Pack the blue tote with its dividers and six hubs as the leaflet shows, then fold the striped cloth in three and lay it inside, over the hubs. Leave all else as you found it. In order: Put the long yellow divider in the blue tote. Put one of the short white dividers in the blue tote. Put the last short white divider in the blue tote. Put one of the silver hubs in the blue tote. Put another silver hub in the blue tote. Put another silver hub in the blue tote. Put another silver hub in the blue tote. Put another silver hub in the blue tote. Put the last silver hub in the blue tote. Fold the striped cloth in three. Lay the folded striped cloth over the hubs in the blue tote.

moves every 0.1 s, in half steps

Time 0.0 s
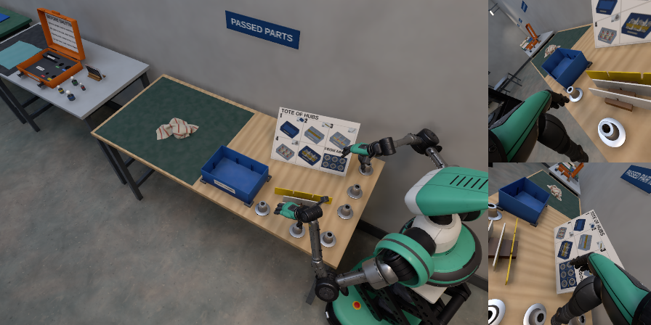C551 R614792478500600500435500576096t515488623i521606624m504606625r487607622l472604602e697780499 L539811419501600500564500423096t515512623i521394624m504394625r487393622l472396602e571828351

hold
R502492498e506482500 L500490498e498488494
R502474498e516454495 L502474498e497466482
R502458498502500502500e524434491 L502460498502500502500e501446472
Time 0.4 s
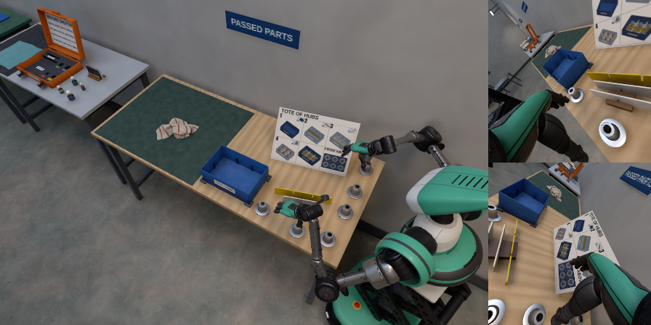C551 R614789478500600500435500576096t515488623i521606624m504606625r487607622l472604602e699775499 L539807419500600500564500423096t515512623i521394624m504394625r487393622l472396602e570825349

R502458498e524432489 L502460498e503442470
R502474498500500500500e518450491 L502472498500500500500e503450474
R498492502498500498500e510474496 L498492502e499470480
R496502506e504492500 L496504504e497488488
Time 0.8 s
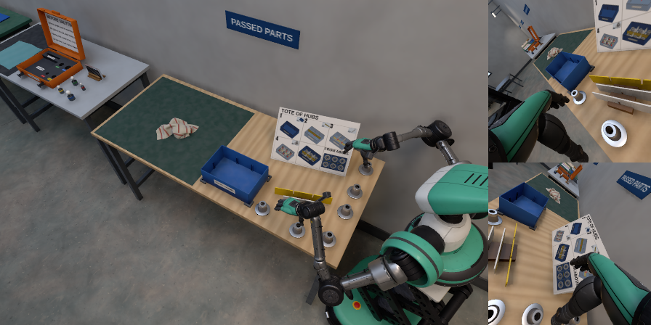C551 R615784478501600500435500576096t515488623i521606624m504606625r487607622l472604602e702764496 L539803418500600500564500423096t515512623i521394624m504394625r487393622l472396602e570814343

hold
L500498500500500500500
hold
hold
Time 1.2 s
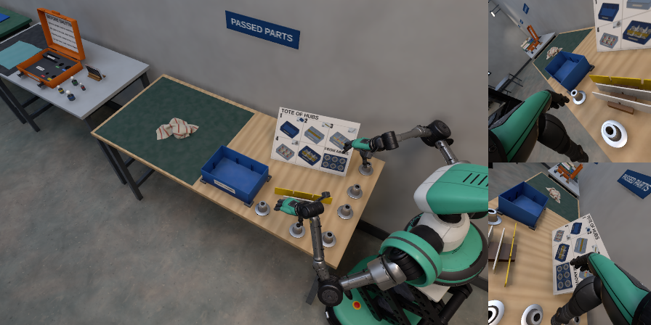C551 R614784479501600500435500576096t515488623i521606624m504606625r487607622l472604602e702764497 L539803419500600500564500423096t515512623i521394624m504394625r487393622l472396602e570814343

B499502498
B496506495
B493511491
B490515486
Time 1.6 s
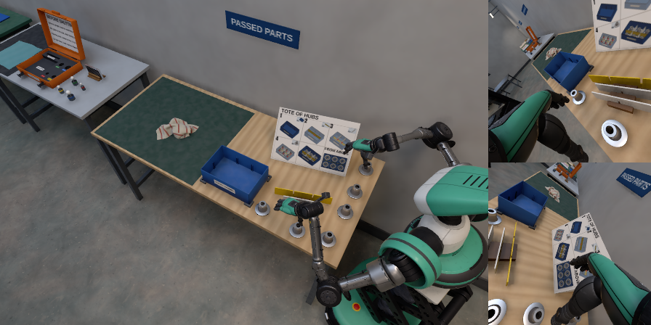C551 R615784476500600500437501577096t515488623i521606624m504606625r487607622l472604602e703764493 L538803418500600500563500422096t515512623i521394624m504394625r487393622l472396602e569814342

B487520482
B484525478
L500498498 B482529474
B480532471
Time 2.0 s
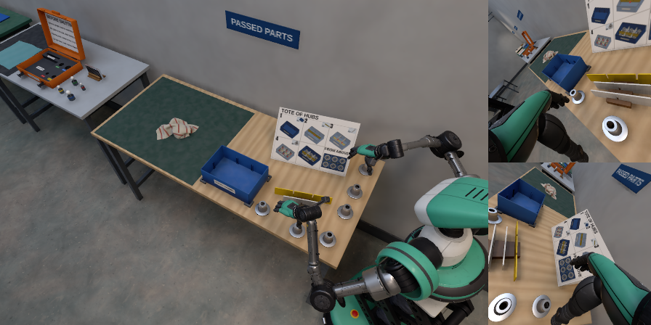C551 R618784468500600500442500582096t515488623i521606624m504606625r487607622l472604602e707764480 L537803415500600500557500418096t515512623i521394624m504394625r487393622l472396602e562814338

B477536468
B476539465
R500498496 B475541463
B473543462
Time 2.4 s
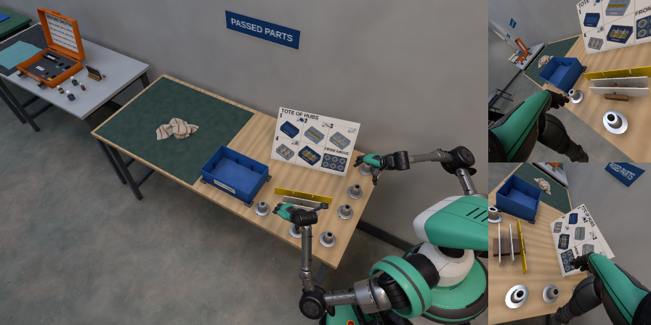C551 R621784455500600500451500587096t515488623i521606624m504606625r487607622l472604602e711764458 L536803411500600500548500412096t515512623i521394624m504394625r487393622l472396602e552814332

B472545460
B472546459
B472546460
B472545460
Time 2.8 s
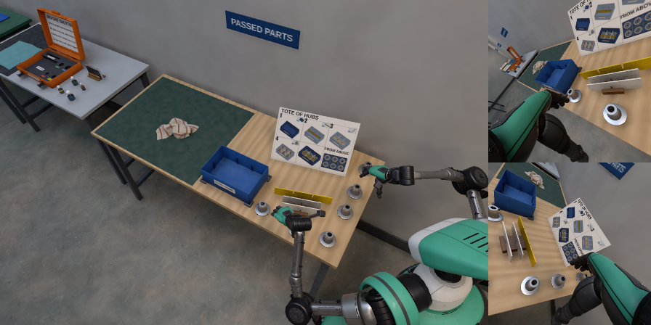C551 R623784439500600500463500593096t515488623i521606624m504606625r487607622l472604602e713764432 L533803407500600500537500407096t515512623i521394624m504394625r487393622l472396602e540814326

B473544461
B474543462
B475541464
B476538466
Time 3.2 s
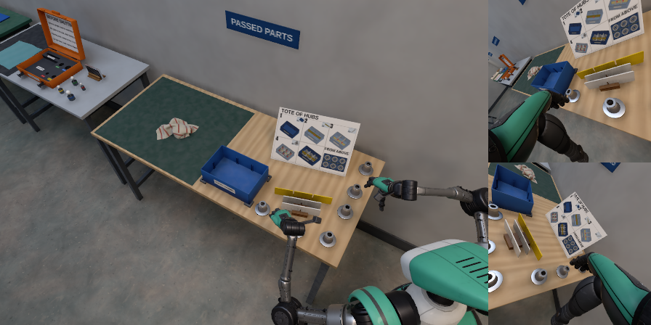C551 R623784425500600500473500596096t515488623i521606624m504606625r487607622l472604602e711764407 L529803403500600500526500403096t515512623i521394624m504394625r487393622l472396602e527814322

B478535469
B480532472
B483528475
B485523478
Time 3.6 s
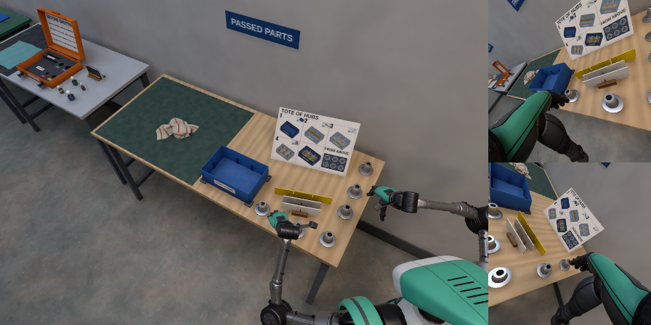C551 R622784415500600500482500598096t515488623i521606624m504606625r487607622l472604602e708764389 L527803401500600500518500402096t515512623i521394624m504394625r487393622l472396602e517814320

B488519483
B491514487
B494509491
B497505496
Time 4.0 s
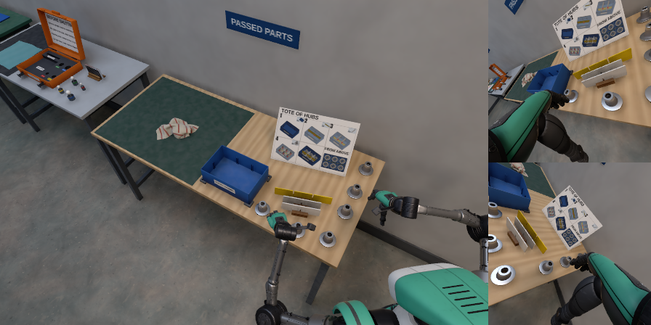C551 R622784411500600500485500599096t515488623i521606624m504606625r487607622l472604602e706764380 L526803400500600500514500401096t515512623i521394624m504394625r487393622l472396602e513814320

B499504497
B500508492
B500516484
B500523477
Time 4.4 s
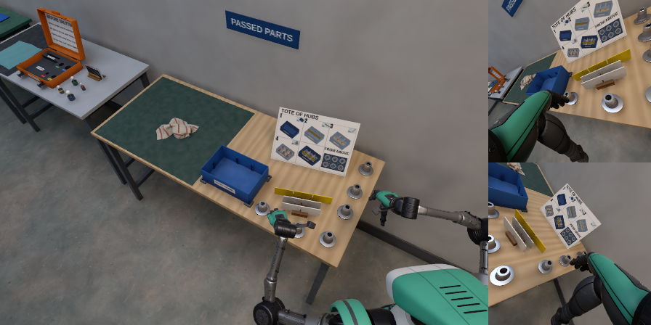C551 R622784411500600500489500599096t515488623i521606624m504606625r487607622l472604602e705764377 L526803403500600500511500401096t515512623i521394624m504394625r487393622l472396602e510814322

B500530470
B500537463
B501543456
B501547451
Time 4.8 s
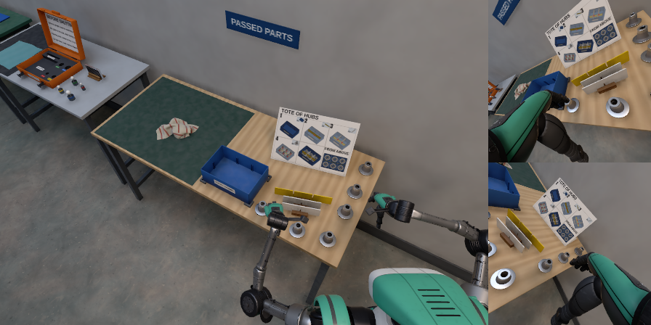C551 R619784408500600500501500600096t515488623i521606624m504606625r487607622l472604602e698764366 L523803412500600500499500400096t515512623i521394624m504394625r487393622l472396602e498814333

B502551448
B502555444
B502558441
B501559440
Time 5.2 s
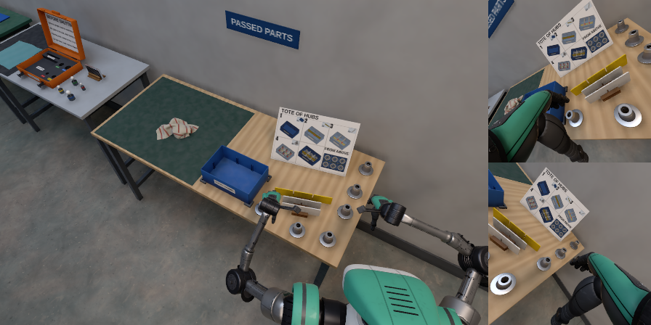C551 R615784406500600500518500598096t515488623i521606624m504606625r487607622l472604602e687764351 L521803427500600500481500402096t515512623i521394624m504394625r487393622l472396602e484814352

B502559440
B502559441
B502557442
B501554445
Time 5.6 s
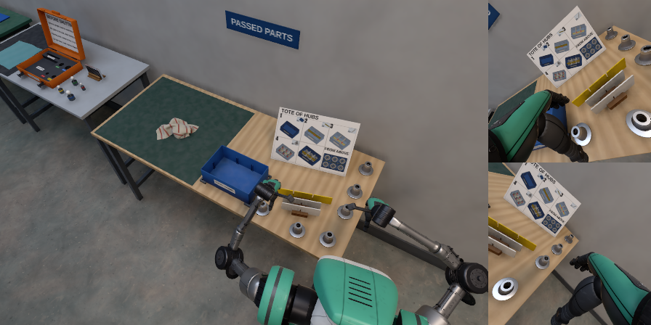C551 R610784404500600500535500594096t515488623i521606624m504606625r487607622l472604602e671764337 L521803441500600500464500407096t515512623i521394624m504394625r487393622l472396602e472814375

B501551449
B501546453
B501540459
B500535465
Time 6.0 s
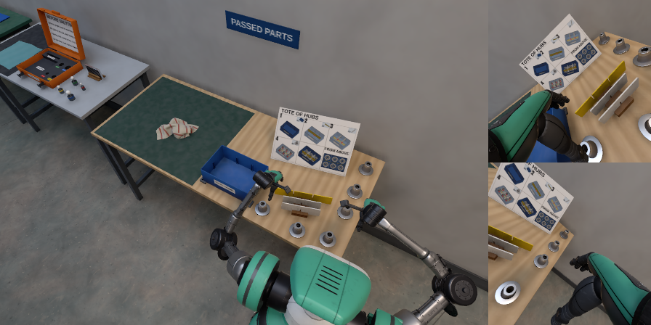C551 R606784404500600500547500588096t515488623i521606624m504606625r487607622l472604602e657764329 L523803453500600500452500412096t515512623i521394624m504394625r487393622l472396602e465814394

B500528472
B500521479
B500513486
B500506494
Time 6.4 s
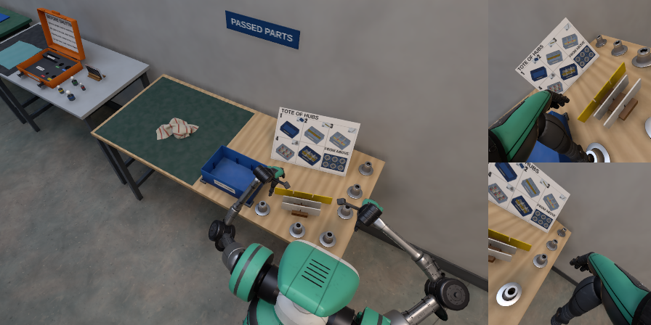C551 R605784404500600499552500585096t515488623i521606624m504606625r487607622l472604602e650764325 L525803457500600499447500415096t515512623i521394624m504394625r487393622l472396602e463814404

hold
hold
hold
hold
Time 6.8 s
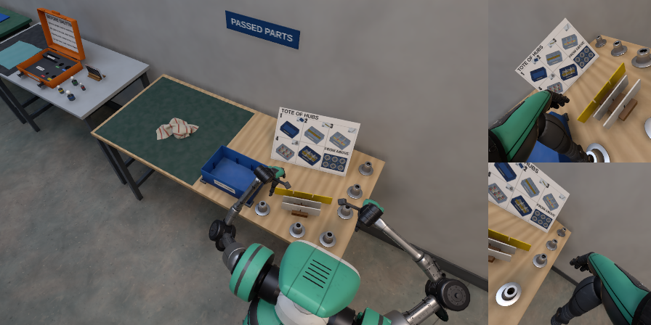C551 R605784403500600500552500585096t515488623i521606624m504606625r487607622l472604602e650764325 L525803457500600500447500415096t515512623i521394624m504394625r487393622l472396602e463814404

R518500489 L510502504500498500500t500498501i500502501m500502500r500502500l500501501e500496504
R541500478 L522506505502496500500t500493501i500507501m500508500r500508500l500505503e498490506
R566500465 L536508506502496500500t500489501i500511501m500512500r500512500l500508504e500486510
R582502454 L544510508502494498500t500488500i500513500m500512500r500512500l500508504e513490513
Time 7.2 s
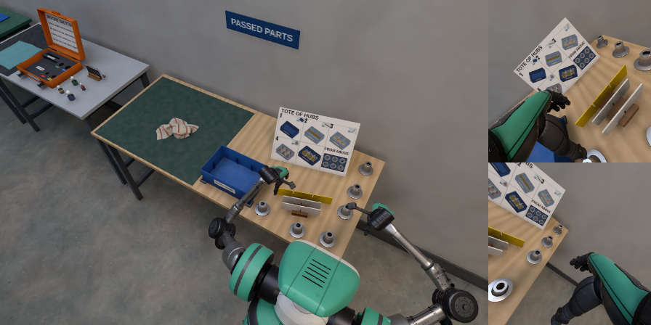C551 R616784398500600500552500585096t515488623i521606624m504606625r487607622l472604602e653766317 L531804458500600500449500414084t515503624i521404626m504404625r488403622l472402606e463812405

R588502450 L553512512502492498500t500488500i500511500m500512500r500512500l501508504
R590502450 L559516513504492498500t500488500i500511500m500512500r500512500l501507503
R592500450 L561520513504490498500t500486500i500512500m500512500r500512500l501511502
R592502450 L561522513504490498500t500487500i500512500m500512500r500512500l500512501
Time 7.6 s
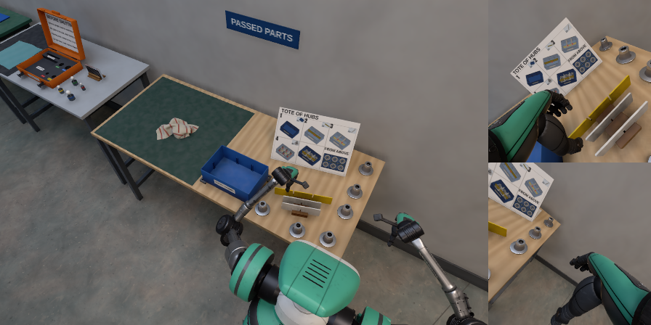C551 R635785387500600500552500585096t515488623i521606624m504606625r487607622l472604602e658769298 L544809461501600502456502410053t515487624i521419625m504419625r488418622l473414610e471813409

R592502450500502500500 L559526513504492498500t500489500i500512500m500512500r500512500l499511500
R592500450 L555532511504492500500t500491500i500512500m500512500r500512500l499510500
R592500450 L547542510504492500500t500491500i500512500m500512500r500512500l500510500
R590502450 L538546508502494498500t500491500i500506500m500505500r500505500l500511500
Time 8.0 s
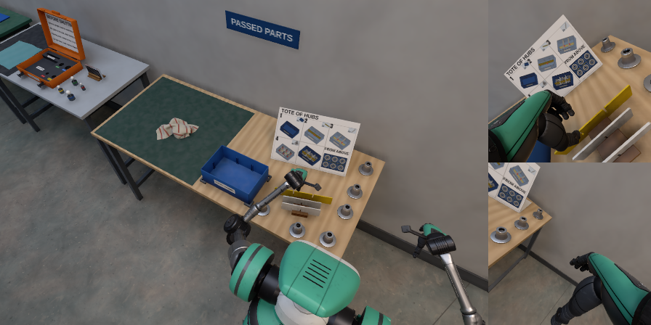C551 R656785376500600500553500585096t515488623i521606624m504606625r487607622l472604602e658771280 L555816464501600504461505408027t515475624i521434626m504434625r488433622l472428610e479815409

R586502452 L524548505t500497500i500504500m500505500r500505500l500504500
R580500456 L510542502t500497500l500504500
R562500465 L504534500t500497499i500503499m500502499r500502500
R543500476 L502524500t501487497i500508498m500503499
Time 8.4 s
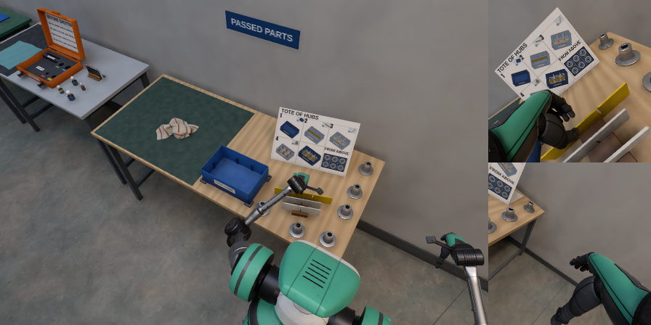C551 R671786367500600500553500585096t515488623i521606624m504606625r487607622l472604602e655772269 L558825464502600504462505408018t515470624i521438625m504437625r488436622l472434610e480818407

R522500489 Lt500499500i500501500m500501500
R506500498 L498502500t500493498i500503499m500502499
Lt499505502i500496501m500499501
hold
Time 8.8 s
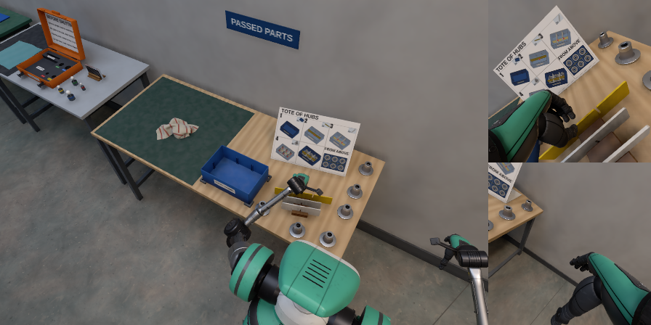C551 R673786366500600500553500585096t515488623i521606624m504606625r487607622l472604602e655772268 L558826464502600504462505408013t515467624i521439625m504438625r488436622l472434610e479819407

L502502500
L506516506502500500500
L513530511
L510540510
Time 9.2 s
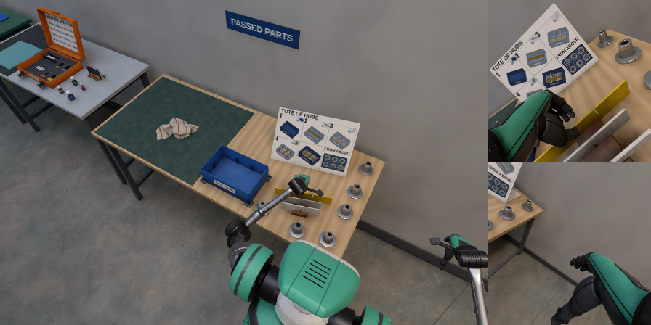C551 R673786366500600500553500585096t515488623i521606624m504606625r487607622l472604602e655772268 L559830466502600505462506408018t515470625i521437625m504437626r488436622l472434610e480820406

L506542504
L502540502
R500498498 L500534500
L498520500
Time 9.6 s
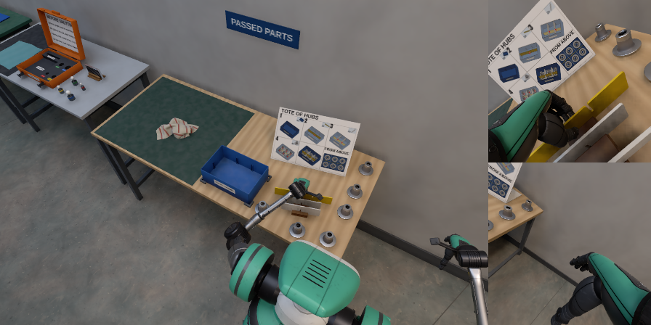C551 R673786366500600500553500585096t515488623i521606624m504606625r487607622l472604602e655772268 L560839466502600505462505408018t515470625i521437625m504437626r488436622l472434610e479822404

hold
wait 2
Lt500493500i500505500m500506500r500505500l500506500
hold
Lt500493500i500505500m500506500r500505500l500506500
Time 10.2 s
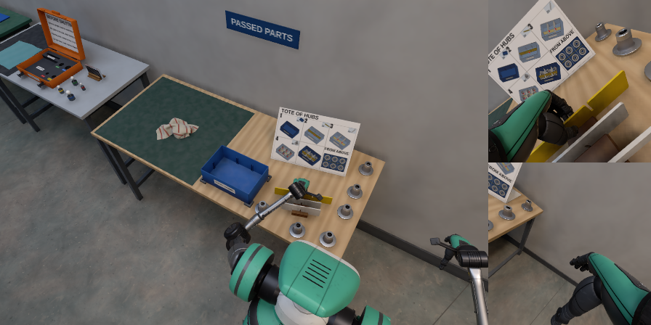C551 R673786366500600500553500585096t515488623i521606624m504606625r487607622l472604602e655772268 L560839466502600505462506408009t515465625i521441626m504441626r487440622l472438610e479823403

Lt500494500i500505500m500506500r500506500l500506500
Lt500494500i500505500m500506500r500505500l500506500
Lt500499499i500506500m500505499r500506500l500506500
L500500500t501493498i500503499m500502499r500507500l500506499
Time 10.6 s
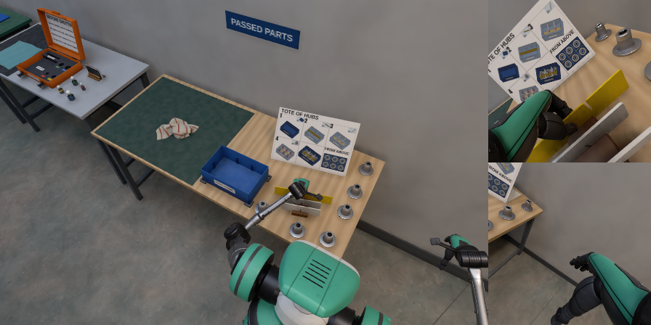C551 R673785366500600500553500585096t515488623i521606624m504606625r487607622l472604602e655772268 L560839466502600505462506408001t515462626i521445626m504447626r487446622l472445610e479823403

Lt501485495i499506497m500502498
Lt502478492i499508496m500503498
Lt502478491i499509496m500504497r501504498
L500500500i500511496m501505498r501505498
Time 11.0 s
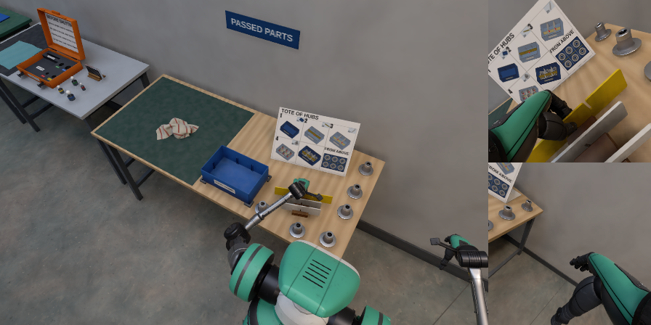C551 R673785366500600500553500585096t515488623i521606624m504606625r487607622l472604602e655772268 L560839466502600505462506408000t515460625i521445626m504447625r487450623l472449609e479823403

Lt502480492
hold
Lt501480492
L500488498
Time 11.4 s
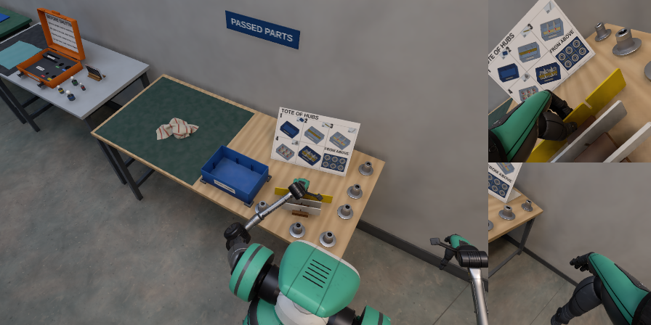C551 R673785366500600500553500585096t515488623i521606624m504606625r487607622l472604602e655772268 L560839466502600505462506408000t516460625i522445626m505447626r487450622l472450609e479823403

L500468496500502500500
L500446498
L498428498
L498412498498500500500
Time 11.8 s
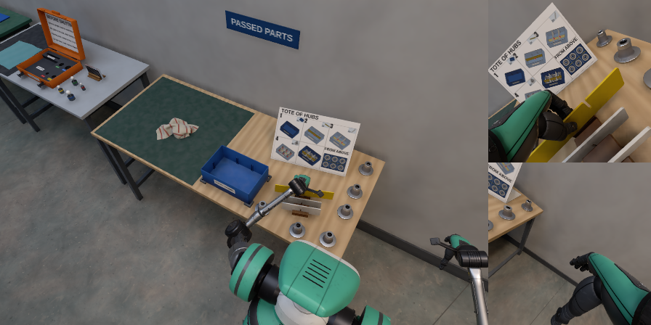C551 R673786366500600500553500585096t515488623i521606624m504606625r487607622l472604602e655772268 L560828466502600505461506408000t516460625i522445626m505447626r487451622l472450609e481820406

L498402498
L482406505500502500500
L453422518500506500500
L425448530500508500500
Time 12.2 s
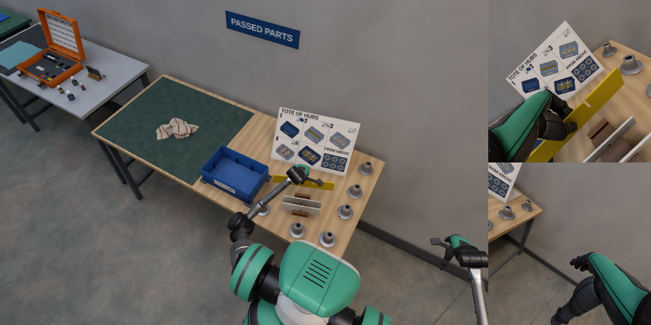C551 R673786366500600500553500585096t515488623i521606624m504606625r487607622l472604602e655772268 L555809467502600505459506409000t516460625i522445626m505447626r487451622l472450609e482812412

L408478534498508500500e436482495
L402496537498510500500e429488487
L400498537500510500500
L402498537500510500500
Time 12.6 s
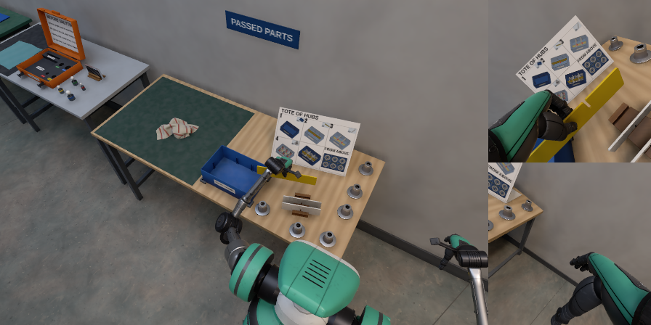C551 R673786366500600500553500585096t515488623i521606624m504606625r487607622l472604602e655772268 L534806475503600504452505412000t516460625i522445626m505447626r487451622l472450609e468809410

L402496537500510502500
L400498537500510502500
L400498539500510500500
L400498537500510500500
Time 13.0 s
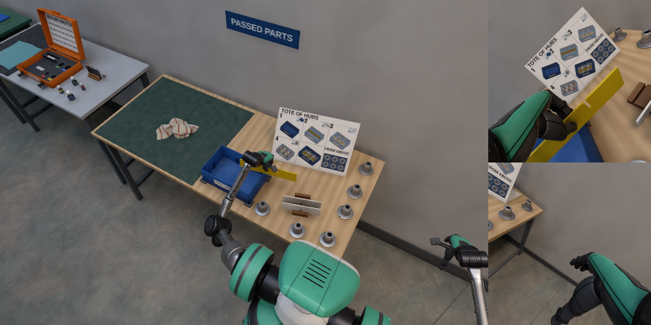C551 R673785366500600500553500585096t515488623i521606624m504606625r487607622l472604602e655772268 L512806484503600504446505416000t516460625i522445626m505447626r487451622l472450609e458807406

L402498537500510500500
L402498537500510500500
L402498537500510502500t499480492i498512495r501504498
L402500537502508502500
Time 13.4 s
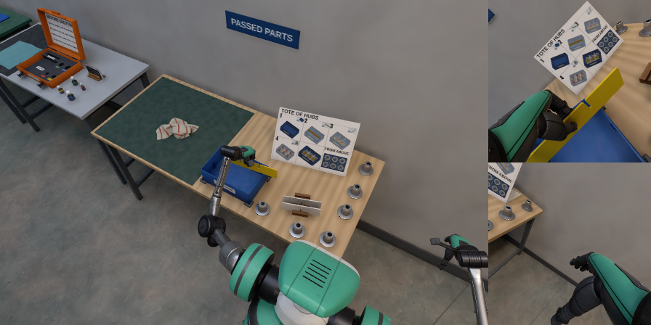C551 R673786366500600500553500585096t515488623i521606624m504606625r487607622l472604602e655772268 L491806492503600504439505421000t516460625i522445626m505447626r487451622l472450609e452802405

L406502534502508500500
L425510528500508500500
L457522516
R500500500 L482524507500502502500
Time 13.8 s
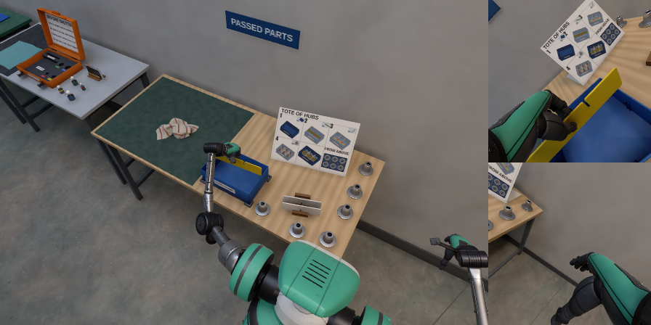C551 R673785366500600500553500585096t515488623i521606624m504606625r487607622l472604602e655772268 L475808498504600504435505424000t515460625i521445626m505448625r488452622l472450609e451798406

L494512502
hold
hold
hold
hold
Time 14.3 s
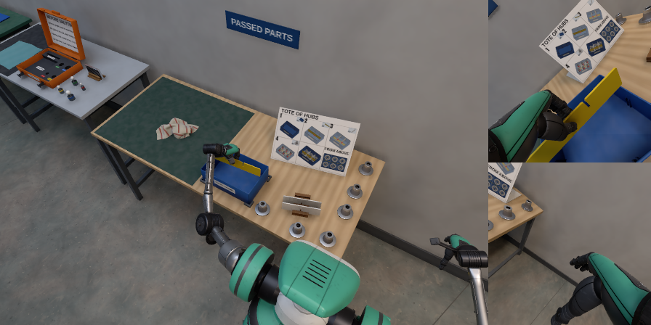C551 R673786366500600500553500585096t515488623i521606624m504606625r487607622l472604602e655772268 L474810499503600504435505425000t515460625i521445626m505448625r488452622l472450609e451798406

L498502500500504500500
L496504502502506498500
L496504504502508496500
L496504504502508498500
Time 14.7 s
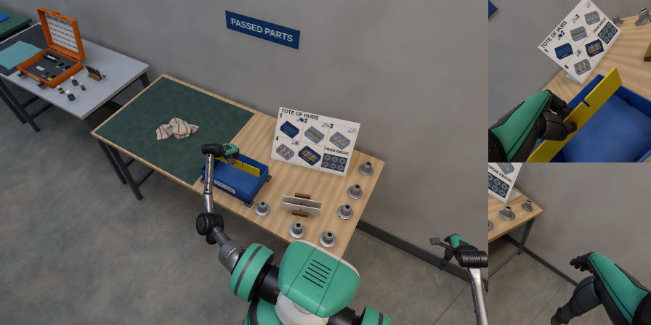C551 R673786366500600500553500585096t515488623i521606624m504606625r487607622l472604602e655772268 L474811499505600504432506427000t515460625i521445626m505448625r488452622l472450609e451798406

L498504504502508498500
L498504502502508498500m499503498
L498502500
L498502500
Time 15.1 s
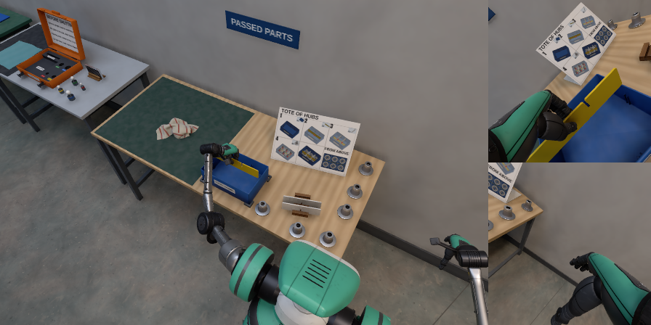C551 R673786366500600500553500585096t515488623i521606624m504606625r487607622l472604602e655772268 L473812500506600505428508431000t515460625i521445626m504448625r488452622l472450609e452798407

hold
L500502500
L500508500
L500514500
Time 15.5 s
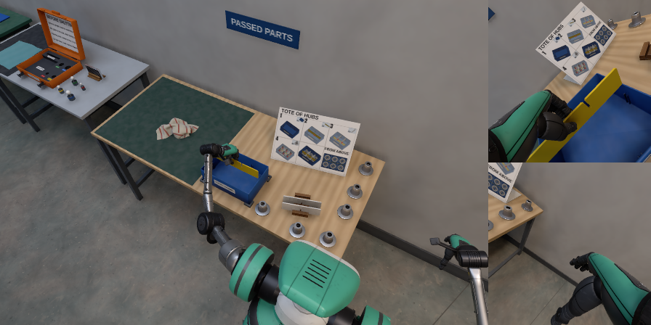C551 R673786366500600500553500585096t515488623i521606624m504606625r487607622l472604602e655772268 L473813500506600505428508431000t515460625i521445626m503448625r488452622l472450609e452798406

L500520498
L500526498
L500534500
L500538500t499481492m501503499
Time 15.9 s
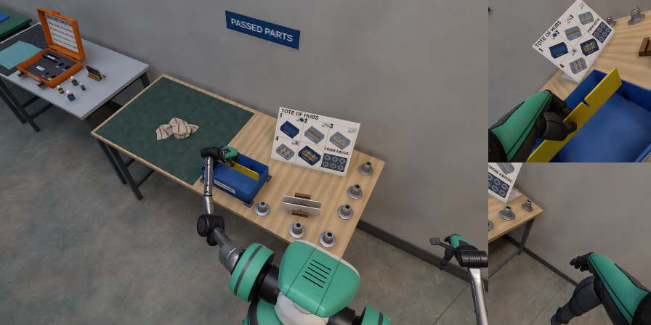C551 R673786366500600500553500585096t515488623i521606624m504606625r487607622l472604602e655772268 L473819500506600505428508431000t515460625i521445626m503448625r488452622l472450609e452801405

L500538500
L500532500
L500518500
L500506500
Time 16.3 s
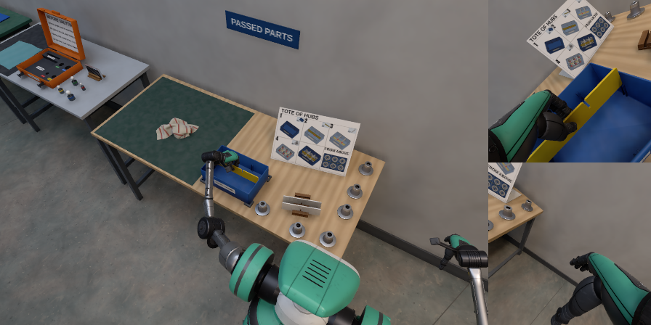C551 R673786366500600500553500585096t515488623i521606624m504606625r487607622l472604602e655772268 L473826500506600505428508431000t515460625i521445626m504447625r488452622l472450609e452804404

hold
hold
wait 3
L502496500
hold
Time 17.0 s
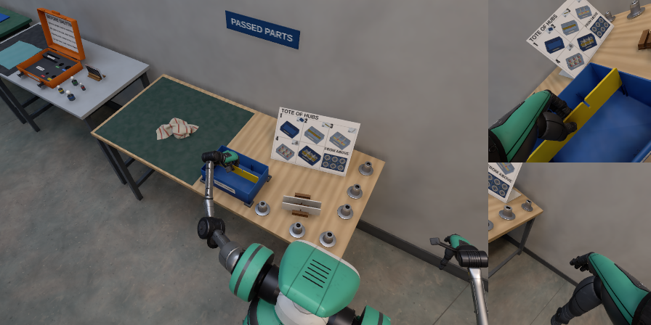C551 R673786366500600500553500585096t515488623i521606624m504606625r487607622l472604602e655772268 L473826500506600505428508431000t515460625i521445626m504447625r488452622l472450609e452804404

hold
Lt498481493i499513495m500502499r501504498
hold
L498502500
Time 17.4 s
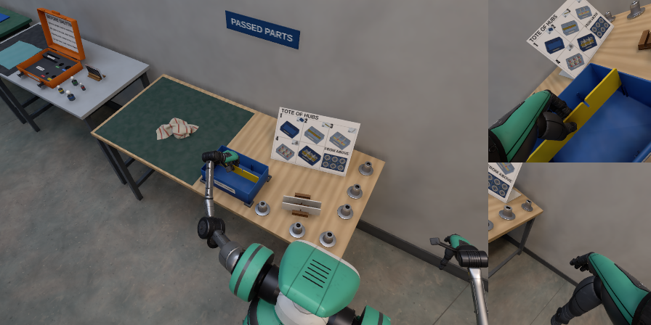C551 R673786366500600500553500585096t515488623i521606624m504606625r487607622l472604602e655772268 L473826500506600505428508431000t515460625i520444626m504447625r488452622l472450609e452804404

L498506498498500500500
L498510498
L500510500
L500510500
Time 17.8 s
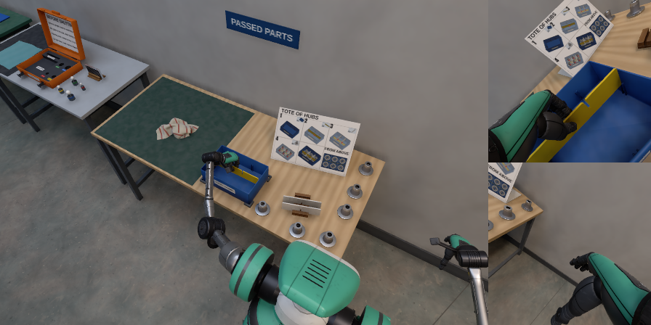C551 R673786366500600500553500585096t515488623i521606624m504606625r487607622l472604602e655772268 L473828500506600505428508431000t515460625i520445626m504447625r488452622l472450609e452804404

L500510500
L500510498
L500512498
L500510500
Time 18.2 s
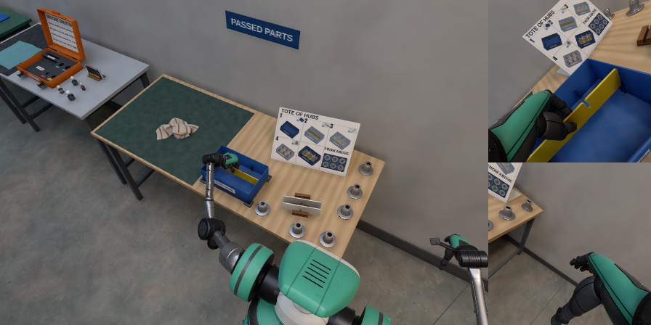C551 R673786366500600500553500585096t515488623i521606624m504606625r487607622l472604602e655772268 L473830500506600504428507431000t515460625i520445626m504447625r488452622l472450609e452805403

L500510500
L500510500
L500510500
L500510500
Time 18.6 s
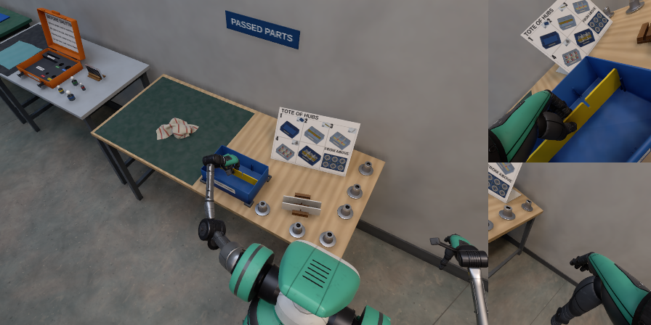C551 R673786366500600500553500585096t515488623i521606624m504606625r487607622l472604602e655772268 L473833500506600505428508431000t515460625i520445626m504447625r488452622l472450609e452806403

L500510500
L500510500
L500510498
L500510498
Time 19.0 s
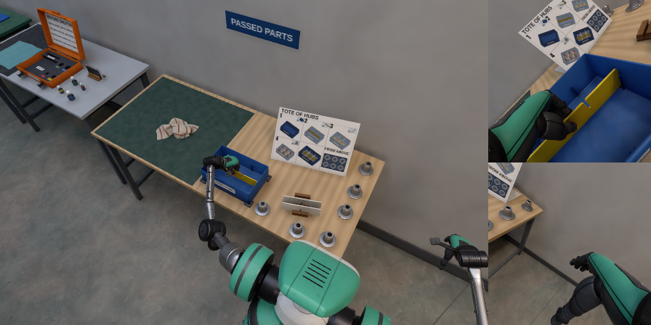C551 R673786366500600500553500585096t515488623i521606624m504606625r487607622l472604602e655772268 L473835500506600504428507431000t515460625i520445626m504447625r488452622l472450609e453807402

L500510500
L500510500
L500510500
L500510500
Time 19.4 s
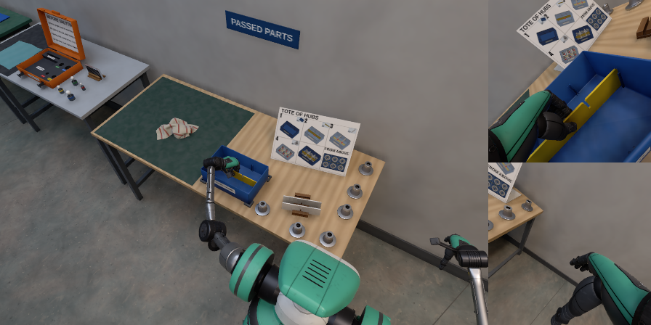C551 R673786366500600500553500585096t515488623i521606624m504606625r487607622l472604602e655772268 L473838500506600505428508431000t515460625i520445626m504447625r488452622l472450609e453808402

L500510500
L500510500
L500512498
L500512498
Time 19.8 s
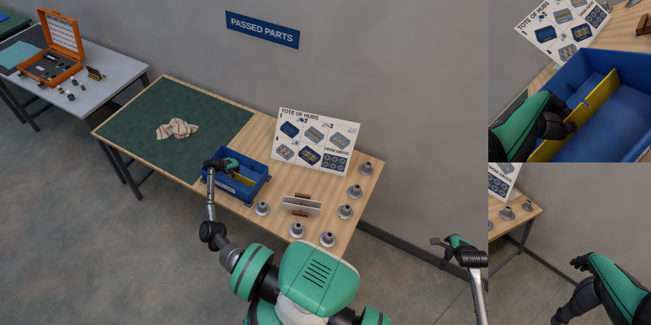C551 R673786366500600500553500585096t515488623i521606624m504606625r487607622l472604602e655772268 L473840500506600504428507431000t515460625i520445626m504447625r488452622l472450609e453809402

L500508500
hold
hold
L500500502
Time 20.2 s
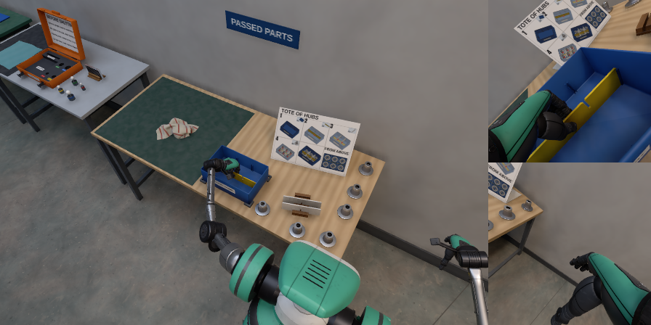C551 R673786366500600500553500585096t515488623i521606624m504606625r487607622l472604602e655772268 L473840500506600505428508431000t515460625i520445626m504447625r488452622l472450609e453809402

hold
hold
hold
Lt498483493i500512495m500501500r500503498
L500502500t499492497i500506498r500501499
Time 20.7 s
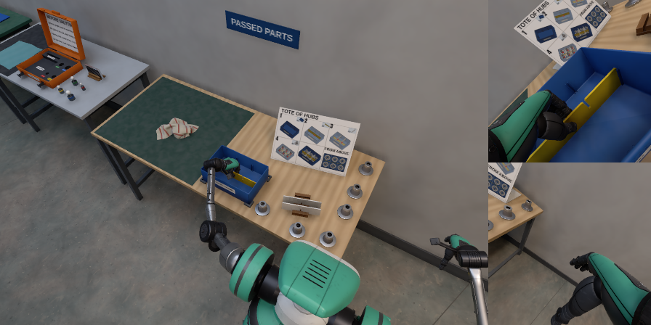C551 R673786366500600500553500585096t515488623i521606624m504606625r487607622l472604602e655772268 L473840500506600505428507431000t515460625i520445626m504447626r488452622l472450609e453809402

L500506500t500501500i500499500m500500499r500499500
Lt500501500m500499500l500499500
Lt500501500i500498500m500498500r500498500l500498500
Lt500502500i500498500m500497500r500497500l500497500
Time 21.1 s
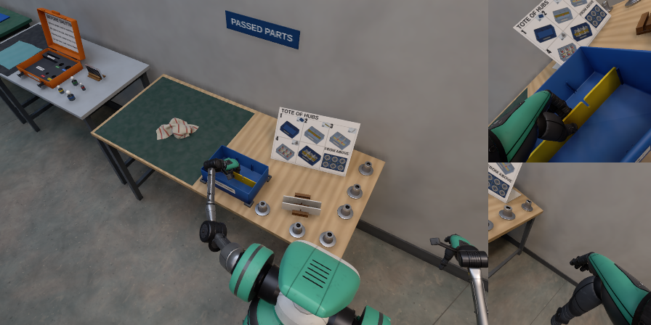C551 R673786366500600500553500585096t515488623i521606624m504606625r487607622l472604602e655772268 L473841500506600504428507431003t515462625i520442626m504446626r488450622l472448609e453809402

Lt500504500i499496500m500496500r500496500l500495500
Lt500509500i500492500m500492500r501492499l501492500
Lt500507499i501495499m500493500r500492499l500489500
Lt500504499r500490500
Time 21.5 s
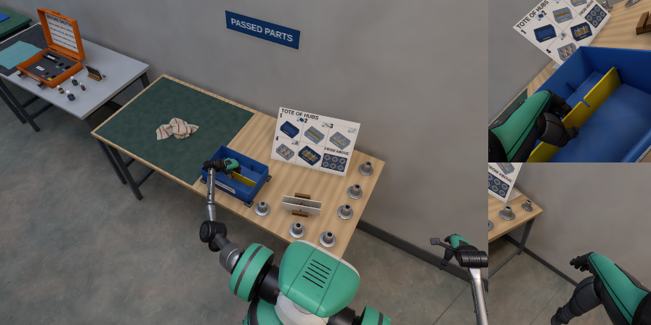C551 R673786366500600500553500585096t515488623i521606624m504606625r487607622l472604602e655772268 L473841500506600504428507431018t515470625i521436625m504438625r488441621l472438609e454809402

Li501501500l500494500
hold
hold
hold
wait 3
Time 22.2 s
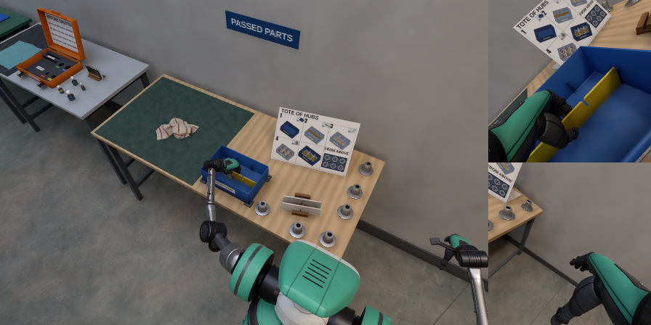C551 R673786366500600500553500585096t515488623i521606624m504606625r487607622l472604602e655772268 L473841500506600505428507431018t515470624i521437626m504437625r488436621l472434609e454809402

L500484500
L500460498
L500432498
L500410500
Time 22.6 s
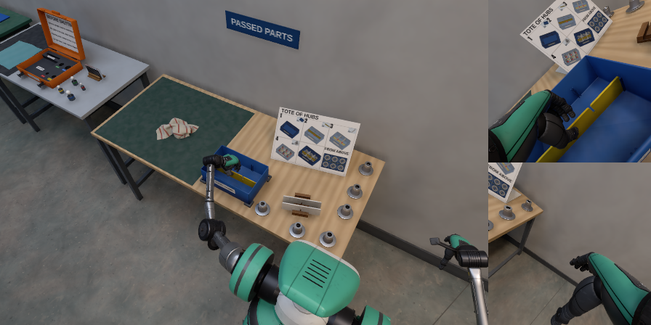C551 R673786366500600500553500585096t515488623i521606624m504606625r487607622l472604602e655772268 L473831500506600505428507431018t515470624i521437626m504437625r488436621l472434609e453807403

L510402494
L523404483500496500500
L547432468498492500500
L570464453498490500500
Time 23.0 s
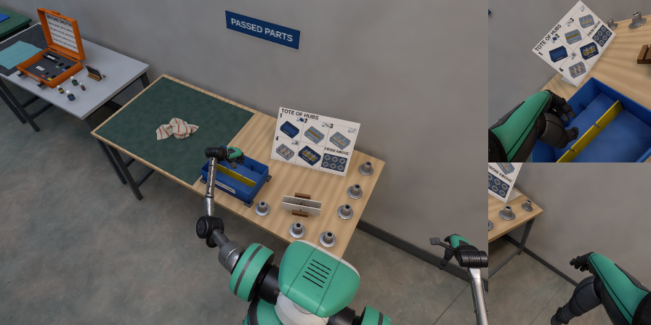C551 R673785366500600500553500585096t515488623i521606624m504606625r487607622l472604602e655772268 L480813495505600504431507428018t515470624i521437626m504437625r488436621l472434609e451802404

L585488442500488500500
L589496440500486498500
L589500440498486498500
L589500440498486500500
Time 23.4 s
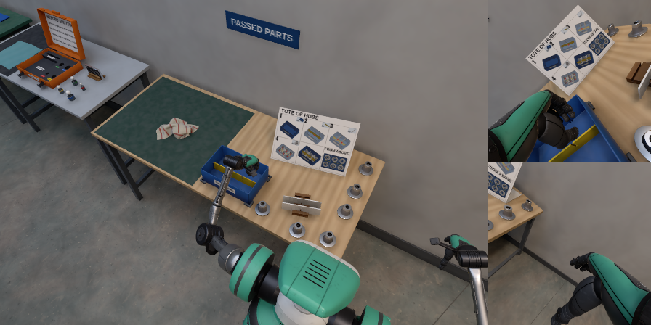C551 R673786366500600500553500585096t515488623i521606624m504606625r487607622l472604602e655772268 L500812482505600505439507421018t515470624i521437626m504437625r488436621l472434609e450810398

L589500440498488500500
L587500440498488500500
L587500442498486500500
L587500442498486500500
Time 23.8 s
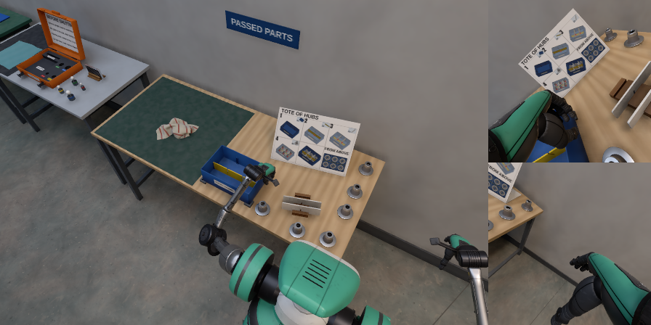C551 R673785366500600500553500585096t515488623i521606624m504606625r487607622l472604602e655772268 L519812468503600505448506415018t515470624i521437626m504437625r488436621l472434609e453813398

L589500440500488500500
L589500440500488500500
L587502440498486498500
L585506442498486500500
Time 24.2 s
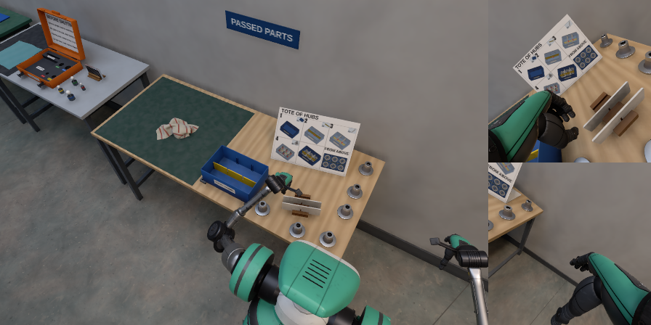C551 R673786366500600500553500585096t515488623i521606624m504606625r487607622l472604602e655772268 L538813455503600505457505410018t515470624i521437626m504437625r488436621l472434609e461815402

L576526448500490500500
L558554461500492500500
L533562476
L512552491
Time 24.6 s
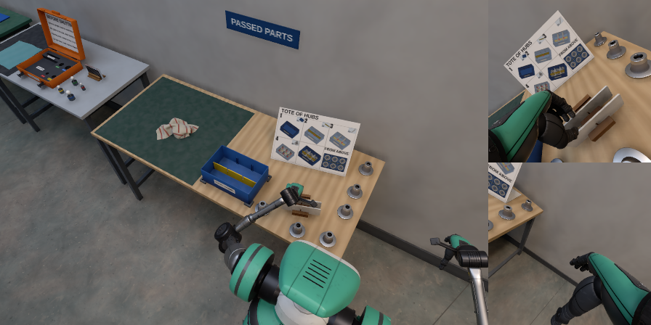C551 R673786366500600500553500585096t515488623i521606624m504606625r487607622l472604602e655772268 L549823448502600505462505408018t515470624i521437626m504437625r488436621l473434609e469820402

L502532498
L498512500
hold
hold
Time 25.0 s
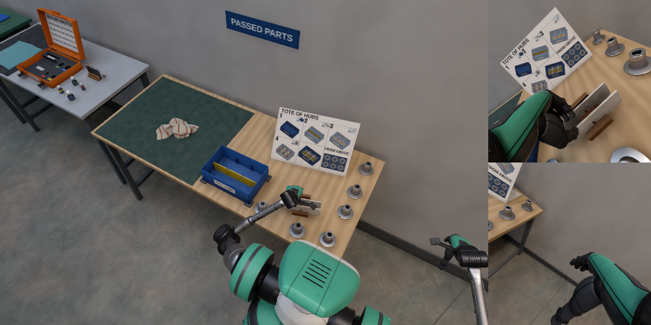C551 R673786366500600500553500585096t515488623i521606624m504606625r487607622l472604602e655772268 L549826448502600505461505408018t515470624i521437626m504437625r488436621l473434609e467821400

L500514498500498500500
L500532496
L500540496500498500500
L500538500
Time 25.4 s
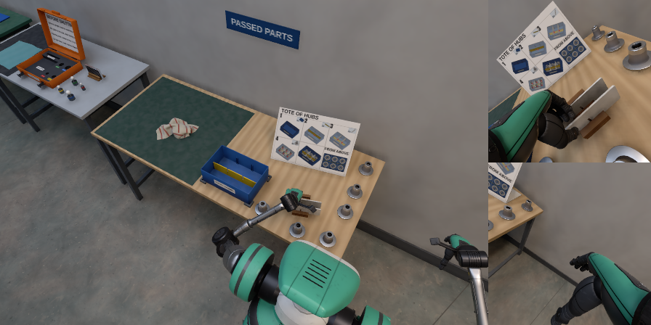C551 R673786366500600500553500585096t515488623i521606624m504606625r487607622l472604602e655772268 L549833447502600505463505407018t515470624i521437626m504437625r488436621l473434609e466823398

L500536500
L500532500
L500518500
hold
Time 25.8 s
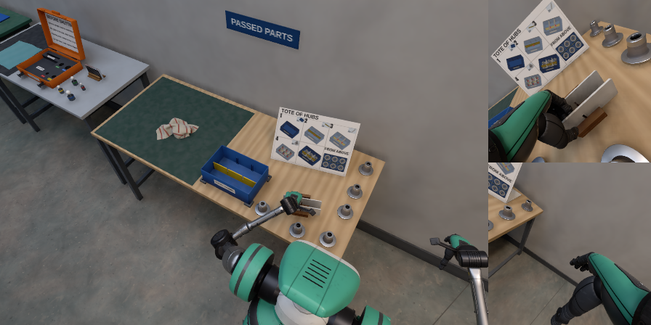C551 R673786366500600500553500585096t515488623i521606624m504606625r487607622l472604602e655772268 L549838447502600505463505407018t515470624i521437626m504437625r488436621l473434609e464824396

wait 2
Lt500496500i500506500m500505500r500504500l500504500
hold
Lt500496500i500506500m500505500r500504500l500504500
Lt500496501i500506500m500505500r500505500l500504500
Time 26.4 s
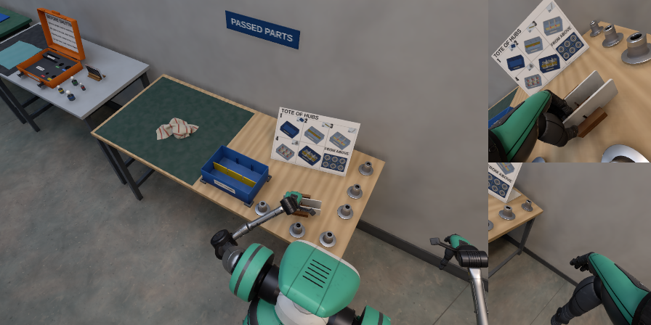C551 R673786366500600500553500585096t515488623i521606624m504606625r487607622l472604602e655772268 L549838447502600505463505407009t515466624i521443626m504442625r488440621l472438609e464824396

Lt500496500i500506500m500505500l500504500
Lt500495500i500506499m500505500r500505500l500504500
Lt500497500i500503499r500505500l500505500
Lt501492498i499506498m500501499r500508500l500508500
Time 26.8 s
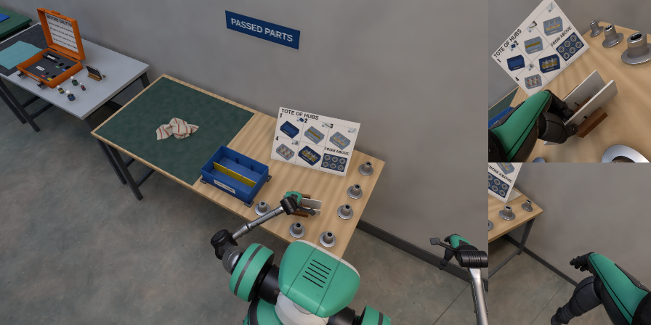C551 R673786366500600500553500585096t515488623i521606624m504606625r487607622l472604602e655772268 L549838447502600505463505407002t515464625i522446626m504447626r488446622l472443609e464824396

L500500498t501485494i499509496m500502498
Lt502481492i498512495m500503498
Li499513495r500502499
Li499514495m501504498r500503498l500502500
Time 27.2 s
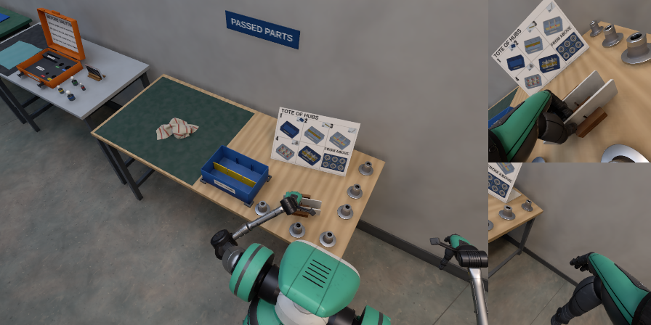C551 R673786366500600500553500585096t515488623i521606624m504606625r487607622l472604602e655772268 L549838447502600505463505407000t515461624i521446626m504448625r488450622l472450609e464824396

hold
hold
hold
hold
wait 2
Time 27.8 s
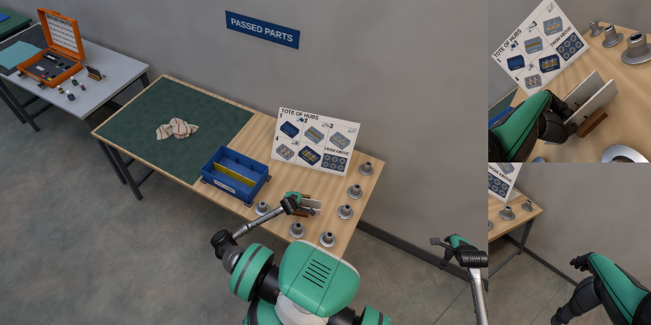C551 R673786366500600500553500585096t515488623i521606624m504606625r487607622l472604602e655772268 L549838447502600505463505407000t516462624i522447626m505448624r487451621l472452609e464824396

L500488500
L500468502
L500446502
L500430500
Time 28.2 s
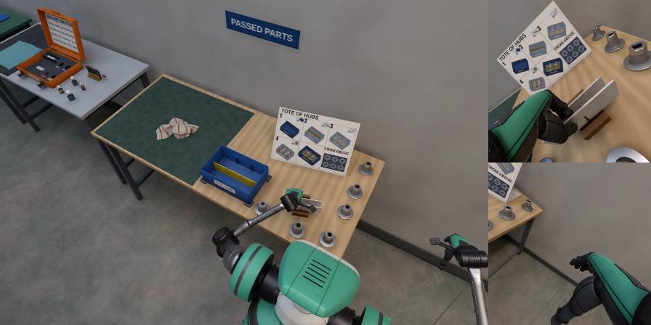C551 R673786366500600500553500585096t515488623i521606624m504606625r487607622l472604602e655772268 L549830447502600505463505407000t516462624i522447626m505448624r487451621l472452609e466823398

L500416500
L500402500
L486406509500492500500
L465422520500482500500t500482493m500502499
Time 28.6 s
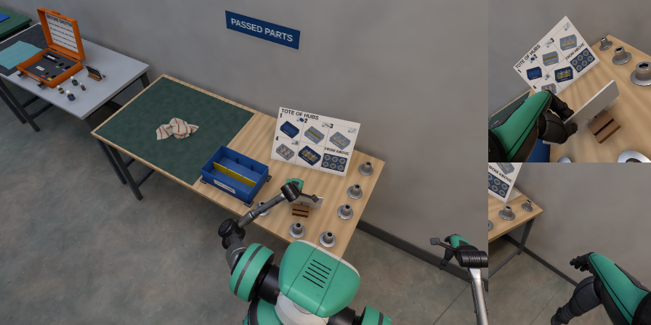C551 R673786366500600500553500585096t515488623i521606624m504606625r487607622l472604602e655772268 L547810449502600505467506406000t516462624i522447626m505448624r487451621l472452609e473818406

L445448531500474500500e479456523
L434476537500468500500e447448515
L428494541500464500500e436448503
L428500541500462500500e442454497
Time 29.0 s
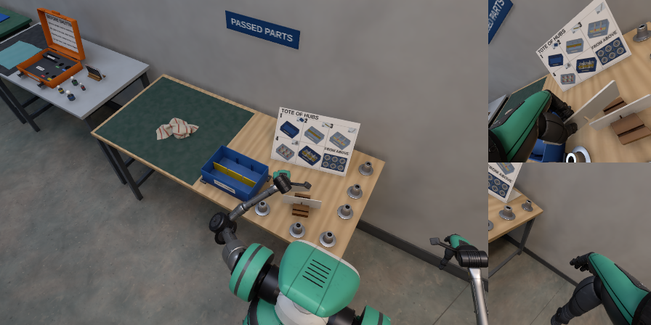C551 R673785366500600500553500585096t515488623i521606624m504606625r487607622l472604602e655772268 L532806457501600505491505401000t516462624i522447626m505448624r487451621l472452609e464808409

L430498539500464500500e456468494
L430500539500464500500e470482493
L430500541500464500500
L430500541500464502500
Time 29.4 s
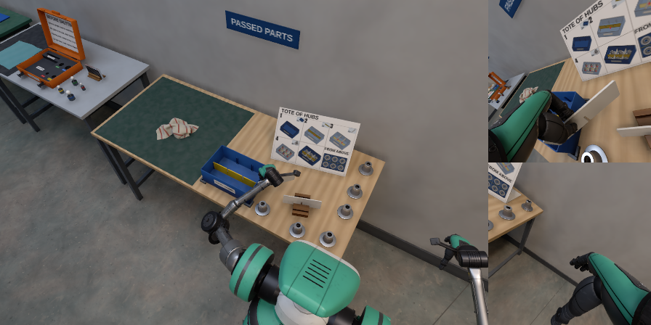C551 R673786366500600500553500585096t515488623i521606624m504606625r487607622l472604602e655772268 L517806466499600505519505402000t516462624i522447626m505448624r487451621l472452609e456803407

L430498541500464502500
L430498539500464500500
L430500539500464500500i497514494r501503499
L430500541502464500500
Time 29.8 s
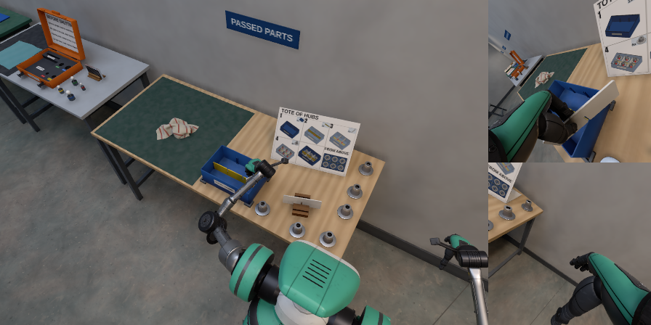C551 R673785366500600500553500585096t515488623i521606624m504606625r487607622l472604602e655772268 L502806475498600504545505411000t515462624i520447626m505448624r487451621l472452609e454801407

L430498541502464500500
L430498539500464502500
L432500539500464502500
L434504537500466502500
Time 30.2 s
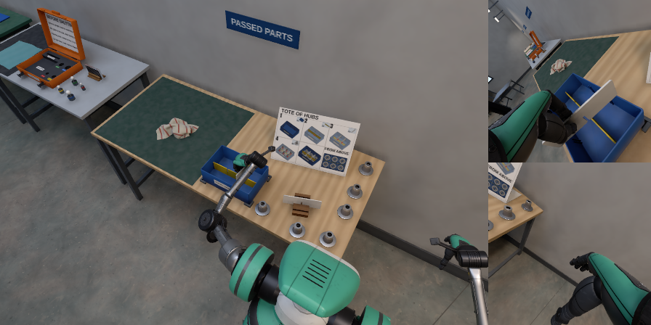C551 R673786366500600500553500585096t515488623i521606624m504606625r487607622l472604602e655772268 L486806484497600503567505426000t515462624i519447626m505448624r488452621l472452609e454799408

L447512531502472500500
L467524520502484500500e494498496
L484524509500492502500
L494512502
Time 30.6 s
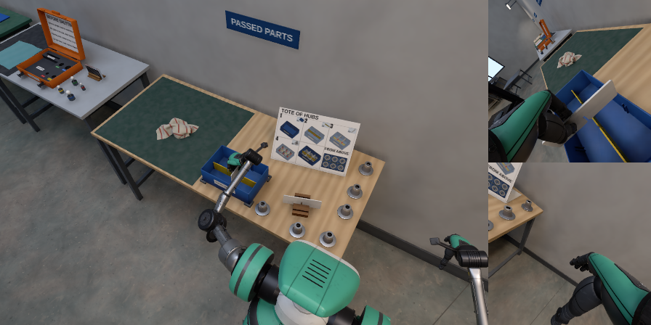C551 R673785366500600500553500585096t515488623i521606624m504606625r487607622l472604602e655772268 L480810488496600503575505434000t515462624i519447626m505448624r488452621l472452609e454798408

hold
hold
hold
L502502498504502498500
L502506496506504496500
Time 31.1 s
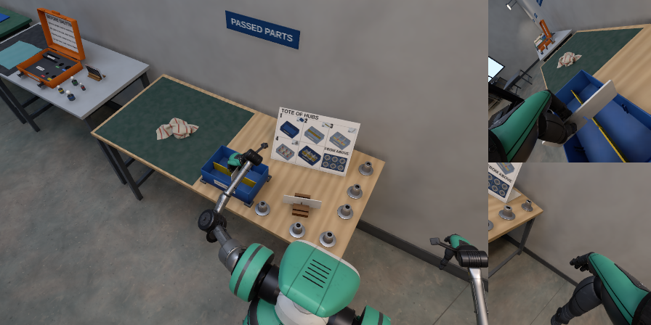C551 R673786366500600500553500585096t515488623i521606624m504606625r487607622l472604602e655772268 L480811488496600504575506434000t515462624i519447626m505448624r488452621l472452609e453799407

L502506496504506494500
L502506498504506494500
hold
L500502500
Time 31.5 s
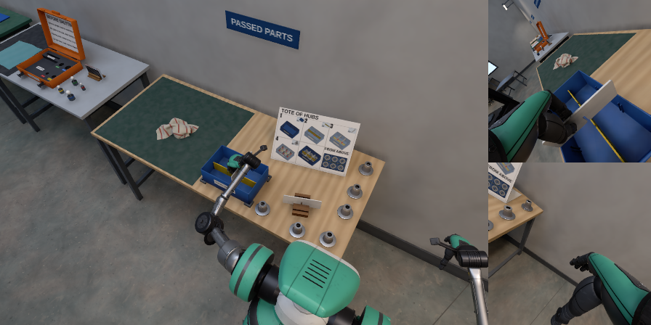C551 R673786366500600500553500585096t515488623i521606624m504606625r487607622l472604602e655772268 L480812488500600507573505431000t515462624i519447626m505448624r488452621l472452609e451799405

L500502500
L500504498
L500506498
L500510500
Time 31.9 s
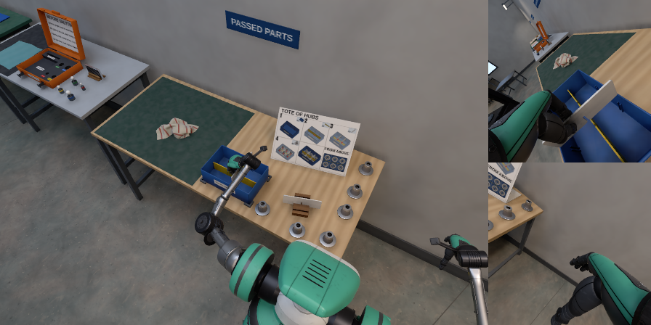C551 R673786366500600500553500585096t515488623i521606624m504606625r487607622l472604602e655772268 L480813488500600507573505431000t515462624i519447626m505448624r488452621l472452609e450800405

L500518500
L500524500
L500528500
L500532500
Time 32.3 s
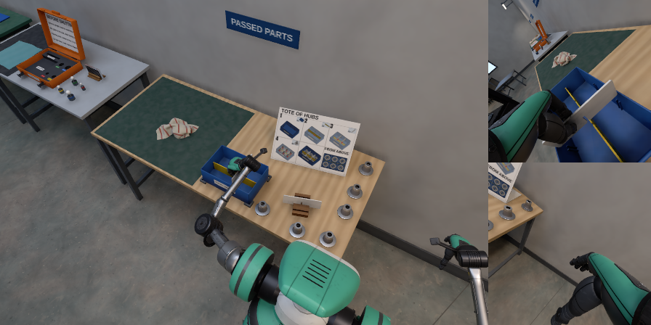C551 R673786366500600500553500585096t515488623i521606624m504606625r487607622l472604602e655772268 L481818488500600507573505431000t515462624i519447626m505448624r488452621l472452609e450801403

L500530500t501483494i501515494m499501500r500501499
L500526500
L500514500
Li499513495
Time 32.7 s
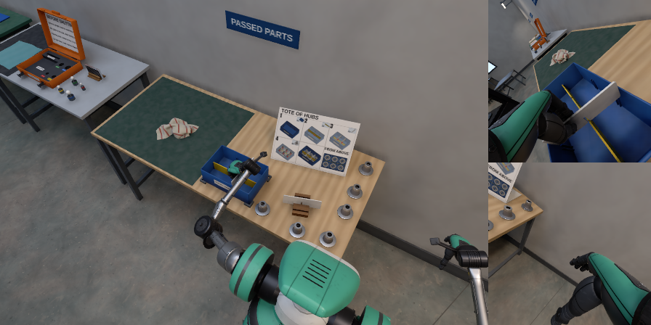C551 R673786366500600500553500585096t515488623i521606624m504606625r487607622l472604602e655772268 L480824488500600507573505431000t515462624i521448626m504448625r487451621l472451609e449803402

hold
hold
L498500500500498500500
L498500500500496500500
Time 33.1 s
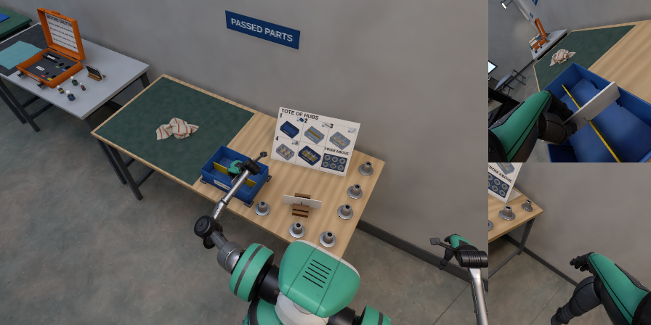C551 R673786366500600500553500585096t515488623i521606624m504606625r487607622l472604602e655772268 L480824488500600507573505432000t515462624i521447626m503448625r487450621l472451609e449803402

L498500500498496500500
L500500500498496500500
L500500500498496500500
L498498500500496498500
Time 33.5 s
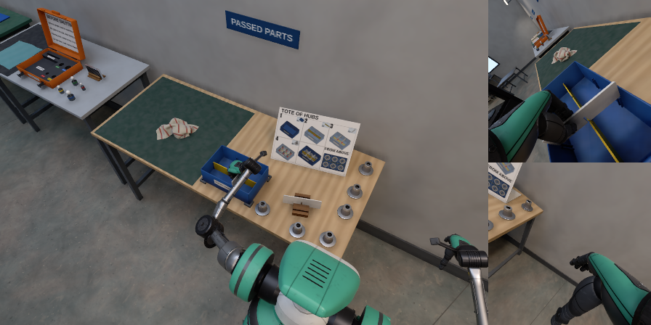C551 R673786366500600500553500585096t515488623i521606624m504606625r487607622l472604602e655772268 L480824488500600506575504434000t515462624i521447626m503448625r487450621l472451609e451803403

L498498500500496498500
L498500500498496500500
L498500500498496500500
L498500500500496500500
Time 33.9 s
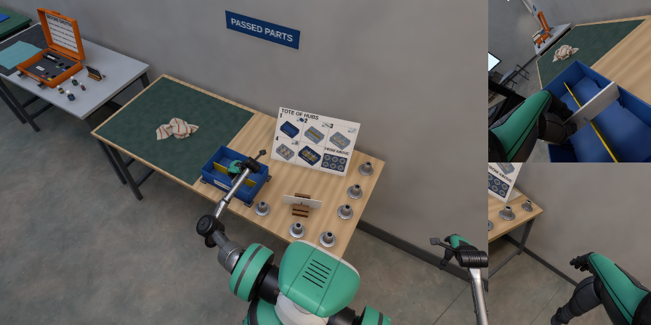C551 R673786366500600500553500585096t515488623i521606624m504606625r487607622l472604602e655772268 L480824488500600505577503436000t515462624i521447626m503448625r487450621l472451609e451803404

hold
hold
hold
L502500498
L504504496502502500500
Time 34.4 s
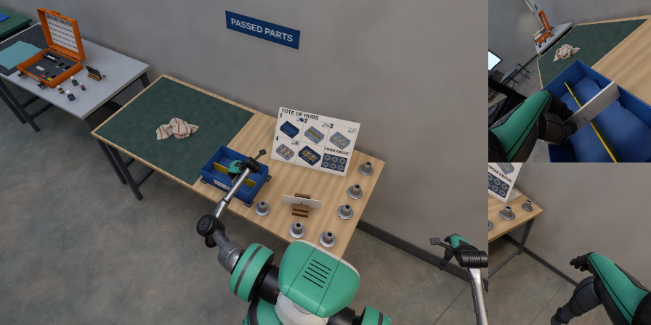C551 R673786366500600500553500585096t515488623i521606624m504606625r487607622l472604602e655772268 L480824488500600505578503437000t515462624i521447626m503448625r487450621l472451609e452804404

L502508496
L500510498
L500510500
L500510500
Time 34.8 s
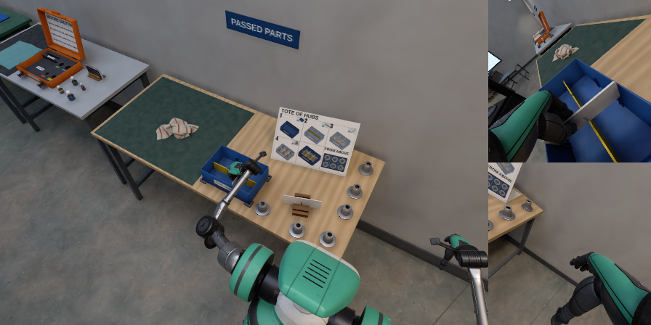C551 R673786366500600500553500585096t515488623i521606624m504606625r487607622l472604602e655772268 L480827488500600506577503437000t515462624i521447626m503448625r487450621l472451609e451804403

L500510500
L500510500
L500512500
L500510500
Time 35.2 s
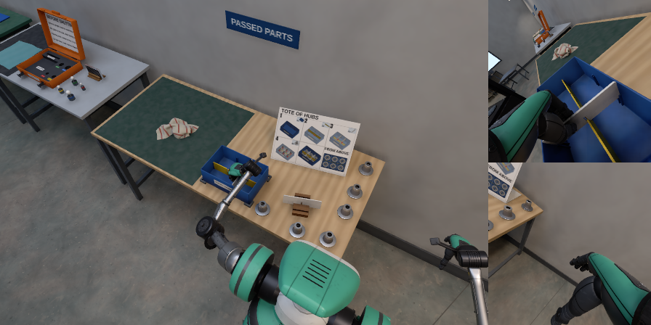C551 R673786366500600500553500585096t515488623i521606624m504606625r487607622l472604602e655772268 L480829488500600506577503437000t515462624i521447626m503448625r487450621l472451609e451805402

L500510500
L500510498
L500510498
L500510500
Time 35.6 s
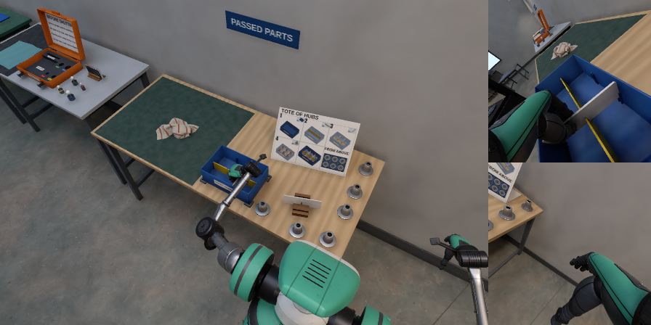C551 R673786366500600500553500585096t515488623i521606624m504606625r487607622l472604602e655772268 L480831488500600506577503437000t515462624i521447626m503448625r487450621l472451609e451806402

L500512500
L500510500
L500510500
L500510500
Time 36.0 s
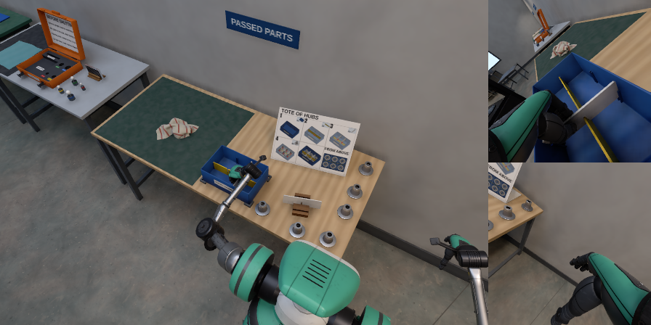C551 R673786366500600500553500585096t515488623i521606624m504606625r487607622l472604602e655772268 L480834488500600506577503437000t515462624i521447626m503448625r487450621l472451609e451807401

L500510500
L500510500
L500512498
L500510498
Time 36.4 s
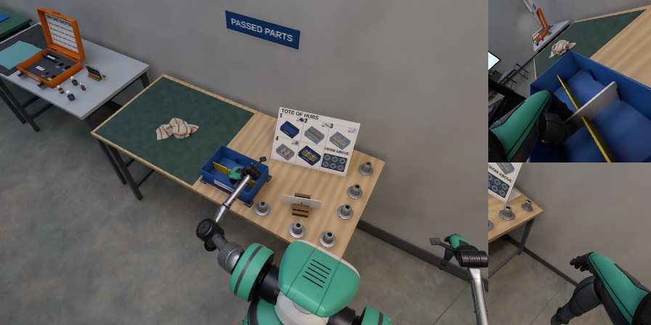C551 R673786366500600500553500585096t515488623i521606624m504606625r487607622l472604602e655772268 L480837488500600506577503437000t515462624i521447626m503448625r487450621l472451609e451807401

L500510500e498496500
L500510500
L500510500
L500510500
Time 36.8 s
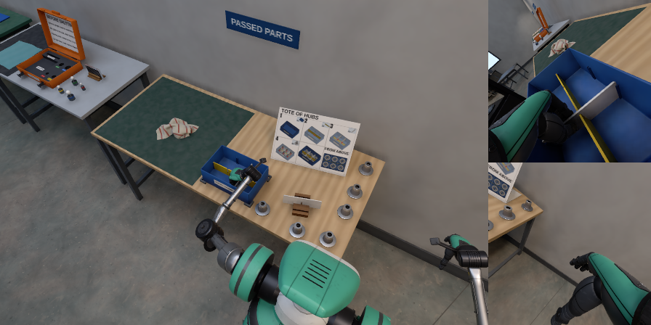C551 R673786366500600500553500585096t515488623i521606624m504606625r487607622l472604602e655772268 L480839488500600506577503437000t515462624i521447626m503448625r487450621l472451609e450807400

L500510500t500483494i499514494
L500508500
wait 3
Lt500490497i499508497r501501500
Lt500498500i500501500m500501500r500501500
Lt500501500i500499500m500499500r500499500l500499500
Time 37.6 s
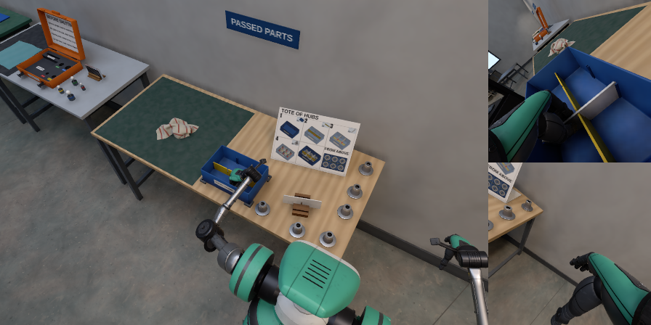C551 R673786366500600500553500585096t515488623i521606624m504606625r487607622l472604602e655772268 L480840488500600506577504437000t515462625i521447626m503448625r487450622l472451609e450808400

Lt500501500i500499500m500498500r500498500l500498500
Lt500502500i500498500m500497500r500497500l500497500
Lt500502500i500497500m500497500r500497500l500497500
Lt500507499i500490499m500492500r500492499l499491500
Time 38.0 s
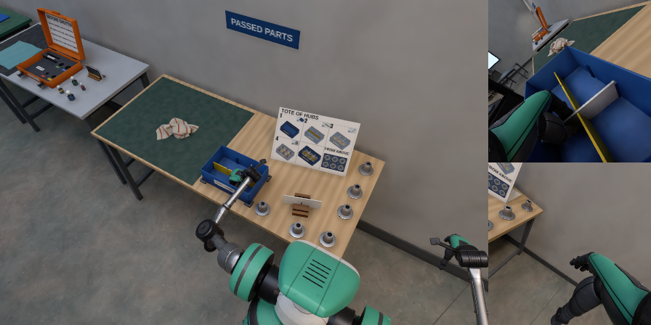C551 R673786366500600500553500585096t515488623i521606624m504606625r487607622l472604602e655772268 L480841488500600506577503437005t514465625i521444626m503445625r487447621l472449609e450808400

Li500491499m500492500r500491500l499489500
Lt500504499i500494499r500491500l500491500
Lt500501500i500499500l501492500
hold
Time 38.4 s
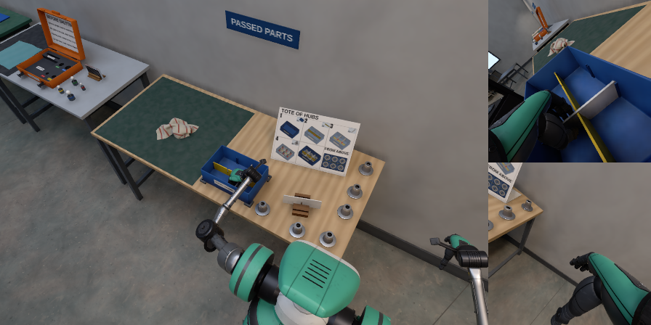C551 R673785366500600500553500585096t515488623i521606624m504606625r487607622l472604602e655772268 L480841488500600506577503437019t514470624i521436625m503437625r487437621l472437609e450808400

Lm501500500
hold
hold
L500490498
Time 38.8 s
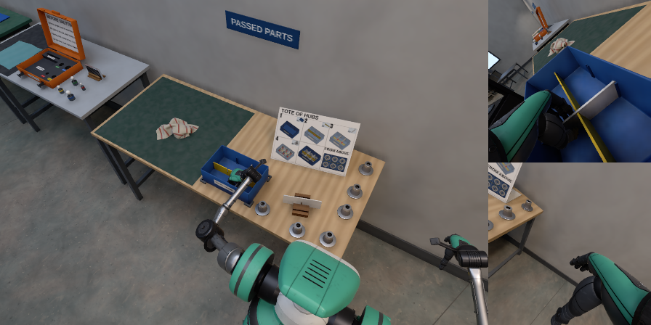C551 R673786366500600500553500585096t515488623i521606624m504606625r487607622l472604602e655772268 L480841488500600506577503437018t514470624i521437626m504437625r487437621l472434609e450808400

L500470498
L500444500
L500418500
L506404498498502500500
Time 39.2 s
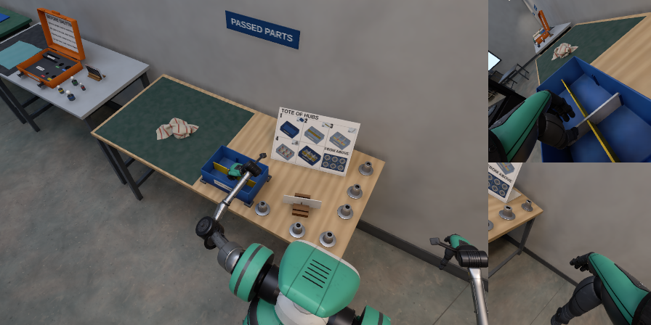C551 R673785366500600500553500585096t515488623i521606624m504606625r487607622l472604602e655772268 L480827488500600506577503437018t514470624i521437626m504437625r487437621l472434609e451805402

L518402493498508502500
L533418486500518502500
L553454477500528500500
L567484471500534500500e498498500
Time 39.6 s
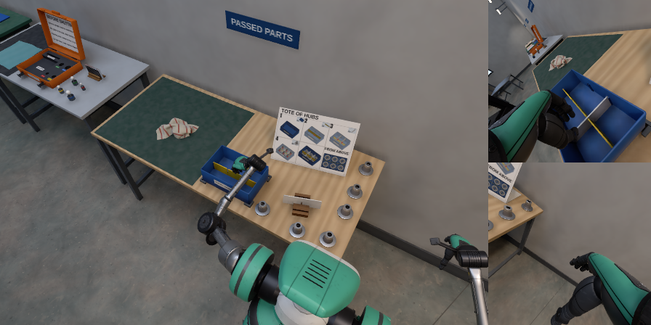C551 R673786366500600500553500585096t515488623i521606624m504606625r487607622l472604602e655772268 L489812484500600506566504425018t514470624i521437626m504437625r487437621l472434609e453801406

L571498471500536502500
L571500471500538502500
L573502471498538500500
L571500471498536500500
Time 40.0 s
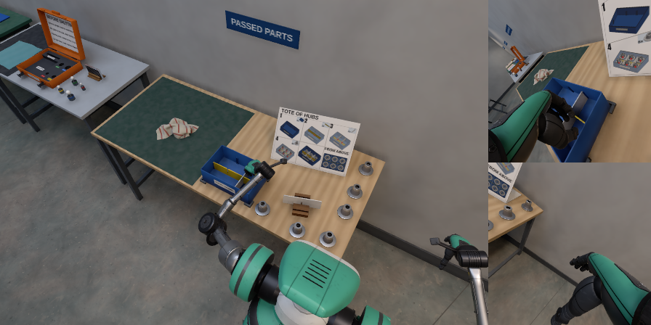C551 R673786366500600500553500585096t515488623i521606624m504606625r487607622l472604602e655772268 L505812477500600505542505410018t514470624i521437626m504437625r487437621l472434609e454802405

L571498471500536500500
L571500469500538500500
L571500471500538500500
L571500471500536502500
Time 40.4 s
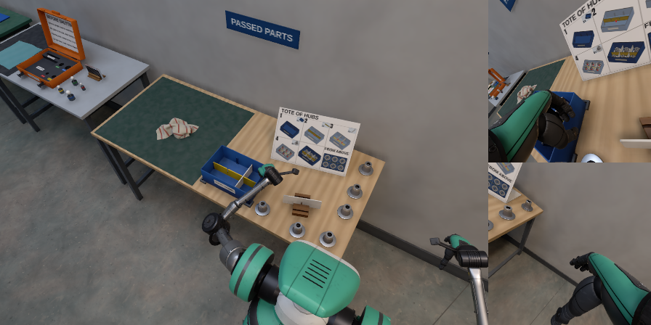C551 R673785366500600500553500585096t515488623i521606624m504606625r487607622l472604602e655772268 L521812470501600505515505401018t514470624i521437626m504437625r487437621l472434609e457805406

L573500471500536502500
L573500471500536500500
L571500471500536500500
L571500469500538500500e522504509
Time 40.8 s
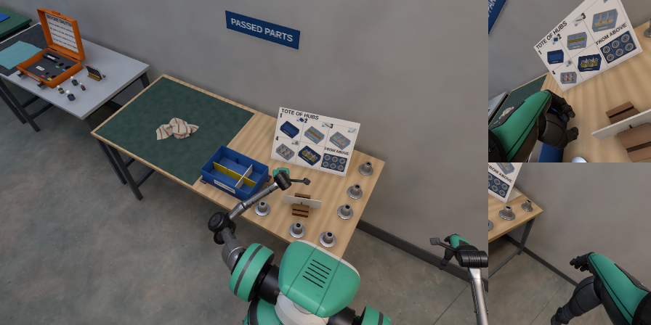C551 R673786366500600500553500585096t515488623i521606624m504606625r487607622l472604602e655772268 L537813464501600505488505401018t514470624i521437626m504437625r487437621l472434609e463807409

L571502469498538500500e524504509
L565516473498534500500e524510505
L555544477500528500500
L539564482500520500500
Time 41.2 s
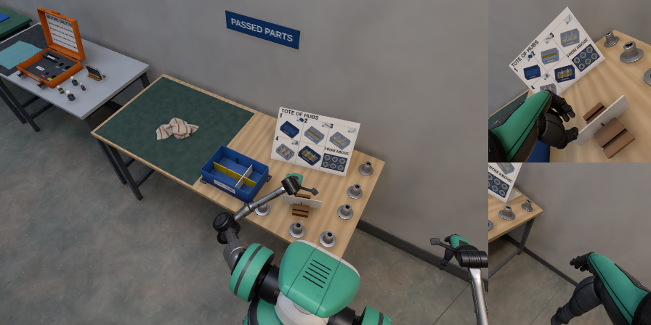C551 R673786366500600500553500585096t515488623i521606624m504606625r487607622l472604602e655772268 L550819458501600504464504407018t514470624i521437626m504437625r487437621l472434609e468809409

L518558491500510500500
L504542498
L498520500
hold
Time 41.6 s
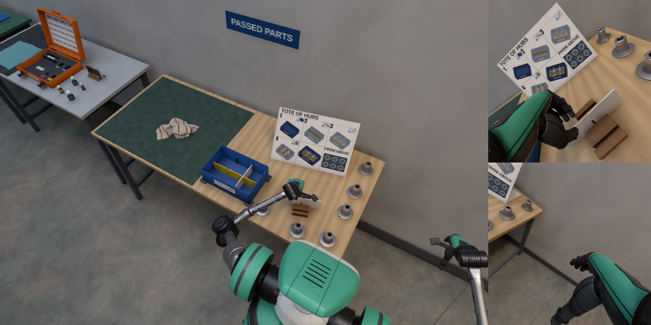C551 R673785366500600500553500585096t515488623i521606624m504606625r487607622l472604602e655772268 L551827457501600504462504408018t514470624i521437626m504437625r487437621l472434609e466812407

hold
L500514502502498498500
L500530502
L498538502
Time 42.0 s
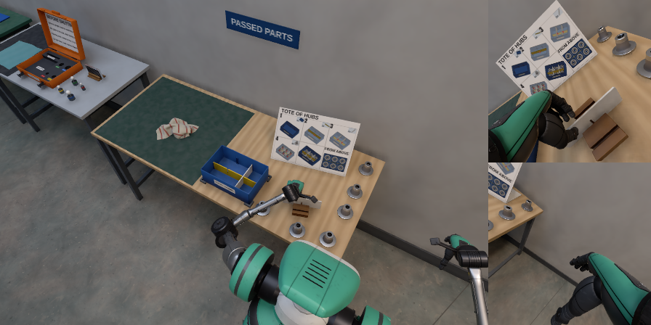C551 R673786366500600500553500585096t515488623i521606624m504606625r487607622l472604602e655772268 L551831458502600505463505407018t514470624i521437626m504437625r487437621l472434609e465813406

L500538502500498500500
L500534500
L500530498
L500518500
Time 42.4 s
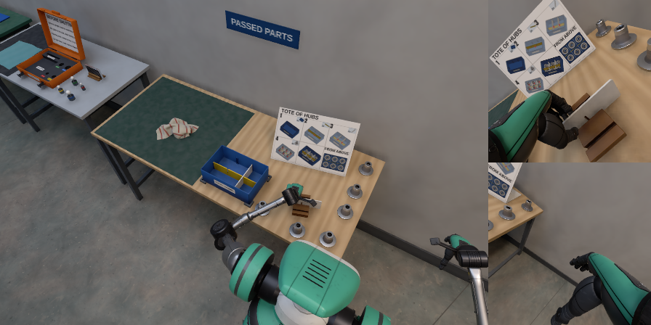C551 R673786366500600500553500585096t515488623i521606624m504606625r487607622l472604602e655772268 L551838458502600505464505407018t514470624i521437626m504437625r487437621l472434609e464816404

hold
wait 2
Lt501496500i500506500m500504500r500504500l500504500
hold
Lt500496500i500506499m500504500r500504500l500504500
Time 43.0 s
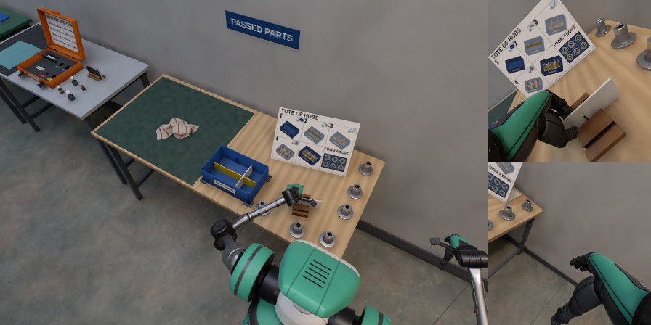C551 R673786366500600500553500585096t515488623i521606624m504606625r487607622l472604602e655772268 L551838458502600505464505407012t515467624i521441626m504440625r487439621l472437609e464816403

Lt500496500i500506499m500505500r500504500l500504500
Li500505500r500504500l500504500
Lt500496500m500505500r500504500l500504500
Lt500500501m500505500r500505500l500504500
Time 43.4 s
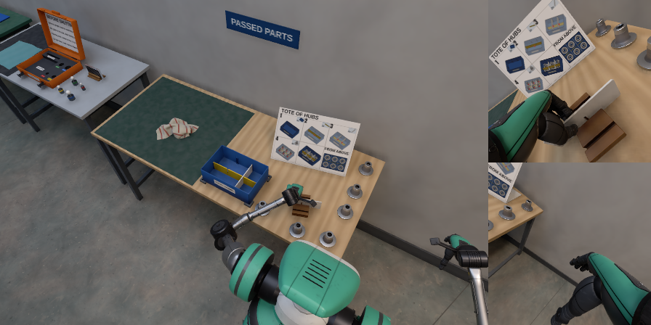C551 R673786366500600500553500585096t515488623i521606624m504606625r487607622l472604602e655772268 L551838458502600505464505407004t515464624i521446626m504445625r487444621l472442609e464816403

Lt500499500m500502500r500505500l500505500
Lt501493497i499505498m500500499r500506500l500507500
Lt501485495i499508497m500501499
Lt502482493i499510496m500502498
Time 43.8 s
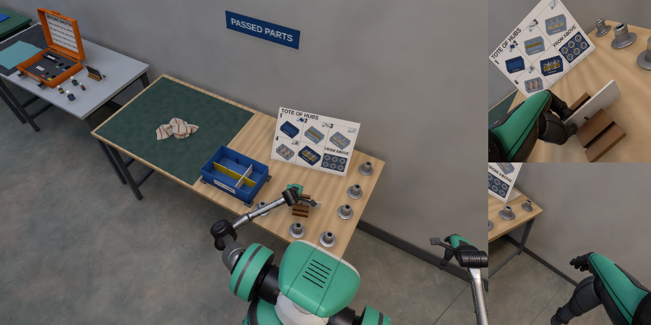C551 R673786366500600500553500585096t515488623i521606624m504606625r487607622l472604602e655772268 L551838458502600505464505407000t515462624i521447626m504447625r487450622l472449609e464816403

Li499510496r501503499
Lt501483494i499512496m500503499
Lm500503499
Li500512495
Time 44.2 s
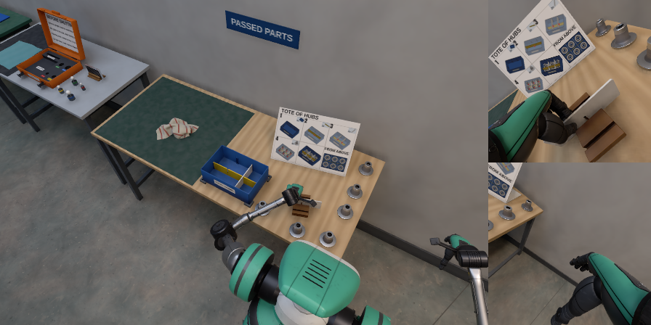C551 R673786366500600500553500585096t515488623i521606624m504606625r487607622l472604602e655772268 L551838458502600505464505407000t515461624i520447626m504448624r487451622l472450609e464816403

hold
hold
hold
hold
hold
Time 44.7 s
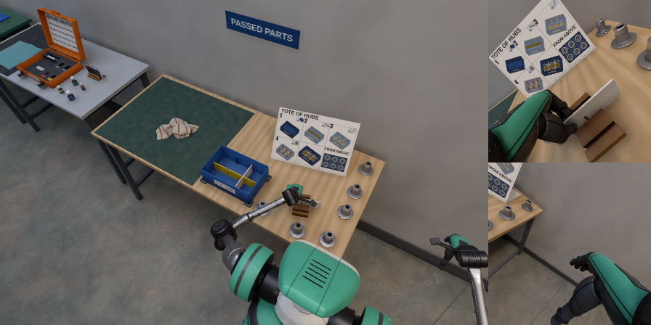C551 R673786366500600500553500585096t515488623i521606624m504606625r487607622l472604602e655772268 L551838458502600505464505407000t515462624i521447626m504448624r487451622l472450609e464816403

L500488500
L500468500
L500446500
L500430500
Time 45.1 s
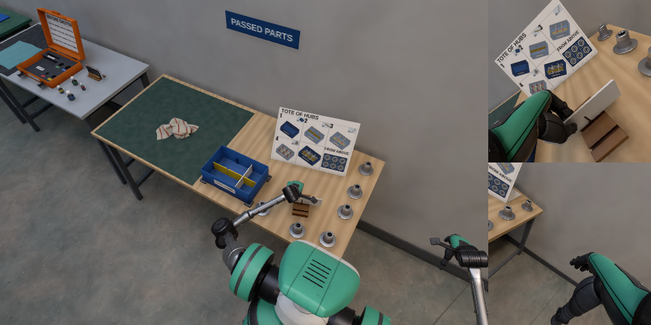C551 R673786366500600500553500585096t515488623i521606624m504606625r487607622l472604602e655772268 L551830458502600505464505407000t515462624i521447626m504448624r487451622l472450609e465814405

L500414500
L498402500e521466531
L482406507500494500500
L455422520500482500500
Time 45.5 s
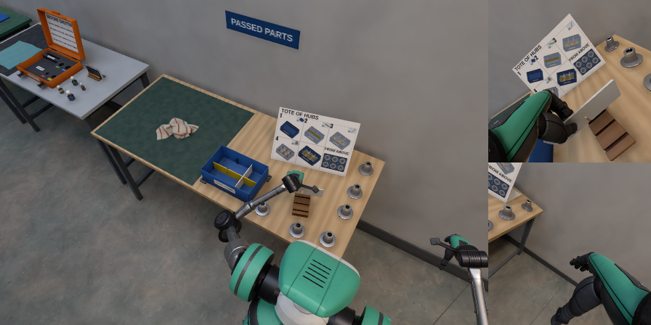C551 R673786366500600500553500585096t515488623i521606624m504606625r487607622l472604602e655772268 L548810459502600505467506406000t515462624i521447626m504448624r487451622l472450609e469808411

L429448531500474500500
L414478538500468500500
L406496542500464500500
L404500543500464500500
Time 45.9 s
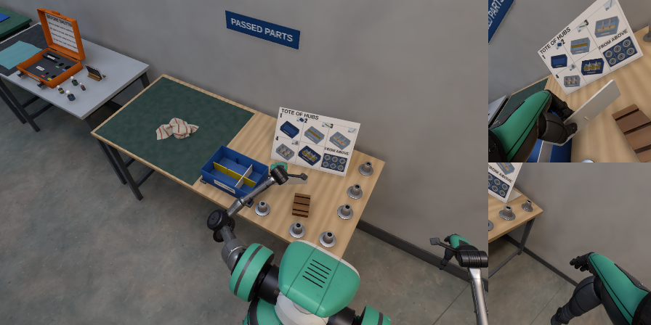C551 R673785366500600500553500585096t515488623i521606624m504606625r487607622l472604602e655772268 L529806468501600505491506401000t515462624i521447626m504448624r487451622l472450609e462804410

L406500542500464500500
L408500542500464500500
L406500542500464502500
L406498542500464502500
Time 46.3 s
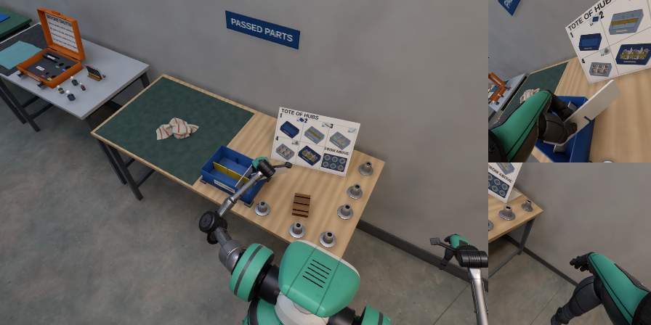C551 R673786366500600500553500585096t515488623i521606624m504606625r487607622l472604602e655772268 L509806478499600505519505402000t515462624i521447626m504448624r487451622l472450609e454801407

L406498542502462500500e474480491
L406500542502464500500e478480491
L406500542500464500500e486484495
L406498542500464500500e492484500
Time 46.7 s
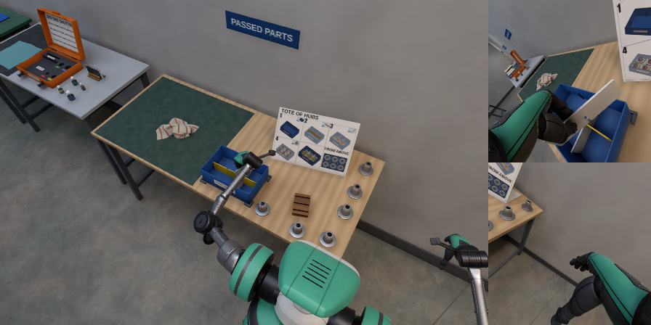C551 R673785366500600500553500585096t515488623i521606624m504606625r487607622l472604602e655772268 L488806487499600505545505411000t515462624i521447626m504448624r487451622l472450609e450797405

L406500542500464502500
L406498544500464502500
L410500542500464500500
L412504540502466500500
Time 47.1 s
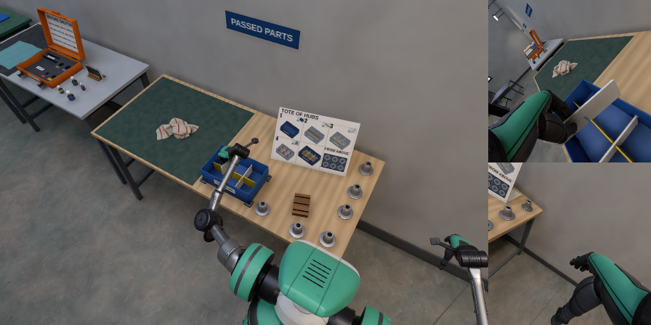C551 R673786366500600500553500585096t515488623i521606624m504606625r487607622l472604602e655772268 L468806497498600504567504426000t515462624i521447626m504448624r487451622l472450609e450795407

L429514531502474502500
L459524518500484502500t500484494r501504498
L484522509500492502500
L496512502
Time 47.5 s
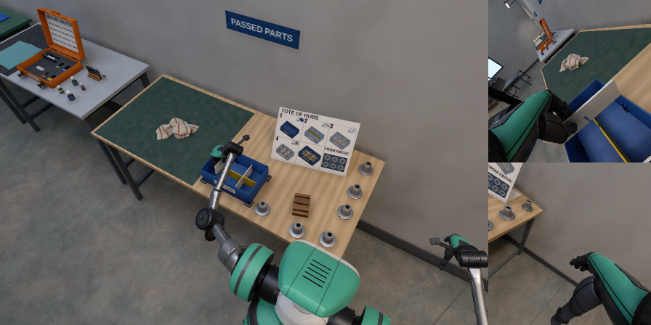C551 R673786366500600500553500585096t515488623i521606624m504606625r487607622l472604602e655772268 L459810501496600503575505434000t515462624i521447626m504448624r488451621l472450609e452794408

L500502500
hold
L500498500502500500500
hold
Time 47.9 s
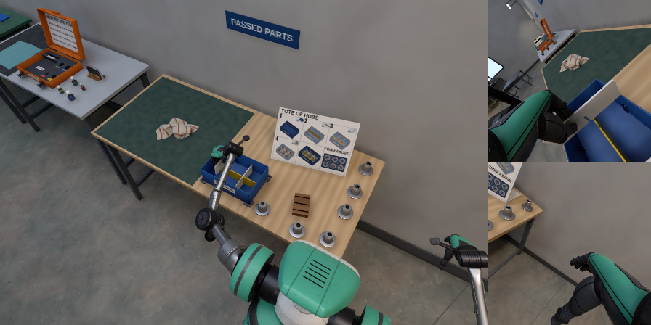C551 R673786366500600500553500585096t515488623i521606624m504606625r487607622l472604602e655772268 L459811501496600504575506434000t515462624i521447626m504448624r488451621l472450609e452795408

hold
L502506500502498502500
L502512500
L502516500
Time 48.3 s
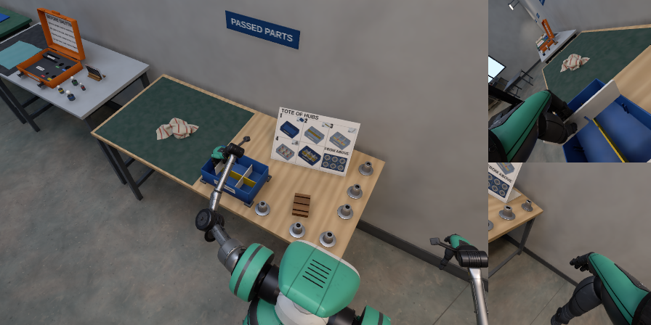C551 R673786366500600500553500585096t515488623i521606624m504606625r487607622l472604602e655772268 L459812501495600505576507435000t515462624i521447626m504448624r488451621l472450609e451795407

L500516498502500500500
L500520498
L500524500
L500530500
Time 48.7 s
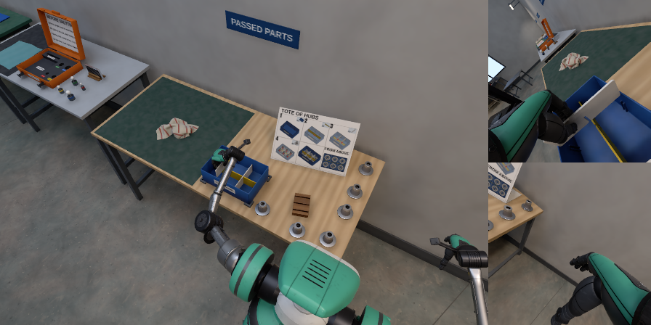C551 R673785366500600500553500585096t515488623i521606624m504606625r487607622l472604602e655772268 L460817501495600506576507435000t515462624i521447626m504448624r488451621l472450609e450797406

L500534500
L500532500
L500526500
L500514498
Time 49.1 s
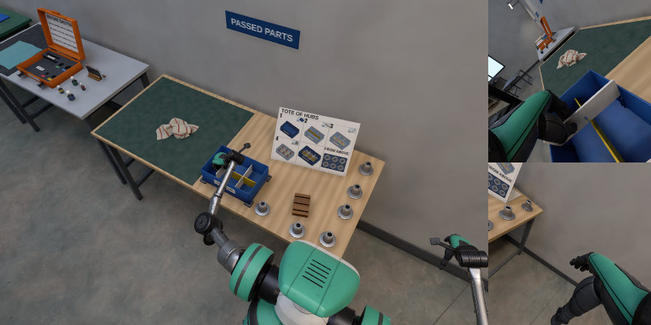C551 R673786366500600500553500585096t515488623i521606624m504606625r487607622l472604602e655772268 L459824501495600506576507435000t515462624i521447626m504448624r488451621l472450609e450799404

L500504500
Le496494500
hold
hold
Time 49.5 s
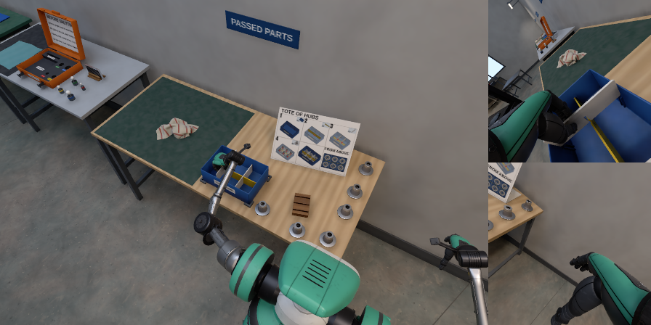C551 R673786366500600500553500585096t515488623i521606624m504606625r487607622l472604602e655772268 L460824501495600506576507435000t515462624i521447626m504448624r488451621l472450609e449799404

hold
L498502498
L498508498
L500510498
L500510498r500502499
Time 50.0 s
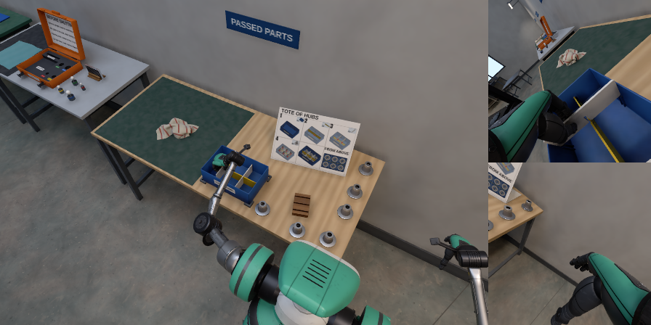C551 R673786366500600500553500585096t515488623i521606624m504606625r487607622l472604602e655772268 L459826501495600506576507435000t515462624i521447626m504448624r488451621l472450609e449799404

L500510500
L500510500
L500512500
L500512500
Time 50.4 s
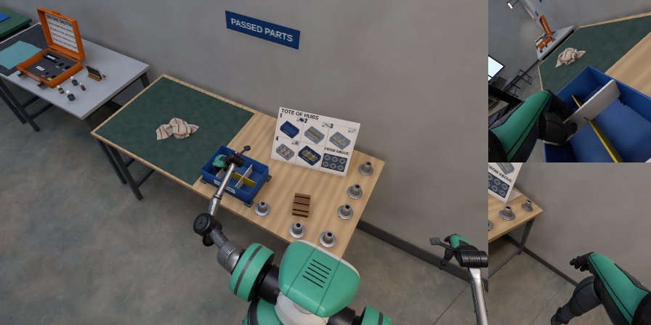C551 R673786366500600500553500585096t515488623i521606624m504606625r487607622l472604602e655772268 L459828501495600506576507435000t515462624i521447626m504448624r487451622l472450609e449800404

L500510498
L500510498
L500510500
L500510500
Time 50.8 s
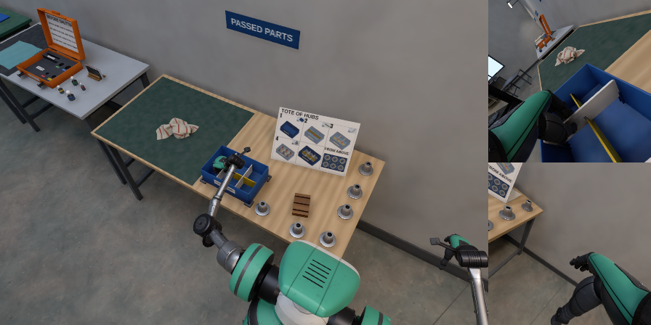C551 R673786366500600500553500585096t515488623i521606624m504606625r487607622l472604602e655772268 L459831501495600506576507435000t515462624i521447626m504448624r487451622l472450609e449800403

L500510500
L500510500
L500512500
L500512500
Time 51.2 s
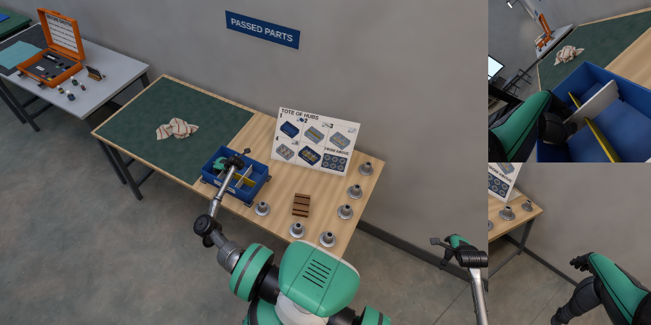C551 R673786366500600500553500585096t515488623i521606624m504606625r487607622l472604602e655772268 L459833501495600506576507435000t515462624i521447626m504448624r487451622l472450609e449801403

L500510500
L500508500
L500510500
L500510498
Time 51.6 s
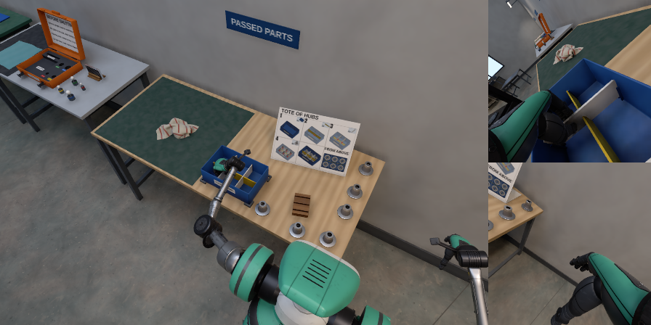C551 R673786366500600500553500585096t515488623i521606624m504606625r487607622l472604602e655772268 L459836501495600506576507435000t515462624i521447626m504448624r487451622l472450609e449802402

L500510498
L500510500
L500510500
L500510500
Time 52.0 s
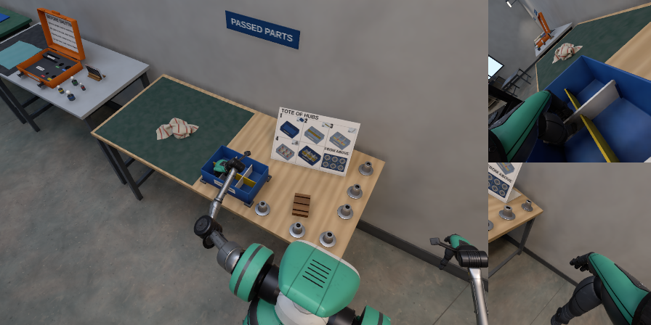C551 R673786366500600500553500585096t515488623i521606624m504606625r487607622l472604602e655772268 L459838500495600506576507435000t515462624i521447626m504448624r487451622l472450609e449803402

L500510500
L500510500
L500508500
hold
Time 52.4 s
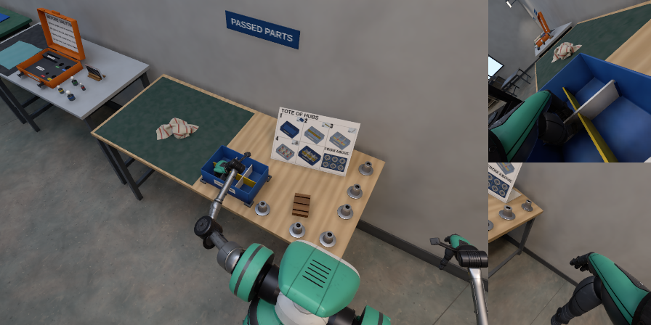C551 R673785366500600500553500585096t515488623i521606624m504606625r487607622l472604602e655772268 L459840501495600506576507435000t515462624i521447626m504448624r487451622l472450609e449803402

hold
Lt500492497i499506498m500501499r500502499
Lt500501500i500501500m500501500r500500501
Li500499500m500499500r500499500l500499500
Lt500501500i500498500m500498500r500498500l500498500
Lt500501500i500498500m500497500r500497499l500497500
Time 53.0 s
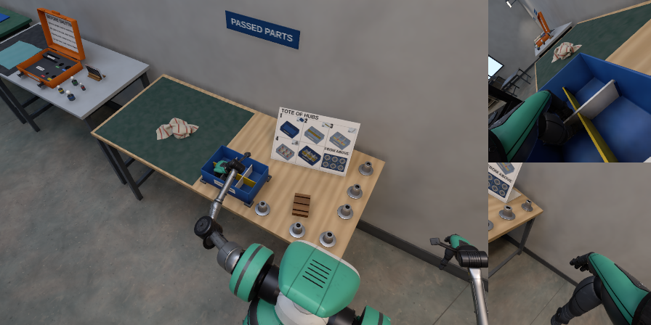C551 R673786366500600500553500585096t515488623i521606624m504606625r487607622l472604602e655772268 L459840501495600506576507435003t515464624i521445626m504447624r487450622l472449609e449804402

Lt500502500i500497500m500497500r500497500l500496500
Lt500508500i500490500m500490501r500489500l500490500
Lt500513500i500486500m500485501r500485500l500483500
Lt500517500i500483499m500484500r501483500l500479501
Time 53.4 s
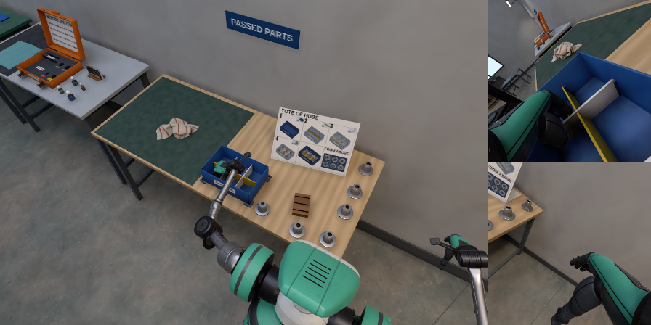C551 R673786366500600500553500585096t515488623i521606624m504606625r487607622l472604602e655772268 L459841501495600506576507435019t515471624i521436626m504437625r487439621l472438609e449804402

Lt500512500i500488499m500487500
Lr500490500l500490500
Li500497500
hold
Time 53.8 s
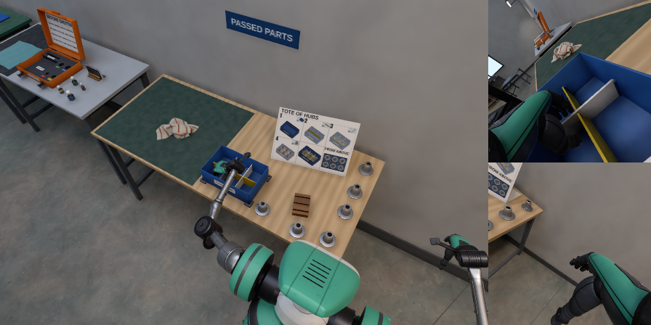C551 R673786366500600500553500585096t515488623i521606624m504606625r487607622l472604602e655772268 L459841501495600506576507435043t515482624i521424625m504424625r488425622l472422610e449804402

Lr500498500
hold
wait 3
L500488500
L500466498
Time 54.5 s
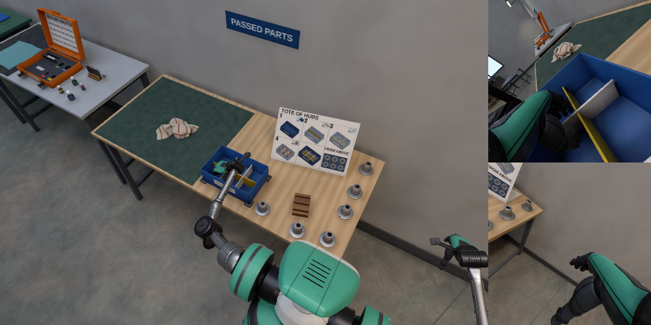C551 R673786366500600500553500585096t515488623i521606624m504606625r487607622l472604602e655772268 L459840501495600506576507435044t515483624i521424625m504424625r488423621l472421609e449803402

L500436498
L500412500
L504404496500504500500
L513408487498512500500e488466505
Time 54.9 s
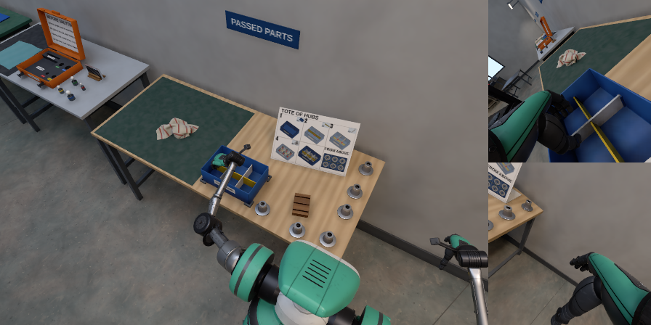C551 R673786366500600500553500585096t515488623i521606624m504606625r487607622l472604602e655772268 L460823500495600506575507434044t515483624i521424625m504424625r488423621l472421609e449799404

L523432477498522500500e476472491
L531468469498532500500
L536492464498538500500
L538498464498538500500
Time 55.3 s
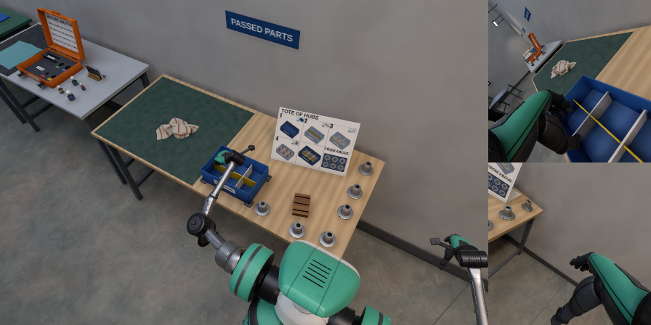C551 R673786366500600500553500585096t515488623i521606624m504606625r487607622l472604602e655772268 L466814494496600506559507419044t515483624i521424625m504424625r488423621l472421609e442794400

L538500462498538500500
L538500462496538500500
L538500464496538500500
L538502464498536498500
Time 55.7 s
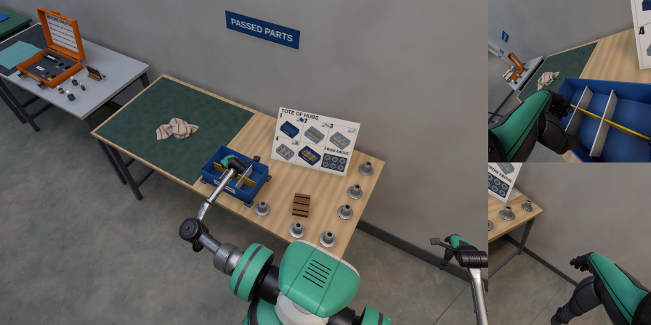C551 R673785366500600500553500585096t515488623i521606624m504606625r487607622l472604602e655772268 L474813486497600505533506406044t515483624i521424625m504424625r488423621l472421609e436793394

L536502464498536498500
L536500464496538500500
L536500462496538500500
L536500462498536500500
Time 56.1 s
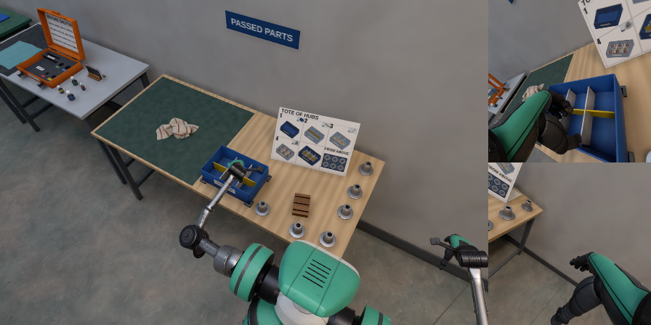C551 R673786366500600500553500585096t515488623i521606624m504606625r487607622l472604602e655772268 L483814478499600504506504400044t515483624i521424625m504424625r488423621l472421609e436800390

L536500464498536500500
L538500464498538500500
L538500464496538500500
L538500464496536500500
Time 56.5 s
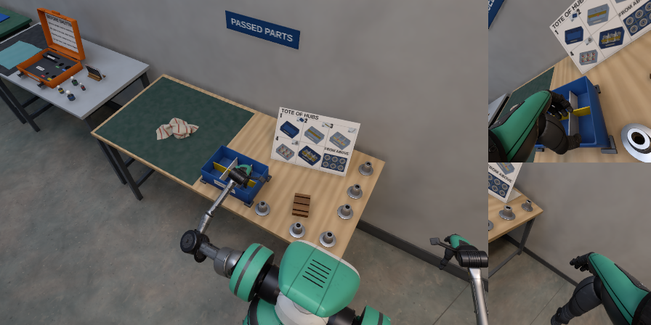C551 R673786366500600500553500585096t515488623i521606624m504606625r487607622l472604602e655772268 L491814470499600503477503403044t515483624i521424625m504424625r488423621l472421609e436805387

L536500462498536500500
L536500462498538500500
L536500464498538500500
L536500464496536500500
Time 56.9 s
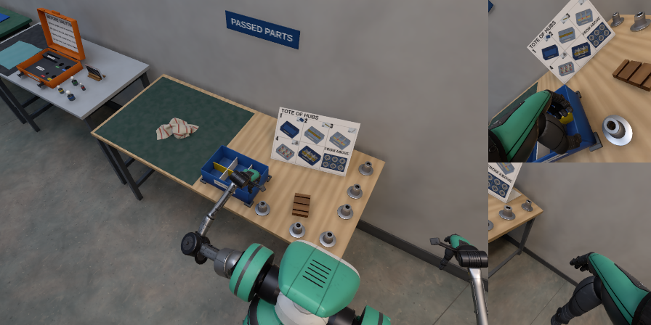C551 R673786366500600500553500585096t515488623i521606624m504606625r487607622l472604602e655772268 L499814461499600502451502413044t515483624i521424625m504424625r488423621l472421609e437807386

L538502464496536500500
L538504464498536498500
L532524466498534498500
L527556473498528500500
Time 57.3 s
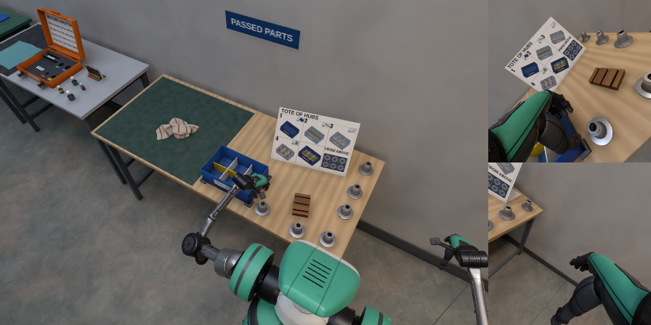C551 R673786366500600500553500585096t515488623i521606624m504606625r487607622l472604602e655772268 L507816453500600501429500429044t515483624i521424625m504424625r488423621l472421609e437809385

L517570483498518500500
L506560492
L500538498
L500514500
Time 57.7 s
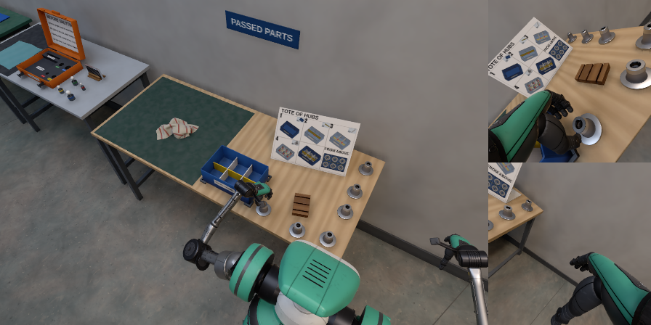C551 R673786366500600500553500585096t515488623i521606624m504606625r487607622l472604602e655772268 L509829451500600500424500435044t515483624i521424625m504424625r488423621l472421609e438814381

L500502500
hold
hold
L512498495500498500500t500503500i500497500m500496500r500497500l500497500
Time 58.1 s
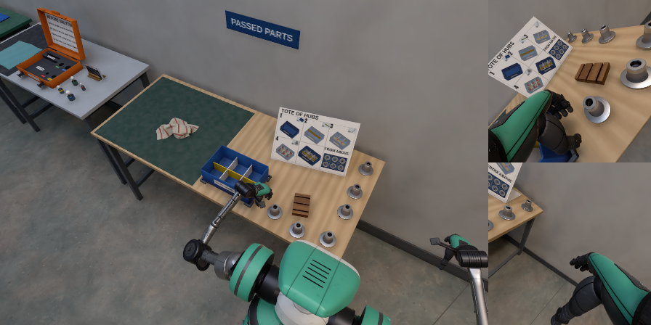C551 R673786366500600500553500585096t515488623i521606624m504606625r487607622l472604602e655772268 L509829451500600500424500435044t515483624i521424625m504424625r488423621l472421609e438814381

L526498493
L537498488500496500500e501486514
L541496486500494500500e501486516
L535496488502494500500e503490516
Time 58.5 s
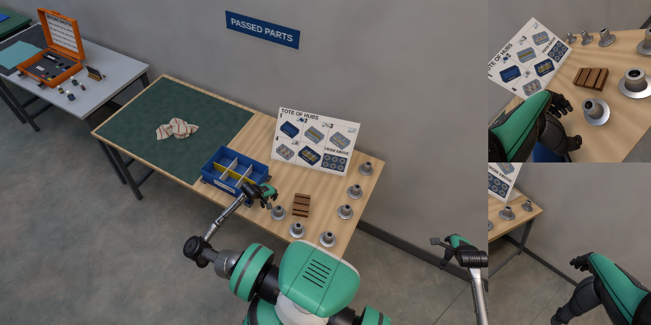C551 R673785366500600500553500585096t515488623i521606624m504606625r487607622l472604602e655772268 L516828449500600500426499433050t515486624i521421625m504420625r488420621l472418609e438811384

L524498493e503496512
L512498495500498498500e502498506
hold
L500500500
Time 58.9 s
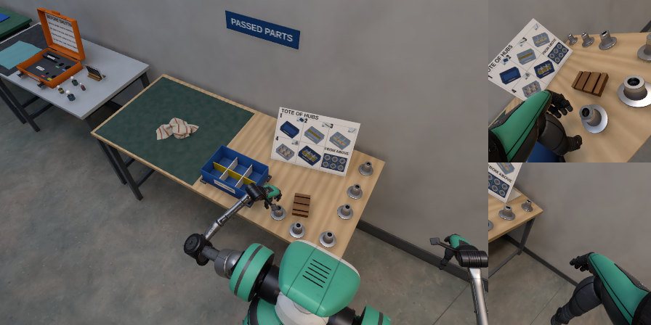C551 R673786366500600500553500585096t515488623i521606624m504606625r487607622l472604602e655772268 L520828448500600500427500431050t515486624i521421625m504420625r488420621l472418609e439811385

L500500500
L504500498
L518500495
L532498490
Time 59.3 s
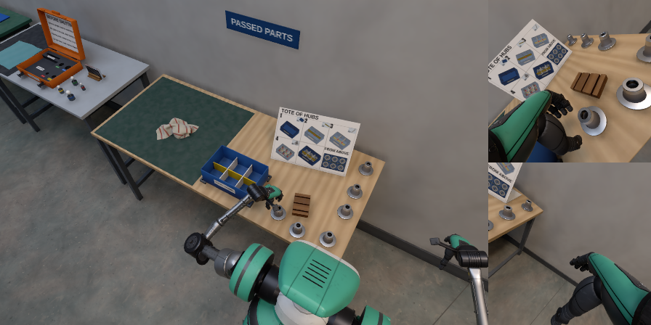C551 R673785366500600500553500585096t515488623i521606624m504606625r487607622l472604602e655772268 L522828447500600500427500431050t515486624i521421625m504420625r488420621l472418609e439811386

L535498488
L531500489
L520498493
L506498498
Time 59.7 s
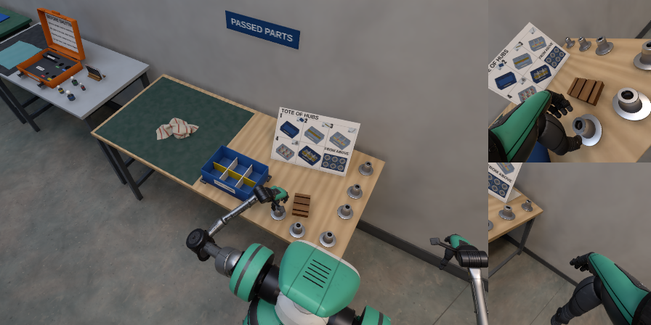C551 R673786366500600500553500585096t515488623i521606624m504606625r487607622l472604602e655772268 L528828445500600500427500431050t515486624i521421625m504420625r488420621l472418609e441809390

hold
hold
L500514500
L500530500
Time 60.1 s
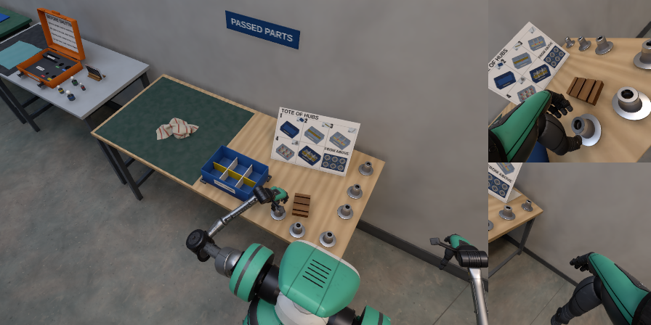C551 R673786366500600500553500585096t515488623i521606624m504606625r487607622l472604602e655772268 L528830445500600500427500431050t515486624i521421625m504420625r488420621l472418609e441810389

L500538500
L500538500
L500534498
L500528498
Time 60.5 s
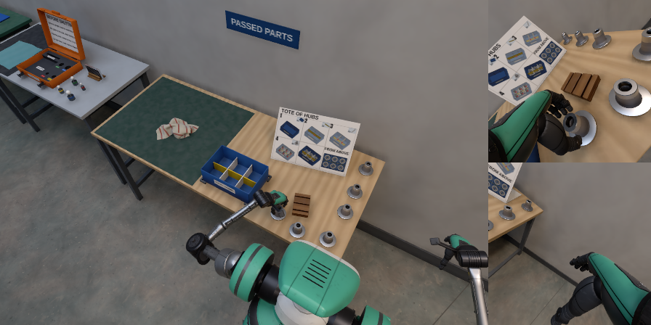C551 R673786366500600500553500585096t515488623i521606624m504606625r487607622l472604602e655772268 L528838445500600500427500431050t515486624i521421625m504420625r488420621l472418609e441812386

L500516500
hold
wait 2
Lt500494500i500505500m500505500r500505500l501504500
hold
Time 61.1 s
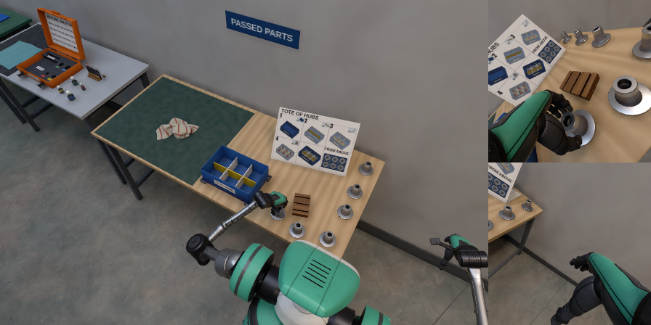C551 R673786366500600500553500585096t515488623i521606624m504606625r487607622l472604602e655772268 L528840445500600500427500431048t515485624i521422625m504421625r488421621l472419609e441813386

Li500505500m500505500r500505500l500504500
Lt500496500i500504500m500505500r500505500l500504500
Lt500496500i500504500m500504500r500505500l500504500
Li500504500m500504500r500505500l500504500
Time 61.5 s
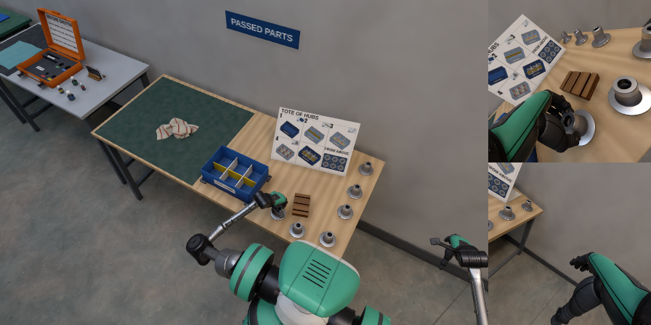C551 R673786366500600500553500585096t515488623i521606624m504606625r487607622l472604602e655772268 L528840445500600500427500431035t515478624i521428625m504428625r488428621l473425609e441813386

Lt500496500i500504500m500504500r500505500l500504500
Lt500501500i500499500m500504500r500505500l500504500
Lt500493499i500503500m500501500l500505500
Lt502475493i499513497m500505498
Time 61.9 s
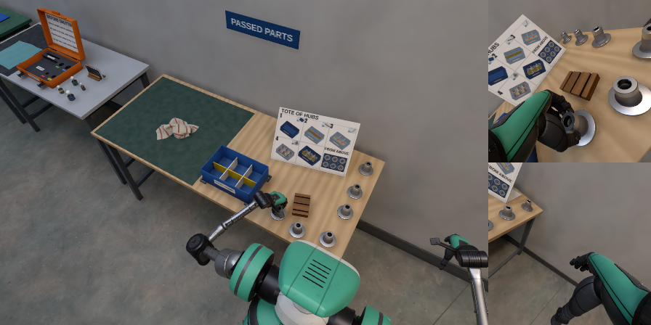C551 R673786366500600500553500585096t515488623i521606624m504606625r487607622l472604602e655772268 L528840445500600500427500431033t515478625i521429625m504430625r488434621l473430609e441813386

Lt504461484i499521494m500509496
Lt504462484m500511496
Lt504463484i499523493m501513496r500501500l500502500
Lt503467487i499522493m501513496
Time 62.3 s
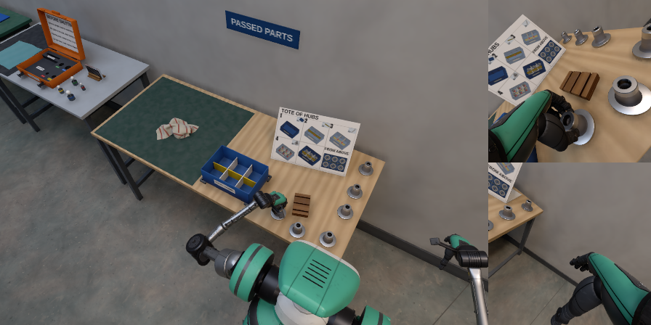C551 R673786366500600500553500585096t515488623i521606624m504606625r487607622l472604602e655772268 L528840445500600500427500431029t515473624i521429626m503430625r488435621l472432609e441813385

Lt503471489i499520494m501512496r500501500
L500500500
hold
hold
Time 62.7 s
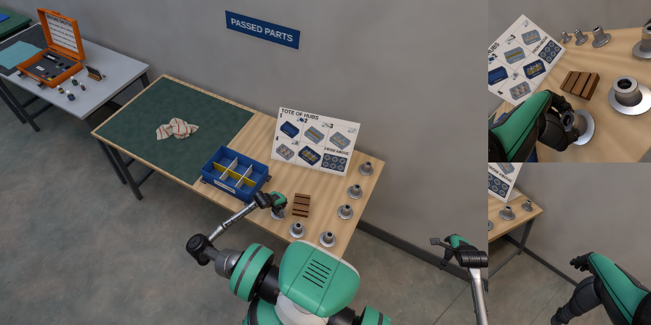C551 R673785366500600500553500585096t515488623i521606624m504606625r487607622l472604602e655772268 L528840445500600500427500431029t515474624i521429626m504430625r488436621l472434609e441813385

L500488500
L500466500
L500438500t503468488i499521494
L498414500t503464485i499523492m501514495
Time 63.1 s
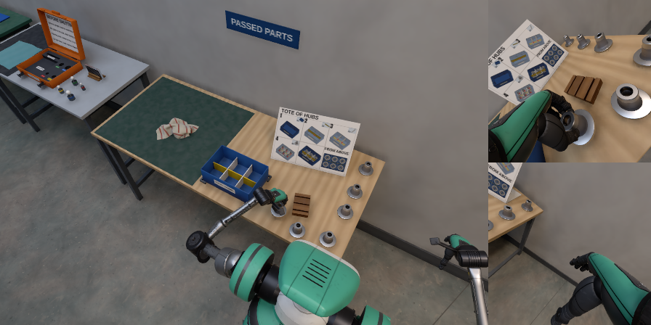C551 R673786366500600500553500585096t515488623i521606624m504606625r487607622l472604602e655772268 L528831445500600500427500431029t515474624i522430626m504430625r488436621l472434609e441811388

L498402502t504461482i499525491m501515495
L496396504t505459481i498526491
L483410519500492500500m500516494
L460436544502480502500
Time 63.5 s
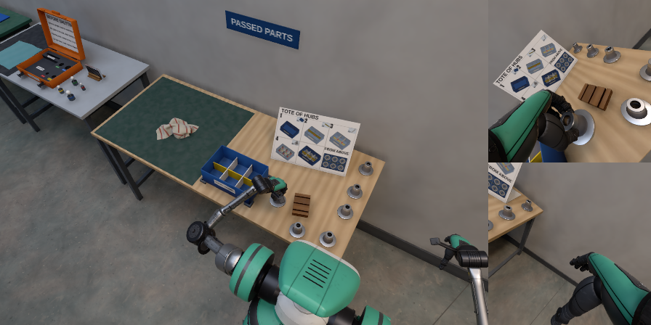C551 R673786366500600500553500585096t515488623i521606624m504606625r487607622l472604602e655772268 L525811448500600501430500428029t515473624i521430625m503430625r488436621l472434609e442802396

L441462563504474502500
L431480571506470502500
L431492573506468502500
L431494575506468502500
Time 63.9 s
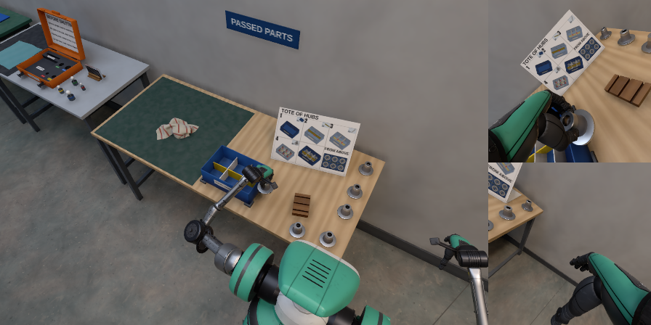C551 R673786366500600500553500585096t515488623i521606624m504606625r487607622l472604602e655772268 L511807464498600504448502414029t515473624i521430625m503430625r488436621l472434609e440799396

L431496575506468504500
L429496575506468504500
L429494575506468502500
L430494577506468502500
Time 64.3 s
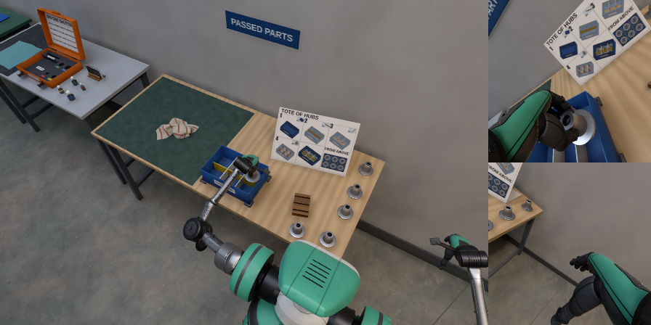C551 R673786366500600500553500585096t515488623i521606624m504606625r487607622l472604602e655772268 L495806481496600506470505405029t515473624i521430625m503430625r488436621l472434609e440796397

L432494577506468504500
L431494575508466504500
L431494575508466504500
L432494577506468504500
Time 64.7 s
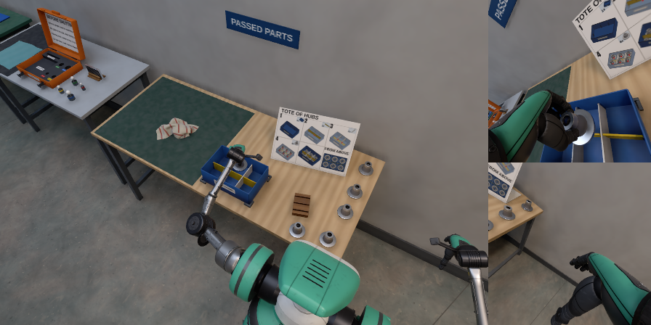C551 R673786366500600500553500585096t515488623i521606624m504606625r487607622l472604602e655772268 L480805498492599508495508400028t515473624i521430625m503430625r488436621l472434609e443793401

L432494577506468504500
L431498575508468504500
L437512569508470504500
L449534560506476504500
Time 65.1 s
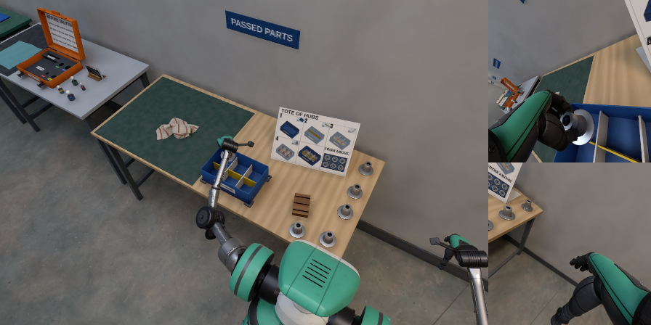C551 R673786366500600500553500585096t515488623i521606624m504606625r487607622l472604602e655772268 L466807514489599509517511402028t515473624i521430625m503430625r488436621l472434609e452793409

L466546542506484504500
L485546519504492504500
L496534504
hold
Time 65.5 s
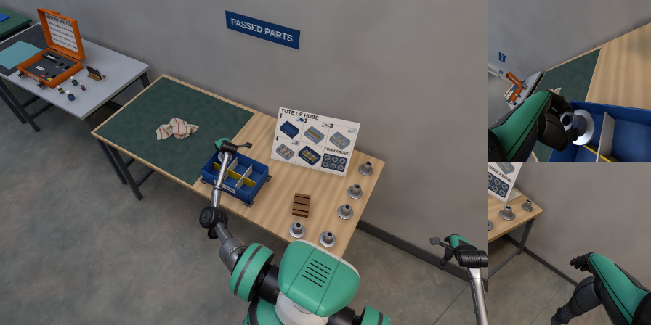C551 R673786367500600500553500585096t515488623i521606624m504606625r487607622l472604602e655772268 L463816518487599510522513403028t515473624i521430625m503430625r488436621l472434609e455795410

hold
hold
L502498500
L500504504
L499514512502498500500t504460482m502517494
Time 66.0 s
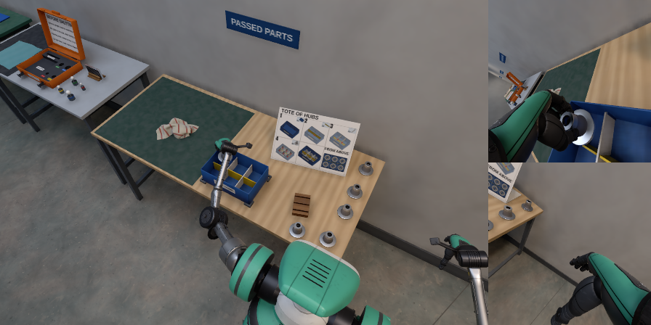C551 R673786366500600500553500585096t515488623i521606624m504606625r487607622l472604602e655772268 L463817518486599511522513403028t515473624i521430625m503430625r488436621l472434609e456795410

L499528514
L500540510
L500548504
L500550500
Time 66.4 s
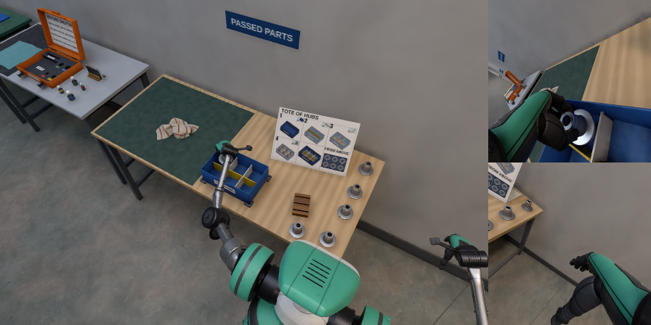C551 R673786367500600500553500585096t515488623i521606624m504606625r487607622l472604602e655772268 L463825521486598511523514404028t515473624i521430625m504429626r488436621l472434609e457798410

L500548500
L500542500
L500532500
L500524500
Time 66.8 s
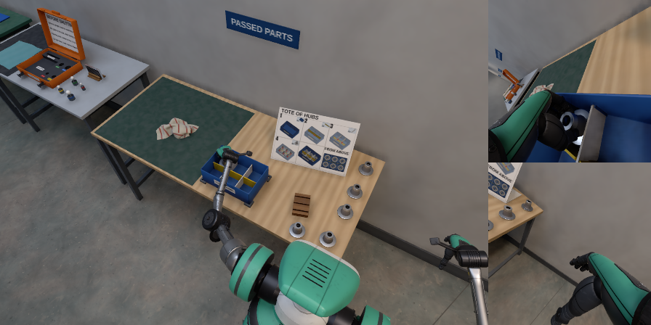C551 R673786367500600500553500585096t515488623i521606624m504606625r487607622l472604602e655772268 L462835521486598511523514404028t515473624i521430625m504429626r488436621l472434609e458801409

L500514498
L500504498
hold
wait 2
L500498500t502478493i499514496m501509497
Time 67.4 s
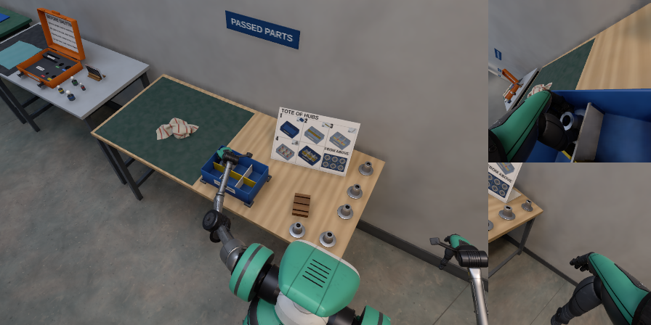C551 R673786366500600500553500585096t515488623i521606624m504606625r487607622l472604602e655772268 L462837521486598511523514404028t515473624i521430625m504429626r488436621l472434609e458802409

Lt499500500i500501500m500501500
Lt500501500i500499500m500499500r500499500l500499500
Lt500501500i500498500m500498500r500498500l500498500
Lt500500499i500498500m500498500r500497500l500497500
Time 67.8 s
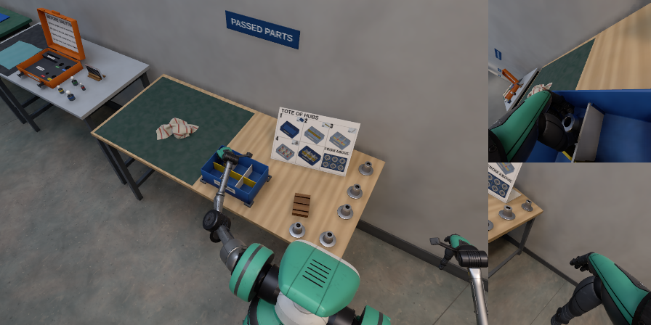C551 R673786366500600500553500585096t515488623i521606624m504606625r487607622l472604602e655772268 L462837521486598511523514404034t515476624i521428626m503427626r488435621l472432609e458802409

Lt500502500i500497500m500498500r500496500l500496500
Lt500509500i500493500m500493499r500489500l500489500
Lt500507500i500496500m500494499
Lt501506500i500499500m500498500
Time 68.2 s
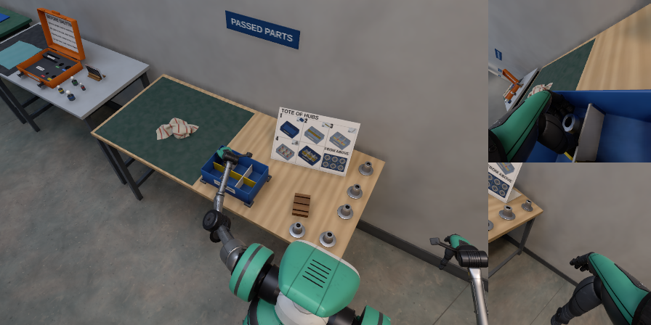C551 R673786366500600500553500585096t515488623i521606624m504606625r487607622l472604602e655772268 L462837521486598511523514404044t514481624i521423626m503421625r488424622l472422610e458801409

L502502498m501502500
hold
Lt502504501
Lt502505501m500501500
hold
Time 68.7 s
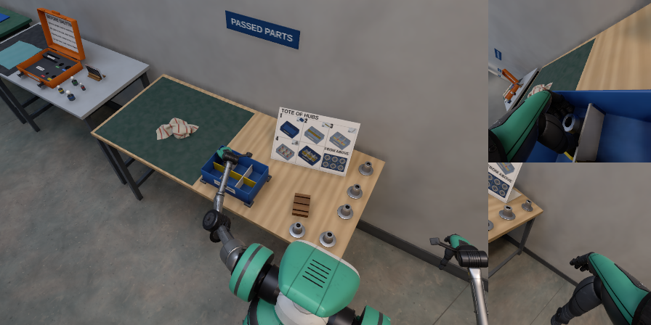C551 R673786366500600500553500585096t515488623i521606624m504606625r487607622l472604602e655772268 L462837521487598511523514404043t514481624i521424626m504424625r488423621l472421609e458801409

L502490498t503505500
L502468498
L500438500
L498412500t500499500
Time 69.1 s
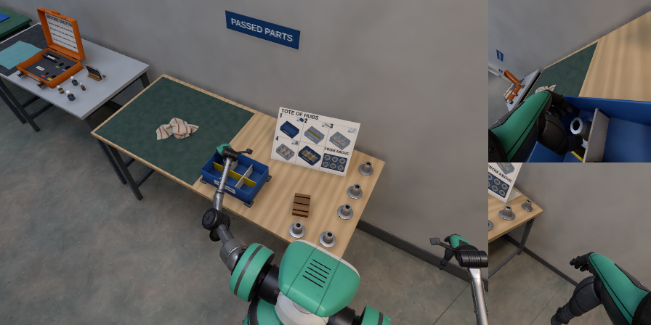C551 R673786366500600500553500585096t515488623i521606624m504606625r487607622l472604602e655772268 L463827521486598511523514404047t517486624i521424626m504424625r488423621l472421609e458800409

L511408485498504498500t499497500
L532422462498512498500e471480489
L549448444498520500500t499498500e455490474
L563478429496526500500
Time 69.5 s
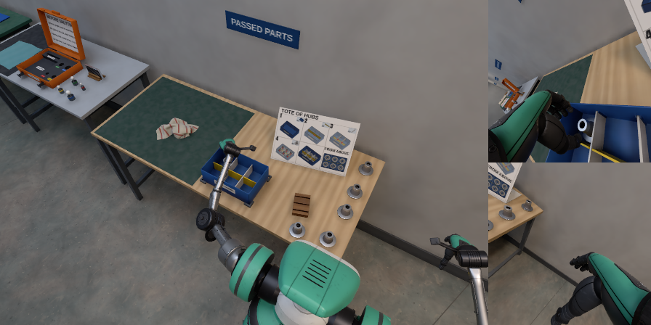C551 R673786366500600500553500585096t515488623i521606624m504606625r487607622l472604602e655772268 L470813512488599512513513402044t515483624i521424626m504424625r488423621l472421609e452795408

L570496421494530498500
L572500418494530498500
L574502418494530496500
L574502418492530496500
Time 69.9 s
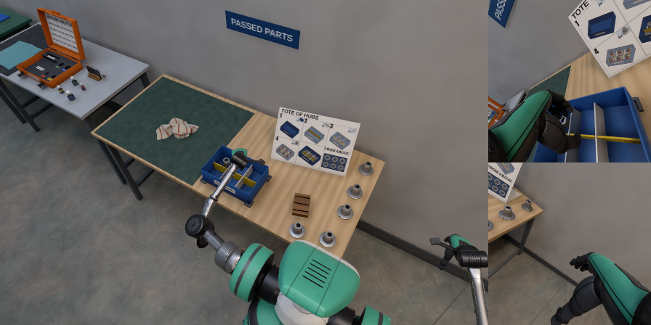C551 R673786366500600500553500585096t515488623i521606624m504606625r487607622l472604602e655772268 L486813494491599511490510401044t515483624i521424626m504424625r488423621l472421609e442794400

L572502418492530498500
L572500418494530498500
L574502418494530498500
L572502418494528498500
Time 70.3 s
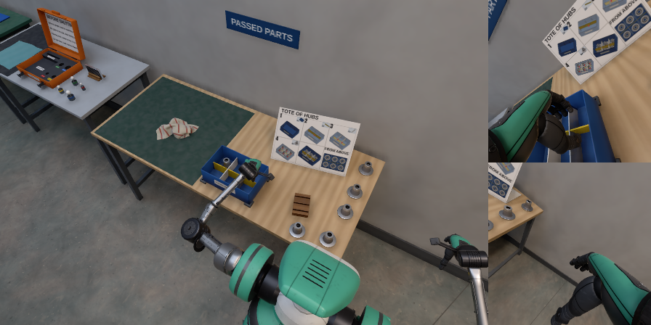C551 R673786366500600500553500585096t515488623i521606624m504606625r487607622l472604602e655772268 L502813476494599509469507405044t515483624i521424626m504424625r488423621l472421609e438794395

L572502417494528496500
L572502418494530496500
L572500418494530498500
L574500418494530498500
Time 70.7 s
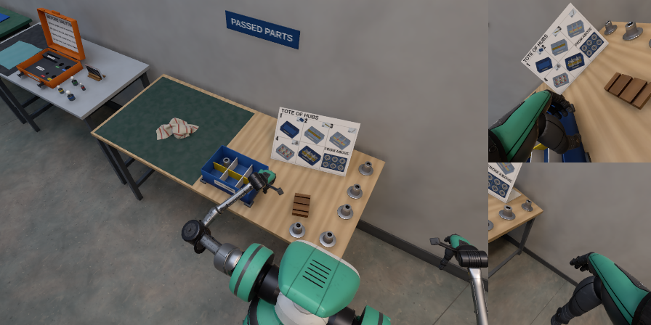C551 R673786366500600500553500585096t515488623i521606624m504606625r487607622l472604602e655772268 L517813458496600507449504414044t515483624i521424626m504424625r488423621l472421609e438797394

L572500418494530498500
L572502418494530498500
L572502420494530496500
L574500420494528496500
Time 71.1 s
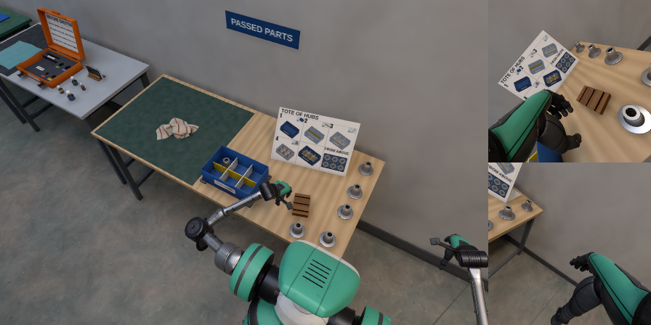C551 R673785366500600500553500585096t515488623i521606624m504606625r487607622l472604602e655772268 L533813441499600504432502427044t515483624i521424626m504424625r488423621l472421609e441797397

L574502418494528498500
L572508420494530498500
L563528431494526498500
L548556448496518498500
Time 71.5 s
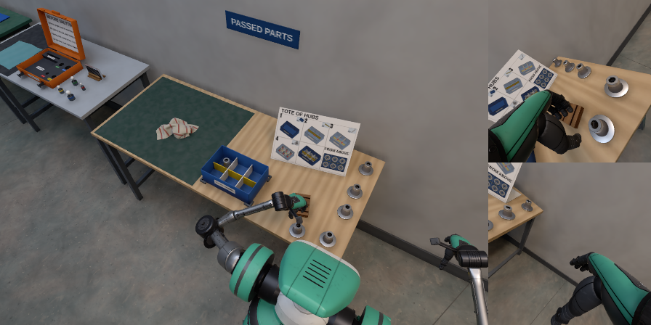C551 R673786366500600500553500585096t515488623i521606624m504606625r487607622l472604602e655772268 L547817425499600501419500442044t515483624i521424626m504424625r488423621l472421609e450804403

L529566469498512498500
L511558485
L502538496
hold
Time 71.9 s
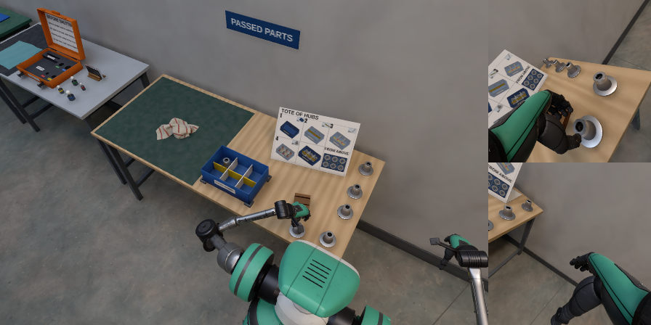C551 R673785366500600500553500585096t515488623i521606624m504606625r487607622l472604602e655772268 L550828422500600500417500445044t515483624i521424626m504424625r488423621l472421609e450808400

L500502500
hold
hold
L498514498t500503500i500497500m500497500r500497500l500497500
L494528498
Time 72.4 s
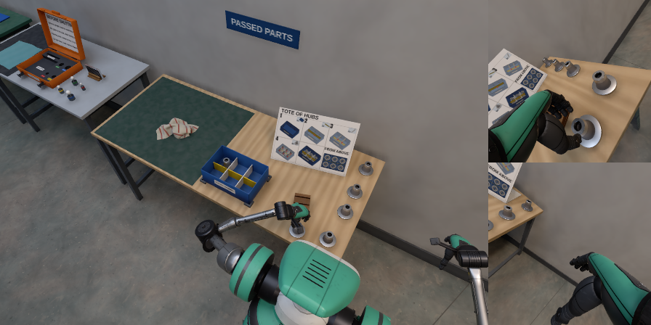C551 R673786366500600500553500585096t515488623i521606624m504606625r487607622l472604602e655772268 L550830421500600500417500445046t515484624i521422626m504422625r488422621l472419610e449808399

L494536498
L498538500500502500500
L500536500
L500530498
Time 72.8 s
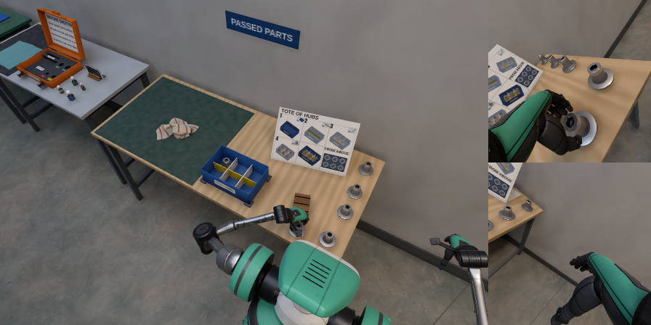C551 R673786366500600500553500585096t515488623i521606624m504606625r487607622l472604602e655772268 L549838421500600500416500446049t515485624i521421626m504421625r488420621l472418609e447809396

L500516498
hold
hold
L498500500t500497500i500503500m500503500r500503500l500502500
Lt500494500i500505500m500505500r500505500l500504500
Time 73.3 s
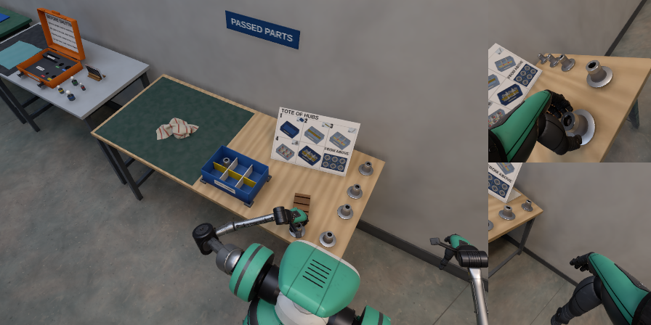C551 R673786366500600500553500585096t515488623i521606624m504606625r487607622l472604602e655772268 L549839421500600500416500445047t515484624i521422626m504422625r488422622l472419609e446809396

Li500505500m500505500r500505500
Lt500495500i500506500m500505500r500505500l500504500
Lt500496500i500506500m500505500r500505500l500504500
Lt500496500i500506500m500505500r500505500l500504500
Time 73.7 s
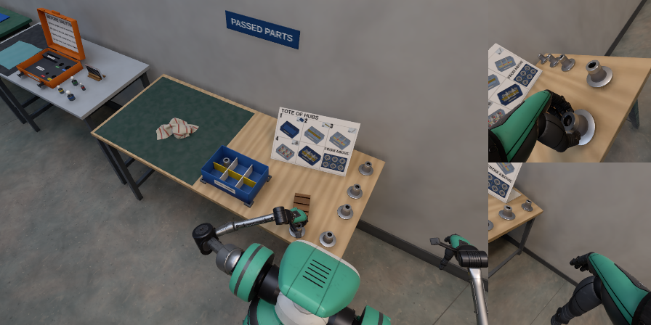C551 R673786366500600500553500585096t515488623i521606624m504606625r487607622l472604602e655772268 L549839421500600500416500445034t515478624i521429626m504429625r488428622l472425609e446809396

Lt500496500i500501500m500505500r500505500l500504500
Lt499500500i500502500m500501500r500505500l500505500
Lt501483496i499511497m500504498r500505500l500508500
Lt503468488i499519494m500508496
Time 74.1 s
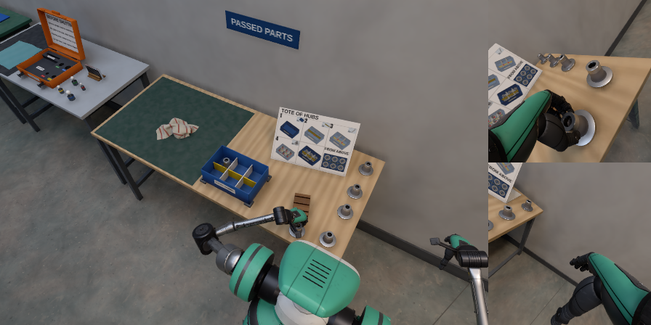C551 R673786366500600500553500585096t515488623i521606624m504606625r487607622l472604602e655772268 L549839421500600500416500445031t515476624i521430626m504431625r488435622l472432610e446809396

L498500500t503468488i499519494m500509497
L498496500t503468488i499520494m500510497r500502500l500502500
L500476500
L500452500t503470489
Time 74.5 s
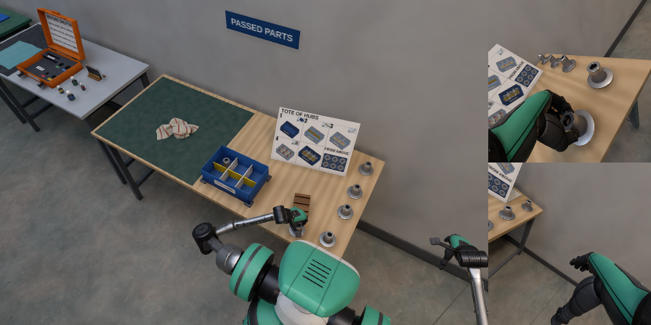C551 R673786366500600500553500585096t515488623i521606624m504606625r487607622l472604602e655772268 L549836421500600500416500445029t515474624i521430626m503430625r488437621l472435609e446808396

L500426500t504466486i500523492m501513495
L500406500t504462483i500526491m501514495
L496398502500498500500t505459481i499527490m501515495
L490400508500494500500
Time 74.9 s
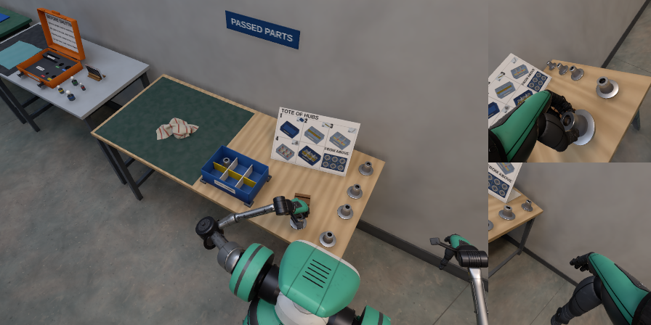C551 R673786366500600500553500585096t515488623i521606624m504606625r487607622l472604602e655772268 L548817422500600500417500445029t515473624i522430626m504430625r488437621l472435609e450805402

L472424533502486500500
L451452560502476500500
L437476573502468500500
L434488577504466500500
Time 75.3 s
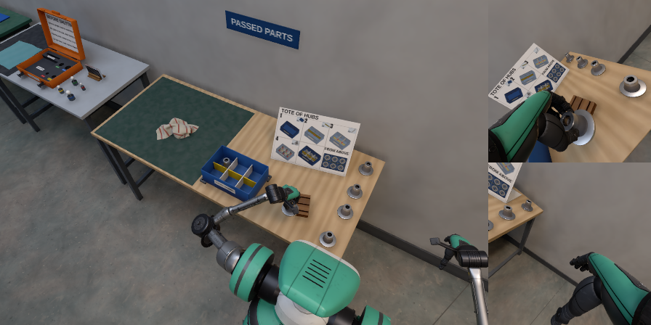C551 R673786366500600500553500585096t515488623i521606624m504606625r487607622l472604602e655772268 L537808435500600502429501430029t515473624i521430626m503430626r488437621l472435609e447799402

L436494579504466500500
L436494579504466500500
L434494579504468500500
L434494579504468500500
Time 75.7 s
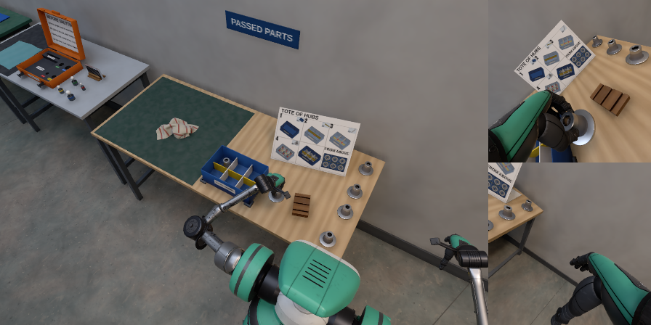C551 R673786366500600500553500585096t515488623i521606624m504606625r487607622l472604602e655772268 L523807453500600504449503414028t515473624i521430626m503430626r488437621l472435609e440794398

L434494579506466500500
L434494577506466502500
L436494577504466502500
L436494579504466502500
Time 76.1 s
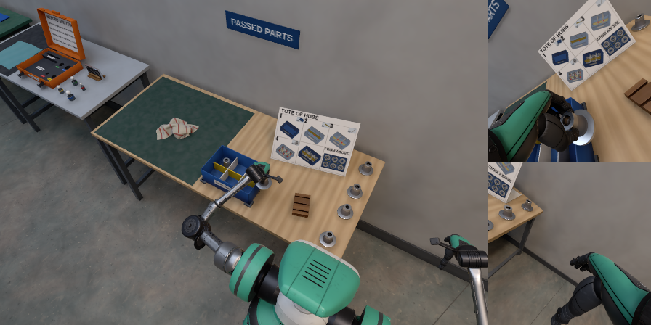C551 R673786366500600500553500585096t515488623i521606624m504606625r487607622l472604602e655772268 L509806470499600506472506404028t515473624i521430626m503430626r488437621l472435609e439792397

L434494579506466500500
L434494579506466500500
L436494579504466500500
L436494579504466502500
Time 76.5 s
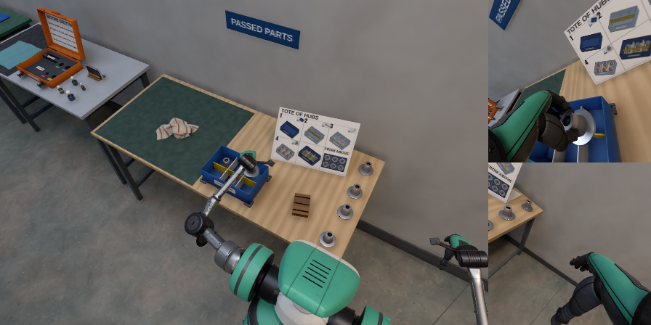C551 R673785366500600500553500585096t515488623i521606624m504606625r487607622l472604602e655772268 L494805488497600508498508400028t515473624i521430626m503430626r488437621l472435609e442792400

L436496579506466502500
L440502577506468502500
L447524565504472500500
L460544552504478500500i499527490m501516493
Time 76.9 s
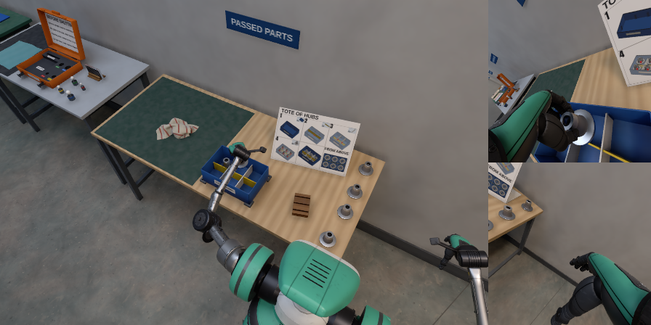C551 R673786366500600500553500585096t515488623i521606624m504606625r487607622l472604602e655772268 L482809504495599509520510403028t515473624i521430626m503430626r488437621l472435609e449794406

L479548529504488502500
L494540510502496502500
L502522500
hold
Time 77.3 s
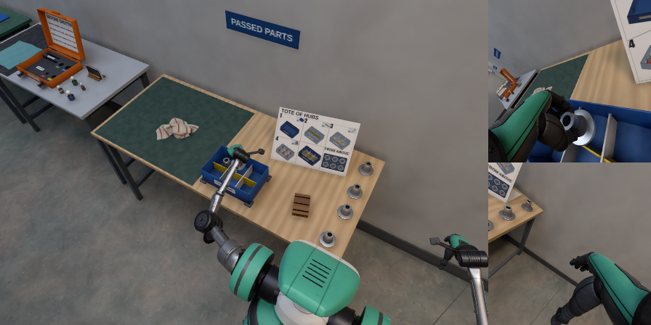C551 R673786366500600500553500585096t515488623i521606624m504606625r487607622l472604602e655772268 L480817506494599510524511403028t515473624i522430625m503430625r488437621l472435609e450797406

hold
hold
L506510506
L512524509502500502500
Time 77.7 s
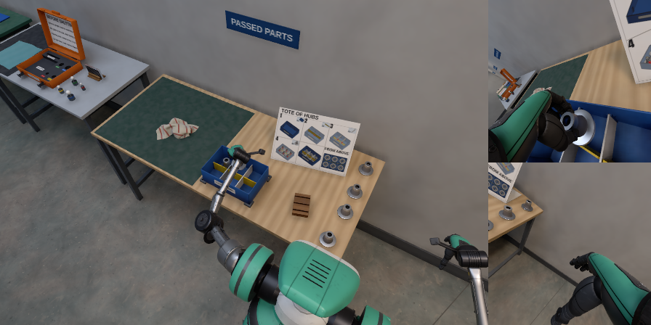C551 R673785366500600500553500585096t515488623i521606624m504606625r487607622l472604602e655772268 L481818507494599510523512403028t515473624i522430625m503430625r488437621l472435609e451797406

L512536507
L506544504
L502550502
L500550500
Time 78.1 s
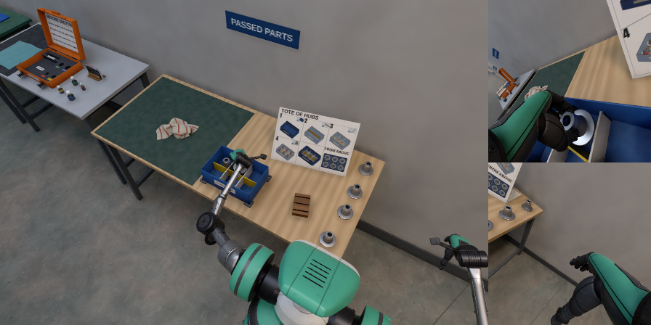C551 R673786366500600500553500585096t515488623i521606624m504606625r487607622l472604602e655772268 L482829508493599511523512404028t515473624i522430625m503430625r488437621l472435609e452801405

L500544498
L500538498
L500530500
L502522500
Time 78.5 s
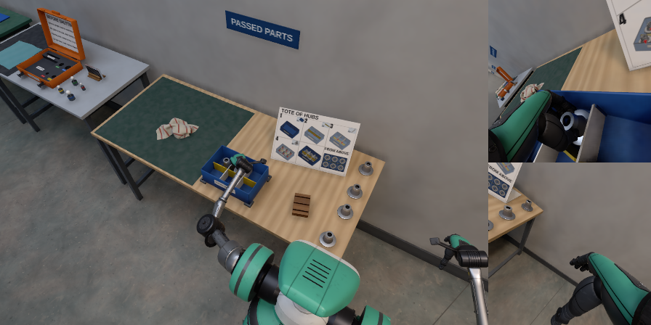C551 R673786366500600500553500585096t515488623i521606624m504606625r487607622l472604602e655772268 L482837508493599511523512404028t515473624i522430625m503430625r488437621l472435609e452803404

hold
L500500498
hold
hold
L500498500t503469488i498521494m501512496
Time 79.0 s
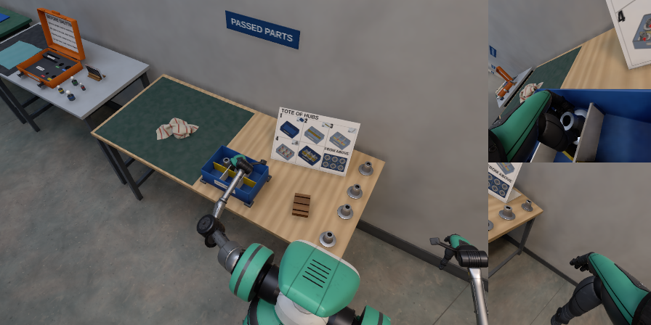C551 R673786366500600500553500585096t515488623i521606624m504606625r487607622l472604602e655772268 L482838508493599511523512404028t515473624i522431625m503430625r488437621l472435609e452804404

Lt501489498i499507499m501504499
Lt500501500i500499500m500499500r500499500l500499500
Lt500501500i501499500m500499500r500498500l500498500
Lt500501500i501498500m500498500r500497500l500497500
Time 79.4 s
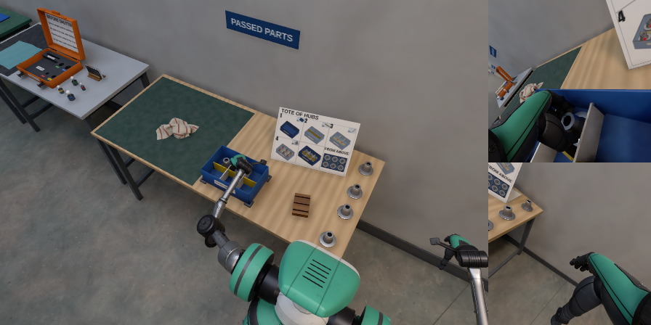C551 R673786366500600500553500585096t515488623i521606624m504606625r487607622l472604602e655772268 L482838508493599511523512404033t515476624i522428626m503428626r488436621l472434610e452804404

Lt500501500i500498500m500498500r500497500l500497500
Lt500506499i500495499m500495499r500493500l500493500
Lt500508500i499495500m500494500r500489500l500489500
Lt500506500i500498500m501497500
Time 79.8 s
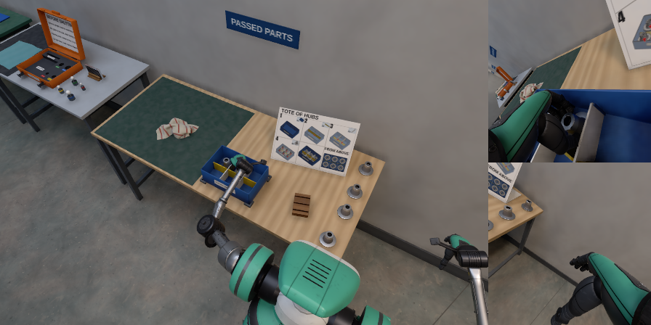C551 R673786366500600500553500585096t515488623i521606624m504606625r487607622l472604602e655772268 L482838508493599511523512404044t515482624i521423626m503422625r488426622l472424610e452804404

Lt500502501m501500500
Li500501500m501502500
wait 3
L500496500
L500476500
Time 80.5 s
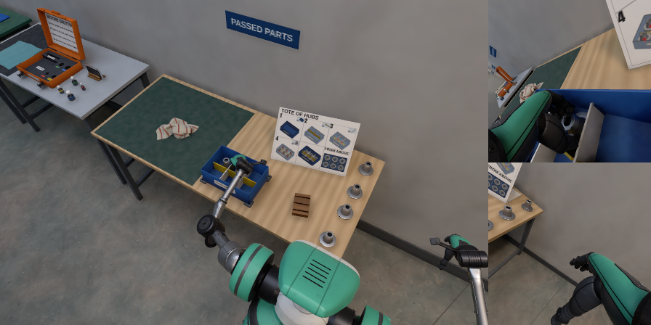C551 R673786366500600500553500585096t515488623i521606624m504606625r487607622l472604602e655772268 L482838508493599511523512404044t515483625i521424626m504424625r488423622l472421610e452804404

L500452500
L500424498
L504408496
L525412487498504500500e507474516
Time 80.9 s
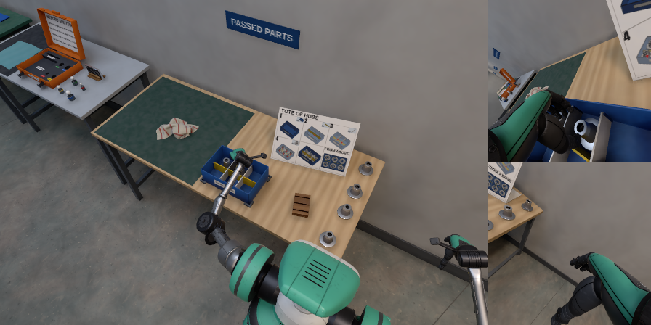C551 R673785366500600500553500585096t515488623i521606624m504606625r487607622l472604602e655772268 L482823508493599511523513404044t515483625i521424626m504424625r488423622l472421610e452800406

L553428475498510500500
L574458464498514500500
L590488458496516498500
L596500455496516498500
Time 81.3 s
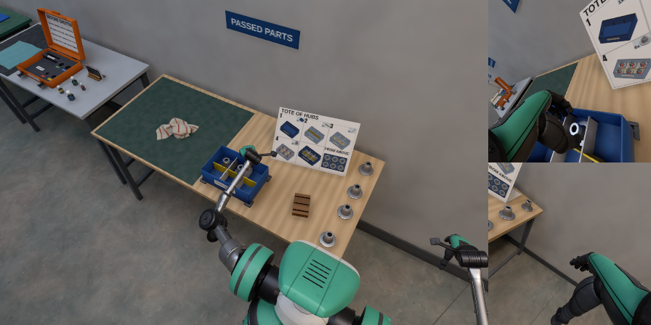C551 R673786366500600500553500585096t515488623i521606624m504606625r487607622l472604602e655772268 L498813501495599510514511402044t515483625i521424626m504424625r488423622l472421610e455799408

L598500453496516500500
L598500453496518500500
L596500455496518498500
L596500455496518498500
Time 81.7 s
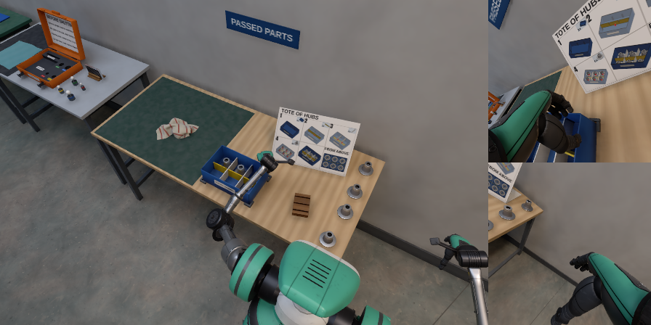C551 R673786366500600500553500585096t515488623i521606624m504606625r487607622l472604602e655772268 L519813490496600508501509400044t515483625i521424626m504424625r488423622l472421610e463803411

L598500453496518500500e541508514
L598498453498518500500
L596498455498516498500
L596500453496516498500
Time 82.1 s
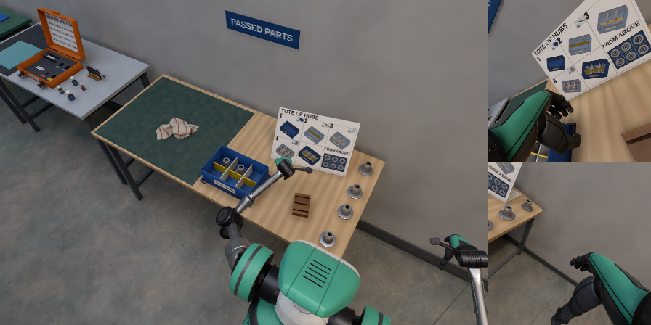C551 R673786366500600500553500585096t515488623i521606624m504606625r487607622l472604602e655772268 L540813480497600507488507401044t515483625i521424626m504424625r488423622l472421610e473805414

L596500453496518498500
L596500455496518498500
L596500455496518500500
L598500453498516500500
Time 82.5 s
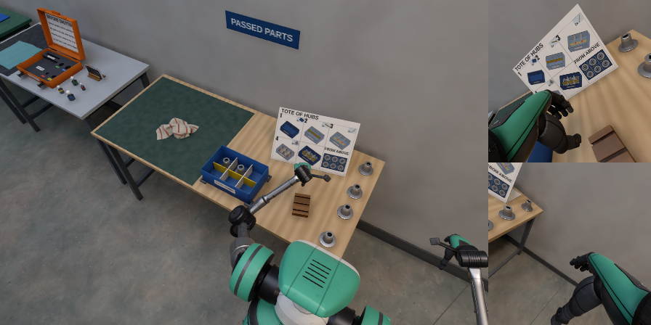C551 R673786366500600500553500585096t515488623i521606624m504606625r487607622l472604602e655772268 L562813470498600504475504403044t515483625i521424626m504424625r488423622l472421610e487806415

L598498453498516498500
L596500455498518498500e562492501
L596500455498518498500
L596498453498518498500
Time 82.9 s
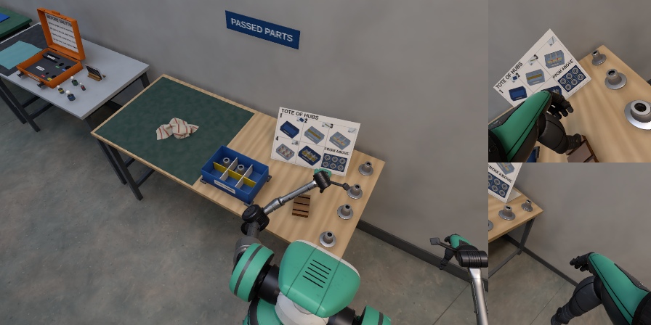C551 R673785366500600500553500585096t515488623i521606624m504606625r487607622l472604602e655772268 L583813459499600503463502407044t515483625i521424626m504424625r488423622l472421610e501805415

L596500453498518498500
L596504453498516500500
L592514456498516500500
L572540465498514498500
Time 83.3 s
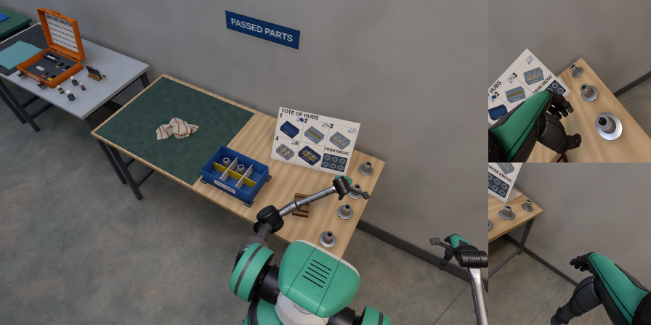C551 R673786366500600500553500585096t515488623i521606624m504606625r487607622l472604602e655772268 L604814449499600501451500413044t515483625i521424626m504424625r488423622l472421610e517803412

L549564478498510498500
L524564489
L508550496
L500526500
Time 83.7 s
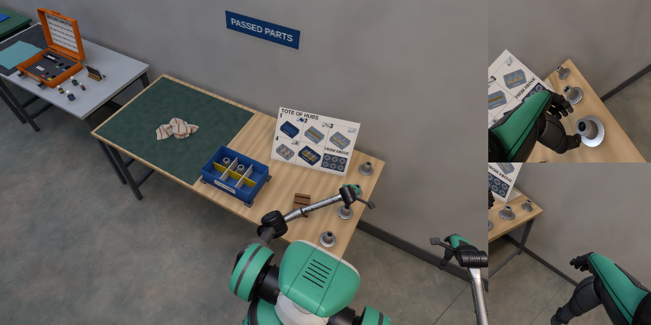C551 R673786366500600500553500585096t515488623i521606624m504606625r487607622l472604602e655772268 L611827446500600500447499415044t515483625i521424626m504424625r488423622l472421610e519807409

Le492500504
hold
hold
L500514496t500502500i500498500m500498500r500498500l500498500
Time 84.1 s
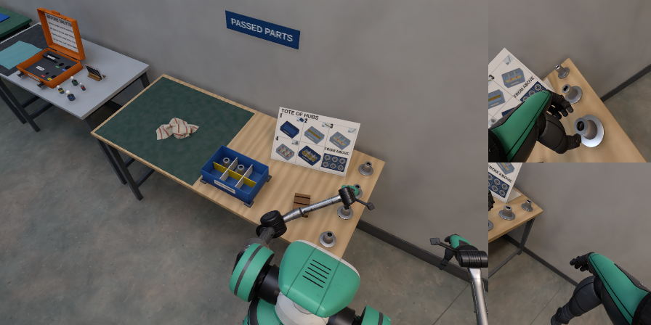C551 R673786366500600500553500585096t515488623i521606624m504606625r487607622l472604602e655772268 L611828446500600500448500415044t515483625i521424626m504424625r488423622l472421610e519807409

L502530494t500503500i500497500m500497500r500497500l500497500
L502538494
L500538496
L500536498
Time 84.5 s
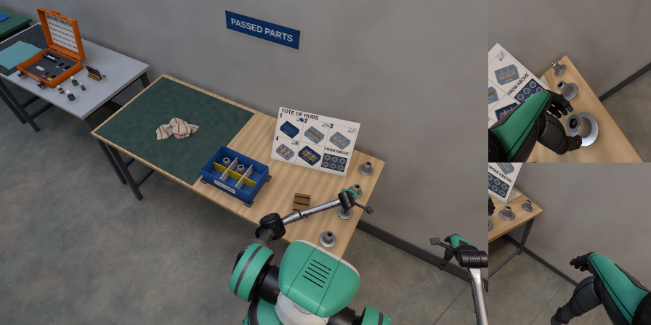C551 R673786366500600500553500585096t515488623i521606624m504606625r487607622l472604602e655772268 L611835445500600500448500415049t515485625i521421626m504421626r488420622l472419610e517811408

L500528500
L500516500
hold
L498500500
hold
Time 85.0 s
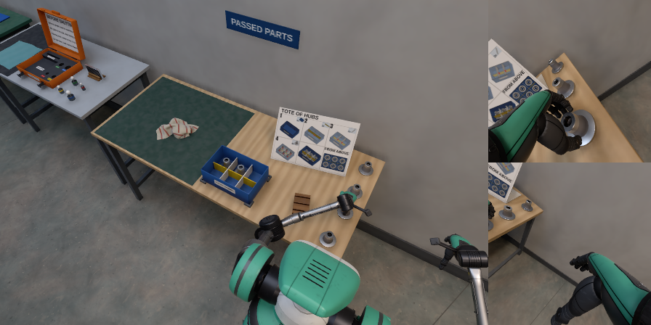C551 R673786366500600500553500585096t515488623i521606624m504606625r487607622l472604602e655772268 L611840445500600500448500415050t515486625i521421626m504421626r488420622l472419610e517812407

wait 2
Lt500494500i500506500m500505500r500505500l500504500
hold
Lt500494500i500506500m500505500r500505500
Lt500495500i500506500m500505500r500505500l500504500
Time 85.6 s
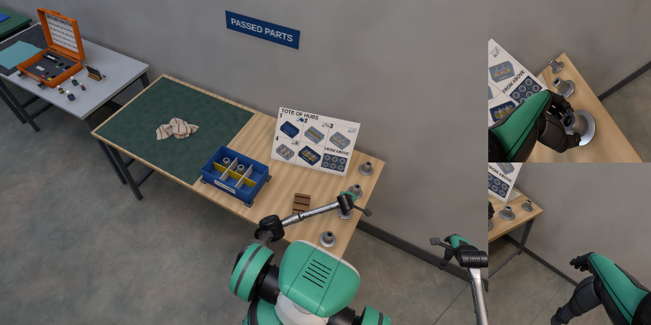C551 R673786366500600500553500585096t515488623i521606624m504606625r487607622l472604602e655772268 L611840445500600500448500415039t515480625i521427626m504426626r488425622l472422610e517812407

Lt500495500i500506500m500505500r500505500
Lt500495500i500501500m500505500r500505500l500504500
Lt500499500m500506500r500505500l500504500
Lm500503499r500505500l500504500
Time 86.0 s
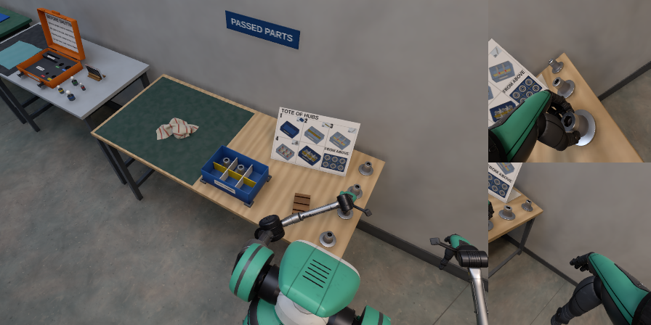C551 R673786366500600500553500585096t515488623i521606624m504606625r487607622l472604602e655772268 L611840445500600500448500415033t515477625i521429626m504431626r488431622l472427610e517812407

Lt502482495i499512497m500504498r500506500l500508500
Lt504465487i499520494m500508496
Lt504465487i499519494
Li499520494m500509497
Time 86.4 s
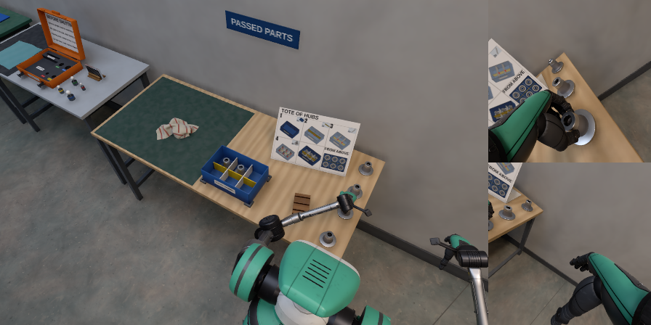C551 R673786366500600500553500585096t515488623i521606624m504606625r487607622l472604602e655772268 L611840445500600500448500415029t515474624i521430626m504431625r488437622l472435610e517812407

Li499521494
Lt503467487i499522493
Lm501510496
Lt504466486i499523493m501511496
Lt504465485
Lt504464485i499524492
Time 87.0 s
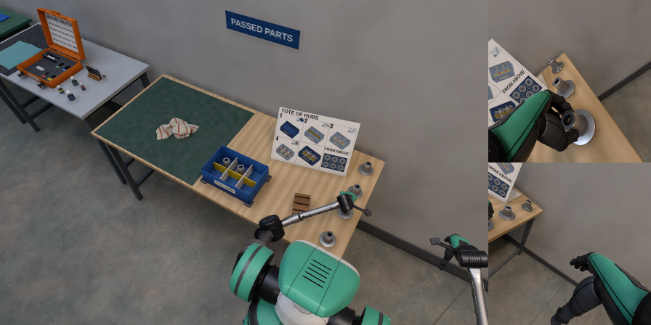C551 R673786366500600500553500585096t515488623i521606624m504606625r487607622l472604602e655772268 L611840445500600500448500415028t515474624i521430626m504431625r488437622l472435610e517812407

L500488500i499525492
L500466500t504463484m501512496
L502436498t505461482i499527491m501513495
L500412498t506458480i499528490m501514495
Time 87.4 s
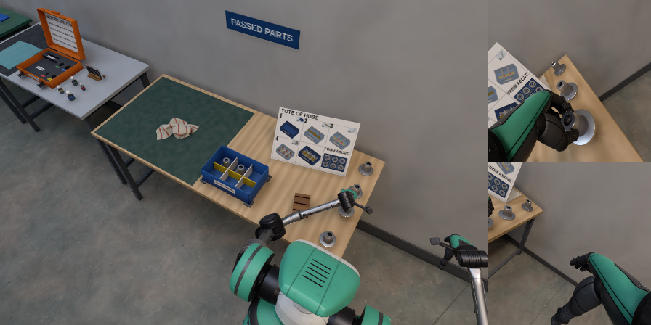C551 R673786367500600500553500585096t515488623i521606624m504606625r487607622l472604602e655772268 L611833445500600500448500415028t514473624i522429626m504431625r488437622l472435610e518810408

L498398498
L494394500e511448520
L473408511500496500500e485446529
L439438527502492500500e455468530
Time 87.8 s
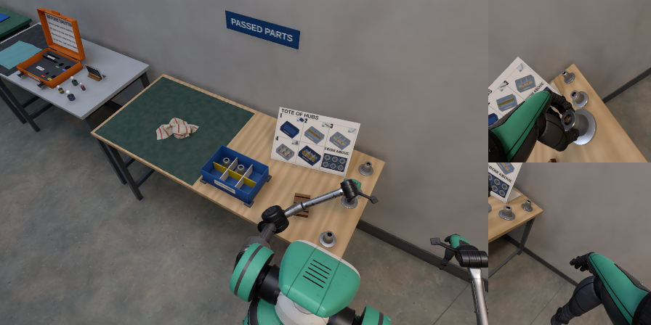C551 R673786366500600500553500585096t515488623i521606624m504606625r487607622l472604602e655772268 L609812446500600500448500414028t514473624i523430626m505431625r488437622l472435610e519800413

L414468536500488498500e437494525
L404486541500488498500
L402492541502488500500
L404496541500486502500
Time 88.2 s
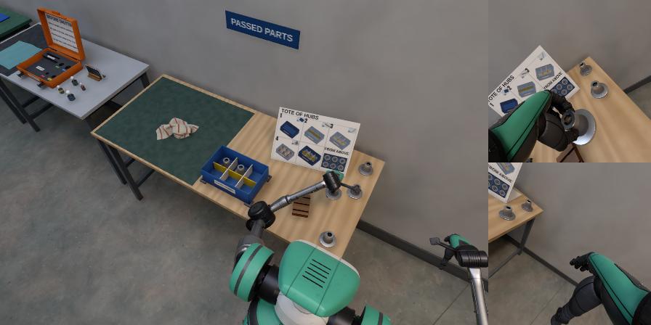C551 R673786367500600500553500585096t515488623i521606624m504606625r487607622l472604602e655772268 L589807454501600502456502410028t514473624i523430626m505431625r488437622l472435610e504800417

L404496541500486500500
L404496541502488500500
L402496541502488500500
L402494541500486500500e428496497
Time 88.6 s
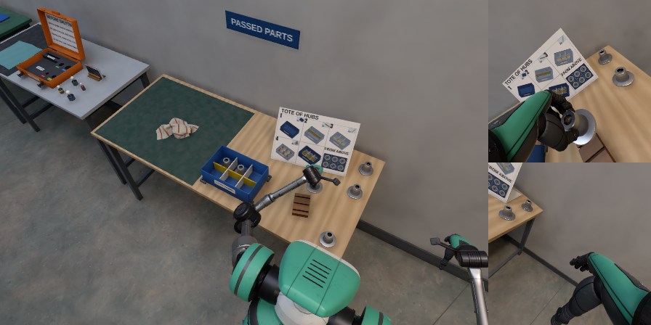C551 R673786366500600500553500585096t515488623i521606624m504606625r487607622l472604602e655772268 L568807464501600503465503406028t514473624i523430626m505431625r488437622l472435610e488802417

L404494541500486500500e430492495
L404494541502486502500e432492491
L404496541502486502500t508459480i497529489m500515494
L404494541502488500500
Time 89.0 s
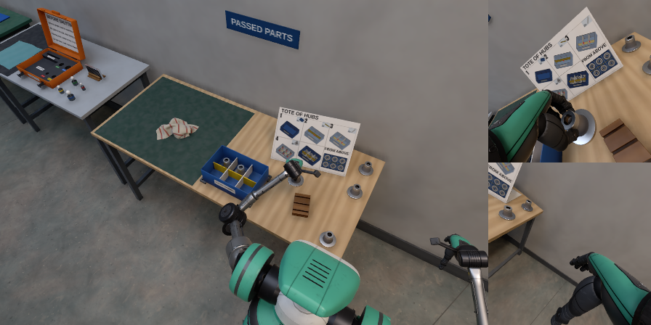C551 R673786366500600500553500585096t515488623i521606624m504606625r487607622l472604602e655772268 L547806473501600504476504403028t514473624i524430626m505431625r488437622l472435610e473801415

L402494541500488500500
L402494541500486500500
L404496541502486500500
L404496541502486500500
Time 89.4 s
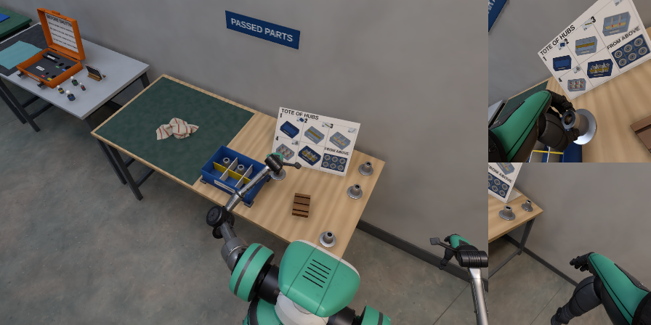C551 R673786366500600500553500585096t515488623i521606624m504606625r487607622l472604602e655772268 L526806482501600504485505401028t515473624i525430626m504431625r488437622l472435610e460798411

L404496541502488500500
L404496541502488500500
L412512536502488500500
L427538529502490502500
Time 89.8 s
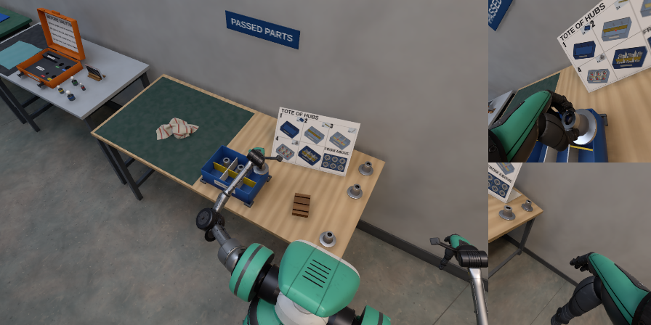C551 R673785366500600500553500585096t515488623i521606624m504606625r487607622l472604602e655772268 L505807491501600506494506400028t515473624i525430626m504431625r488437622l472435610e451795407

L453552520502492502500
L480548509
L494532502
L500512498500500500500
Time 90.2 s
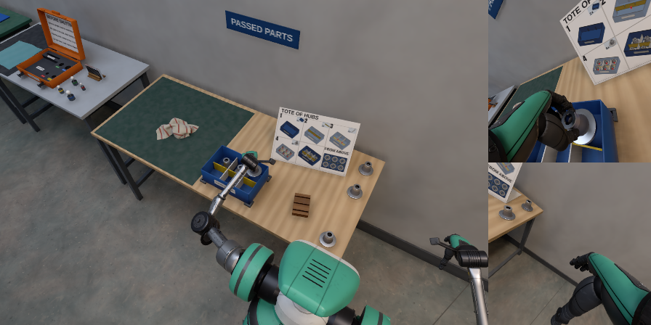C551 R673786366500600500553500585096t515488623i521606624m504606625r487607622l472604602e655772268 L499817494500600506498506400028t515473624i525430626m504431625r488437622l472435610e447796403

hold
Lt507459481i495530489
hold
L506504500
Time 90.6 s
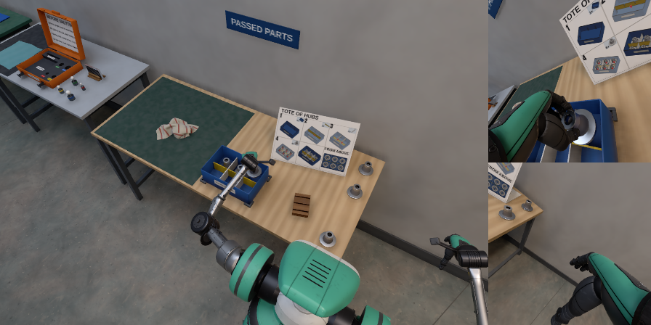C551 R673786366500600500553500585096t515488623i521606624m504606625r487607622l472604602e655772268 L499817494500600506498506400028t517473624i521429626m504432625r488437622l472435610e447796403

L516514499
L518526501t502459481i500530489m501512496
L512540499
L506550498
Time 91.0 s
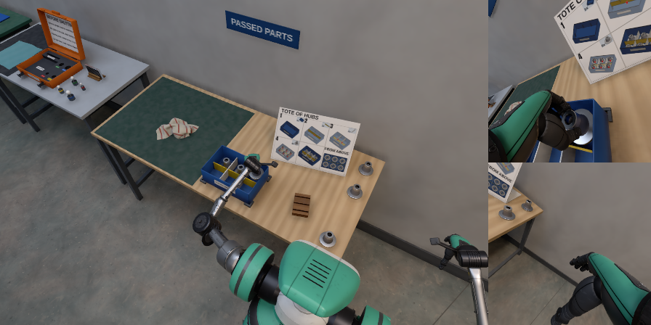C551 R673786366500600500553500585096t515488623i521606624m504606625r487607622l472604602e655772268 L502823494500600506498506400027t520473624i519429626m503433625r488437622l472435610e448799403

L502550500t500460481m502511495
L500546500
L500540498
L500532498t499460481
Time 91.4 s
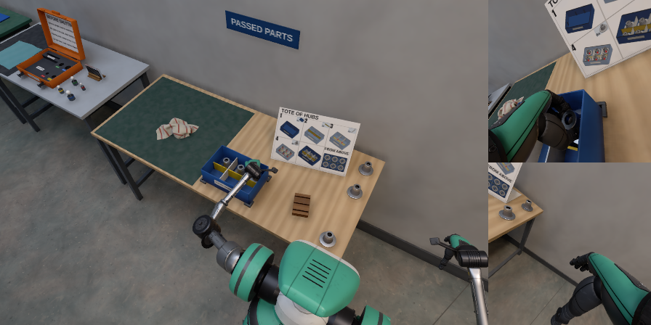C551 R673786366500600500553500585096t515488623i521606624m504606625r487607622l472604602e655772268 L502834494500600506498506400027t519473624i519429626m504433625r488437622l472435610e448802401

L500524500
L500516500
hold
hold
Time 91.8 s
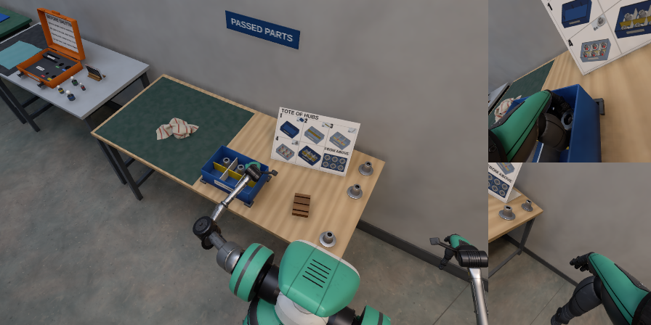C551 R673786366500600500553500585096t515488623i521606624m504606625r487607622l472604602e655772268 L502838494500600506498506400028t515473624i520429626m504431625r488437622l472435610e448803401

hold
L500498498t500479493i500516496m501507498
Lt501500500i500501500m500501500
Lt501501500i500499500m500499500r500499500l500499500
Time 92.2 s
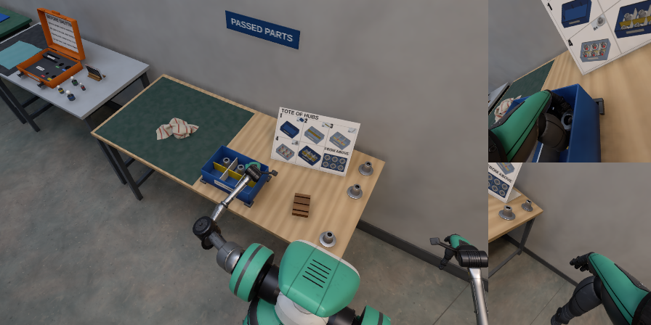C551 R673786366500600500553500585096t515488623i521606624m504606625r487607622l472604602e655772268 L502838494500600506498506400030t515474624i520429626m504431625r488437622l472435610e448803401

Lt501501500i499498500m500498500r500498500l500498500
Li499498500m500498500r500497500l500497500
L500498500t500501500i500497500m500497500r500496500l500496500
Lt500509500i500493500m500492500r500488500l500488500
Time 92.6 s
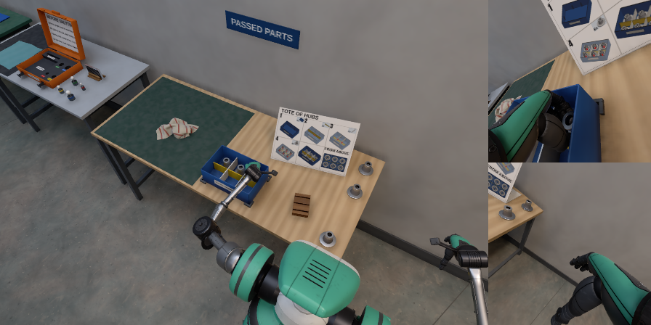C551 R673786366500600500553500585096t515488623i521606624m504606625r487607622l472604602e655772268 L502838494500600506498506400035t516476624i519426626m504428625r488434622l472432610e448803401

Lt500510500i501496500m500494500
Lt500506500i501500499m500498500
Lt500501500
Lt499499500
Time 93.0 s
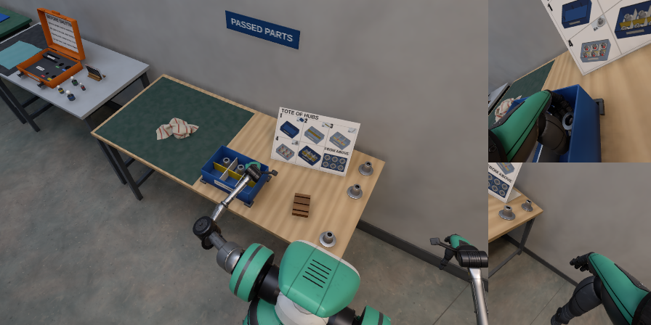C551 R673786366500600500553500585096t515488623i521606624m504606625r487607622l472604602e655772268 L502838494500600506498506400044t515483624i521424625m504424625r488424622l473422609e448803401

Lt499499500l500499499
Lt499499500
hold
L500488500t500499500
L500466500
L498438500
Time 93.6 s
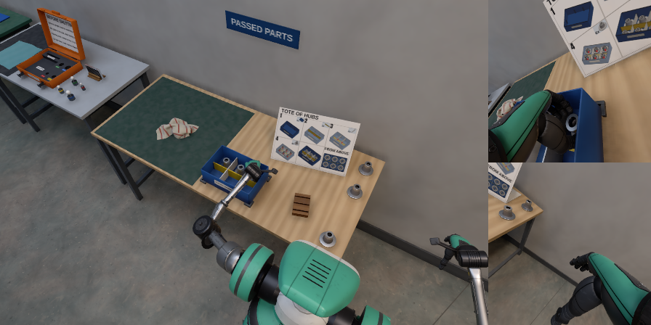C551 R673786366500600500553500585096t515488623i521606624m504606625r487607622l472604602e655772268 L502833494500600506498506400044t515482624i521424625m504424625r488424622l473421609e448802401

L498414498
L509406488500504500500
L529416471498510500500
L548442452498514500500t500501500
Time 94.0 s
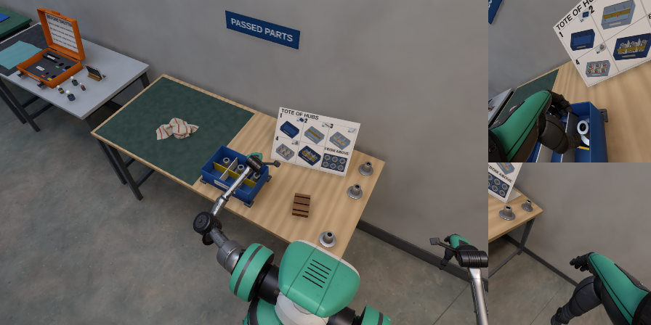C551 R673785366500600500553500585096t515488623i521606624m504606625r487607622l472604602e655772268 L506815490501600506493506400044t515482624i521423625m504424625r488424622l473421609e449798404

L565474435498520500500
L573494426498522500500
L575500424498524500500
L575502424498524500500
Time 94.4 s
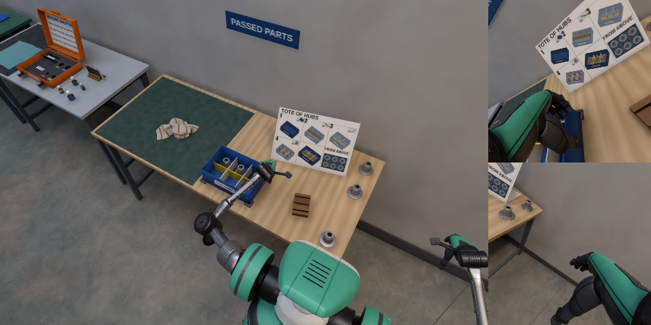C551 R673786366500600500553500585096t515488623i521606624m504606625r487607622l472604602e655772268 L522813474501600505476505403044t515483624i521423625m504424625r488424622l473421609e449799404

L574502422498522500500
L574500422496522500500
L575500424496524502500
L575500424498524500500
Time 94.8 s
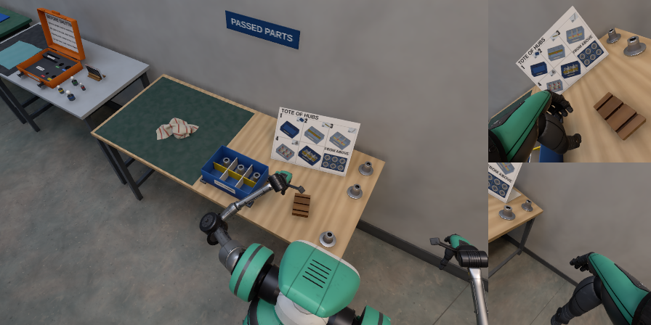C551 R673786366500600500553500585096t515488623i521606624m504606625r487607622l472604602e655772268 L538813457501600504460504408044t515483624i521423625m504424625r488424622l473421609e455803406

L575500424498524500500
L575500424498524500500
L577498424498524500500
L575500424496522500500e557512517
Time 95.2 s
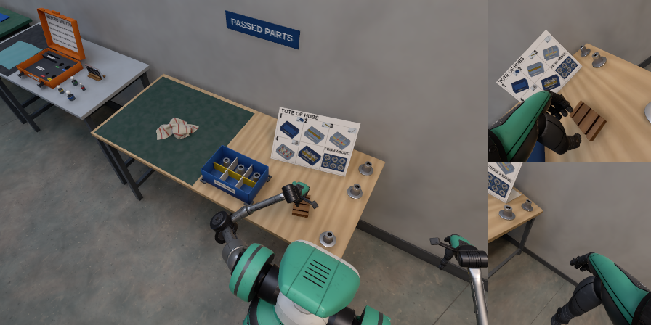C551 R673785366500600500553500585096t515488623i521606624m504606625r487607622l472604602e655772268 L554813440501600503444503417044t515483624i521423625m504424625r488424622l473421609e465807409

L575500424496522500500
L575500424498524500500
L575500424498524500500
L575502424498522500500
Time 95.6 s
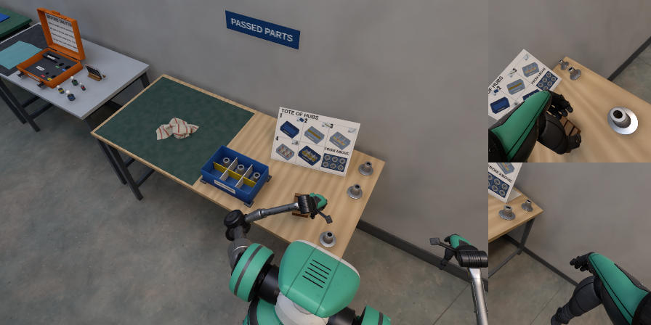C551 R673786366500600500553500585096t515488623i521606624m504606625r487607622l472604602e655772268 L570813423500600501431501428044t515483624i521423625m504424625r488424622l473421609e479810412

L573508424498522500500
L563526435498520500500
L548556452500516500500
L527566471500510500500
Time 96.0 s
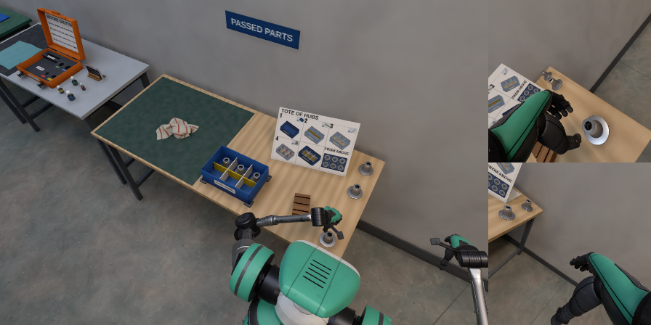C551 R673786366500600500553500585096t515488623i521606624m504606625r487607622l472604602e655772268 L583822410499600500422500438044t515483624i521423625m504424625r488424622l473421609e491814411

L509558488
L502538498
hold
L498502500
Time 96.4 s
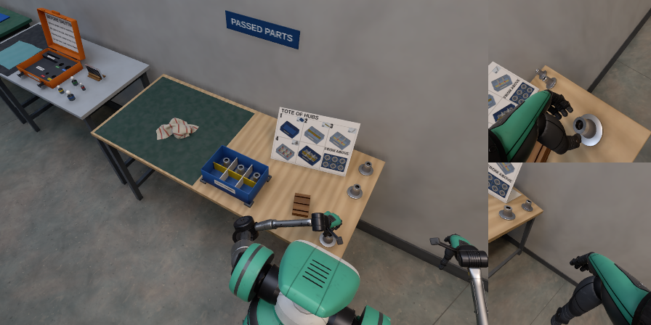C551 R673786366500600500553500585096t515488623i521606624m504606625r487607622l472604602e655772268 L583828410500600500421500438044t515483624i521423625m504424625r488424622l473421609e489817409

hold
hold
hold
L502514498t500503500i500497500m500497500r500497500l500497501
L502528498
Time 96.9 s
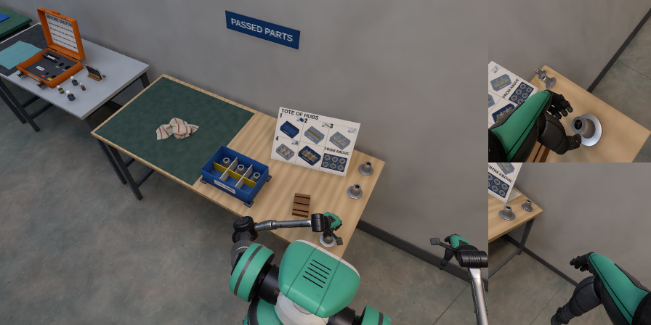C551 R673786366500600500553500585096t515488623i521606624m504606625r487607622l472604602e655772268 L584830409500600500421500438047t515484624i521422625m504422626r488422622l472419609e488818408

L500536498l500498500
L500538498
L500536500
L500530500
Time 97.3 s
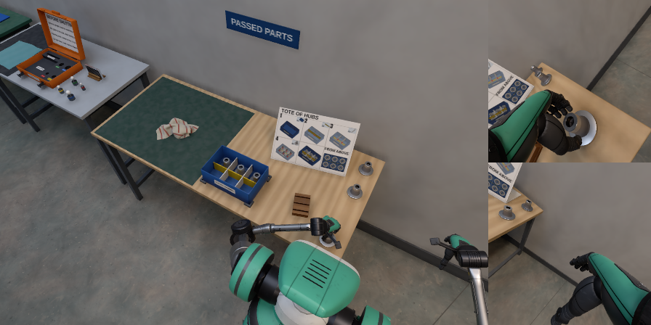C551 R673786366500600500553500585096t515488623i521606624m504606625r487607622l472604602e655772268 L584838409500600500421500438050t515486624i521421625m504421626r488421622l473418609e486820406

L500516500
Le496496504
hold
hold
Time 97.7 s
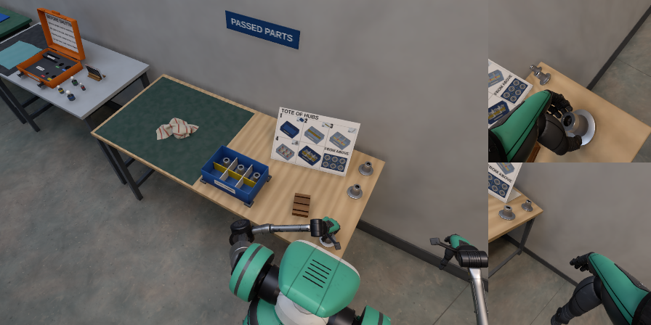C551 R673786366500600500553500585096t515488623i521606624m504606625r487607622l472604602e655772268 L584839409500600500421500438050t515486624i521421625m504421626r488421622l473418609e485820406

Lt500496500i500502500m500503500r500503500l500504500
Lt500494500i500505500m500505500r500505500l500506500
L498498500m500505500r500505500l500506500
Lt500496500i500505500m500505500r500505500l500506500
Lt500496500i500504500m500505500r500505500l500506500
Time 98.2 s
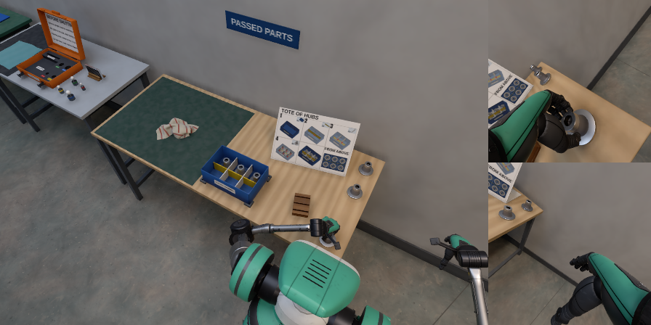C551 R673786366500600500553500585096t515488623i521606624m504606625r487607622l472604602e655772268 L583839409500600500421500438039t515480624i521426625m504427625r488426622l473425609e484820406

Lt500496500i500504500m500505500r500505500l500505500
Lt500496500i500504500m500505500r500505500l500505500
Lt500499500i500499500m500501500r500505500l500505500
Lt501484496i500508498m500504498l500502500
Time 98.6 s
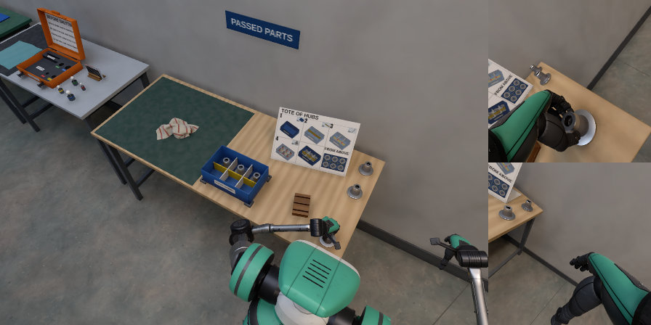C551 R673786366500600500553500585096t515488623i521606624m504606625r487607622l472604602e655772268 L583839409500600500421500438034t515478625i521428625m504430626r488433622l473432609e484820406

Lt503467488i500517495m501509496
Lt505456480i500524493m501513495
Lt505459481
Lt505459481i499526492m500515495r500501500l500502500
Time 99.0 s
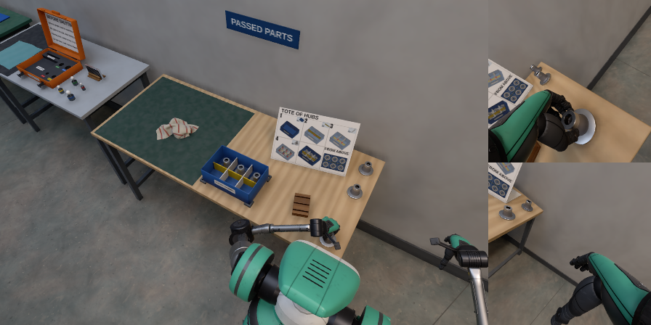C551 R673786366500600500553500585096t515488623i521606624m504606625r487607622l472604602e655772268 L583839409500600500421500438029t515473624i522428625m504430625r488435622l473432609e484820406

L500500500t504463483i498525492
Lt503470489i498521494m500513496r500501500
Lt503472489i498519494m501512496
hold
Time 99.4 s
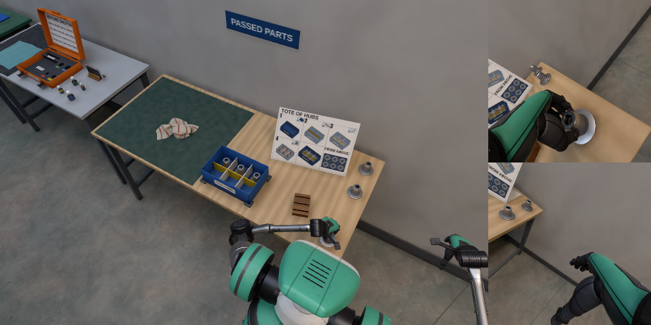C551 R673786366500600500553500585096t515488623i521606624m504606625r487607622l472604602e655772268 L583839409500600500421500438029t515473624i522428625m503431625r488436622l473434609e484820406

hold
L500500500
hold
L500496500
L500476500498500500500
L500450500
L500420500t503467487i499521494m501512496
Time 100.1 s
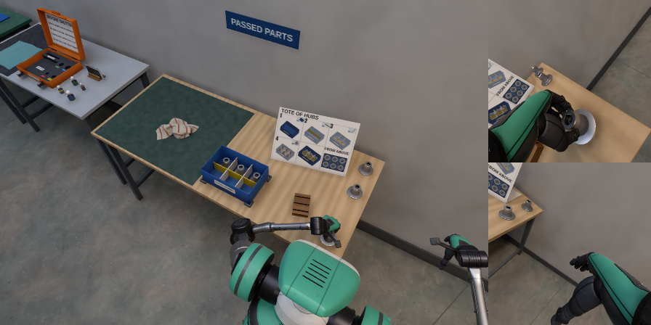C551 R673786366500600500553500585096t515488623i521606624m504606625r487607622l472604602e655772268 L583834409500600499421500438029t516474624i521429625m504431625r488436622l473434609e486819407

L498400500t504463484i499524493m501514495
L492392504500498500500t504459481i499526492m501515495
L483398513500494500500i498526491
L455426532500488500500t504460481m500515494e483454525
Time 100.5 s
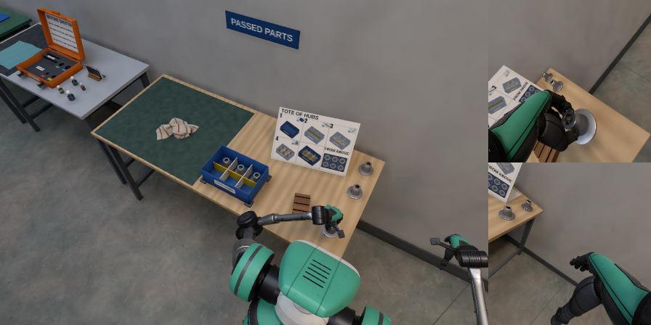C551 R673786366500600500553500585096t515488623i521606624m504606625r487607622l472604602e655772268 L582813411500600500423500437028t516473624i522428625m504431626r488436622l473434609e494812413

L428460551500482502500i498527491m500516494e433454521
L413482562500478502500e414470508
L411490564500476500500
L413494564500476500500
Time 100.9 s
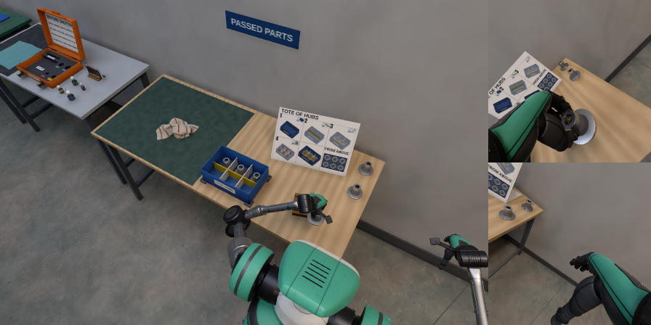C551 R673786366500600500553500585096t515488623i521606624m504606625r487607622l472604602e655772268 L564807423500600500434500425028t516473624i520428625m503431626r488436622l473434609e477805414

L413496564500476502500
L413496564500476502500
L411494562502476502500
L411494562502478502500
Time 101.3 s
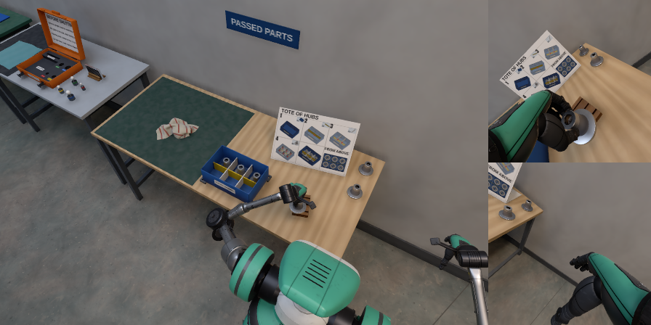C551 R673786366500600500553500585096t515488623i521606624m504606625r487607622l472604602e655772268 L545807438500600500448500414028t516473624i520428625m503431626r488436622l473434609e459801410

L411496564500478502500
L411496564500476502500
L413494564502476502500
L413494562502476500500
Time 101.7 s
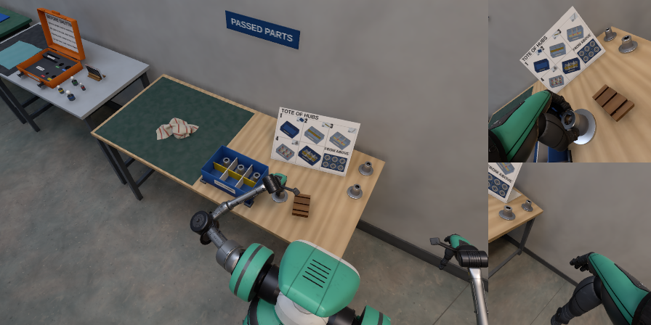C551 R673786366500600500553500585096t515488623i521606624m504606625r487607622l472604602e655772268 L526806452499600500464499407028t516473624i520428625m503431626r488436622l473434609e445794403

L413494562500476500500t503461482
L411494562500476502500e469468475
L411494564500476502500e477482479
L413496564502476502500
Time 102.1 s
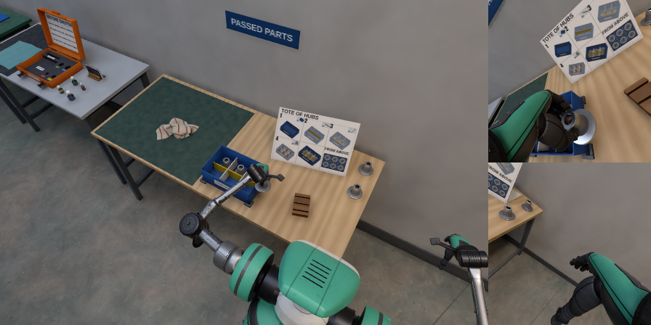C551 R673785366500600500553500585096t515488623i521606624m504606625r487607622l472604602e655772268 L507805466499600499481499402028t516473624i520428625m503431626r488436622l473434609e437787397

L415504562502476502500
L426526554502480502500
L442548541500484502500
L467554522
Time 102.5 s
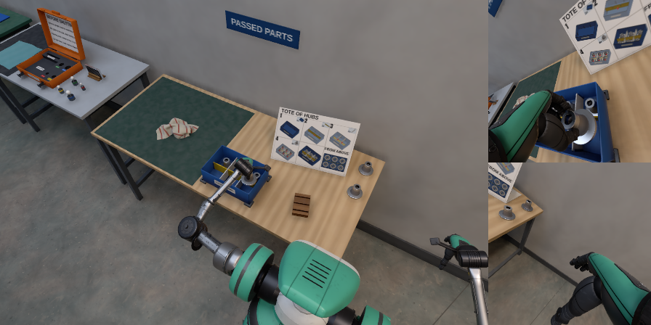C551 R673786366500600500553500585096t515488623i521606624m504606625r487607622l472604602e655772268 L491811478498600499496499400028t515473624i520428625m503431626r488436622l473434609e436790394

L488544507
L500526498
hold
Lt502461482
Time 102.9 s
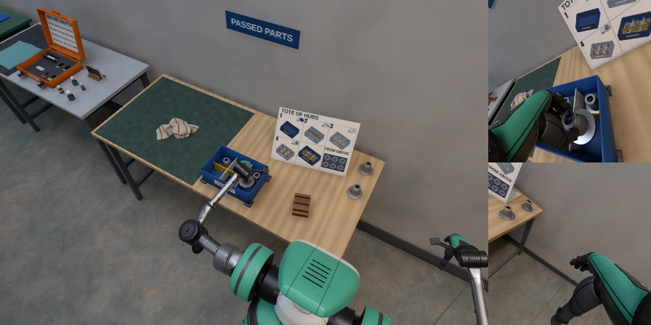C551 R673786366500600500553500585096t515488623i521606624m504606625r487607622l472604602e655772268 L489818479498600499497499400028t515473624i520428625m503431626r488436622l473434609e436794393

L500498500
L500500498
L501506486502498500500
L503516476
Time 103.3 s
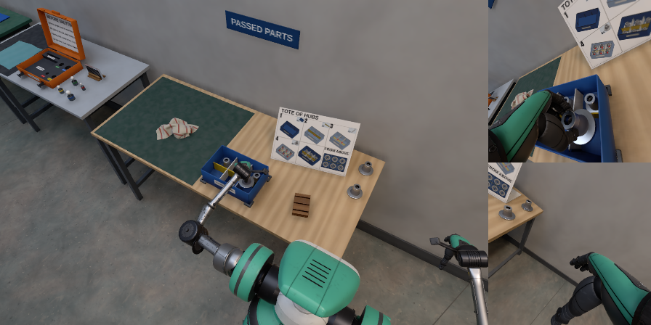C551 R673786367500600500553500585096t515488623i521606624m504606625r487607622l472604602e655772268 L489818478497600500498500400028t514473624i520428625m503431626r488436622l473434609e436795392

L503530478
L501542486502500500500
L500550494
L500552498
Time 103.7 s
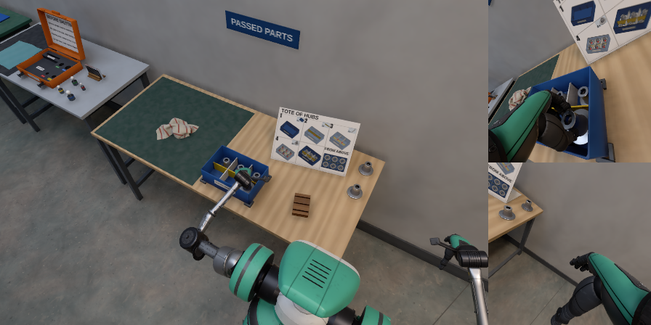C551 R673786366500600500553500585096t515488623i521606624m504606625r487607622l472604602e655772268 L489827475498600501498501400028t514473624i520428625m503431626r488436622l473434609e436802388

L500548500
L500540500
L500530500
L500522498
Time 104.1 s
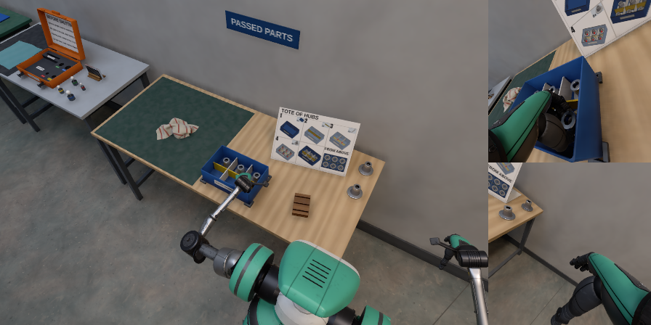C551 R673786366500600500553500585096t515488623i521606624m504606625r487607622l472604602e655772268 L489837475498600501498501400028t514473624i520428625m503431626r488436622l473434609e436806386

L500510500
L500502500
hold
hold
Lt501479493i500514496m501508497
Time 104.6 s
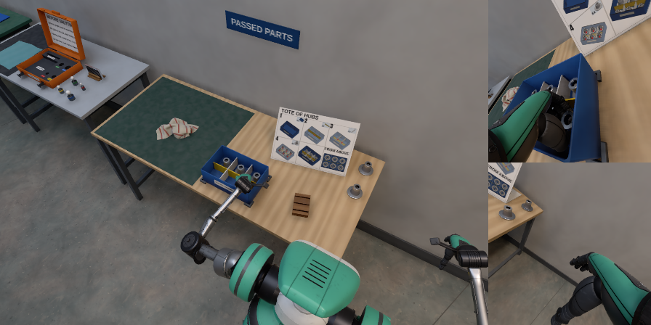C551 R673786366500600500553500585096t515488623i521606624m504606625r487607622l472604602e655772268 L489838475498600501498501400028t514473624i520428625m503431626r488436622l473434609e436806385

Lt499500500i500501500m500501500
Lt500501500i500499500m500499500r500499500l500499500
Lt500501500i500498500m500498500r500498500l500498500
Lt500501500i500498500m500498500r500497500l500497500
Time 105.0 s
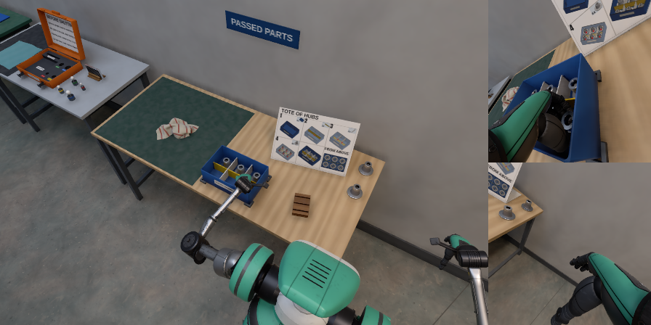C551 R673786366500600500553500585096t515488623i521606624m504606625r487607622l472604602e655772268 L489838475498600501498501400034t514476624i520426625m503429626r488434622l473433609e436806385

Lt500501500i500497500m500498500r500496500l500496500
L500500500t501509500i500493500m500494500r500490500l500489500
Lt501507500i500495500m501496499r500491500
Lt501505500i500499500
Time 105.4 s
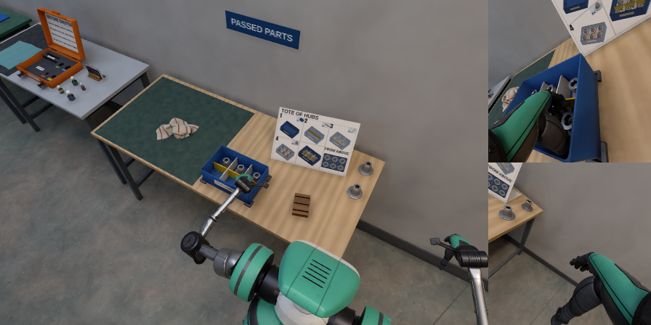C551 R673786366500600500553500585096t515488623i521606624m504606625r487607622l472604602e655772268 L490838475498600501498501400046t514483624i520420625m503424625r488425622l473423609e436806385

Li500503500
Lr500499500l499498500
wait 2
Li501501500l498498500
L500488500
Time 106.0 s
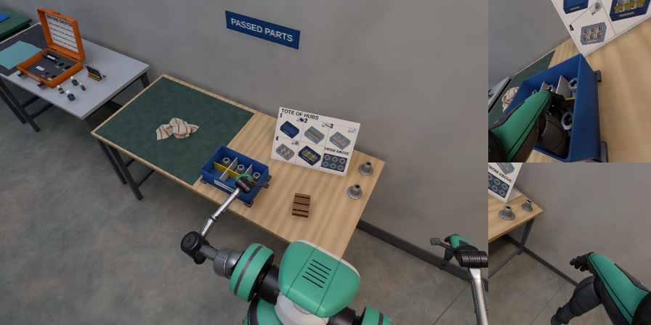C551 R673786366500600500553500585096t515488623i521606624m504606625r487607622l472604602e655772268 L490838475497600501498501400045t515483624i521423626m504424625r488423622l473422609e436806385

L498468500l498497500
L498442500l499499500
L500418500l500501500e495462522
L502402498l501501500
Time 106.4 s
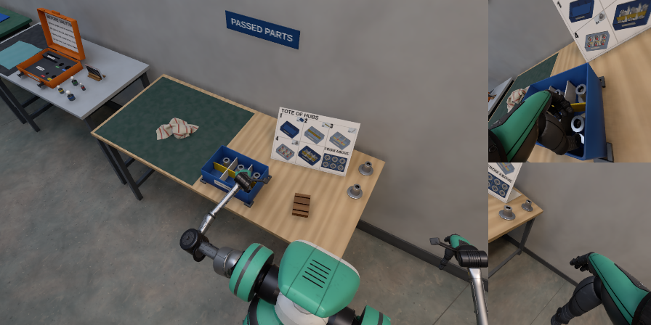C551 R673786366500600500553500585096t515488623i521606624m504606625r487607622l472604602e655772268 L489827475498600501498501400044t515483624i521424626m504424625r488423622l472420609e436802388

L504398496498502500500l501501500
L512406491498512500500
L525424481498524498500
L535442472498530498500
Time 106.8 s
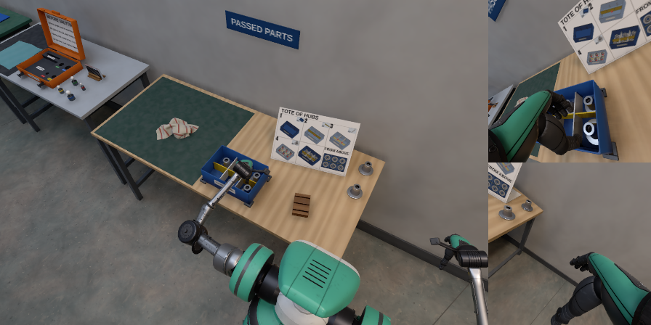C551 R673786366500600500553500585096t515488623i521606624m504606625r487607622l472604602e655772268 L492807473498600501489500401044t515483624i521424626m504424625r488423622l473421609e435793393

L537456468500534498500
L537466468500534498500
L535468470498534498500
L531472477498528498500
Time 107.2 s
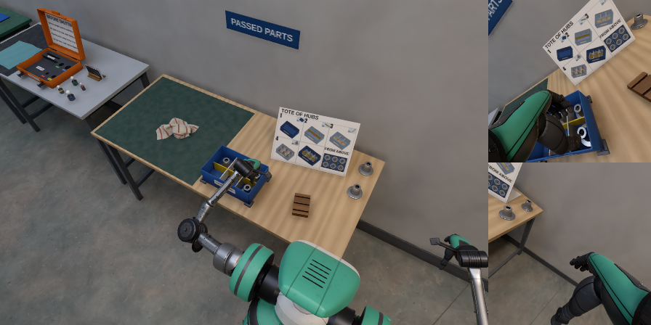C551 R673786366500600500553500585096t515488623i521606624m504606625r487607622l472604602e655772268 L500798466499600501464500407044t515483624i521424626m504424625r488423622l473421609e435790394

L521480483498520498500
L512490489498512498500
L506494496
hold
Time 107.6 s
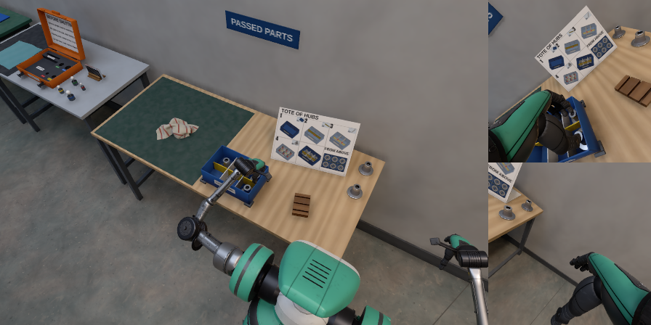C551 R673786366500600500553500585096t515488623i521606624m504606625r487607622l472604602e655772268 L504795463500600500455500411044t515483624i521424626m504424625r488423622l473421609e435788395

L500500500500500500500
hold
B501503501
B502511504
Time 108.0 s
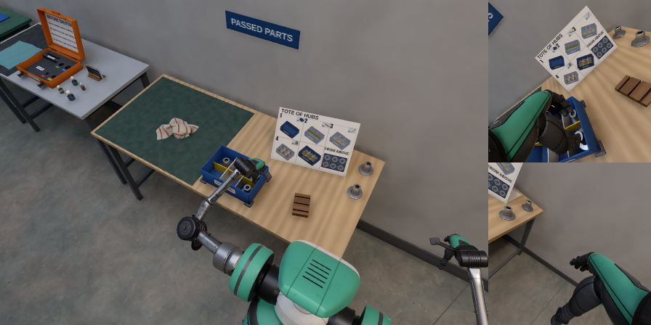C551 R673786367500600500553500585096t515488623i521606624m504606625r487607622l472604602e655772268 L503795463500600500455500411044t515483624i521424626m504424625r488423622l473421609e435788395

B504522508
B506533511
B508543515
B509551518
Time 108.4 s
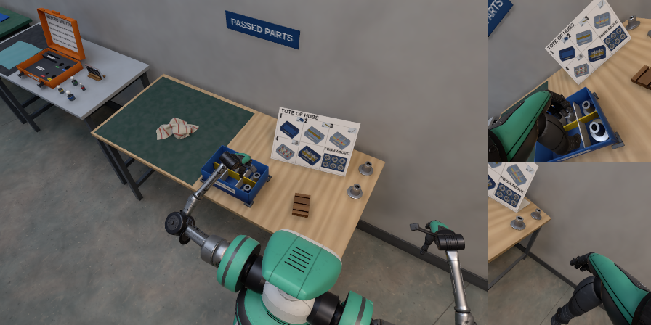C551 R658786384500600500549500587096t515488623i521606624m504606625r487607622l472604602e646772282 L485795473500600500459500409044t515483624i521424626m504424625r488423622l473421609e422788401

B511557520
B511561522
L498500500 B511563523
B511563522
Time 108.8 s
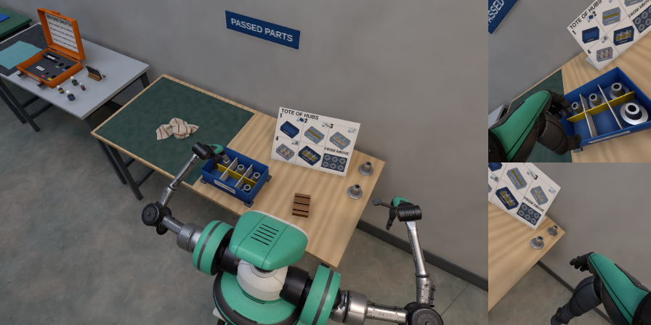C551 R632786410500600500543500590096t515488623i521606624m504606625r487607622l472604602e627772307 L453796488500600500465500406044t515483624i521424626m504424625r488423622l473421609e396788411

B511560521
B510555520
B509549518
B508540514
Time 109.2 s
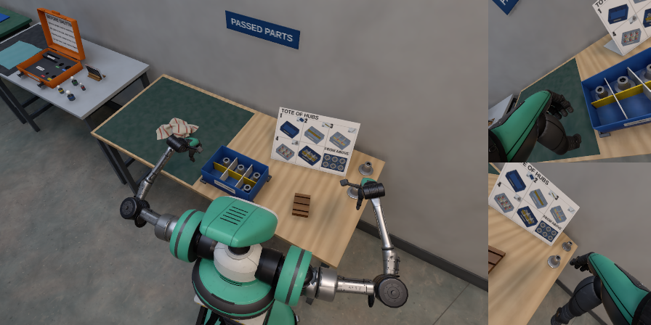C551 R608785432500600500538500592096t515488623i521606624m504606625r487607622l472604602e609772329 L425796499500600499470500405044t515483624i521424626m504424625r488423622l473421609e372788419

B506530510
B503518507
B502507504
B504501510
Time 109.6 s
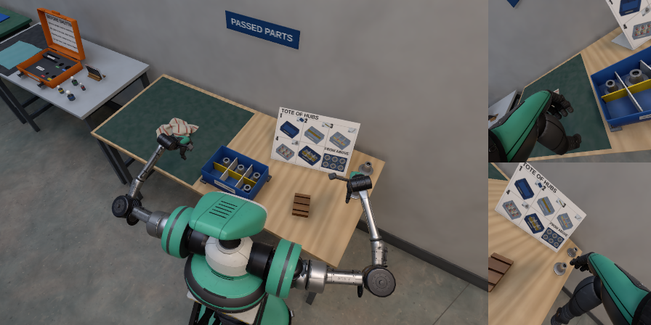C551 R601785438500600500536500593096t515488623i521606624m504606625r487607622l472604602e602772337 L416796502500600500472500404044t515483624i521424626m504424625r488423622l473421609e363788422

B508500524
B514499540
B518499553
B521500562
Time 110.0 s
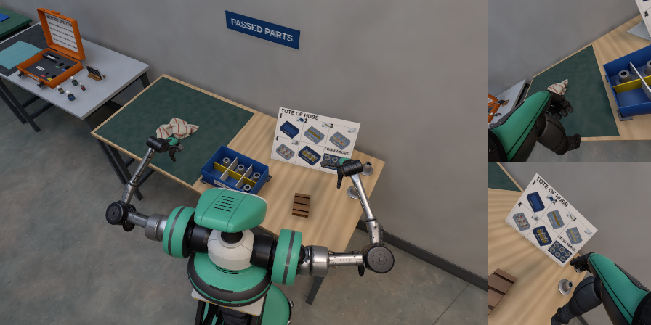C551 R591786460500600500523500597096t515488623i521606624m504606625r487607622l472604602e605772357 L400796499500600500485500401044t515483624i521424626m504424625r488423622l473421609e358788414

B523500566
B523500567
B521500563
B518500554
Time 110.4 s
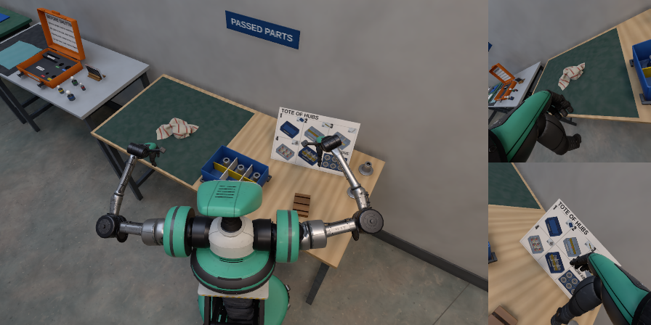C551 R572786491500600500504500600096t515488623i521606624m504606625r487607622l472604602e605772392 L377796491500600500505500400044t515483624i521424626m504424625r488423622l473421609e351788399

B514500542
B509500527
B504499511
hold
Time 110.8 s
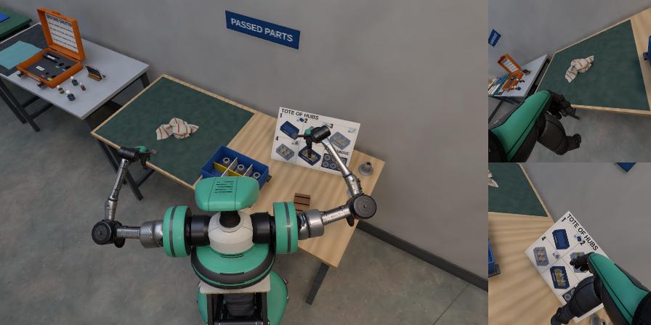C551 R563786500500600500498500600096t515488623i521606624m504606625r487607622l472604602e603772408 L369796488500600500511500401044t515483624i521424626m504424625r488423622l473421609e350788393

hold
hold
hold
R516508495500508500500t500503501i500497501m500497500r500497500l500498501
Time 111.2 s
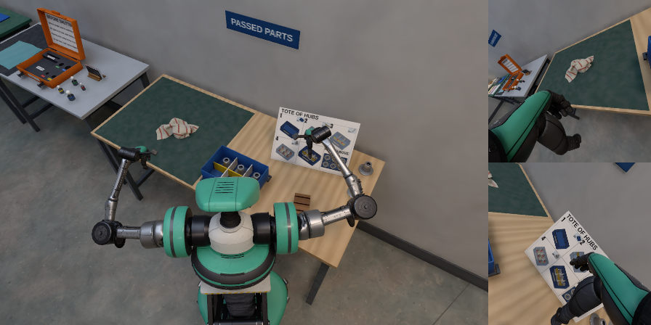C551 R564786500500600500498500600096t515488623i521606624m504606625r487607622l472604602e603772407 L369796488500600500511500401044t515483624i521424626m504424625r488423622l473421609e350788393

R539516484500516500500t500508501i500492501m500491500r500491500l500494503
R561524475500524500500t500512501i500489501m500488500r500488500l500492504
R575530470500530500500t500512500i500488500m500488500r500488500
R581536468500532500500t500511500i500489500m500488500r500488500l500495502
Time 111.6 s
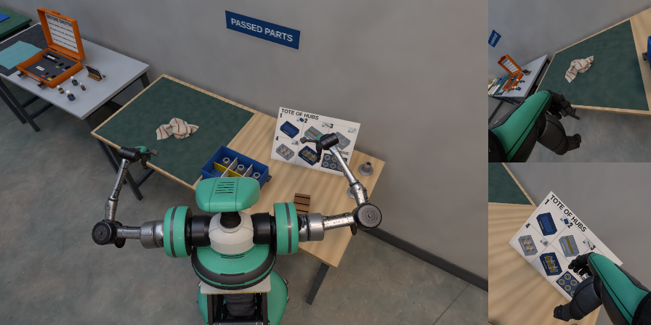C551 R578792494500600500518500598075t515502624i521592625m504592625r488593622l472596606e605771397 L369795487500600500511500401044t515483624i521424626m504424625r488423622l473421609e350788393

R585538468500534500500t500505500i500498500m500498500r500494500l501493503
R587536468500534500500t501521499i500489500m500493499r500495500l501493503
R585536468500534500500t500503500i500497500m500497500r500498500
R585536468500536498500t500515499i500492500m500494500
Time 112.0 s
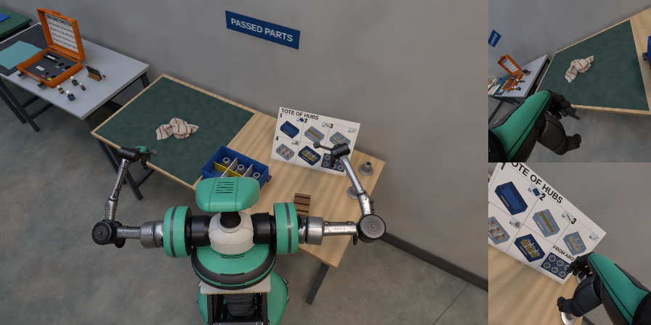C551 R597800487499600500543500590055t516514624i521583626m504586625r488586622l473589609e605769384 L369796488500600500511500401044t515483624i521424626m504424625r488423622l473421609e350788393

R586536466500536498500t499493500i500502500m500500501l499501500e496496460
R584538466500534500500e496500462
R585538468500534500500t500491500m500501500
R583544468500534500500
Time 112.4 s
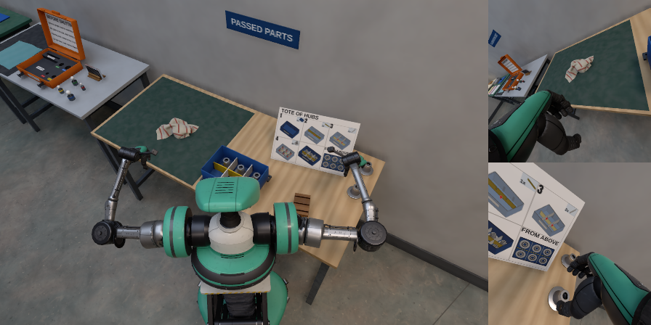C551 R615809480499600500565500576061t515509624i521585626m504585626r488586622l472590609e604768376 L369795487500600500511500401044t515483624i521424626m504424625r488423622l473421609e350788393

R577554470500532498500
R557566479500524498500
R535574486500514500500
R518564493500506500500
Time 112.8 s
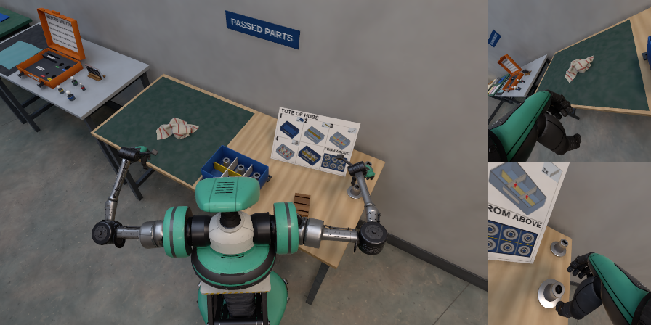C551 R626823475499600500576501565061t515508624i521585626m504585625r488586622l472590609e603767373 L369796488500600500511500401044t515483624i521424626m504424625r488423622l473421609e350788393

R506544498
R498522500
R498506500
hold
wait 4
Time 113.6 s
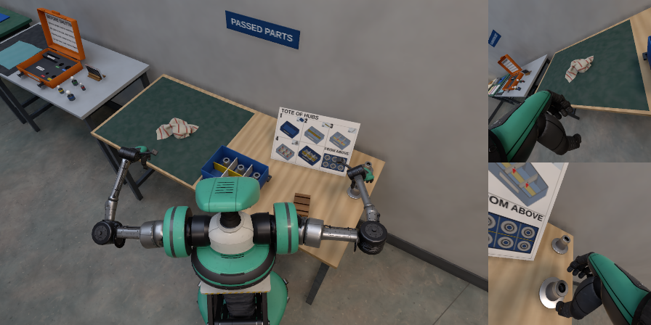C551 R627828475500600500576500565061t515508624i521585626m504585625r488586622l472590609e604767374 L369796488500600500511500401044t515483624i521424626m504424625r488423622l473421609e350788393

R498498502
hold
R500500500
hold
R502502498t500504500i500498500m500497500r500497500l501498500
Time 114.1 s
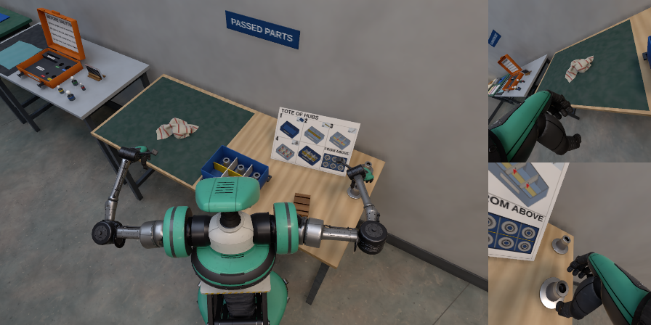C551 R627828476500600500576500565061t515508624i521585626m504585625r488586622l472590609e604767374 L369796488500600500511500401044t515483624i521424626m504424625r488423622l473421609e350788393

R502514500t500506500i500496500m500495500r500495500l501496500
R504526500500502498500i500496500m500495500r500495500l500497500
R502534500t500501500i500500499m500499500r500496500l499500499
R502538500t500509499i500496499m500498499r500498500l499498498e500508506
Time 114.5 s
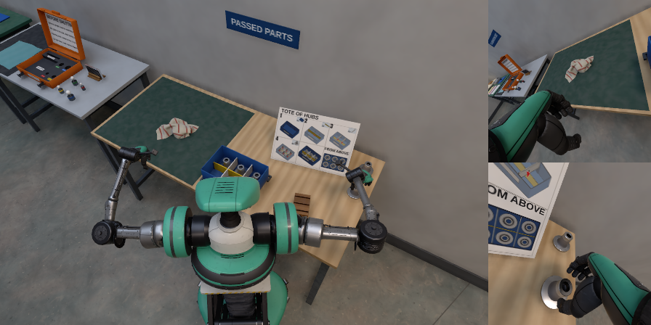C551 R627834476500600500577500564053t515514624i521582625m504581625r488580622l473583611e604767375 L369796488500600500511500401044t515483624i521424626m504424625r488423622l473421609e350788393

R500536500t500501500i500498500m500499500l499505498e500508506
R500528500t500507500i500495500m500497500l500500498e502508504
R500512500t500496500i500500501m500500501l500499499
Rt500497500l500497500
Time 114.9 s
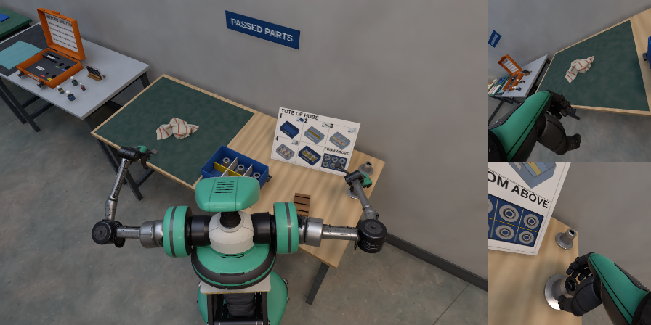C551 R627839475500600500577500564046t515517624i521578626m504579626r488580622l473582609e604769376 L369795488500600500511500401044t515483624i521424626m504424625r488423622l473421609e350787393

hold
hold
Rt500503500i500497499m500496499r500497500l500497500
Rt500505500i500494499m500494499r500495500l500495500
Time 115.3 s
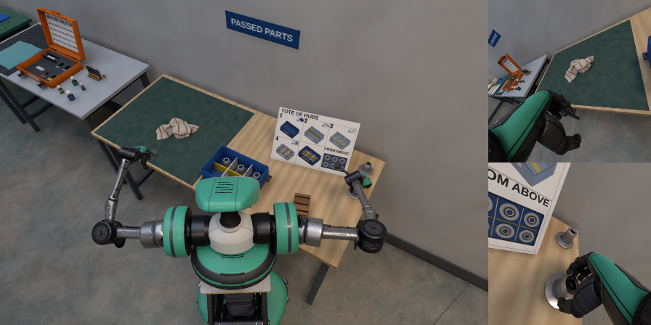C551 R627839476501600500577500564046t515516624i521577625m504577625r488578622l472580609e604769376 L369796488500600500511500401044t515483624i521424626m504424625r488423622l473421609e350788393

R502498498i500494500r500495500l500495500
Rt500504500i500496500m500495500r500495500l500495500
Rt500503500i500496500m500496500r500495500l500495500
Rt500503500i500495500m500496500r500495500l500495500
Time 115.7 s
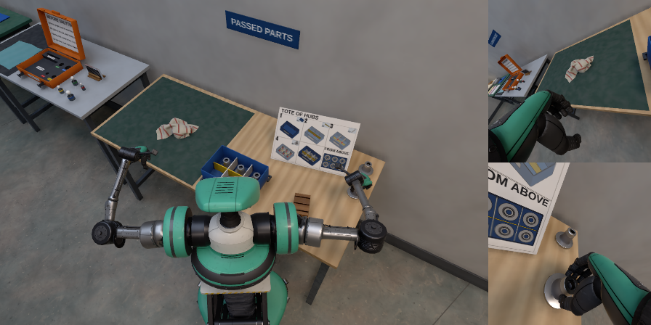C551 R627839475501600500577500564036t515521624i521572625m504572625r488572622l472573609e604769376 L369796488500600500511500401044t515483624i521424626m504424625r488423622l473421609e350788393

Rt500503500m500501500r500495500l500495500
Rt500503500i500495500r500495500l500495500
R498500498t500507499i500496499m500498500r500496500
Rt502521495i500489497m500493499
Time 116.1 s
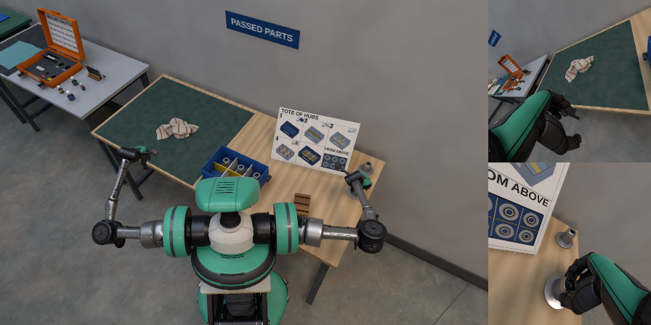C551 R627839475501600500577500564032t515523624i521569626m504572625r488566622l472568609e604769376 L369796488500600500511500401044t515483624i521424626m504424625r488423622l473421609e350788393

Rt502524493i499487496m500492498
R500496500t503525492i499486496m500492498
R502478500t503528490i499483495m500491497
R500454500
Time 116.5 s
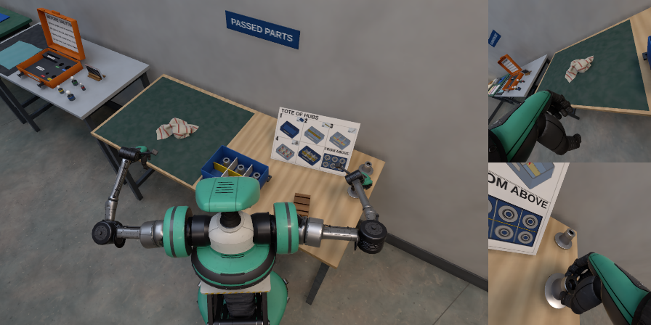C551 R628836475501600500577500564028t516526624i521569625m503571625r488566622l472568609e604768376 L369796488500600500511500401044t515483624i521424626m504424625r488423622l473421609e350788393

R498426500t503531488i499480494m501489496
R498404500t502528489i499482494
R494396500t503532487i499479493m501488496
R484402501500496500500t503536484i499477492m501487495
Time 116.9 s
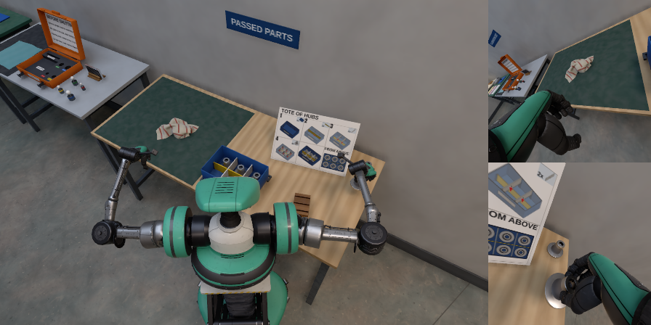C551 R626816475501600500576499564028t516527623i522569625m504571625r488566622l472568609e603767373 L369796488500600500511500401044t515483624i521424626m504424625r488423622l473421609e350788393

R452428506500488500500t504538483i499476491m501486495e500506500
R420456512500482500500t504540481i498472490m501482494r500498500l500498500e500506504
R403478515500478500500r500496500l500496500e502508506
R399490515500478500500
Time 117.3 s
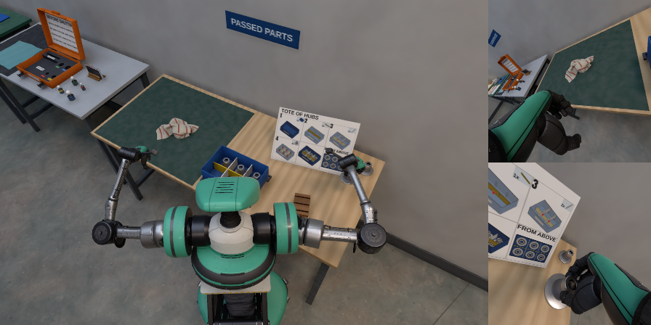C551 R609807478501600501567499574027t516527624i519568625m503570626r488563622l472565609e603768374 L369795488500600500511500401044t515483624i521424626m504424625r488423622l473421609e350788393

R397494515502478502500
R396500513502476502500
R397496515502476500500
R397496515500478500500
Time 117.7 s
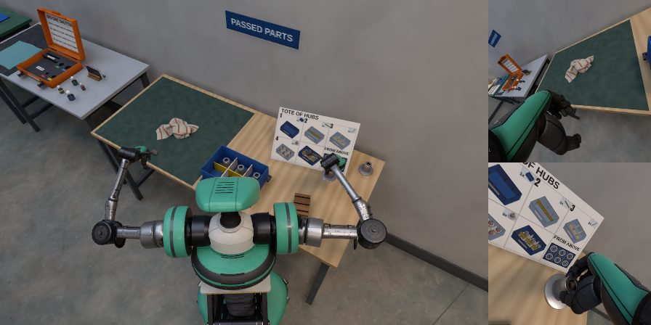C551 R586807481501600502553498585027t516527624i519568625m503570626r488562622l472564609e604768378 L369796488500600500511500401044t515483624i521424626m504424625r488423622l473421609e350788393

R397496515500478500500
R397496515502476500500
R397496515502476500500
R397496515500476502500
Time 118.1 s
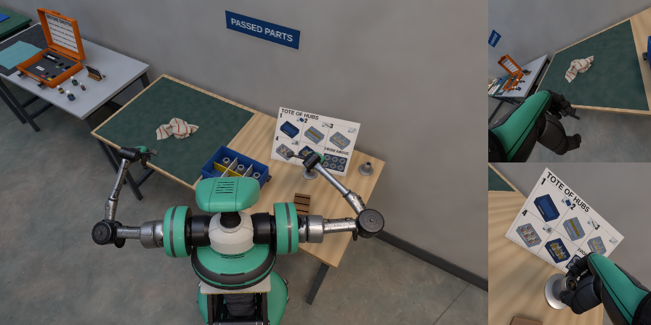C551 R564807484501600503537497593027t516527624i519568625m503570626r488562622l472564609e605770389 L369796488500600500511500401044t515483624i521424626m504424625r488423622l473421609e350788393

R399496515500478502500t503541481
R398496513502478500500
R396496513502476500500
R397494515502476500500
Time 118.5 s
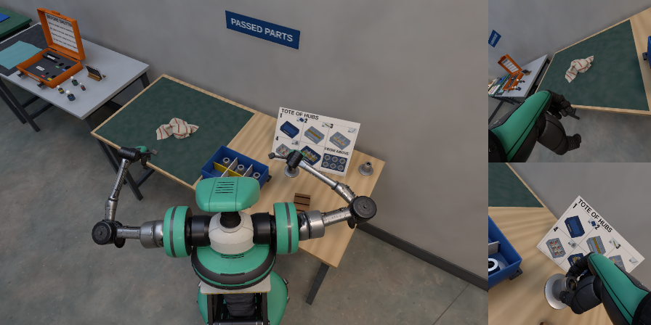C551 R541806488500600504520496598027t516527624i519568625m503570626r488562622l472564609e603775406 L369796488500600500511500401044t515483624i521424626m504424625r488423622l473421609e350788393

R397494515502478500500e470512588
R397496515502478500500e464510586
R399496515502476500500e458508582
R398496513500476500500t502541481
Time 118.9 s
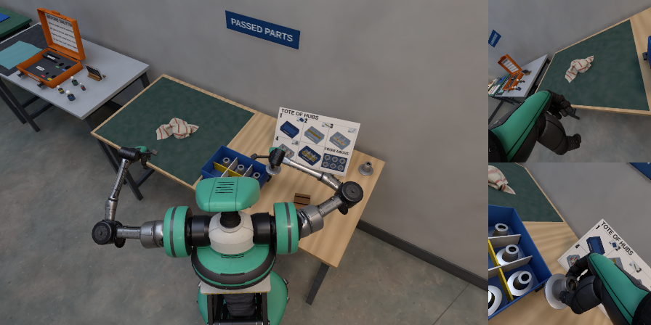C551 R519806491500600505503495600027t516527624i519568625m503570626r488562622l472564609e595777425 L369796488500600500511500401044t515483624i521424626m504424625r488423622l473421609e350788393

R396494513502478500500
R396494513502478502500
R398496513502476502500r500494498
R398496513502476500500
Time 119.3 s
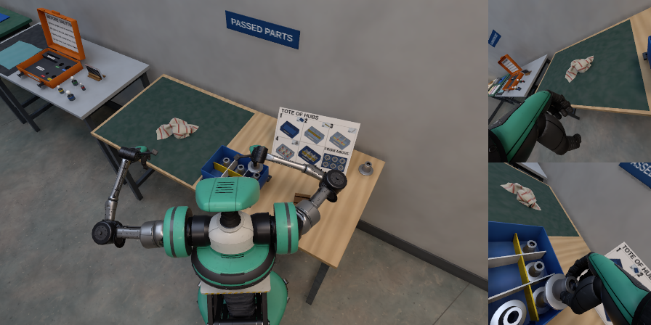C551 R496805494499600505485495599027t515527624i519568625m503570626r487560621l472564609e582779442 L369796488500600500511500401044t515483624i521424626m504424625r488423622l473421609e350788393

R399496515502478500500
R397496515502478502500r500499500
R396496513502476502500r500501500
R398494513504476500500
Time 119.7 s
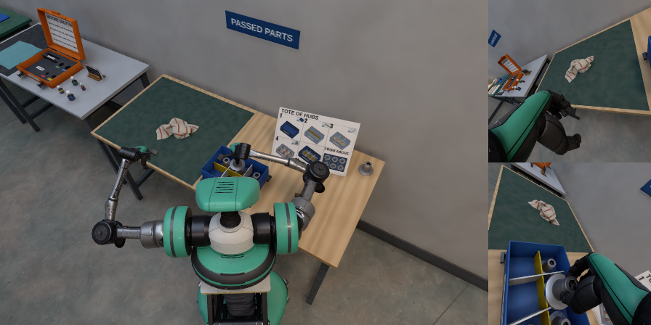C551 R473805498498600506468494595027t514527624i519568625m503570626r487560621l472564609e566779453 L369796488500600500511500401044t515483624i521424626m504424625r488423622l473421609e350788393

R399496515504478500500
R401502515502478502500t503541481r501497499
R414522512502480502500
R432544509502484502500
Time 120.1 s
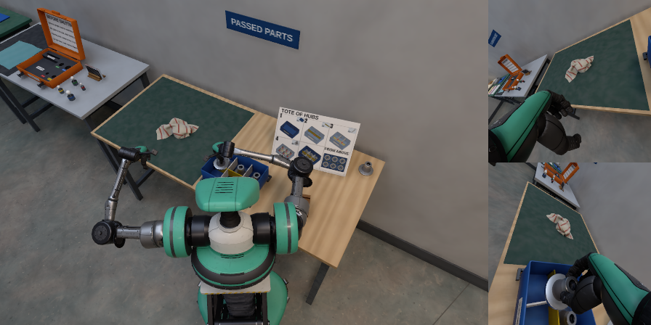C551 R453808500498600507454493588027t514527624i519568625m503570626r487560621l472564609e550778460 L369796488500600500511500401044t515483624i521424626m504424625r488423622l473421609e350788393

R462548506
R490542502
R502524500
hold
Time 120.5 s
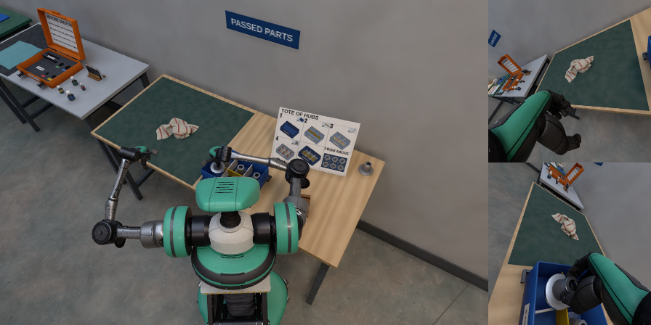C551 R450816501497600507452492588027t514527624i519568625m503570626r487560621l472564609e547782460 L369796488500600500511500401044t515483624i521424626m504424625r488423622l473421609e350788393

hold
hold
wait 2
Rm501482493r500499500
hold
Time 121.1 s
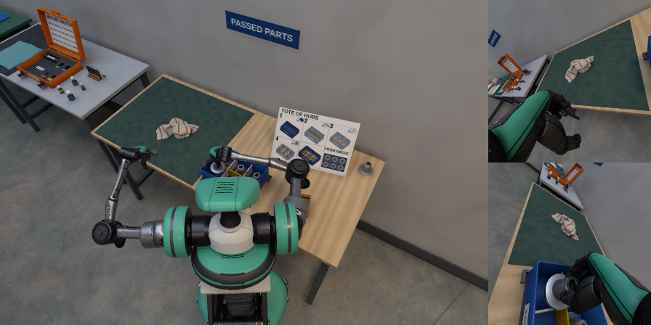C551 R450816501497600507452492588027t514527624i519568625m503570626r487560621l472564609e547782460 L369796488500600500511500401044t515483624i521424626m504424625r488423622l473421609e350788393

R502498498
hold
hold
Rr501500500
R492502498
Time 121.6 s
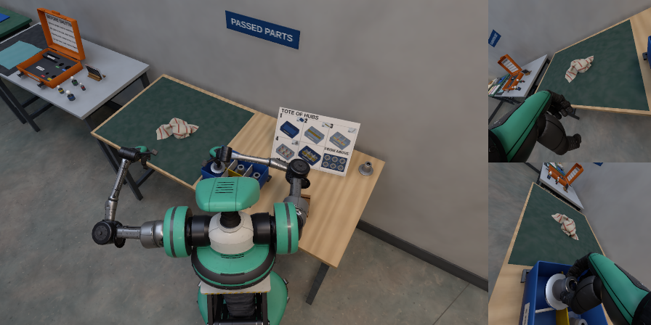C551 R450816501497600507452492588027t514527624i519568625m503570626r487561622l472564609e547783460 L369796488500600500511500401044t515483624i521424626m504424625r488423622l473421609e350788393

R480512495500498498500
R476524491r500498499
R478534491
R486544497502500500500
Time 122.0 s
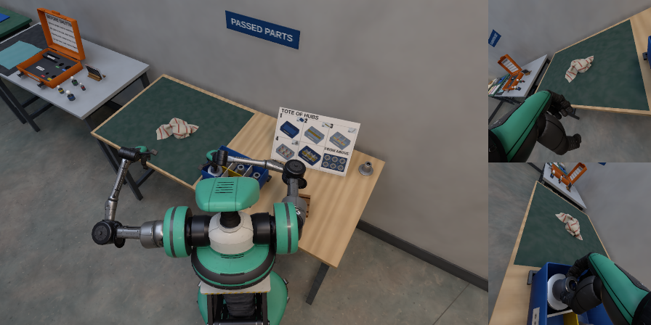C551 R445822499497600507451493587027t514527624i519568625m503570626r487561621l472564609e543784460 L369796488500600500511500401044t515483624i521424626m504424625r488423622l473421609e350788393

R496554498
R502556498
R502548500
R500538500
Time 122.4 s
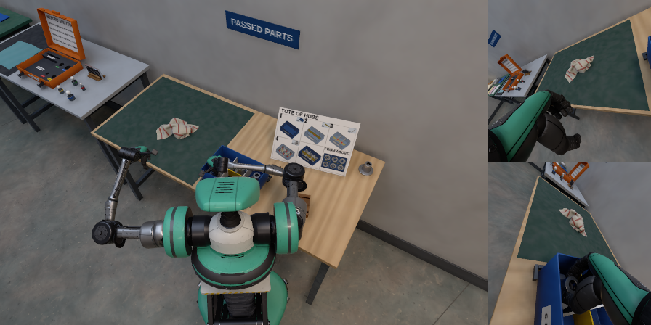C551 R445834500498600508452492587027t514527624i519568625m503570626r487561621l472564609e543789460 L369796488500600500511500401044t515483624i521424626m504424625r488423622l473421609e350788393

R500530498
R500518498
hold
hold
R500502500t501532488i501478493m501486495
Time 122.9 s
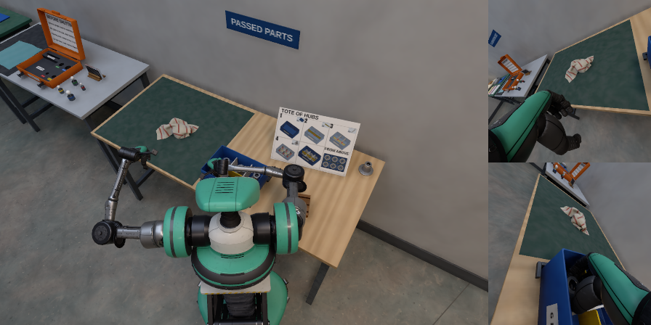C551 R445837499497600508451492587027t514527624i519568625m503570626r487561621l472564609e543791459 L369796488500600500511500401044t515483624i521424626m504424625r488423622l473421609e350788393

Rt500511497i501493498m500495498r500499500
Rt500499500i500501500m500501500r500501500l500501500
Rt500499500i499501500m500501500r500502500l500502500
Rt500498500i499501500m500501500r500502500l500503500
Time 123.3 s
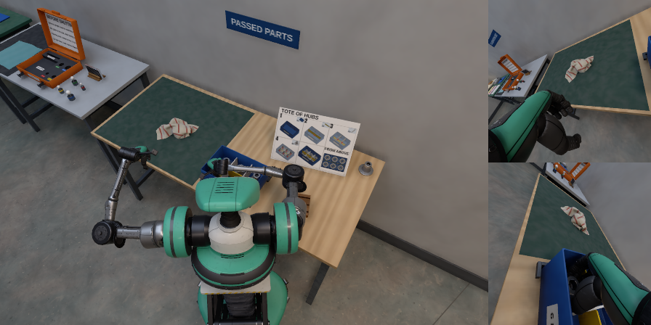C551 R445837499498600507451492587031t514524624i519570626m503572626r487562622l472565609e543791459 L369796488500600500511500401044t515483624i521424626m504424625r488423622l473421609e350788393

Rt500498500i499502500m500502500r500503500l500503500
Rt500494500i500505500m500505500r500507500l500507500
Rt501492500i501508499m501507499r500511500l500512500
Rt501495500i502505499m501504499r500511500
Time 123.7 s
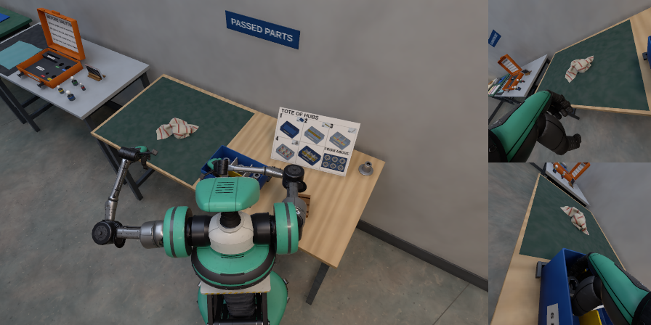C551 R445837499497600508451492587042t514519624i519575626m503577626r487569622l472573609e543791459 L369796488500600500511500401044t515483624i521424626m504424625r488423622l473421609e350788393

Ri502501500m501499500
hold
hold
hold
hold
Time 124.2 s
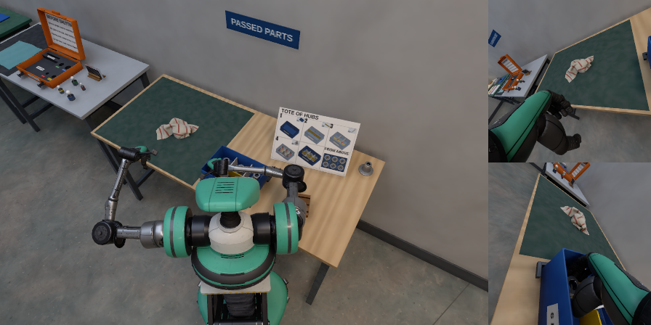C551 R445837499497600508451492587044t515517624i521576625m504576626r487576622l472579609e543791459 L369796488500600500511500401044t515483624i521424626m504424625r488423622l473421609e350788393

R500494500
R500476500
R500452498
R500426498e498474504
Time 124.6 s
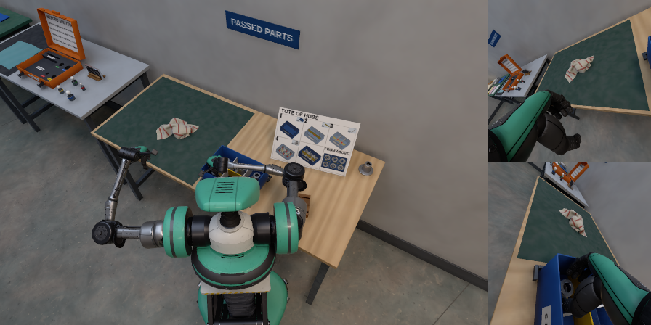C551 R445830499497600508452492587044t515517624i521576625m504576626r487576622l472579609e543789460 L369796488500600500511500401044t515483624i521424626m504424625r488423622l473421609e350788393

R506410500500502500500
R530412499500506500500
R560430495498510500500
R584458494498514500500
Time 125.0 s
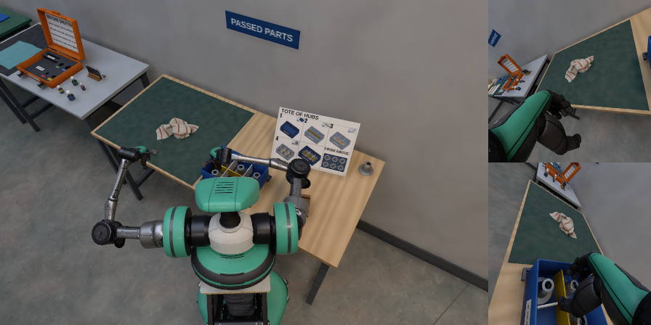C551 R453813499497600508456492590044t515517624i521576625m504576626r487576622l472579609e548782460 L369796488500600500511500401044t515483624i521424626m504424625r488423622l473421609e350788393

R602482495498518500500
R608494495498520500500
R608498493498520500500
R606498493498520498500
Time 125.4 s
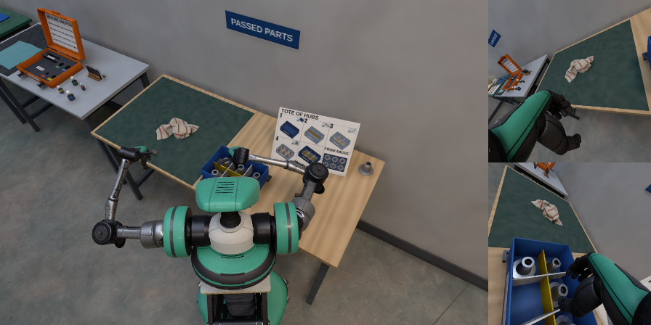C551 R476812497498600507470492595044t515517624i521576625m504576626r487576622l472579609e566781453 L369796488500600500511500401044t515483624i521424626m504424625r488423622l473421609e350788393

R608496493498520498500
R608496493498518500500
R608496493496518500500
R608496495496520500500
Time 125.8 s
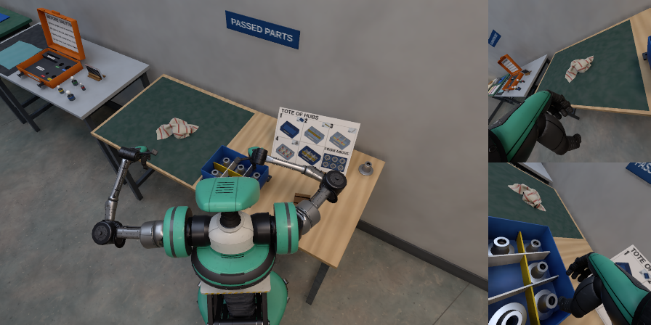C551 R500811496499600506484494599044t515517624i521576625m504576626r487576622l472579609e582780441 L369796488500600500511500401044t515483624i521424626m504424625r488423622l473421609e350788393

R608496495498520500500
R606496493498520498500
R606494493498518498500
R606494493498518500500
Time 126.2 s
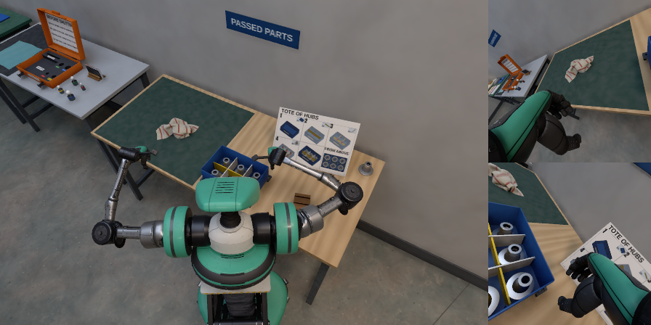C551 R523810495499600505498495600044t515517624i521576625m504576626r487576622l472579609e595778425 L369796488500600500511500401044t515483624i521424626m504424625r488423622l473421609e350788393

R606496493498520500500
R606496493498520498500
R606494495498518500500
R606494495498518500500
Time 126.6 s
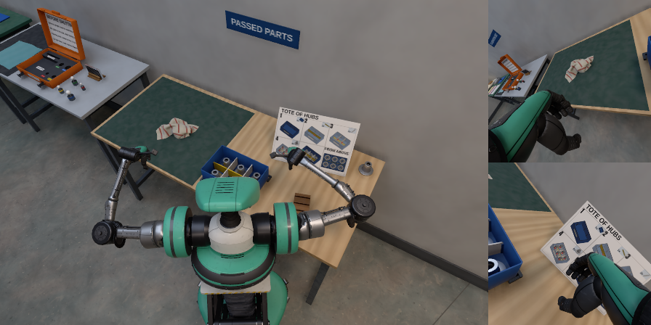C551 R547809493500600504513496599044t515517624i521576625m504576626r487576622l472579609e603775408 L369796488500600500511500401044t515483624i521424626m504424625r488423622l473421609e350788393

R606494493500520500500
R606494493500520500500
R606494493498520500500
R606494493498520500500
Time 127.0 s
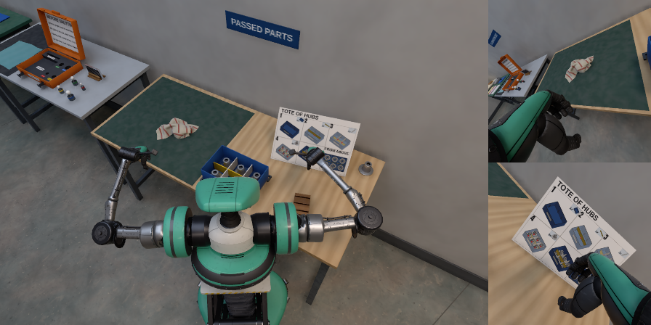C551 R570808492500600503528497596044t515517624i521576625m504576626r487576622l472579609e605772393 L369796488500600500511500401044t515483624i521424626m504424625r488423622l473421609e350788393

R606494495498518500500
R606494495498518498500
R606494493500520498500e499496472
R606496493500520500500e499502476
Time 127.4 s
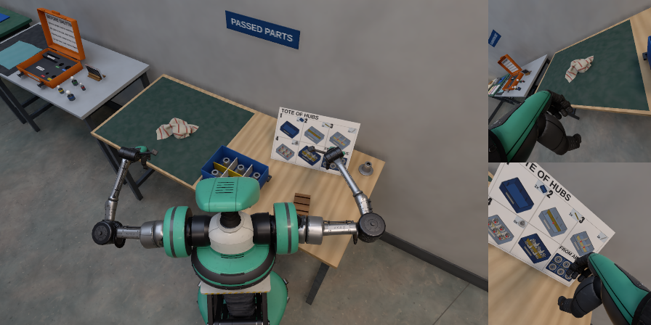C551 R593807490500600502541498591044t515517624i521576625m504576626r487576622l472579609e605770385 L369796488500600500511500401044t515483624i521424626m504424625r488423622l473421609e350788393

R606496495500520500500
R606496501498520500500
R605500509498520500500
R601506521500520498500
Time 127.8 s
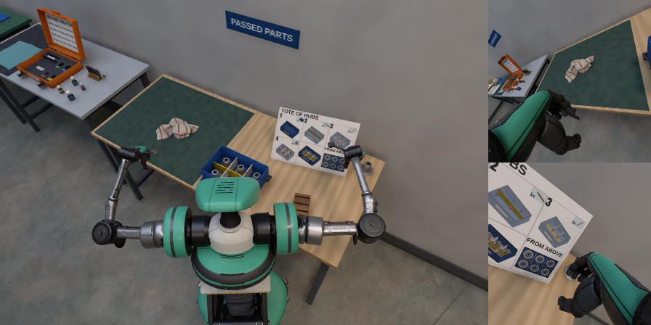C551 R616806491500600501554499584044t515517624i521576625m504576626r487576622l472579609e605770384 L369795487500600500511500401044t515483624i521424626m504424625r488423622l473421609e350788393

R598510535500520498500
R592516548500520500500
R587520556500520500500
R583526558500518498500
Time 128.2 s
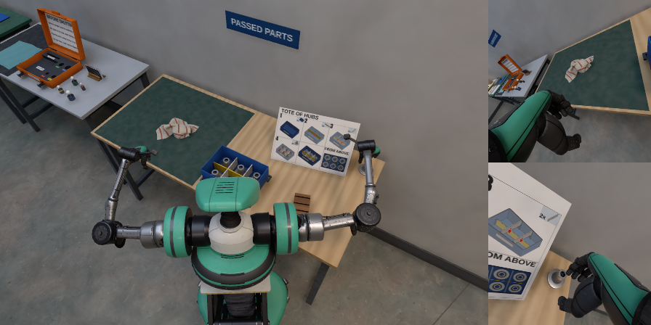C551 R637810502499600500566500575044t515517624i521576625m504576626r487576622l472579609e605773397 L369796488500600500511500401044t515483624i521424626m504424625r488423622l473421609e350788393

R577536556500518498500
R560556545500514498500
R540572532500510496500e484516547
R521566517e491510524
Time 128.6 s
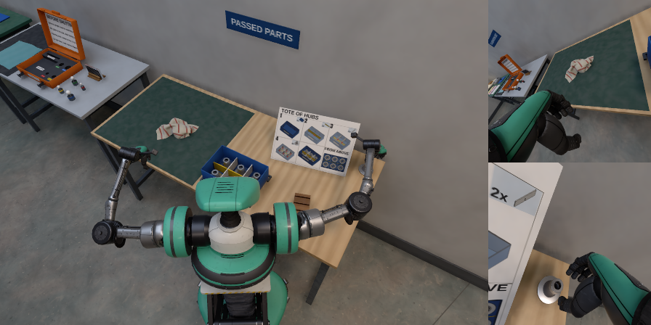C551 R649823510500600499573501569044t515517624i521576625m504576626r487576622l472579609e601778412 L369795488500600500511500401044t515483624i521424626m504424625r488423622l473421609e350788393

R506546506
R500526500
R498508502
R498500502500500500500
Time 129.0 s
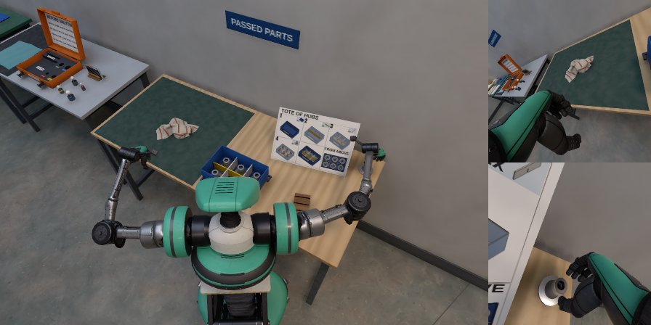C551 R649828510500600500573500568044t515517624i521576625m504576626r487576622l472579609e601779413 L369796488500600500511500401044t515483624i521424626m504424625r488423622l473421609e350788393

hold
R500502500t500498501i500503500m500503500r500503500l501503500
R500514504t500497501
R502526508
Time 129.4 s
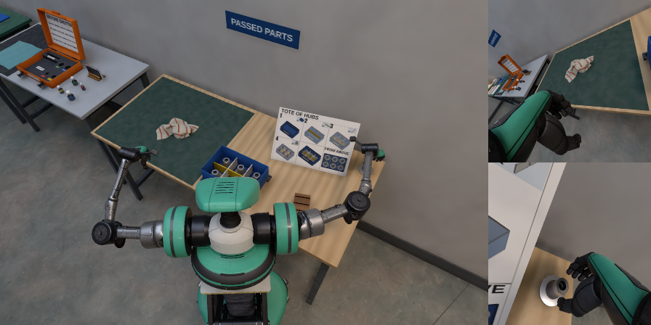C551 R649830511500600500573500568049t515515625i521578625m504579626r487579622l473581609e600779414 L369796487500600500511500401044t515483624i521424626m504424625r488423622l473421609e350788393

R502536508t500499500l500501500
R502540504
R502536500
R500528500
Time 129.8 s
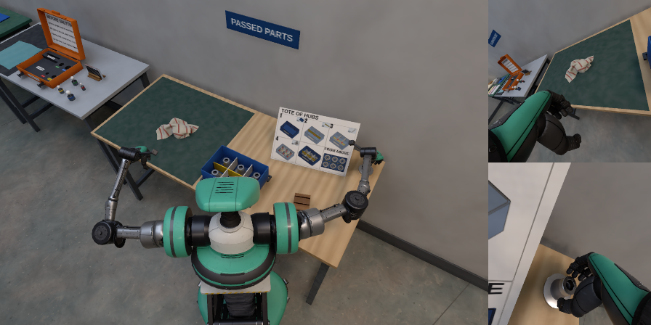C551 R650838512500600500573500568049t515514625i521579625m504579626r487579622l473582609e599781416 L369796488500600500511500401044t515483624i521424626m504424625r488423622l473421609e350788393

R498516500
hold
hold
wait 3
R500498502
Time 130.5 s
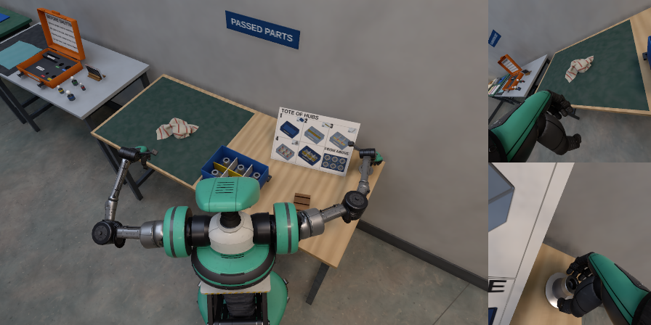C551 R649839512500600500573500568049t515514625i521579625m504579626r487579622l473582609e599782416 L369796488500600500511500401044t515483624i521424626m504424625r488423622l473421609e350788393

hold
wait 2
Rt500505500i500495500m500494500r500495500l500496500
hold
Rt500505500i500495500m500494500r500495500l500496500
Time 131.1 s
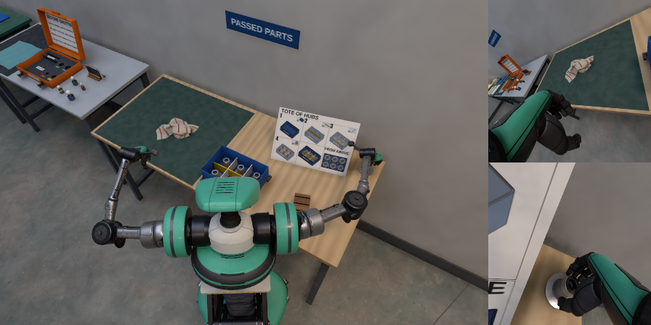C551 R649839512500600500573500568042t515518625i521575626m504575626r487576622l473579609e599782416 L369796488500600500511500401044t515483624i521424626m504424625r488423622l473421609e350788393

Rt500505500i500495500m500494500r500495500l500496500
Rt500505500i500495500m500494500r500495500l500496500
Rt500505500i500494500m500499500r500495500l500496500
Rt500505500i500494500r500495500l500496500
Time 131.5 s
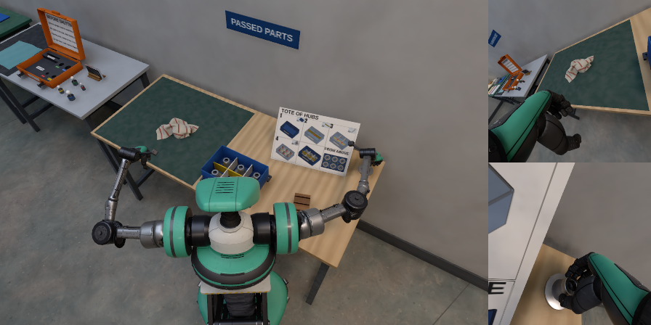C551 R649839512500600500573500568032t515522625i521569626m504570626r487570622l473574609e599782416 L369796488500600500511500401044t515483624i521424626m504424625r488423622l473421609e350788393

Rt500500499i500494500m500501499r500495500l500495500
Rt501517496i500491498m500493498r500494500l500492500
Rt503533488i500484494m501488496
Rt503531490m501490498
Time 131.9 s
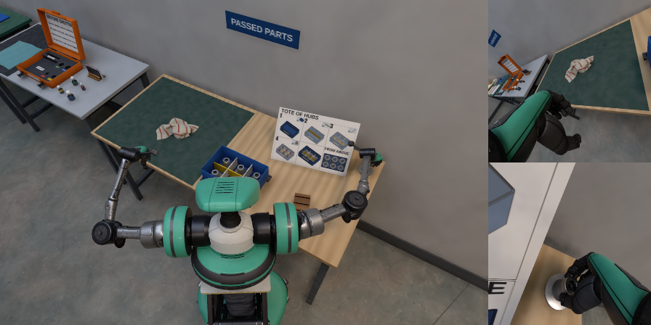C551 R649839512500600500573500568028t515525624i521567626m504569625r487563622l472566609e599782416 L369796488500600500511500401044t515483624i521424626m504424625r488423622l473421609e350788393

Ri499485495
Rt503531489i499483495m500489497
Rt503531488m500488496
Rt503532488i499482494
R500500500t503533487
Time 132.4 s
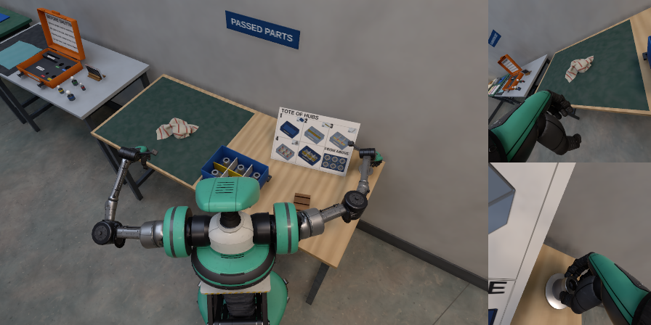C551 R649839512500600500573500568027t516526624i522567625m504570626r487562622l472565609e599782416 L369796488500600500511500401044t515483624i521424626m504424625r488423622l473421609e350788393

Ri498481493
R500500500500500502500t503534486i498480493m501487495
R500488500i499480493
R500464498t504535485
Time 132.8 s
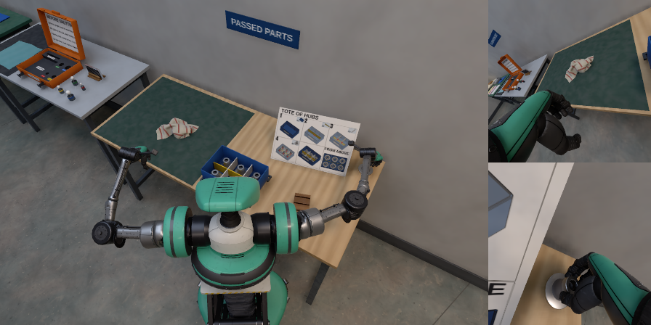C551 R649838512500600500573500568027t516526624i521567625m504570626r487562622l472565609e599782417 L369796488500600500511500401044t515483624i521424626m504424625r488423622l473421609e350788393

R500434498t504538484i499478492m501486495
R500408498t505541481i499476491m500484494
R496394496
R490392490500498500500m501484494
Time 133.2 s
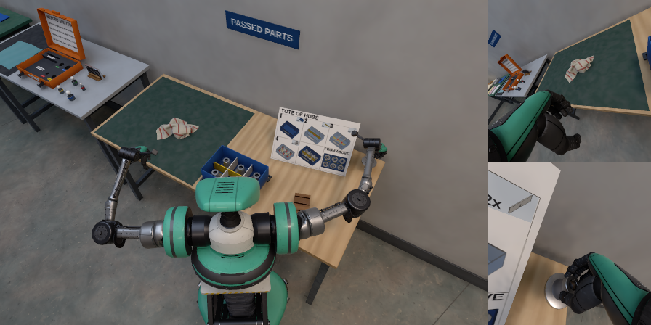C551 R649818511500600500573500569027t516527624i522567625m503570626r487562622l472565609e600778415 L369796488500600500511500401044t515483624i521424626m504424625r488423622l473421609e350788393

R469412479500492500500
R440442461500484500500
R419468446500480500500
R409484438500478500500
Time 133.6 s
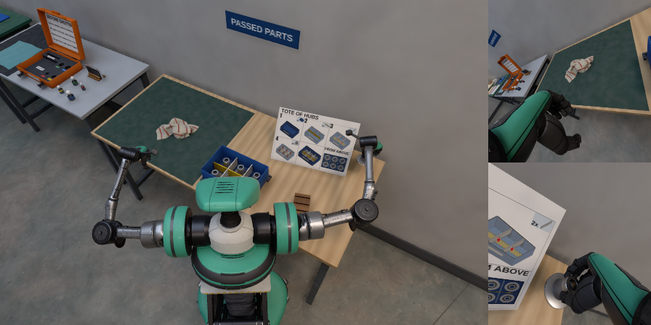C551 R635807502501600501564499577027t516527624i523567625m504570626r487562622l472565609e604774403 L369796488500600500511500401044t515483624i521424626m504424625r488423622l473421609e350788393

R405492442500478500500
R402494451500478502500
R396496463500478502500e502494450
R393498475498476502500
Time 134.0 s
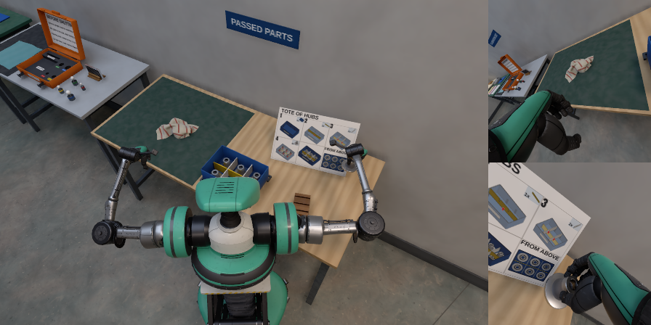C551 R614806493501600502551498586027t516527624i523567625m504570626r487562622l472565609e605770387 L369796487500600500511500401044t515483624i521424626m504424625r488423622l473421609e350788393

R391498485498476502500
R390496493500478500500
R388498495500478500500
R388498497500476502500
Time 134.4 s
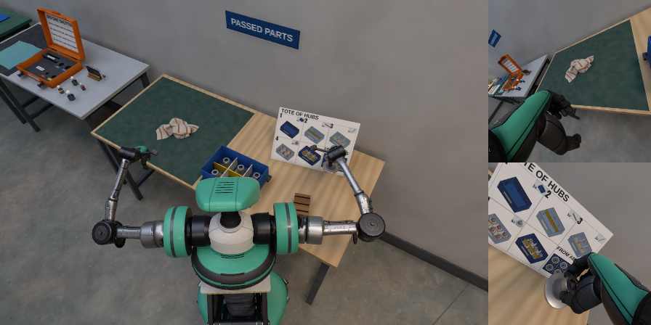C551 R590805491502600502535498593027t516527624i523567625m504570626r487562622l472565609e605770386 L369795488500600500511500401044t515483624i521424626m504424625r488423622l473421609e350788393

R390498499500478502500
R390498499500478500500
R390498499500478500500
R392498497498478500500
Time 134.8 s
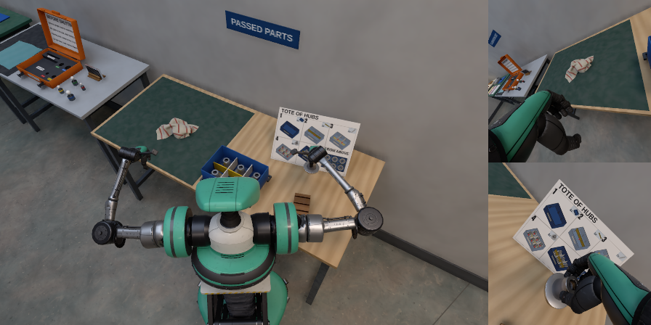C551 R566805491501600502520497598026t516527624i523567625m504570626r487562622l472565609e605771392 L369796488500600500511500401044t515483624i521424626m504424625r488423622l473421609e350788393

R392496497500478500500
R392496499500478500500
R390498499500478502500e487506569
R390498497500478502500e481504569
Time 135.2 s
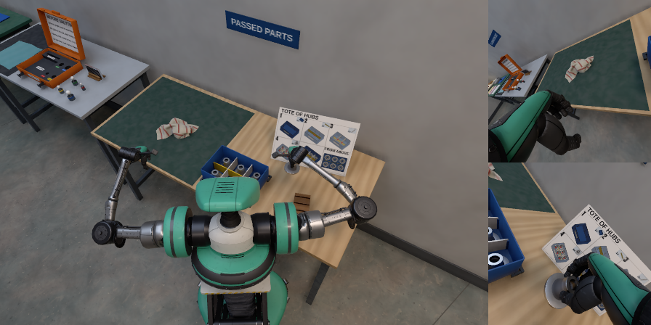C551 R542805491501600503503497600026t516527624i523567625m504570626r487562622l472565609e603774406 L369796488500600500511500401044t515483624i521424626m504424625r488423622l473421609e350788393

R392494497502478500500t506540481i497475490m500483493
R392498495500478500500
R392498497500478500500
R392498499500478500500
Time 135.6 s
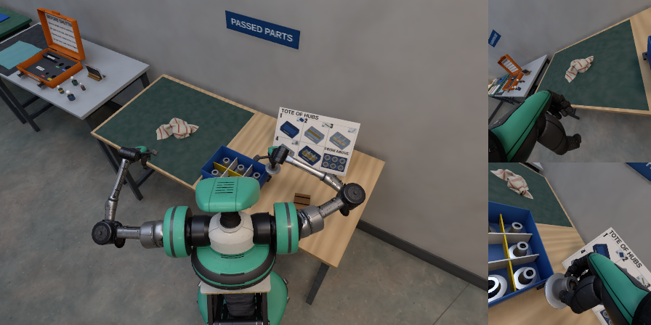C551 R518804490501600503486497599026t517527624i522567625m503570625r487562622l472565609e596777423 L369796488500600500511500401044t515483624i521424626m504424625r488423622l473421609e350788393

R392496499502478500500e448504581
R392496497502478500500e445500575
R392496497500478500500
R392496497500478500500
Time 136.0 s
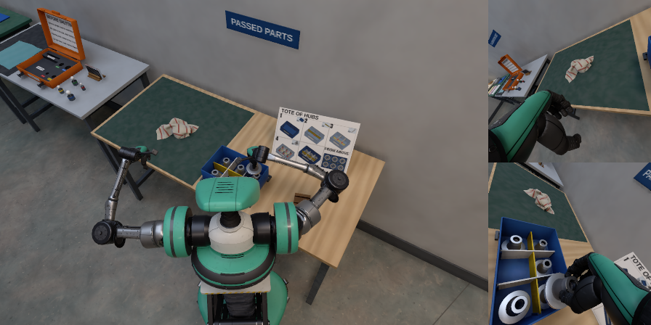C551 R494804490501600503470497595026t517527624i522567625m503570625r487562622l472565609e584777440 L369795488500600500511500401044t515483624i521424626m504424625r488423622l473421609e350788393

R392498497502478500500
R392498497502478500500t503540481m502483493
R402512497502480502500
R416538498502484502500
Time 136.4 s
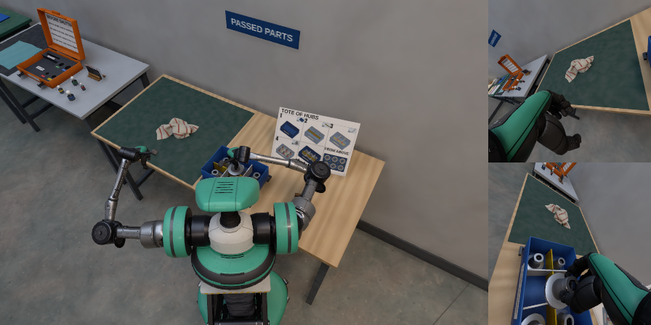C551 R472806490501600504455497589026t517527624i522567625m504570625r487562622l472565609e567778453 L369796488500600500511500401044t515483624i521424626m504424625r488423622l473421609e350788393

R444552499500488500500
R476550499
R496534500
R502514498
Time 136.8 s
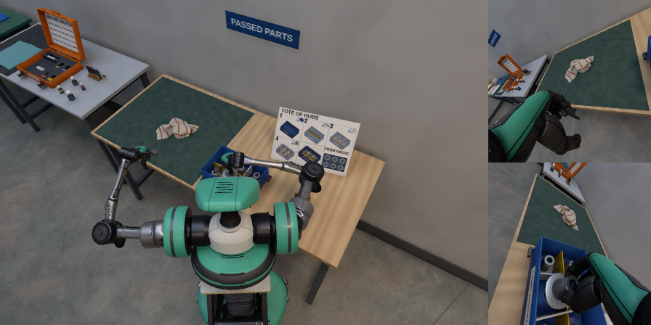C551 R466816490501600504452497588026t517527624i522567625m504570625r487562622l472565609e562782455 L369796488500600500511500401044t515483624i521424626m504424625r488423622l473421609e350788393

hold
hold
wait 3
R502500498
hold
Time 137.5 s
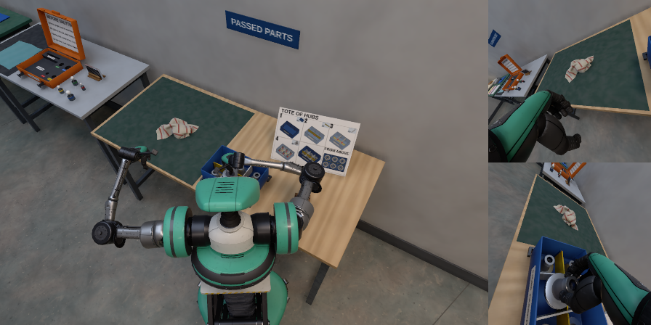C551 R466816489501600504452497588026t517527624i522567625m504570625r487562622l472565609e562782455 L369796488500600500511500401044t515483624i521424626m504424625r488423622l473421609e350788393

Rt503539482
hold
hold
R496510492
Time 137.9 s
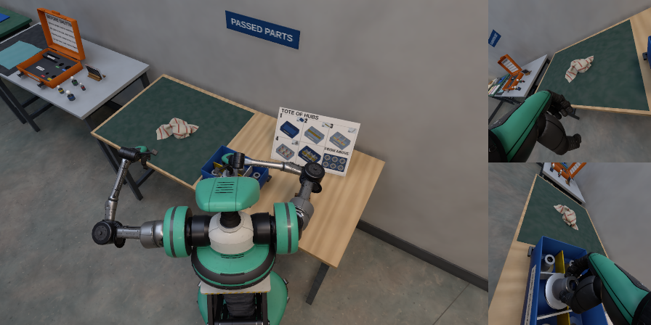C551 R466816489501600504452497588026t516527624i522567625m504570625r487562622l472565609e562782455 L369796488500600500511500401044t515483624i521424626m504424625r488423622l473421609e350788393

R491524486
R491538488
R496546492
R500552496
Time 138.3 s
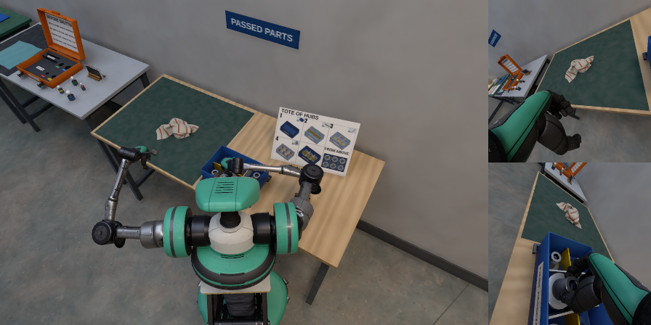C551 R465824487501600504452497588026t516527624i522567625m504570625r487562622l472565609e562786454 L369796488500600500511500401044t515483624i521424626m504424625r488423622l473421609e350788393

R500554498
R500548500
R500540500
R500530500
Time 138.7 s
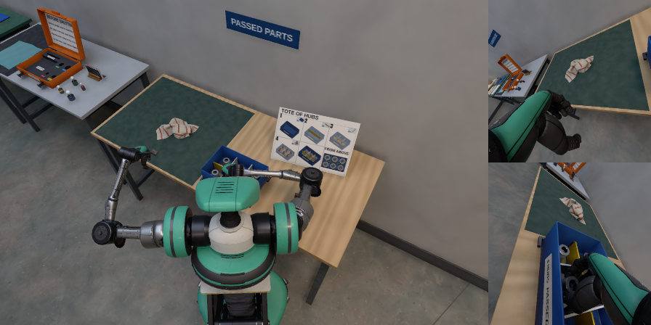C551 R465835487501600504452497588026t516527624i522567625m504570625r487562622l472565609e562791453 L369796488500600500511500401044t515483624i521424626m504424625r488423622l473421609e350788393

R502522498
R502510498
hold
hold
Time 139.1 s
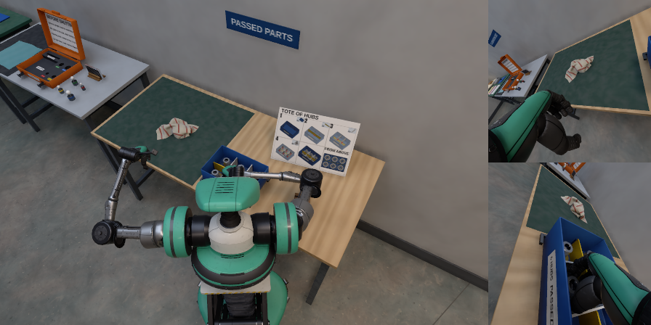C551 R465838487501600504452497588026t516527624i522567625m504570625r487562622l472565609e562792453 L369796488500600500511500401044t515483624i521424626m504424625r488423622l473421609e350788393

R500502500t501521493i498487496m501491496
Rt501500500i500499500m500499500
Rt500499500i500501500m500501500r500501500l500501500
Rt500499500i501501500m500501500r500502500l500502500
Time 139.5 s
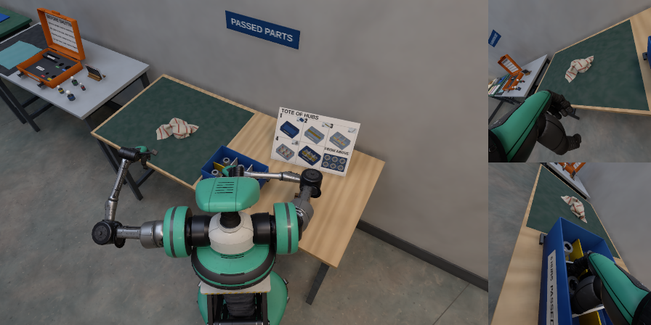C551 R465838487501600504452497588030t516525624i522569626m504571626r487562622l472565609e562792453 L369796488500600500511500401044t515483624i521424626m504424625r488423622l473421609e350788393

Rt500499500i500502500m500502500r500503500l500503500
Rt500498500i500502500m500502500r500504500l500504500
Rt500491500i499508500m500508500r500512500l500512500
Rt499492500i499507500m500506500r500511500
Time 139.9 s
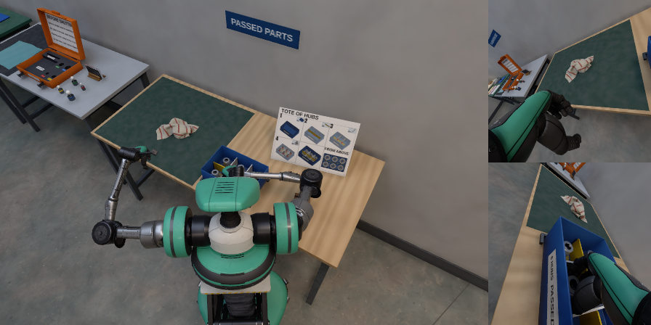C551 R465838487501600504452497588037t516522624i522572626m504575626r487569622l472571610e562792453 L369796488500600500511500401044t515483624i521424626m504424625r488423622l473421609e350788393

Rt499495500i499504500m500502500
Rm500498500
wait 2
Rl500501500
hold
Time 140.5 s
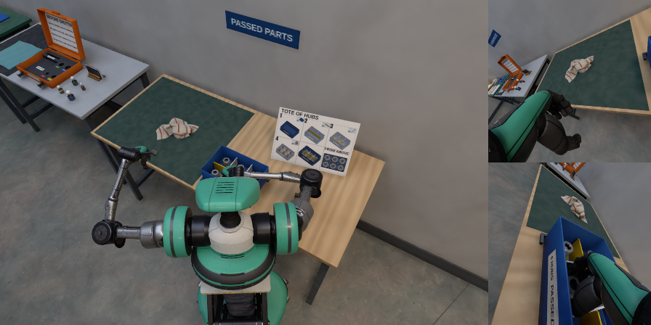C551 R465838487501600504452497588045t515517624i521576626m504577626r487576622l473578609e562792453 L369796488500600500511500401044t515483624i521424626m504424625r488423622l473421609e350788393

R500488500l499502499
R500468500
R500442500l499500500
R500418500
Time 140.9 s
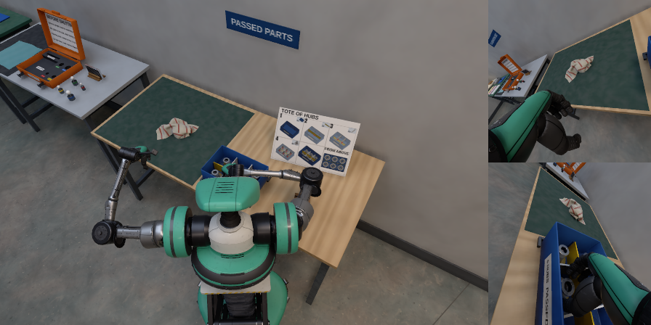C551 R465831487501600504452497588045t515517624i521576626m504577626r487576622l472580609e562789454 L369796488500600500511500401044t515483624i521424626m504424625r488423622l473421609e350788393

R500404500l500499501
R502400504502498500500
R511408518508494506500
R524426535517490513500
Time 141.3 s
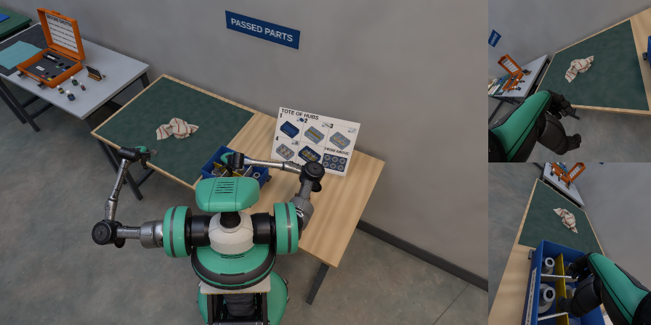C551 R466811489499600507450493587045t515517624i521576626m504577626r487576622l472579610e563780455 L369796488500600500511500401044t515483624i521424626m504424625r488423622l473421609e350788393

R534444550521488519500
R539458556523488521500
R541466558525488521500
R539468558527486521500
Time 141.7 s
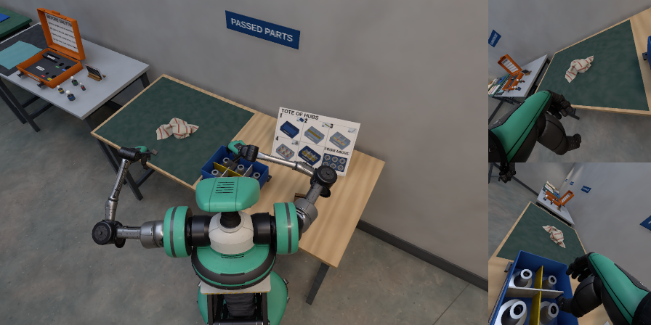C551 R473800501483596523445471579045t515517624i521576626m504577626r487576622l472579610e575781447 L369796488500600500511500401044t515483624i521424626m504424625r488423622l473421609e350788393

R539468558527486521500
R539468558525486521500
R537470556523488521500
R537472554523488519500
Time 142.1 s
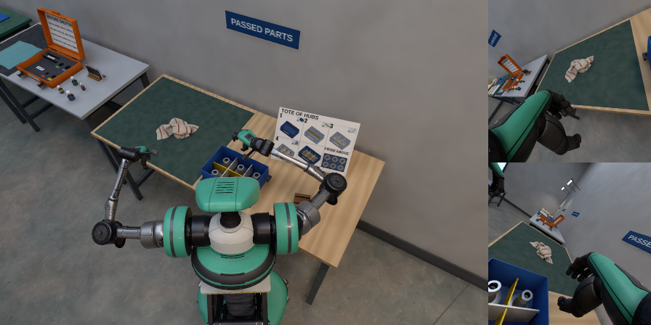C551 R481793515466586538444449565045t515517624i521576626m504577626r487576622l472579610e583783440 L369796488500600500511500401044t515483624i521424626m504424625r488423622l473421609e350788393

R530476547521490517500
R524480535517494513500
R515488521508496508500
R504496508504498504500
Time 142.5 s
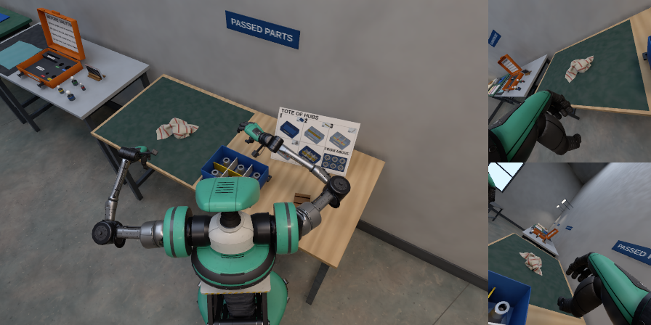C551 R486789523456577546446437555045t515517624i521576626m504577626r487576622l472579610e586784437 L369796488500600500511500401044t515483624i521424626m504424625r488423622l473421609e350788393

hold
hold
R500498500
R500498500498500500500
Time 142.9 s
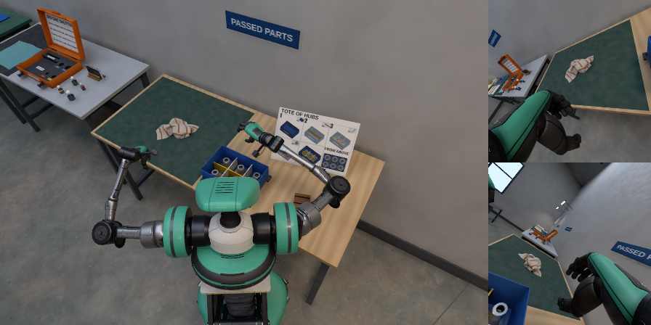C551 R486788523455577546446436555045t515517624i521576626m504577626r487576622l472579610e586784437 L369796488500600500511500401044t515483624i521424626m504424625r488423622l473421609e350788393

R498498496496500504500
R494496492490500510500
R489494488483500519500
R485490483475498527500e502500498
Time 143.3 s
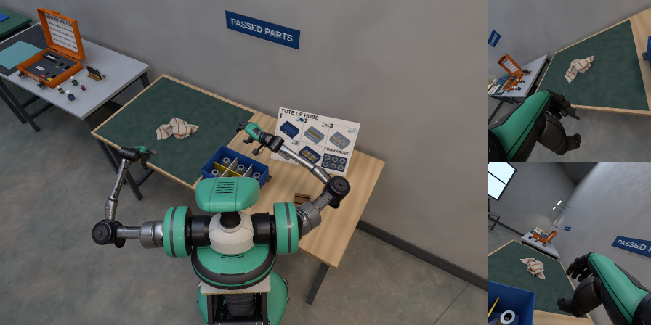C551 R483787521447576539453436561045t515517624i521576626m504577626r487576622l472579610e586785437 L369796488500600500511500401044t515483624i521424626m504424625r488423622l473421609e350788393

R481486477468498536500e502496498
R479482475460500542500e502498498
R477476473452500548500e502500498
R479468473445498555500e502500498
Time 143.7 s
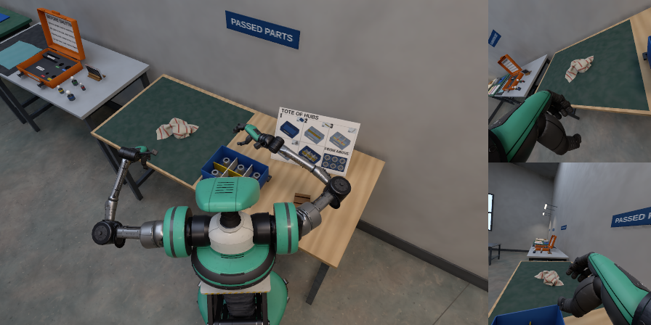C551 R478782514423562515473447580045t515517624i521576626m504577626r487576622l472579610e586784436 L369796488500600500511500401044t515483624i521424626m504424625r488423622l473421609e350788393

R481462475437498561500e502500498
R485456477429500565500e502502498
R489450480423498570500e504502496
R495444486417498574500e504500496
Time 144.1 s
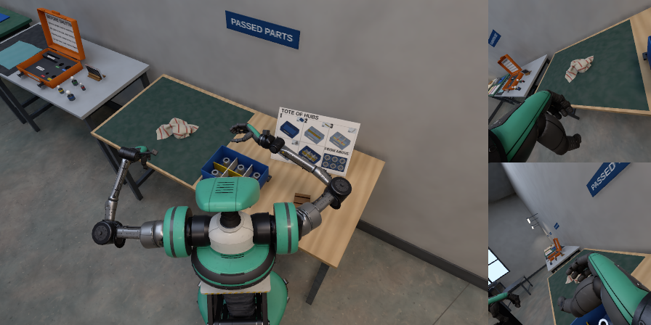C551 R474771509402517492490489599045t515517624i521576626m504577626r487576622l472579610e587784436 L369796488500600500511500401044t515483624i521424626m504424625r488423622l473421609e350788393

R502442494412498576500e504500496
R510444502406496581500e504500496
R521450513400494583500e504502496
R527458523396492583500
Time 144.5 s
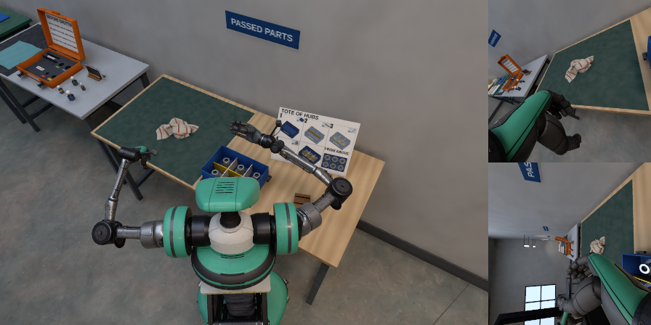C551 R477757511412452501474549583045t515517624i521576626m504577626r487576622l472579610e588784435 L369796488500600500511500401044t515483624i521424626m504424625r488423622l473421609e350788393

R533468528394492585500
R538480534394492587500
R538494538392490587500
R536508538392490587500
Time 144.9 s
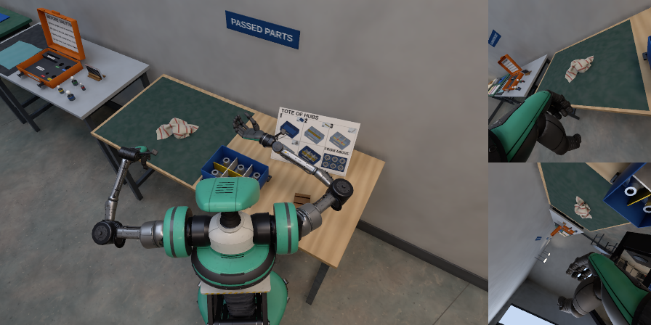C551 R487752521454427551429564528045t515517624i521576626m504577626r487576622l472579610e589785434 L369796488500600500511500401044t515483624i521424626m504424625r488423622l473421609e350788393

R536520536394490587500
R532532533396490587500e502502496
R525542527398492585500
R519546517402494583500
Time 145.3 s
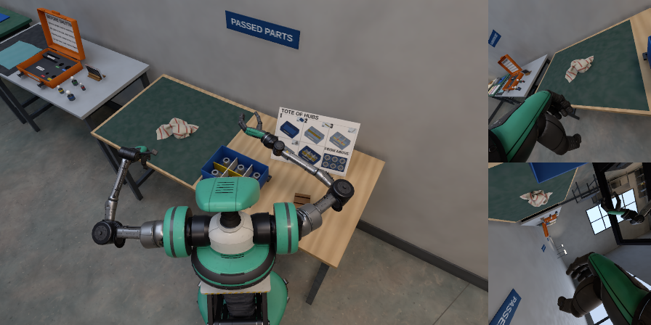C551 R495762529487468594401511490045t515517624i521576626m504577626r487576622l472579610e589785433 L369796488500600500511500401044t515483624i521424626m504424625r488423622l473421609e350788393

R515550511406496581500e504502496
R510552506412498576500e504500496
R504550498417500572500e504500496
R500544492421502568500e502500496
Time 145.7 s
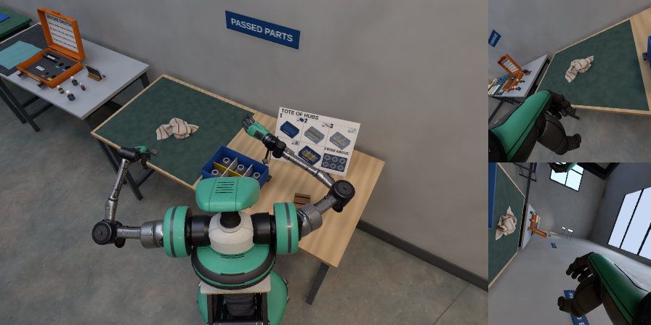C551 R497775530487527596413451502045t515517624i521576626m504577626r487576622l472579610e590785432 L369796488500600500511500401044t515483624i521424626m504424625r488423622l473421609e350788393

R498540490427502564500e502500496
R495534486435504557500e502500498
R495532486442504549500e502500498
R493526486448504543500e502500498
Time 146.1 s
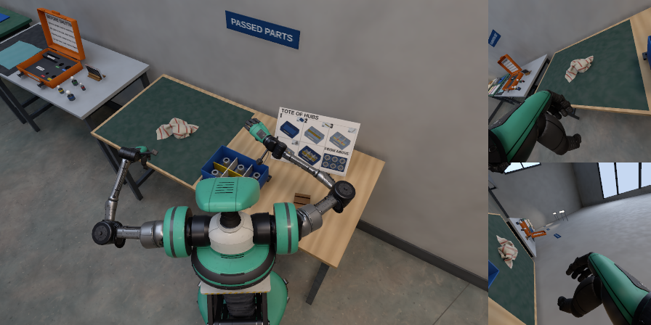C551 R495784526471560574439428535045t515517624i521576626m504577626r487576622l472579610e590785431 L369796488500600500511500401044t515483624i521424626m504424625r488423622l473421609e350788393

R495520488456506536500e502498498
R495516488465506530500e502500498
R498510490473504523500
R498508494481502515500
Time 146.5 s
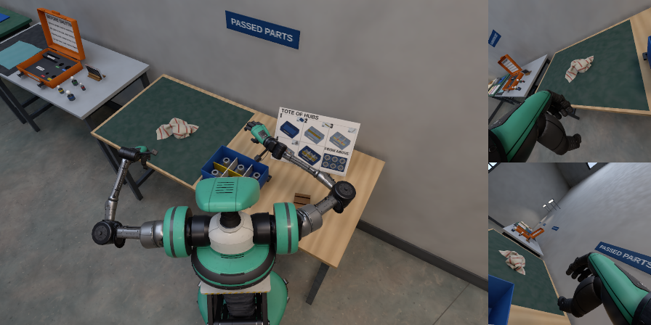C551 R494788523459570559456429555045t515517624i521576626m504577626r487576622l472579610e591785431 L369796488500600500511500401044t515483624i521424626m504424625r488423622l473421609e350788393

R498504498490502508500
R500502500496500502500
R500500498
hold
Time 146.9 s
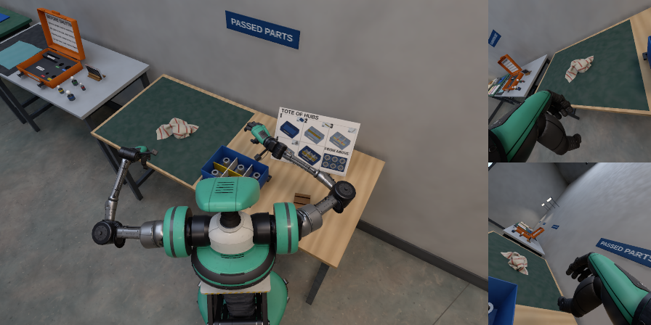C551 R493788523458571557458430557045t515517624i521576626m504577626r487576622l472579610e591785431 L369796488500600500511500401044t515483624i521424626m504424625r488423622l473421609e350788393

hold
R508498494496504498500 L522498501502504500500
R513500483492506496500 L546496504506508500500
R521500473488508493500 L570492507508512500500
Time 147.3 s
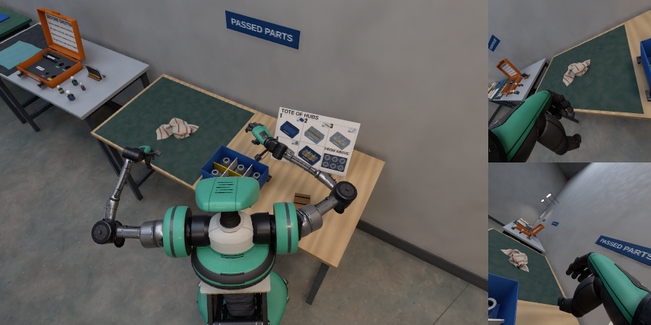C551 R495789521461574555458433561045t515517624i521576626m504577626r487576622l472579610e592784430 L376795488500600502507502400044t515483624i521424626m504424625r488423622l473421609e350787393

R524500465484510491500 L584490508510516500500
R524500465484510491500 L580492506510514500500
R521500471484510493500 L568494505510512498500e498468504
R519500473486508493500 L562496507508512498500e503508524
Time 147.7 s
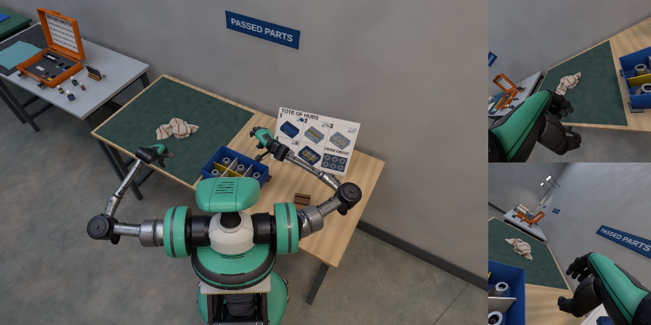C551 R501789513470582548460443572045t515517624i521576626m504577626r487576622l472579610e595780426 L392794490501600509497509400044t515483624i521424626m504424625r488423622l473421609e348778393

R521502469484510491500 L575496510510514498500
R526502465479512489500 L593492512512516497500
R532502460477512487500 L601492509512518497500
R534500456477514487500 L603490509512518499500
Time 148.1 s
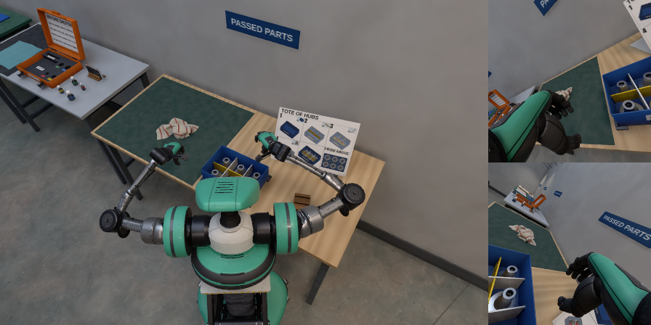C551 R507790505481591537463458583045t515517624i521576626m504577626r487576622l472579610e596777423 L412792492504598517485517403044t515483624i521424626m504424625r488423622l473421609e353790406

R530500459479514489500 L599492509512518499500
R526500465482512491500 L595492510512518497500
R521502473484508491500 L576494506510514498500
R513500479488506493500 L554496505508510498500
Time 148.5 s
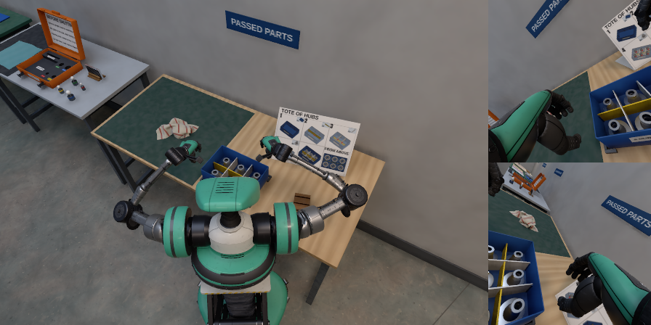C551 R513791497490596526467472590045t515517624i521576626m504577626r487576622l472579610e598775421 L431791494507597524474525407044t515483624i521424626m504424625r488423622l473421609e361796420

R507500488 L530498503504506500500
hold
hold
hold
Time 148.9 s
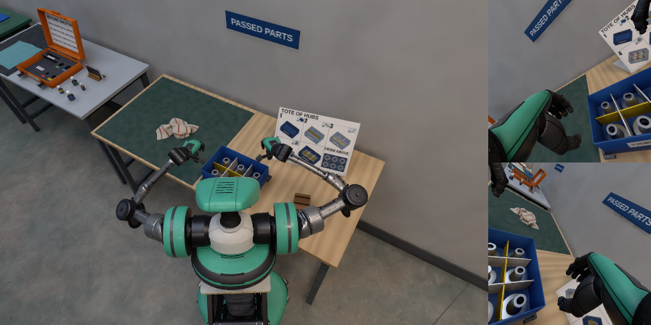C551 R514791496491596525468473591045t515517624i521576626m504577626r487576622l472579610e598774421 L434791494507597525472526408044t515483624i521424626m504424625r488423622l473421609e363797423

L500500500
B500501501
B503505500
B507513499
B510522498
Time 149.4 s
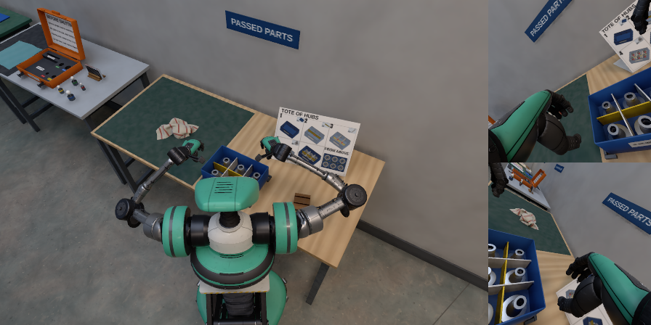C551 R512791497491596525468473591045t515517624i521576626m504577626r487576622l472579610e595774422 L432790495507597525472526408044t515483624i521424626m504424625r488423622l473421609e360797424

L490504504500500498500 B514530498
L492502500 B518537497
B521543496
B524548496
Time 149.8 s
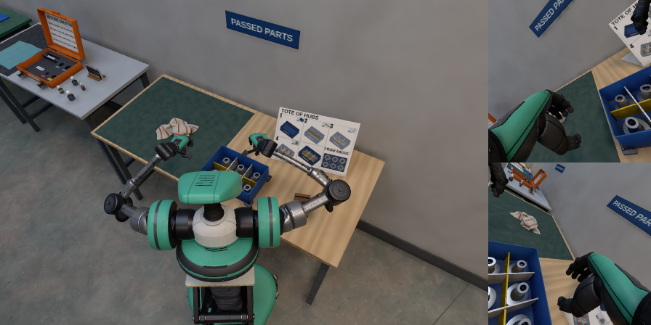C551 R497791504491596525469473591045t515517624i521576626m504577626r487576622l472579610e580774428 L416791503508597525471526408044t515483624i521424626m504424625r488423622l473421609e344798432

B526553496
B528558495
B530561495
B530562495
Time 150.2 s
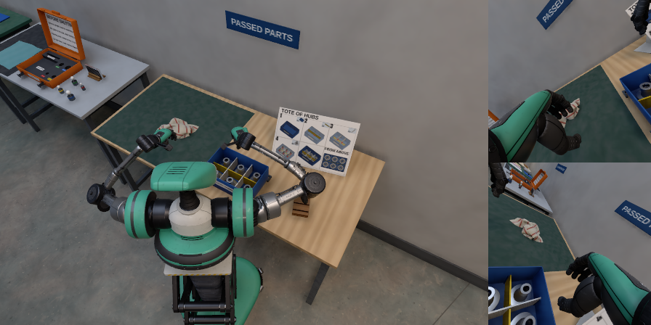C551 R473791516492596525470473592045t515517624i521576626m504577626r487576622l472579610e555774438 L393791515508597525470526408044t515483624i521424626m504424625r488423622l473421609e320798446

B530562495
B530561495
B529559495
B527556495
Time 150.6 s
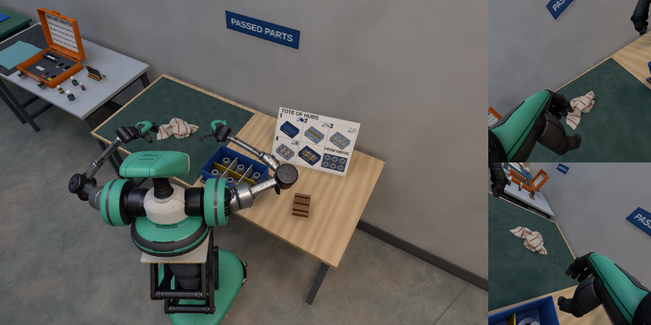C551 R448791528492596525471474592045t515517624i521576626m504577626r487576622l472579610e529774449 L368791529509597525469526409044t515483624i521424626m504424625r488423622l473421609e294798460

B526552496
B523547496
B520540496
B516533497
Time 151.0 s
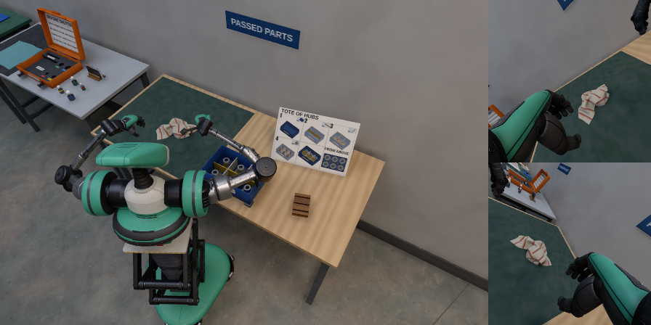C551 R429791539493596525473474593045t515517624i521576626m504577626r487576622l472579610e509774458 L349791541509597524468526409044t515483624i521424626m504424625r488423622l473421609e274798472

B512526498
B509518499
B505510499
hold
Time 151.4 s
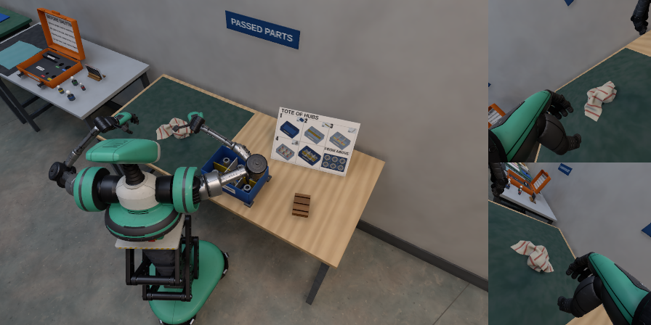C551 R421791543493596525473474593045t515517624i521576626m504577626r487576622l472579610e501774462 L341791545509597524467526409044t515483624i521424626m504424625r488423622l473421609e266798477

hold
hold
hold
hold
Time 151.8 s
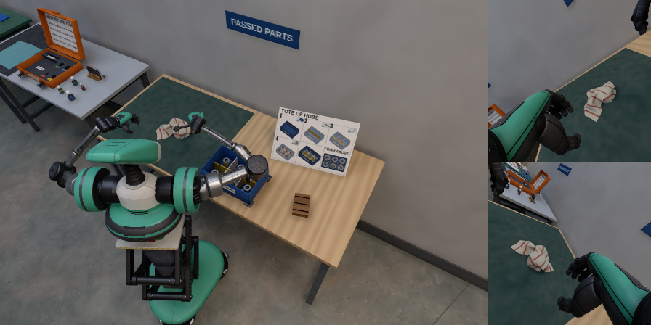C551 R422791542493596526473473593045t515517624i521576626m504577626r487576622l472579610e501774462 L342791545509597525467526409044t515483624i521424626m504424625r488423622l473421609e266798477

hold
hold
hold
R493508514498498500500t500505501i500494500m500494500r500495500l500496500 L503506512498498500500t500495500i500505500m500505500r500505500l500505500
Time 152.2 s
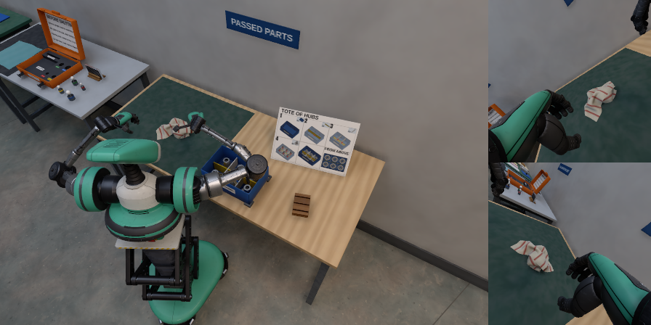C551 R422791542493596526473473593045t515517624i521576626m504577626r487576622l472579610e501774462 L342791545509597525467526409044t515483624i521424626m504424625r488423622l473421609e266798477

R482520533496498498500t500505501l500492500 L501516528496494500500
R472532553492496496500t500505500i500494500m500494500r500495500l500497500 L502526546494490502500l500504500
R467540568490494496500t500506500i500496500m500496500r500496500l500496500 L505534556492488502500t501497500i500503500m500501500
R463544574490494496500t500510498i500494499m500497499 L507538564490486502500t501488498i499507498m500503499
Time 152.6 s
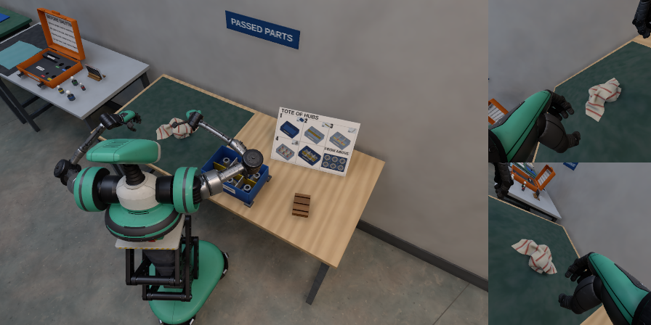C551 R417797553494598520470480593032t515523625i521569626m504570626r487570622l472573610e495777473 L342796553506598520473521406034t515478624i521429626m504429625r488428622l473426609e271799482

R462546576490494496500t500502500i500498500l500498500 L507540568490484500500t501500500i500501500m501500500
R460546578492494496500t499500500m500499500l500499500 L507540570490484500500t500502500i500498500m500500501
R460546578492494496500t500498500e439508561 L505542570490484502500t499505501m500499501
R460546578490494496500i500501500e435504557 L505542570490484502500
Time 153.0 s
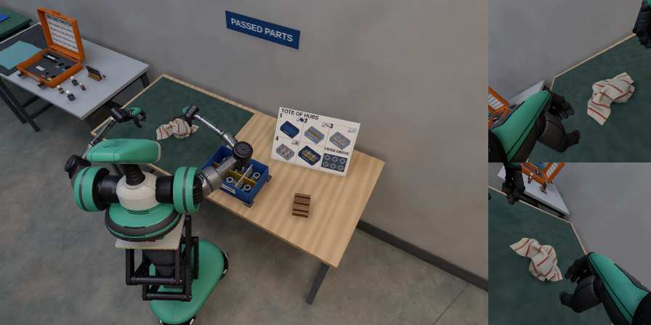C551 R408807569496599511465488593026t515526624i521567626m504568625r487569622l472571610e483780487 L344805568503599512484512402032t515477624i521430625m504429626r488428622l473426609e281801490

R460546578490494496500 L505542568492486502500
R462548576492494494500 L505546566492486502500
R463550572492496496500 L505550560494486502500
R469558560494496498500 L504554544496490500500
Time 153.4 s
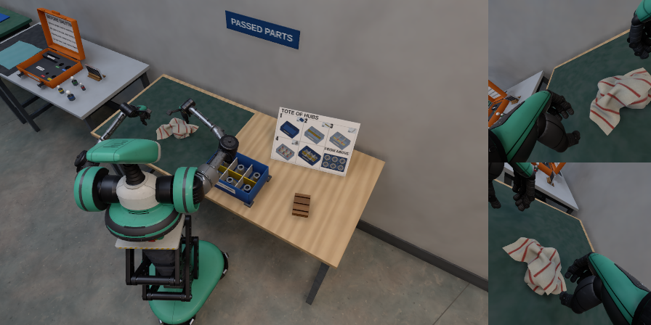C551 R400818585499600502460498592027t515526624i521568626m504568625r487569622l472571610e466782499 L345816582500600505494505400033t515477624i521429625m504429626r488428622l473426609e291801497

R478564543496496498500 L503554526498494500500
R489556523 L501544512
R496540508 L500530502
R500520500 L500514498
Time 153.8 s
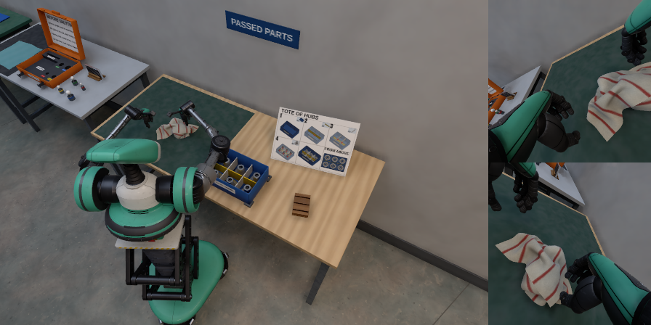C551 R396830591500600499459501591027t515526624i521568626m504568625r487569622l472571610e458786502 L345826586500600504497504400033t515477624i521429625m504429626r488428622l473426609e293804497

hold
R502500500
hold
hold
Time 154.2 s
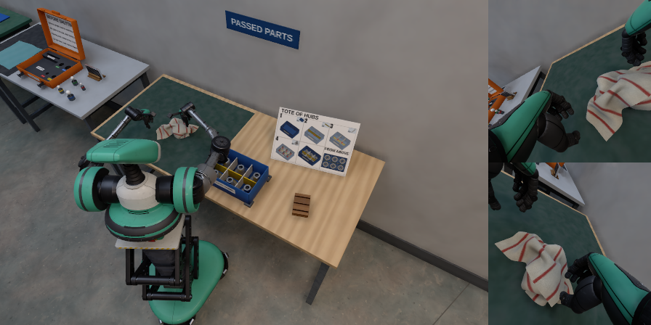C551 R397831591500600500459500591027t515526624i521568626m504568625r487569622l472571610e458787501 L346826586500600504497504400033t515477624i521429625m504429626r488428622l473426609e293805496

hold
hold
L498500498
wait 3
R498510500
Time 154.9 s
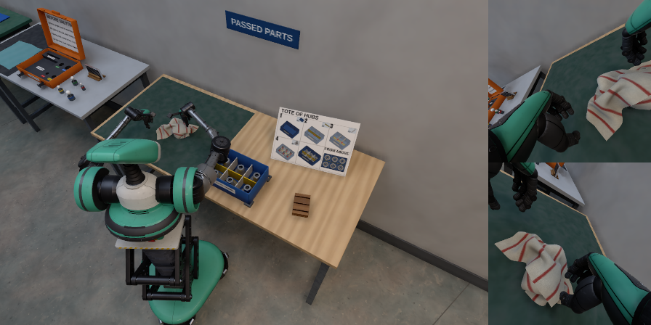C551 R397831591500600500459500591027t515526624i521568626m504568625r487569622l472571610e458787501 L345826586500600504497504400033t515477624i521429625m504429626r488428622l473426609e293805496

R494530500500500498500
R492546502
R494552502
R496550502
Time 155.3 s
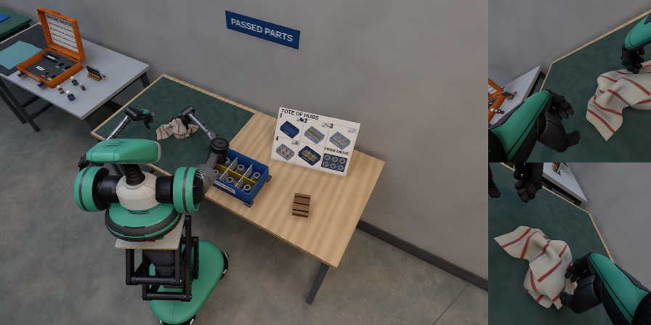C551 R395840592500600500459500591027t515526624i521568626m504568625r487569622l472571610e456791501 L345826586500600504497504400033t515477624i521429625m504429626r488428622l473426609e293805496

R498546500
R500538500
R502536500
R502528500
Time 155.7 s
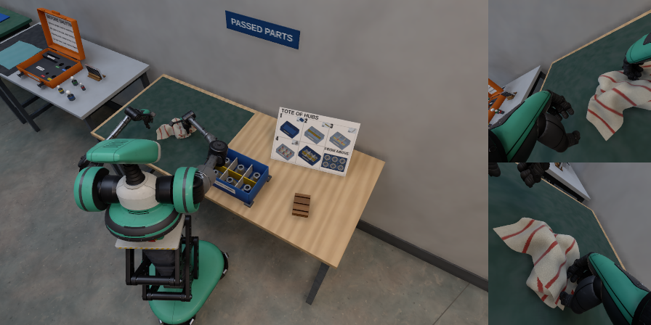C551 R395847592500600500459500591027t515525624i521568626m504567625r487569622l472571610e454794501 L345826586500600504497504400033t515477624i521429625m504429626r488428622l473426609e293805496

R502522498t500500501
R502518500
R502514500
Rt500499501
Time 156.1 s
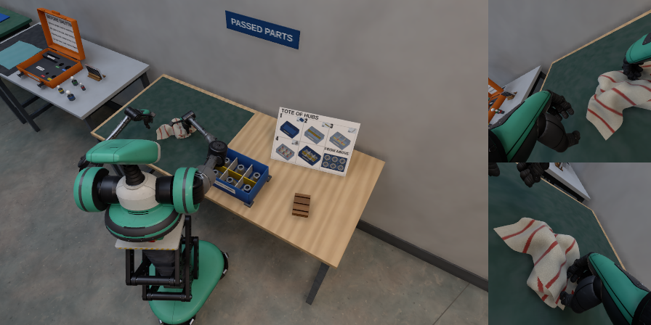C551 R395847592500600500459500591026t515526624i521568626m504568625r487569622l472571610e454794501 L345826585500600504497504400033t515477624i521429625m504429626r488428622l473426609e293805496

hold
hold
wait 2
Rt502517499i501491500
Rt505530492i500482494
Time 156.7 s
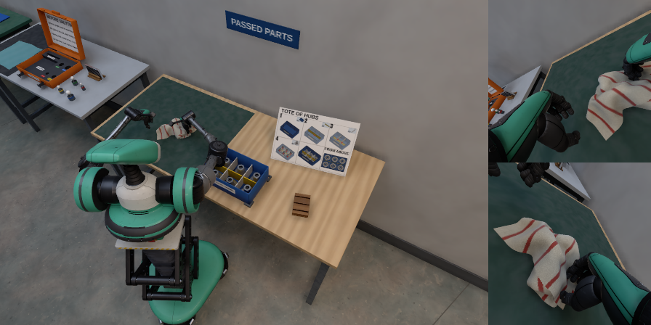C551 R395847592500600500459500591019t515532625i522564626m504568625r487569622l472571610e454794501 L345826585500600504497504400033t515477624i521429625m504429626r488428622l473426609e293805496

Rt505530491i500482494
Ri499483493
R500512500i498483492
L500500502
hold
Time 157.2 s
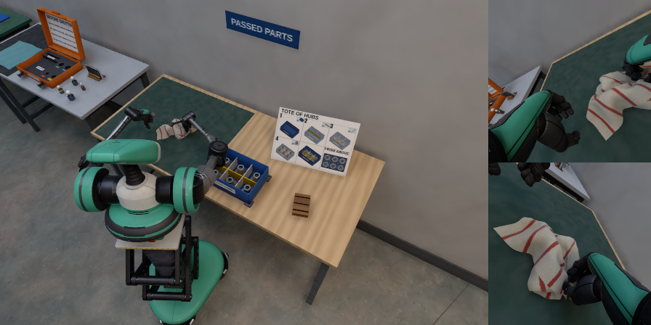C551 R395848592500600500459500591004t516543622i520558623m504567625r487569622l472571610e454794501 L345826585500600504497504400033t515477624i521429625m504429626r488428622l473426609e293805496

Ri500483492
hold
hold
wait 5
R500492500
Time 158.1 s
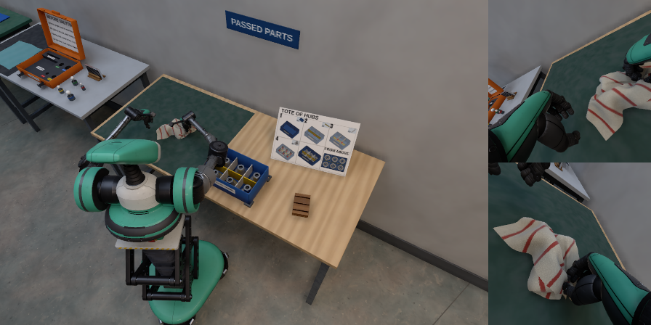C551 R395848592500600500459500591004t517543622i522557623m504567625r487569622l472571610e454794501 L345826585500600504497504400033t515477624i521429625m504429626r488428622l473426609e293805496

R500470500
R500446500
R500430498
R500424498
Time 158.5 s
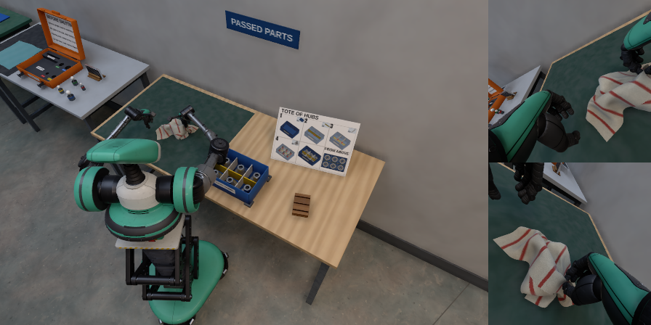C551 R395836592500600500459500591004t517543622i522557623m504567625r487569622l472571610e456791501 L345826586500600504497504400033t515477624i521429625m504429626r488428622l473426609e293805496

R500428500
R500442500
R498458500
R500478500
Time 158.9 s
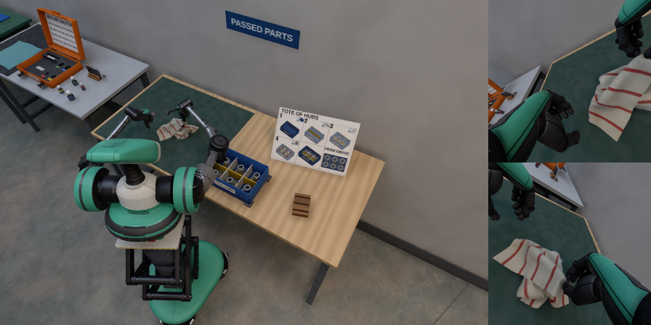C551 R395824592500600500459500591004t517543622i522557623m504567625r487569622l472571610e456786502 L345826586500600504497504400033t515477624i521429625m504429626r488428622l473426609e293805496

hold
hold
hold
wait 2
L504512500500498500500
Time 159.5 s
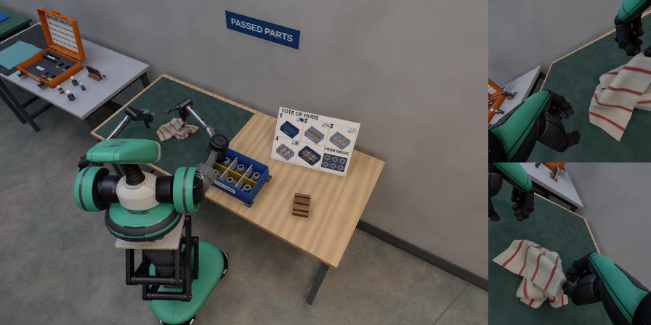C551 R395824592500600500459500591004t517543622i522557623m504567625r487569622l472571610e456785502 L345826586500600504497504400033t515477624i521429625m504429626r488428622l473426609e293805496

L512534499500494500500
L520554497500492500500
L526562497500490500500
L534558496500488500500
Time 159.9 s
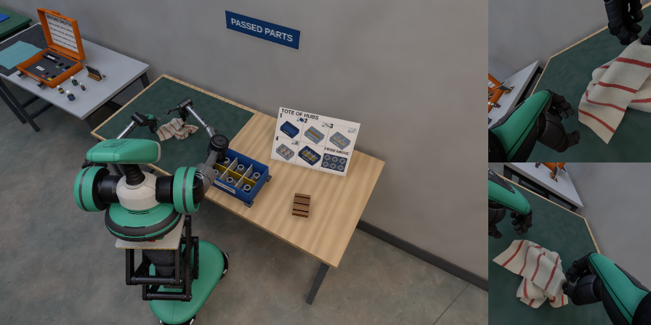C551 R395824592500600500459500591004t517543622i522557623m504567625r487569622l472571610e456785502 L350838585500600504504504400033t515477624i521429625m504429626r488428622l473426609e296809495

L544546494500486500500
L546538494500486500500
L538536496500490500500
L522538497500494500500
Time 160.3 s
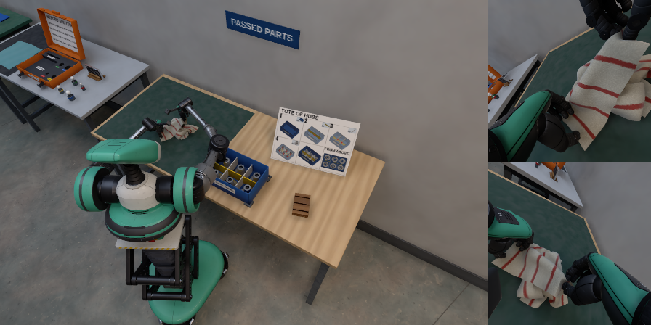C551 R395824592500600500459500591004t517543622i522557623m504567625r487569622l472571610e456785502 L359847584500600503512503401033t515477624i521429625m504429626r488428622l473426609e303813496

L508538498
L502530500
L498528498t502500501
L496522500t503501501
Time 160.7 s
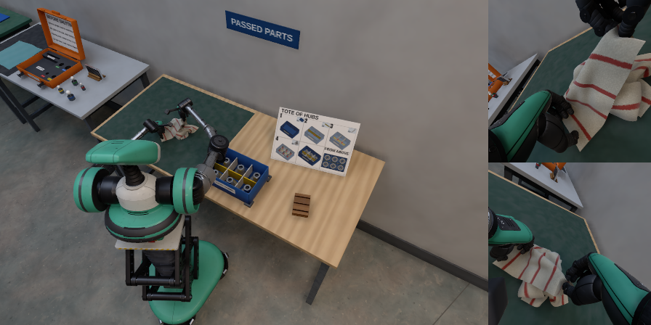C551 R395824591500600500459500591004t517543622i522557623m504567625r487569622l472571610e456785502 L359848584500600504513504401032t513476624i521429625m504429625r488428622l473426609e305814496

L496518500t504502501
L498516500t504502501
Lt504502501
Lt505502502i500499501
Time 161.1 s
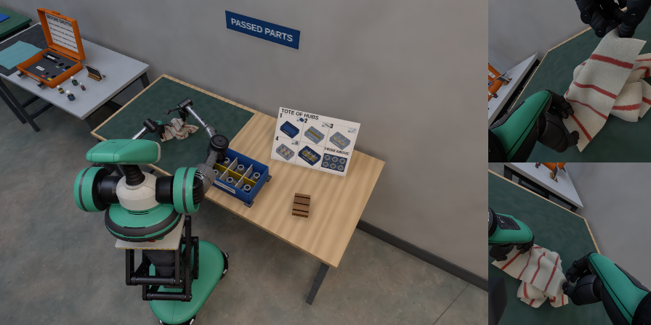C551 R395824592500600500459500591004t517543622i522557623m504567625r487569622l472571610e456785503 L359848584500600503513503401032t513477624i521429625m504429625r488428622l473426609e305814496

Lm500499500
Lt505502501
hold
Lt506503500
hold
Lt505501500i500509501
Li500518495
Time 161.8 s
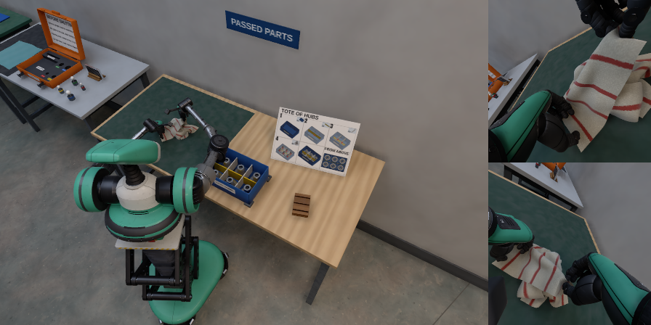C551 R395824592500600500459500591004t517543622i522557623m504567625r487569622l472571610e456785502 L359848585500600504513504401033t516477624i521431627m504429625r488428622l473426609e305814496

Lt505485501i500518495
Lt505470494i499518494
Lt506466491i499516492
Lt506462483
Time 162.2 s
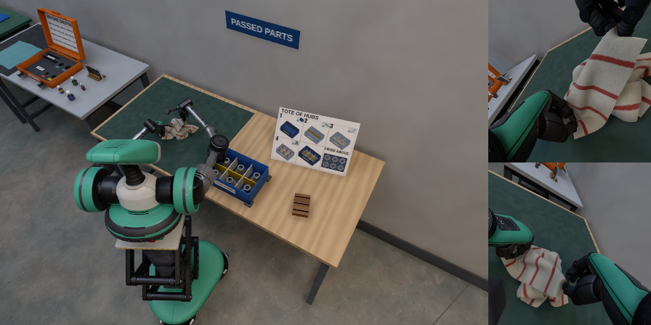C551 R395824592500600500459500591004t517543622i522557623m504567625r487569622l472571610e456785502 L360848584500600504513504401002t519457622i522450621m504430624r488428622l473426609e305814496

Lt505470484m500500501
Lt504481491i497512493
Lt504487494
Lt505489494
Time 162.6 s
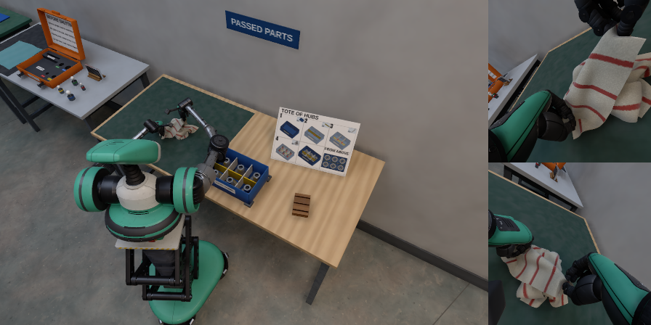C551 R395824592500600500459500591004t517543622i522557623m504567625r487569622l472571610e456785502 L360848584500600504513504401002t517455622i518446622m504430624r488428622l473426609e305814496

Lt505488494
Li502515492
hold
hold
L492492498498502500500i500515491
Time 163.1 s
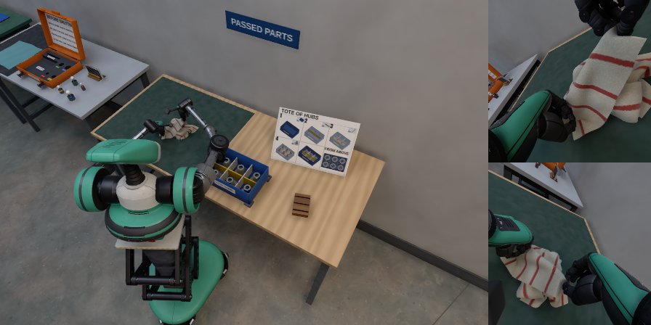C551 R395824592500600500459500591004t517543622i522557623m504567625r487569622l472571610e456785502 L360848585500600504513504401002t517456622i520447621m504431624r488428622l473426609e305814496

L488476499496506500500
L486468505498512500500
L486472507500520500500i500514491
L500500498500500500500
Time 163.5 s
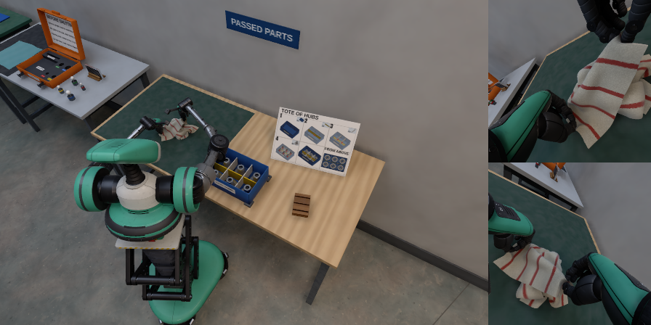C551 R395824592500600500459500591004t517543622i522557623m504567625r487569622l472571610e456785502 L357843585500600503504503400003t517457622i520448620m504429625r488428622l473426609e302812496

Li500514491
L506506498i500515491
hold
Lt505486494
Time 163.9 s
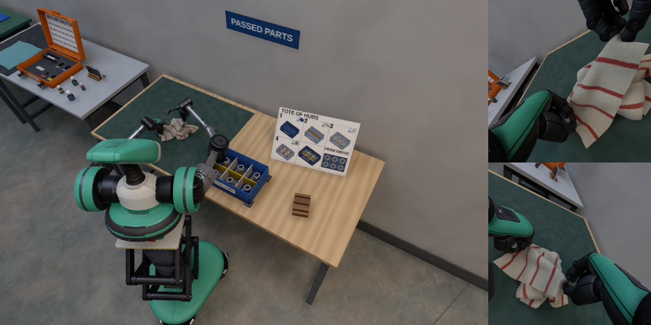C551 R395824592500600500459500591004t517543622i522557623m504567625r487569622l472571610e456785502 L358845585499600503508503400003t517457622i522449619m504429625r488428622l473426609e303813496

hold
Li497514491
Lt503497500i497511496m500496500r500496500l500496500
Lt501518502i498482505m500486500r500484501l503496501
Lt500526502i499482506m500481503r501481501l502485498
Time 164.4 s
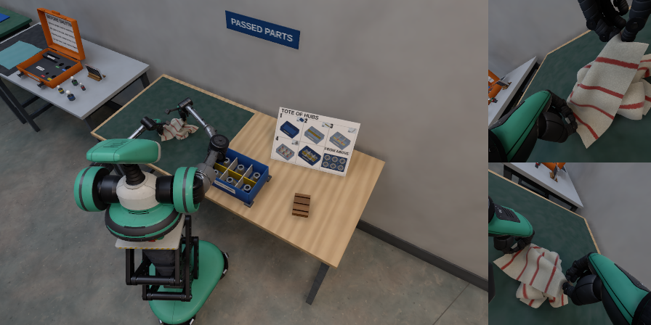C551 R395824592500600500459500591003t517543622i522557623m504567625r487569622l472571610e456785502 L358845585500600503508503400010t518461624i520448620m504424626r488423622l473423609e303813496

Lt500523501i501484505m500481502r500481500l501485497
Li501485502m500481500r500481498l499485496
Lm500480498r499483497
Lm500480497r499487498l499495499
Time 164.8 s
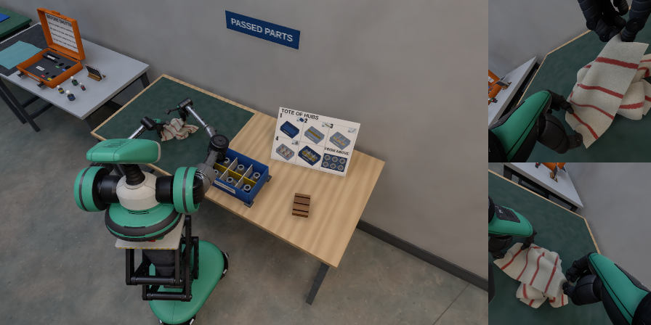C551 R395824592500600500459500591003t517543622i522557623m504567625r487569622l472571610e456785502 L358845585500600503508503400057t518483625i521425626m504398627r488397621l474405606e303813496

Lm500480495r499491498l499496499
Lm500483495r500493499l499496499
Lm500488496r500496499l499496498
Ll499496498
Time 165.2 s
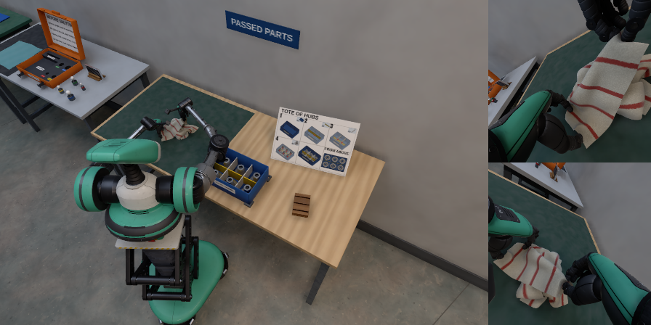C551 R395824592500600500459500591003t517543622i522557623m504567625r487569622l472571610e456785502 L358845585500600503508503400071t518484625i521422626m504375621r487386619l473400604e303813496

Ll499496498
Ll500498500
Ll500499500
L504502500500496500500l500499500
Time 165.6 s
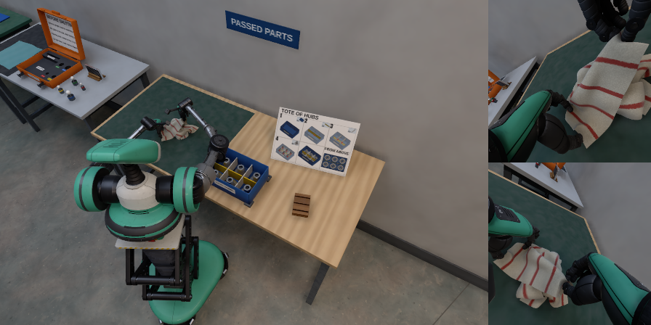C551 R395824592500600500459500591003t517543622i522557623m504567625r487569622l472571610e456785502 L358845585500600503508503400071t518484625i521422626m504373621r487386619l472397603e303813496

L508506500500492500500
L510510500500490500500
L510512500502490500500
L508518500
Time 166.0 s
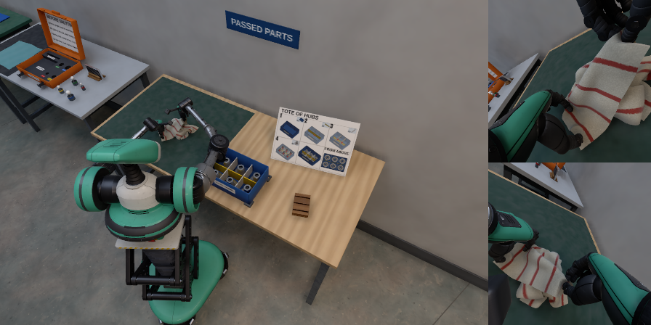C551 R395824592500600500459500591003t517543622i522557623m504567625r487569622l472571610e456785502 L360847585499600503515503401071t518484625i521422626m504373621r487386619l472397603e306813496

L504524500500498500500
L500522500
Lt501500500
L498518500
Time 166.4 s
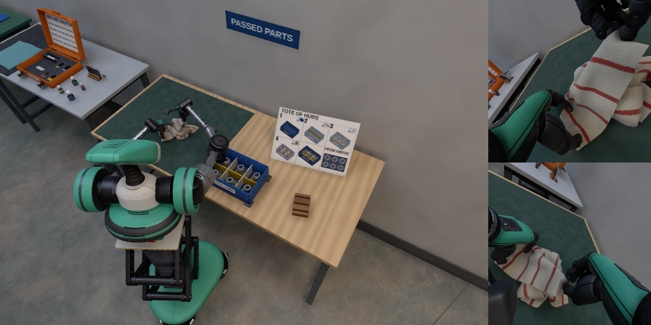C551 R395824591500600500459500591003t517543622i522557623m504567625r487569622l472571610e456785502 L360848585500600503516503401071t516484624i521422626m504373621r487386619l472397603e307814496

L498516500
L498514500
hold
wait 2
Lt503483501i500511500
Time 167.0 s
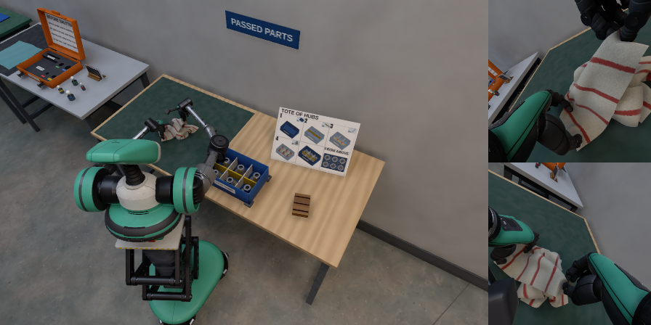C551 R395824592500600500459500591003t517543622i522557623m504567625r487569622l472571610e456785502 L360848585500600503516503401071t516484624i521422626m504373621r487386619l472397603e307814497

Lt504473498i501510501
Lt505469495i501518496
L498516500t505468491i500518495
Li499518494
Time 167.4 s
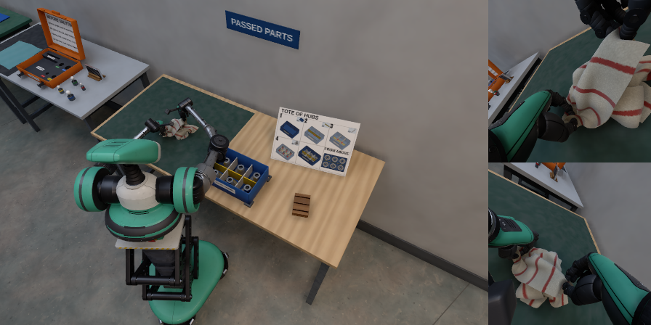C551 R395824592500600500459500591003t517543622i522557623m504567625r487569622l472571610e456785502 L360848585500600504516504401033t521454621i522439623m504373621r487386619l472397603e307814496

Li498517493
hold
hold
hold
L496498498498506502500
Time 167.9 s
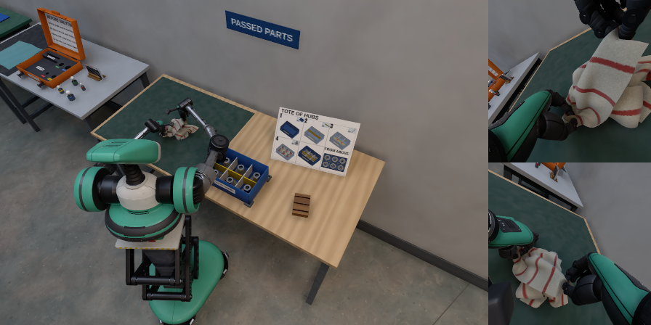C551 R395824592500600500459500591003t517543622i522557623m504567625r487569622l472571610e456785502 L360848585500600504516504401033t520454622i521439623m504373621r487386619l472397603e306814496

L492488498498512502500
L490478502498516500500
L490472502500520500500
L488472505500522500500
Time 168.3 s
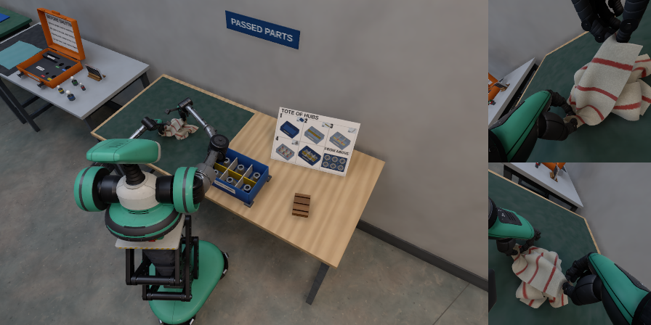C551 R395824592500600500459500591003t517543622i522557623m504567625r487569622l472571610e456785502 L358845585499600503504503400033t520454622i521439623m504373621r487386619l472397603e303813496

L484474507500522500500
L482476509500522500500
L482476509500522500500
L482476509498522500500
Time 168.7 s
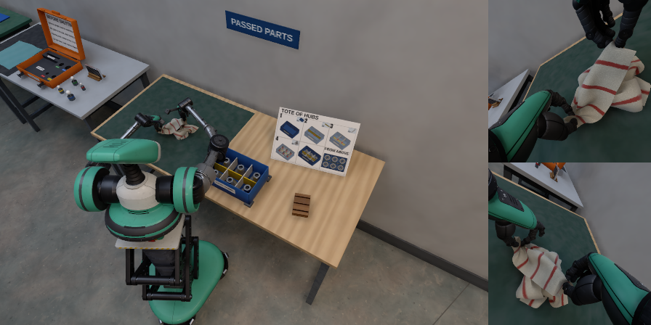C551 R395824592500600500459500591003t517543622i522557623m504567625r487569622l472571610e456785502 L355839587500600503487503401033t520454622i521439623m504373621r487386619l472397603e299810496

L484476509498522498500
L486478509500520498500
L488484507500516500500
L492492502
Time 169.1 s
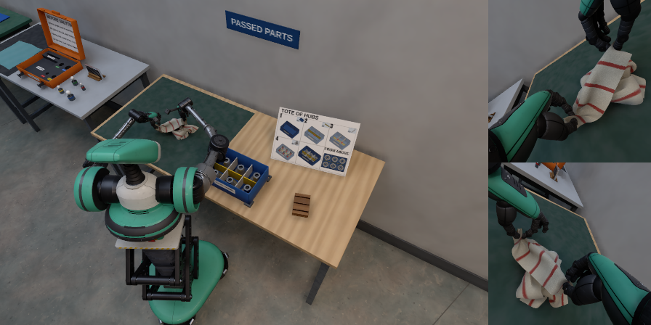C551 R395824592500600500459500591003t517543622i522557623m504567625r487569622l472571610e456785502 L352835589501600503473503404033t521454622i521439623m504373621r487386619l472397603e297807497

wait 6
L502500500
hold
hold
hold
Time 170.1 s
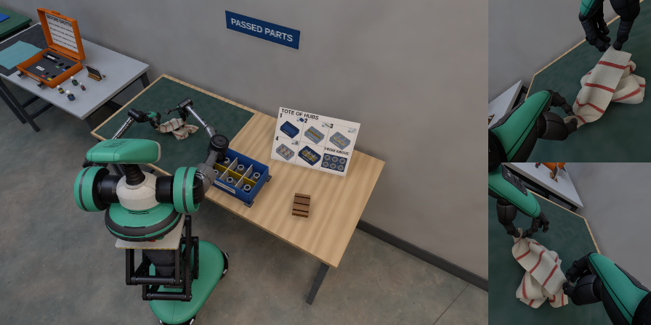C551 R395824592500600500459500591003t517543622i522557623m504567625r487569622l472571610e456785502 L352835589501600503472503404033t521454622i521439623m504373621r487386619l472397603e297807497

R500480500502500502500 L500478500502502500500
R502460500506502502500 L500454500506502498500
R506438500508502502500 L502428500510500498500
R506422500510502504500 L502412502510500498500
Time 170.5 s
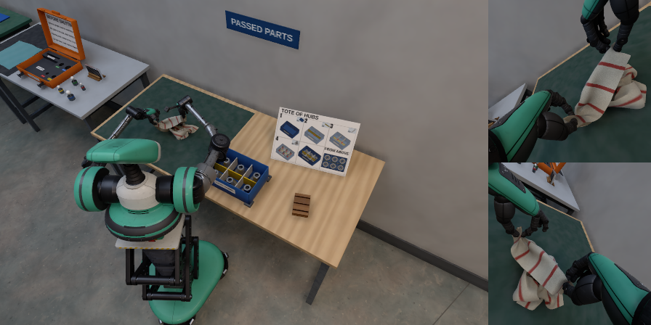C551 R396817592499600504460496591003t517543622i522557623m504567625r487569622l472571610e458783502 L352826589502600507471507404033t521454622i521439623m504373621r487386619l472397603e296805498

R508412500512504505500 L502402504512500497500e495466514
R508410502514504505500 L504398504514500495500e495464514
R508408504514504505500 L504400506514500495500
R510406504516506505500 L504398508514502495500
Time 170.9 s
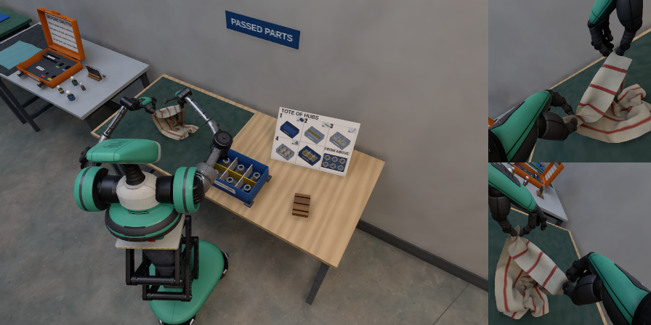C551 R397797593496599514463485592003t517543622i522557623m504567625r487569622l472571610e461777502 L353804591505599516472517406033t521454622i521439623m504373621r487386619l472397603e295798501

R512410503516506505500e512470495 L506398508516502495500
R514408505518504507500e516466493 L508398510518500495500
R514408505518504507500 L509400512518500495500
R514410505518506507500 L509400514520502493500
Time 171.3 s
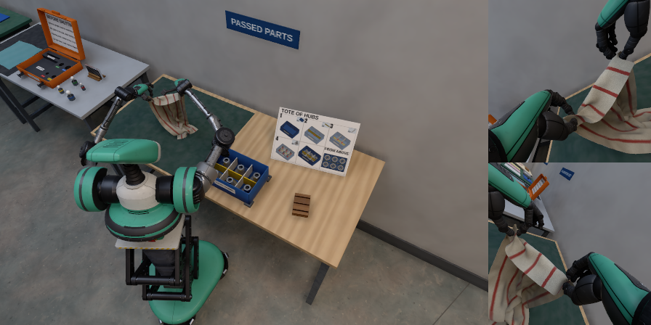C551 R400777595492596528467471590003t517543622i522556623m504567625r487569622l472571610e463770500 L355782594508596528472530409033t521454622i521439623m504373621r487386619l472397603e298790504

R514412507520506507500 L507400514520502493500
R516410507520506507500 L509402512520500493500
R516410507520506507500 L509400512520500493500
R516412507520506507500 L509402514520502495500
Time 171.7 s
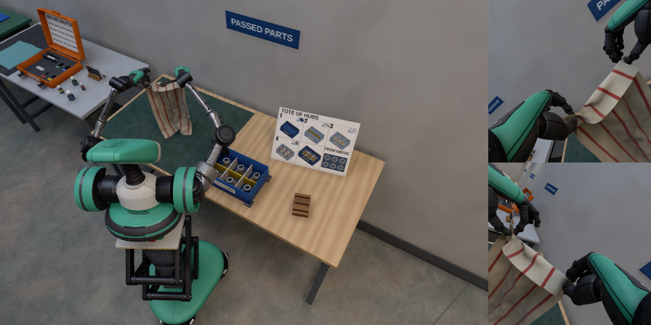C551 R403757597488590542473456586003t517543622i522556623m504567625r487569622l472571610e464765500 L357760597514590542473544414033t521454622i521439623m504373621r487386619l472397603e301782507

R514418505520506507500e504474494 L507406514520500495500
R512424505518506507500 L507412512518500495500
R510440506514504505500 L506430508514500495500
R508460504510502504500i498483492 L504454506510500496500
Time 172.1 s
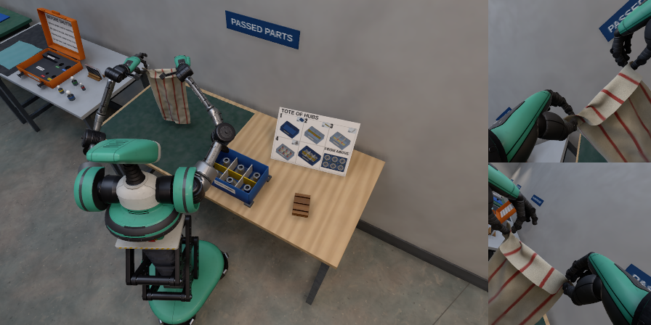C551 R406741599486583554479444580003t517543622i522556623m504567625r487569622l472571610e464761499 L359741600517584552474555421033t521454622i521439623m504373621r487386619l472397603e306773508

R504480502 L500478504506500498500
hold
hold
hold
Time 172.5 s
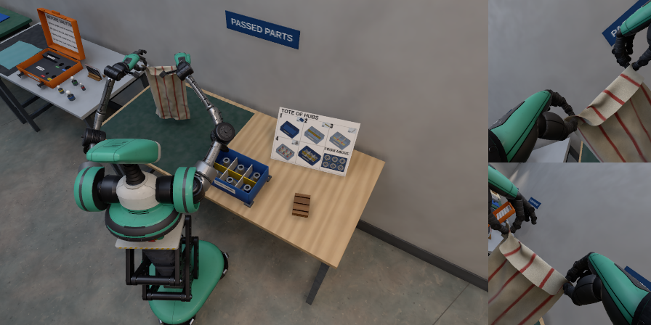C551 R406738600486582556480443579003t516543622i520556623m504567625r487569622l472571610e464760499 L359738601518582554475557422033t521454622i521439623m504373621r487386619l472397603e306772508

hold
hold
hold
hold
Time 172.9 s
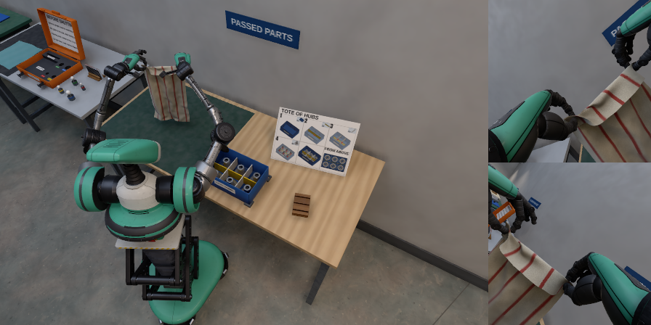C551 R406738600486582556480443579003t516543622i520556623m504567625r487569622l472571610e464760499 L359738601518582554475557422033t521454622i521439623m504373621r487386619l472397603e306772508

hold
hold
hold
hold
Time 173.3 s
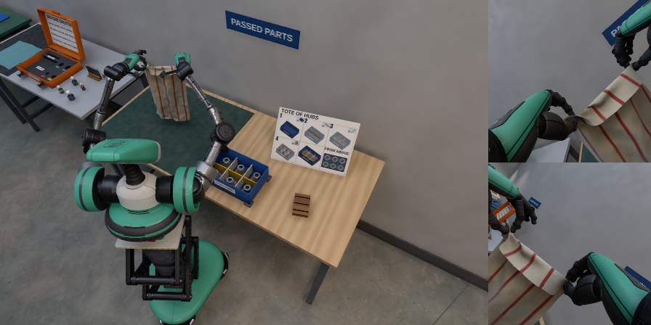C551 R406738600486582556480443579003t516543622i520556623m504567625r487569622l472571610e464760499 L359738601518582554475557422033t521454622i521439623m504373621r487386619l472397603e306772508

hold
hold
hold
hold
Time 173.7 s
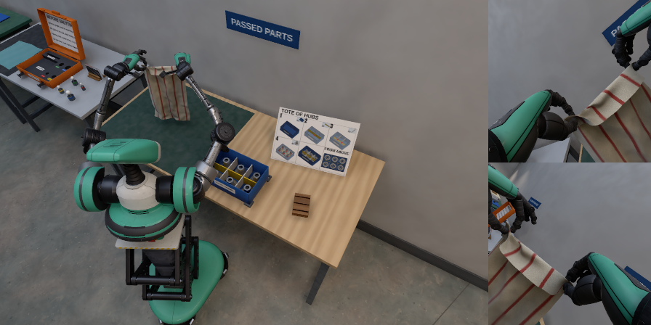C551 R406738600486582556480443579003t516543622i520556623m504567625r487569622l472571610e464760499 L359738601518582554475557422033t521454622i521439623m504373621r487386619l472397603e306772508

hold
hold
hold
hold
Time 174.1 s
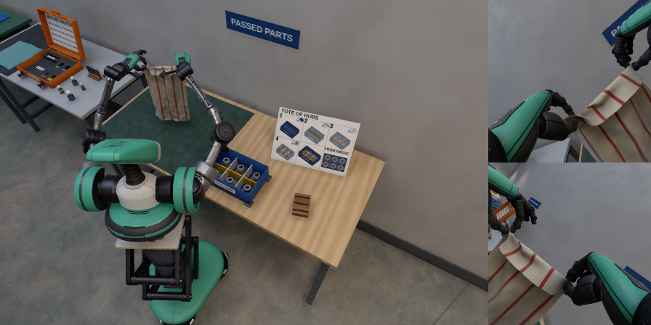C551 R406738600486582556480443579003t516543622i520556623m504567625r487569622l472571610e464760499 L359738601518582554475557422033t521454622i521439623m504373621r487386619l472397603e306772508

hold
hold
hold
hold
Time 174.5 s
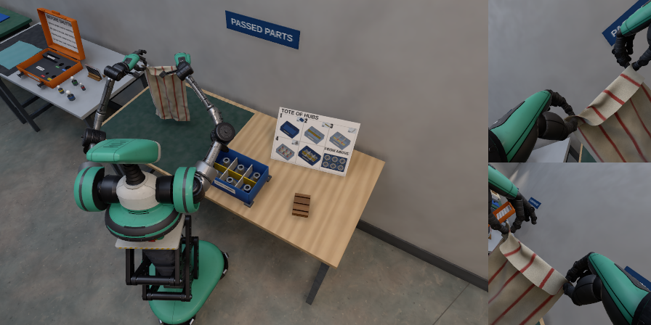C551 R406738600486582556480443579003t516543622i520556623m504567625r487569622l472571610e464760499 L359738601518582554475557422033t521454622i521439623m504373621r487386619l472397603e306772508

hold
hold
hold
hold
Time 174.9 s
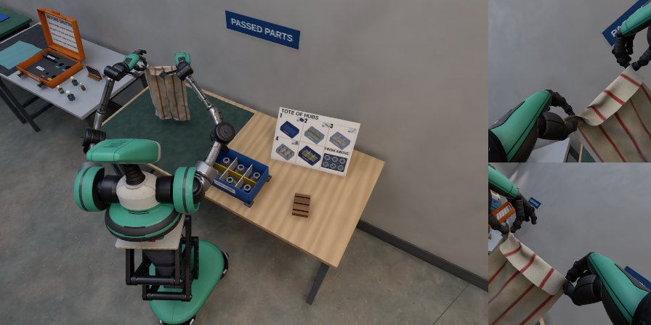C551 R406738600486582556480443579003t516543622i520556623m504567625r487569622l472571610e464760499 L359738601518582554475557422033t521454622i521439623m504373621r487386619l472397603e306772508

hold
hold
hold
hold
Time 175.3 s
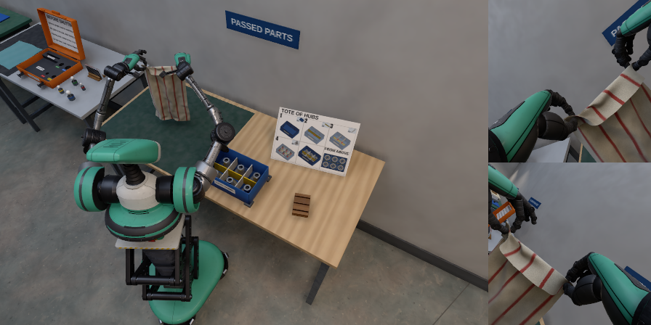C551 R406738600486582556480443579003t516543622i520556623m504567625r487569622l472571610e464760499 L359738601518582554475557422033t521454622i521439623m504373621r487386619l472397603e306772508

hold
hold
hold
hold
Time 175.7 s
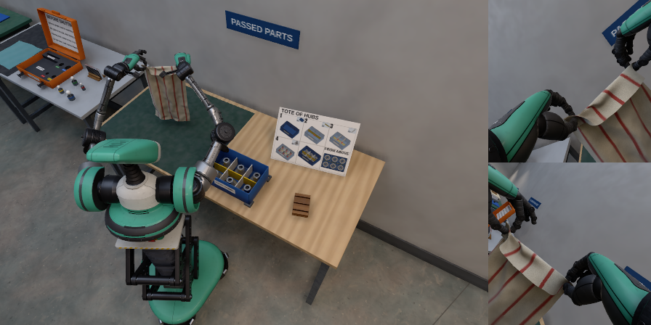C551 R406738600486582556480443579003t516543622i520556623m504567625r487569622l472571610e464760499 L359738601518582554475557422033t521454622i521439623m504373621r487386619l472397603e306772508

hold
hold
hold
hold
hold
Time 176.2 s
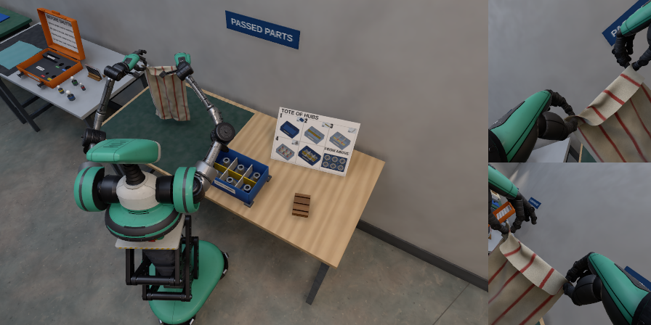C551 R406738600486582556480443579003t516543622i520556623m504567625r487569622l472571610e464760499 L359738601518582554475557422033t521454622i521439623m504373621r487386619l472397603e306772508

B499503498
B496508493
B493514488
B490520484
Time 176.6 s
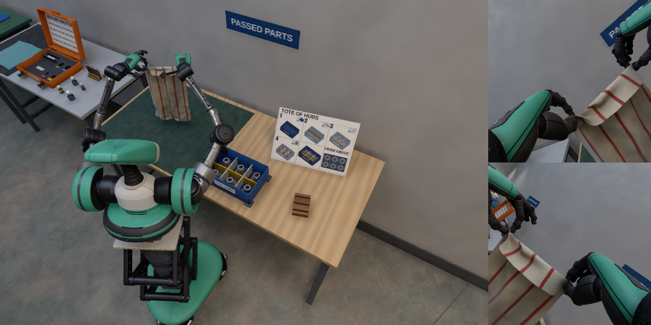C551 R407739598487582556481443580003t516543622i520556623m504567625r487569622l472571610e462760496 L360739600519582554473557422033t521454622i521439623m504373621r487386619l472397603e305772508

B487526479
B485531474
B483536470
B481541466
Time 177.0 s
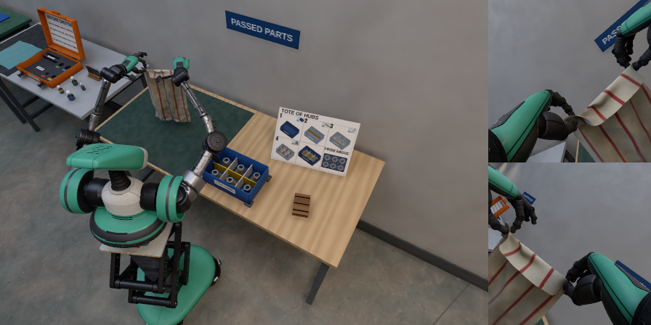C551 R407738589491582557487443581003t516543622i520556623m504567625r487569622l472571610e454760483 L359738595523582552467557425033t521454622i521439623m504373621r487386619l472397603e298772508

B479544463
B478547461
B477549460
B477551458
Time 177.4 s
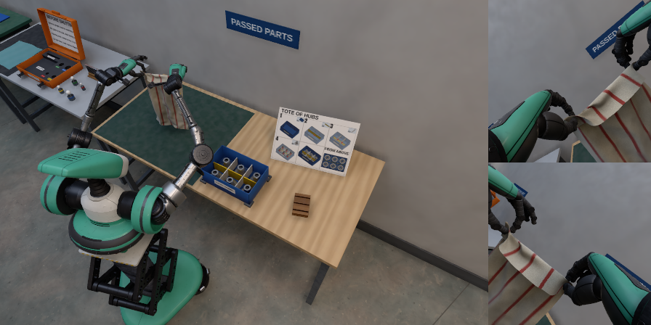C551 R405738576498582557497442582003t516543622i520556623m504567625r487569622l472571610e440760465 L359738587529582549459557429033t521454622i521440623m504373621r487386619l472397603e288772508

B477551458
B477551458
B477550459
B477548461
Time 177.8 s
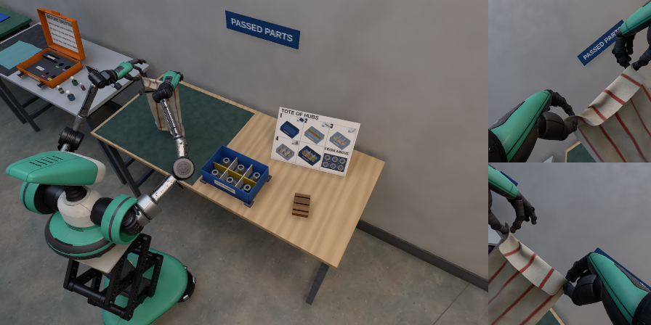C551 R402738563505582557507443581003t516543622i520556623m504567625r487569622l472571610e422760448 L357738580535582545450557435033t521454622i521440623m504373621r487386619l472397603e277772510

B479545463
B480541465
B482537469
L504500500 B484533473
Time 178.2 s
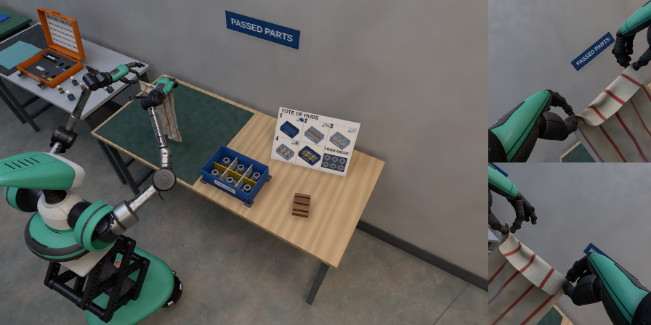C551 R397738551511582556516442580003t516543622i520556623m504567625r487569622l472571610e406760436 L355738573540582541444557441033t521454622i521440623m504373621r487386619l472397603e268772513

B487528477
B489522481
B492517486
B495511491
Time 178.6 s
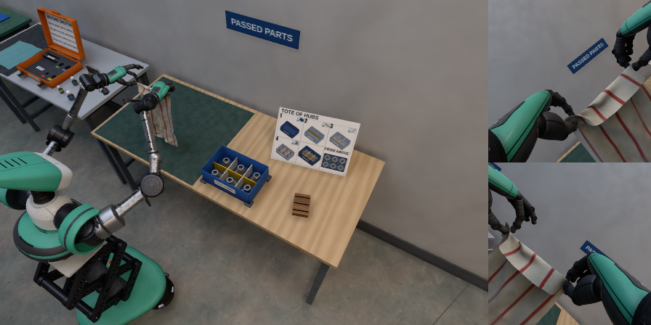C551 R395738546515582556521442579003t516543622i520556623m504567625r487569622l472571610e396760430 L353738570542582539440557444033t521454622i521440623m504373621r487386619l472397603e263772515

hold
hold
hold
hold
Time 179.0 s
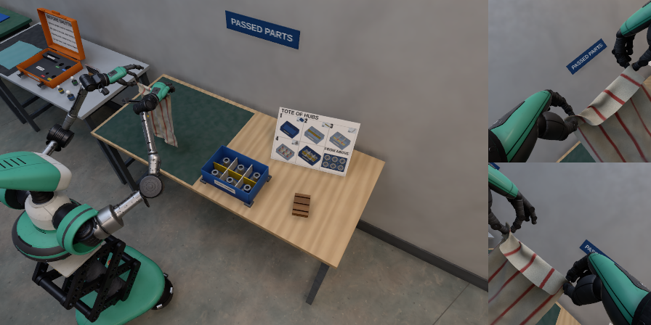C551 R395738545515582555521443579003t516543622i520556623m504567625r487569622l472571610e395760429 L354738570542582539440557444033t521454622i521440623m504373621r487386619l472397603e263772515

hold
hold
hold
hold
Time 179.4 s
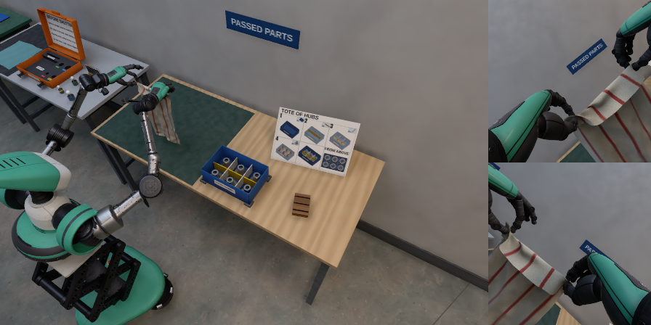C551 R395738545515582555521443579003t516543622i520556623m504567625r487569622l472571610e395760429 L354738570542582539440557444033t521454622i521440623m504373621r487386619l472397603e263772515

hold
hold
hold
hold
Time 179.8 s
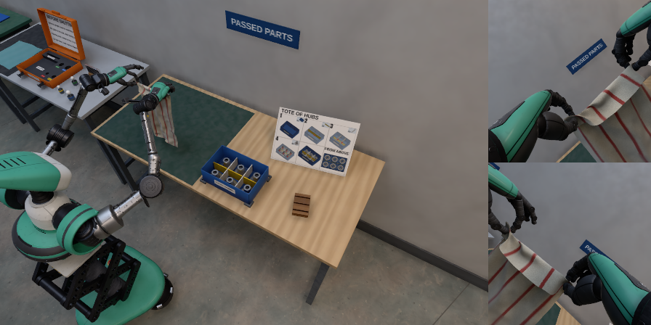C551 R395738545515582555521443579003t516543622i520556623m504567625r487569622l472571610e395760429 L354738570542582539440557444033t521454622i521440623m504373621r487386619l472397603e263772515

hold
hold
hold
hold
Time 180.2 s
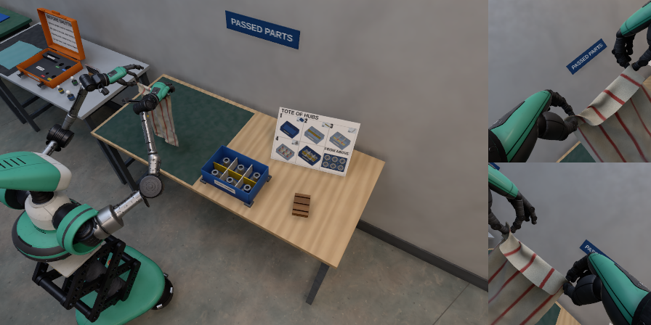C551 R395738545515582555521443579003t516543622i520556623m504567625r487569622l472571610e395760429 L354738570542582539440557444033t521454622i521440623m504373621r487386619l472397603e263772515

hold
hold
hold
hold
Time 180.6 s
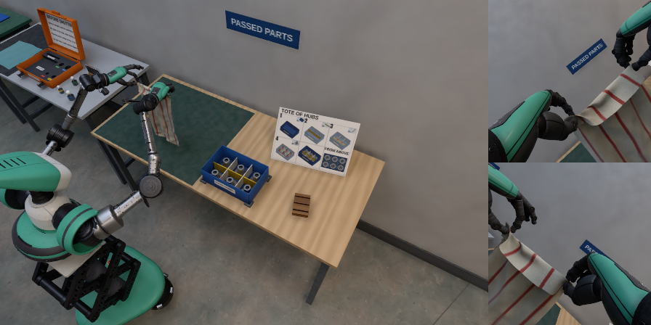C551 R395738545515582555521443579003t516543622i520556623m504567625r487569622l472571610e395760429 L354738570542582539440557444033t521454622i521440623m504373621r487386619l472397603e263772515

hold
hold
hold
hold
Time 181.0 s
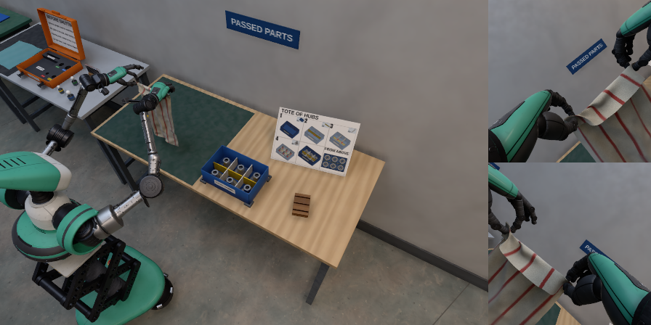C551 R395738545515582555521443579003t516543622i520556623m504567625r487569622l472571610e395760429 L354738570542582539440557444033t521454622i521440623m504373621r487386619l472397603e263772515

hold
hold
hold
hold
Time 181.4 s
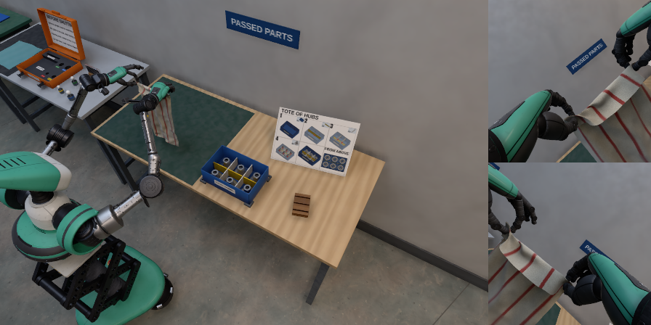C551 R395738545515582555521443579003t516543622i520556623m504567625r487569622l472571610e395760429 L354738570542582539440557444033t521454622i521440623m504373621r487386619l472397603e263772515

hold
hold
hold
hold
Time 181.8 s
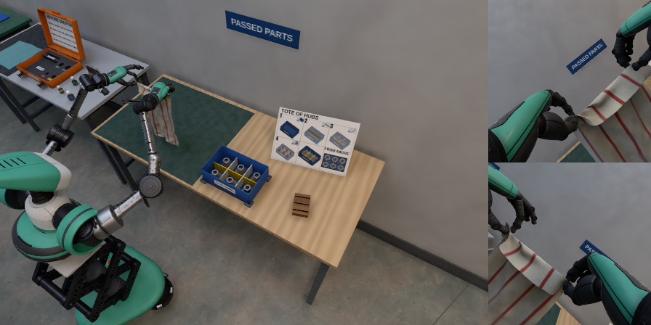C551 R395738545515582555521443579003t516543622i520556623m504567625r487569622l472571610e395760429 L354738570542582539440557444033t521454622i521440623m504373621r487386619l472397603e263772515

R498518492498500500500 L498520494498500502500
R495540482494500502500 L497544486496500504500
R493560474492502502500 L497566482496500506500
R489570469490502502500 L495576476494500508500
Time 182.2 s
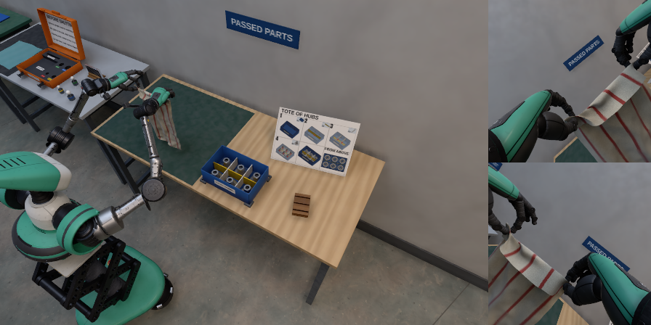C551 R394746542515584553522445581003t516543622i520556623m504567625r487569622l472571610e398764426 L353747567540584537438555443033t521454622i521440623m504373621r487386619l472397603e260778515

R482572461486500505500 L489580469490502508500
R478566455484500505500 L482574461490502510500
R471556447482500505500e518512467 L474564451489500513500
R465550442480500505500e515504471 L469556443487500515500
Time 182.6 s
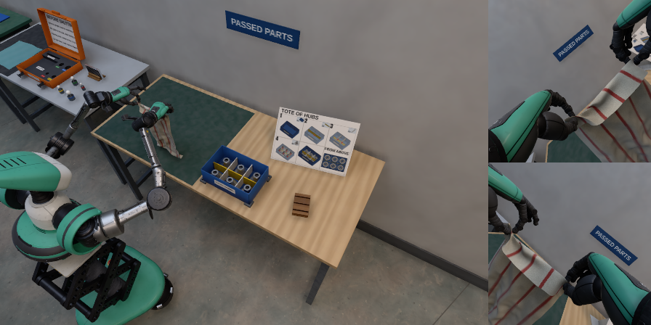C551 R389761532512589543524455586003t516543622i520556623m504567625r487569622l472571610e403770419 L349764558534589531434546440033t521454622i521440623m504373621r487386619l472397603e254788515

R463544440480500505500e513504473 L465548440485500517500
R461542440478500507500 L463544438485500517500
R461544440478500507500 L463544438485500517500e474512499
R461542440478500505500 L463544436485500517500
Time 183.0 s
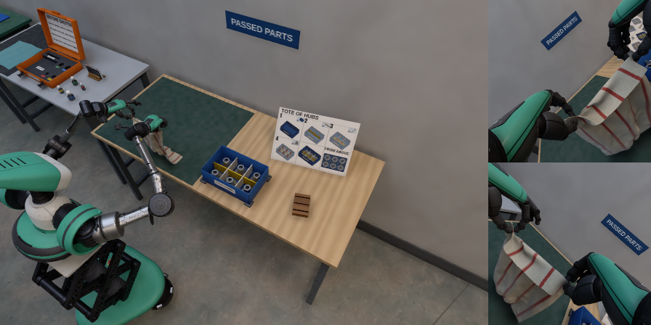C551 R381771518508595530526469591003t516544622i520556623m504567625r487569622l472571610e406771413 L341774545523595522430532436033t521454622i521440623m504373621r487386619l472397603e249792515

R461542438478500505500 L463542436485500517500
R461542438478500507500 L461542436483500517500
R461542440480500507500 L463542436483502515500
R461542440480498505500 L463544438485500515500
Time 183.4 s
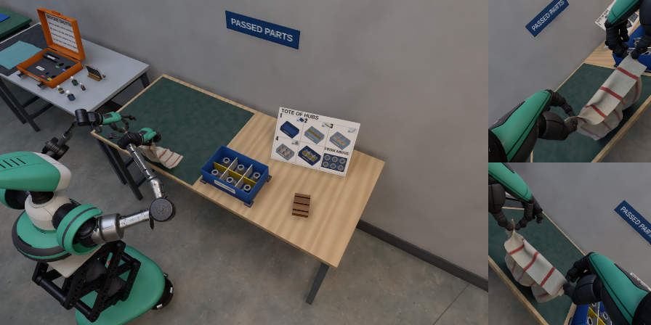C551 R372781504504599516527484595003t516544622i520556623m504567625r487569622l472571610e407773408 L332784530512599511427517434033t521454622i521440623m504373621r487386619l472397603e244796514

R461542440478498505500 L463544438485500517500e476502499
R461542440478500507500 L463542436485500517500i499517493e460480506
R461542440478500507500e503502488 L461542436485500517500e450464508
R463540444480500505500e503500488 L463540440485500515500e452460506
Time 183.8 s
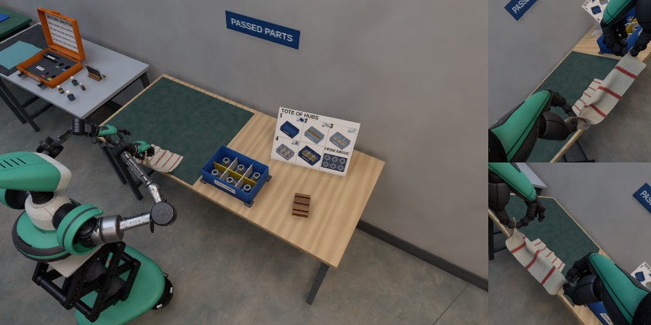C551 R363791490500600500527500596003t516544622i520557623m504567625r487569622l472571610e408775405 L323794516500600501426501432033t521455622i521440623m504373621r487386619l472397603e236794515

R470532453484500505500 L472532451487500513500i499517492e464468504
R478524467488500505500 L480524465490500510500e482486501
R489512484i500483492 L489512482
hold
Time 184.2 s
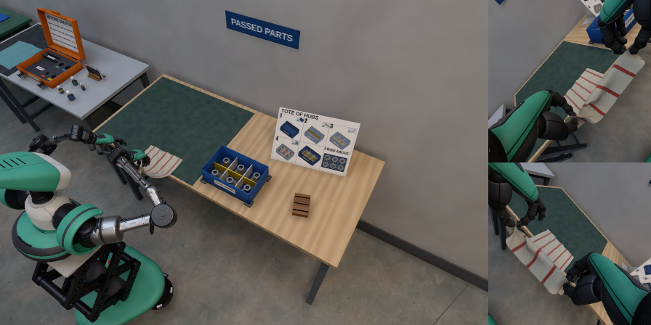C551 R358796482498600492527508596003t516544622i520557623m504567625r487569622l472571610e408775403 L318800508493600495427492433033t522455622i522440623m504373621r487386619l472397603e231790515

R500500500498500500500
hold
hold
hold
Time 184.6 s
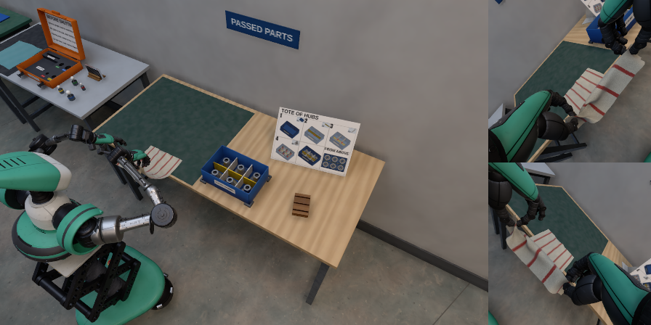C551 R358797482497600491527509596003t516544622i521557623m504567625r487569622l472571610e408775404 L318800508493600494427491433033t522455622i522440623m504373621r487386619l472397603e231790515

hold
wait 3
R494498490502496500500 L496500490500504498500
R489498482502494498500 L489500482500506498500
R489500480502496498500 L487500481500504498500
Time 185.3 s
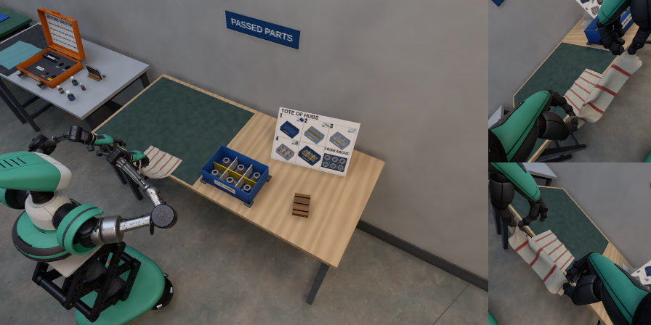C551 R357796480498600492525508596003t516544622i521557623m504567625r487569622l472571610e409775403 L317800506494600495425492434033t522455622i522440623m504373621r487386619l472397603e230790515

R489500484502496500500 L489498482500504498500
R494500490
L498500498
hold
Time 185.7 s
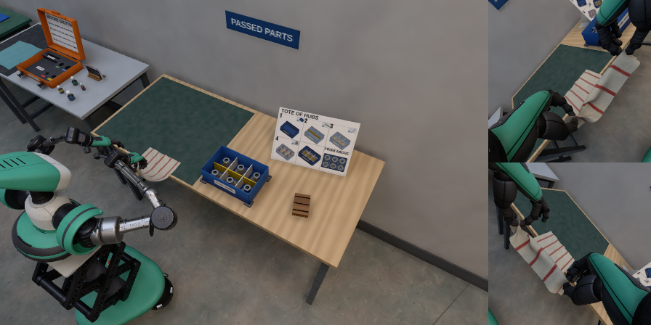C551 R356796478498600493523507597003t516544622i521557623m504567625r487569622l472571610e409775401 L316800504495600495424493436033t522455622i522440623m504373621r487386619l472397603e228791514

hold
hold
hold
L500498500
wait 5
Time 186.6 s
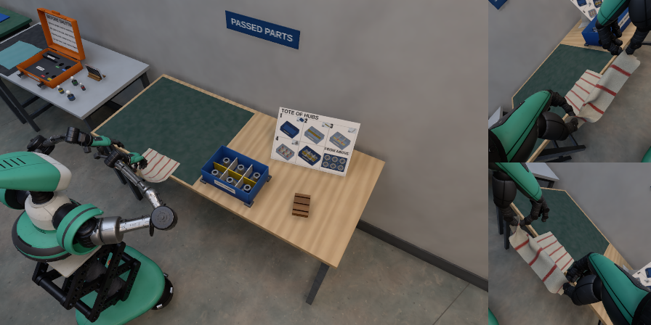C551 R356797478498600493523507597003t516544622i521557623m504567625r487569622l472571610e409775401 L316800504495600495424493436033t522455622i522440623m504373621r487386619l472397603e228791514

R511500520504500498500 L509500518504500498500
R524500541508500498500 L522500539506498496500
R535500558510502498500 L533500557508498492500
R541502570512504497500 L539500568510498490500
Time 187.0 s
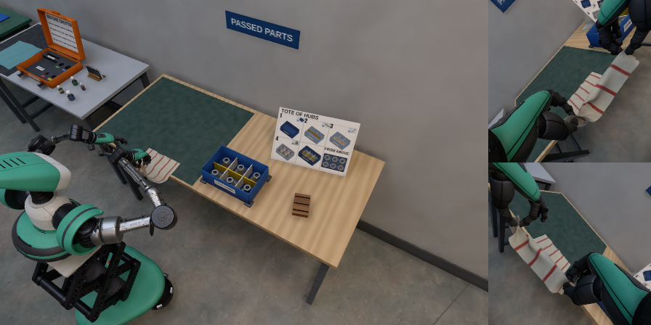C551 R361797486500600498524502597003t516544622i521557623m504567625r487569622l472571610e409777403 L320800512498600498424497435033t522455622i522440623m504373621r487386619l472397603e229791514

R544504574514502497500 L542504574510496490500
R544508574514502497500 L544508574510496490500
R543516572512502497500 L541516572510498492500
R543526570512502497500e493510518 L541526570508498492500
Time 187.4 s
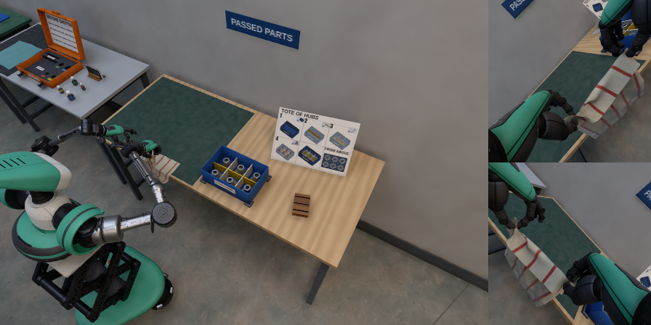C551 R370799503501600506525494597003t516544622i521556623m504567625r487569622l472571610e407779407 L330802528504600505426506433033t522455622i522440623m504373621r487386619l472397603e233793515

R541534568510502498500 L539536568508498492500
R539542566510502498500 L537542564508498494500
R537548564508500498500 L537548562506500494500e514514497
R537550562508500498500 L537552560506500494500
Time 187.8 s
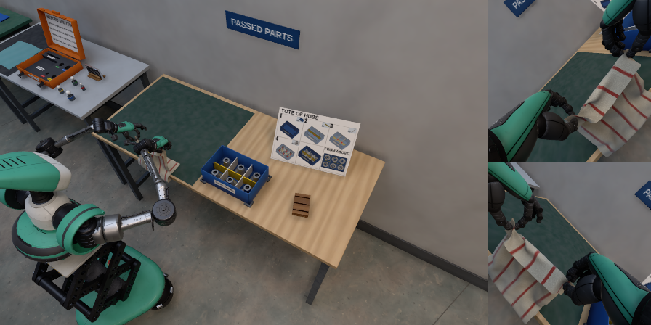C551 R379808518503599512526488596003t516544622i521556623m504567625r487569622l472571610e405783412 L339811542509599509427512433033t522455622i522440623m504373621r487386619l472397603e237796514

R539552560508500498500 L535552560506500494500
R537554560508500498500 L535552558506500494500
R537552560508500498500 L535552558506500494500
R537552560508500498500e481516531 L535552558
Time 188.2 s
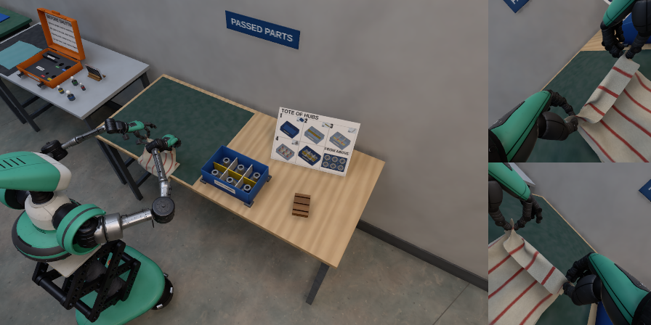C551 R387819531504599516526483595003t516544622i521556623m504567625r487569622l472571610e402788418 L347822556512599512427517434033t522455622i522440623m504373621r487386619l472397603e243799513

R537552560e478514535 L533552555504500496500
R533548555506500498500e478512535 L528546545
R511532520496500500500e487508519 L507530512496502504500
R487514481486498503500e500500502 L487508475489502513500
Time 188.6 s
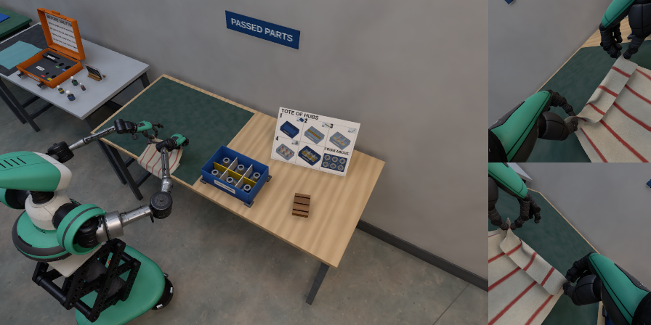C551 R393829541505599516525483595003t516544622i521556623m504567625r487569622l472571610e398790425 L352832564512599511426516434033t522455622i522440623m504373621r487386619l472397603e249801512

R474502459480496505500e506492492 L476498457487504517500
R472500451478496505500 L476498455485504519500
R470500451476496507500 L474502455483504519500
R468506451476496507500 L474508453485506517500
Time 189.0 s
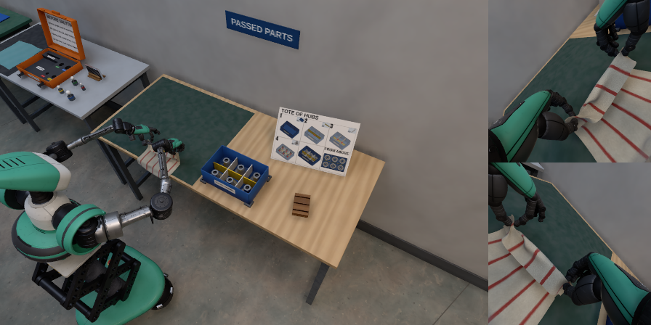C551 R387830531500600501523499597003t516544622i521556623m504567625r487569622l472571610e399789423 L346832554499600500424499435033t522455622i522440623m504373621r487386619l472397603e248799513

R468512451478494505500 L472512451487506515500
R467520447482492503500 L469516447489506515500
R465526448484492503500 L469520445491508512500e476502501
R470530449486492503500 L470524449492508510500
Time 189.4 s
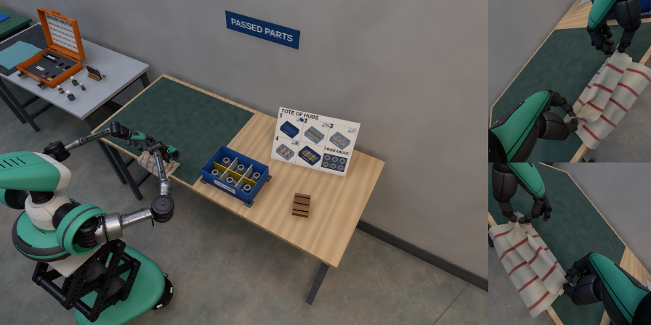C551 R380834519498599487518513598003t516544622i521557623m504567625r487569622l472571610e401790420 L339836543488599492421486440033t522455622i522440623m504373621r487386619l472397603e244800513

R470532455490492502500e509504480 L474524455494506506500
R476530461494496502500 L478522463
R487522477500502500500 L487518479500498498500
R496518490506506500500 L494516492502494494500
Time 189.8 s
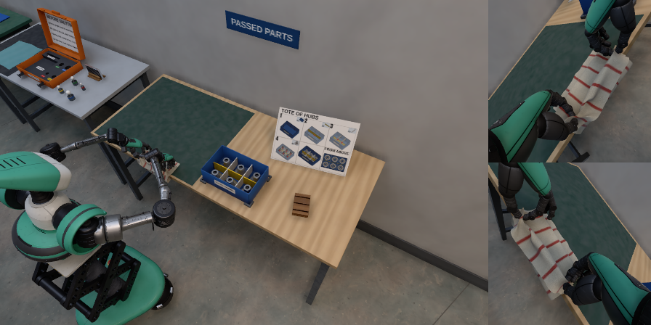C551 R375841511498599483515517597003t516544622i521557623m504567625r487569622l472571610e402792415 L334841535486599491420484442033t522455622i522440623m504373621r487386619l472397603e238803512

R500514498508508500500 L498514500504492494500
R500512500510508498500 L500512500506492492500
R500510500510506498500 L500510500508494492500
R500508500510504500500 L500508500508496492500
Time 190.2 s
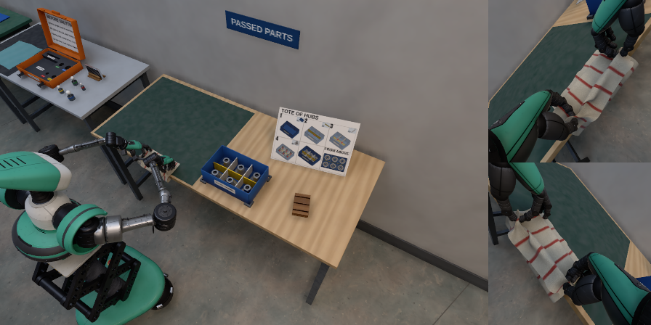C551 R375844511498600490520510597003t516544622i521557623m504567625r487569622l472571610e403794412 L334844535493600494423491437033t522455622i522440623m504373621r487386619l472397603e235805511

R502508500510504498500 L500506500506496494500
R500508500510504498500 L500508500506496494500
R500508500510504498500 L500508502506496492500
R500506502510504498500 L500506502506496492500
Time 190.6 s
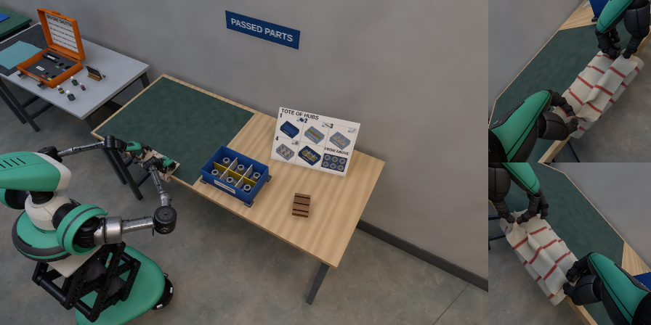C551 R375845512500600498524502597003t516544622i521556623m504567625r487569622l472571610e403795409 L335845535498600499425498434033t522455622i522440623m504373621r487386619l472397603e232806509

R500508500510504498500 L500506500508496494500
R502508500508504498500 L500506500506496494500
hold
R500500500502502500500
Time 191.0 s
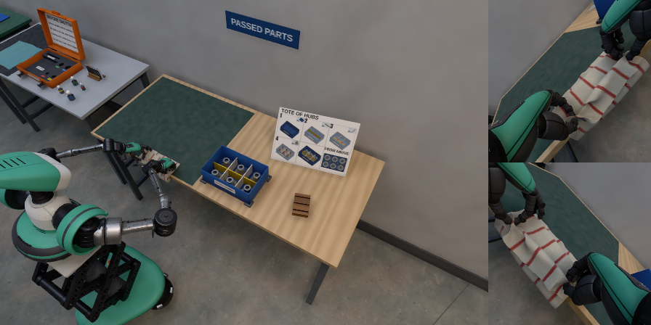C551 R376847512501600503526496597003t516544622i521556623m504567625r487569622l472571610e404797408 L335846536502600502426503432033t522455622i522440623m504373621r487386619l472397603e230808508

L500500500
L500500500502500500500
hold
hold
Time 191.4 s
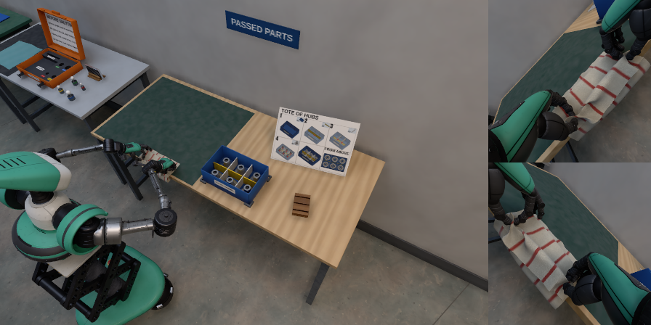C551 R376847512501600504527496596003t516544622i521556623m504567625r487569622l472571610e404797408 L335847536503600503426504432033t522455622i522440623m504373621r487386619l472397603e230808508

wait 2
Lt498509503i499499502
Lt497524503
Lt497526503
Lt497524501
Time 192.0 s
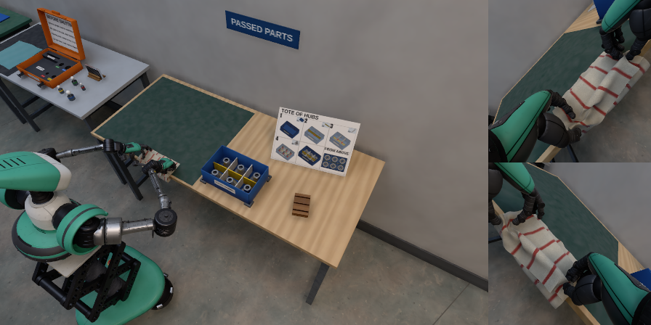C551 R376847512501600504527496596003t516544622i521556623m504567625r487569622l472571610e404797408 L335846536503600503426504432056t519477625i521439625m504373621r487386619l472397603e230808508

Lt498516499
hold
hold
hold
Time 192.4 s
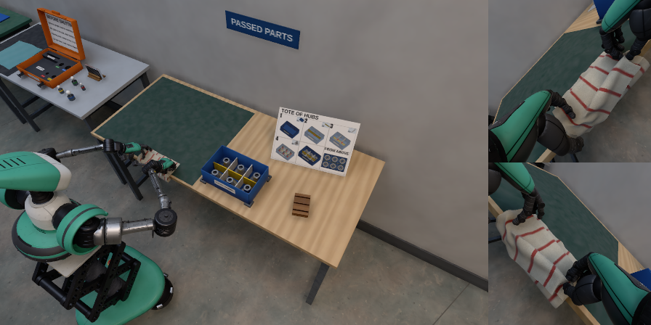C551 R376847512501600504527496596003t516544622i521556623m504567625r487569622l472571610e404797408 L335846536503600503426504432068t517489624i521439625m504373621r487386619l472397603e230808508

hold
hold
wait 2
Rt501503500i500490497
Rt499484503i500501502
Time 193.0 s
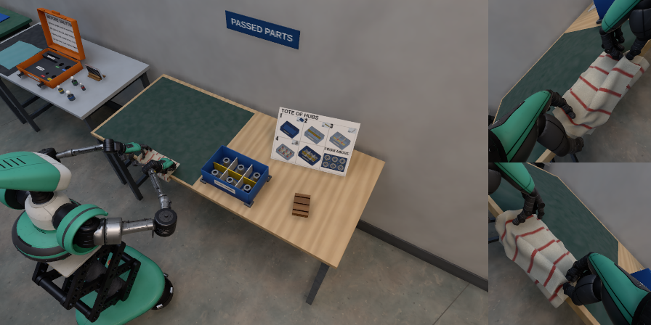C551 R376847512501600504527496596004t516543622i521556623m504567625r487569622l472571610e404797408 L335846536503600503426504432069t517490624i521439625m504373621r487386619l472397603e230808508

Rt497472502i500502502
Rt497473501
Rt498481500
hold
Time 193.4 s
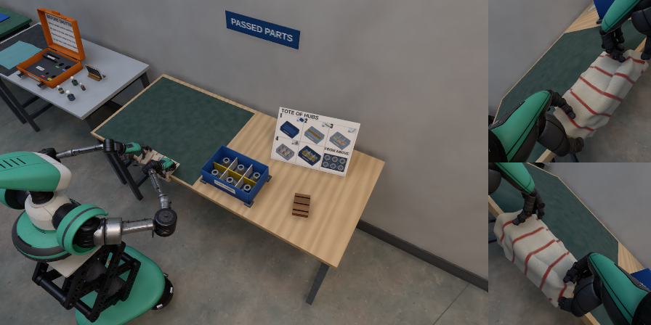C551 R376847512501600504527496596032t513515625i521558625m504567625r487569622l472571610e404797408 L335846536503600503426504432069t517490624i521439625m504373621r487386619l472397603e230808508

hold
hold
hold
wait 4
R496500490506500498500 L494496490504500496500
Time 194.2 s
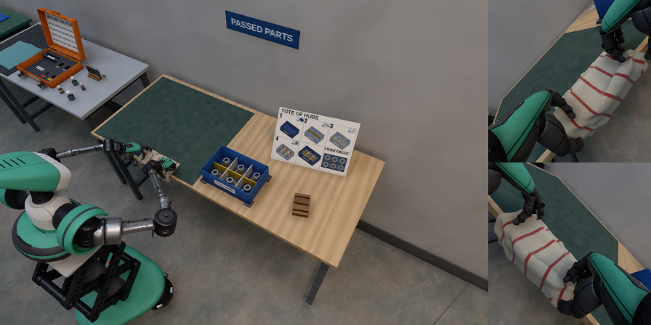C551 R375847512501600504527495596036t513512625i521558625m504567625r487569622l472571610e404797408 L334846536503600503426504432069t517490624i521439625m504373621r487386619l472397603e230808508

R489500478512502497500 L487492479508498492500
R483500471514502497500 L483488473509498488500
R483498473516502495500 L483488471511498487500
R485496473522502493500 L485492475515498483500
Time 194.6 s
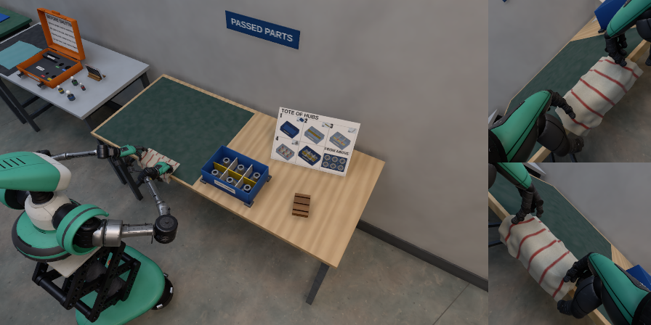C551 R372847507505599516528483595036t513512625i521558625m504567625r487569622l472571610e405798401 L331844530512599512428517432069t517490624i521439625m504373621r487386619l472397603e223809506

R485494475528502491500 L487498479519496479500
R483492475532504490500 L487500477523496477500
R483490475534504490500e498514460 L487500475525498475500
R485492475533504488500e496514462 L489500476525498475500
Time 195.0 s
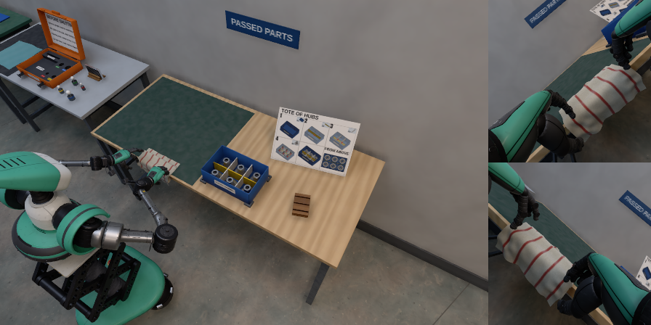C551 R369844502513591539528459587036t513512625i521558625m504567625r487569622l472571610e405802392 L329843526529591529436541436069t517490624i521439625m504373621r487386619l472397603e214812500

R485496479533502488500e492520466 L489502480527496475500
R489502484533502488500e489528471 L491506484527496475500e475522471
R493508488535504488500e487532477 L493510488527496477500
R496512490535504488500 L496512490527496477500
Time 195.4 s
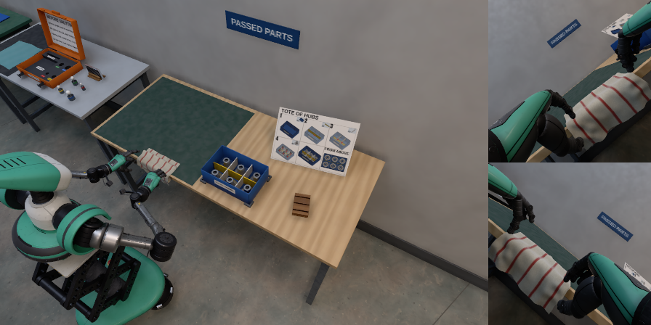C551 R367844499521577561525436572036t513512625i521558625m504567625r487569622l472571610e403807385 L328844524544577547447564444069t517490624i521439625m504373621r487386619l472397603e208816494

R496512490533504488500 L494512490527496475500
R494512490533504488500 L494512490525498477500
R494512492531504489500 L496512492523498479500
R496510494524504491500 L498510494519496483500
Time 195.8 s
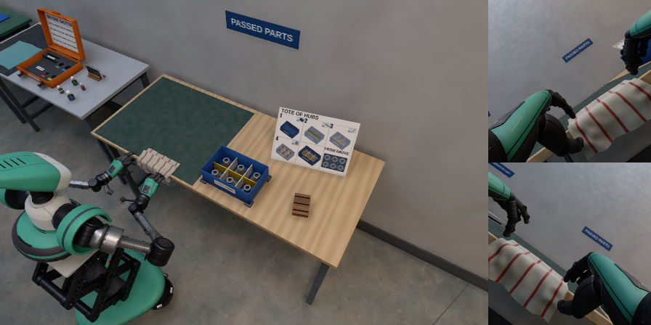C551 R366846498529558576521419554036t513512625i521558625m504567625r487569622l472571610e399814383 L327845522554558560461581456069t517490624i521439625m504373621r487386619l472397603e206822487

R498508496516502493500 L498508496513498487500
R500504498510500496500 L500504498508500494500
hold
R500500500
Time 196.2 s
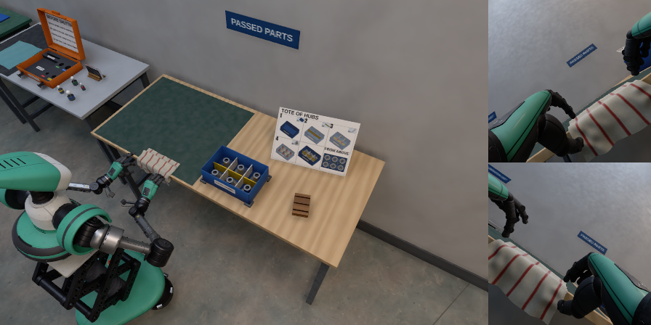C551 R366846498531553579519415549036t513512625i521558625m504567625r487569622l472571610e397816382 L327846522556553563465585460069t517490624i521439625m504373621r487386619l472397603e207824485

hold
R500498502498500500500t502507500i500498500m500497500r500497500l500497500 Lt498496500i500502500m500523504r501510503l500503502
R502494506492500502500t502513500m500491500r500492500l500491500 L502494506494500504500t498491500i500504500m500529504r501515503l500507504
R506490510484498505500t501516500m500492500r500489500l500489499 L505490512488502511500t499488500m500527503r500517502l500510505
R509484516476496509500t501515500m500494500r500495500l500493499 L509484516483504517500t500489500m500514501r500512500l500510504
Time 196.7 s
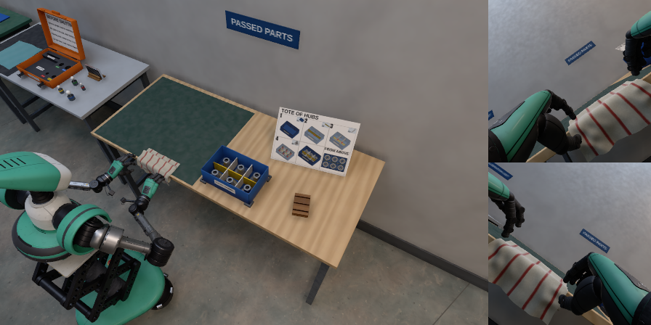C551 R367845499529558576520419554021t515523625i521557625m504560626r487561622l472563610e398815383 L327845523555558561461582457046t515482624i521443625m504401625r488401622l472403606e207823486

R511480522471494511500t500514500m500496500r500495500l500496500e521464513 L511480520477506523500t500490500m500511500r500511500l500510503
R511478524467492512500t501505498i500497499m500497499 L513478521475506525500t500491500m500512500r500512500l500511501
R511478524465494512500t502517494i500490497m500493498 L513478521473506525500t500492500m500512500r500512500l500513500
R509478524465494512500t500503500i500501500m500499500 L515478521473506525500t500492500m500512500r500512500l500511500
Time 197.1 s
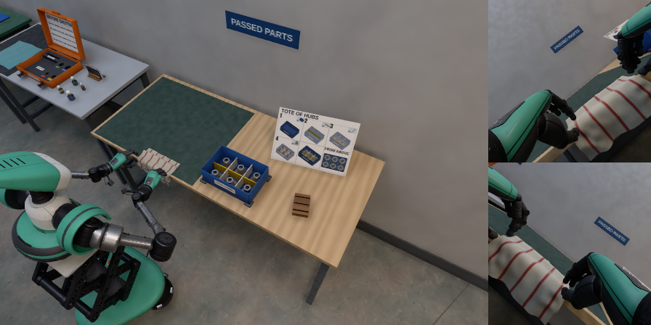C551 R369842503521577561524436573002t516537623i521553624m504555625r487557622l472559610e403807386 L330842527545577546446564446026t515470624i521443625m504416625r488416622l473419609e209817494

R509478526465492512500t500510498i500497499m500498499 L515478523473506525500t500492500m500512500r500512500l500512500e524458549
R513486527465494512500t502519493i499491496m501496498 L515486525473506525500t500499500m500512500r500512500l500513500
R515494529465494512500t499496501i500502501m500502500 L515494527473506525500t500498500m500512500r500512500l500512500
R517500529464494510500t500494502i500504501 L519500527473506527500t500498500m500512500r500512500l500511500
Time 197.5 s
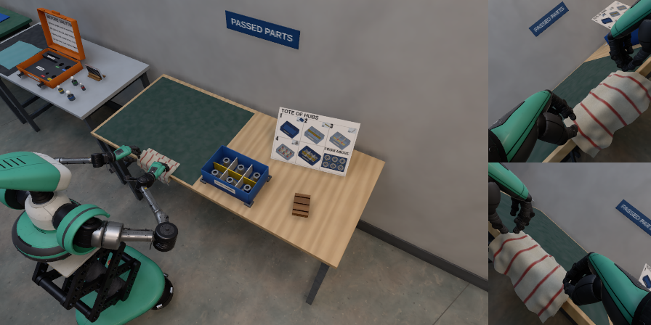C551 R372840508511591539524460588000t515544622i521553625m504553624r487557622l472559610e405800394 L333840532530591528433541438013t515465624i521443625m504431625r488431622l472435609e216809503

R517504531464494510500i500503501m500504502 L519504529475506527500m500512500r500512500l500505500
R517506531464494510500e499470556 L519506531475506527500t500497499i499503500m500500499l500503500
R517506531464494510500 L519506529477506525500t501483494i499509497m500501498l500501500
R513512525472496507500 L517512523481504521500t500501500i499500500m500502500
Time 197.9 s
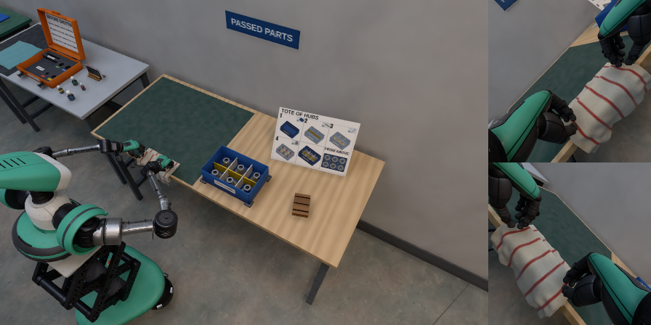C551 R375841514503599513521486597003t515538624i521556626m504557626r487557622l472559610e405794406 L337841538511599510424515437002t516459623i521447625m504437624r488443622l472440609e228805509

R509520516482498505500 L511518518487502515500t501493497i500504498m500506499
R504524508 L506522510492502506500t502484492i500510495m500507498
R502522502498500500500 L502522502t500505502i501498501m500500501
R500516500 L500514500t500504501i500499500m500498501
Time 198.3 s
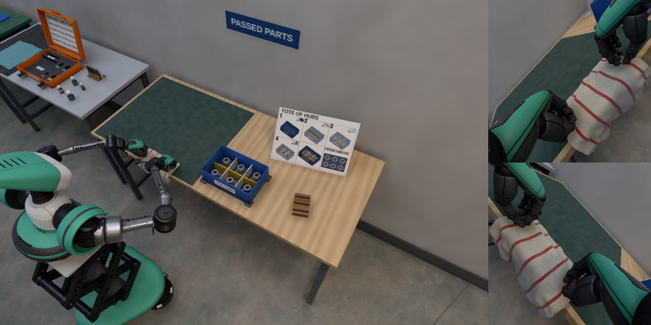C551 R377846517501600505520495598003t515538624i521556626m504557626r487557622l472559610e403795411 L338846540504600502422505437000t515455621i522446624m504444623r488443622l472441609e233805510

Lt502494498i499505498m500500501
L500500500t500502501i499500500m500500501r500502500l500502500
Lt501494498i500503499m500502499r500505500l500505500
Lt502488495i499507497m500503498
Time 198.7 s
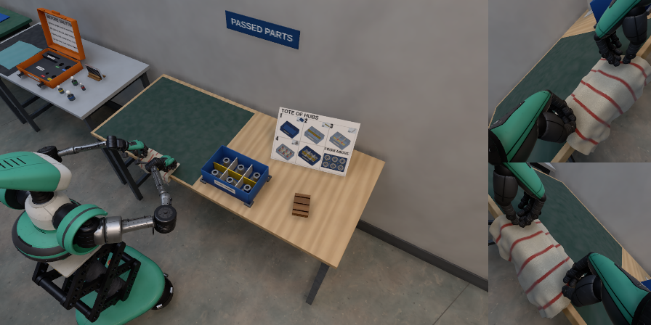C551 R376847517501600505520495598003t515538624i521556626m504557626r487557622l472559610e403795411 L338847540505600503422505437000t515458623i521446625m504443625r488445622l472443609e233806510

Lt500505502i500498501m500501501r500498500l500498500
Li500497501m500499501
Lm500499501
L500500502
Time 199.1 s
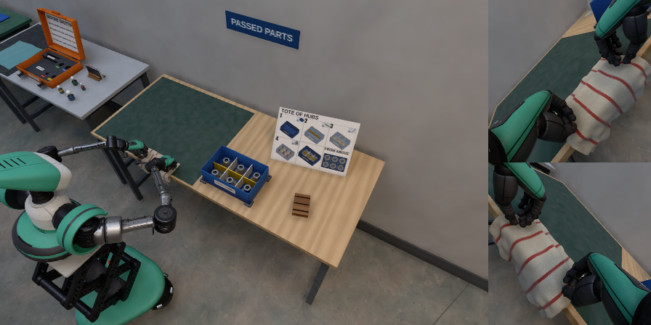C551 R376847517501600505520495598003t515538624i521556626m504557626r487557622l472559610e403795411 L338847540505600503422505437003t515462624i521444625m504444625r488443622l472441609e233806510

R504500506 L502502506t500501500
R509502514 L507502512
R511502518 L511502518
R511502520 L513502519
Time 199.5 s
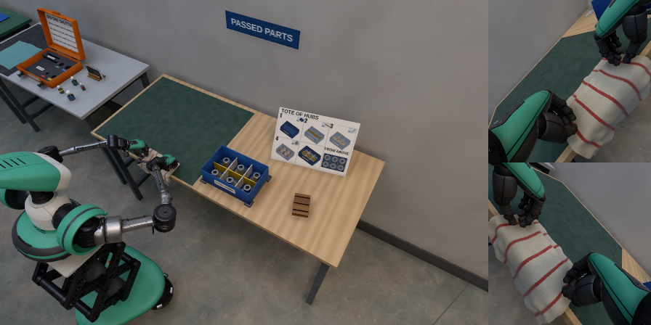C551 R378847519501600505520495598004t515538624i521556626m504556625r487557622l472559610e403795412 L340847543505600503422505437004t515463625i521444625m504444625r488443622l472441609e234806510

R513502521t499499501 L513502521
R513502521 L513502521
R513502521m499501500 L513502521
R511502518 L511502520
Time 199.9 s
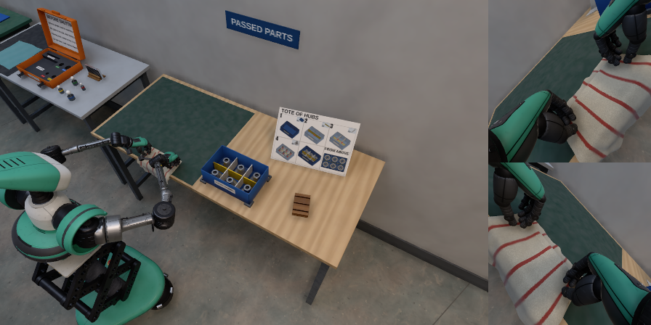C551 R380847524501600505520495598005t515536625i521556626m504556625r487557622l472559610e401795416 L342847547505600503422505437005t515463625i521444625m504444625r488443622l472441609e238805511

R508502510t500501500
R504502504
Rm501500500
Rt500501499
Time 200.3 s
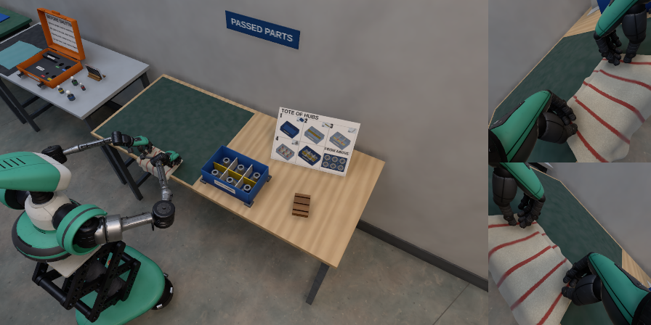C551 R381847525501600505520495598005t515536625i521556626m504557625r487557622l472559610e401795417 L343847548505600503422505437005t515463624i521444625m504444625r488443622l472441609e239805511

hold
Rt500501499
hold
Rt500501500
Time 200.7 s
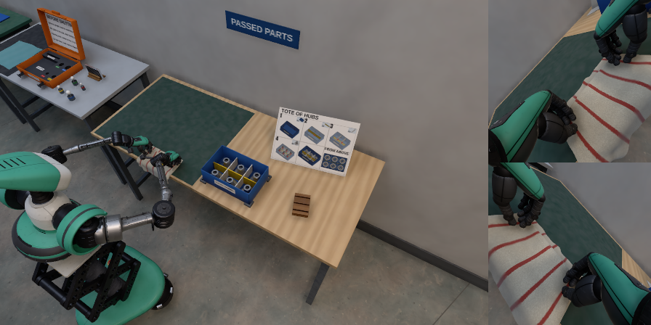C551 R381847525501600505520495598004t515537624i521556626m504557625r487557622l472559610e401795417 L343847548505600503422505437004t515463624i521444625m504444625r488443622l472441609e239805511

hold
hold
Rt500501500 Lt500499499
hold
hold
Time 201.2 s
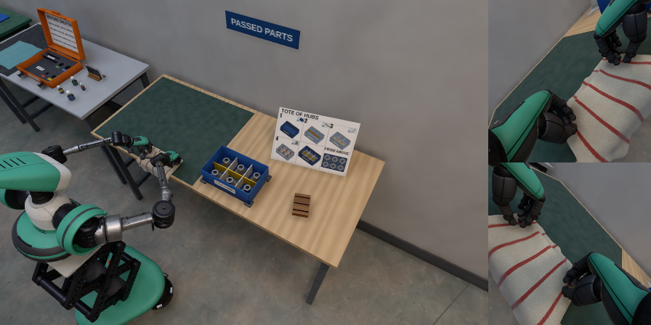C551 R381847525501600505520495598004t515537624i521556626m504557625r487557622l472559610e401795416 L343847548505600503422505437004t515462624i521444625m504444625r488443622l472441609e239805511

L502500502
Lt500499500i500501500r500504500l500504500
Lt501494498i500504498m500502499r500505500l500506500
L500500500t501489497i500506498m500503499
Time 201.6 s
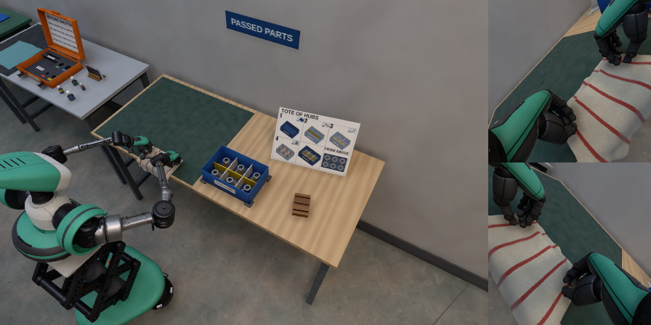C551 R381847525501600505520495598004t515537624i521556626m504557625r487557622l472559610e401795416 L343847548505600503422505437002t515461623i521445625m504444625r487446622l472444609e239805511

Lt501489496i500505498
Lr500501500
Lt500507502i500498501m500497501r500495500l500495500
Li500498501
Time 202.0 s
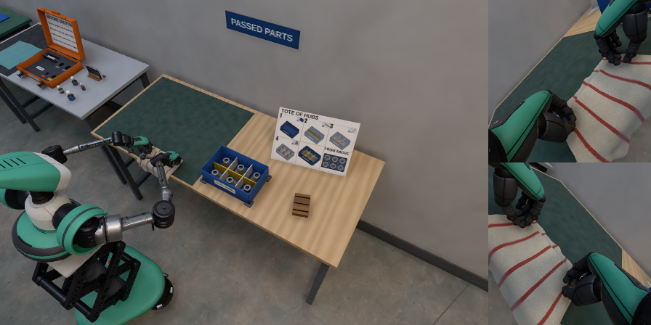C551 R381847525501600505520495598004t515537624i521556626m504557625r487557622l472559610e401795416 L343848548505600503422505437000t515457622i521446625m504446624r488447622l472446609e239805511

Ll500495500
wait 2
Lt499502501
hold
L500500500500500502500
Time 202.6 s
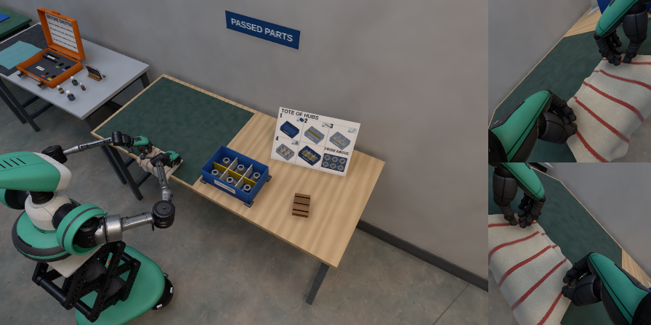C551 R381847525501600505520495598004t515537624i521556626m504557625r487557622l472559610e401795416 L343847548505600503422505437004t515462624i521444625m504444625r488443622l473441609e239805511

hold
R500498500 L500498500502500500500
R498482496506502498500 L496482496506498494500
R494466490514502495500 L491466488510498490500
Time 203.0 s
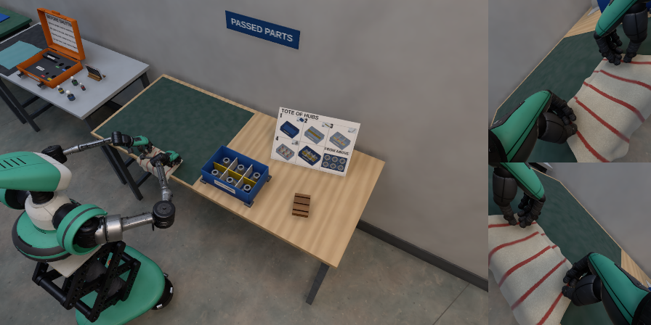C551 R381846525502600507521493598004t515538624i521556626m504557625r487557622l472559610e401795416 L343846548506600505423507437005t515463625i521444625m504443625r488443622l473441609e238805511

R487468475524504495500t500499500 L485468477515496485500
R480480461530504493500 L478480465521496479500t500499500
R474492455532506490500 L472490455523496475500
R470500453534506490500 L470498451523496475500
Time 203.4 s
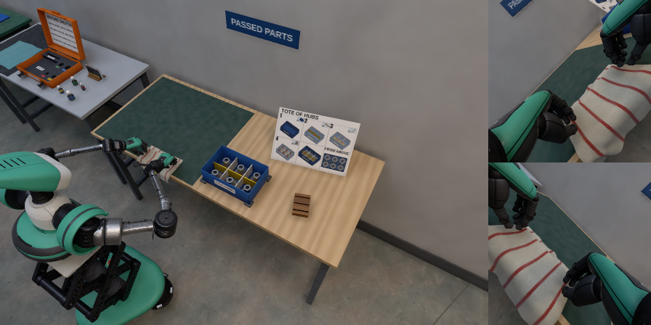C551 R378841518508596526523472593004t515537624i521556626m504557625r487557622l472559610e404798404 L339841542520596519427528437004t515463625i521444625m504443625r488443622l473441609e227808508

R470504451534504492500e503526440 L470502451523494475500
R472504451534504492500e499526442 L472502453523494473500
R472504451534506490500e493530446 L472504453525496473500
R472506453534506490500 L472506453525496475500
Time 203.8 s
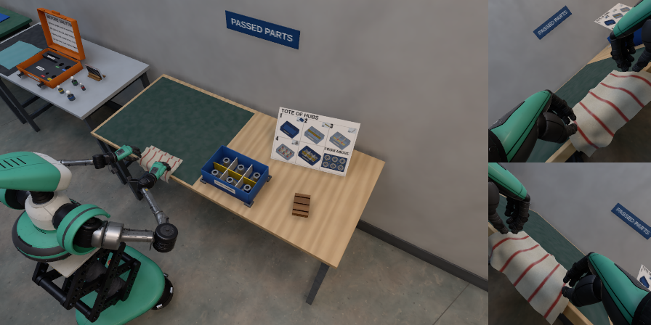C551 R372841509516586549524448582005t515537624i521556626m504557625r487557622l472559610e404804392 L333841533537585537438552441004t515462625i521444625m504443625r488443622l473441609e214814499

R474516459534504490500 L476514459525496475500e462528454
R478528465533504488500 L478526465525494475500e472534451
R481536469533506488500 L481536469525494475500e479540447
R483540471533506488500 L483540471525494477500e487540447
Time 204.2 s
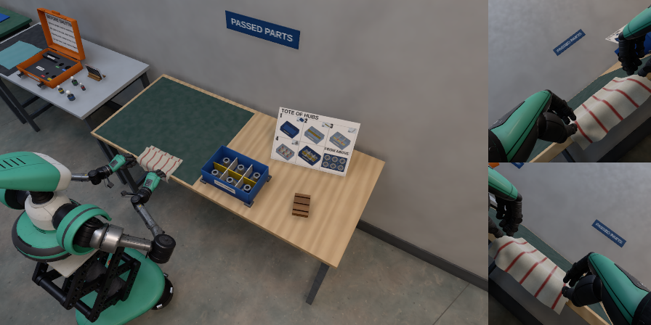C551 R367845501524569568522428565005t515537624i521556626m504557625r487557622l472559610e400812384 L328845525550569553452573451004t515462625i521444625m504443625r488443622l473441609e207821489

R483540473533506488500 L485540473525496477500e496536452
R483536475532504490500 L487538475525496479500
R487530481524504493500 L489532478519496483500
R491520486516502493500 L493520484511498487500
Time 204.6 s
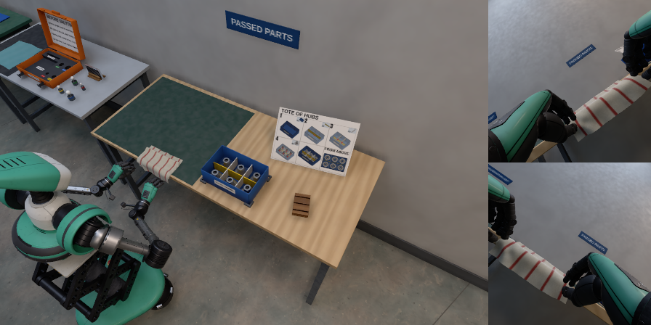C551 R364851497531550581518414547005t515537624i521556626m504557625r487557622l472559610e394820382 L326851520557550565466586463004t515462625i521444625m504443625r488443622l473441609e207827480

R494512492508502496500 L498512492506500494500
R498504498
R500502500500500500500
hold
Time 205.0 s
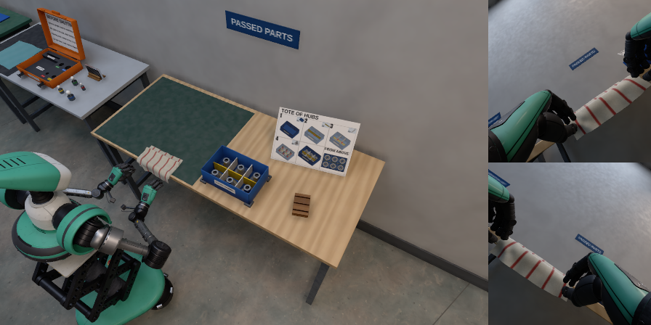C551 R364853496533547582517412544005t515537624i521556626m504557625r487557622l472559610e393821382 L325853519558547566468588465004t515462625i521444625m504443625r488443622l473441609e207828479

hold
Rt500497500i500503500m500503500r500503500l500503500 Lt500503500i500497500m500498500r500498500l500498500
Rt500492500i500509500m500508500r500509500l500507500 Lt500509500i500491500m500492500r500492500l500492500
Rt500487500i500514500m500513500r501509499l499513500 Lt500514500i500486500m500487500r500491499l500489500
Rt500483500i500517500m500516500r501512500l500513500 Lt500517500i500483500m500484500r500487500l501488500
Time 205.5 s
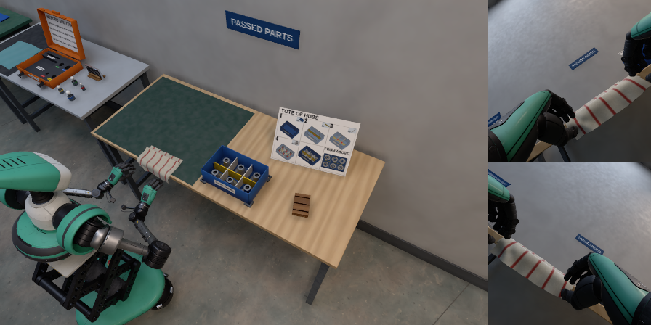C551 R364853496533547582517412544020t515530624i521565626m504564625r487564621l472566610e393821382 L325853520558547566468588465019t515470625i521436625m504436625r488436622l473434609e207828479

Rt500482500i500517500m500517500r501514500l501514500 Lt500518500i500483500m500483500r500486500l500484500
Rt500482500i500517500m500518500r500519501l500518499 Lt500518500i500483500m500482500r500481500l500481500
Rt500482500i500517500m500518500r499522500l501516499 Lt500518500i500483500m500482500r500484501l499482498
Rt500482500i500517500m500518500r500520500l500514497 Lt500518500i500483500m500482500r500481500l500485496
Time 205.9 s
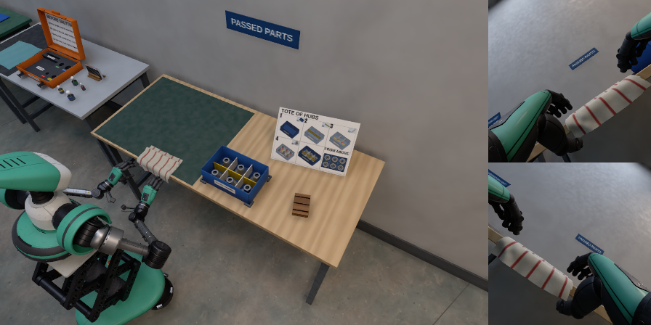C551 R364853496533547582517412544064t515507625i521587626m504587625r488585622l472588609e393821382 L325853520558547566468588465064t515492625i521414626m504413625r487416622l472411609e207828479

Rt500485500i500514500m500514500r500517499l501510496 Lt500515499i500485500m500485500r500484499l500490496
Rl499509496 Lr500487499
Ll499495498
Rr500501500
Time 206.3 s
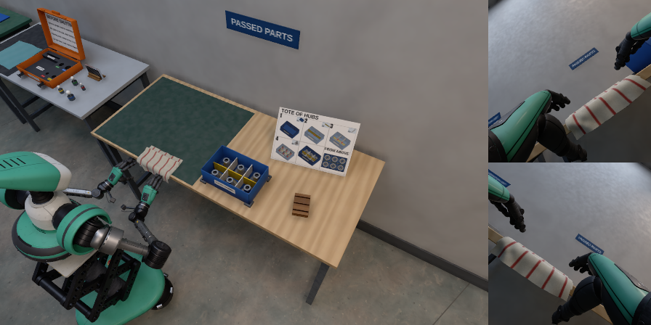C551 R364853496533547582517412544093t515493624i521601626m504600625r488602621l472600605e393821382 L325853520558547566468588465093t514507624i521399625m504399625r487399621l472401605e207828479

Ll500498499
hold
R502500502 L500500502
R508500510504500500500 L506504510504500498500
R513502517506500498500 L513506519506500494500
R517504523508500498500 L517508525506500494500
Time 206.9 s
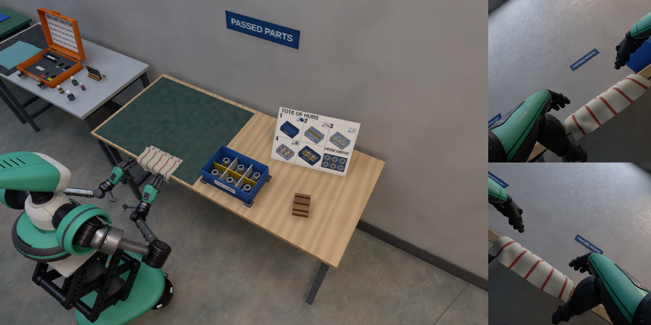C551 R365853498533545583516411542093t515492624i521601626m504601625r488602621l472601604e393822383 L327853522559544567470590467094t514507624i521399626m504399625r487398621l472399604e209829480

R519502525508500498500 L517508527506498496500
R519500525 L517504531
R517500527502500500500 L520502533500500498500
R519500529 L520500533
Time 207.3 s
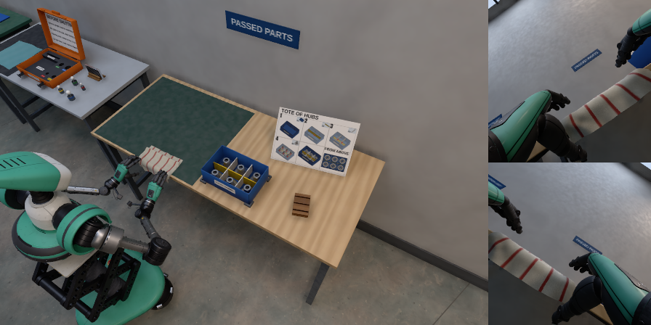C551 R369853504533541585515409538093t515492624i521601626m504601625r488602621l472601604e392823387 L331854529560541569473591469094t514507624i521399626m504399625r487398621l472399604e214831481

R519500531 L520500533
R519498531 L520498535
R519500531e501496522 L522498533
R519500529e501496522 L519498531
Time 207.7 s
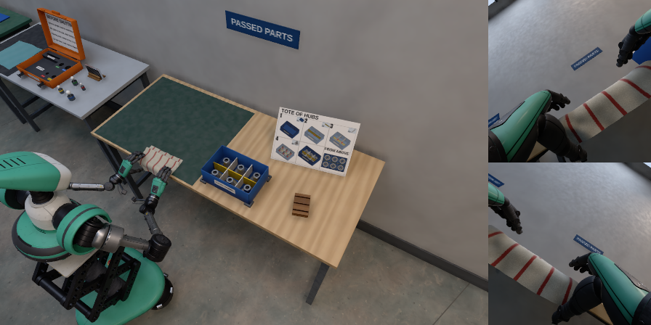C551 R374853511533541585515409538093t515492624i521601626m504601625r488602621l472601604e392823391 L336854536560541569473591469094t514507624i521399626m504399625r487398621l472399604e220832483

R515498525e501498518 L515500527
R509498514 L509500516
hold
L500498500
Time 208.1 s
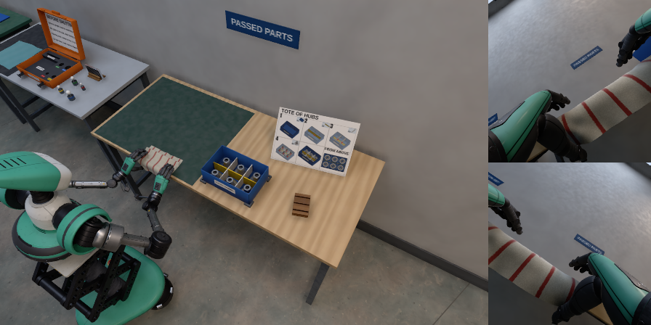C551 R376853514533541585515409538093t515492624i521601626m504601625r488602621l472601604e392822394 L338854540560541568473591469094t514507624i521399626m504399625r487398621l472399604e222832485

hold
hold
hold
R498494496504500498500 L498494496504500498500
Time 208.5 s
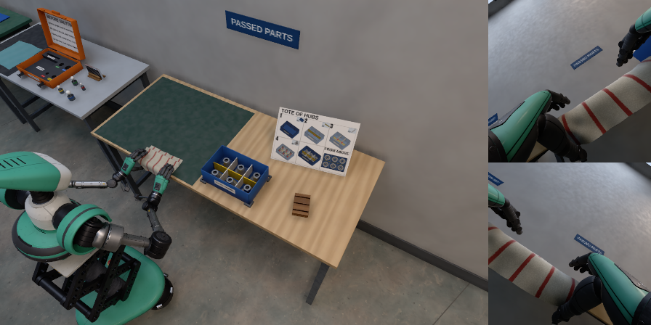C551 R376853514533541585515409538093t515492624i521601626m504601625r488602621l472601604e392822394 L338854540560541569473591469094t514507624i521399626m504399625r487398621l472399604e222832485

R496490492506500498500 L496488492508500496500
R494488490508500498500 L494486490508500494500
R494488492508500496500 L496486490506502494500
R496488492508500496500 L496486490506500494500
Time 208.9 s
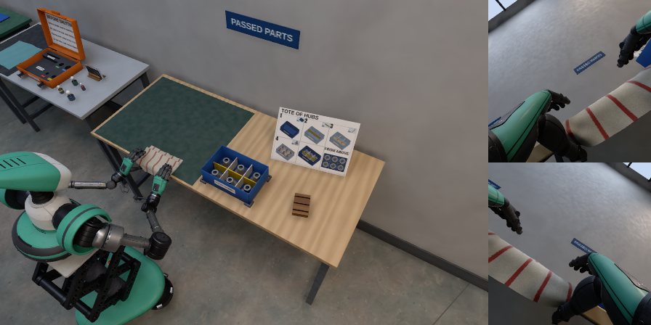C551 R375850512534535587512406532093t515492624i521601626m504601625r488602621l472601604e392823393 L337851538562534570477594474094t514507624i521399626m504399625r487398621l472399604e221832485

R496488492508500498500 L494484490508500494500
R496486490508500498500 L491484486508500494500
R493486488508500498500 L491486484506500494500
R491486486508500496500 L489486482506500494500
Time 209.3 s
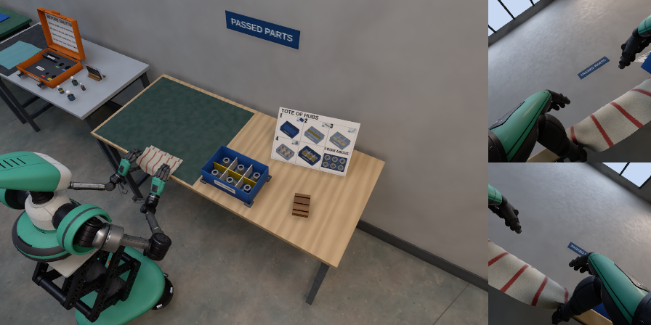C551 R373847510535529589511404527093t515492624i521601626m504601625r488602621l472601604e392823392 L335848535563528572482596479094t514507624i521399626m504399625r487398621l472399604e220832484

R491486484508500496500 L489484482506500494500
R491486484508500498500 L489482482506500496500
R491484486508500498500 L489482484506500496500
R493482488506500498500 L489482484
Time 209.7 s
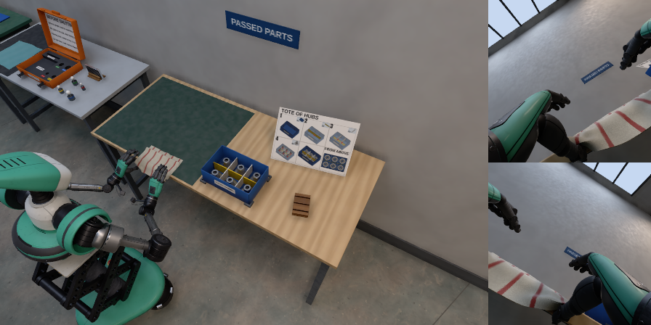C551 R372844507536523591508403522093t515492624i521601626m504601625r488602621l472601604e392823391 L333844531564523573485597483094t514507624i521399626m504399625r487398621l472399604e218831483

R493480488504500498500 L491480486504500498500
R496478490 L491478486
R496480492502500500500 L493480488502500498500
R498488496 L496488494
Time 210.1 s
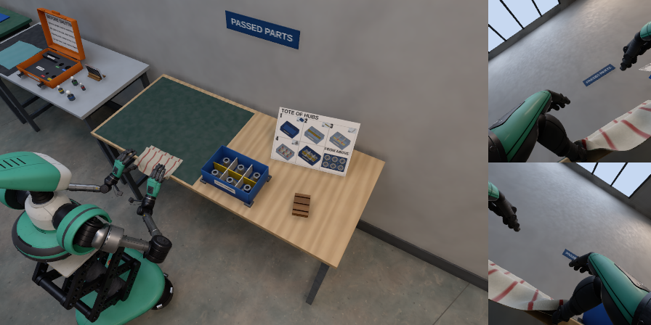C551 R371840505536521591508402520093t515492624i521601626m504601625r488602621l472601604e393822389 L331839529565521574486598485094t514507624i521399626m504399625r487398621l472399604e215830483

hold
hold
hold
hold
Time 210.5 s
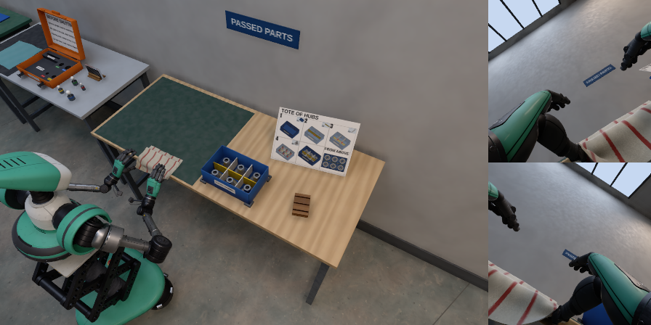C551 R371840505536521591508402520093t515492624i521601626m504601625r488602621l472601604e393822389 L331839529565521574486598485094t514507624i521399626m504399625r487398621l472399604e215830483

L500498498
hold
R498502500t500504500i500496500m500495500r500495500 L500504498t501493500i500505500m500505500r500505500l500504502
R498508498 L500510498
R498514498t500504500m500495500r500495500 L500514498t500494500m500505500r500505500
R498514498t500504500i500497500m500495500r500495500 L498514498t500493500i500504499m500505500r500505500l500503501
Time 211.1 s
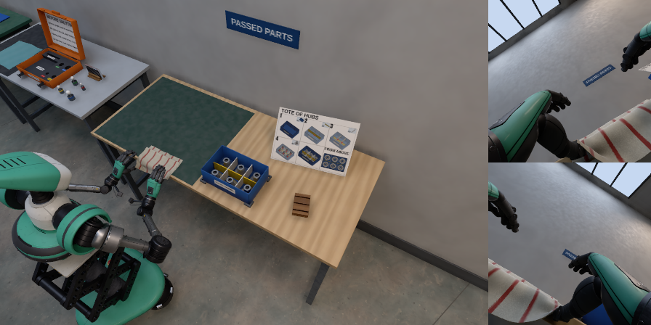C551 R370841505536521591508402520084t515497625i521597626m504596625r488597621l472601604e392822389 L331841528565520573486598485082t515500624i521404626m504403625r487403621l472403606e215831482

R498514498t500504500m500495500r500495500 L498514498t500493500i500504500m500505500r500505500l500503501
R498516496t500504500i500497500m500495500r500495500l500503499 L500514498t500493500i500505500m500505500r500505500
R498516496t500503500i500497500m500495500r500495500 L500514496t500494500i500506500m500505500r500505500l500504502
R498514498t500503500m500495500r500495500 L498516496t500494500m500505500r500505500l500509502
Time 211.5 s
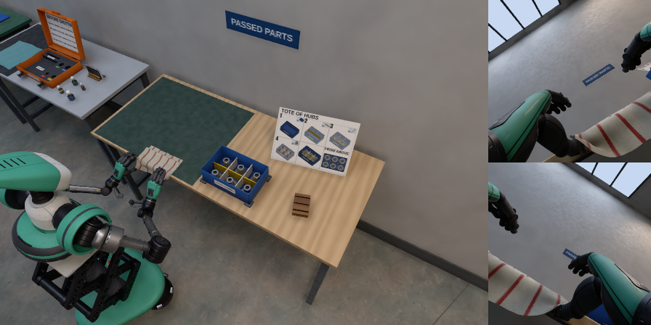C551 R370845504536521591508402520074t515502625i521593626m504590625r488591621l472602603e391823389 L331844528565520574486598485068t515492624i521410625m504410625r487409621l472406607e216831482

R498514498t500503500i500498500m500495500r500495500 L498516496t500495500i500505500m500505500r500505500l500511502
R498514498t500503500i500498500m500495500r500495500l500502499 L500514498t500495500i500506500m500505500r500505500l500507501
R498514498t500503500i500498500m500495500r500495500 L500514498t500496500i500506500m500505500r500505500l500505500
R498514498t500503500i500498500m500495500r500495500 L500514498t500496500i500505500m500505500r500505500l500505500
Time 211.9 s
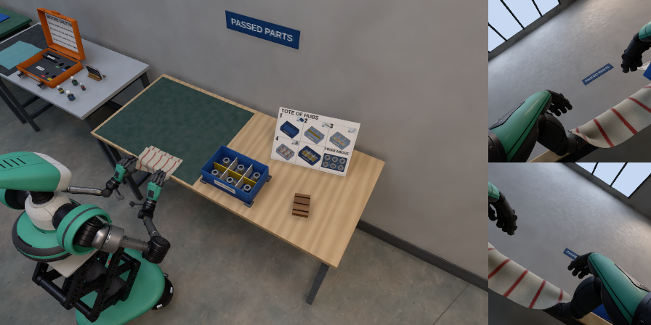C551 R370848504536521591508402520067t515505625i521590626m504583625r488584621l472603603e390825390 L330848527565520574486598485055t515486624i521417625m504416625r488416621l473417609e217832481

R498512498t500503500i500498500m500495500r500495500 L500510498t500497500i500505500m500505500r500505500
Rt500503500i500498500m500495500r500495500 Lt500497500i500505500m500505500r500505500l500504500
Rt500503500i500497500m500495500r500495500 Lt500497500i500505500m500505500r500505500l500505500
Rt500503500m499495500r500495500 Lt500497500i500505500m500505500r500505500
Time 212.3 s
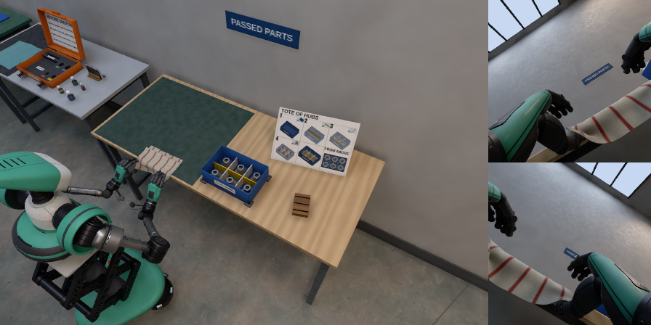C551 R369849503536521591508402520059t515508625i521588626m505577625r488578621l472604603e390825390 L330849527565520574486598485045t515483624i521423625m504422625r488422621l473423609e217833481

Rt500503500i500497500m499495500r500495500 L498500500t500497500i500505500m500505500r500505500l500505500
Rt500504500i500497500m500495500r500495500 Lt500497500i500505500m500505500r500505500l500505500
Rm500495500r500495500 L500500500t500497500i500505500m500505500r500505500l500505500
Rt500504500i500497500m500495500r500495500 Lt500496500i500505500m500505500r500505500l500505500
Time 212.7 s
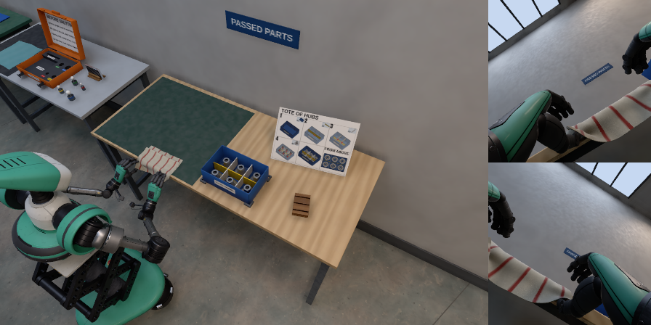C551 R369849503536521591508402520050t515512625i521584626m504571626r488572621l472604603e390825390 L330849527565521574486598485035t515479624i521430625m504429625r488428621l473429609e217833481

Rt500504500i500496500m500495500r500495500 Li500505500m500505500r500505500l500505500
Rt500504500m500495500r500495500 Lt500496500i500505500m500505500r500505500l500505500
Rt500504500i500496500m500494500r500495500 Lt500496500i500505500m500505500r500505500l500505500
Rt500504500i500495500m500494500r500495500 Lt500496500i500505500m500505500r500505500l500505500
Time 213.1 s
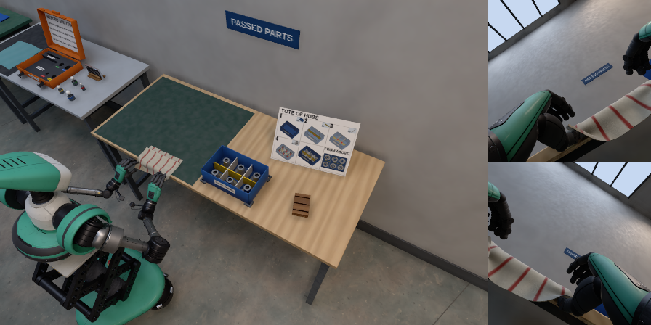C551 R369849503536521591508402520040t515517625i521580626m504564626r488565621l472604603e390825390 L330849527565521574486598485025t515475624i521436625m504435625r488435621l473436609e217833481

Rt500504500i500494500m500494500r499495500 Lt500496500i500505500m500505500r500505500l500505500
Rt500504500i500494500m500494500r499495500 Lt500496500i500505500m500505500r500505500l500505500
Rt500504500i500493500m500494500r500495500 Lt500496500i500505500m500505500r500505500l500505500
Rt500505500i500493500m500494500r500495500 Lt500496500i500505500m500505500r500505500l500505500
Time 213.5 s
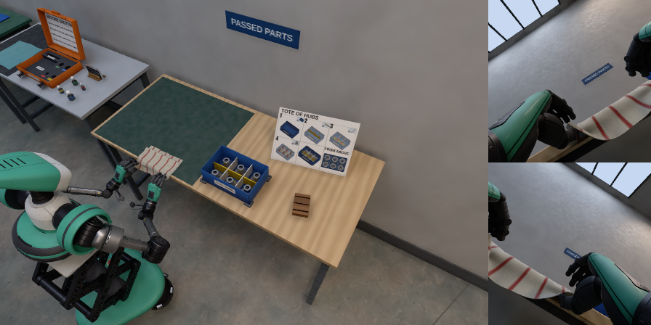C551 R369849503536521591508402520028t515521625i521572626m504557626r487559622l472604603e390825390 L330849527565521574486598485014t515470624i521442626m504441625r488441622l473442609e217833481

Rt500505500i500493500m500494500r500495500 Lt500495500i500505500m500505500r500505500l500505500
Rt500505500i500493500m500494500r500495500 Lt500495500i500506500m500505500r500505500l500505500
Rt500505500i500493500m500494500r500495500 Lt500495500i500506500m500505500r500505500l500505500
Rt500505499i500493499m500495499r500495500 Lt500495500i500506499m500505500r500505500l500505500
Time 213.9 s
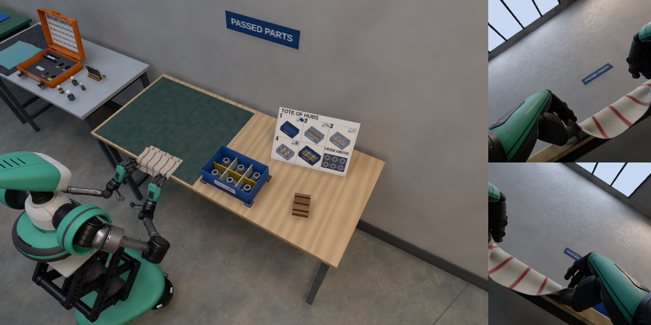C551 R369849503536521591508402520014t515527625i521564626m504549626r487553622l472604603e390825390 L330849527565521574486598485002t515465624i521448626m504447626r488447622l473448610e217833481

Rt500505499i500493499r500495500 Lt500495500i500505498m500505500r500505500
Rt500505500i500494500r500496500 Lt500494500m500505500r500504500
Rt500503500i500495500 Lt500496499i499503499m500502499r500503500
Rt500503500i500495500 Lt501486495i499508497m500505497
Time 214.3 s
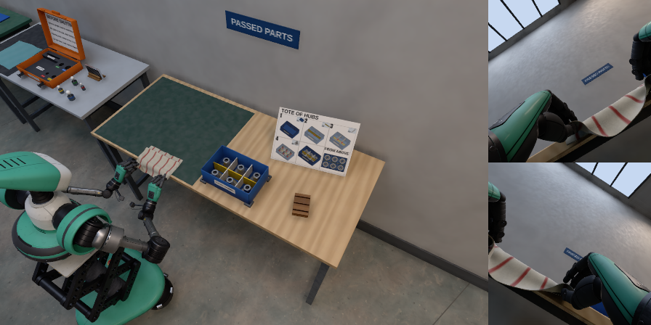C551 R369849503536521591508402520003t515533624i521556626m504546625r487548622l472604603e390825390 L330849527565521574486598485000t515464626i522449626m504450627r487452622l473451609e217833481

Rt500504500i500494500 Lt502478492i498514495m501507496
Ri500495499 Lt503473489i498516493m501508496
Rt500504500i500494498
Rt500505500 Li498516493
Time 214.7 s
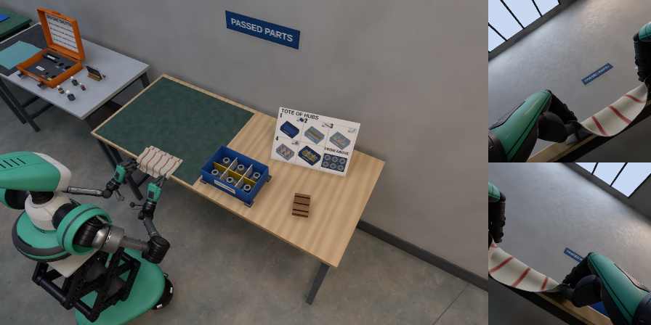C551 R369849503536521591508402520000t515535625i521548625m504547625r487547622l472604603e390825390 L330849527565521574486598485000t515462625i521449626m504451626r488453622l473452609e217833481

hold
Rt501508497i500497499m500498499 Lt503476490
Rt502517494i499492497m501496498l500499500
Rt503525490i499488495m501494497
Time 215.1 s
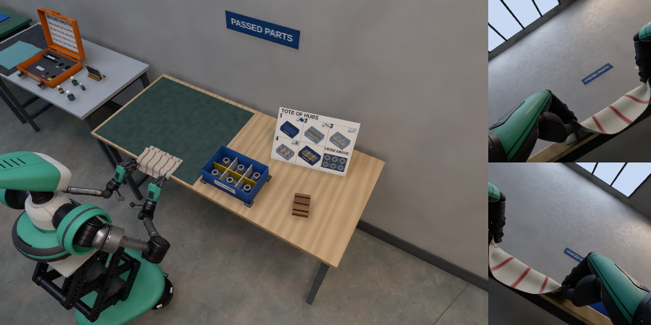C551 R369849503536521591508402520000t515535625i521546624m504546625r487547622l472603603e390825390 L330849527565521574486598485000t514461624i521449626m504451626r488453622l473452609e217833481

Rt503526490m501494497
Rl500501500
Rl500483507
Rl500501500
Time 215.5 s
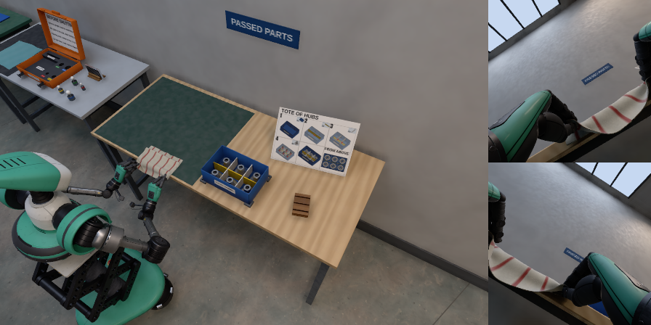C551 R369849503536521591508402520000t514536625i518547624m504546625r487547622l472595607e390825390 L330849527565521574486598485000t514461624i521449626m504451626r488453622l473452609e217833481

Rl500502499
Rl501493502
Rl500501500
Rl500502499
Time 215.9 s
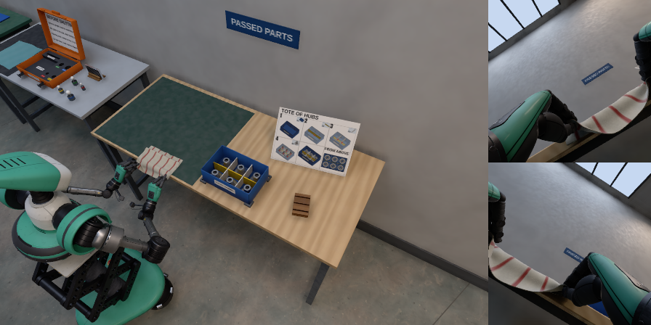C551 R369849503536521591508402520000t514536625i518547624m504546625r487547622l472597606e390825390 L330849527565521574486598485000t514461624i521449626m504451626r488453622l473452609e217833481

Rl500493502
R506488506498500500500l500498501 L502486508498500502500
R515468515492500502500l500498501e520478499 L505466518492500506500
R523448523486500505500l500499500 L509448530488500511500
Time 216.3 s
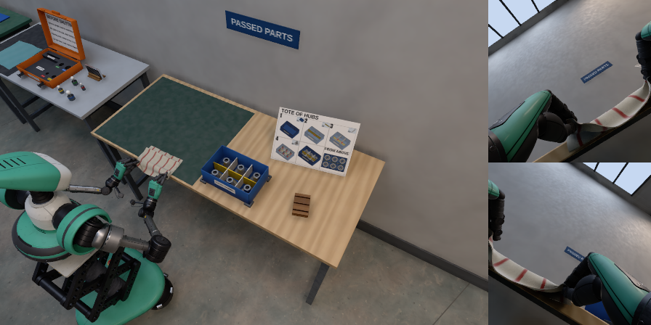C551 R372845506536525590509403524000t514536625i518547624m504546625r487547622l472593608e392823390 L331845530564526573483597481000t514461624i521449626m504451626r488453622l473452609e216831482

R527436529482500507500l500499501 L514436537485500513500e487476525
R532432537480500509500l500496501 L518432547483500515500
R536434546480498509500 L525434553483500515500
R539440552480498507500l501499500 L529440559485500515500
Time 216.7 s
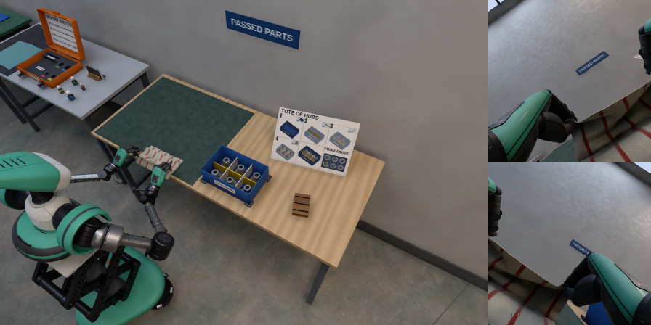C551 R379832515533540585515408538000t514536625i518547624m504546625r487547621l472586610e397816390 L336831540560541568473591469000t513460624i521449626m504451626r488453622l473452609e215827487

R541444558480500507500e519466529 L533444563485500513500e528476543
R545446564480502507500e518466539 L537448566485500513500e536468550
R545448566480500507500l500503499e514466543 L537452570485500515500e541464552
R541462564482500507500e508470546 L535464568485500513500e542464548
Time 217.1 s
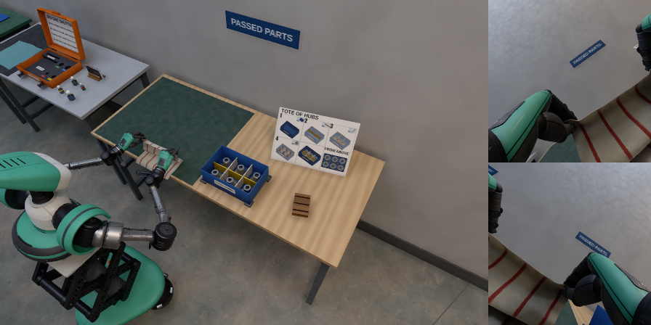C551 R388821528530554579519416550000t514536625i518547624m504546625r488547621l472586610e401809397 L344821555556554563464584459000t513460624i521449626m504451626r488453622l473452609e223821497

R541480560484500507500e502474546 L535482562486500511500e544468540
R537502554486500507500e496484542 L533504555490500510500
R530518545488502505500e492494538 L526520547492498508500
R517532523492502502500e493504522 L511532525494498506500
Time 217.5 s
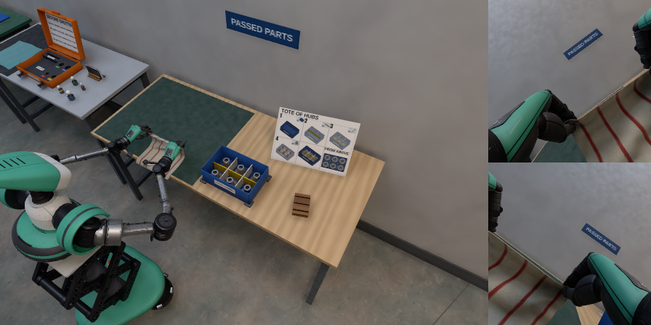C551 R395823539528562573523422558000t514536625i518547624m504546625r487547621l472587610e400805407 L351823565552562558459578454000t513460624i521449626m504450626r488453622l473452609e232816504

R500540496e496510500 L494540496496498504500
R485540471498500500500e497514480 L481542471
R474538453e500516468 L472538455498500500500
R469536447 L467536447
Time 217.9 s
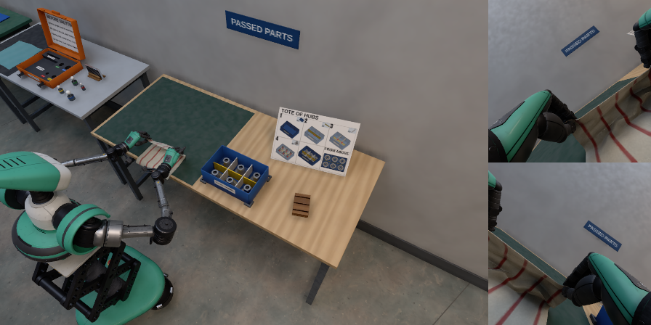C551 R391831532528564572523423559000t514536625i518547624m504546625r487547621l472587610e400808403 L346832558551564557458577452000t513460624i521449626m504450626r488453622l473452609e228819501

R467538447 L467536447500500500500
R470532449 L468532449502500500500
R470532449502500498500 L468532451502500500500
R470530451 L470530451502500498500e467510474
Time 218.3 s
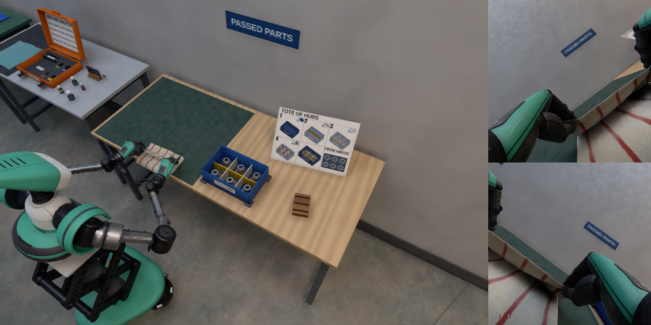C551 R384839521528563573522422558000t514536625i518547624m504546625r487547621l472587610e400812395 L339839547551563558458578453000t513460624i521449626m504450626r488453622l473452609e220823494

R472528451504500498500 L472528453504500496500e469508475
R472524453 L472526453504500496500
R472526453504500498500e499506474 L472526453504500498500
R474522457506500498500 L476522457504500498500
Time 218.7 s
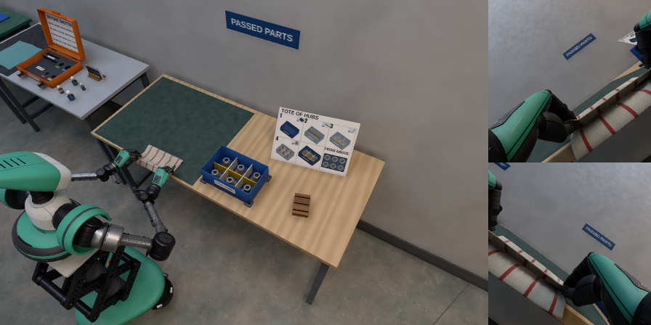C551 R378844511529560575521420556000t514536625i518547624m504546625r487547622l472587610e399814388 L333844537553560560460580455000t513460624i521449626m504450626r488453622l473452609e213825489

R478520463 L478520463504500498500
R485514475502500500500 L485512477
L494504490
hold
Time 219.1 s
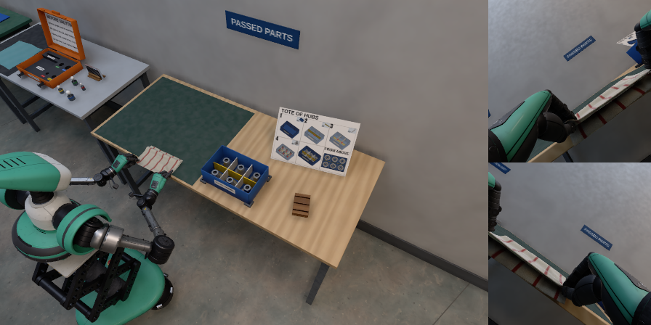C551 R375846506529558576521419554000t514536625i518547624m504546625r487547622l472587610e398815385 L330846533553559561461581456000t513460624i521449626m504450626r488453622l473452609e210826486

hold
R500500500
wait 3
Rt503520492i502491496m500498498r500503501 Lt504482493i498512495m500504497r500497500l499497500
Rt502504497i502504500m500512500r499510501l501496500 L500500500t503499498i500497499m500491499r499488501l497487501
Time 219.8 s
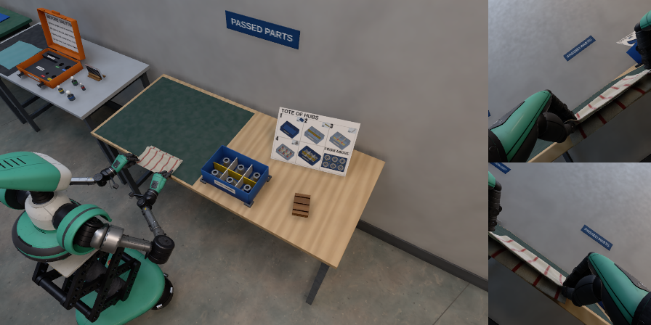C551 R375846506529558576521419555000t515537625i519548625m504547625r487549622l472587610e398815385 L330846533553559561461581456000t512460624i521449626m503449626r487452622l472450609e210826486

Rt501488500i502523502m500524501r498525502l500493500 Lt503516500i500482501m500479499r499477502l498477501
Rt500481500i501525501m500526500r499527501l500493500 Lt503522501i500479501r500478500l501477500
Rt500481501i501522500m500518500r500514499l500496499 Lt501521501i500480499m501484499l502485499
Rt500490500r501505499l501497499 Lt500510501i500490499m500492500r501492498l501492499
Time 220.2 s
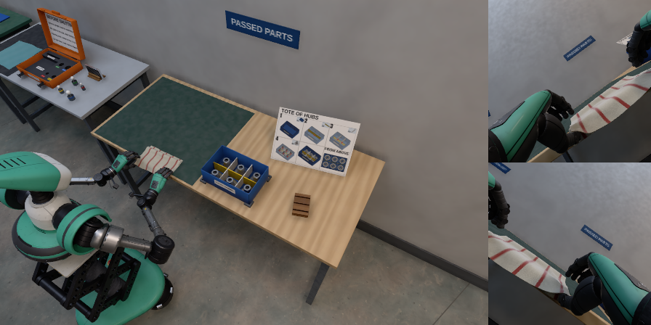C551 R375846506529558576521419555039t515519624i521573626m504574625r486573623l472579610e398815385 L330846533553559561461581456038t515480624i521427626m504428625r487428622l472425610e210826486

Rt500497500i500503500r501502499l501499499 Lt500503500l501496499
Rr501503499 Li500499500r500497500
hold
hold
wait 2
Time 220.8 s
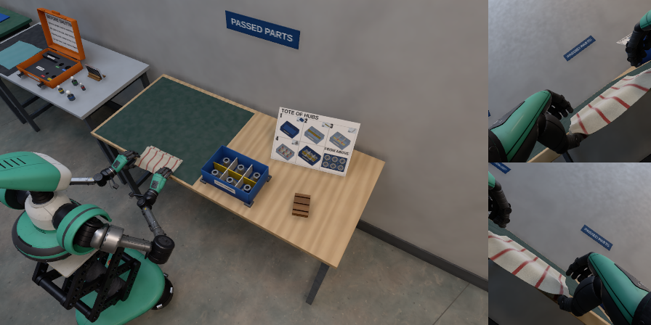C551 R375846506529558576521419555042t515518624i521575626m504575625r487576621l473578609e398815385 L330846533553559561461581456042t515482624i521425625m504425625r487424622l473422609e210826486

R496498492 L496498492
R489498482 L489498482
R485498475 L485498475500500498500
R483500473502500498500 L485500471502500498500
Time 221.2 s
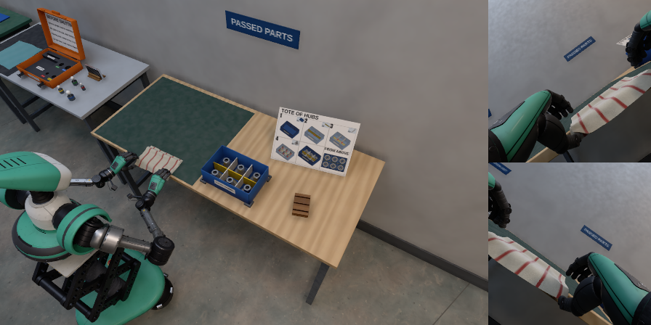C551 R373846503529558576521419555042t515518624i521575626m504575625r487576621l473578609e398815383 L328846530554558561461581456042t515482624i521425625m504425625r487424622l473422609e208825484

R483502479506500498500 L489502476506500496500
R485506487510500498500 L495506484508500494500
R486510495512500495500 L499510488510500492500
R488512497512500495500 L502512490510500492500
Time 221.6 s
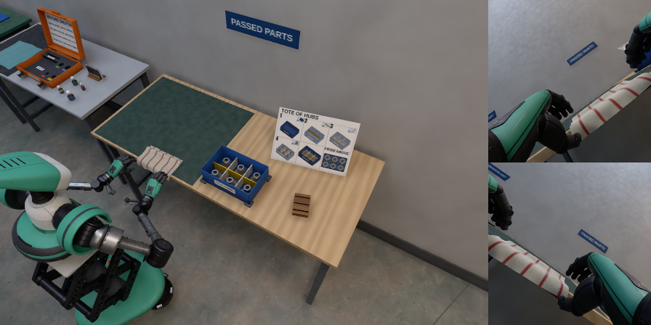C551 R370847500531553579519415549042t515518624i521575626m504575625r487576621l473578609e397817382 L327847526556552564465585461042t515482624i521425625m504425625r487424622l473422609e207827482

R488512497512500495500 L504510492510500492500
R488508497514500495500 L504508490510500490500
R488508497512502495500 L502510490510500492500
R488510497510500496500 L502510492508500492500
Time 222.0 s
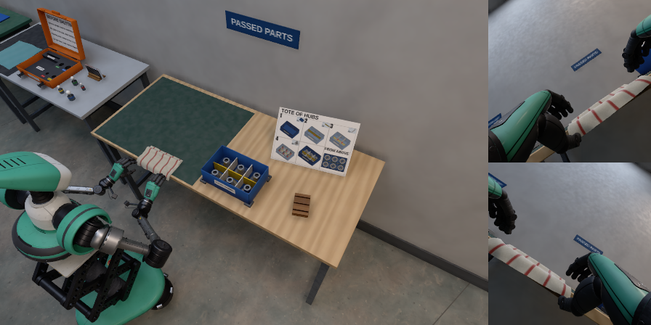C551 R368849499533544584516410541042t515518624i521575626m504575625r487576621l473578609e394820383 L327849524559544568471590467042t515482624i521425625m504425625r487424622l473422609e209829480

R492506496508500496500 L502506494506500494500
R498502498
hold
hold
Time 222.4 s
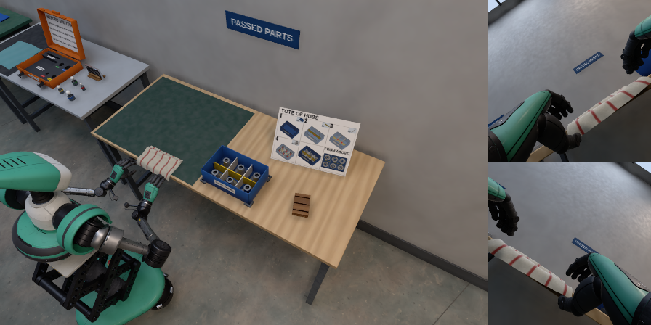C551 R367850499534540585515409538042t515518624i521575626m504575625r487576621l473578609e393822384 L328850523560540569474592469042t515482624i521425625m504425625r487424622l473422609e210830479

R500500502 L502500502
R502500506504498500500t500495500i500506500m500506500r500506500l500505500 L506504506504502498500t500506500i500494500m500494500r500494500l500495500
R507502512508498498500t500490500i500511500m500510500r500510500l500510500 L510508510508502494500t500510500i500490500m500489500r500490500l500490500
R507502516510498498500 L515510511508502494500i500491500
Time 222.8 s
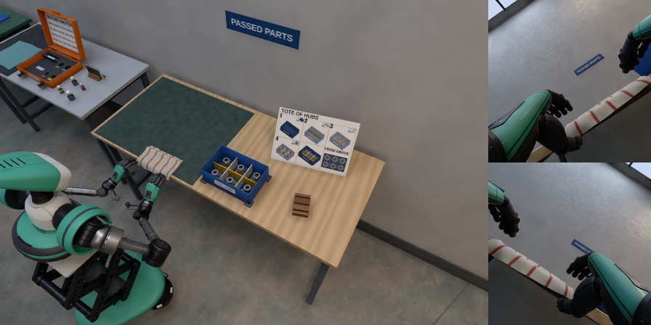C551 R367850501533537587513407534056t515512624i521583626m504583625r487583621l473586609e392822385 L329851525562536570476593473056t515488624i521418626m504417625r487417622l473414609e212831480

R509502516510498498500r500505500l500504500e499502520 L517510513508502494500
R511502520510498498500l500501500 L517508517508502494500
R513502523508500496500 L517504523506502496500t500501500
R515500525506500498500 L517502527504500496500
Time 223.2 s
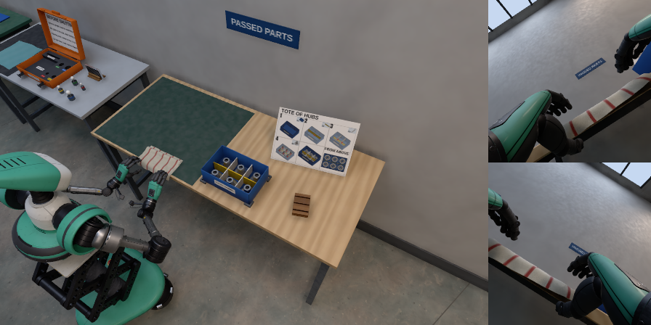C551 R370850506533530589511405528062t515508624i521586626m504585625r487586621l472588609e392823389 L333852529564530570479595478062t515492624i521415625m504414625r487414622l473412609e217833481

R515498525 L517500529
R515498525502500498500 L515500525502500498500
R513500521502500498500 L513498523
R509500512502500500500 L509498514502500500500
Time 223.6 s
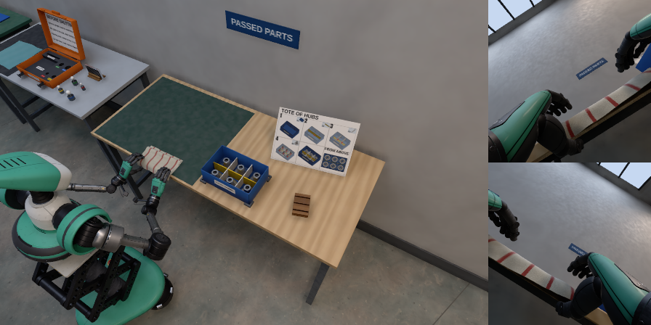C551 R373850511533528590510404526062t515508624i521586626m504585625r487586621l472588609e391824393 L337852535565528571481596479062t515492624i521415625m504414625r487414622l473412609e222833483

R502496504 L502496504
R500492498 L498492496
R498488496 L496486494
R498486496 L498482494
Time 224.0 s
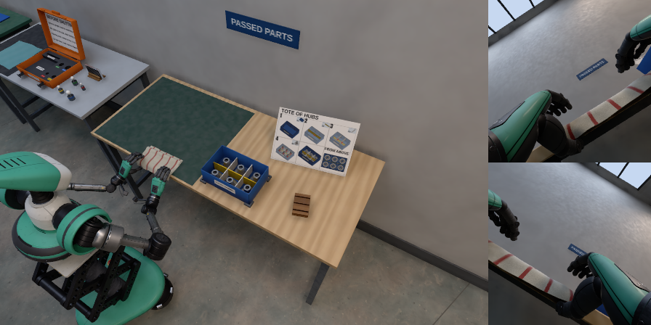C551 R373848510533528590510404526062t515508624i521586626m504585625r487586621l472588609e391823393 L336850534565528571481596480062t515492624i521415625m504414625r487414622l473412609e221833483

R498486496 L498482496
R500486498 L496480496
R500486500 L496482496
R500486500 L500482496
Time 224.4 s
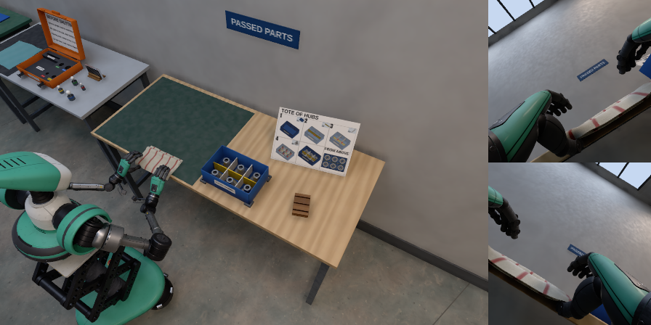C551 R373845510533528590510404526062t515508624i521586626m504585625r487586621l472588609e392823392 L336846533565528571481596480062t515492624i521415625m504414625r487414622l473412609e219832483

R500486502 L500484500
R500488502 L502484502
R502488502 L502486504
hold
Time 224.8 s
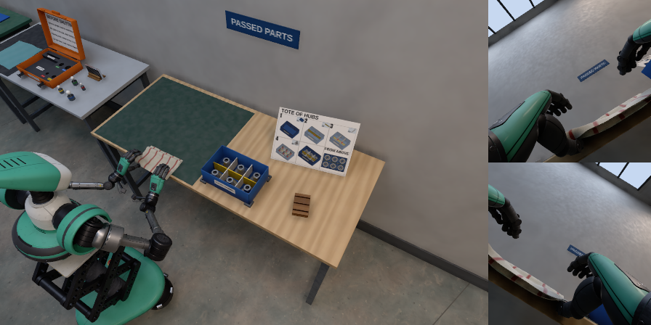C551 R373843511533528590510404526062t515508624i521586626m504585625r487586621l472588609e393822391 L336843534565528571481596480062t515492624i521415625m504414625r487414622l473412609e219832484

L500496500
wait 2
Rt500503500i500499500m500497500r500497500l500497500 Lt500497500i500503500m500503500r500503500l500503500
Rt500505500i500497500m500495500r500495500l500495500 Lt500494500i500505500m500505500r500505500l500506500
Rt500505500r500495500 Li500505500r500505500
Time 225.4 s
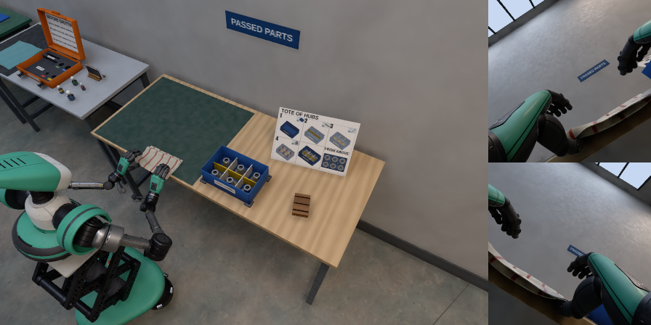C551 R373843511533528590510404526058t515510624i521585626m504583625r487583621l473585609e393822391 L336843534565528571481596480057t515489624i521417625m504417625r487417622l473415609e219832484

Rt500505500i500496500m500495500r500495500l500496500 Lt500495500i500505500m500505500r500505500l499505500
Rt500504500i500496500m500495500r500495500l500496500 Lt500496500i500505500m500505500r500505500l499505500
Rt500504500i500496500m500495500r500495500l500496500 Lt500496500i500505500m500505500r500505500l500505500
Rt500504500i500495500m500495500r500495500l500496500 Lt500496500i500505500m500505500r500505500l500506500
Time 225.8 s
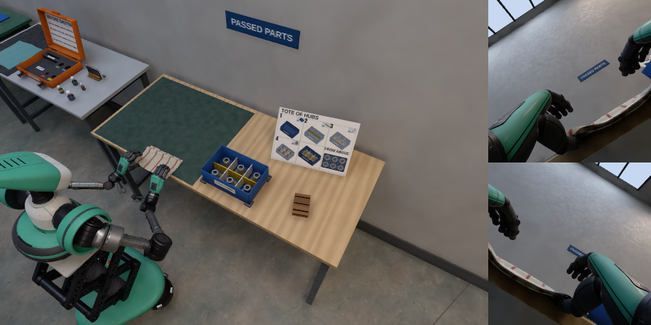C551 R373843511533528590510404526047t515515624i521580626m504576625r487577622l472580609e393822391 L336843534565528571481596480046t515484624i521424625m504423625r487423622l472422609e219832484

Rt500504500i500495500m500495500r500495500l500496500 Lt500496500i500505500m500505500r500505500l500506500
Rt500504500i500494500m500495500r500495500l500496500 Lt500496500i500505500m500505500r500506500l500505500
Rt500504500i500494500m500495500r500495500l500496500 Lt500496500i500505500m500505500r500505500l500505500
Rt500504500i500493500m500495500r500495500l500495500 Lt500496500i500505500m500505500r500506500l500505500
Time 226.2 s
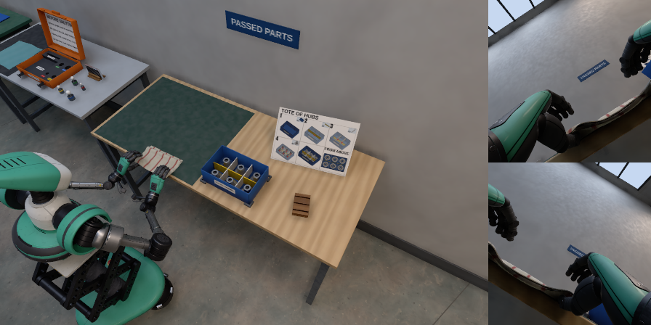C551 R373843511533528590510404526036t515520624i521573626m504570625r488571622l472575609e393822391 L336843534565528571481596480035t515479624i521430625m504429625r487430622l473429609e219832484

Rt500504500i500493500m500495500r500495500l500495500 Lt500496500i500505500m500505500r500506500l500505500
Rt500505500i500493500m500495500r500495500l500495500 Lt499496500i500505500m500505500r500506500l500505500
Rt500505500i500493500m500495500r500495500l500495500 Lt499495500i500505500m500505500r500506500l500505500
Rt500505500i500493500m500495500r500495500l500495500 Lt500495500i500506500m500505500r500506500l500505500
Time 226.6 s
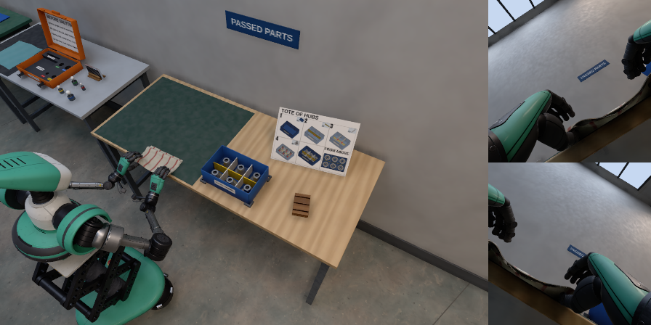C551 R373843511533528590510404526024t515525625i521564626m504564625r488564622l472569609e393822391 L336843534565528571481596480024t515475624i521436626m504436625r487437622l473435609e219832484

Rt500505500i500493500m500495500r500495500l500495500 Lt500495500i500506500m500505500r500506500l500505500
Rt499505500i500493499m500495500r500495500l500494500 Lt500495500i500506500m500505500r500506500l500505500
Rt499505500i500493499m500495500r500495500l500494500 Lt500495500i500506500m500505500r500506500l500505500
Rt500505500i500494500m500495500r500495500l500494500 Lt500495500i500506500m500505500r500506500l500505500
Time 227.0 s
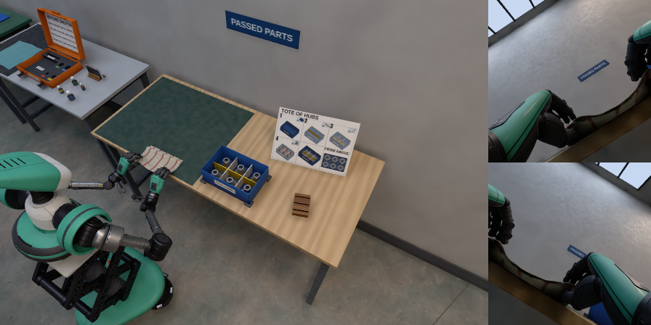C551 R373843511533528590510404526010t515531625i521555625m504558625r487558622l472561609e393822391 L336843534565528571481596480011t515469625i521443626m504442625r487445622l472442609e219832484

Rt500506500i500495500m500495500r500495500l501494500 Lt500495500i500506500m500505500r500506500l500505500
Rt500506500i500494499m500495500r500495500l501494500 Lt500494500i500506499m500506500r500506499l500505500
Rt500506500i500494499m500495500r500495500l500494500 Lt500494500i500507498m500506500l500505500
Rt500507500m500494500r500495500l500494500 Lt500494500m500506500l500505500
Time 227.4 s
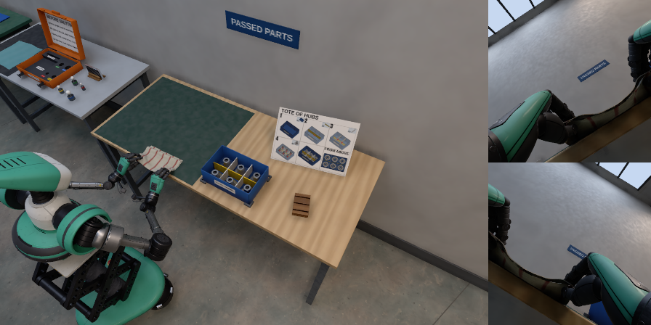C551 R373843511533528590510404526001t515535625i521551626m504552626r487552622l472554610e393822391 L336843534565528571481596480001t515465625i521449626m504448626r487452621l472448609e219832484

Rt500509499m500494499r500495500l500495500 Lt500496499i500502499m500502499r500501500
Rt501516495i499492497m501495497 Lt501484495i499509497m501505497
Rt502527489i499486494m501492495 Lt502473489i498515494m501508495
Rt504535484i498481491m501490494 Lt503467485i497519492m501510495
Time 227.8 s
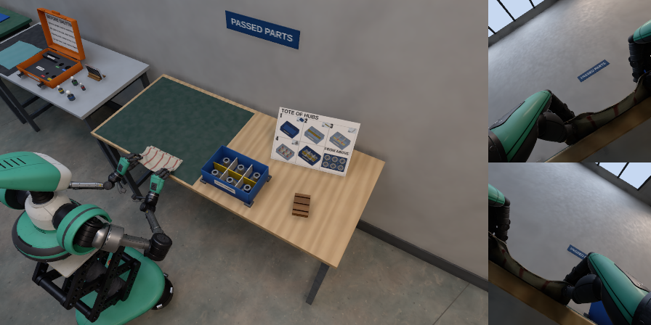C551 R373843511533528590510404526000t515535626i520550625m504551626r487547622l472549610e393822391 L336843534565528571481596480000t515464625i522450626m504449626r487453621l472451609e219832484

Lm501510495
hold
hold
hold
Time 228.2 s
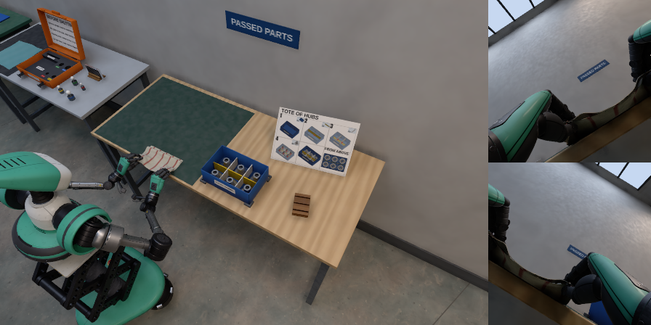C551 R373843511533528590510404526000t515536626i521550626m502550626r487547622l472549610e393822391 L336843534565528571481596480000t515463625i523451625m504450626r487453621l472451609e219832484

hold
hold
hold
hold
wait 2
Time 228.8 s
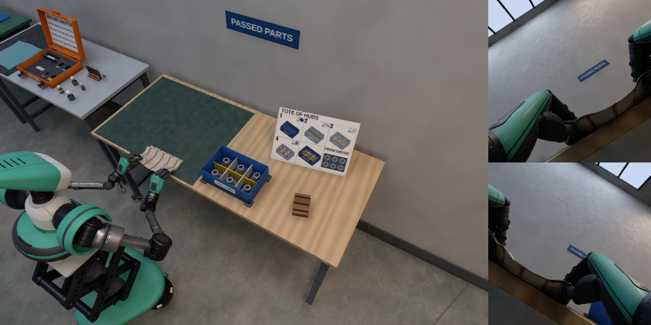C551 R373843511533528590510404526000t515536626i521550626m502550626r487547622l472549610e393822391 L336843534565528571481596480000t515464625i523450625m504450626r487453621l472451609e219832484

hold
hold
hold
hold
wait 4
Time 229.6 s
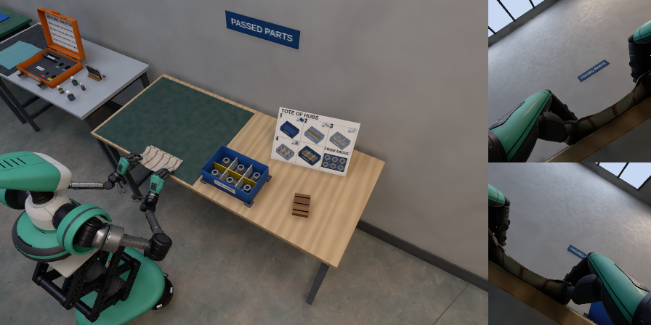C551 R373843511533528590510404526000t515536626i521550626m502550626r487547622l472549610e393822391 L336843534565528571481596480000t515463625i523451625m504450626r487453621l472451609e219832484

R504488506492500502500 L502488506494500504500
R507474512486500505500 L507476512488500509500
R509464516480500507500 L509466516485500513500e493486512
R511460520476500507500 L511458520481500517500
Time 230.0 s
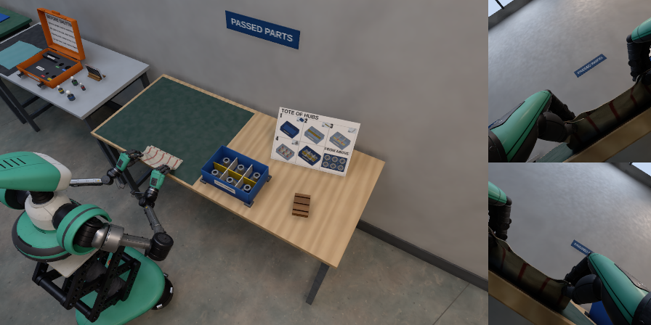C551 R375838513532540586514408537000t515536626i521550626m502550626r487547622l472549610e395819390 L338838536562539568474592471000t516463625i523450625m504450626r487453621l472451609e218830485

R513452523474500509500 L513450523479500519500
R515448525471500511500e527460511 L515448525477500521500
R517444527469498511500e529452519 L515444527475502523500
R517442529469496511500e527448525 L517440529475502523500
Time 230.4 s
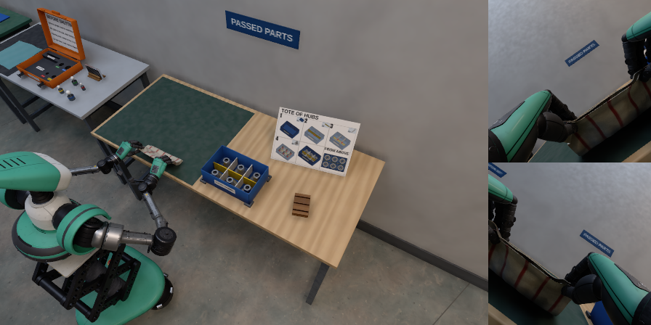C551 R378827519527560575520420556000t515536626i521550626m502550626r487547622l472549610e400811393 L341827542555560559460580456000t516463625i523450626m504450626r487453621l472451609e219825492

R515442529467496512500 L517440529475502523500
R515440527467498512500 L517440529473504525500
R513436521467498512500 L513438523473504525500
R509432514467496512500 L507432514475504523500e528430549
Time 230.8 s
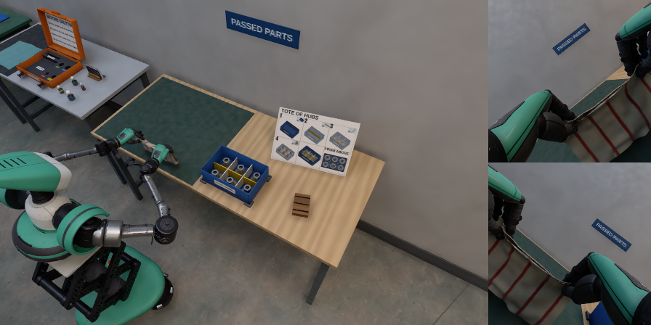C551 R381814524520578559525438574000t515536626i521550626m502550626r487547622l472549610e405799400 L344815547543578544445562444000t516463625i523450626m504450626r487453621l472451609e225812505

R500428502467496512500 L500428500475504525500e528430543
R494424490466496510500 L496422490475506525500e530434537
R489420482464494510500 L491418482473506525500
R500524504510502498500 L500492502500500500500
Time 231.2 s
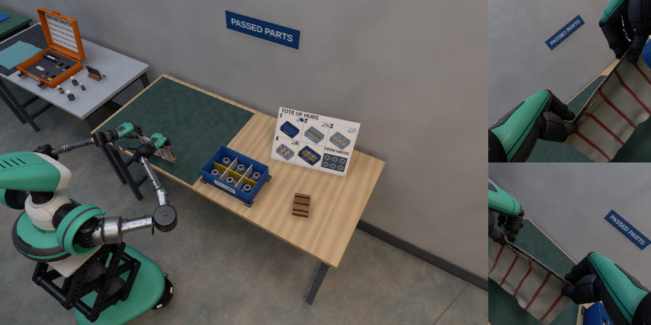C551 R380799522514589542526455586000t515536626i522551626m502550626r487547622l472549610e407785406 L344808546537585538439553440000t516463625i523450626m504450626r487453621l472451609e228803510

L500494502500500500500
hold
hold
hold
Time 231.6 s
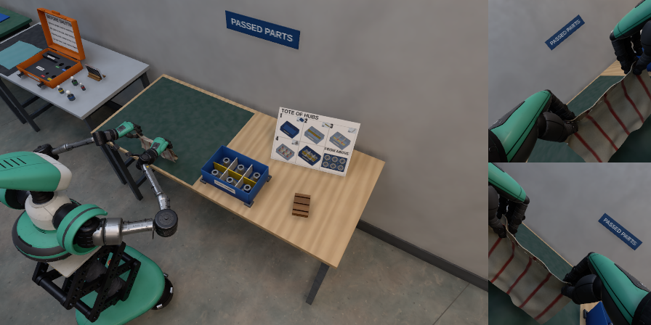C551 R381807524517585550526447581000t515536626i522551626m502550626r487547622l472549610e406791404 L344807547537585538439553440000t516463625i523450626m504450626r487453621l472451609e229803510

hold
hold
hold
hold
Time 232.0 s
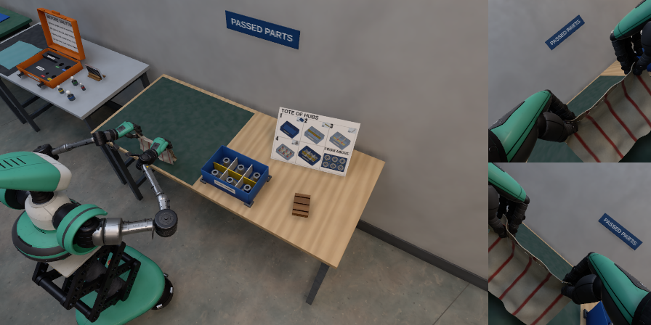C551 R381808524517585550526447581000t515536626i522551626m502550626r487547622l472549610e406791404 L344808547537585538439553440000t516463625i523450626m504450626r487453621l472451609e229803510

hold
hold
hold
hold
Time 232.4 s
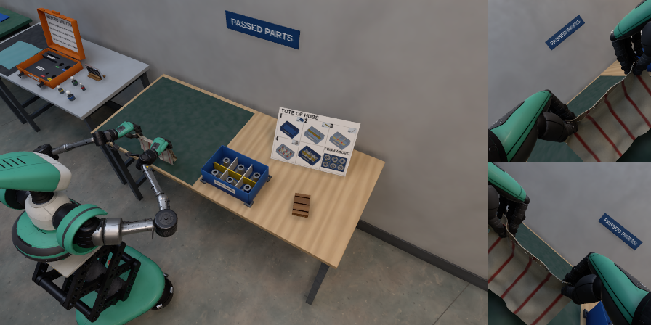C551 R381808524517585550526447581000t515536626i522551626m502550626r487547622l472549610e406791404 L344808547537585538439553440000t516463625i523450626m504450626r487453621l472451609e229803510

hold
hold
hold
hold
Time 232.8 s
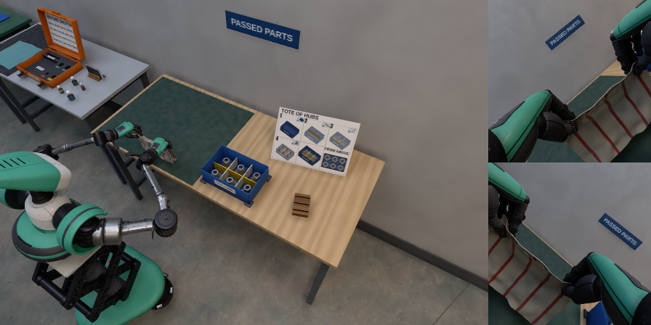C551 R381808524517585550526447581000t515536626i522551626m502550626r487547622l472549610e406791404 L344808547537585538439553440000t516463625i523450626m504450626r487453621l472451609e229803510

hold
hold
hold
hold
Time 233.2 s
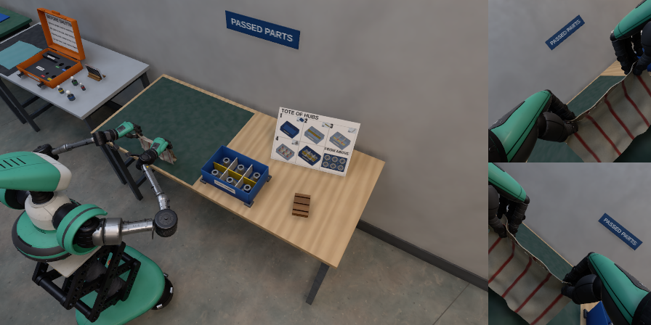C551 R381808524517585550526447581000t515536626i522551626m502550626r487547622l472549610e406791404 L344808547537585538439553440000t516463625i523450626m504450626r487453621l472451609e229803510

hold
hold
R500488498496498502500 L498488496496502502500
R498476494490496502500 L496476494492504506500
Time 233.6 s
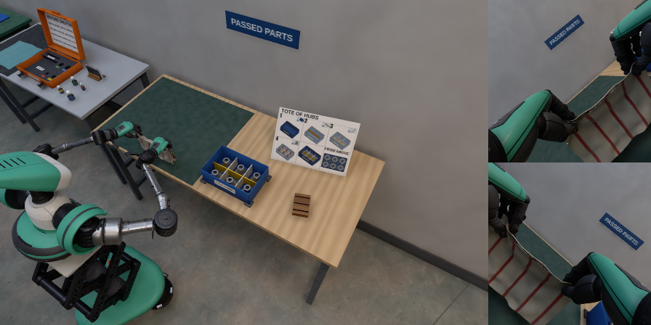C551 R381806523515586548526449582000t515536626i522551626m502550626r487547622l472549610e406790404 L344806546536586536438551440000t516463625i523450626m504450626r487453621l472451609e229803511

R494464492486494505500 L496466492490506510500
R492460490484494505500 L495460488488506511500
R493458488484494505500 L495456486488506511500
R493458488484494505500 L495456486489506513500
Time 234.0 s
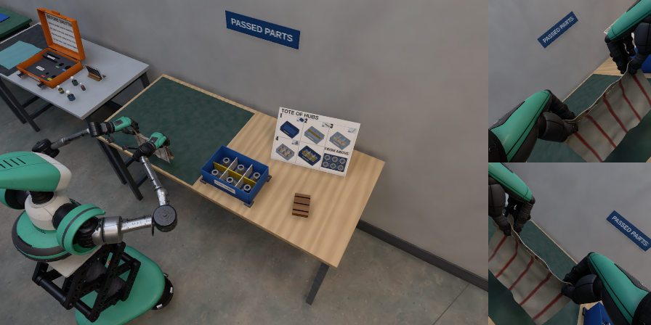C551 R379798521510592539523460589000t515536626i522551626m502550626r487547622l472549610e407785406 L343798543530591527432541439000t516463625i523450626m504450626r487453621l472451609e231797513

R491454488482496505500 L493456486489504515500
R491454488482496505500 L491454486487504513500
R491454486482496505500e497464518 L491454486487504513500
R491456486484498505500e495464518 L491456488489502513500
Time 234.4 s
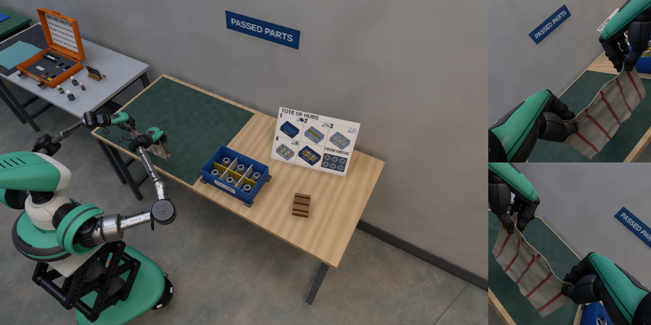C551 R377788518506596526522473594000t515536626i522551626m502550626r487547622l472549610e407778409 L341788540521596517426528438000t516463625i523450626m504451625r487453621l472451609e236790516

R491462488486498503500 L493462488490502510500
R494472492490498502500 L496470490494502508500
R496486496494498500500 L498484496496500506500
R500494498 L500494498498500502500
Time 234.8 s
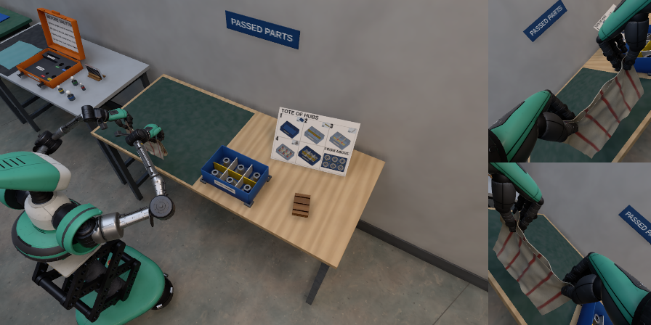C551 R376784516505598520521479596000t515536626i522551626m502550626r487547622l472549610e406774412 L340783539516598513424521438000t516463625i523450626m504451625r487453621l472451609e240785517

hold
hold
hold
hold
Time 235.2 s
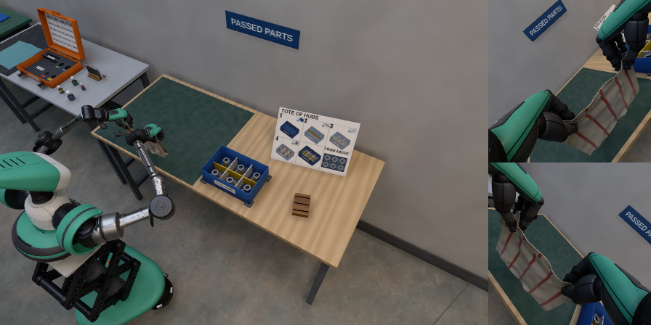C551 R376783516505598520521479596000t515536626i522551626m502550626r487547622l472549610e406774412 L340783538516598513424521438000t516463625i523450626m504451625r487453621l472451609e240785517

hold
hold
hold
hold
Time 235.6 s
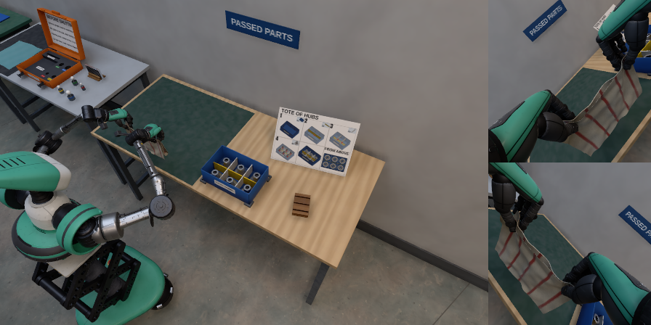C551 R376784516505598520521479596000t515536626i522551626m502550626r487547622l472549610e406774412 L340783538516598513424521438000t516463625i523450626m504451625r487453621l472451609e240785517

hold
hold
hold
hold
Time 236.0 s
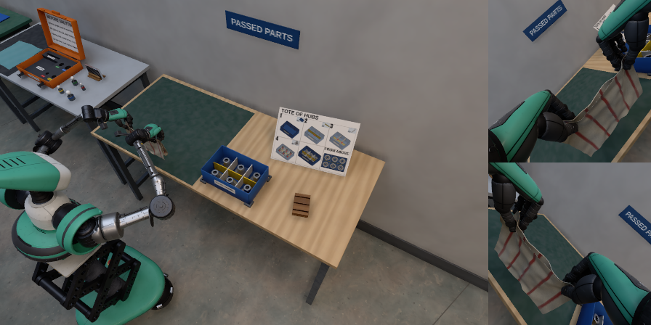C551 R376784516505598520521479596000t515536626i522551626m502550626r487547622l472549610e406774412 L340783538516598513424521438000t516463625i523450626m504451625r487453621l472451609e240785517

hold
hold
B502496500
B505489500
B509482500
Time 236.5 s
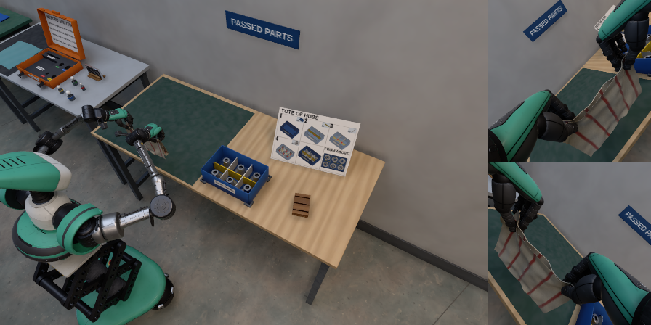C551 R377783516505598520521479596000t515536626i522551626m502550626r487547622l472549610e408774412 L341783538517598513425521438000t516463625i523450626m504451625r487453621l472451609e242785516

B513474499
B516467499
B519461499
B522455498
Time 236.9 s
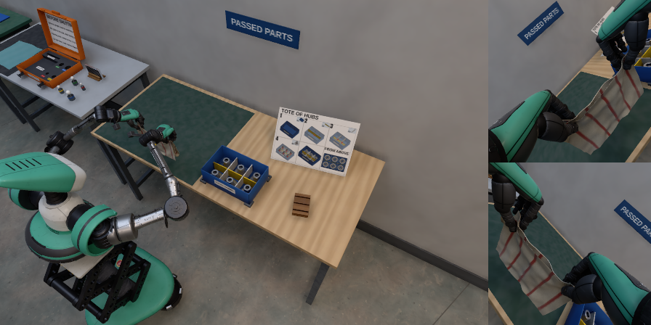C551 R394783514505598520521479595000t515536626i522551626m502550626r487547622l472549610e423774410 L357783537517598513424521438000t516463625i523450626m504451625r487453621l472451609e258785515

B524450498
L504500500 B526446499
B529442499
B530439498
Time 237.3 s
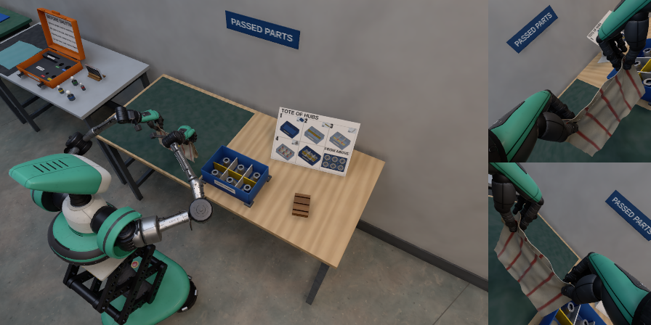C551 R420783511505598520522479595000t515536626i522551626m502550626r487547622l472549610e450774407 L384783534517598513424521439000t516463625i523450626m504451625r487453621l472451609e284785513

B530438498
B530437498
B530437498
B530439499
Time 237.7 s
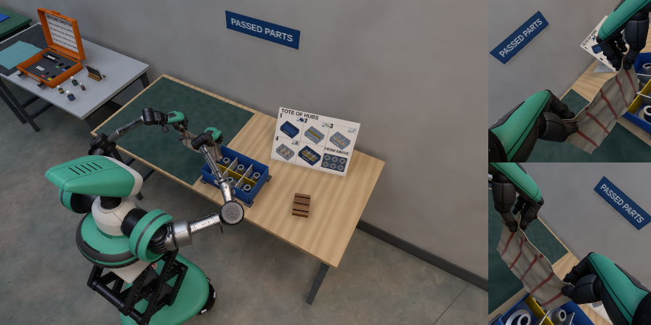C551 R452784507505598520522479595000t515536626i522551626m502550626r487547622l472549610e480774403 L415783530516598513424521439000t516463625i523450626m504451625r487453621l472451609e316785510

R500500500 B529442499
B527445498
B525449498
B523453499
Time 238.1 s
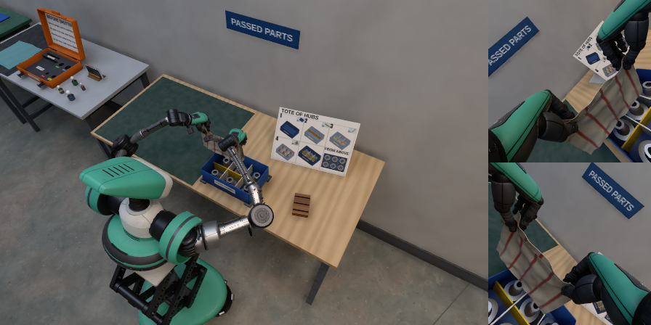C551 R480784504505598520523479595000t515536626i522551626m502550626r487547622l472549610e507774400 L443784528516598513423521439000t516463625i523450626m504451625r487453621l472451609e343785507

B520459499
B517466499
B513473499
B510480500
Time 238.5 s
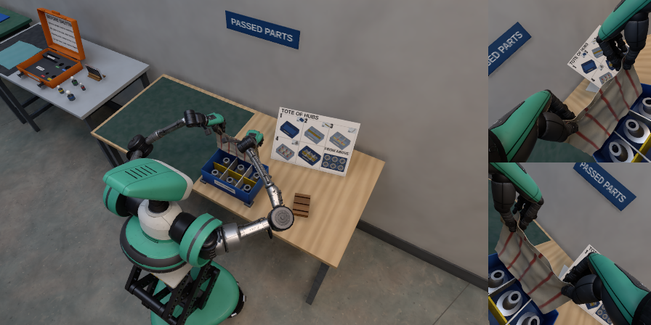C551 R497784502505598520523479595000t515536626i522551626m502550626r487547622l472549610e524774398 L461784525516598513423521439000t516463625i523450626m504451625r487453621l472451609e360785506

B506487500
hold
hold
hold
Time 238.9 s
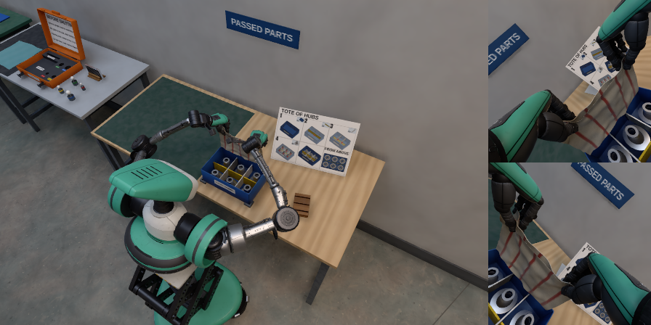C551 R501784502505598520523479595000t515536626i522551626m502550626r487547622l472549610e528774397 L464783525516598513423521440000t516463625i523450626m504451625r487453621l472451609e364785505

hold
hold
hold
hold
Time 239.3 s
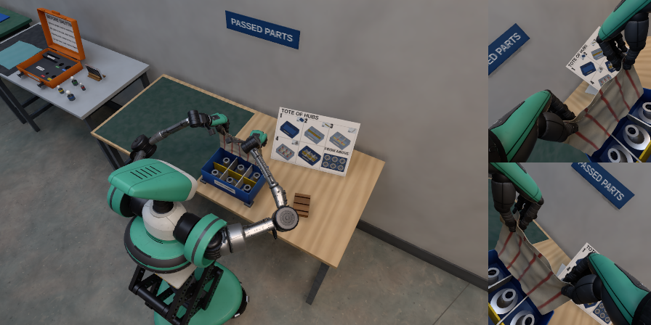C551 R500784502505598520523479595000t515536626i522551626m502550626r487547622l472549610e528774397 L464784525517598513423521440000t516463625i523450626m504451625r487453621l472451609e364785505

hold
hold
hold
hold
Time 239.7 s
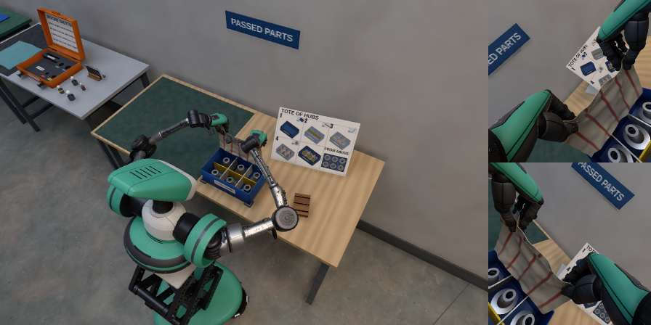C551 R500784502505598520523479595000t515536626i522551626m502550626r487547622l472549610e528774397 L464783525517598513423521439000t516463625i523450626m504451625r487453621l472451609e364785505

hold
hold
hold
hold
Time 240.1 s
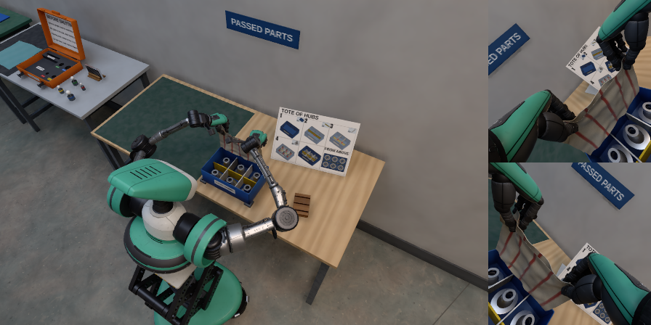C551 R500784502505598520523479595000t515536626i522551626m502550626r487547622l472549610e528774397 L464783525517598513423521440000t516463625i523450626m504451625r487453621l472451609e364785505

hold
hold
hold
hold
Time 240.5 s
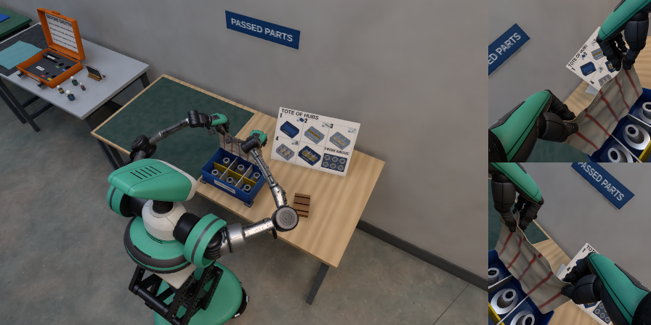C551 R500784502505598520523479595000t515536626i522551626m502550626r487547622l472549610e528774397 L464783525517598513423521440000t516463625i523450626m504451625r487453621l472451609e364785505

hold
hold
hold
hold
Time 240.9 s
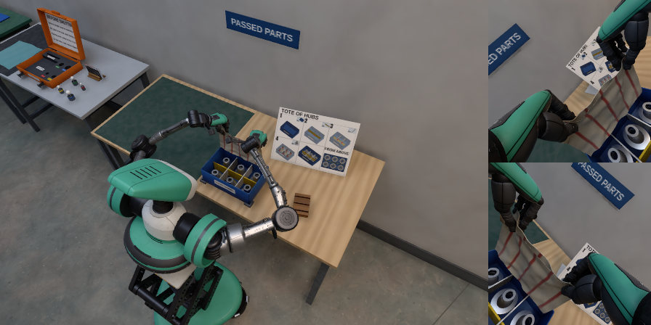C551 R500784502505598520523479595000t515536626i522551626m502550626r487547622l472549610e528774397 L464783525517598513423521440000t516463625i523450626m504451625r487453621l472451609e364785505

hold
R502520504 L502520504
R504542508498498500500 L504542508498500502500
R509558512496498500500 L506558510
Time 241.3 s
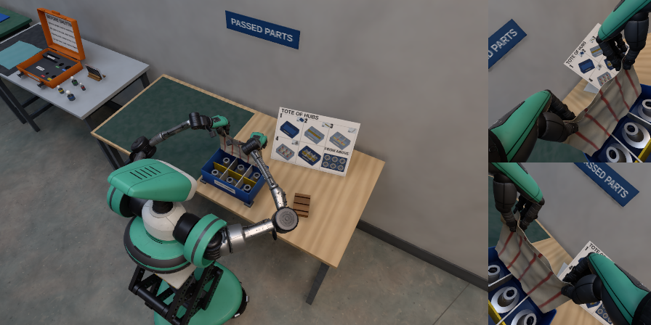C551 R501790503505598519522480595000t515536626i522551626m502550626r487547622l472549610e528776397 L465789526516598512423520439000t516463625i523450626m504451625r487453621l472451609e363787505

R511562514496498500500 L509562512498502502500
R506564508496498502500 L506566508498502504500
R502562502496498502500 L500564502
R493556488 L493556488498500502500
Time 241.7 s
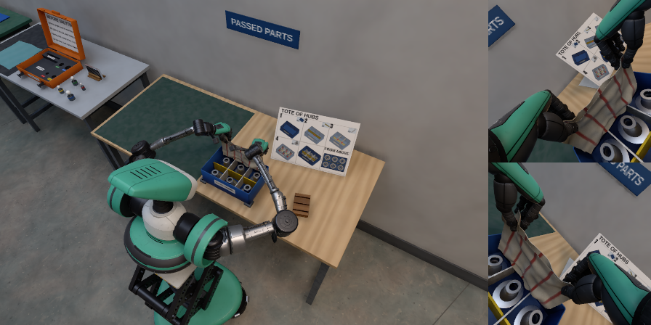C551 R502804504503599516521483596000t515536626i522551626m502550626r487547622l472549610e527781396 L465804527514598511422517440000t516463625i523450626m504451625r487453621l472451609e362793503

R485548477498500500500 L485548477498500502500
R481540469498500500500e507508476 L481540469
R478538465498500500500 L478538465498500502500
R476534463496498500500 L476534463496500504500e472506493
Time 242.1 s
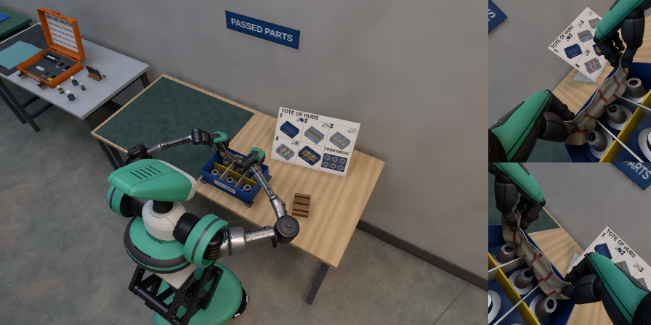C551 R497813497503599515521484597000t515536626i522551626m502550626r487547622l472549610e529784391 L461813520512599509422515439000t516463625i523450626m504451625r487453621l472451609e356798502

R476530461494498500500 L476530461498502504500
R474526459 L476526459498502504500
R474528459494498502500 L474526457496502504500
R476524459494498502500 L474524459496502504500
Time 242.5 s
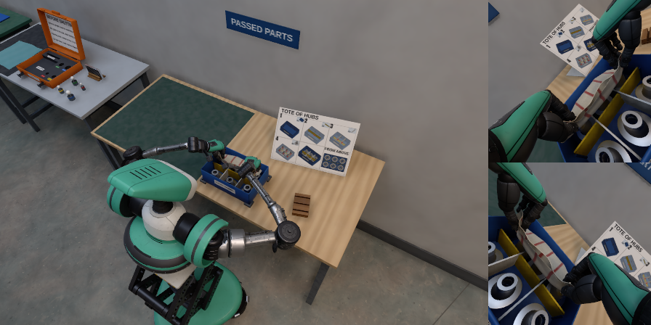C551 R492819488502599512520488597000t515536626i522551626m502550626r487547622l472549610e529786386 L455819511510599507421512440000t516463625i523450626m504451625r487453621l472451609e350799500

R476522461494500500500 L476524461496502504500
R476520463494500500500 L478522463496500506500
R476520465492498502500 L478520467494500506500
R481518469492500502500 L481516469494500506500
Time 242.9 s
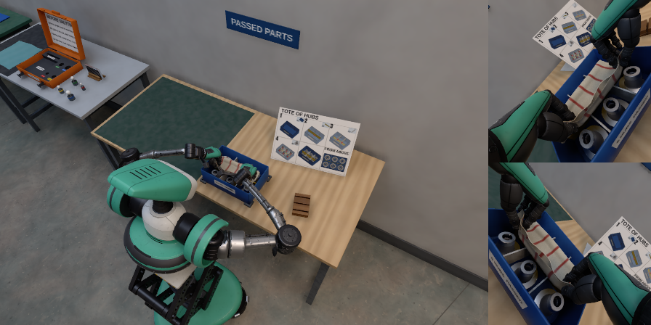C551 R487823480501600507519493598000t515536626i522551626m502550626r487547622l472549610e530787382 L450824503506600504420507440000t516463625i523450626m504451625r487453621l472451609e346801498

R485514475494500500500 L485512473
R491508486496500500500 L491508484
L496504496498500502500
R498500500
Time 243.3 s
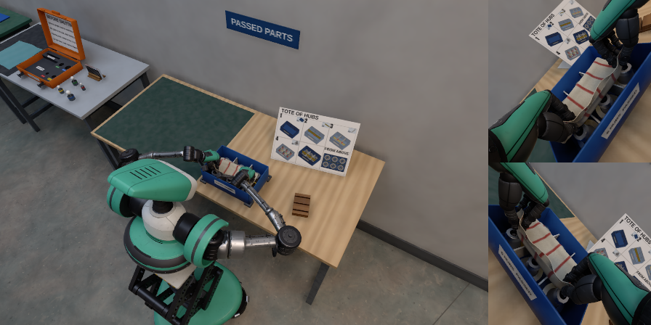C551 R485825478501600505520495598000t515536626i522551626m502550626r487547622l472549610e530788381 L449825500504600503420505440000t516463625i523450626m504451625r487453621l472451609e345801498

hold
hold
hold
R511484512502500500500 L509484514502500498500
R519468527506500500500 L519468527504500496500
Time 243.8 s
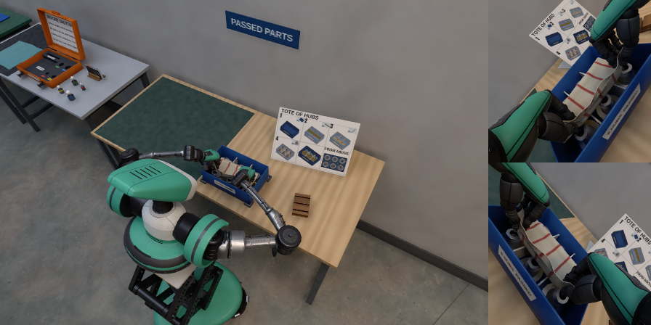C551 R486824479501600506520494598000t515536626i522551626m502550626r487547622l472549610e530788382 L449824502505600503420506440000t516463625i523450626m504451625r487453621l472451609e346801498

R526458539508502498500 L526456539506500494500
R532450545510502498500e501482518 L528450547506498492500
R532448547508500500500e499482522 L530448549506498494500
R530450549508500498500e497486526 L530448547506500494500
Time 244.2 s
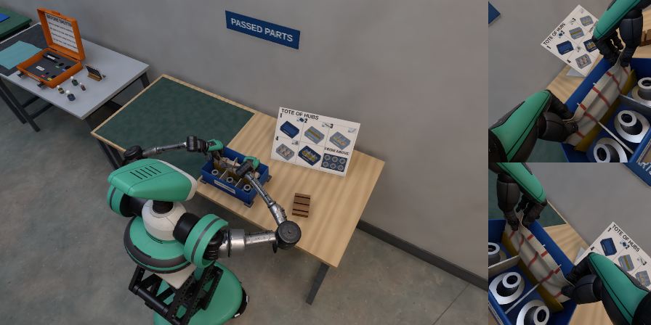C551 R492814488502599511520488597000t515536626i522551626m502550626r487547622l472549610e530784386 L456814511509599507421512440000t516463625i523450626m504451625r487453621l472451609e352798501

R530454549e495484530 L530450547506500494500
R530454547506502500500 L528454549
R530454547506500500500 L528456549502500498500
R530460545 L528460545502500496500
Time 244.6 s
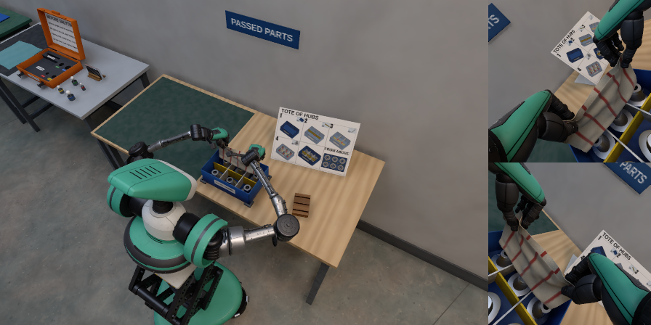C551 R499804499503599515521484597000t515536626i522551626m502550626r487547622l472549610e528781393 L463804522512599509421515440000t516463625i523450626m504451625r487453621l472451609e359794503

R526470539 L526468539e524480507
R519484531504500500500 L520482533504498498500
R511502518 L511502518
R502520502 L500520502
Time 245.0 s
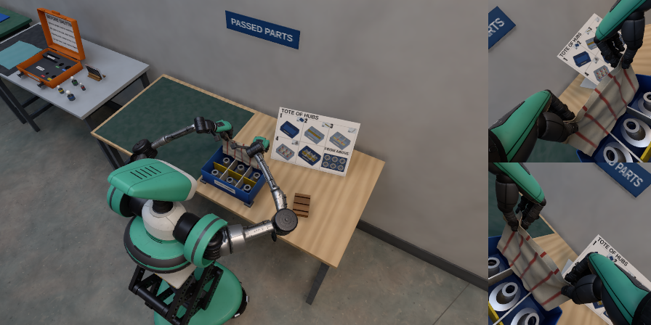C551 R503800506503599517520483596000t515536626i522551626m502550626r487547622l472549610e527780397 L467800529513599511422517440000t516463625i523450626m504451625r487453621l472451609e364792504

R494532490 L494532492
R489536482 L489536484
R487540477 L485538477
R483538473 L483540473
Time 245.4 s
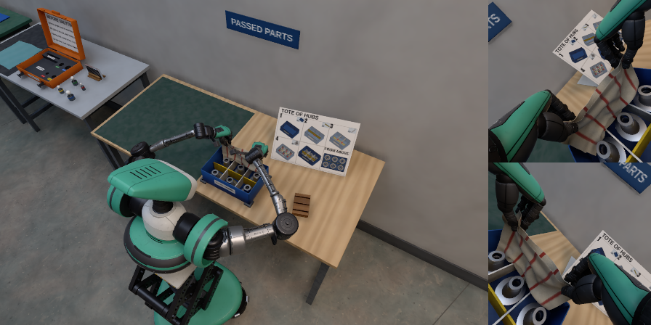C551 R501808503503598517520482596000t515536626i522551626m502550626r487547622l472549610e528784394 L465808526514598511422518440000t516463625i523450626m504451625r487453621l472451609e360796502

R481536469 L481538469
R478534465e507506474 L478534465
R478532463 L478532463
R476530463 L476530463
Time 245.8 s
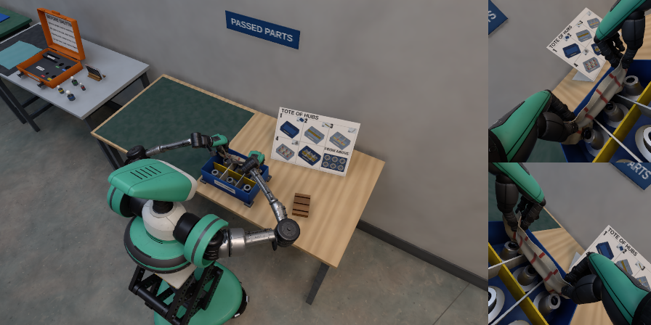C551 R497816495503598518520482596000t515536626i522551626m502550626r487547622l472549610e529786388 L461816518514598511422518440000t516463625i523450626m504451625r487453621l472451609e354800501

R476528461 L476526461498502500500
R476526461 L476526461e469504489
R476524463 L476526463e472502491
R478524465 L478524465
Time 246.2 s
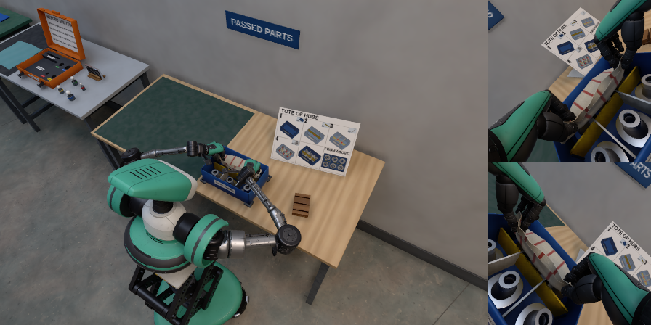C551 R491822487503598518520482596000t515536626i522551626m502550626r487547622l472549610e530788382 L455822510514598511422518440000t516463625i523450626m504451625r487453621l472451609e347801498

R481524469 L481522469
R485516475 L483518475
R489510484 L489510484
R496504494
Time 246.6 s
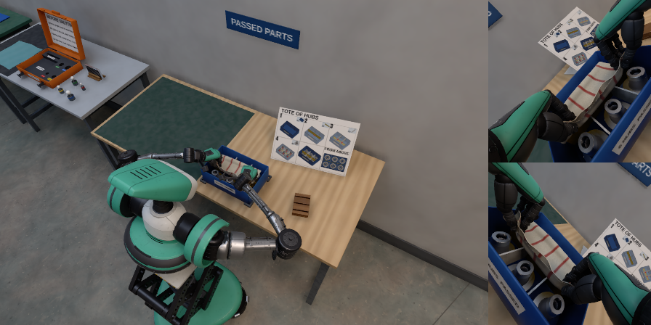C551 R488826482503598517521482596000t515536626i522551626m502550626r487547622l472549610e530789379 L452826505514598511422518440000t516463625i523450626m504451625r487453621l472451609e343802497

L500500500
hold
hold
hold
Rt503530487i498484493m502493496r500502500l500502500 Lt502471487i497515493m501506496r500498501l499498500
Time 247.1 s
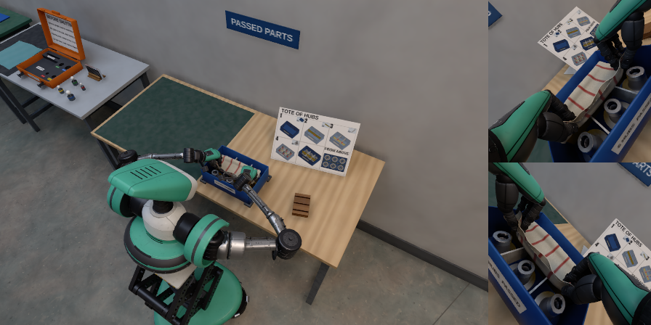C551 R488826482503598517520483596000t515536626i522551626m502550626r487547622l472549610e530790379 L452826505514598510422517440000t516463625i523450626m504451625r487453621l472451609e343803497

Rt501514494i499498498m502503498r500508500l499507501 Lt500487494i498501498m500495499r500491501l498492501
Rt500494498i500513500m501514500r499518501l498519501 Lt499506499i500486500m500487500r500479502l499482501
Rt500487499i501518499m501514499r500520500l500520500 Lt500514499i502483499m500485500r500480500l499481500
Rt500483500i501518499m502518500l501512499 Lt499518500i501482499m500483500l501489499
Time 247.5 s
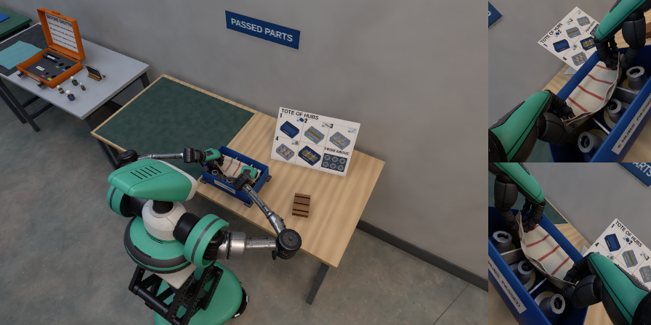C551 R488826482503598517520483596013t515533624i521561625m503561625r487563622l471565611e530790379 L452826505514598510422517440013t515466624i521438625m504439625r487435623l471435610e343803497

Rt500489501i500509500m501510500r501507499l501506499 Lt500511501i500491500m500490501r500494499l501492499
Rt500497500m501505500l501503499 Lt500503500i500498500r500498499
Ll501497500
Ri500499500m500499500 Lt500499500i500501500m500501500
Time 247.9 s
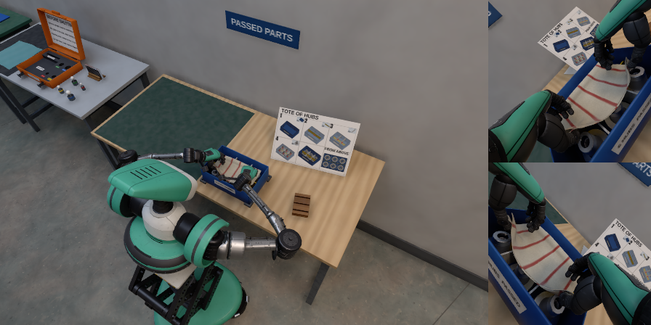C551 R488826482503598517520483596031t515524624i521570625m504570625r488570621l473572609e530789379 L452826505514598510422517440032t515477624i521430625m504430626r487430621l473428609e343802497

Rl500501500
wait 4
R500488498500502498500 L500490498
R498470496 L498470496
R496454496 L496454494502498500500
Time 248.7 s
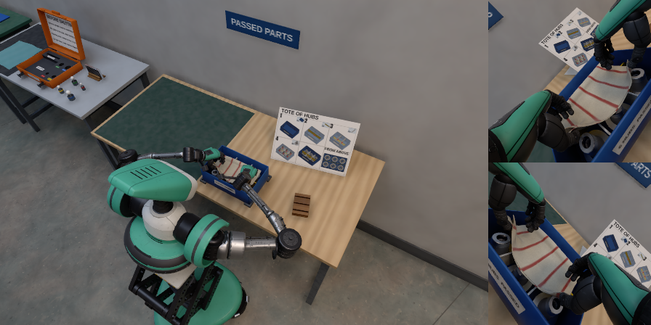C551 R488823481504598517521482596031t515524624i521570625m504570625r488570621l472572609e530789379 L452823504514598511422517440031t515476624i521430625m504430626r487430621l473428609e344802497

R496444494 L496444492
R496442492e502474508 L496444492
R494450492e502474508 L496452492
R496466494 L496466494
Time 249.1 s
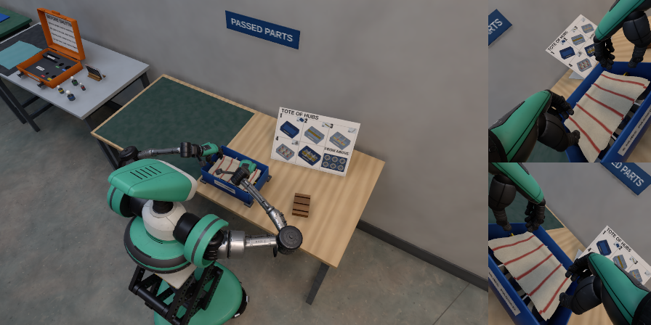C551 R487811480504598517521482596031t515524624i521570625m504570625r488570621l472572609e531784380 L451811503514598512422518440031t515476624i521430625m504430626r487430621l473428609e346798499

R498484498 L498484498
hold
hold
hold
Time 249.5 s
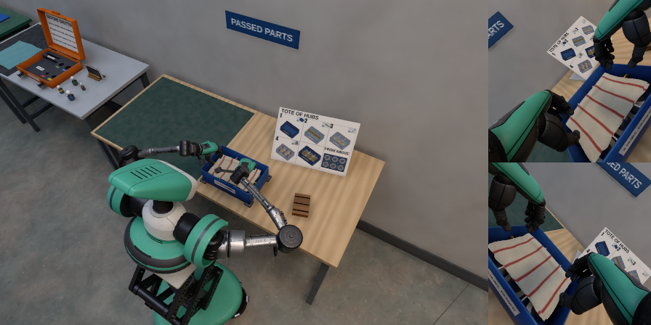C551 R487809480504598517521482596031t515524624i521570625m504570625r488570621l472572609e531783381 L450809503514598511422518440031t515476624i521430625m504430626r487430621l473428609e347798500

hold
R512486491t500497500i500503500m500503500r500504500l500503500 L486484507t500503500i500497500m500497499r500497500l500497500
R525470483502502498500t500491500i500509500m500509500r500509500l500508500 L473468513500498498500t500508500i500492500m500491499r500491500l500491500
R537450472504504498500t500486500i500514500m500514500r500514500l500514500 L455450522502496496500t500514500i500487500m500486500r500486500l500488500
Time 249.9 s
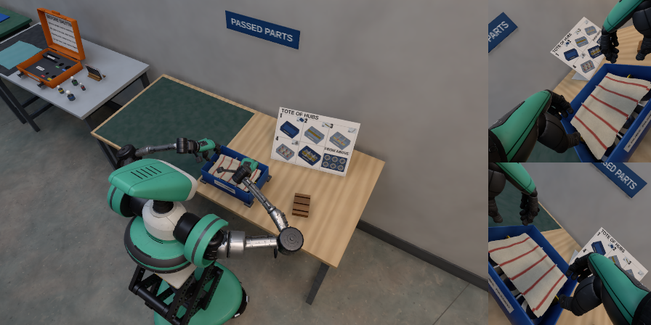C551 R490805477505598518522481596042t515518624i521576626m504576625r488576621l472578609e531782378 L447805505515598512423519439042t515481624i521425625m504424625r487424621l473422609e344796500

R546438464504504500500t500487500i500512500m500512500r500512500l500512500 L443438527504496496500t500513500i500488500m500488500r500488500l500489500e443460489
R552430459506504500500t500492500 L437432529504496496500t500508500
R554430459506506498500 L435430531502494496500m500497500l500497500
R552434461506506498500 L437434531502494496500
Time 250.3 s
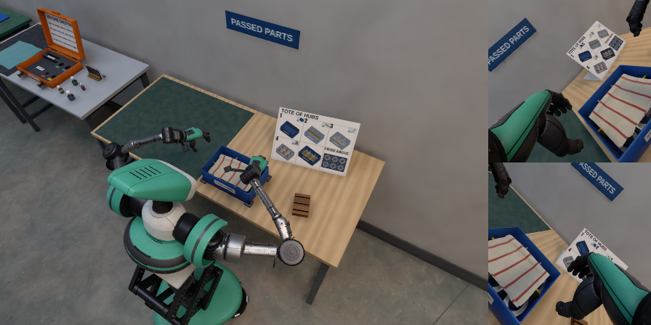C551 R502790469507597522525477594062t515508624i521585625m504585625r488586621l472588609e531776365 L433790512518597515426523437062t515492624i521415625m504415625r487414621l473412609e331787496

R548438466504504500500 L443438531504496496500
R539452474502502500500 L455452524
R525466483502502500500 L469466515500498498500
R514482491 L486482509
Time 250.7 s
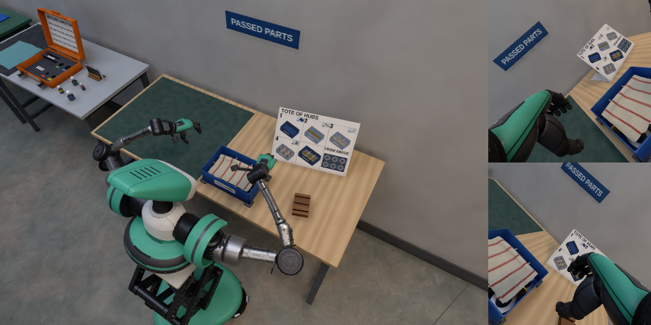C551 R509781464507597524527474593062t515508624i521585625m504585625r488586621l472588609e530773356 L424781516520597517428526436062t515492624i521415625m504415625r487414621l473412609e323782492

hold
L500500500
hold
hold
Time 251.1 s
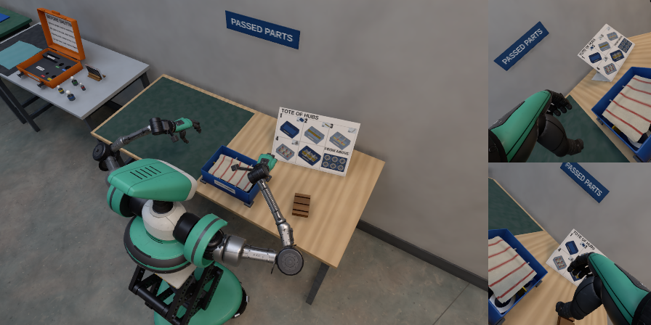C551 R509781464507597524527475593062t515508624i521585625m504585625r488586621l472588609e529773356 L424781517520597516428525436062t515492624i521415625m504415625r487414621l473412609e322782492

hold
hold
hold
hold
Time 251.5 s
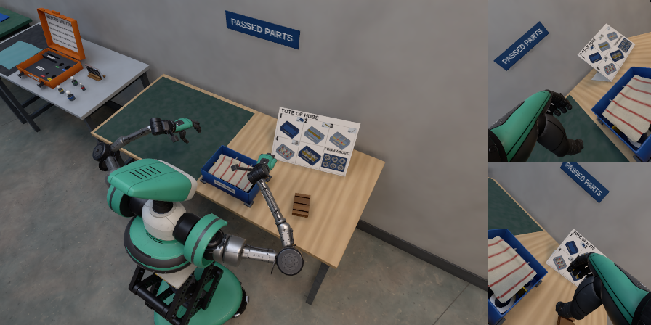C551 R509781464507597524527475593062t515508624i521585625m504585625r488586621l472588609e529773356 L424781517520597516428525435062t515492624i521415625m504415625r487414621l473412609e322782492

L500500500
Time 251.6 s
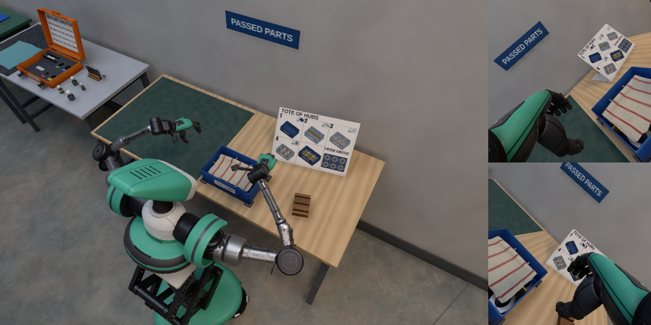C551 R509781464507597524527475593062t515508624i521585625m504585625r488586621l472588609e529773356 L424781517520597516428525435062t515492624i521415625m504415625r487414621l473412609e322782492

done
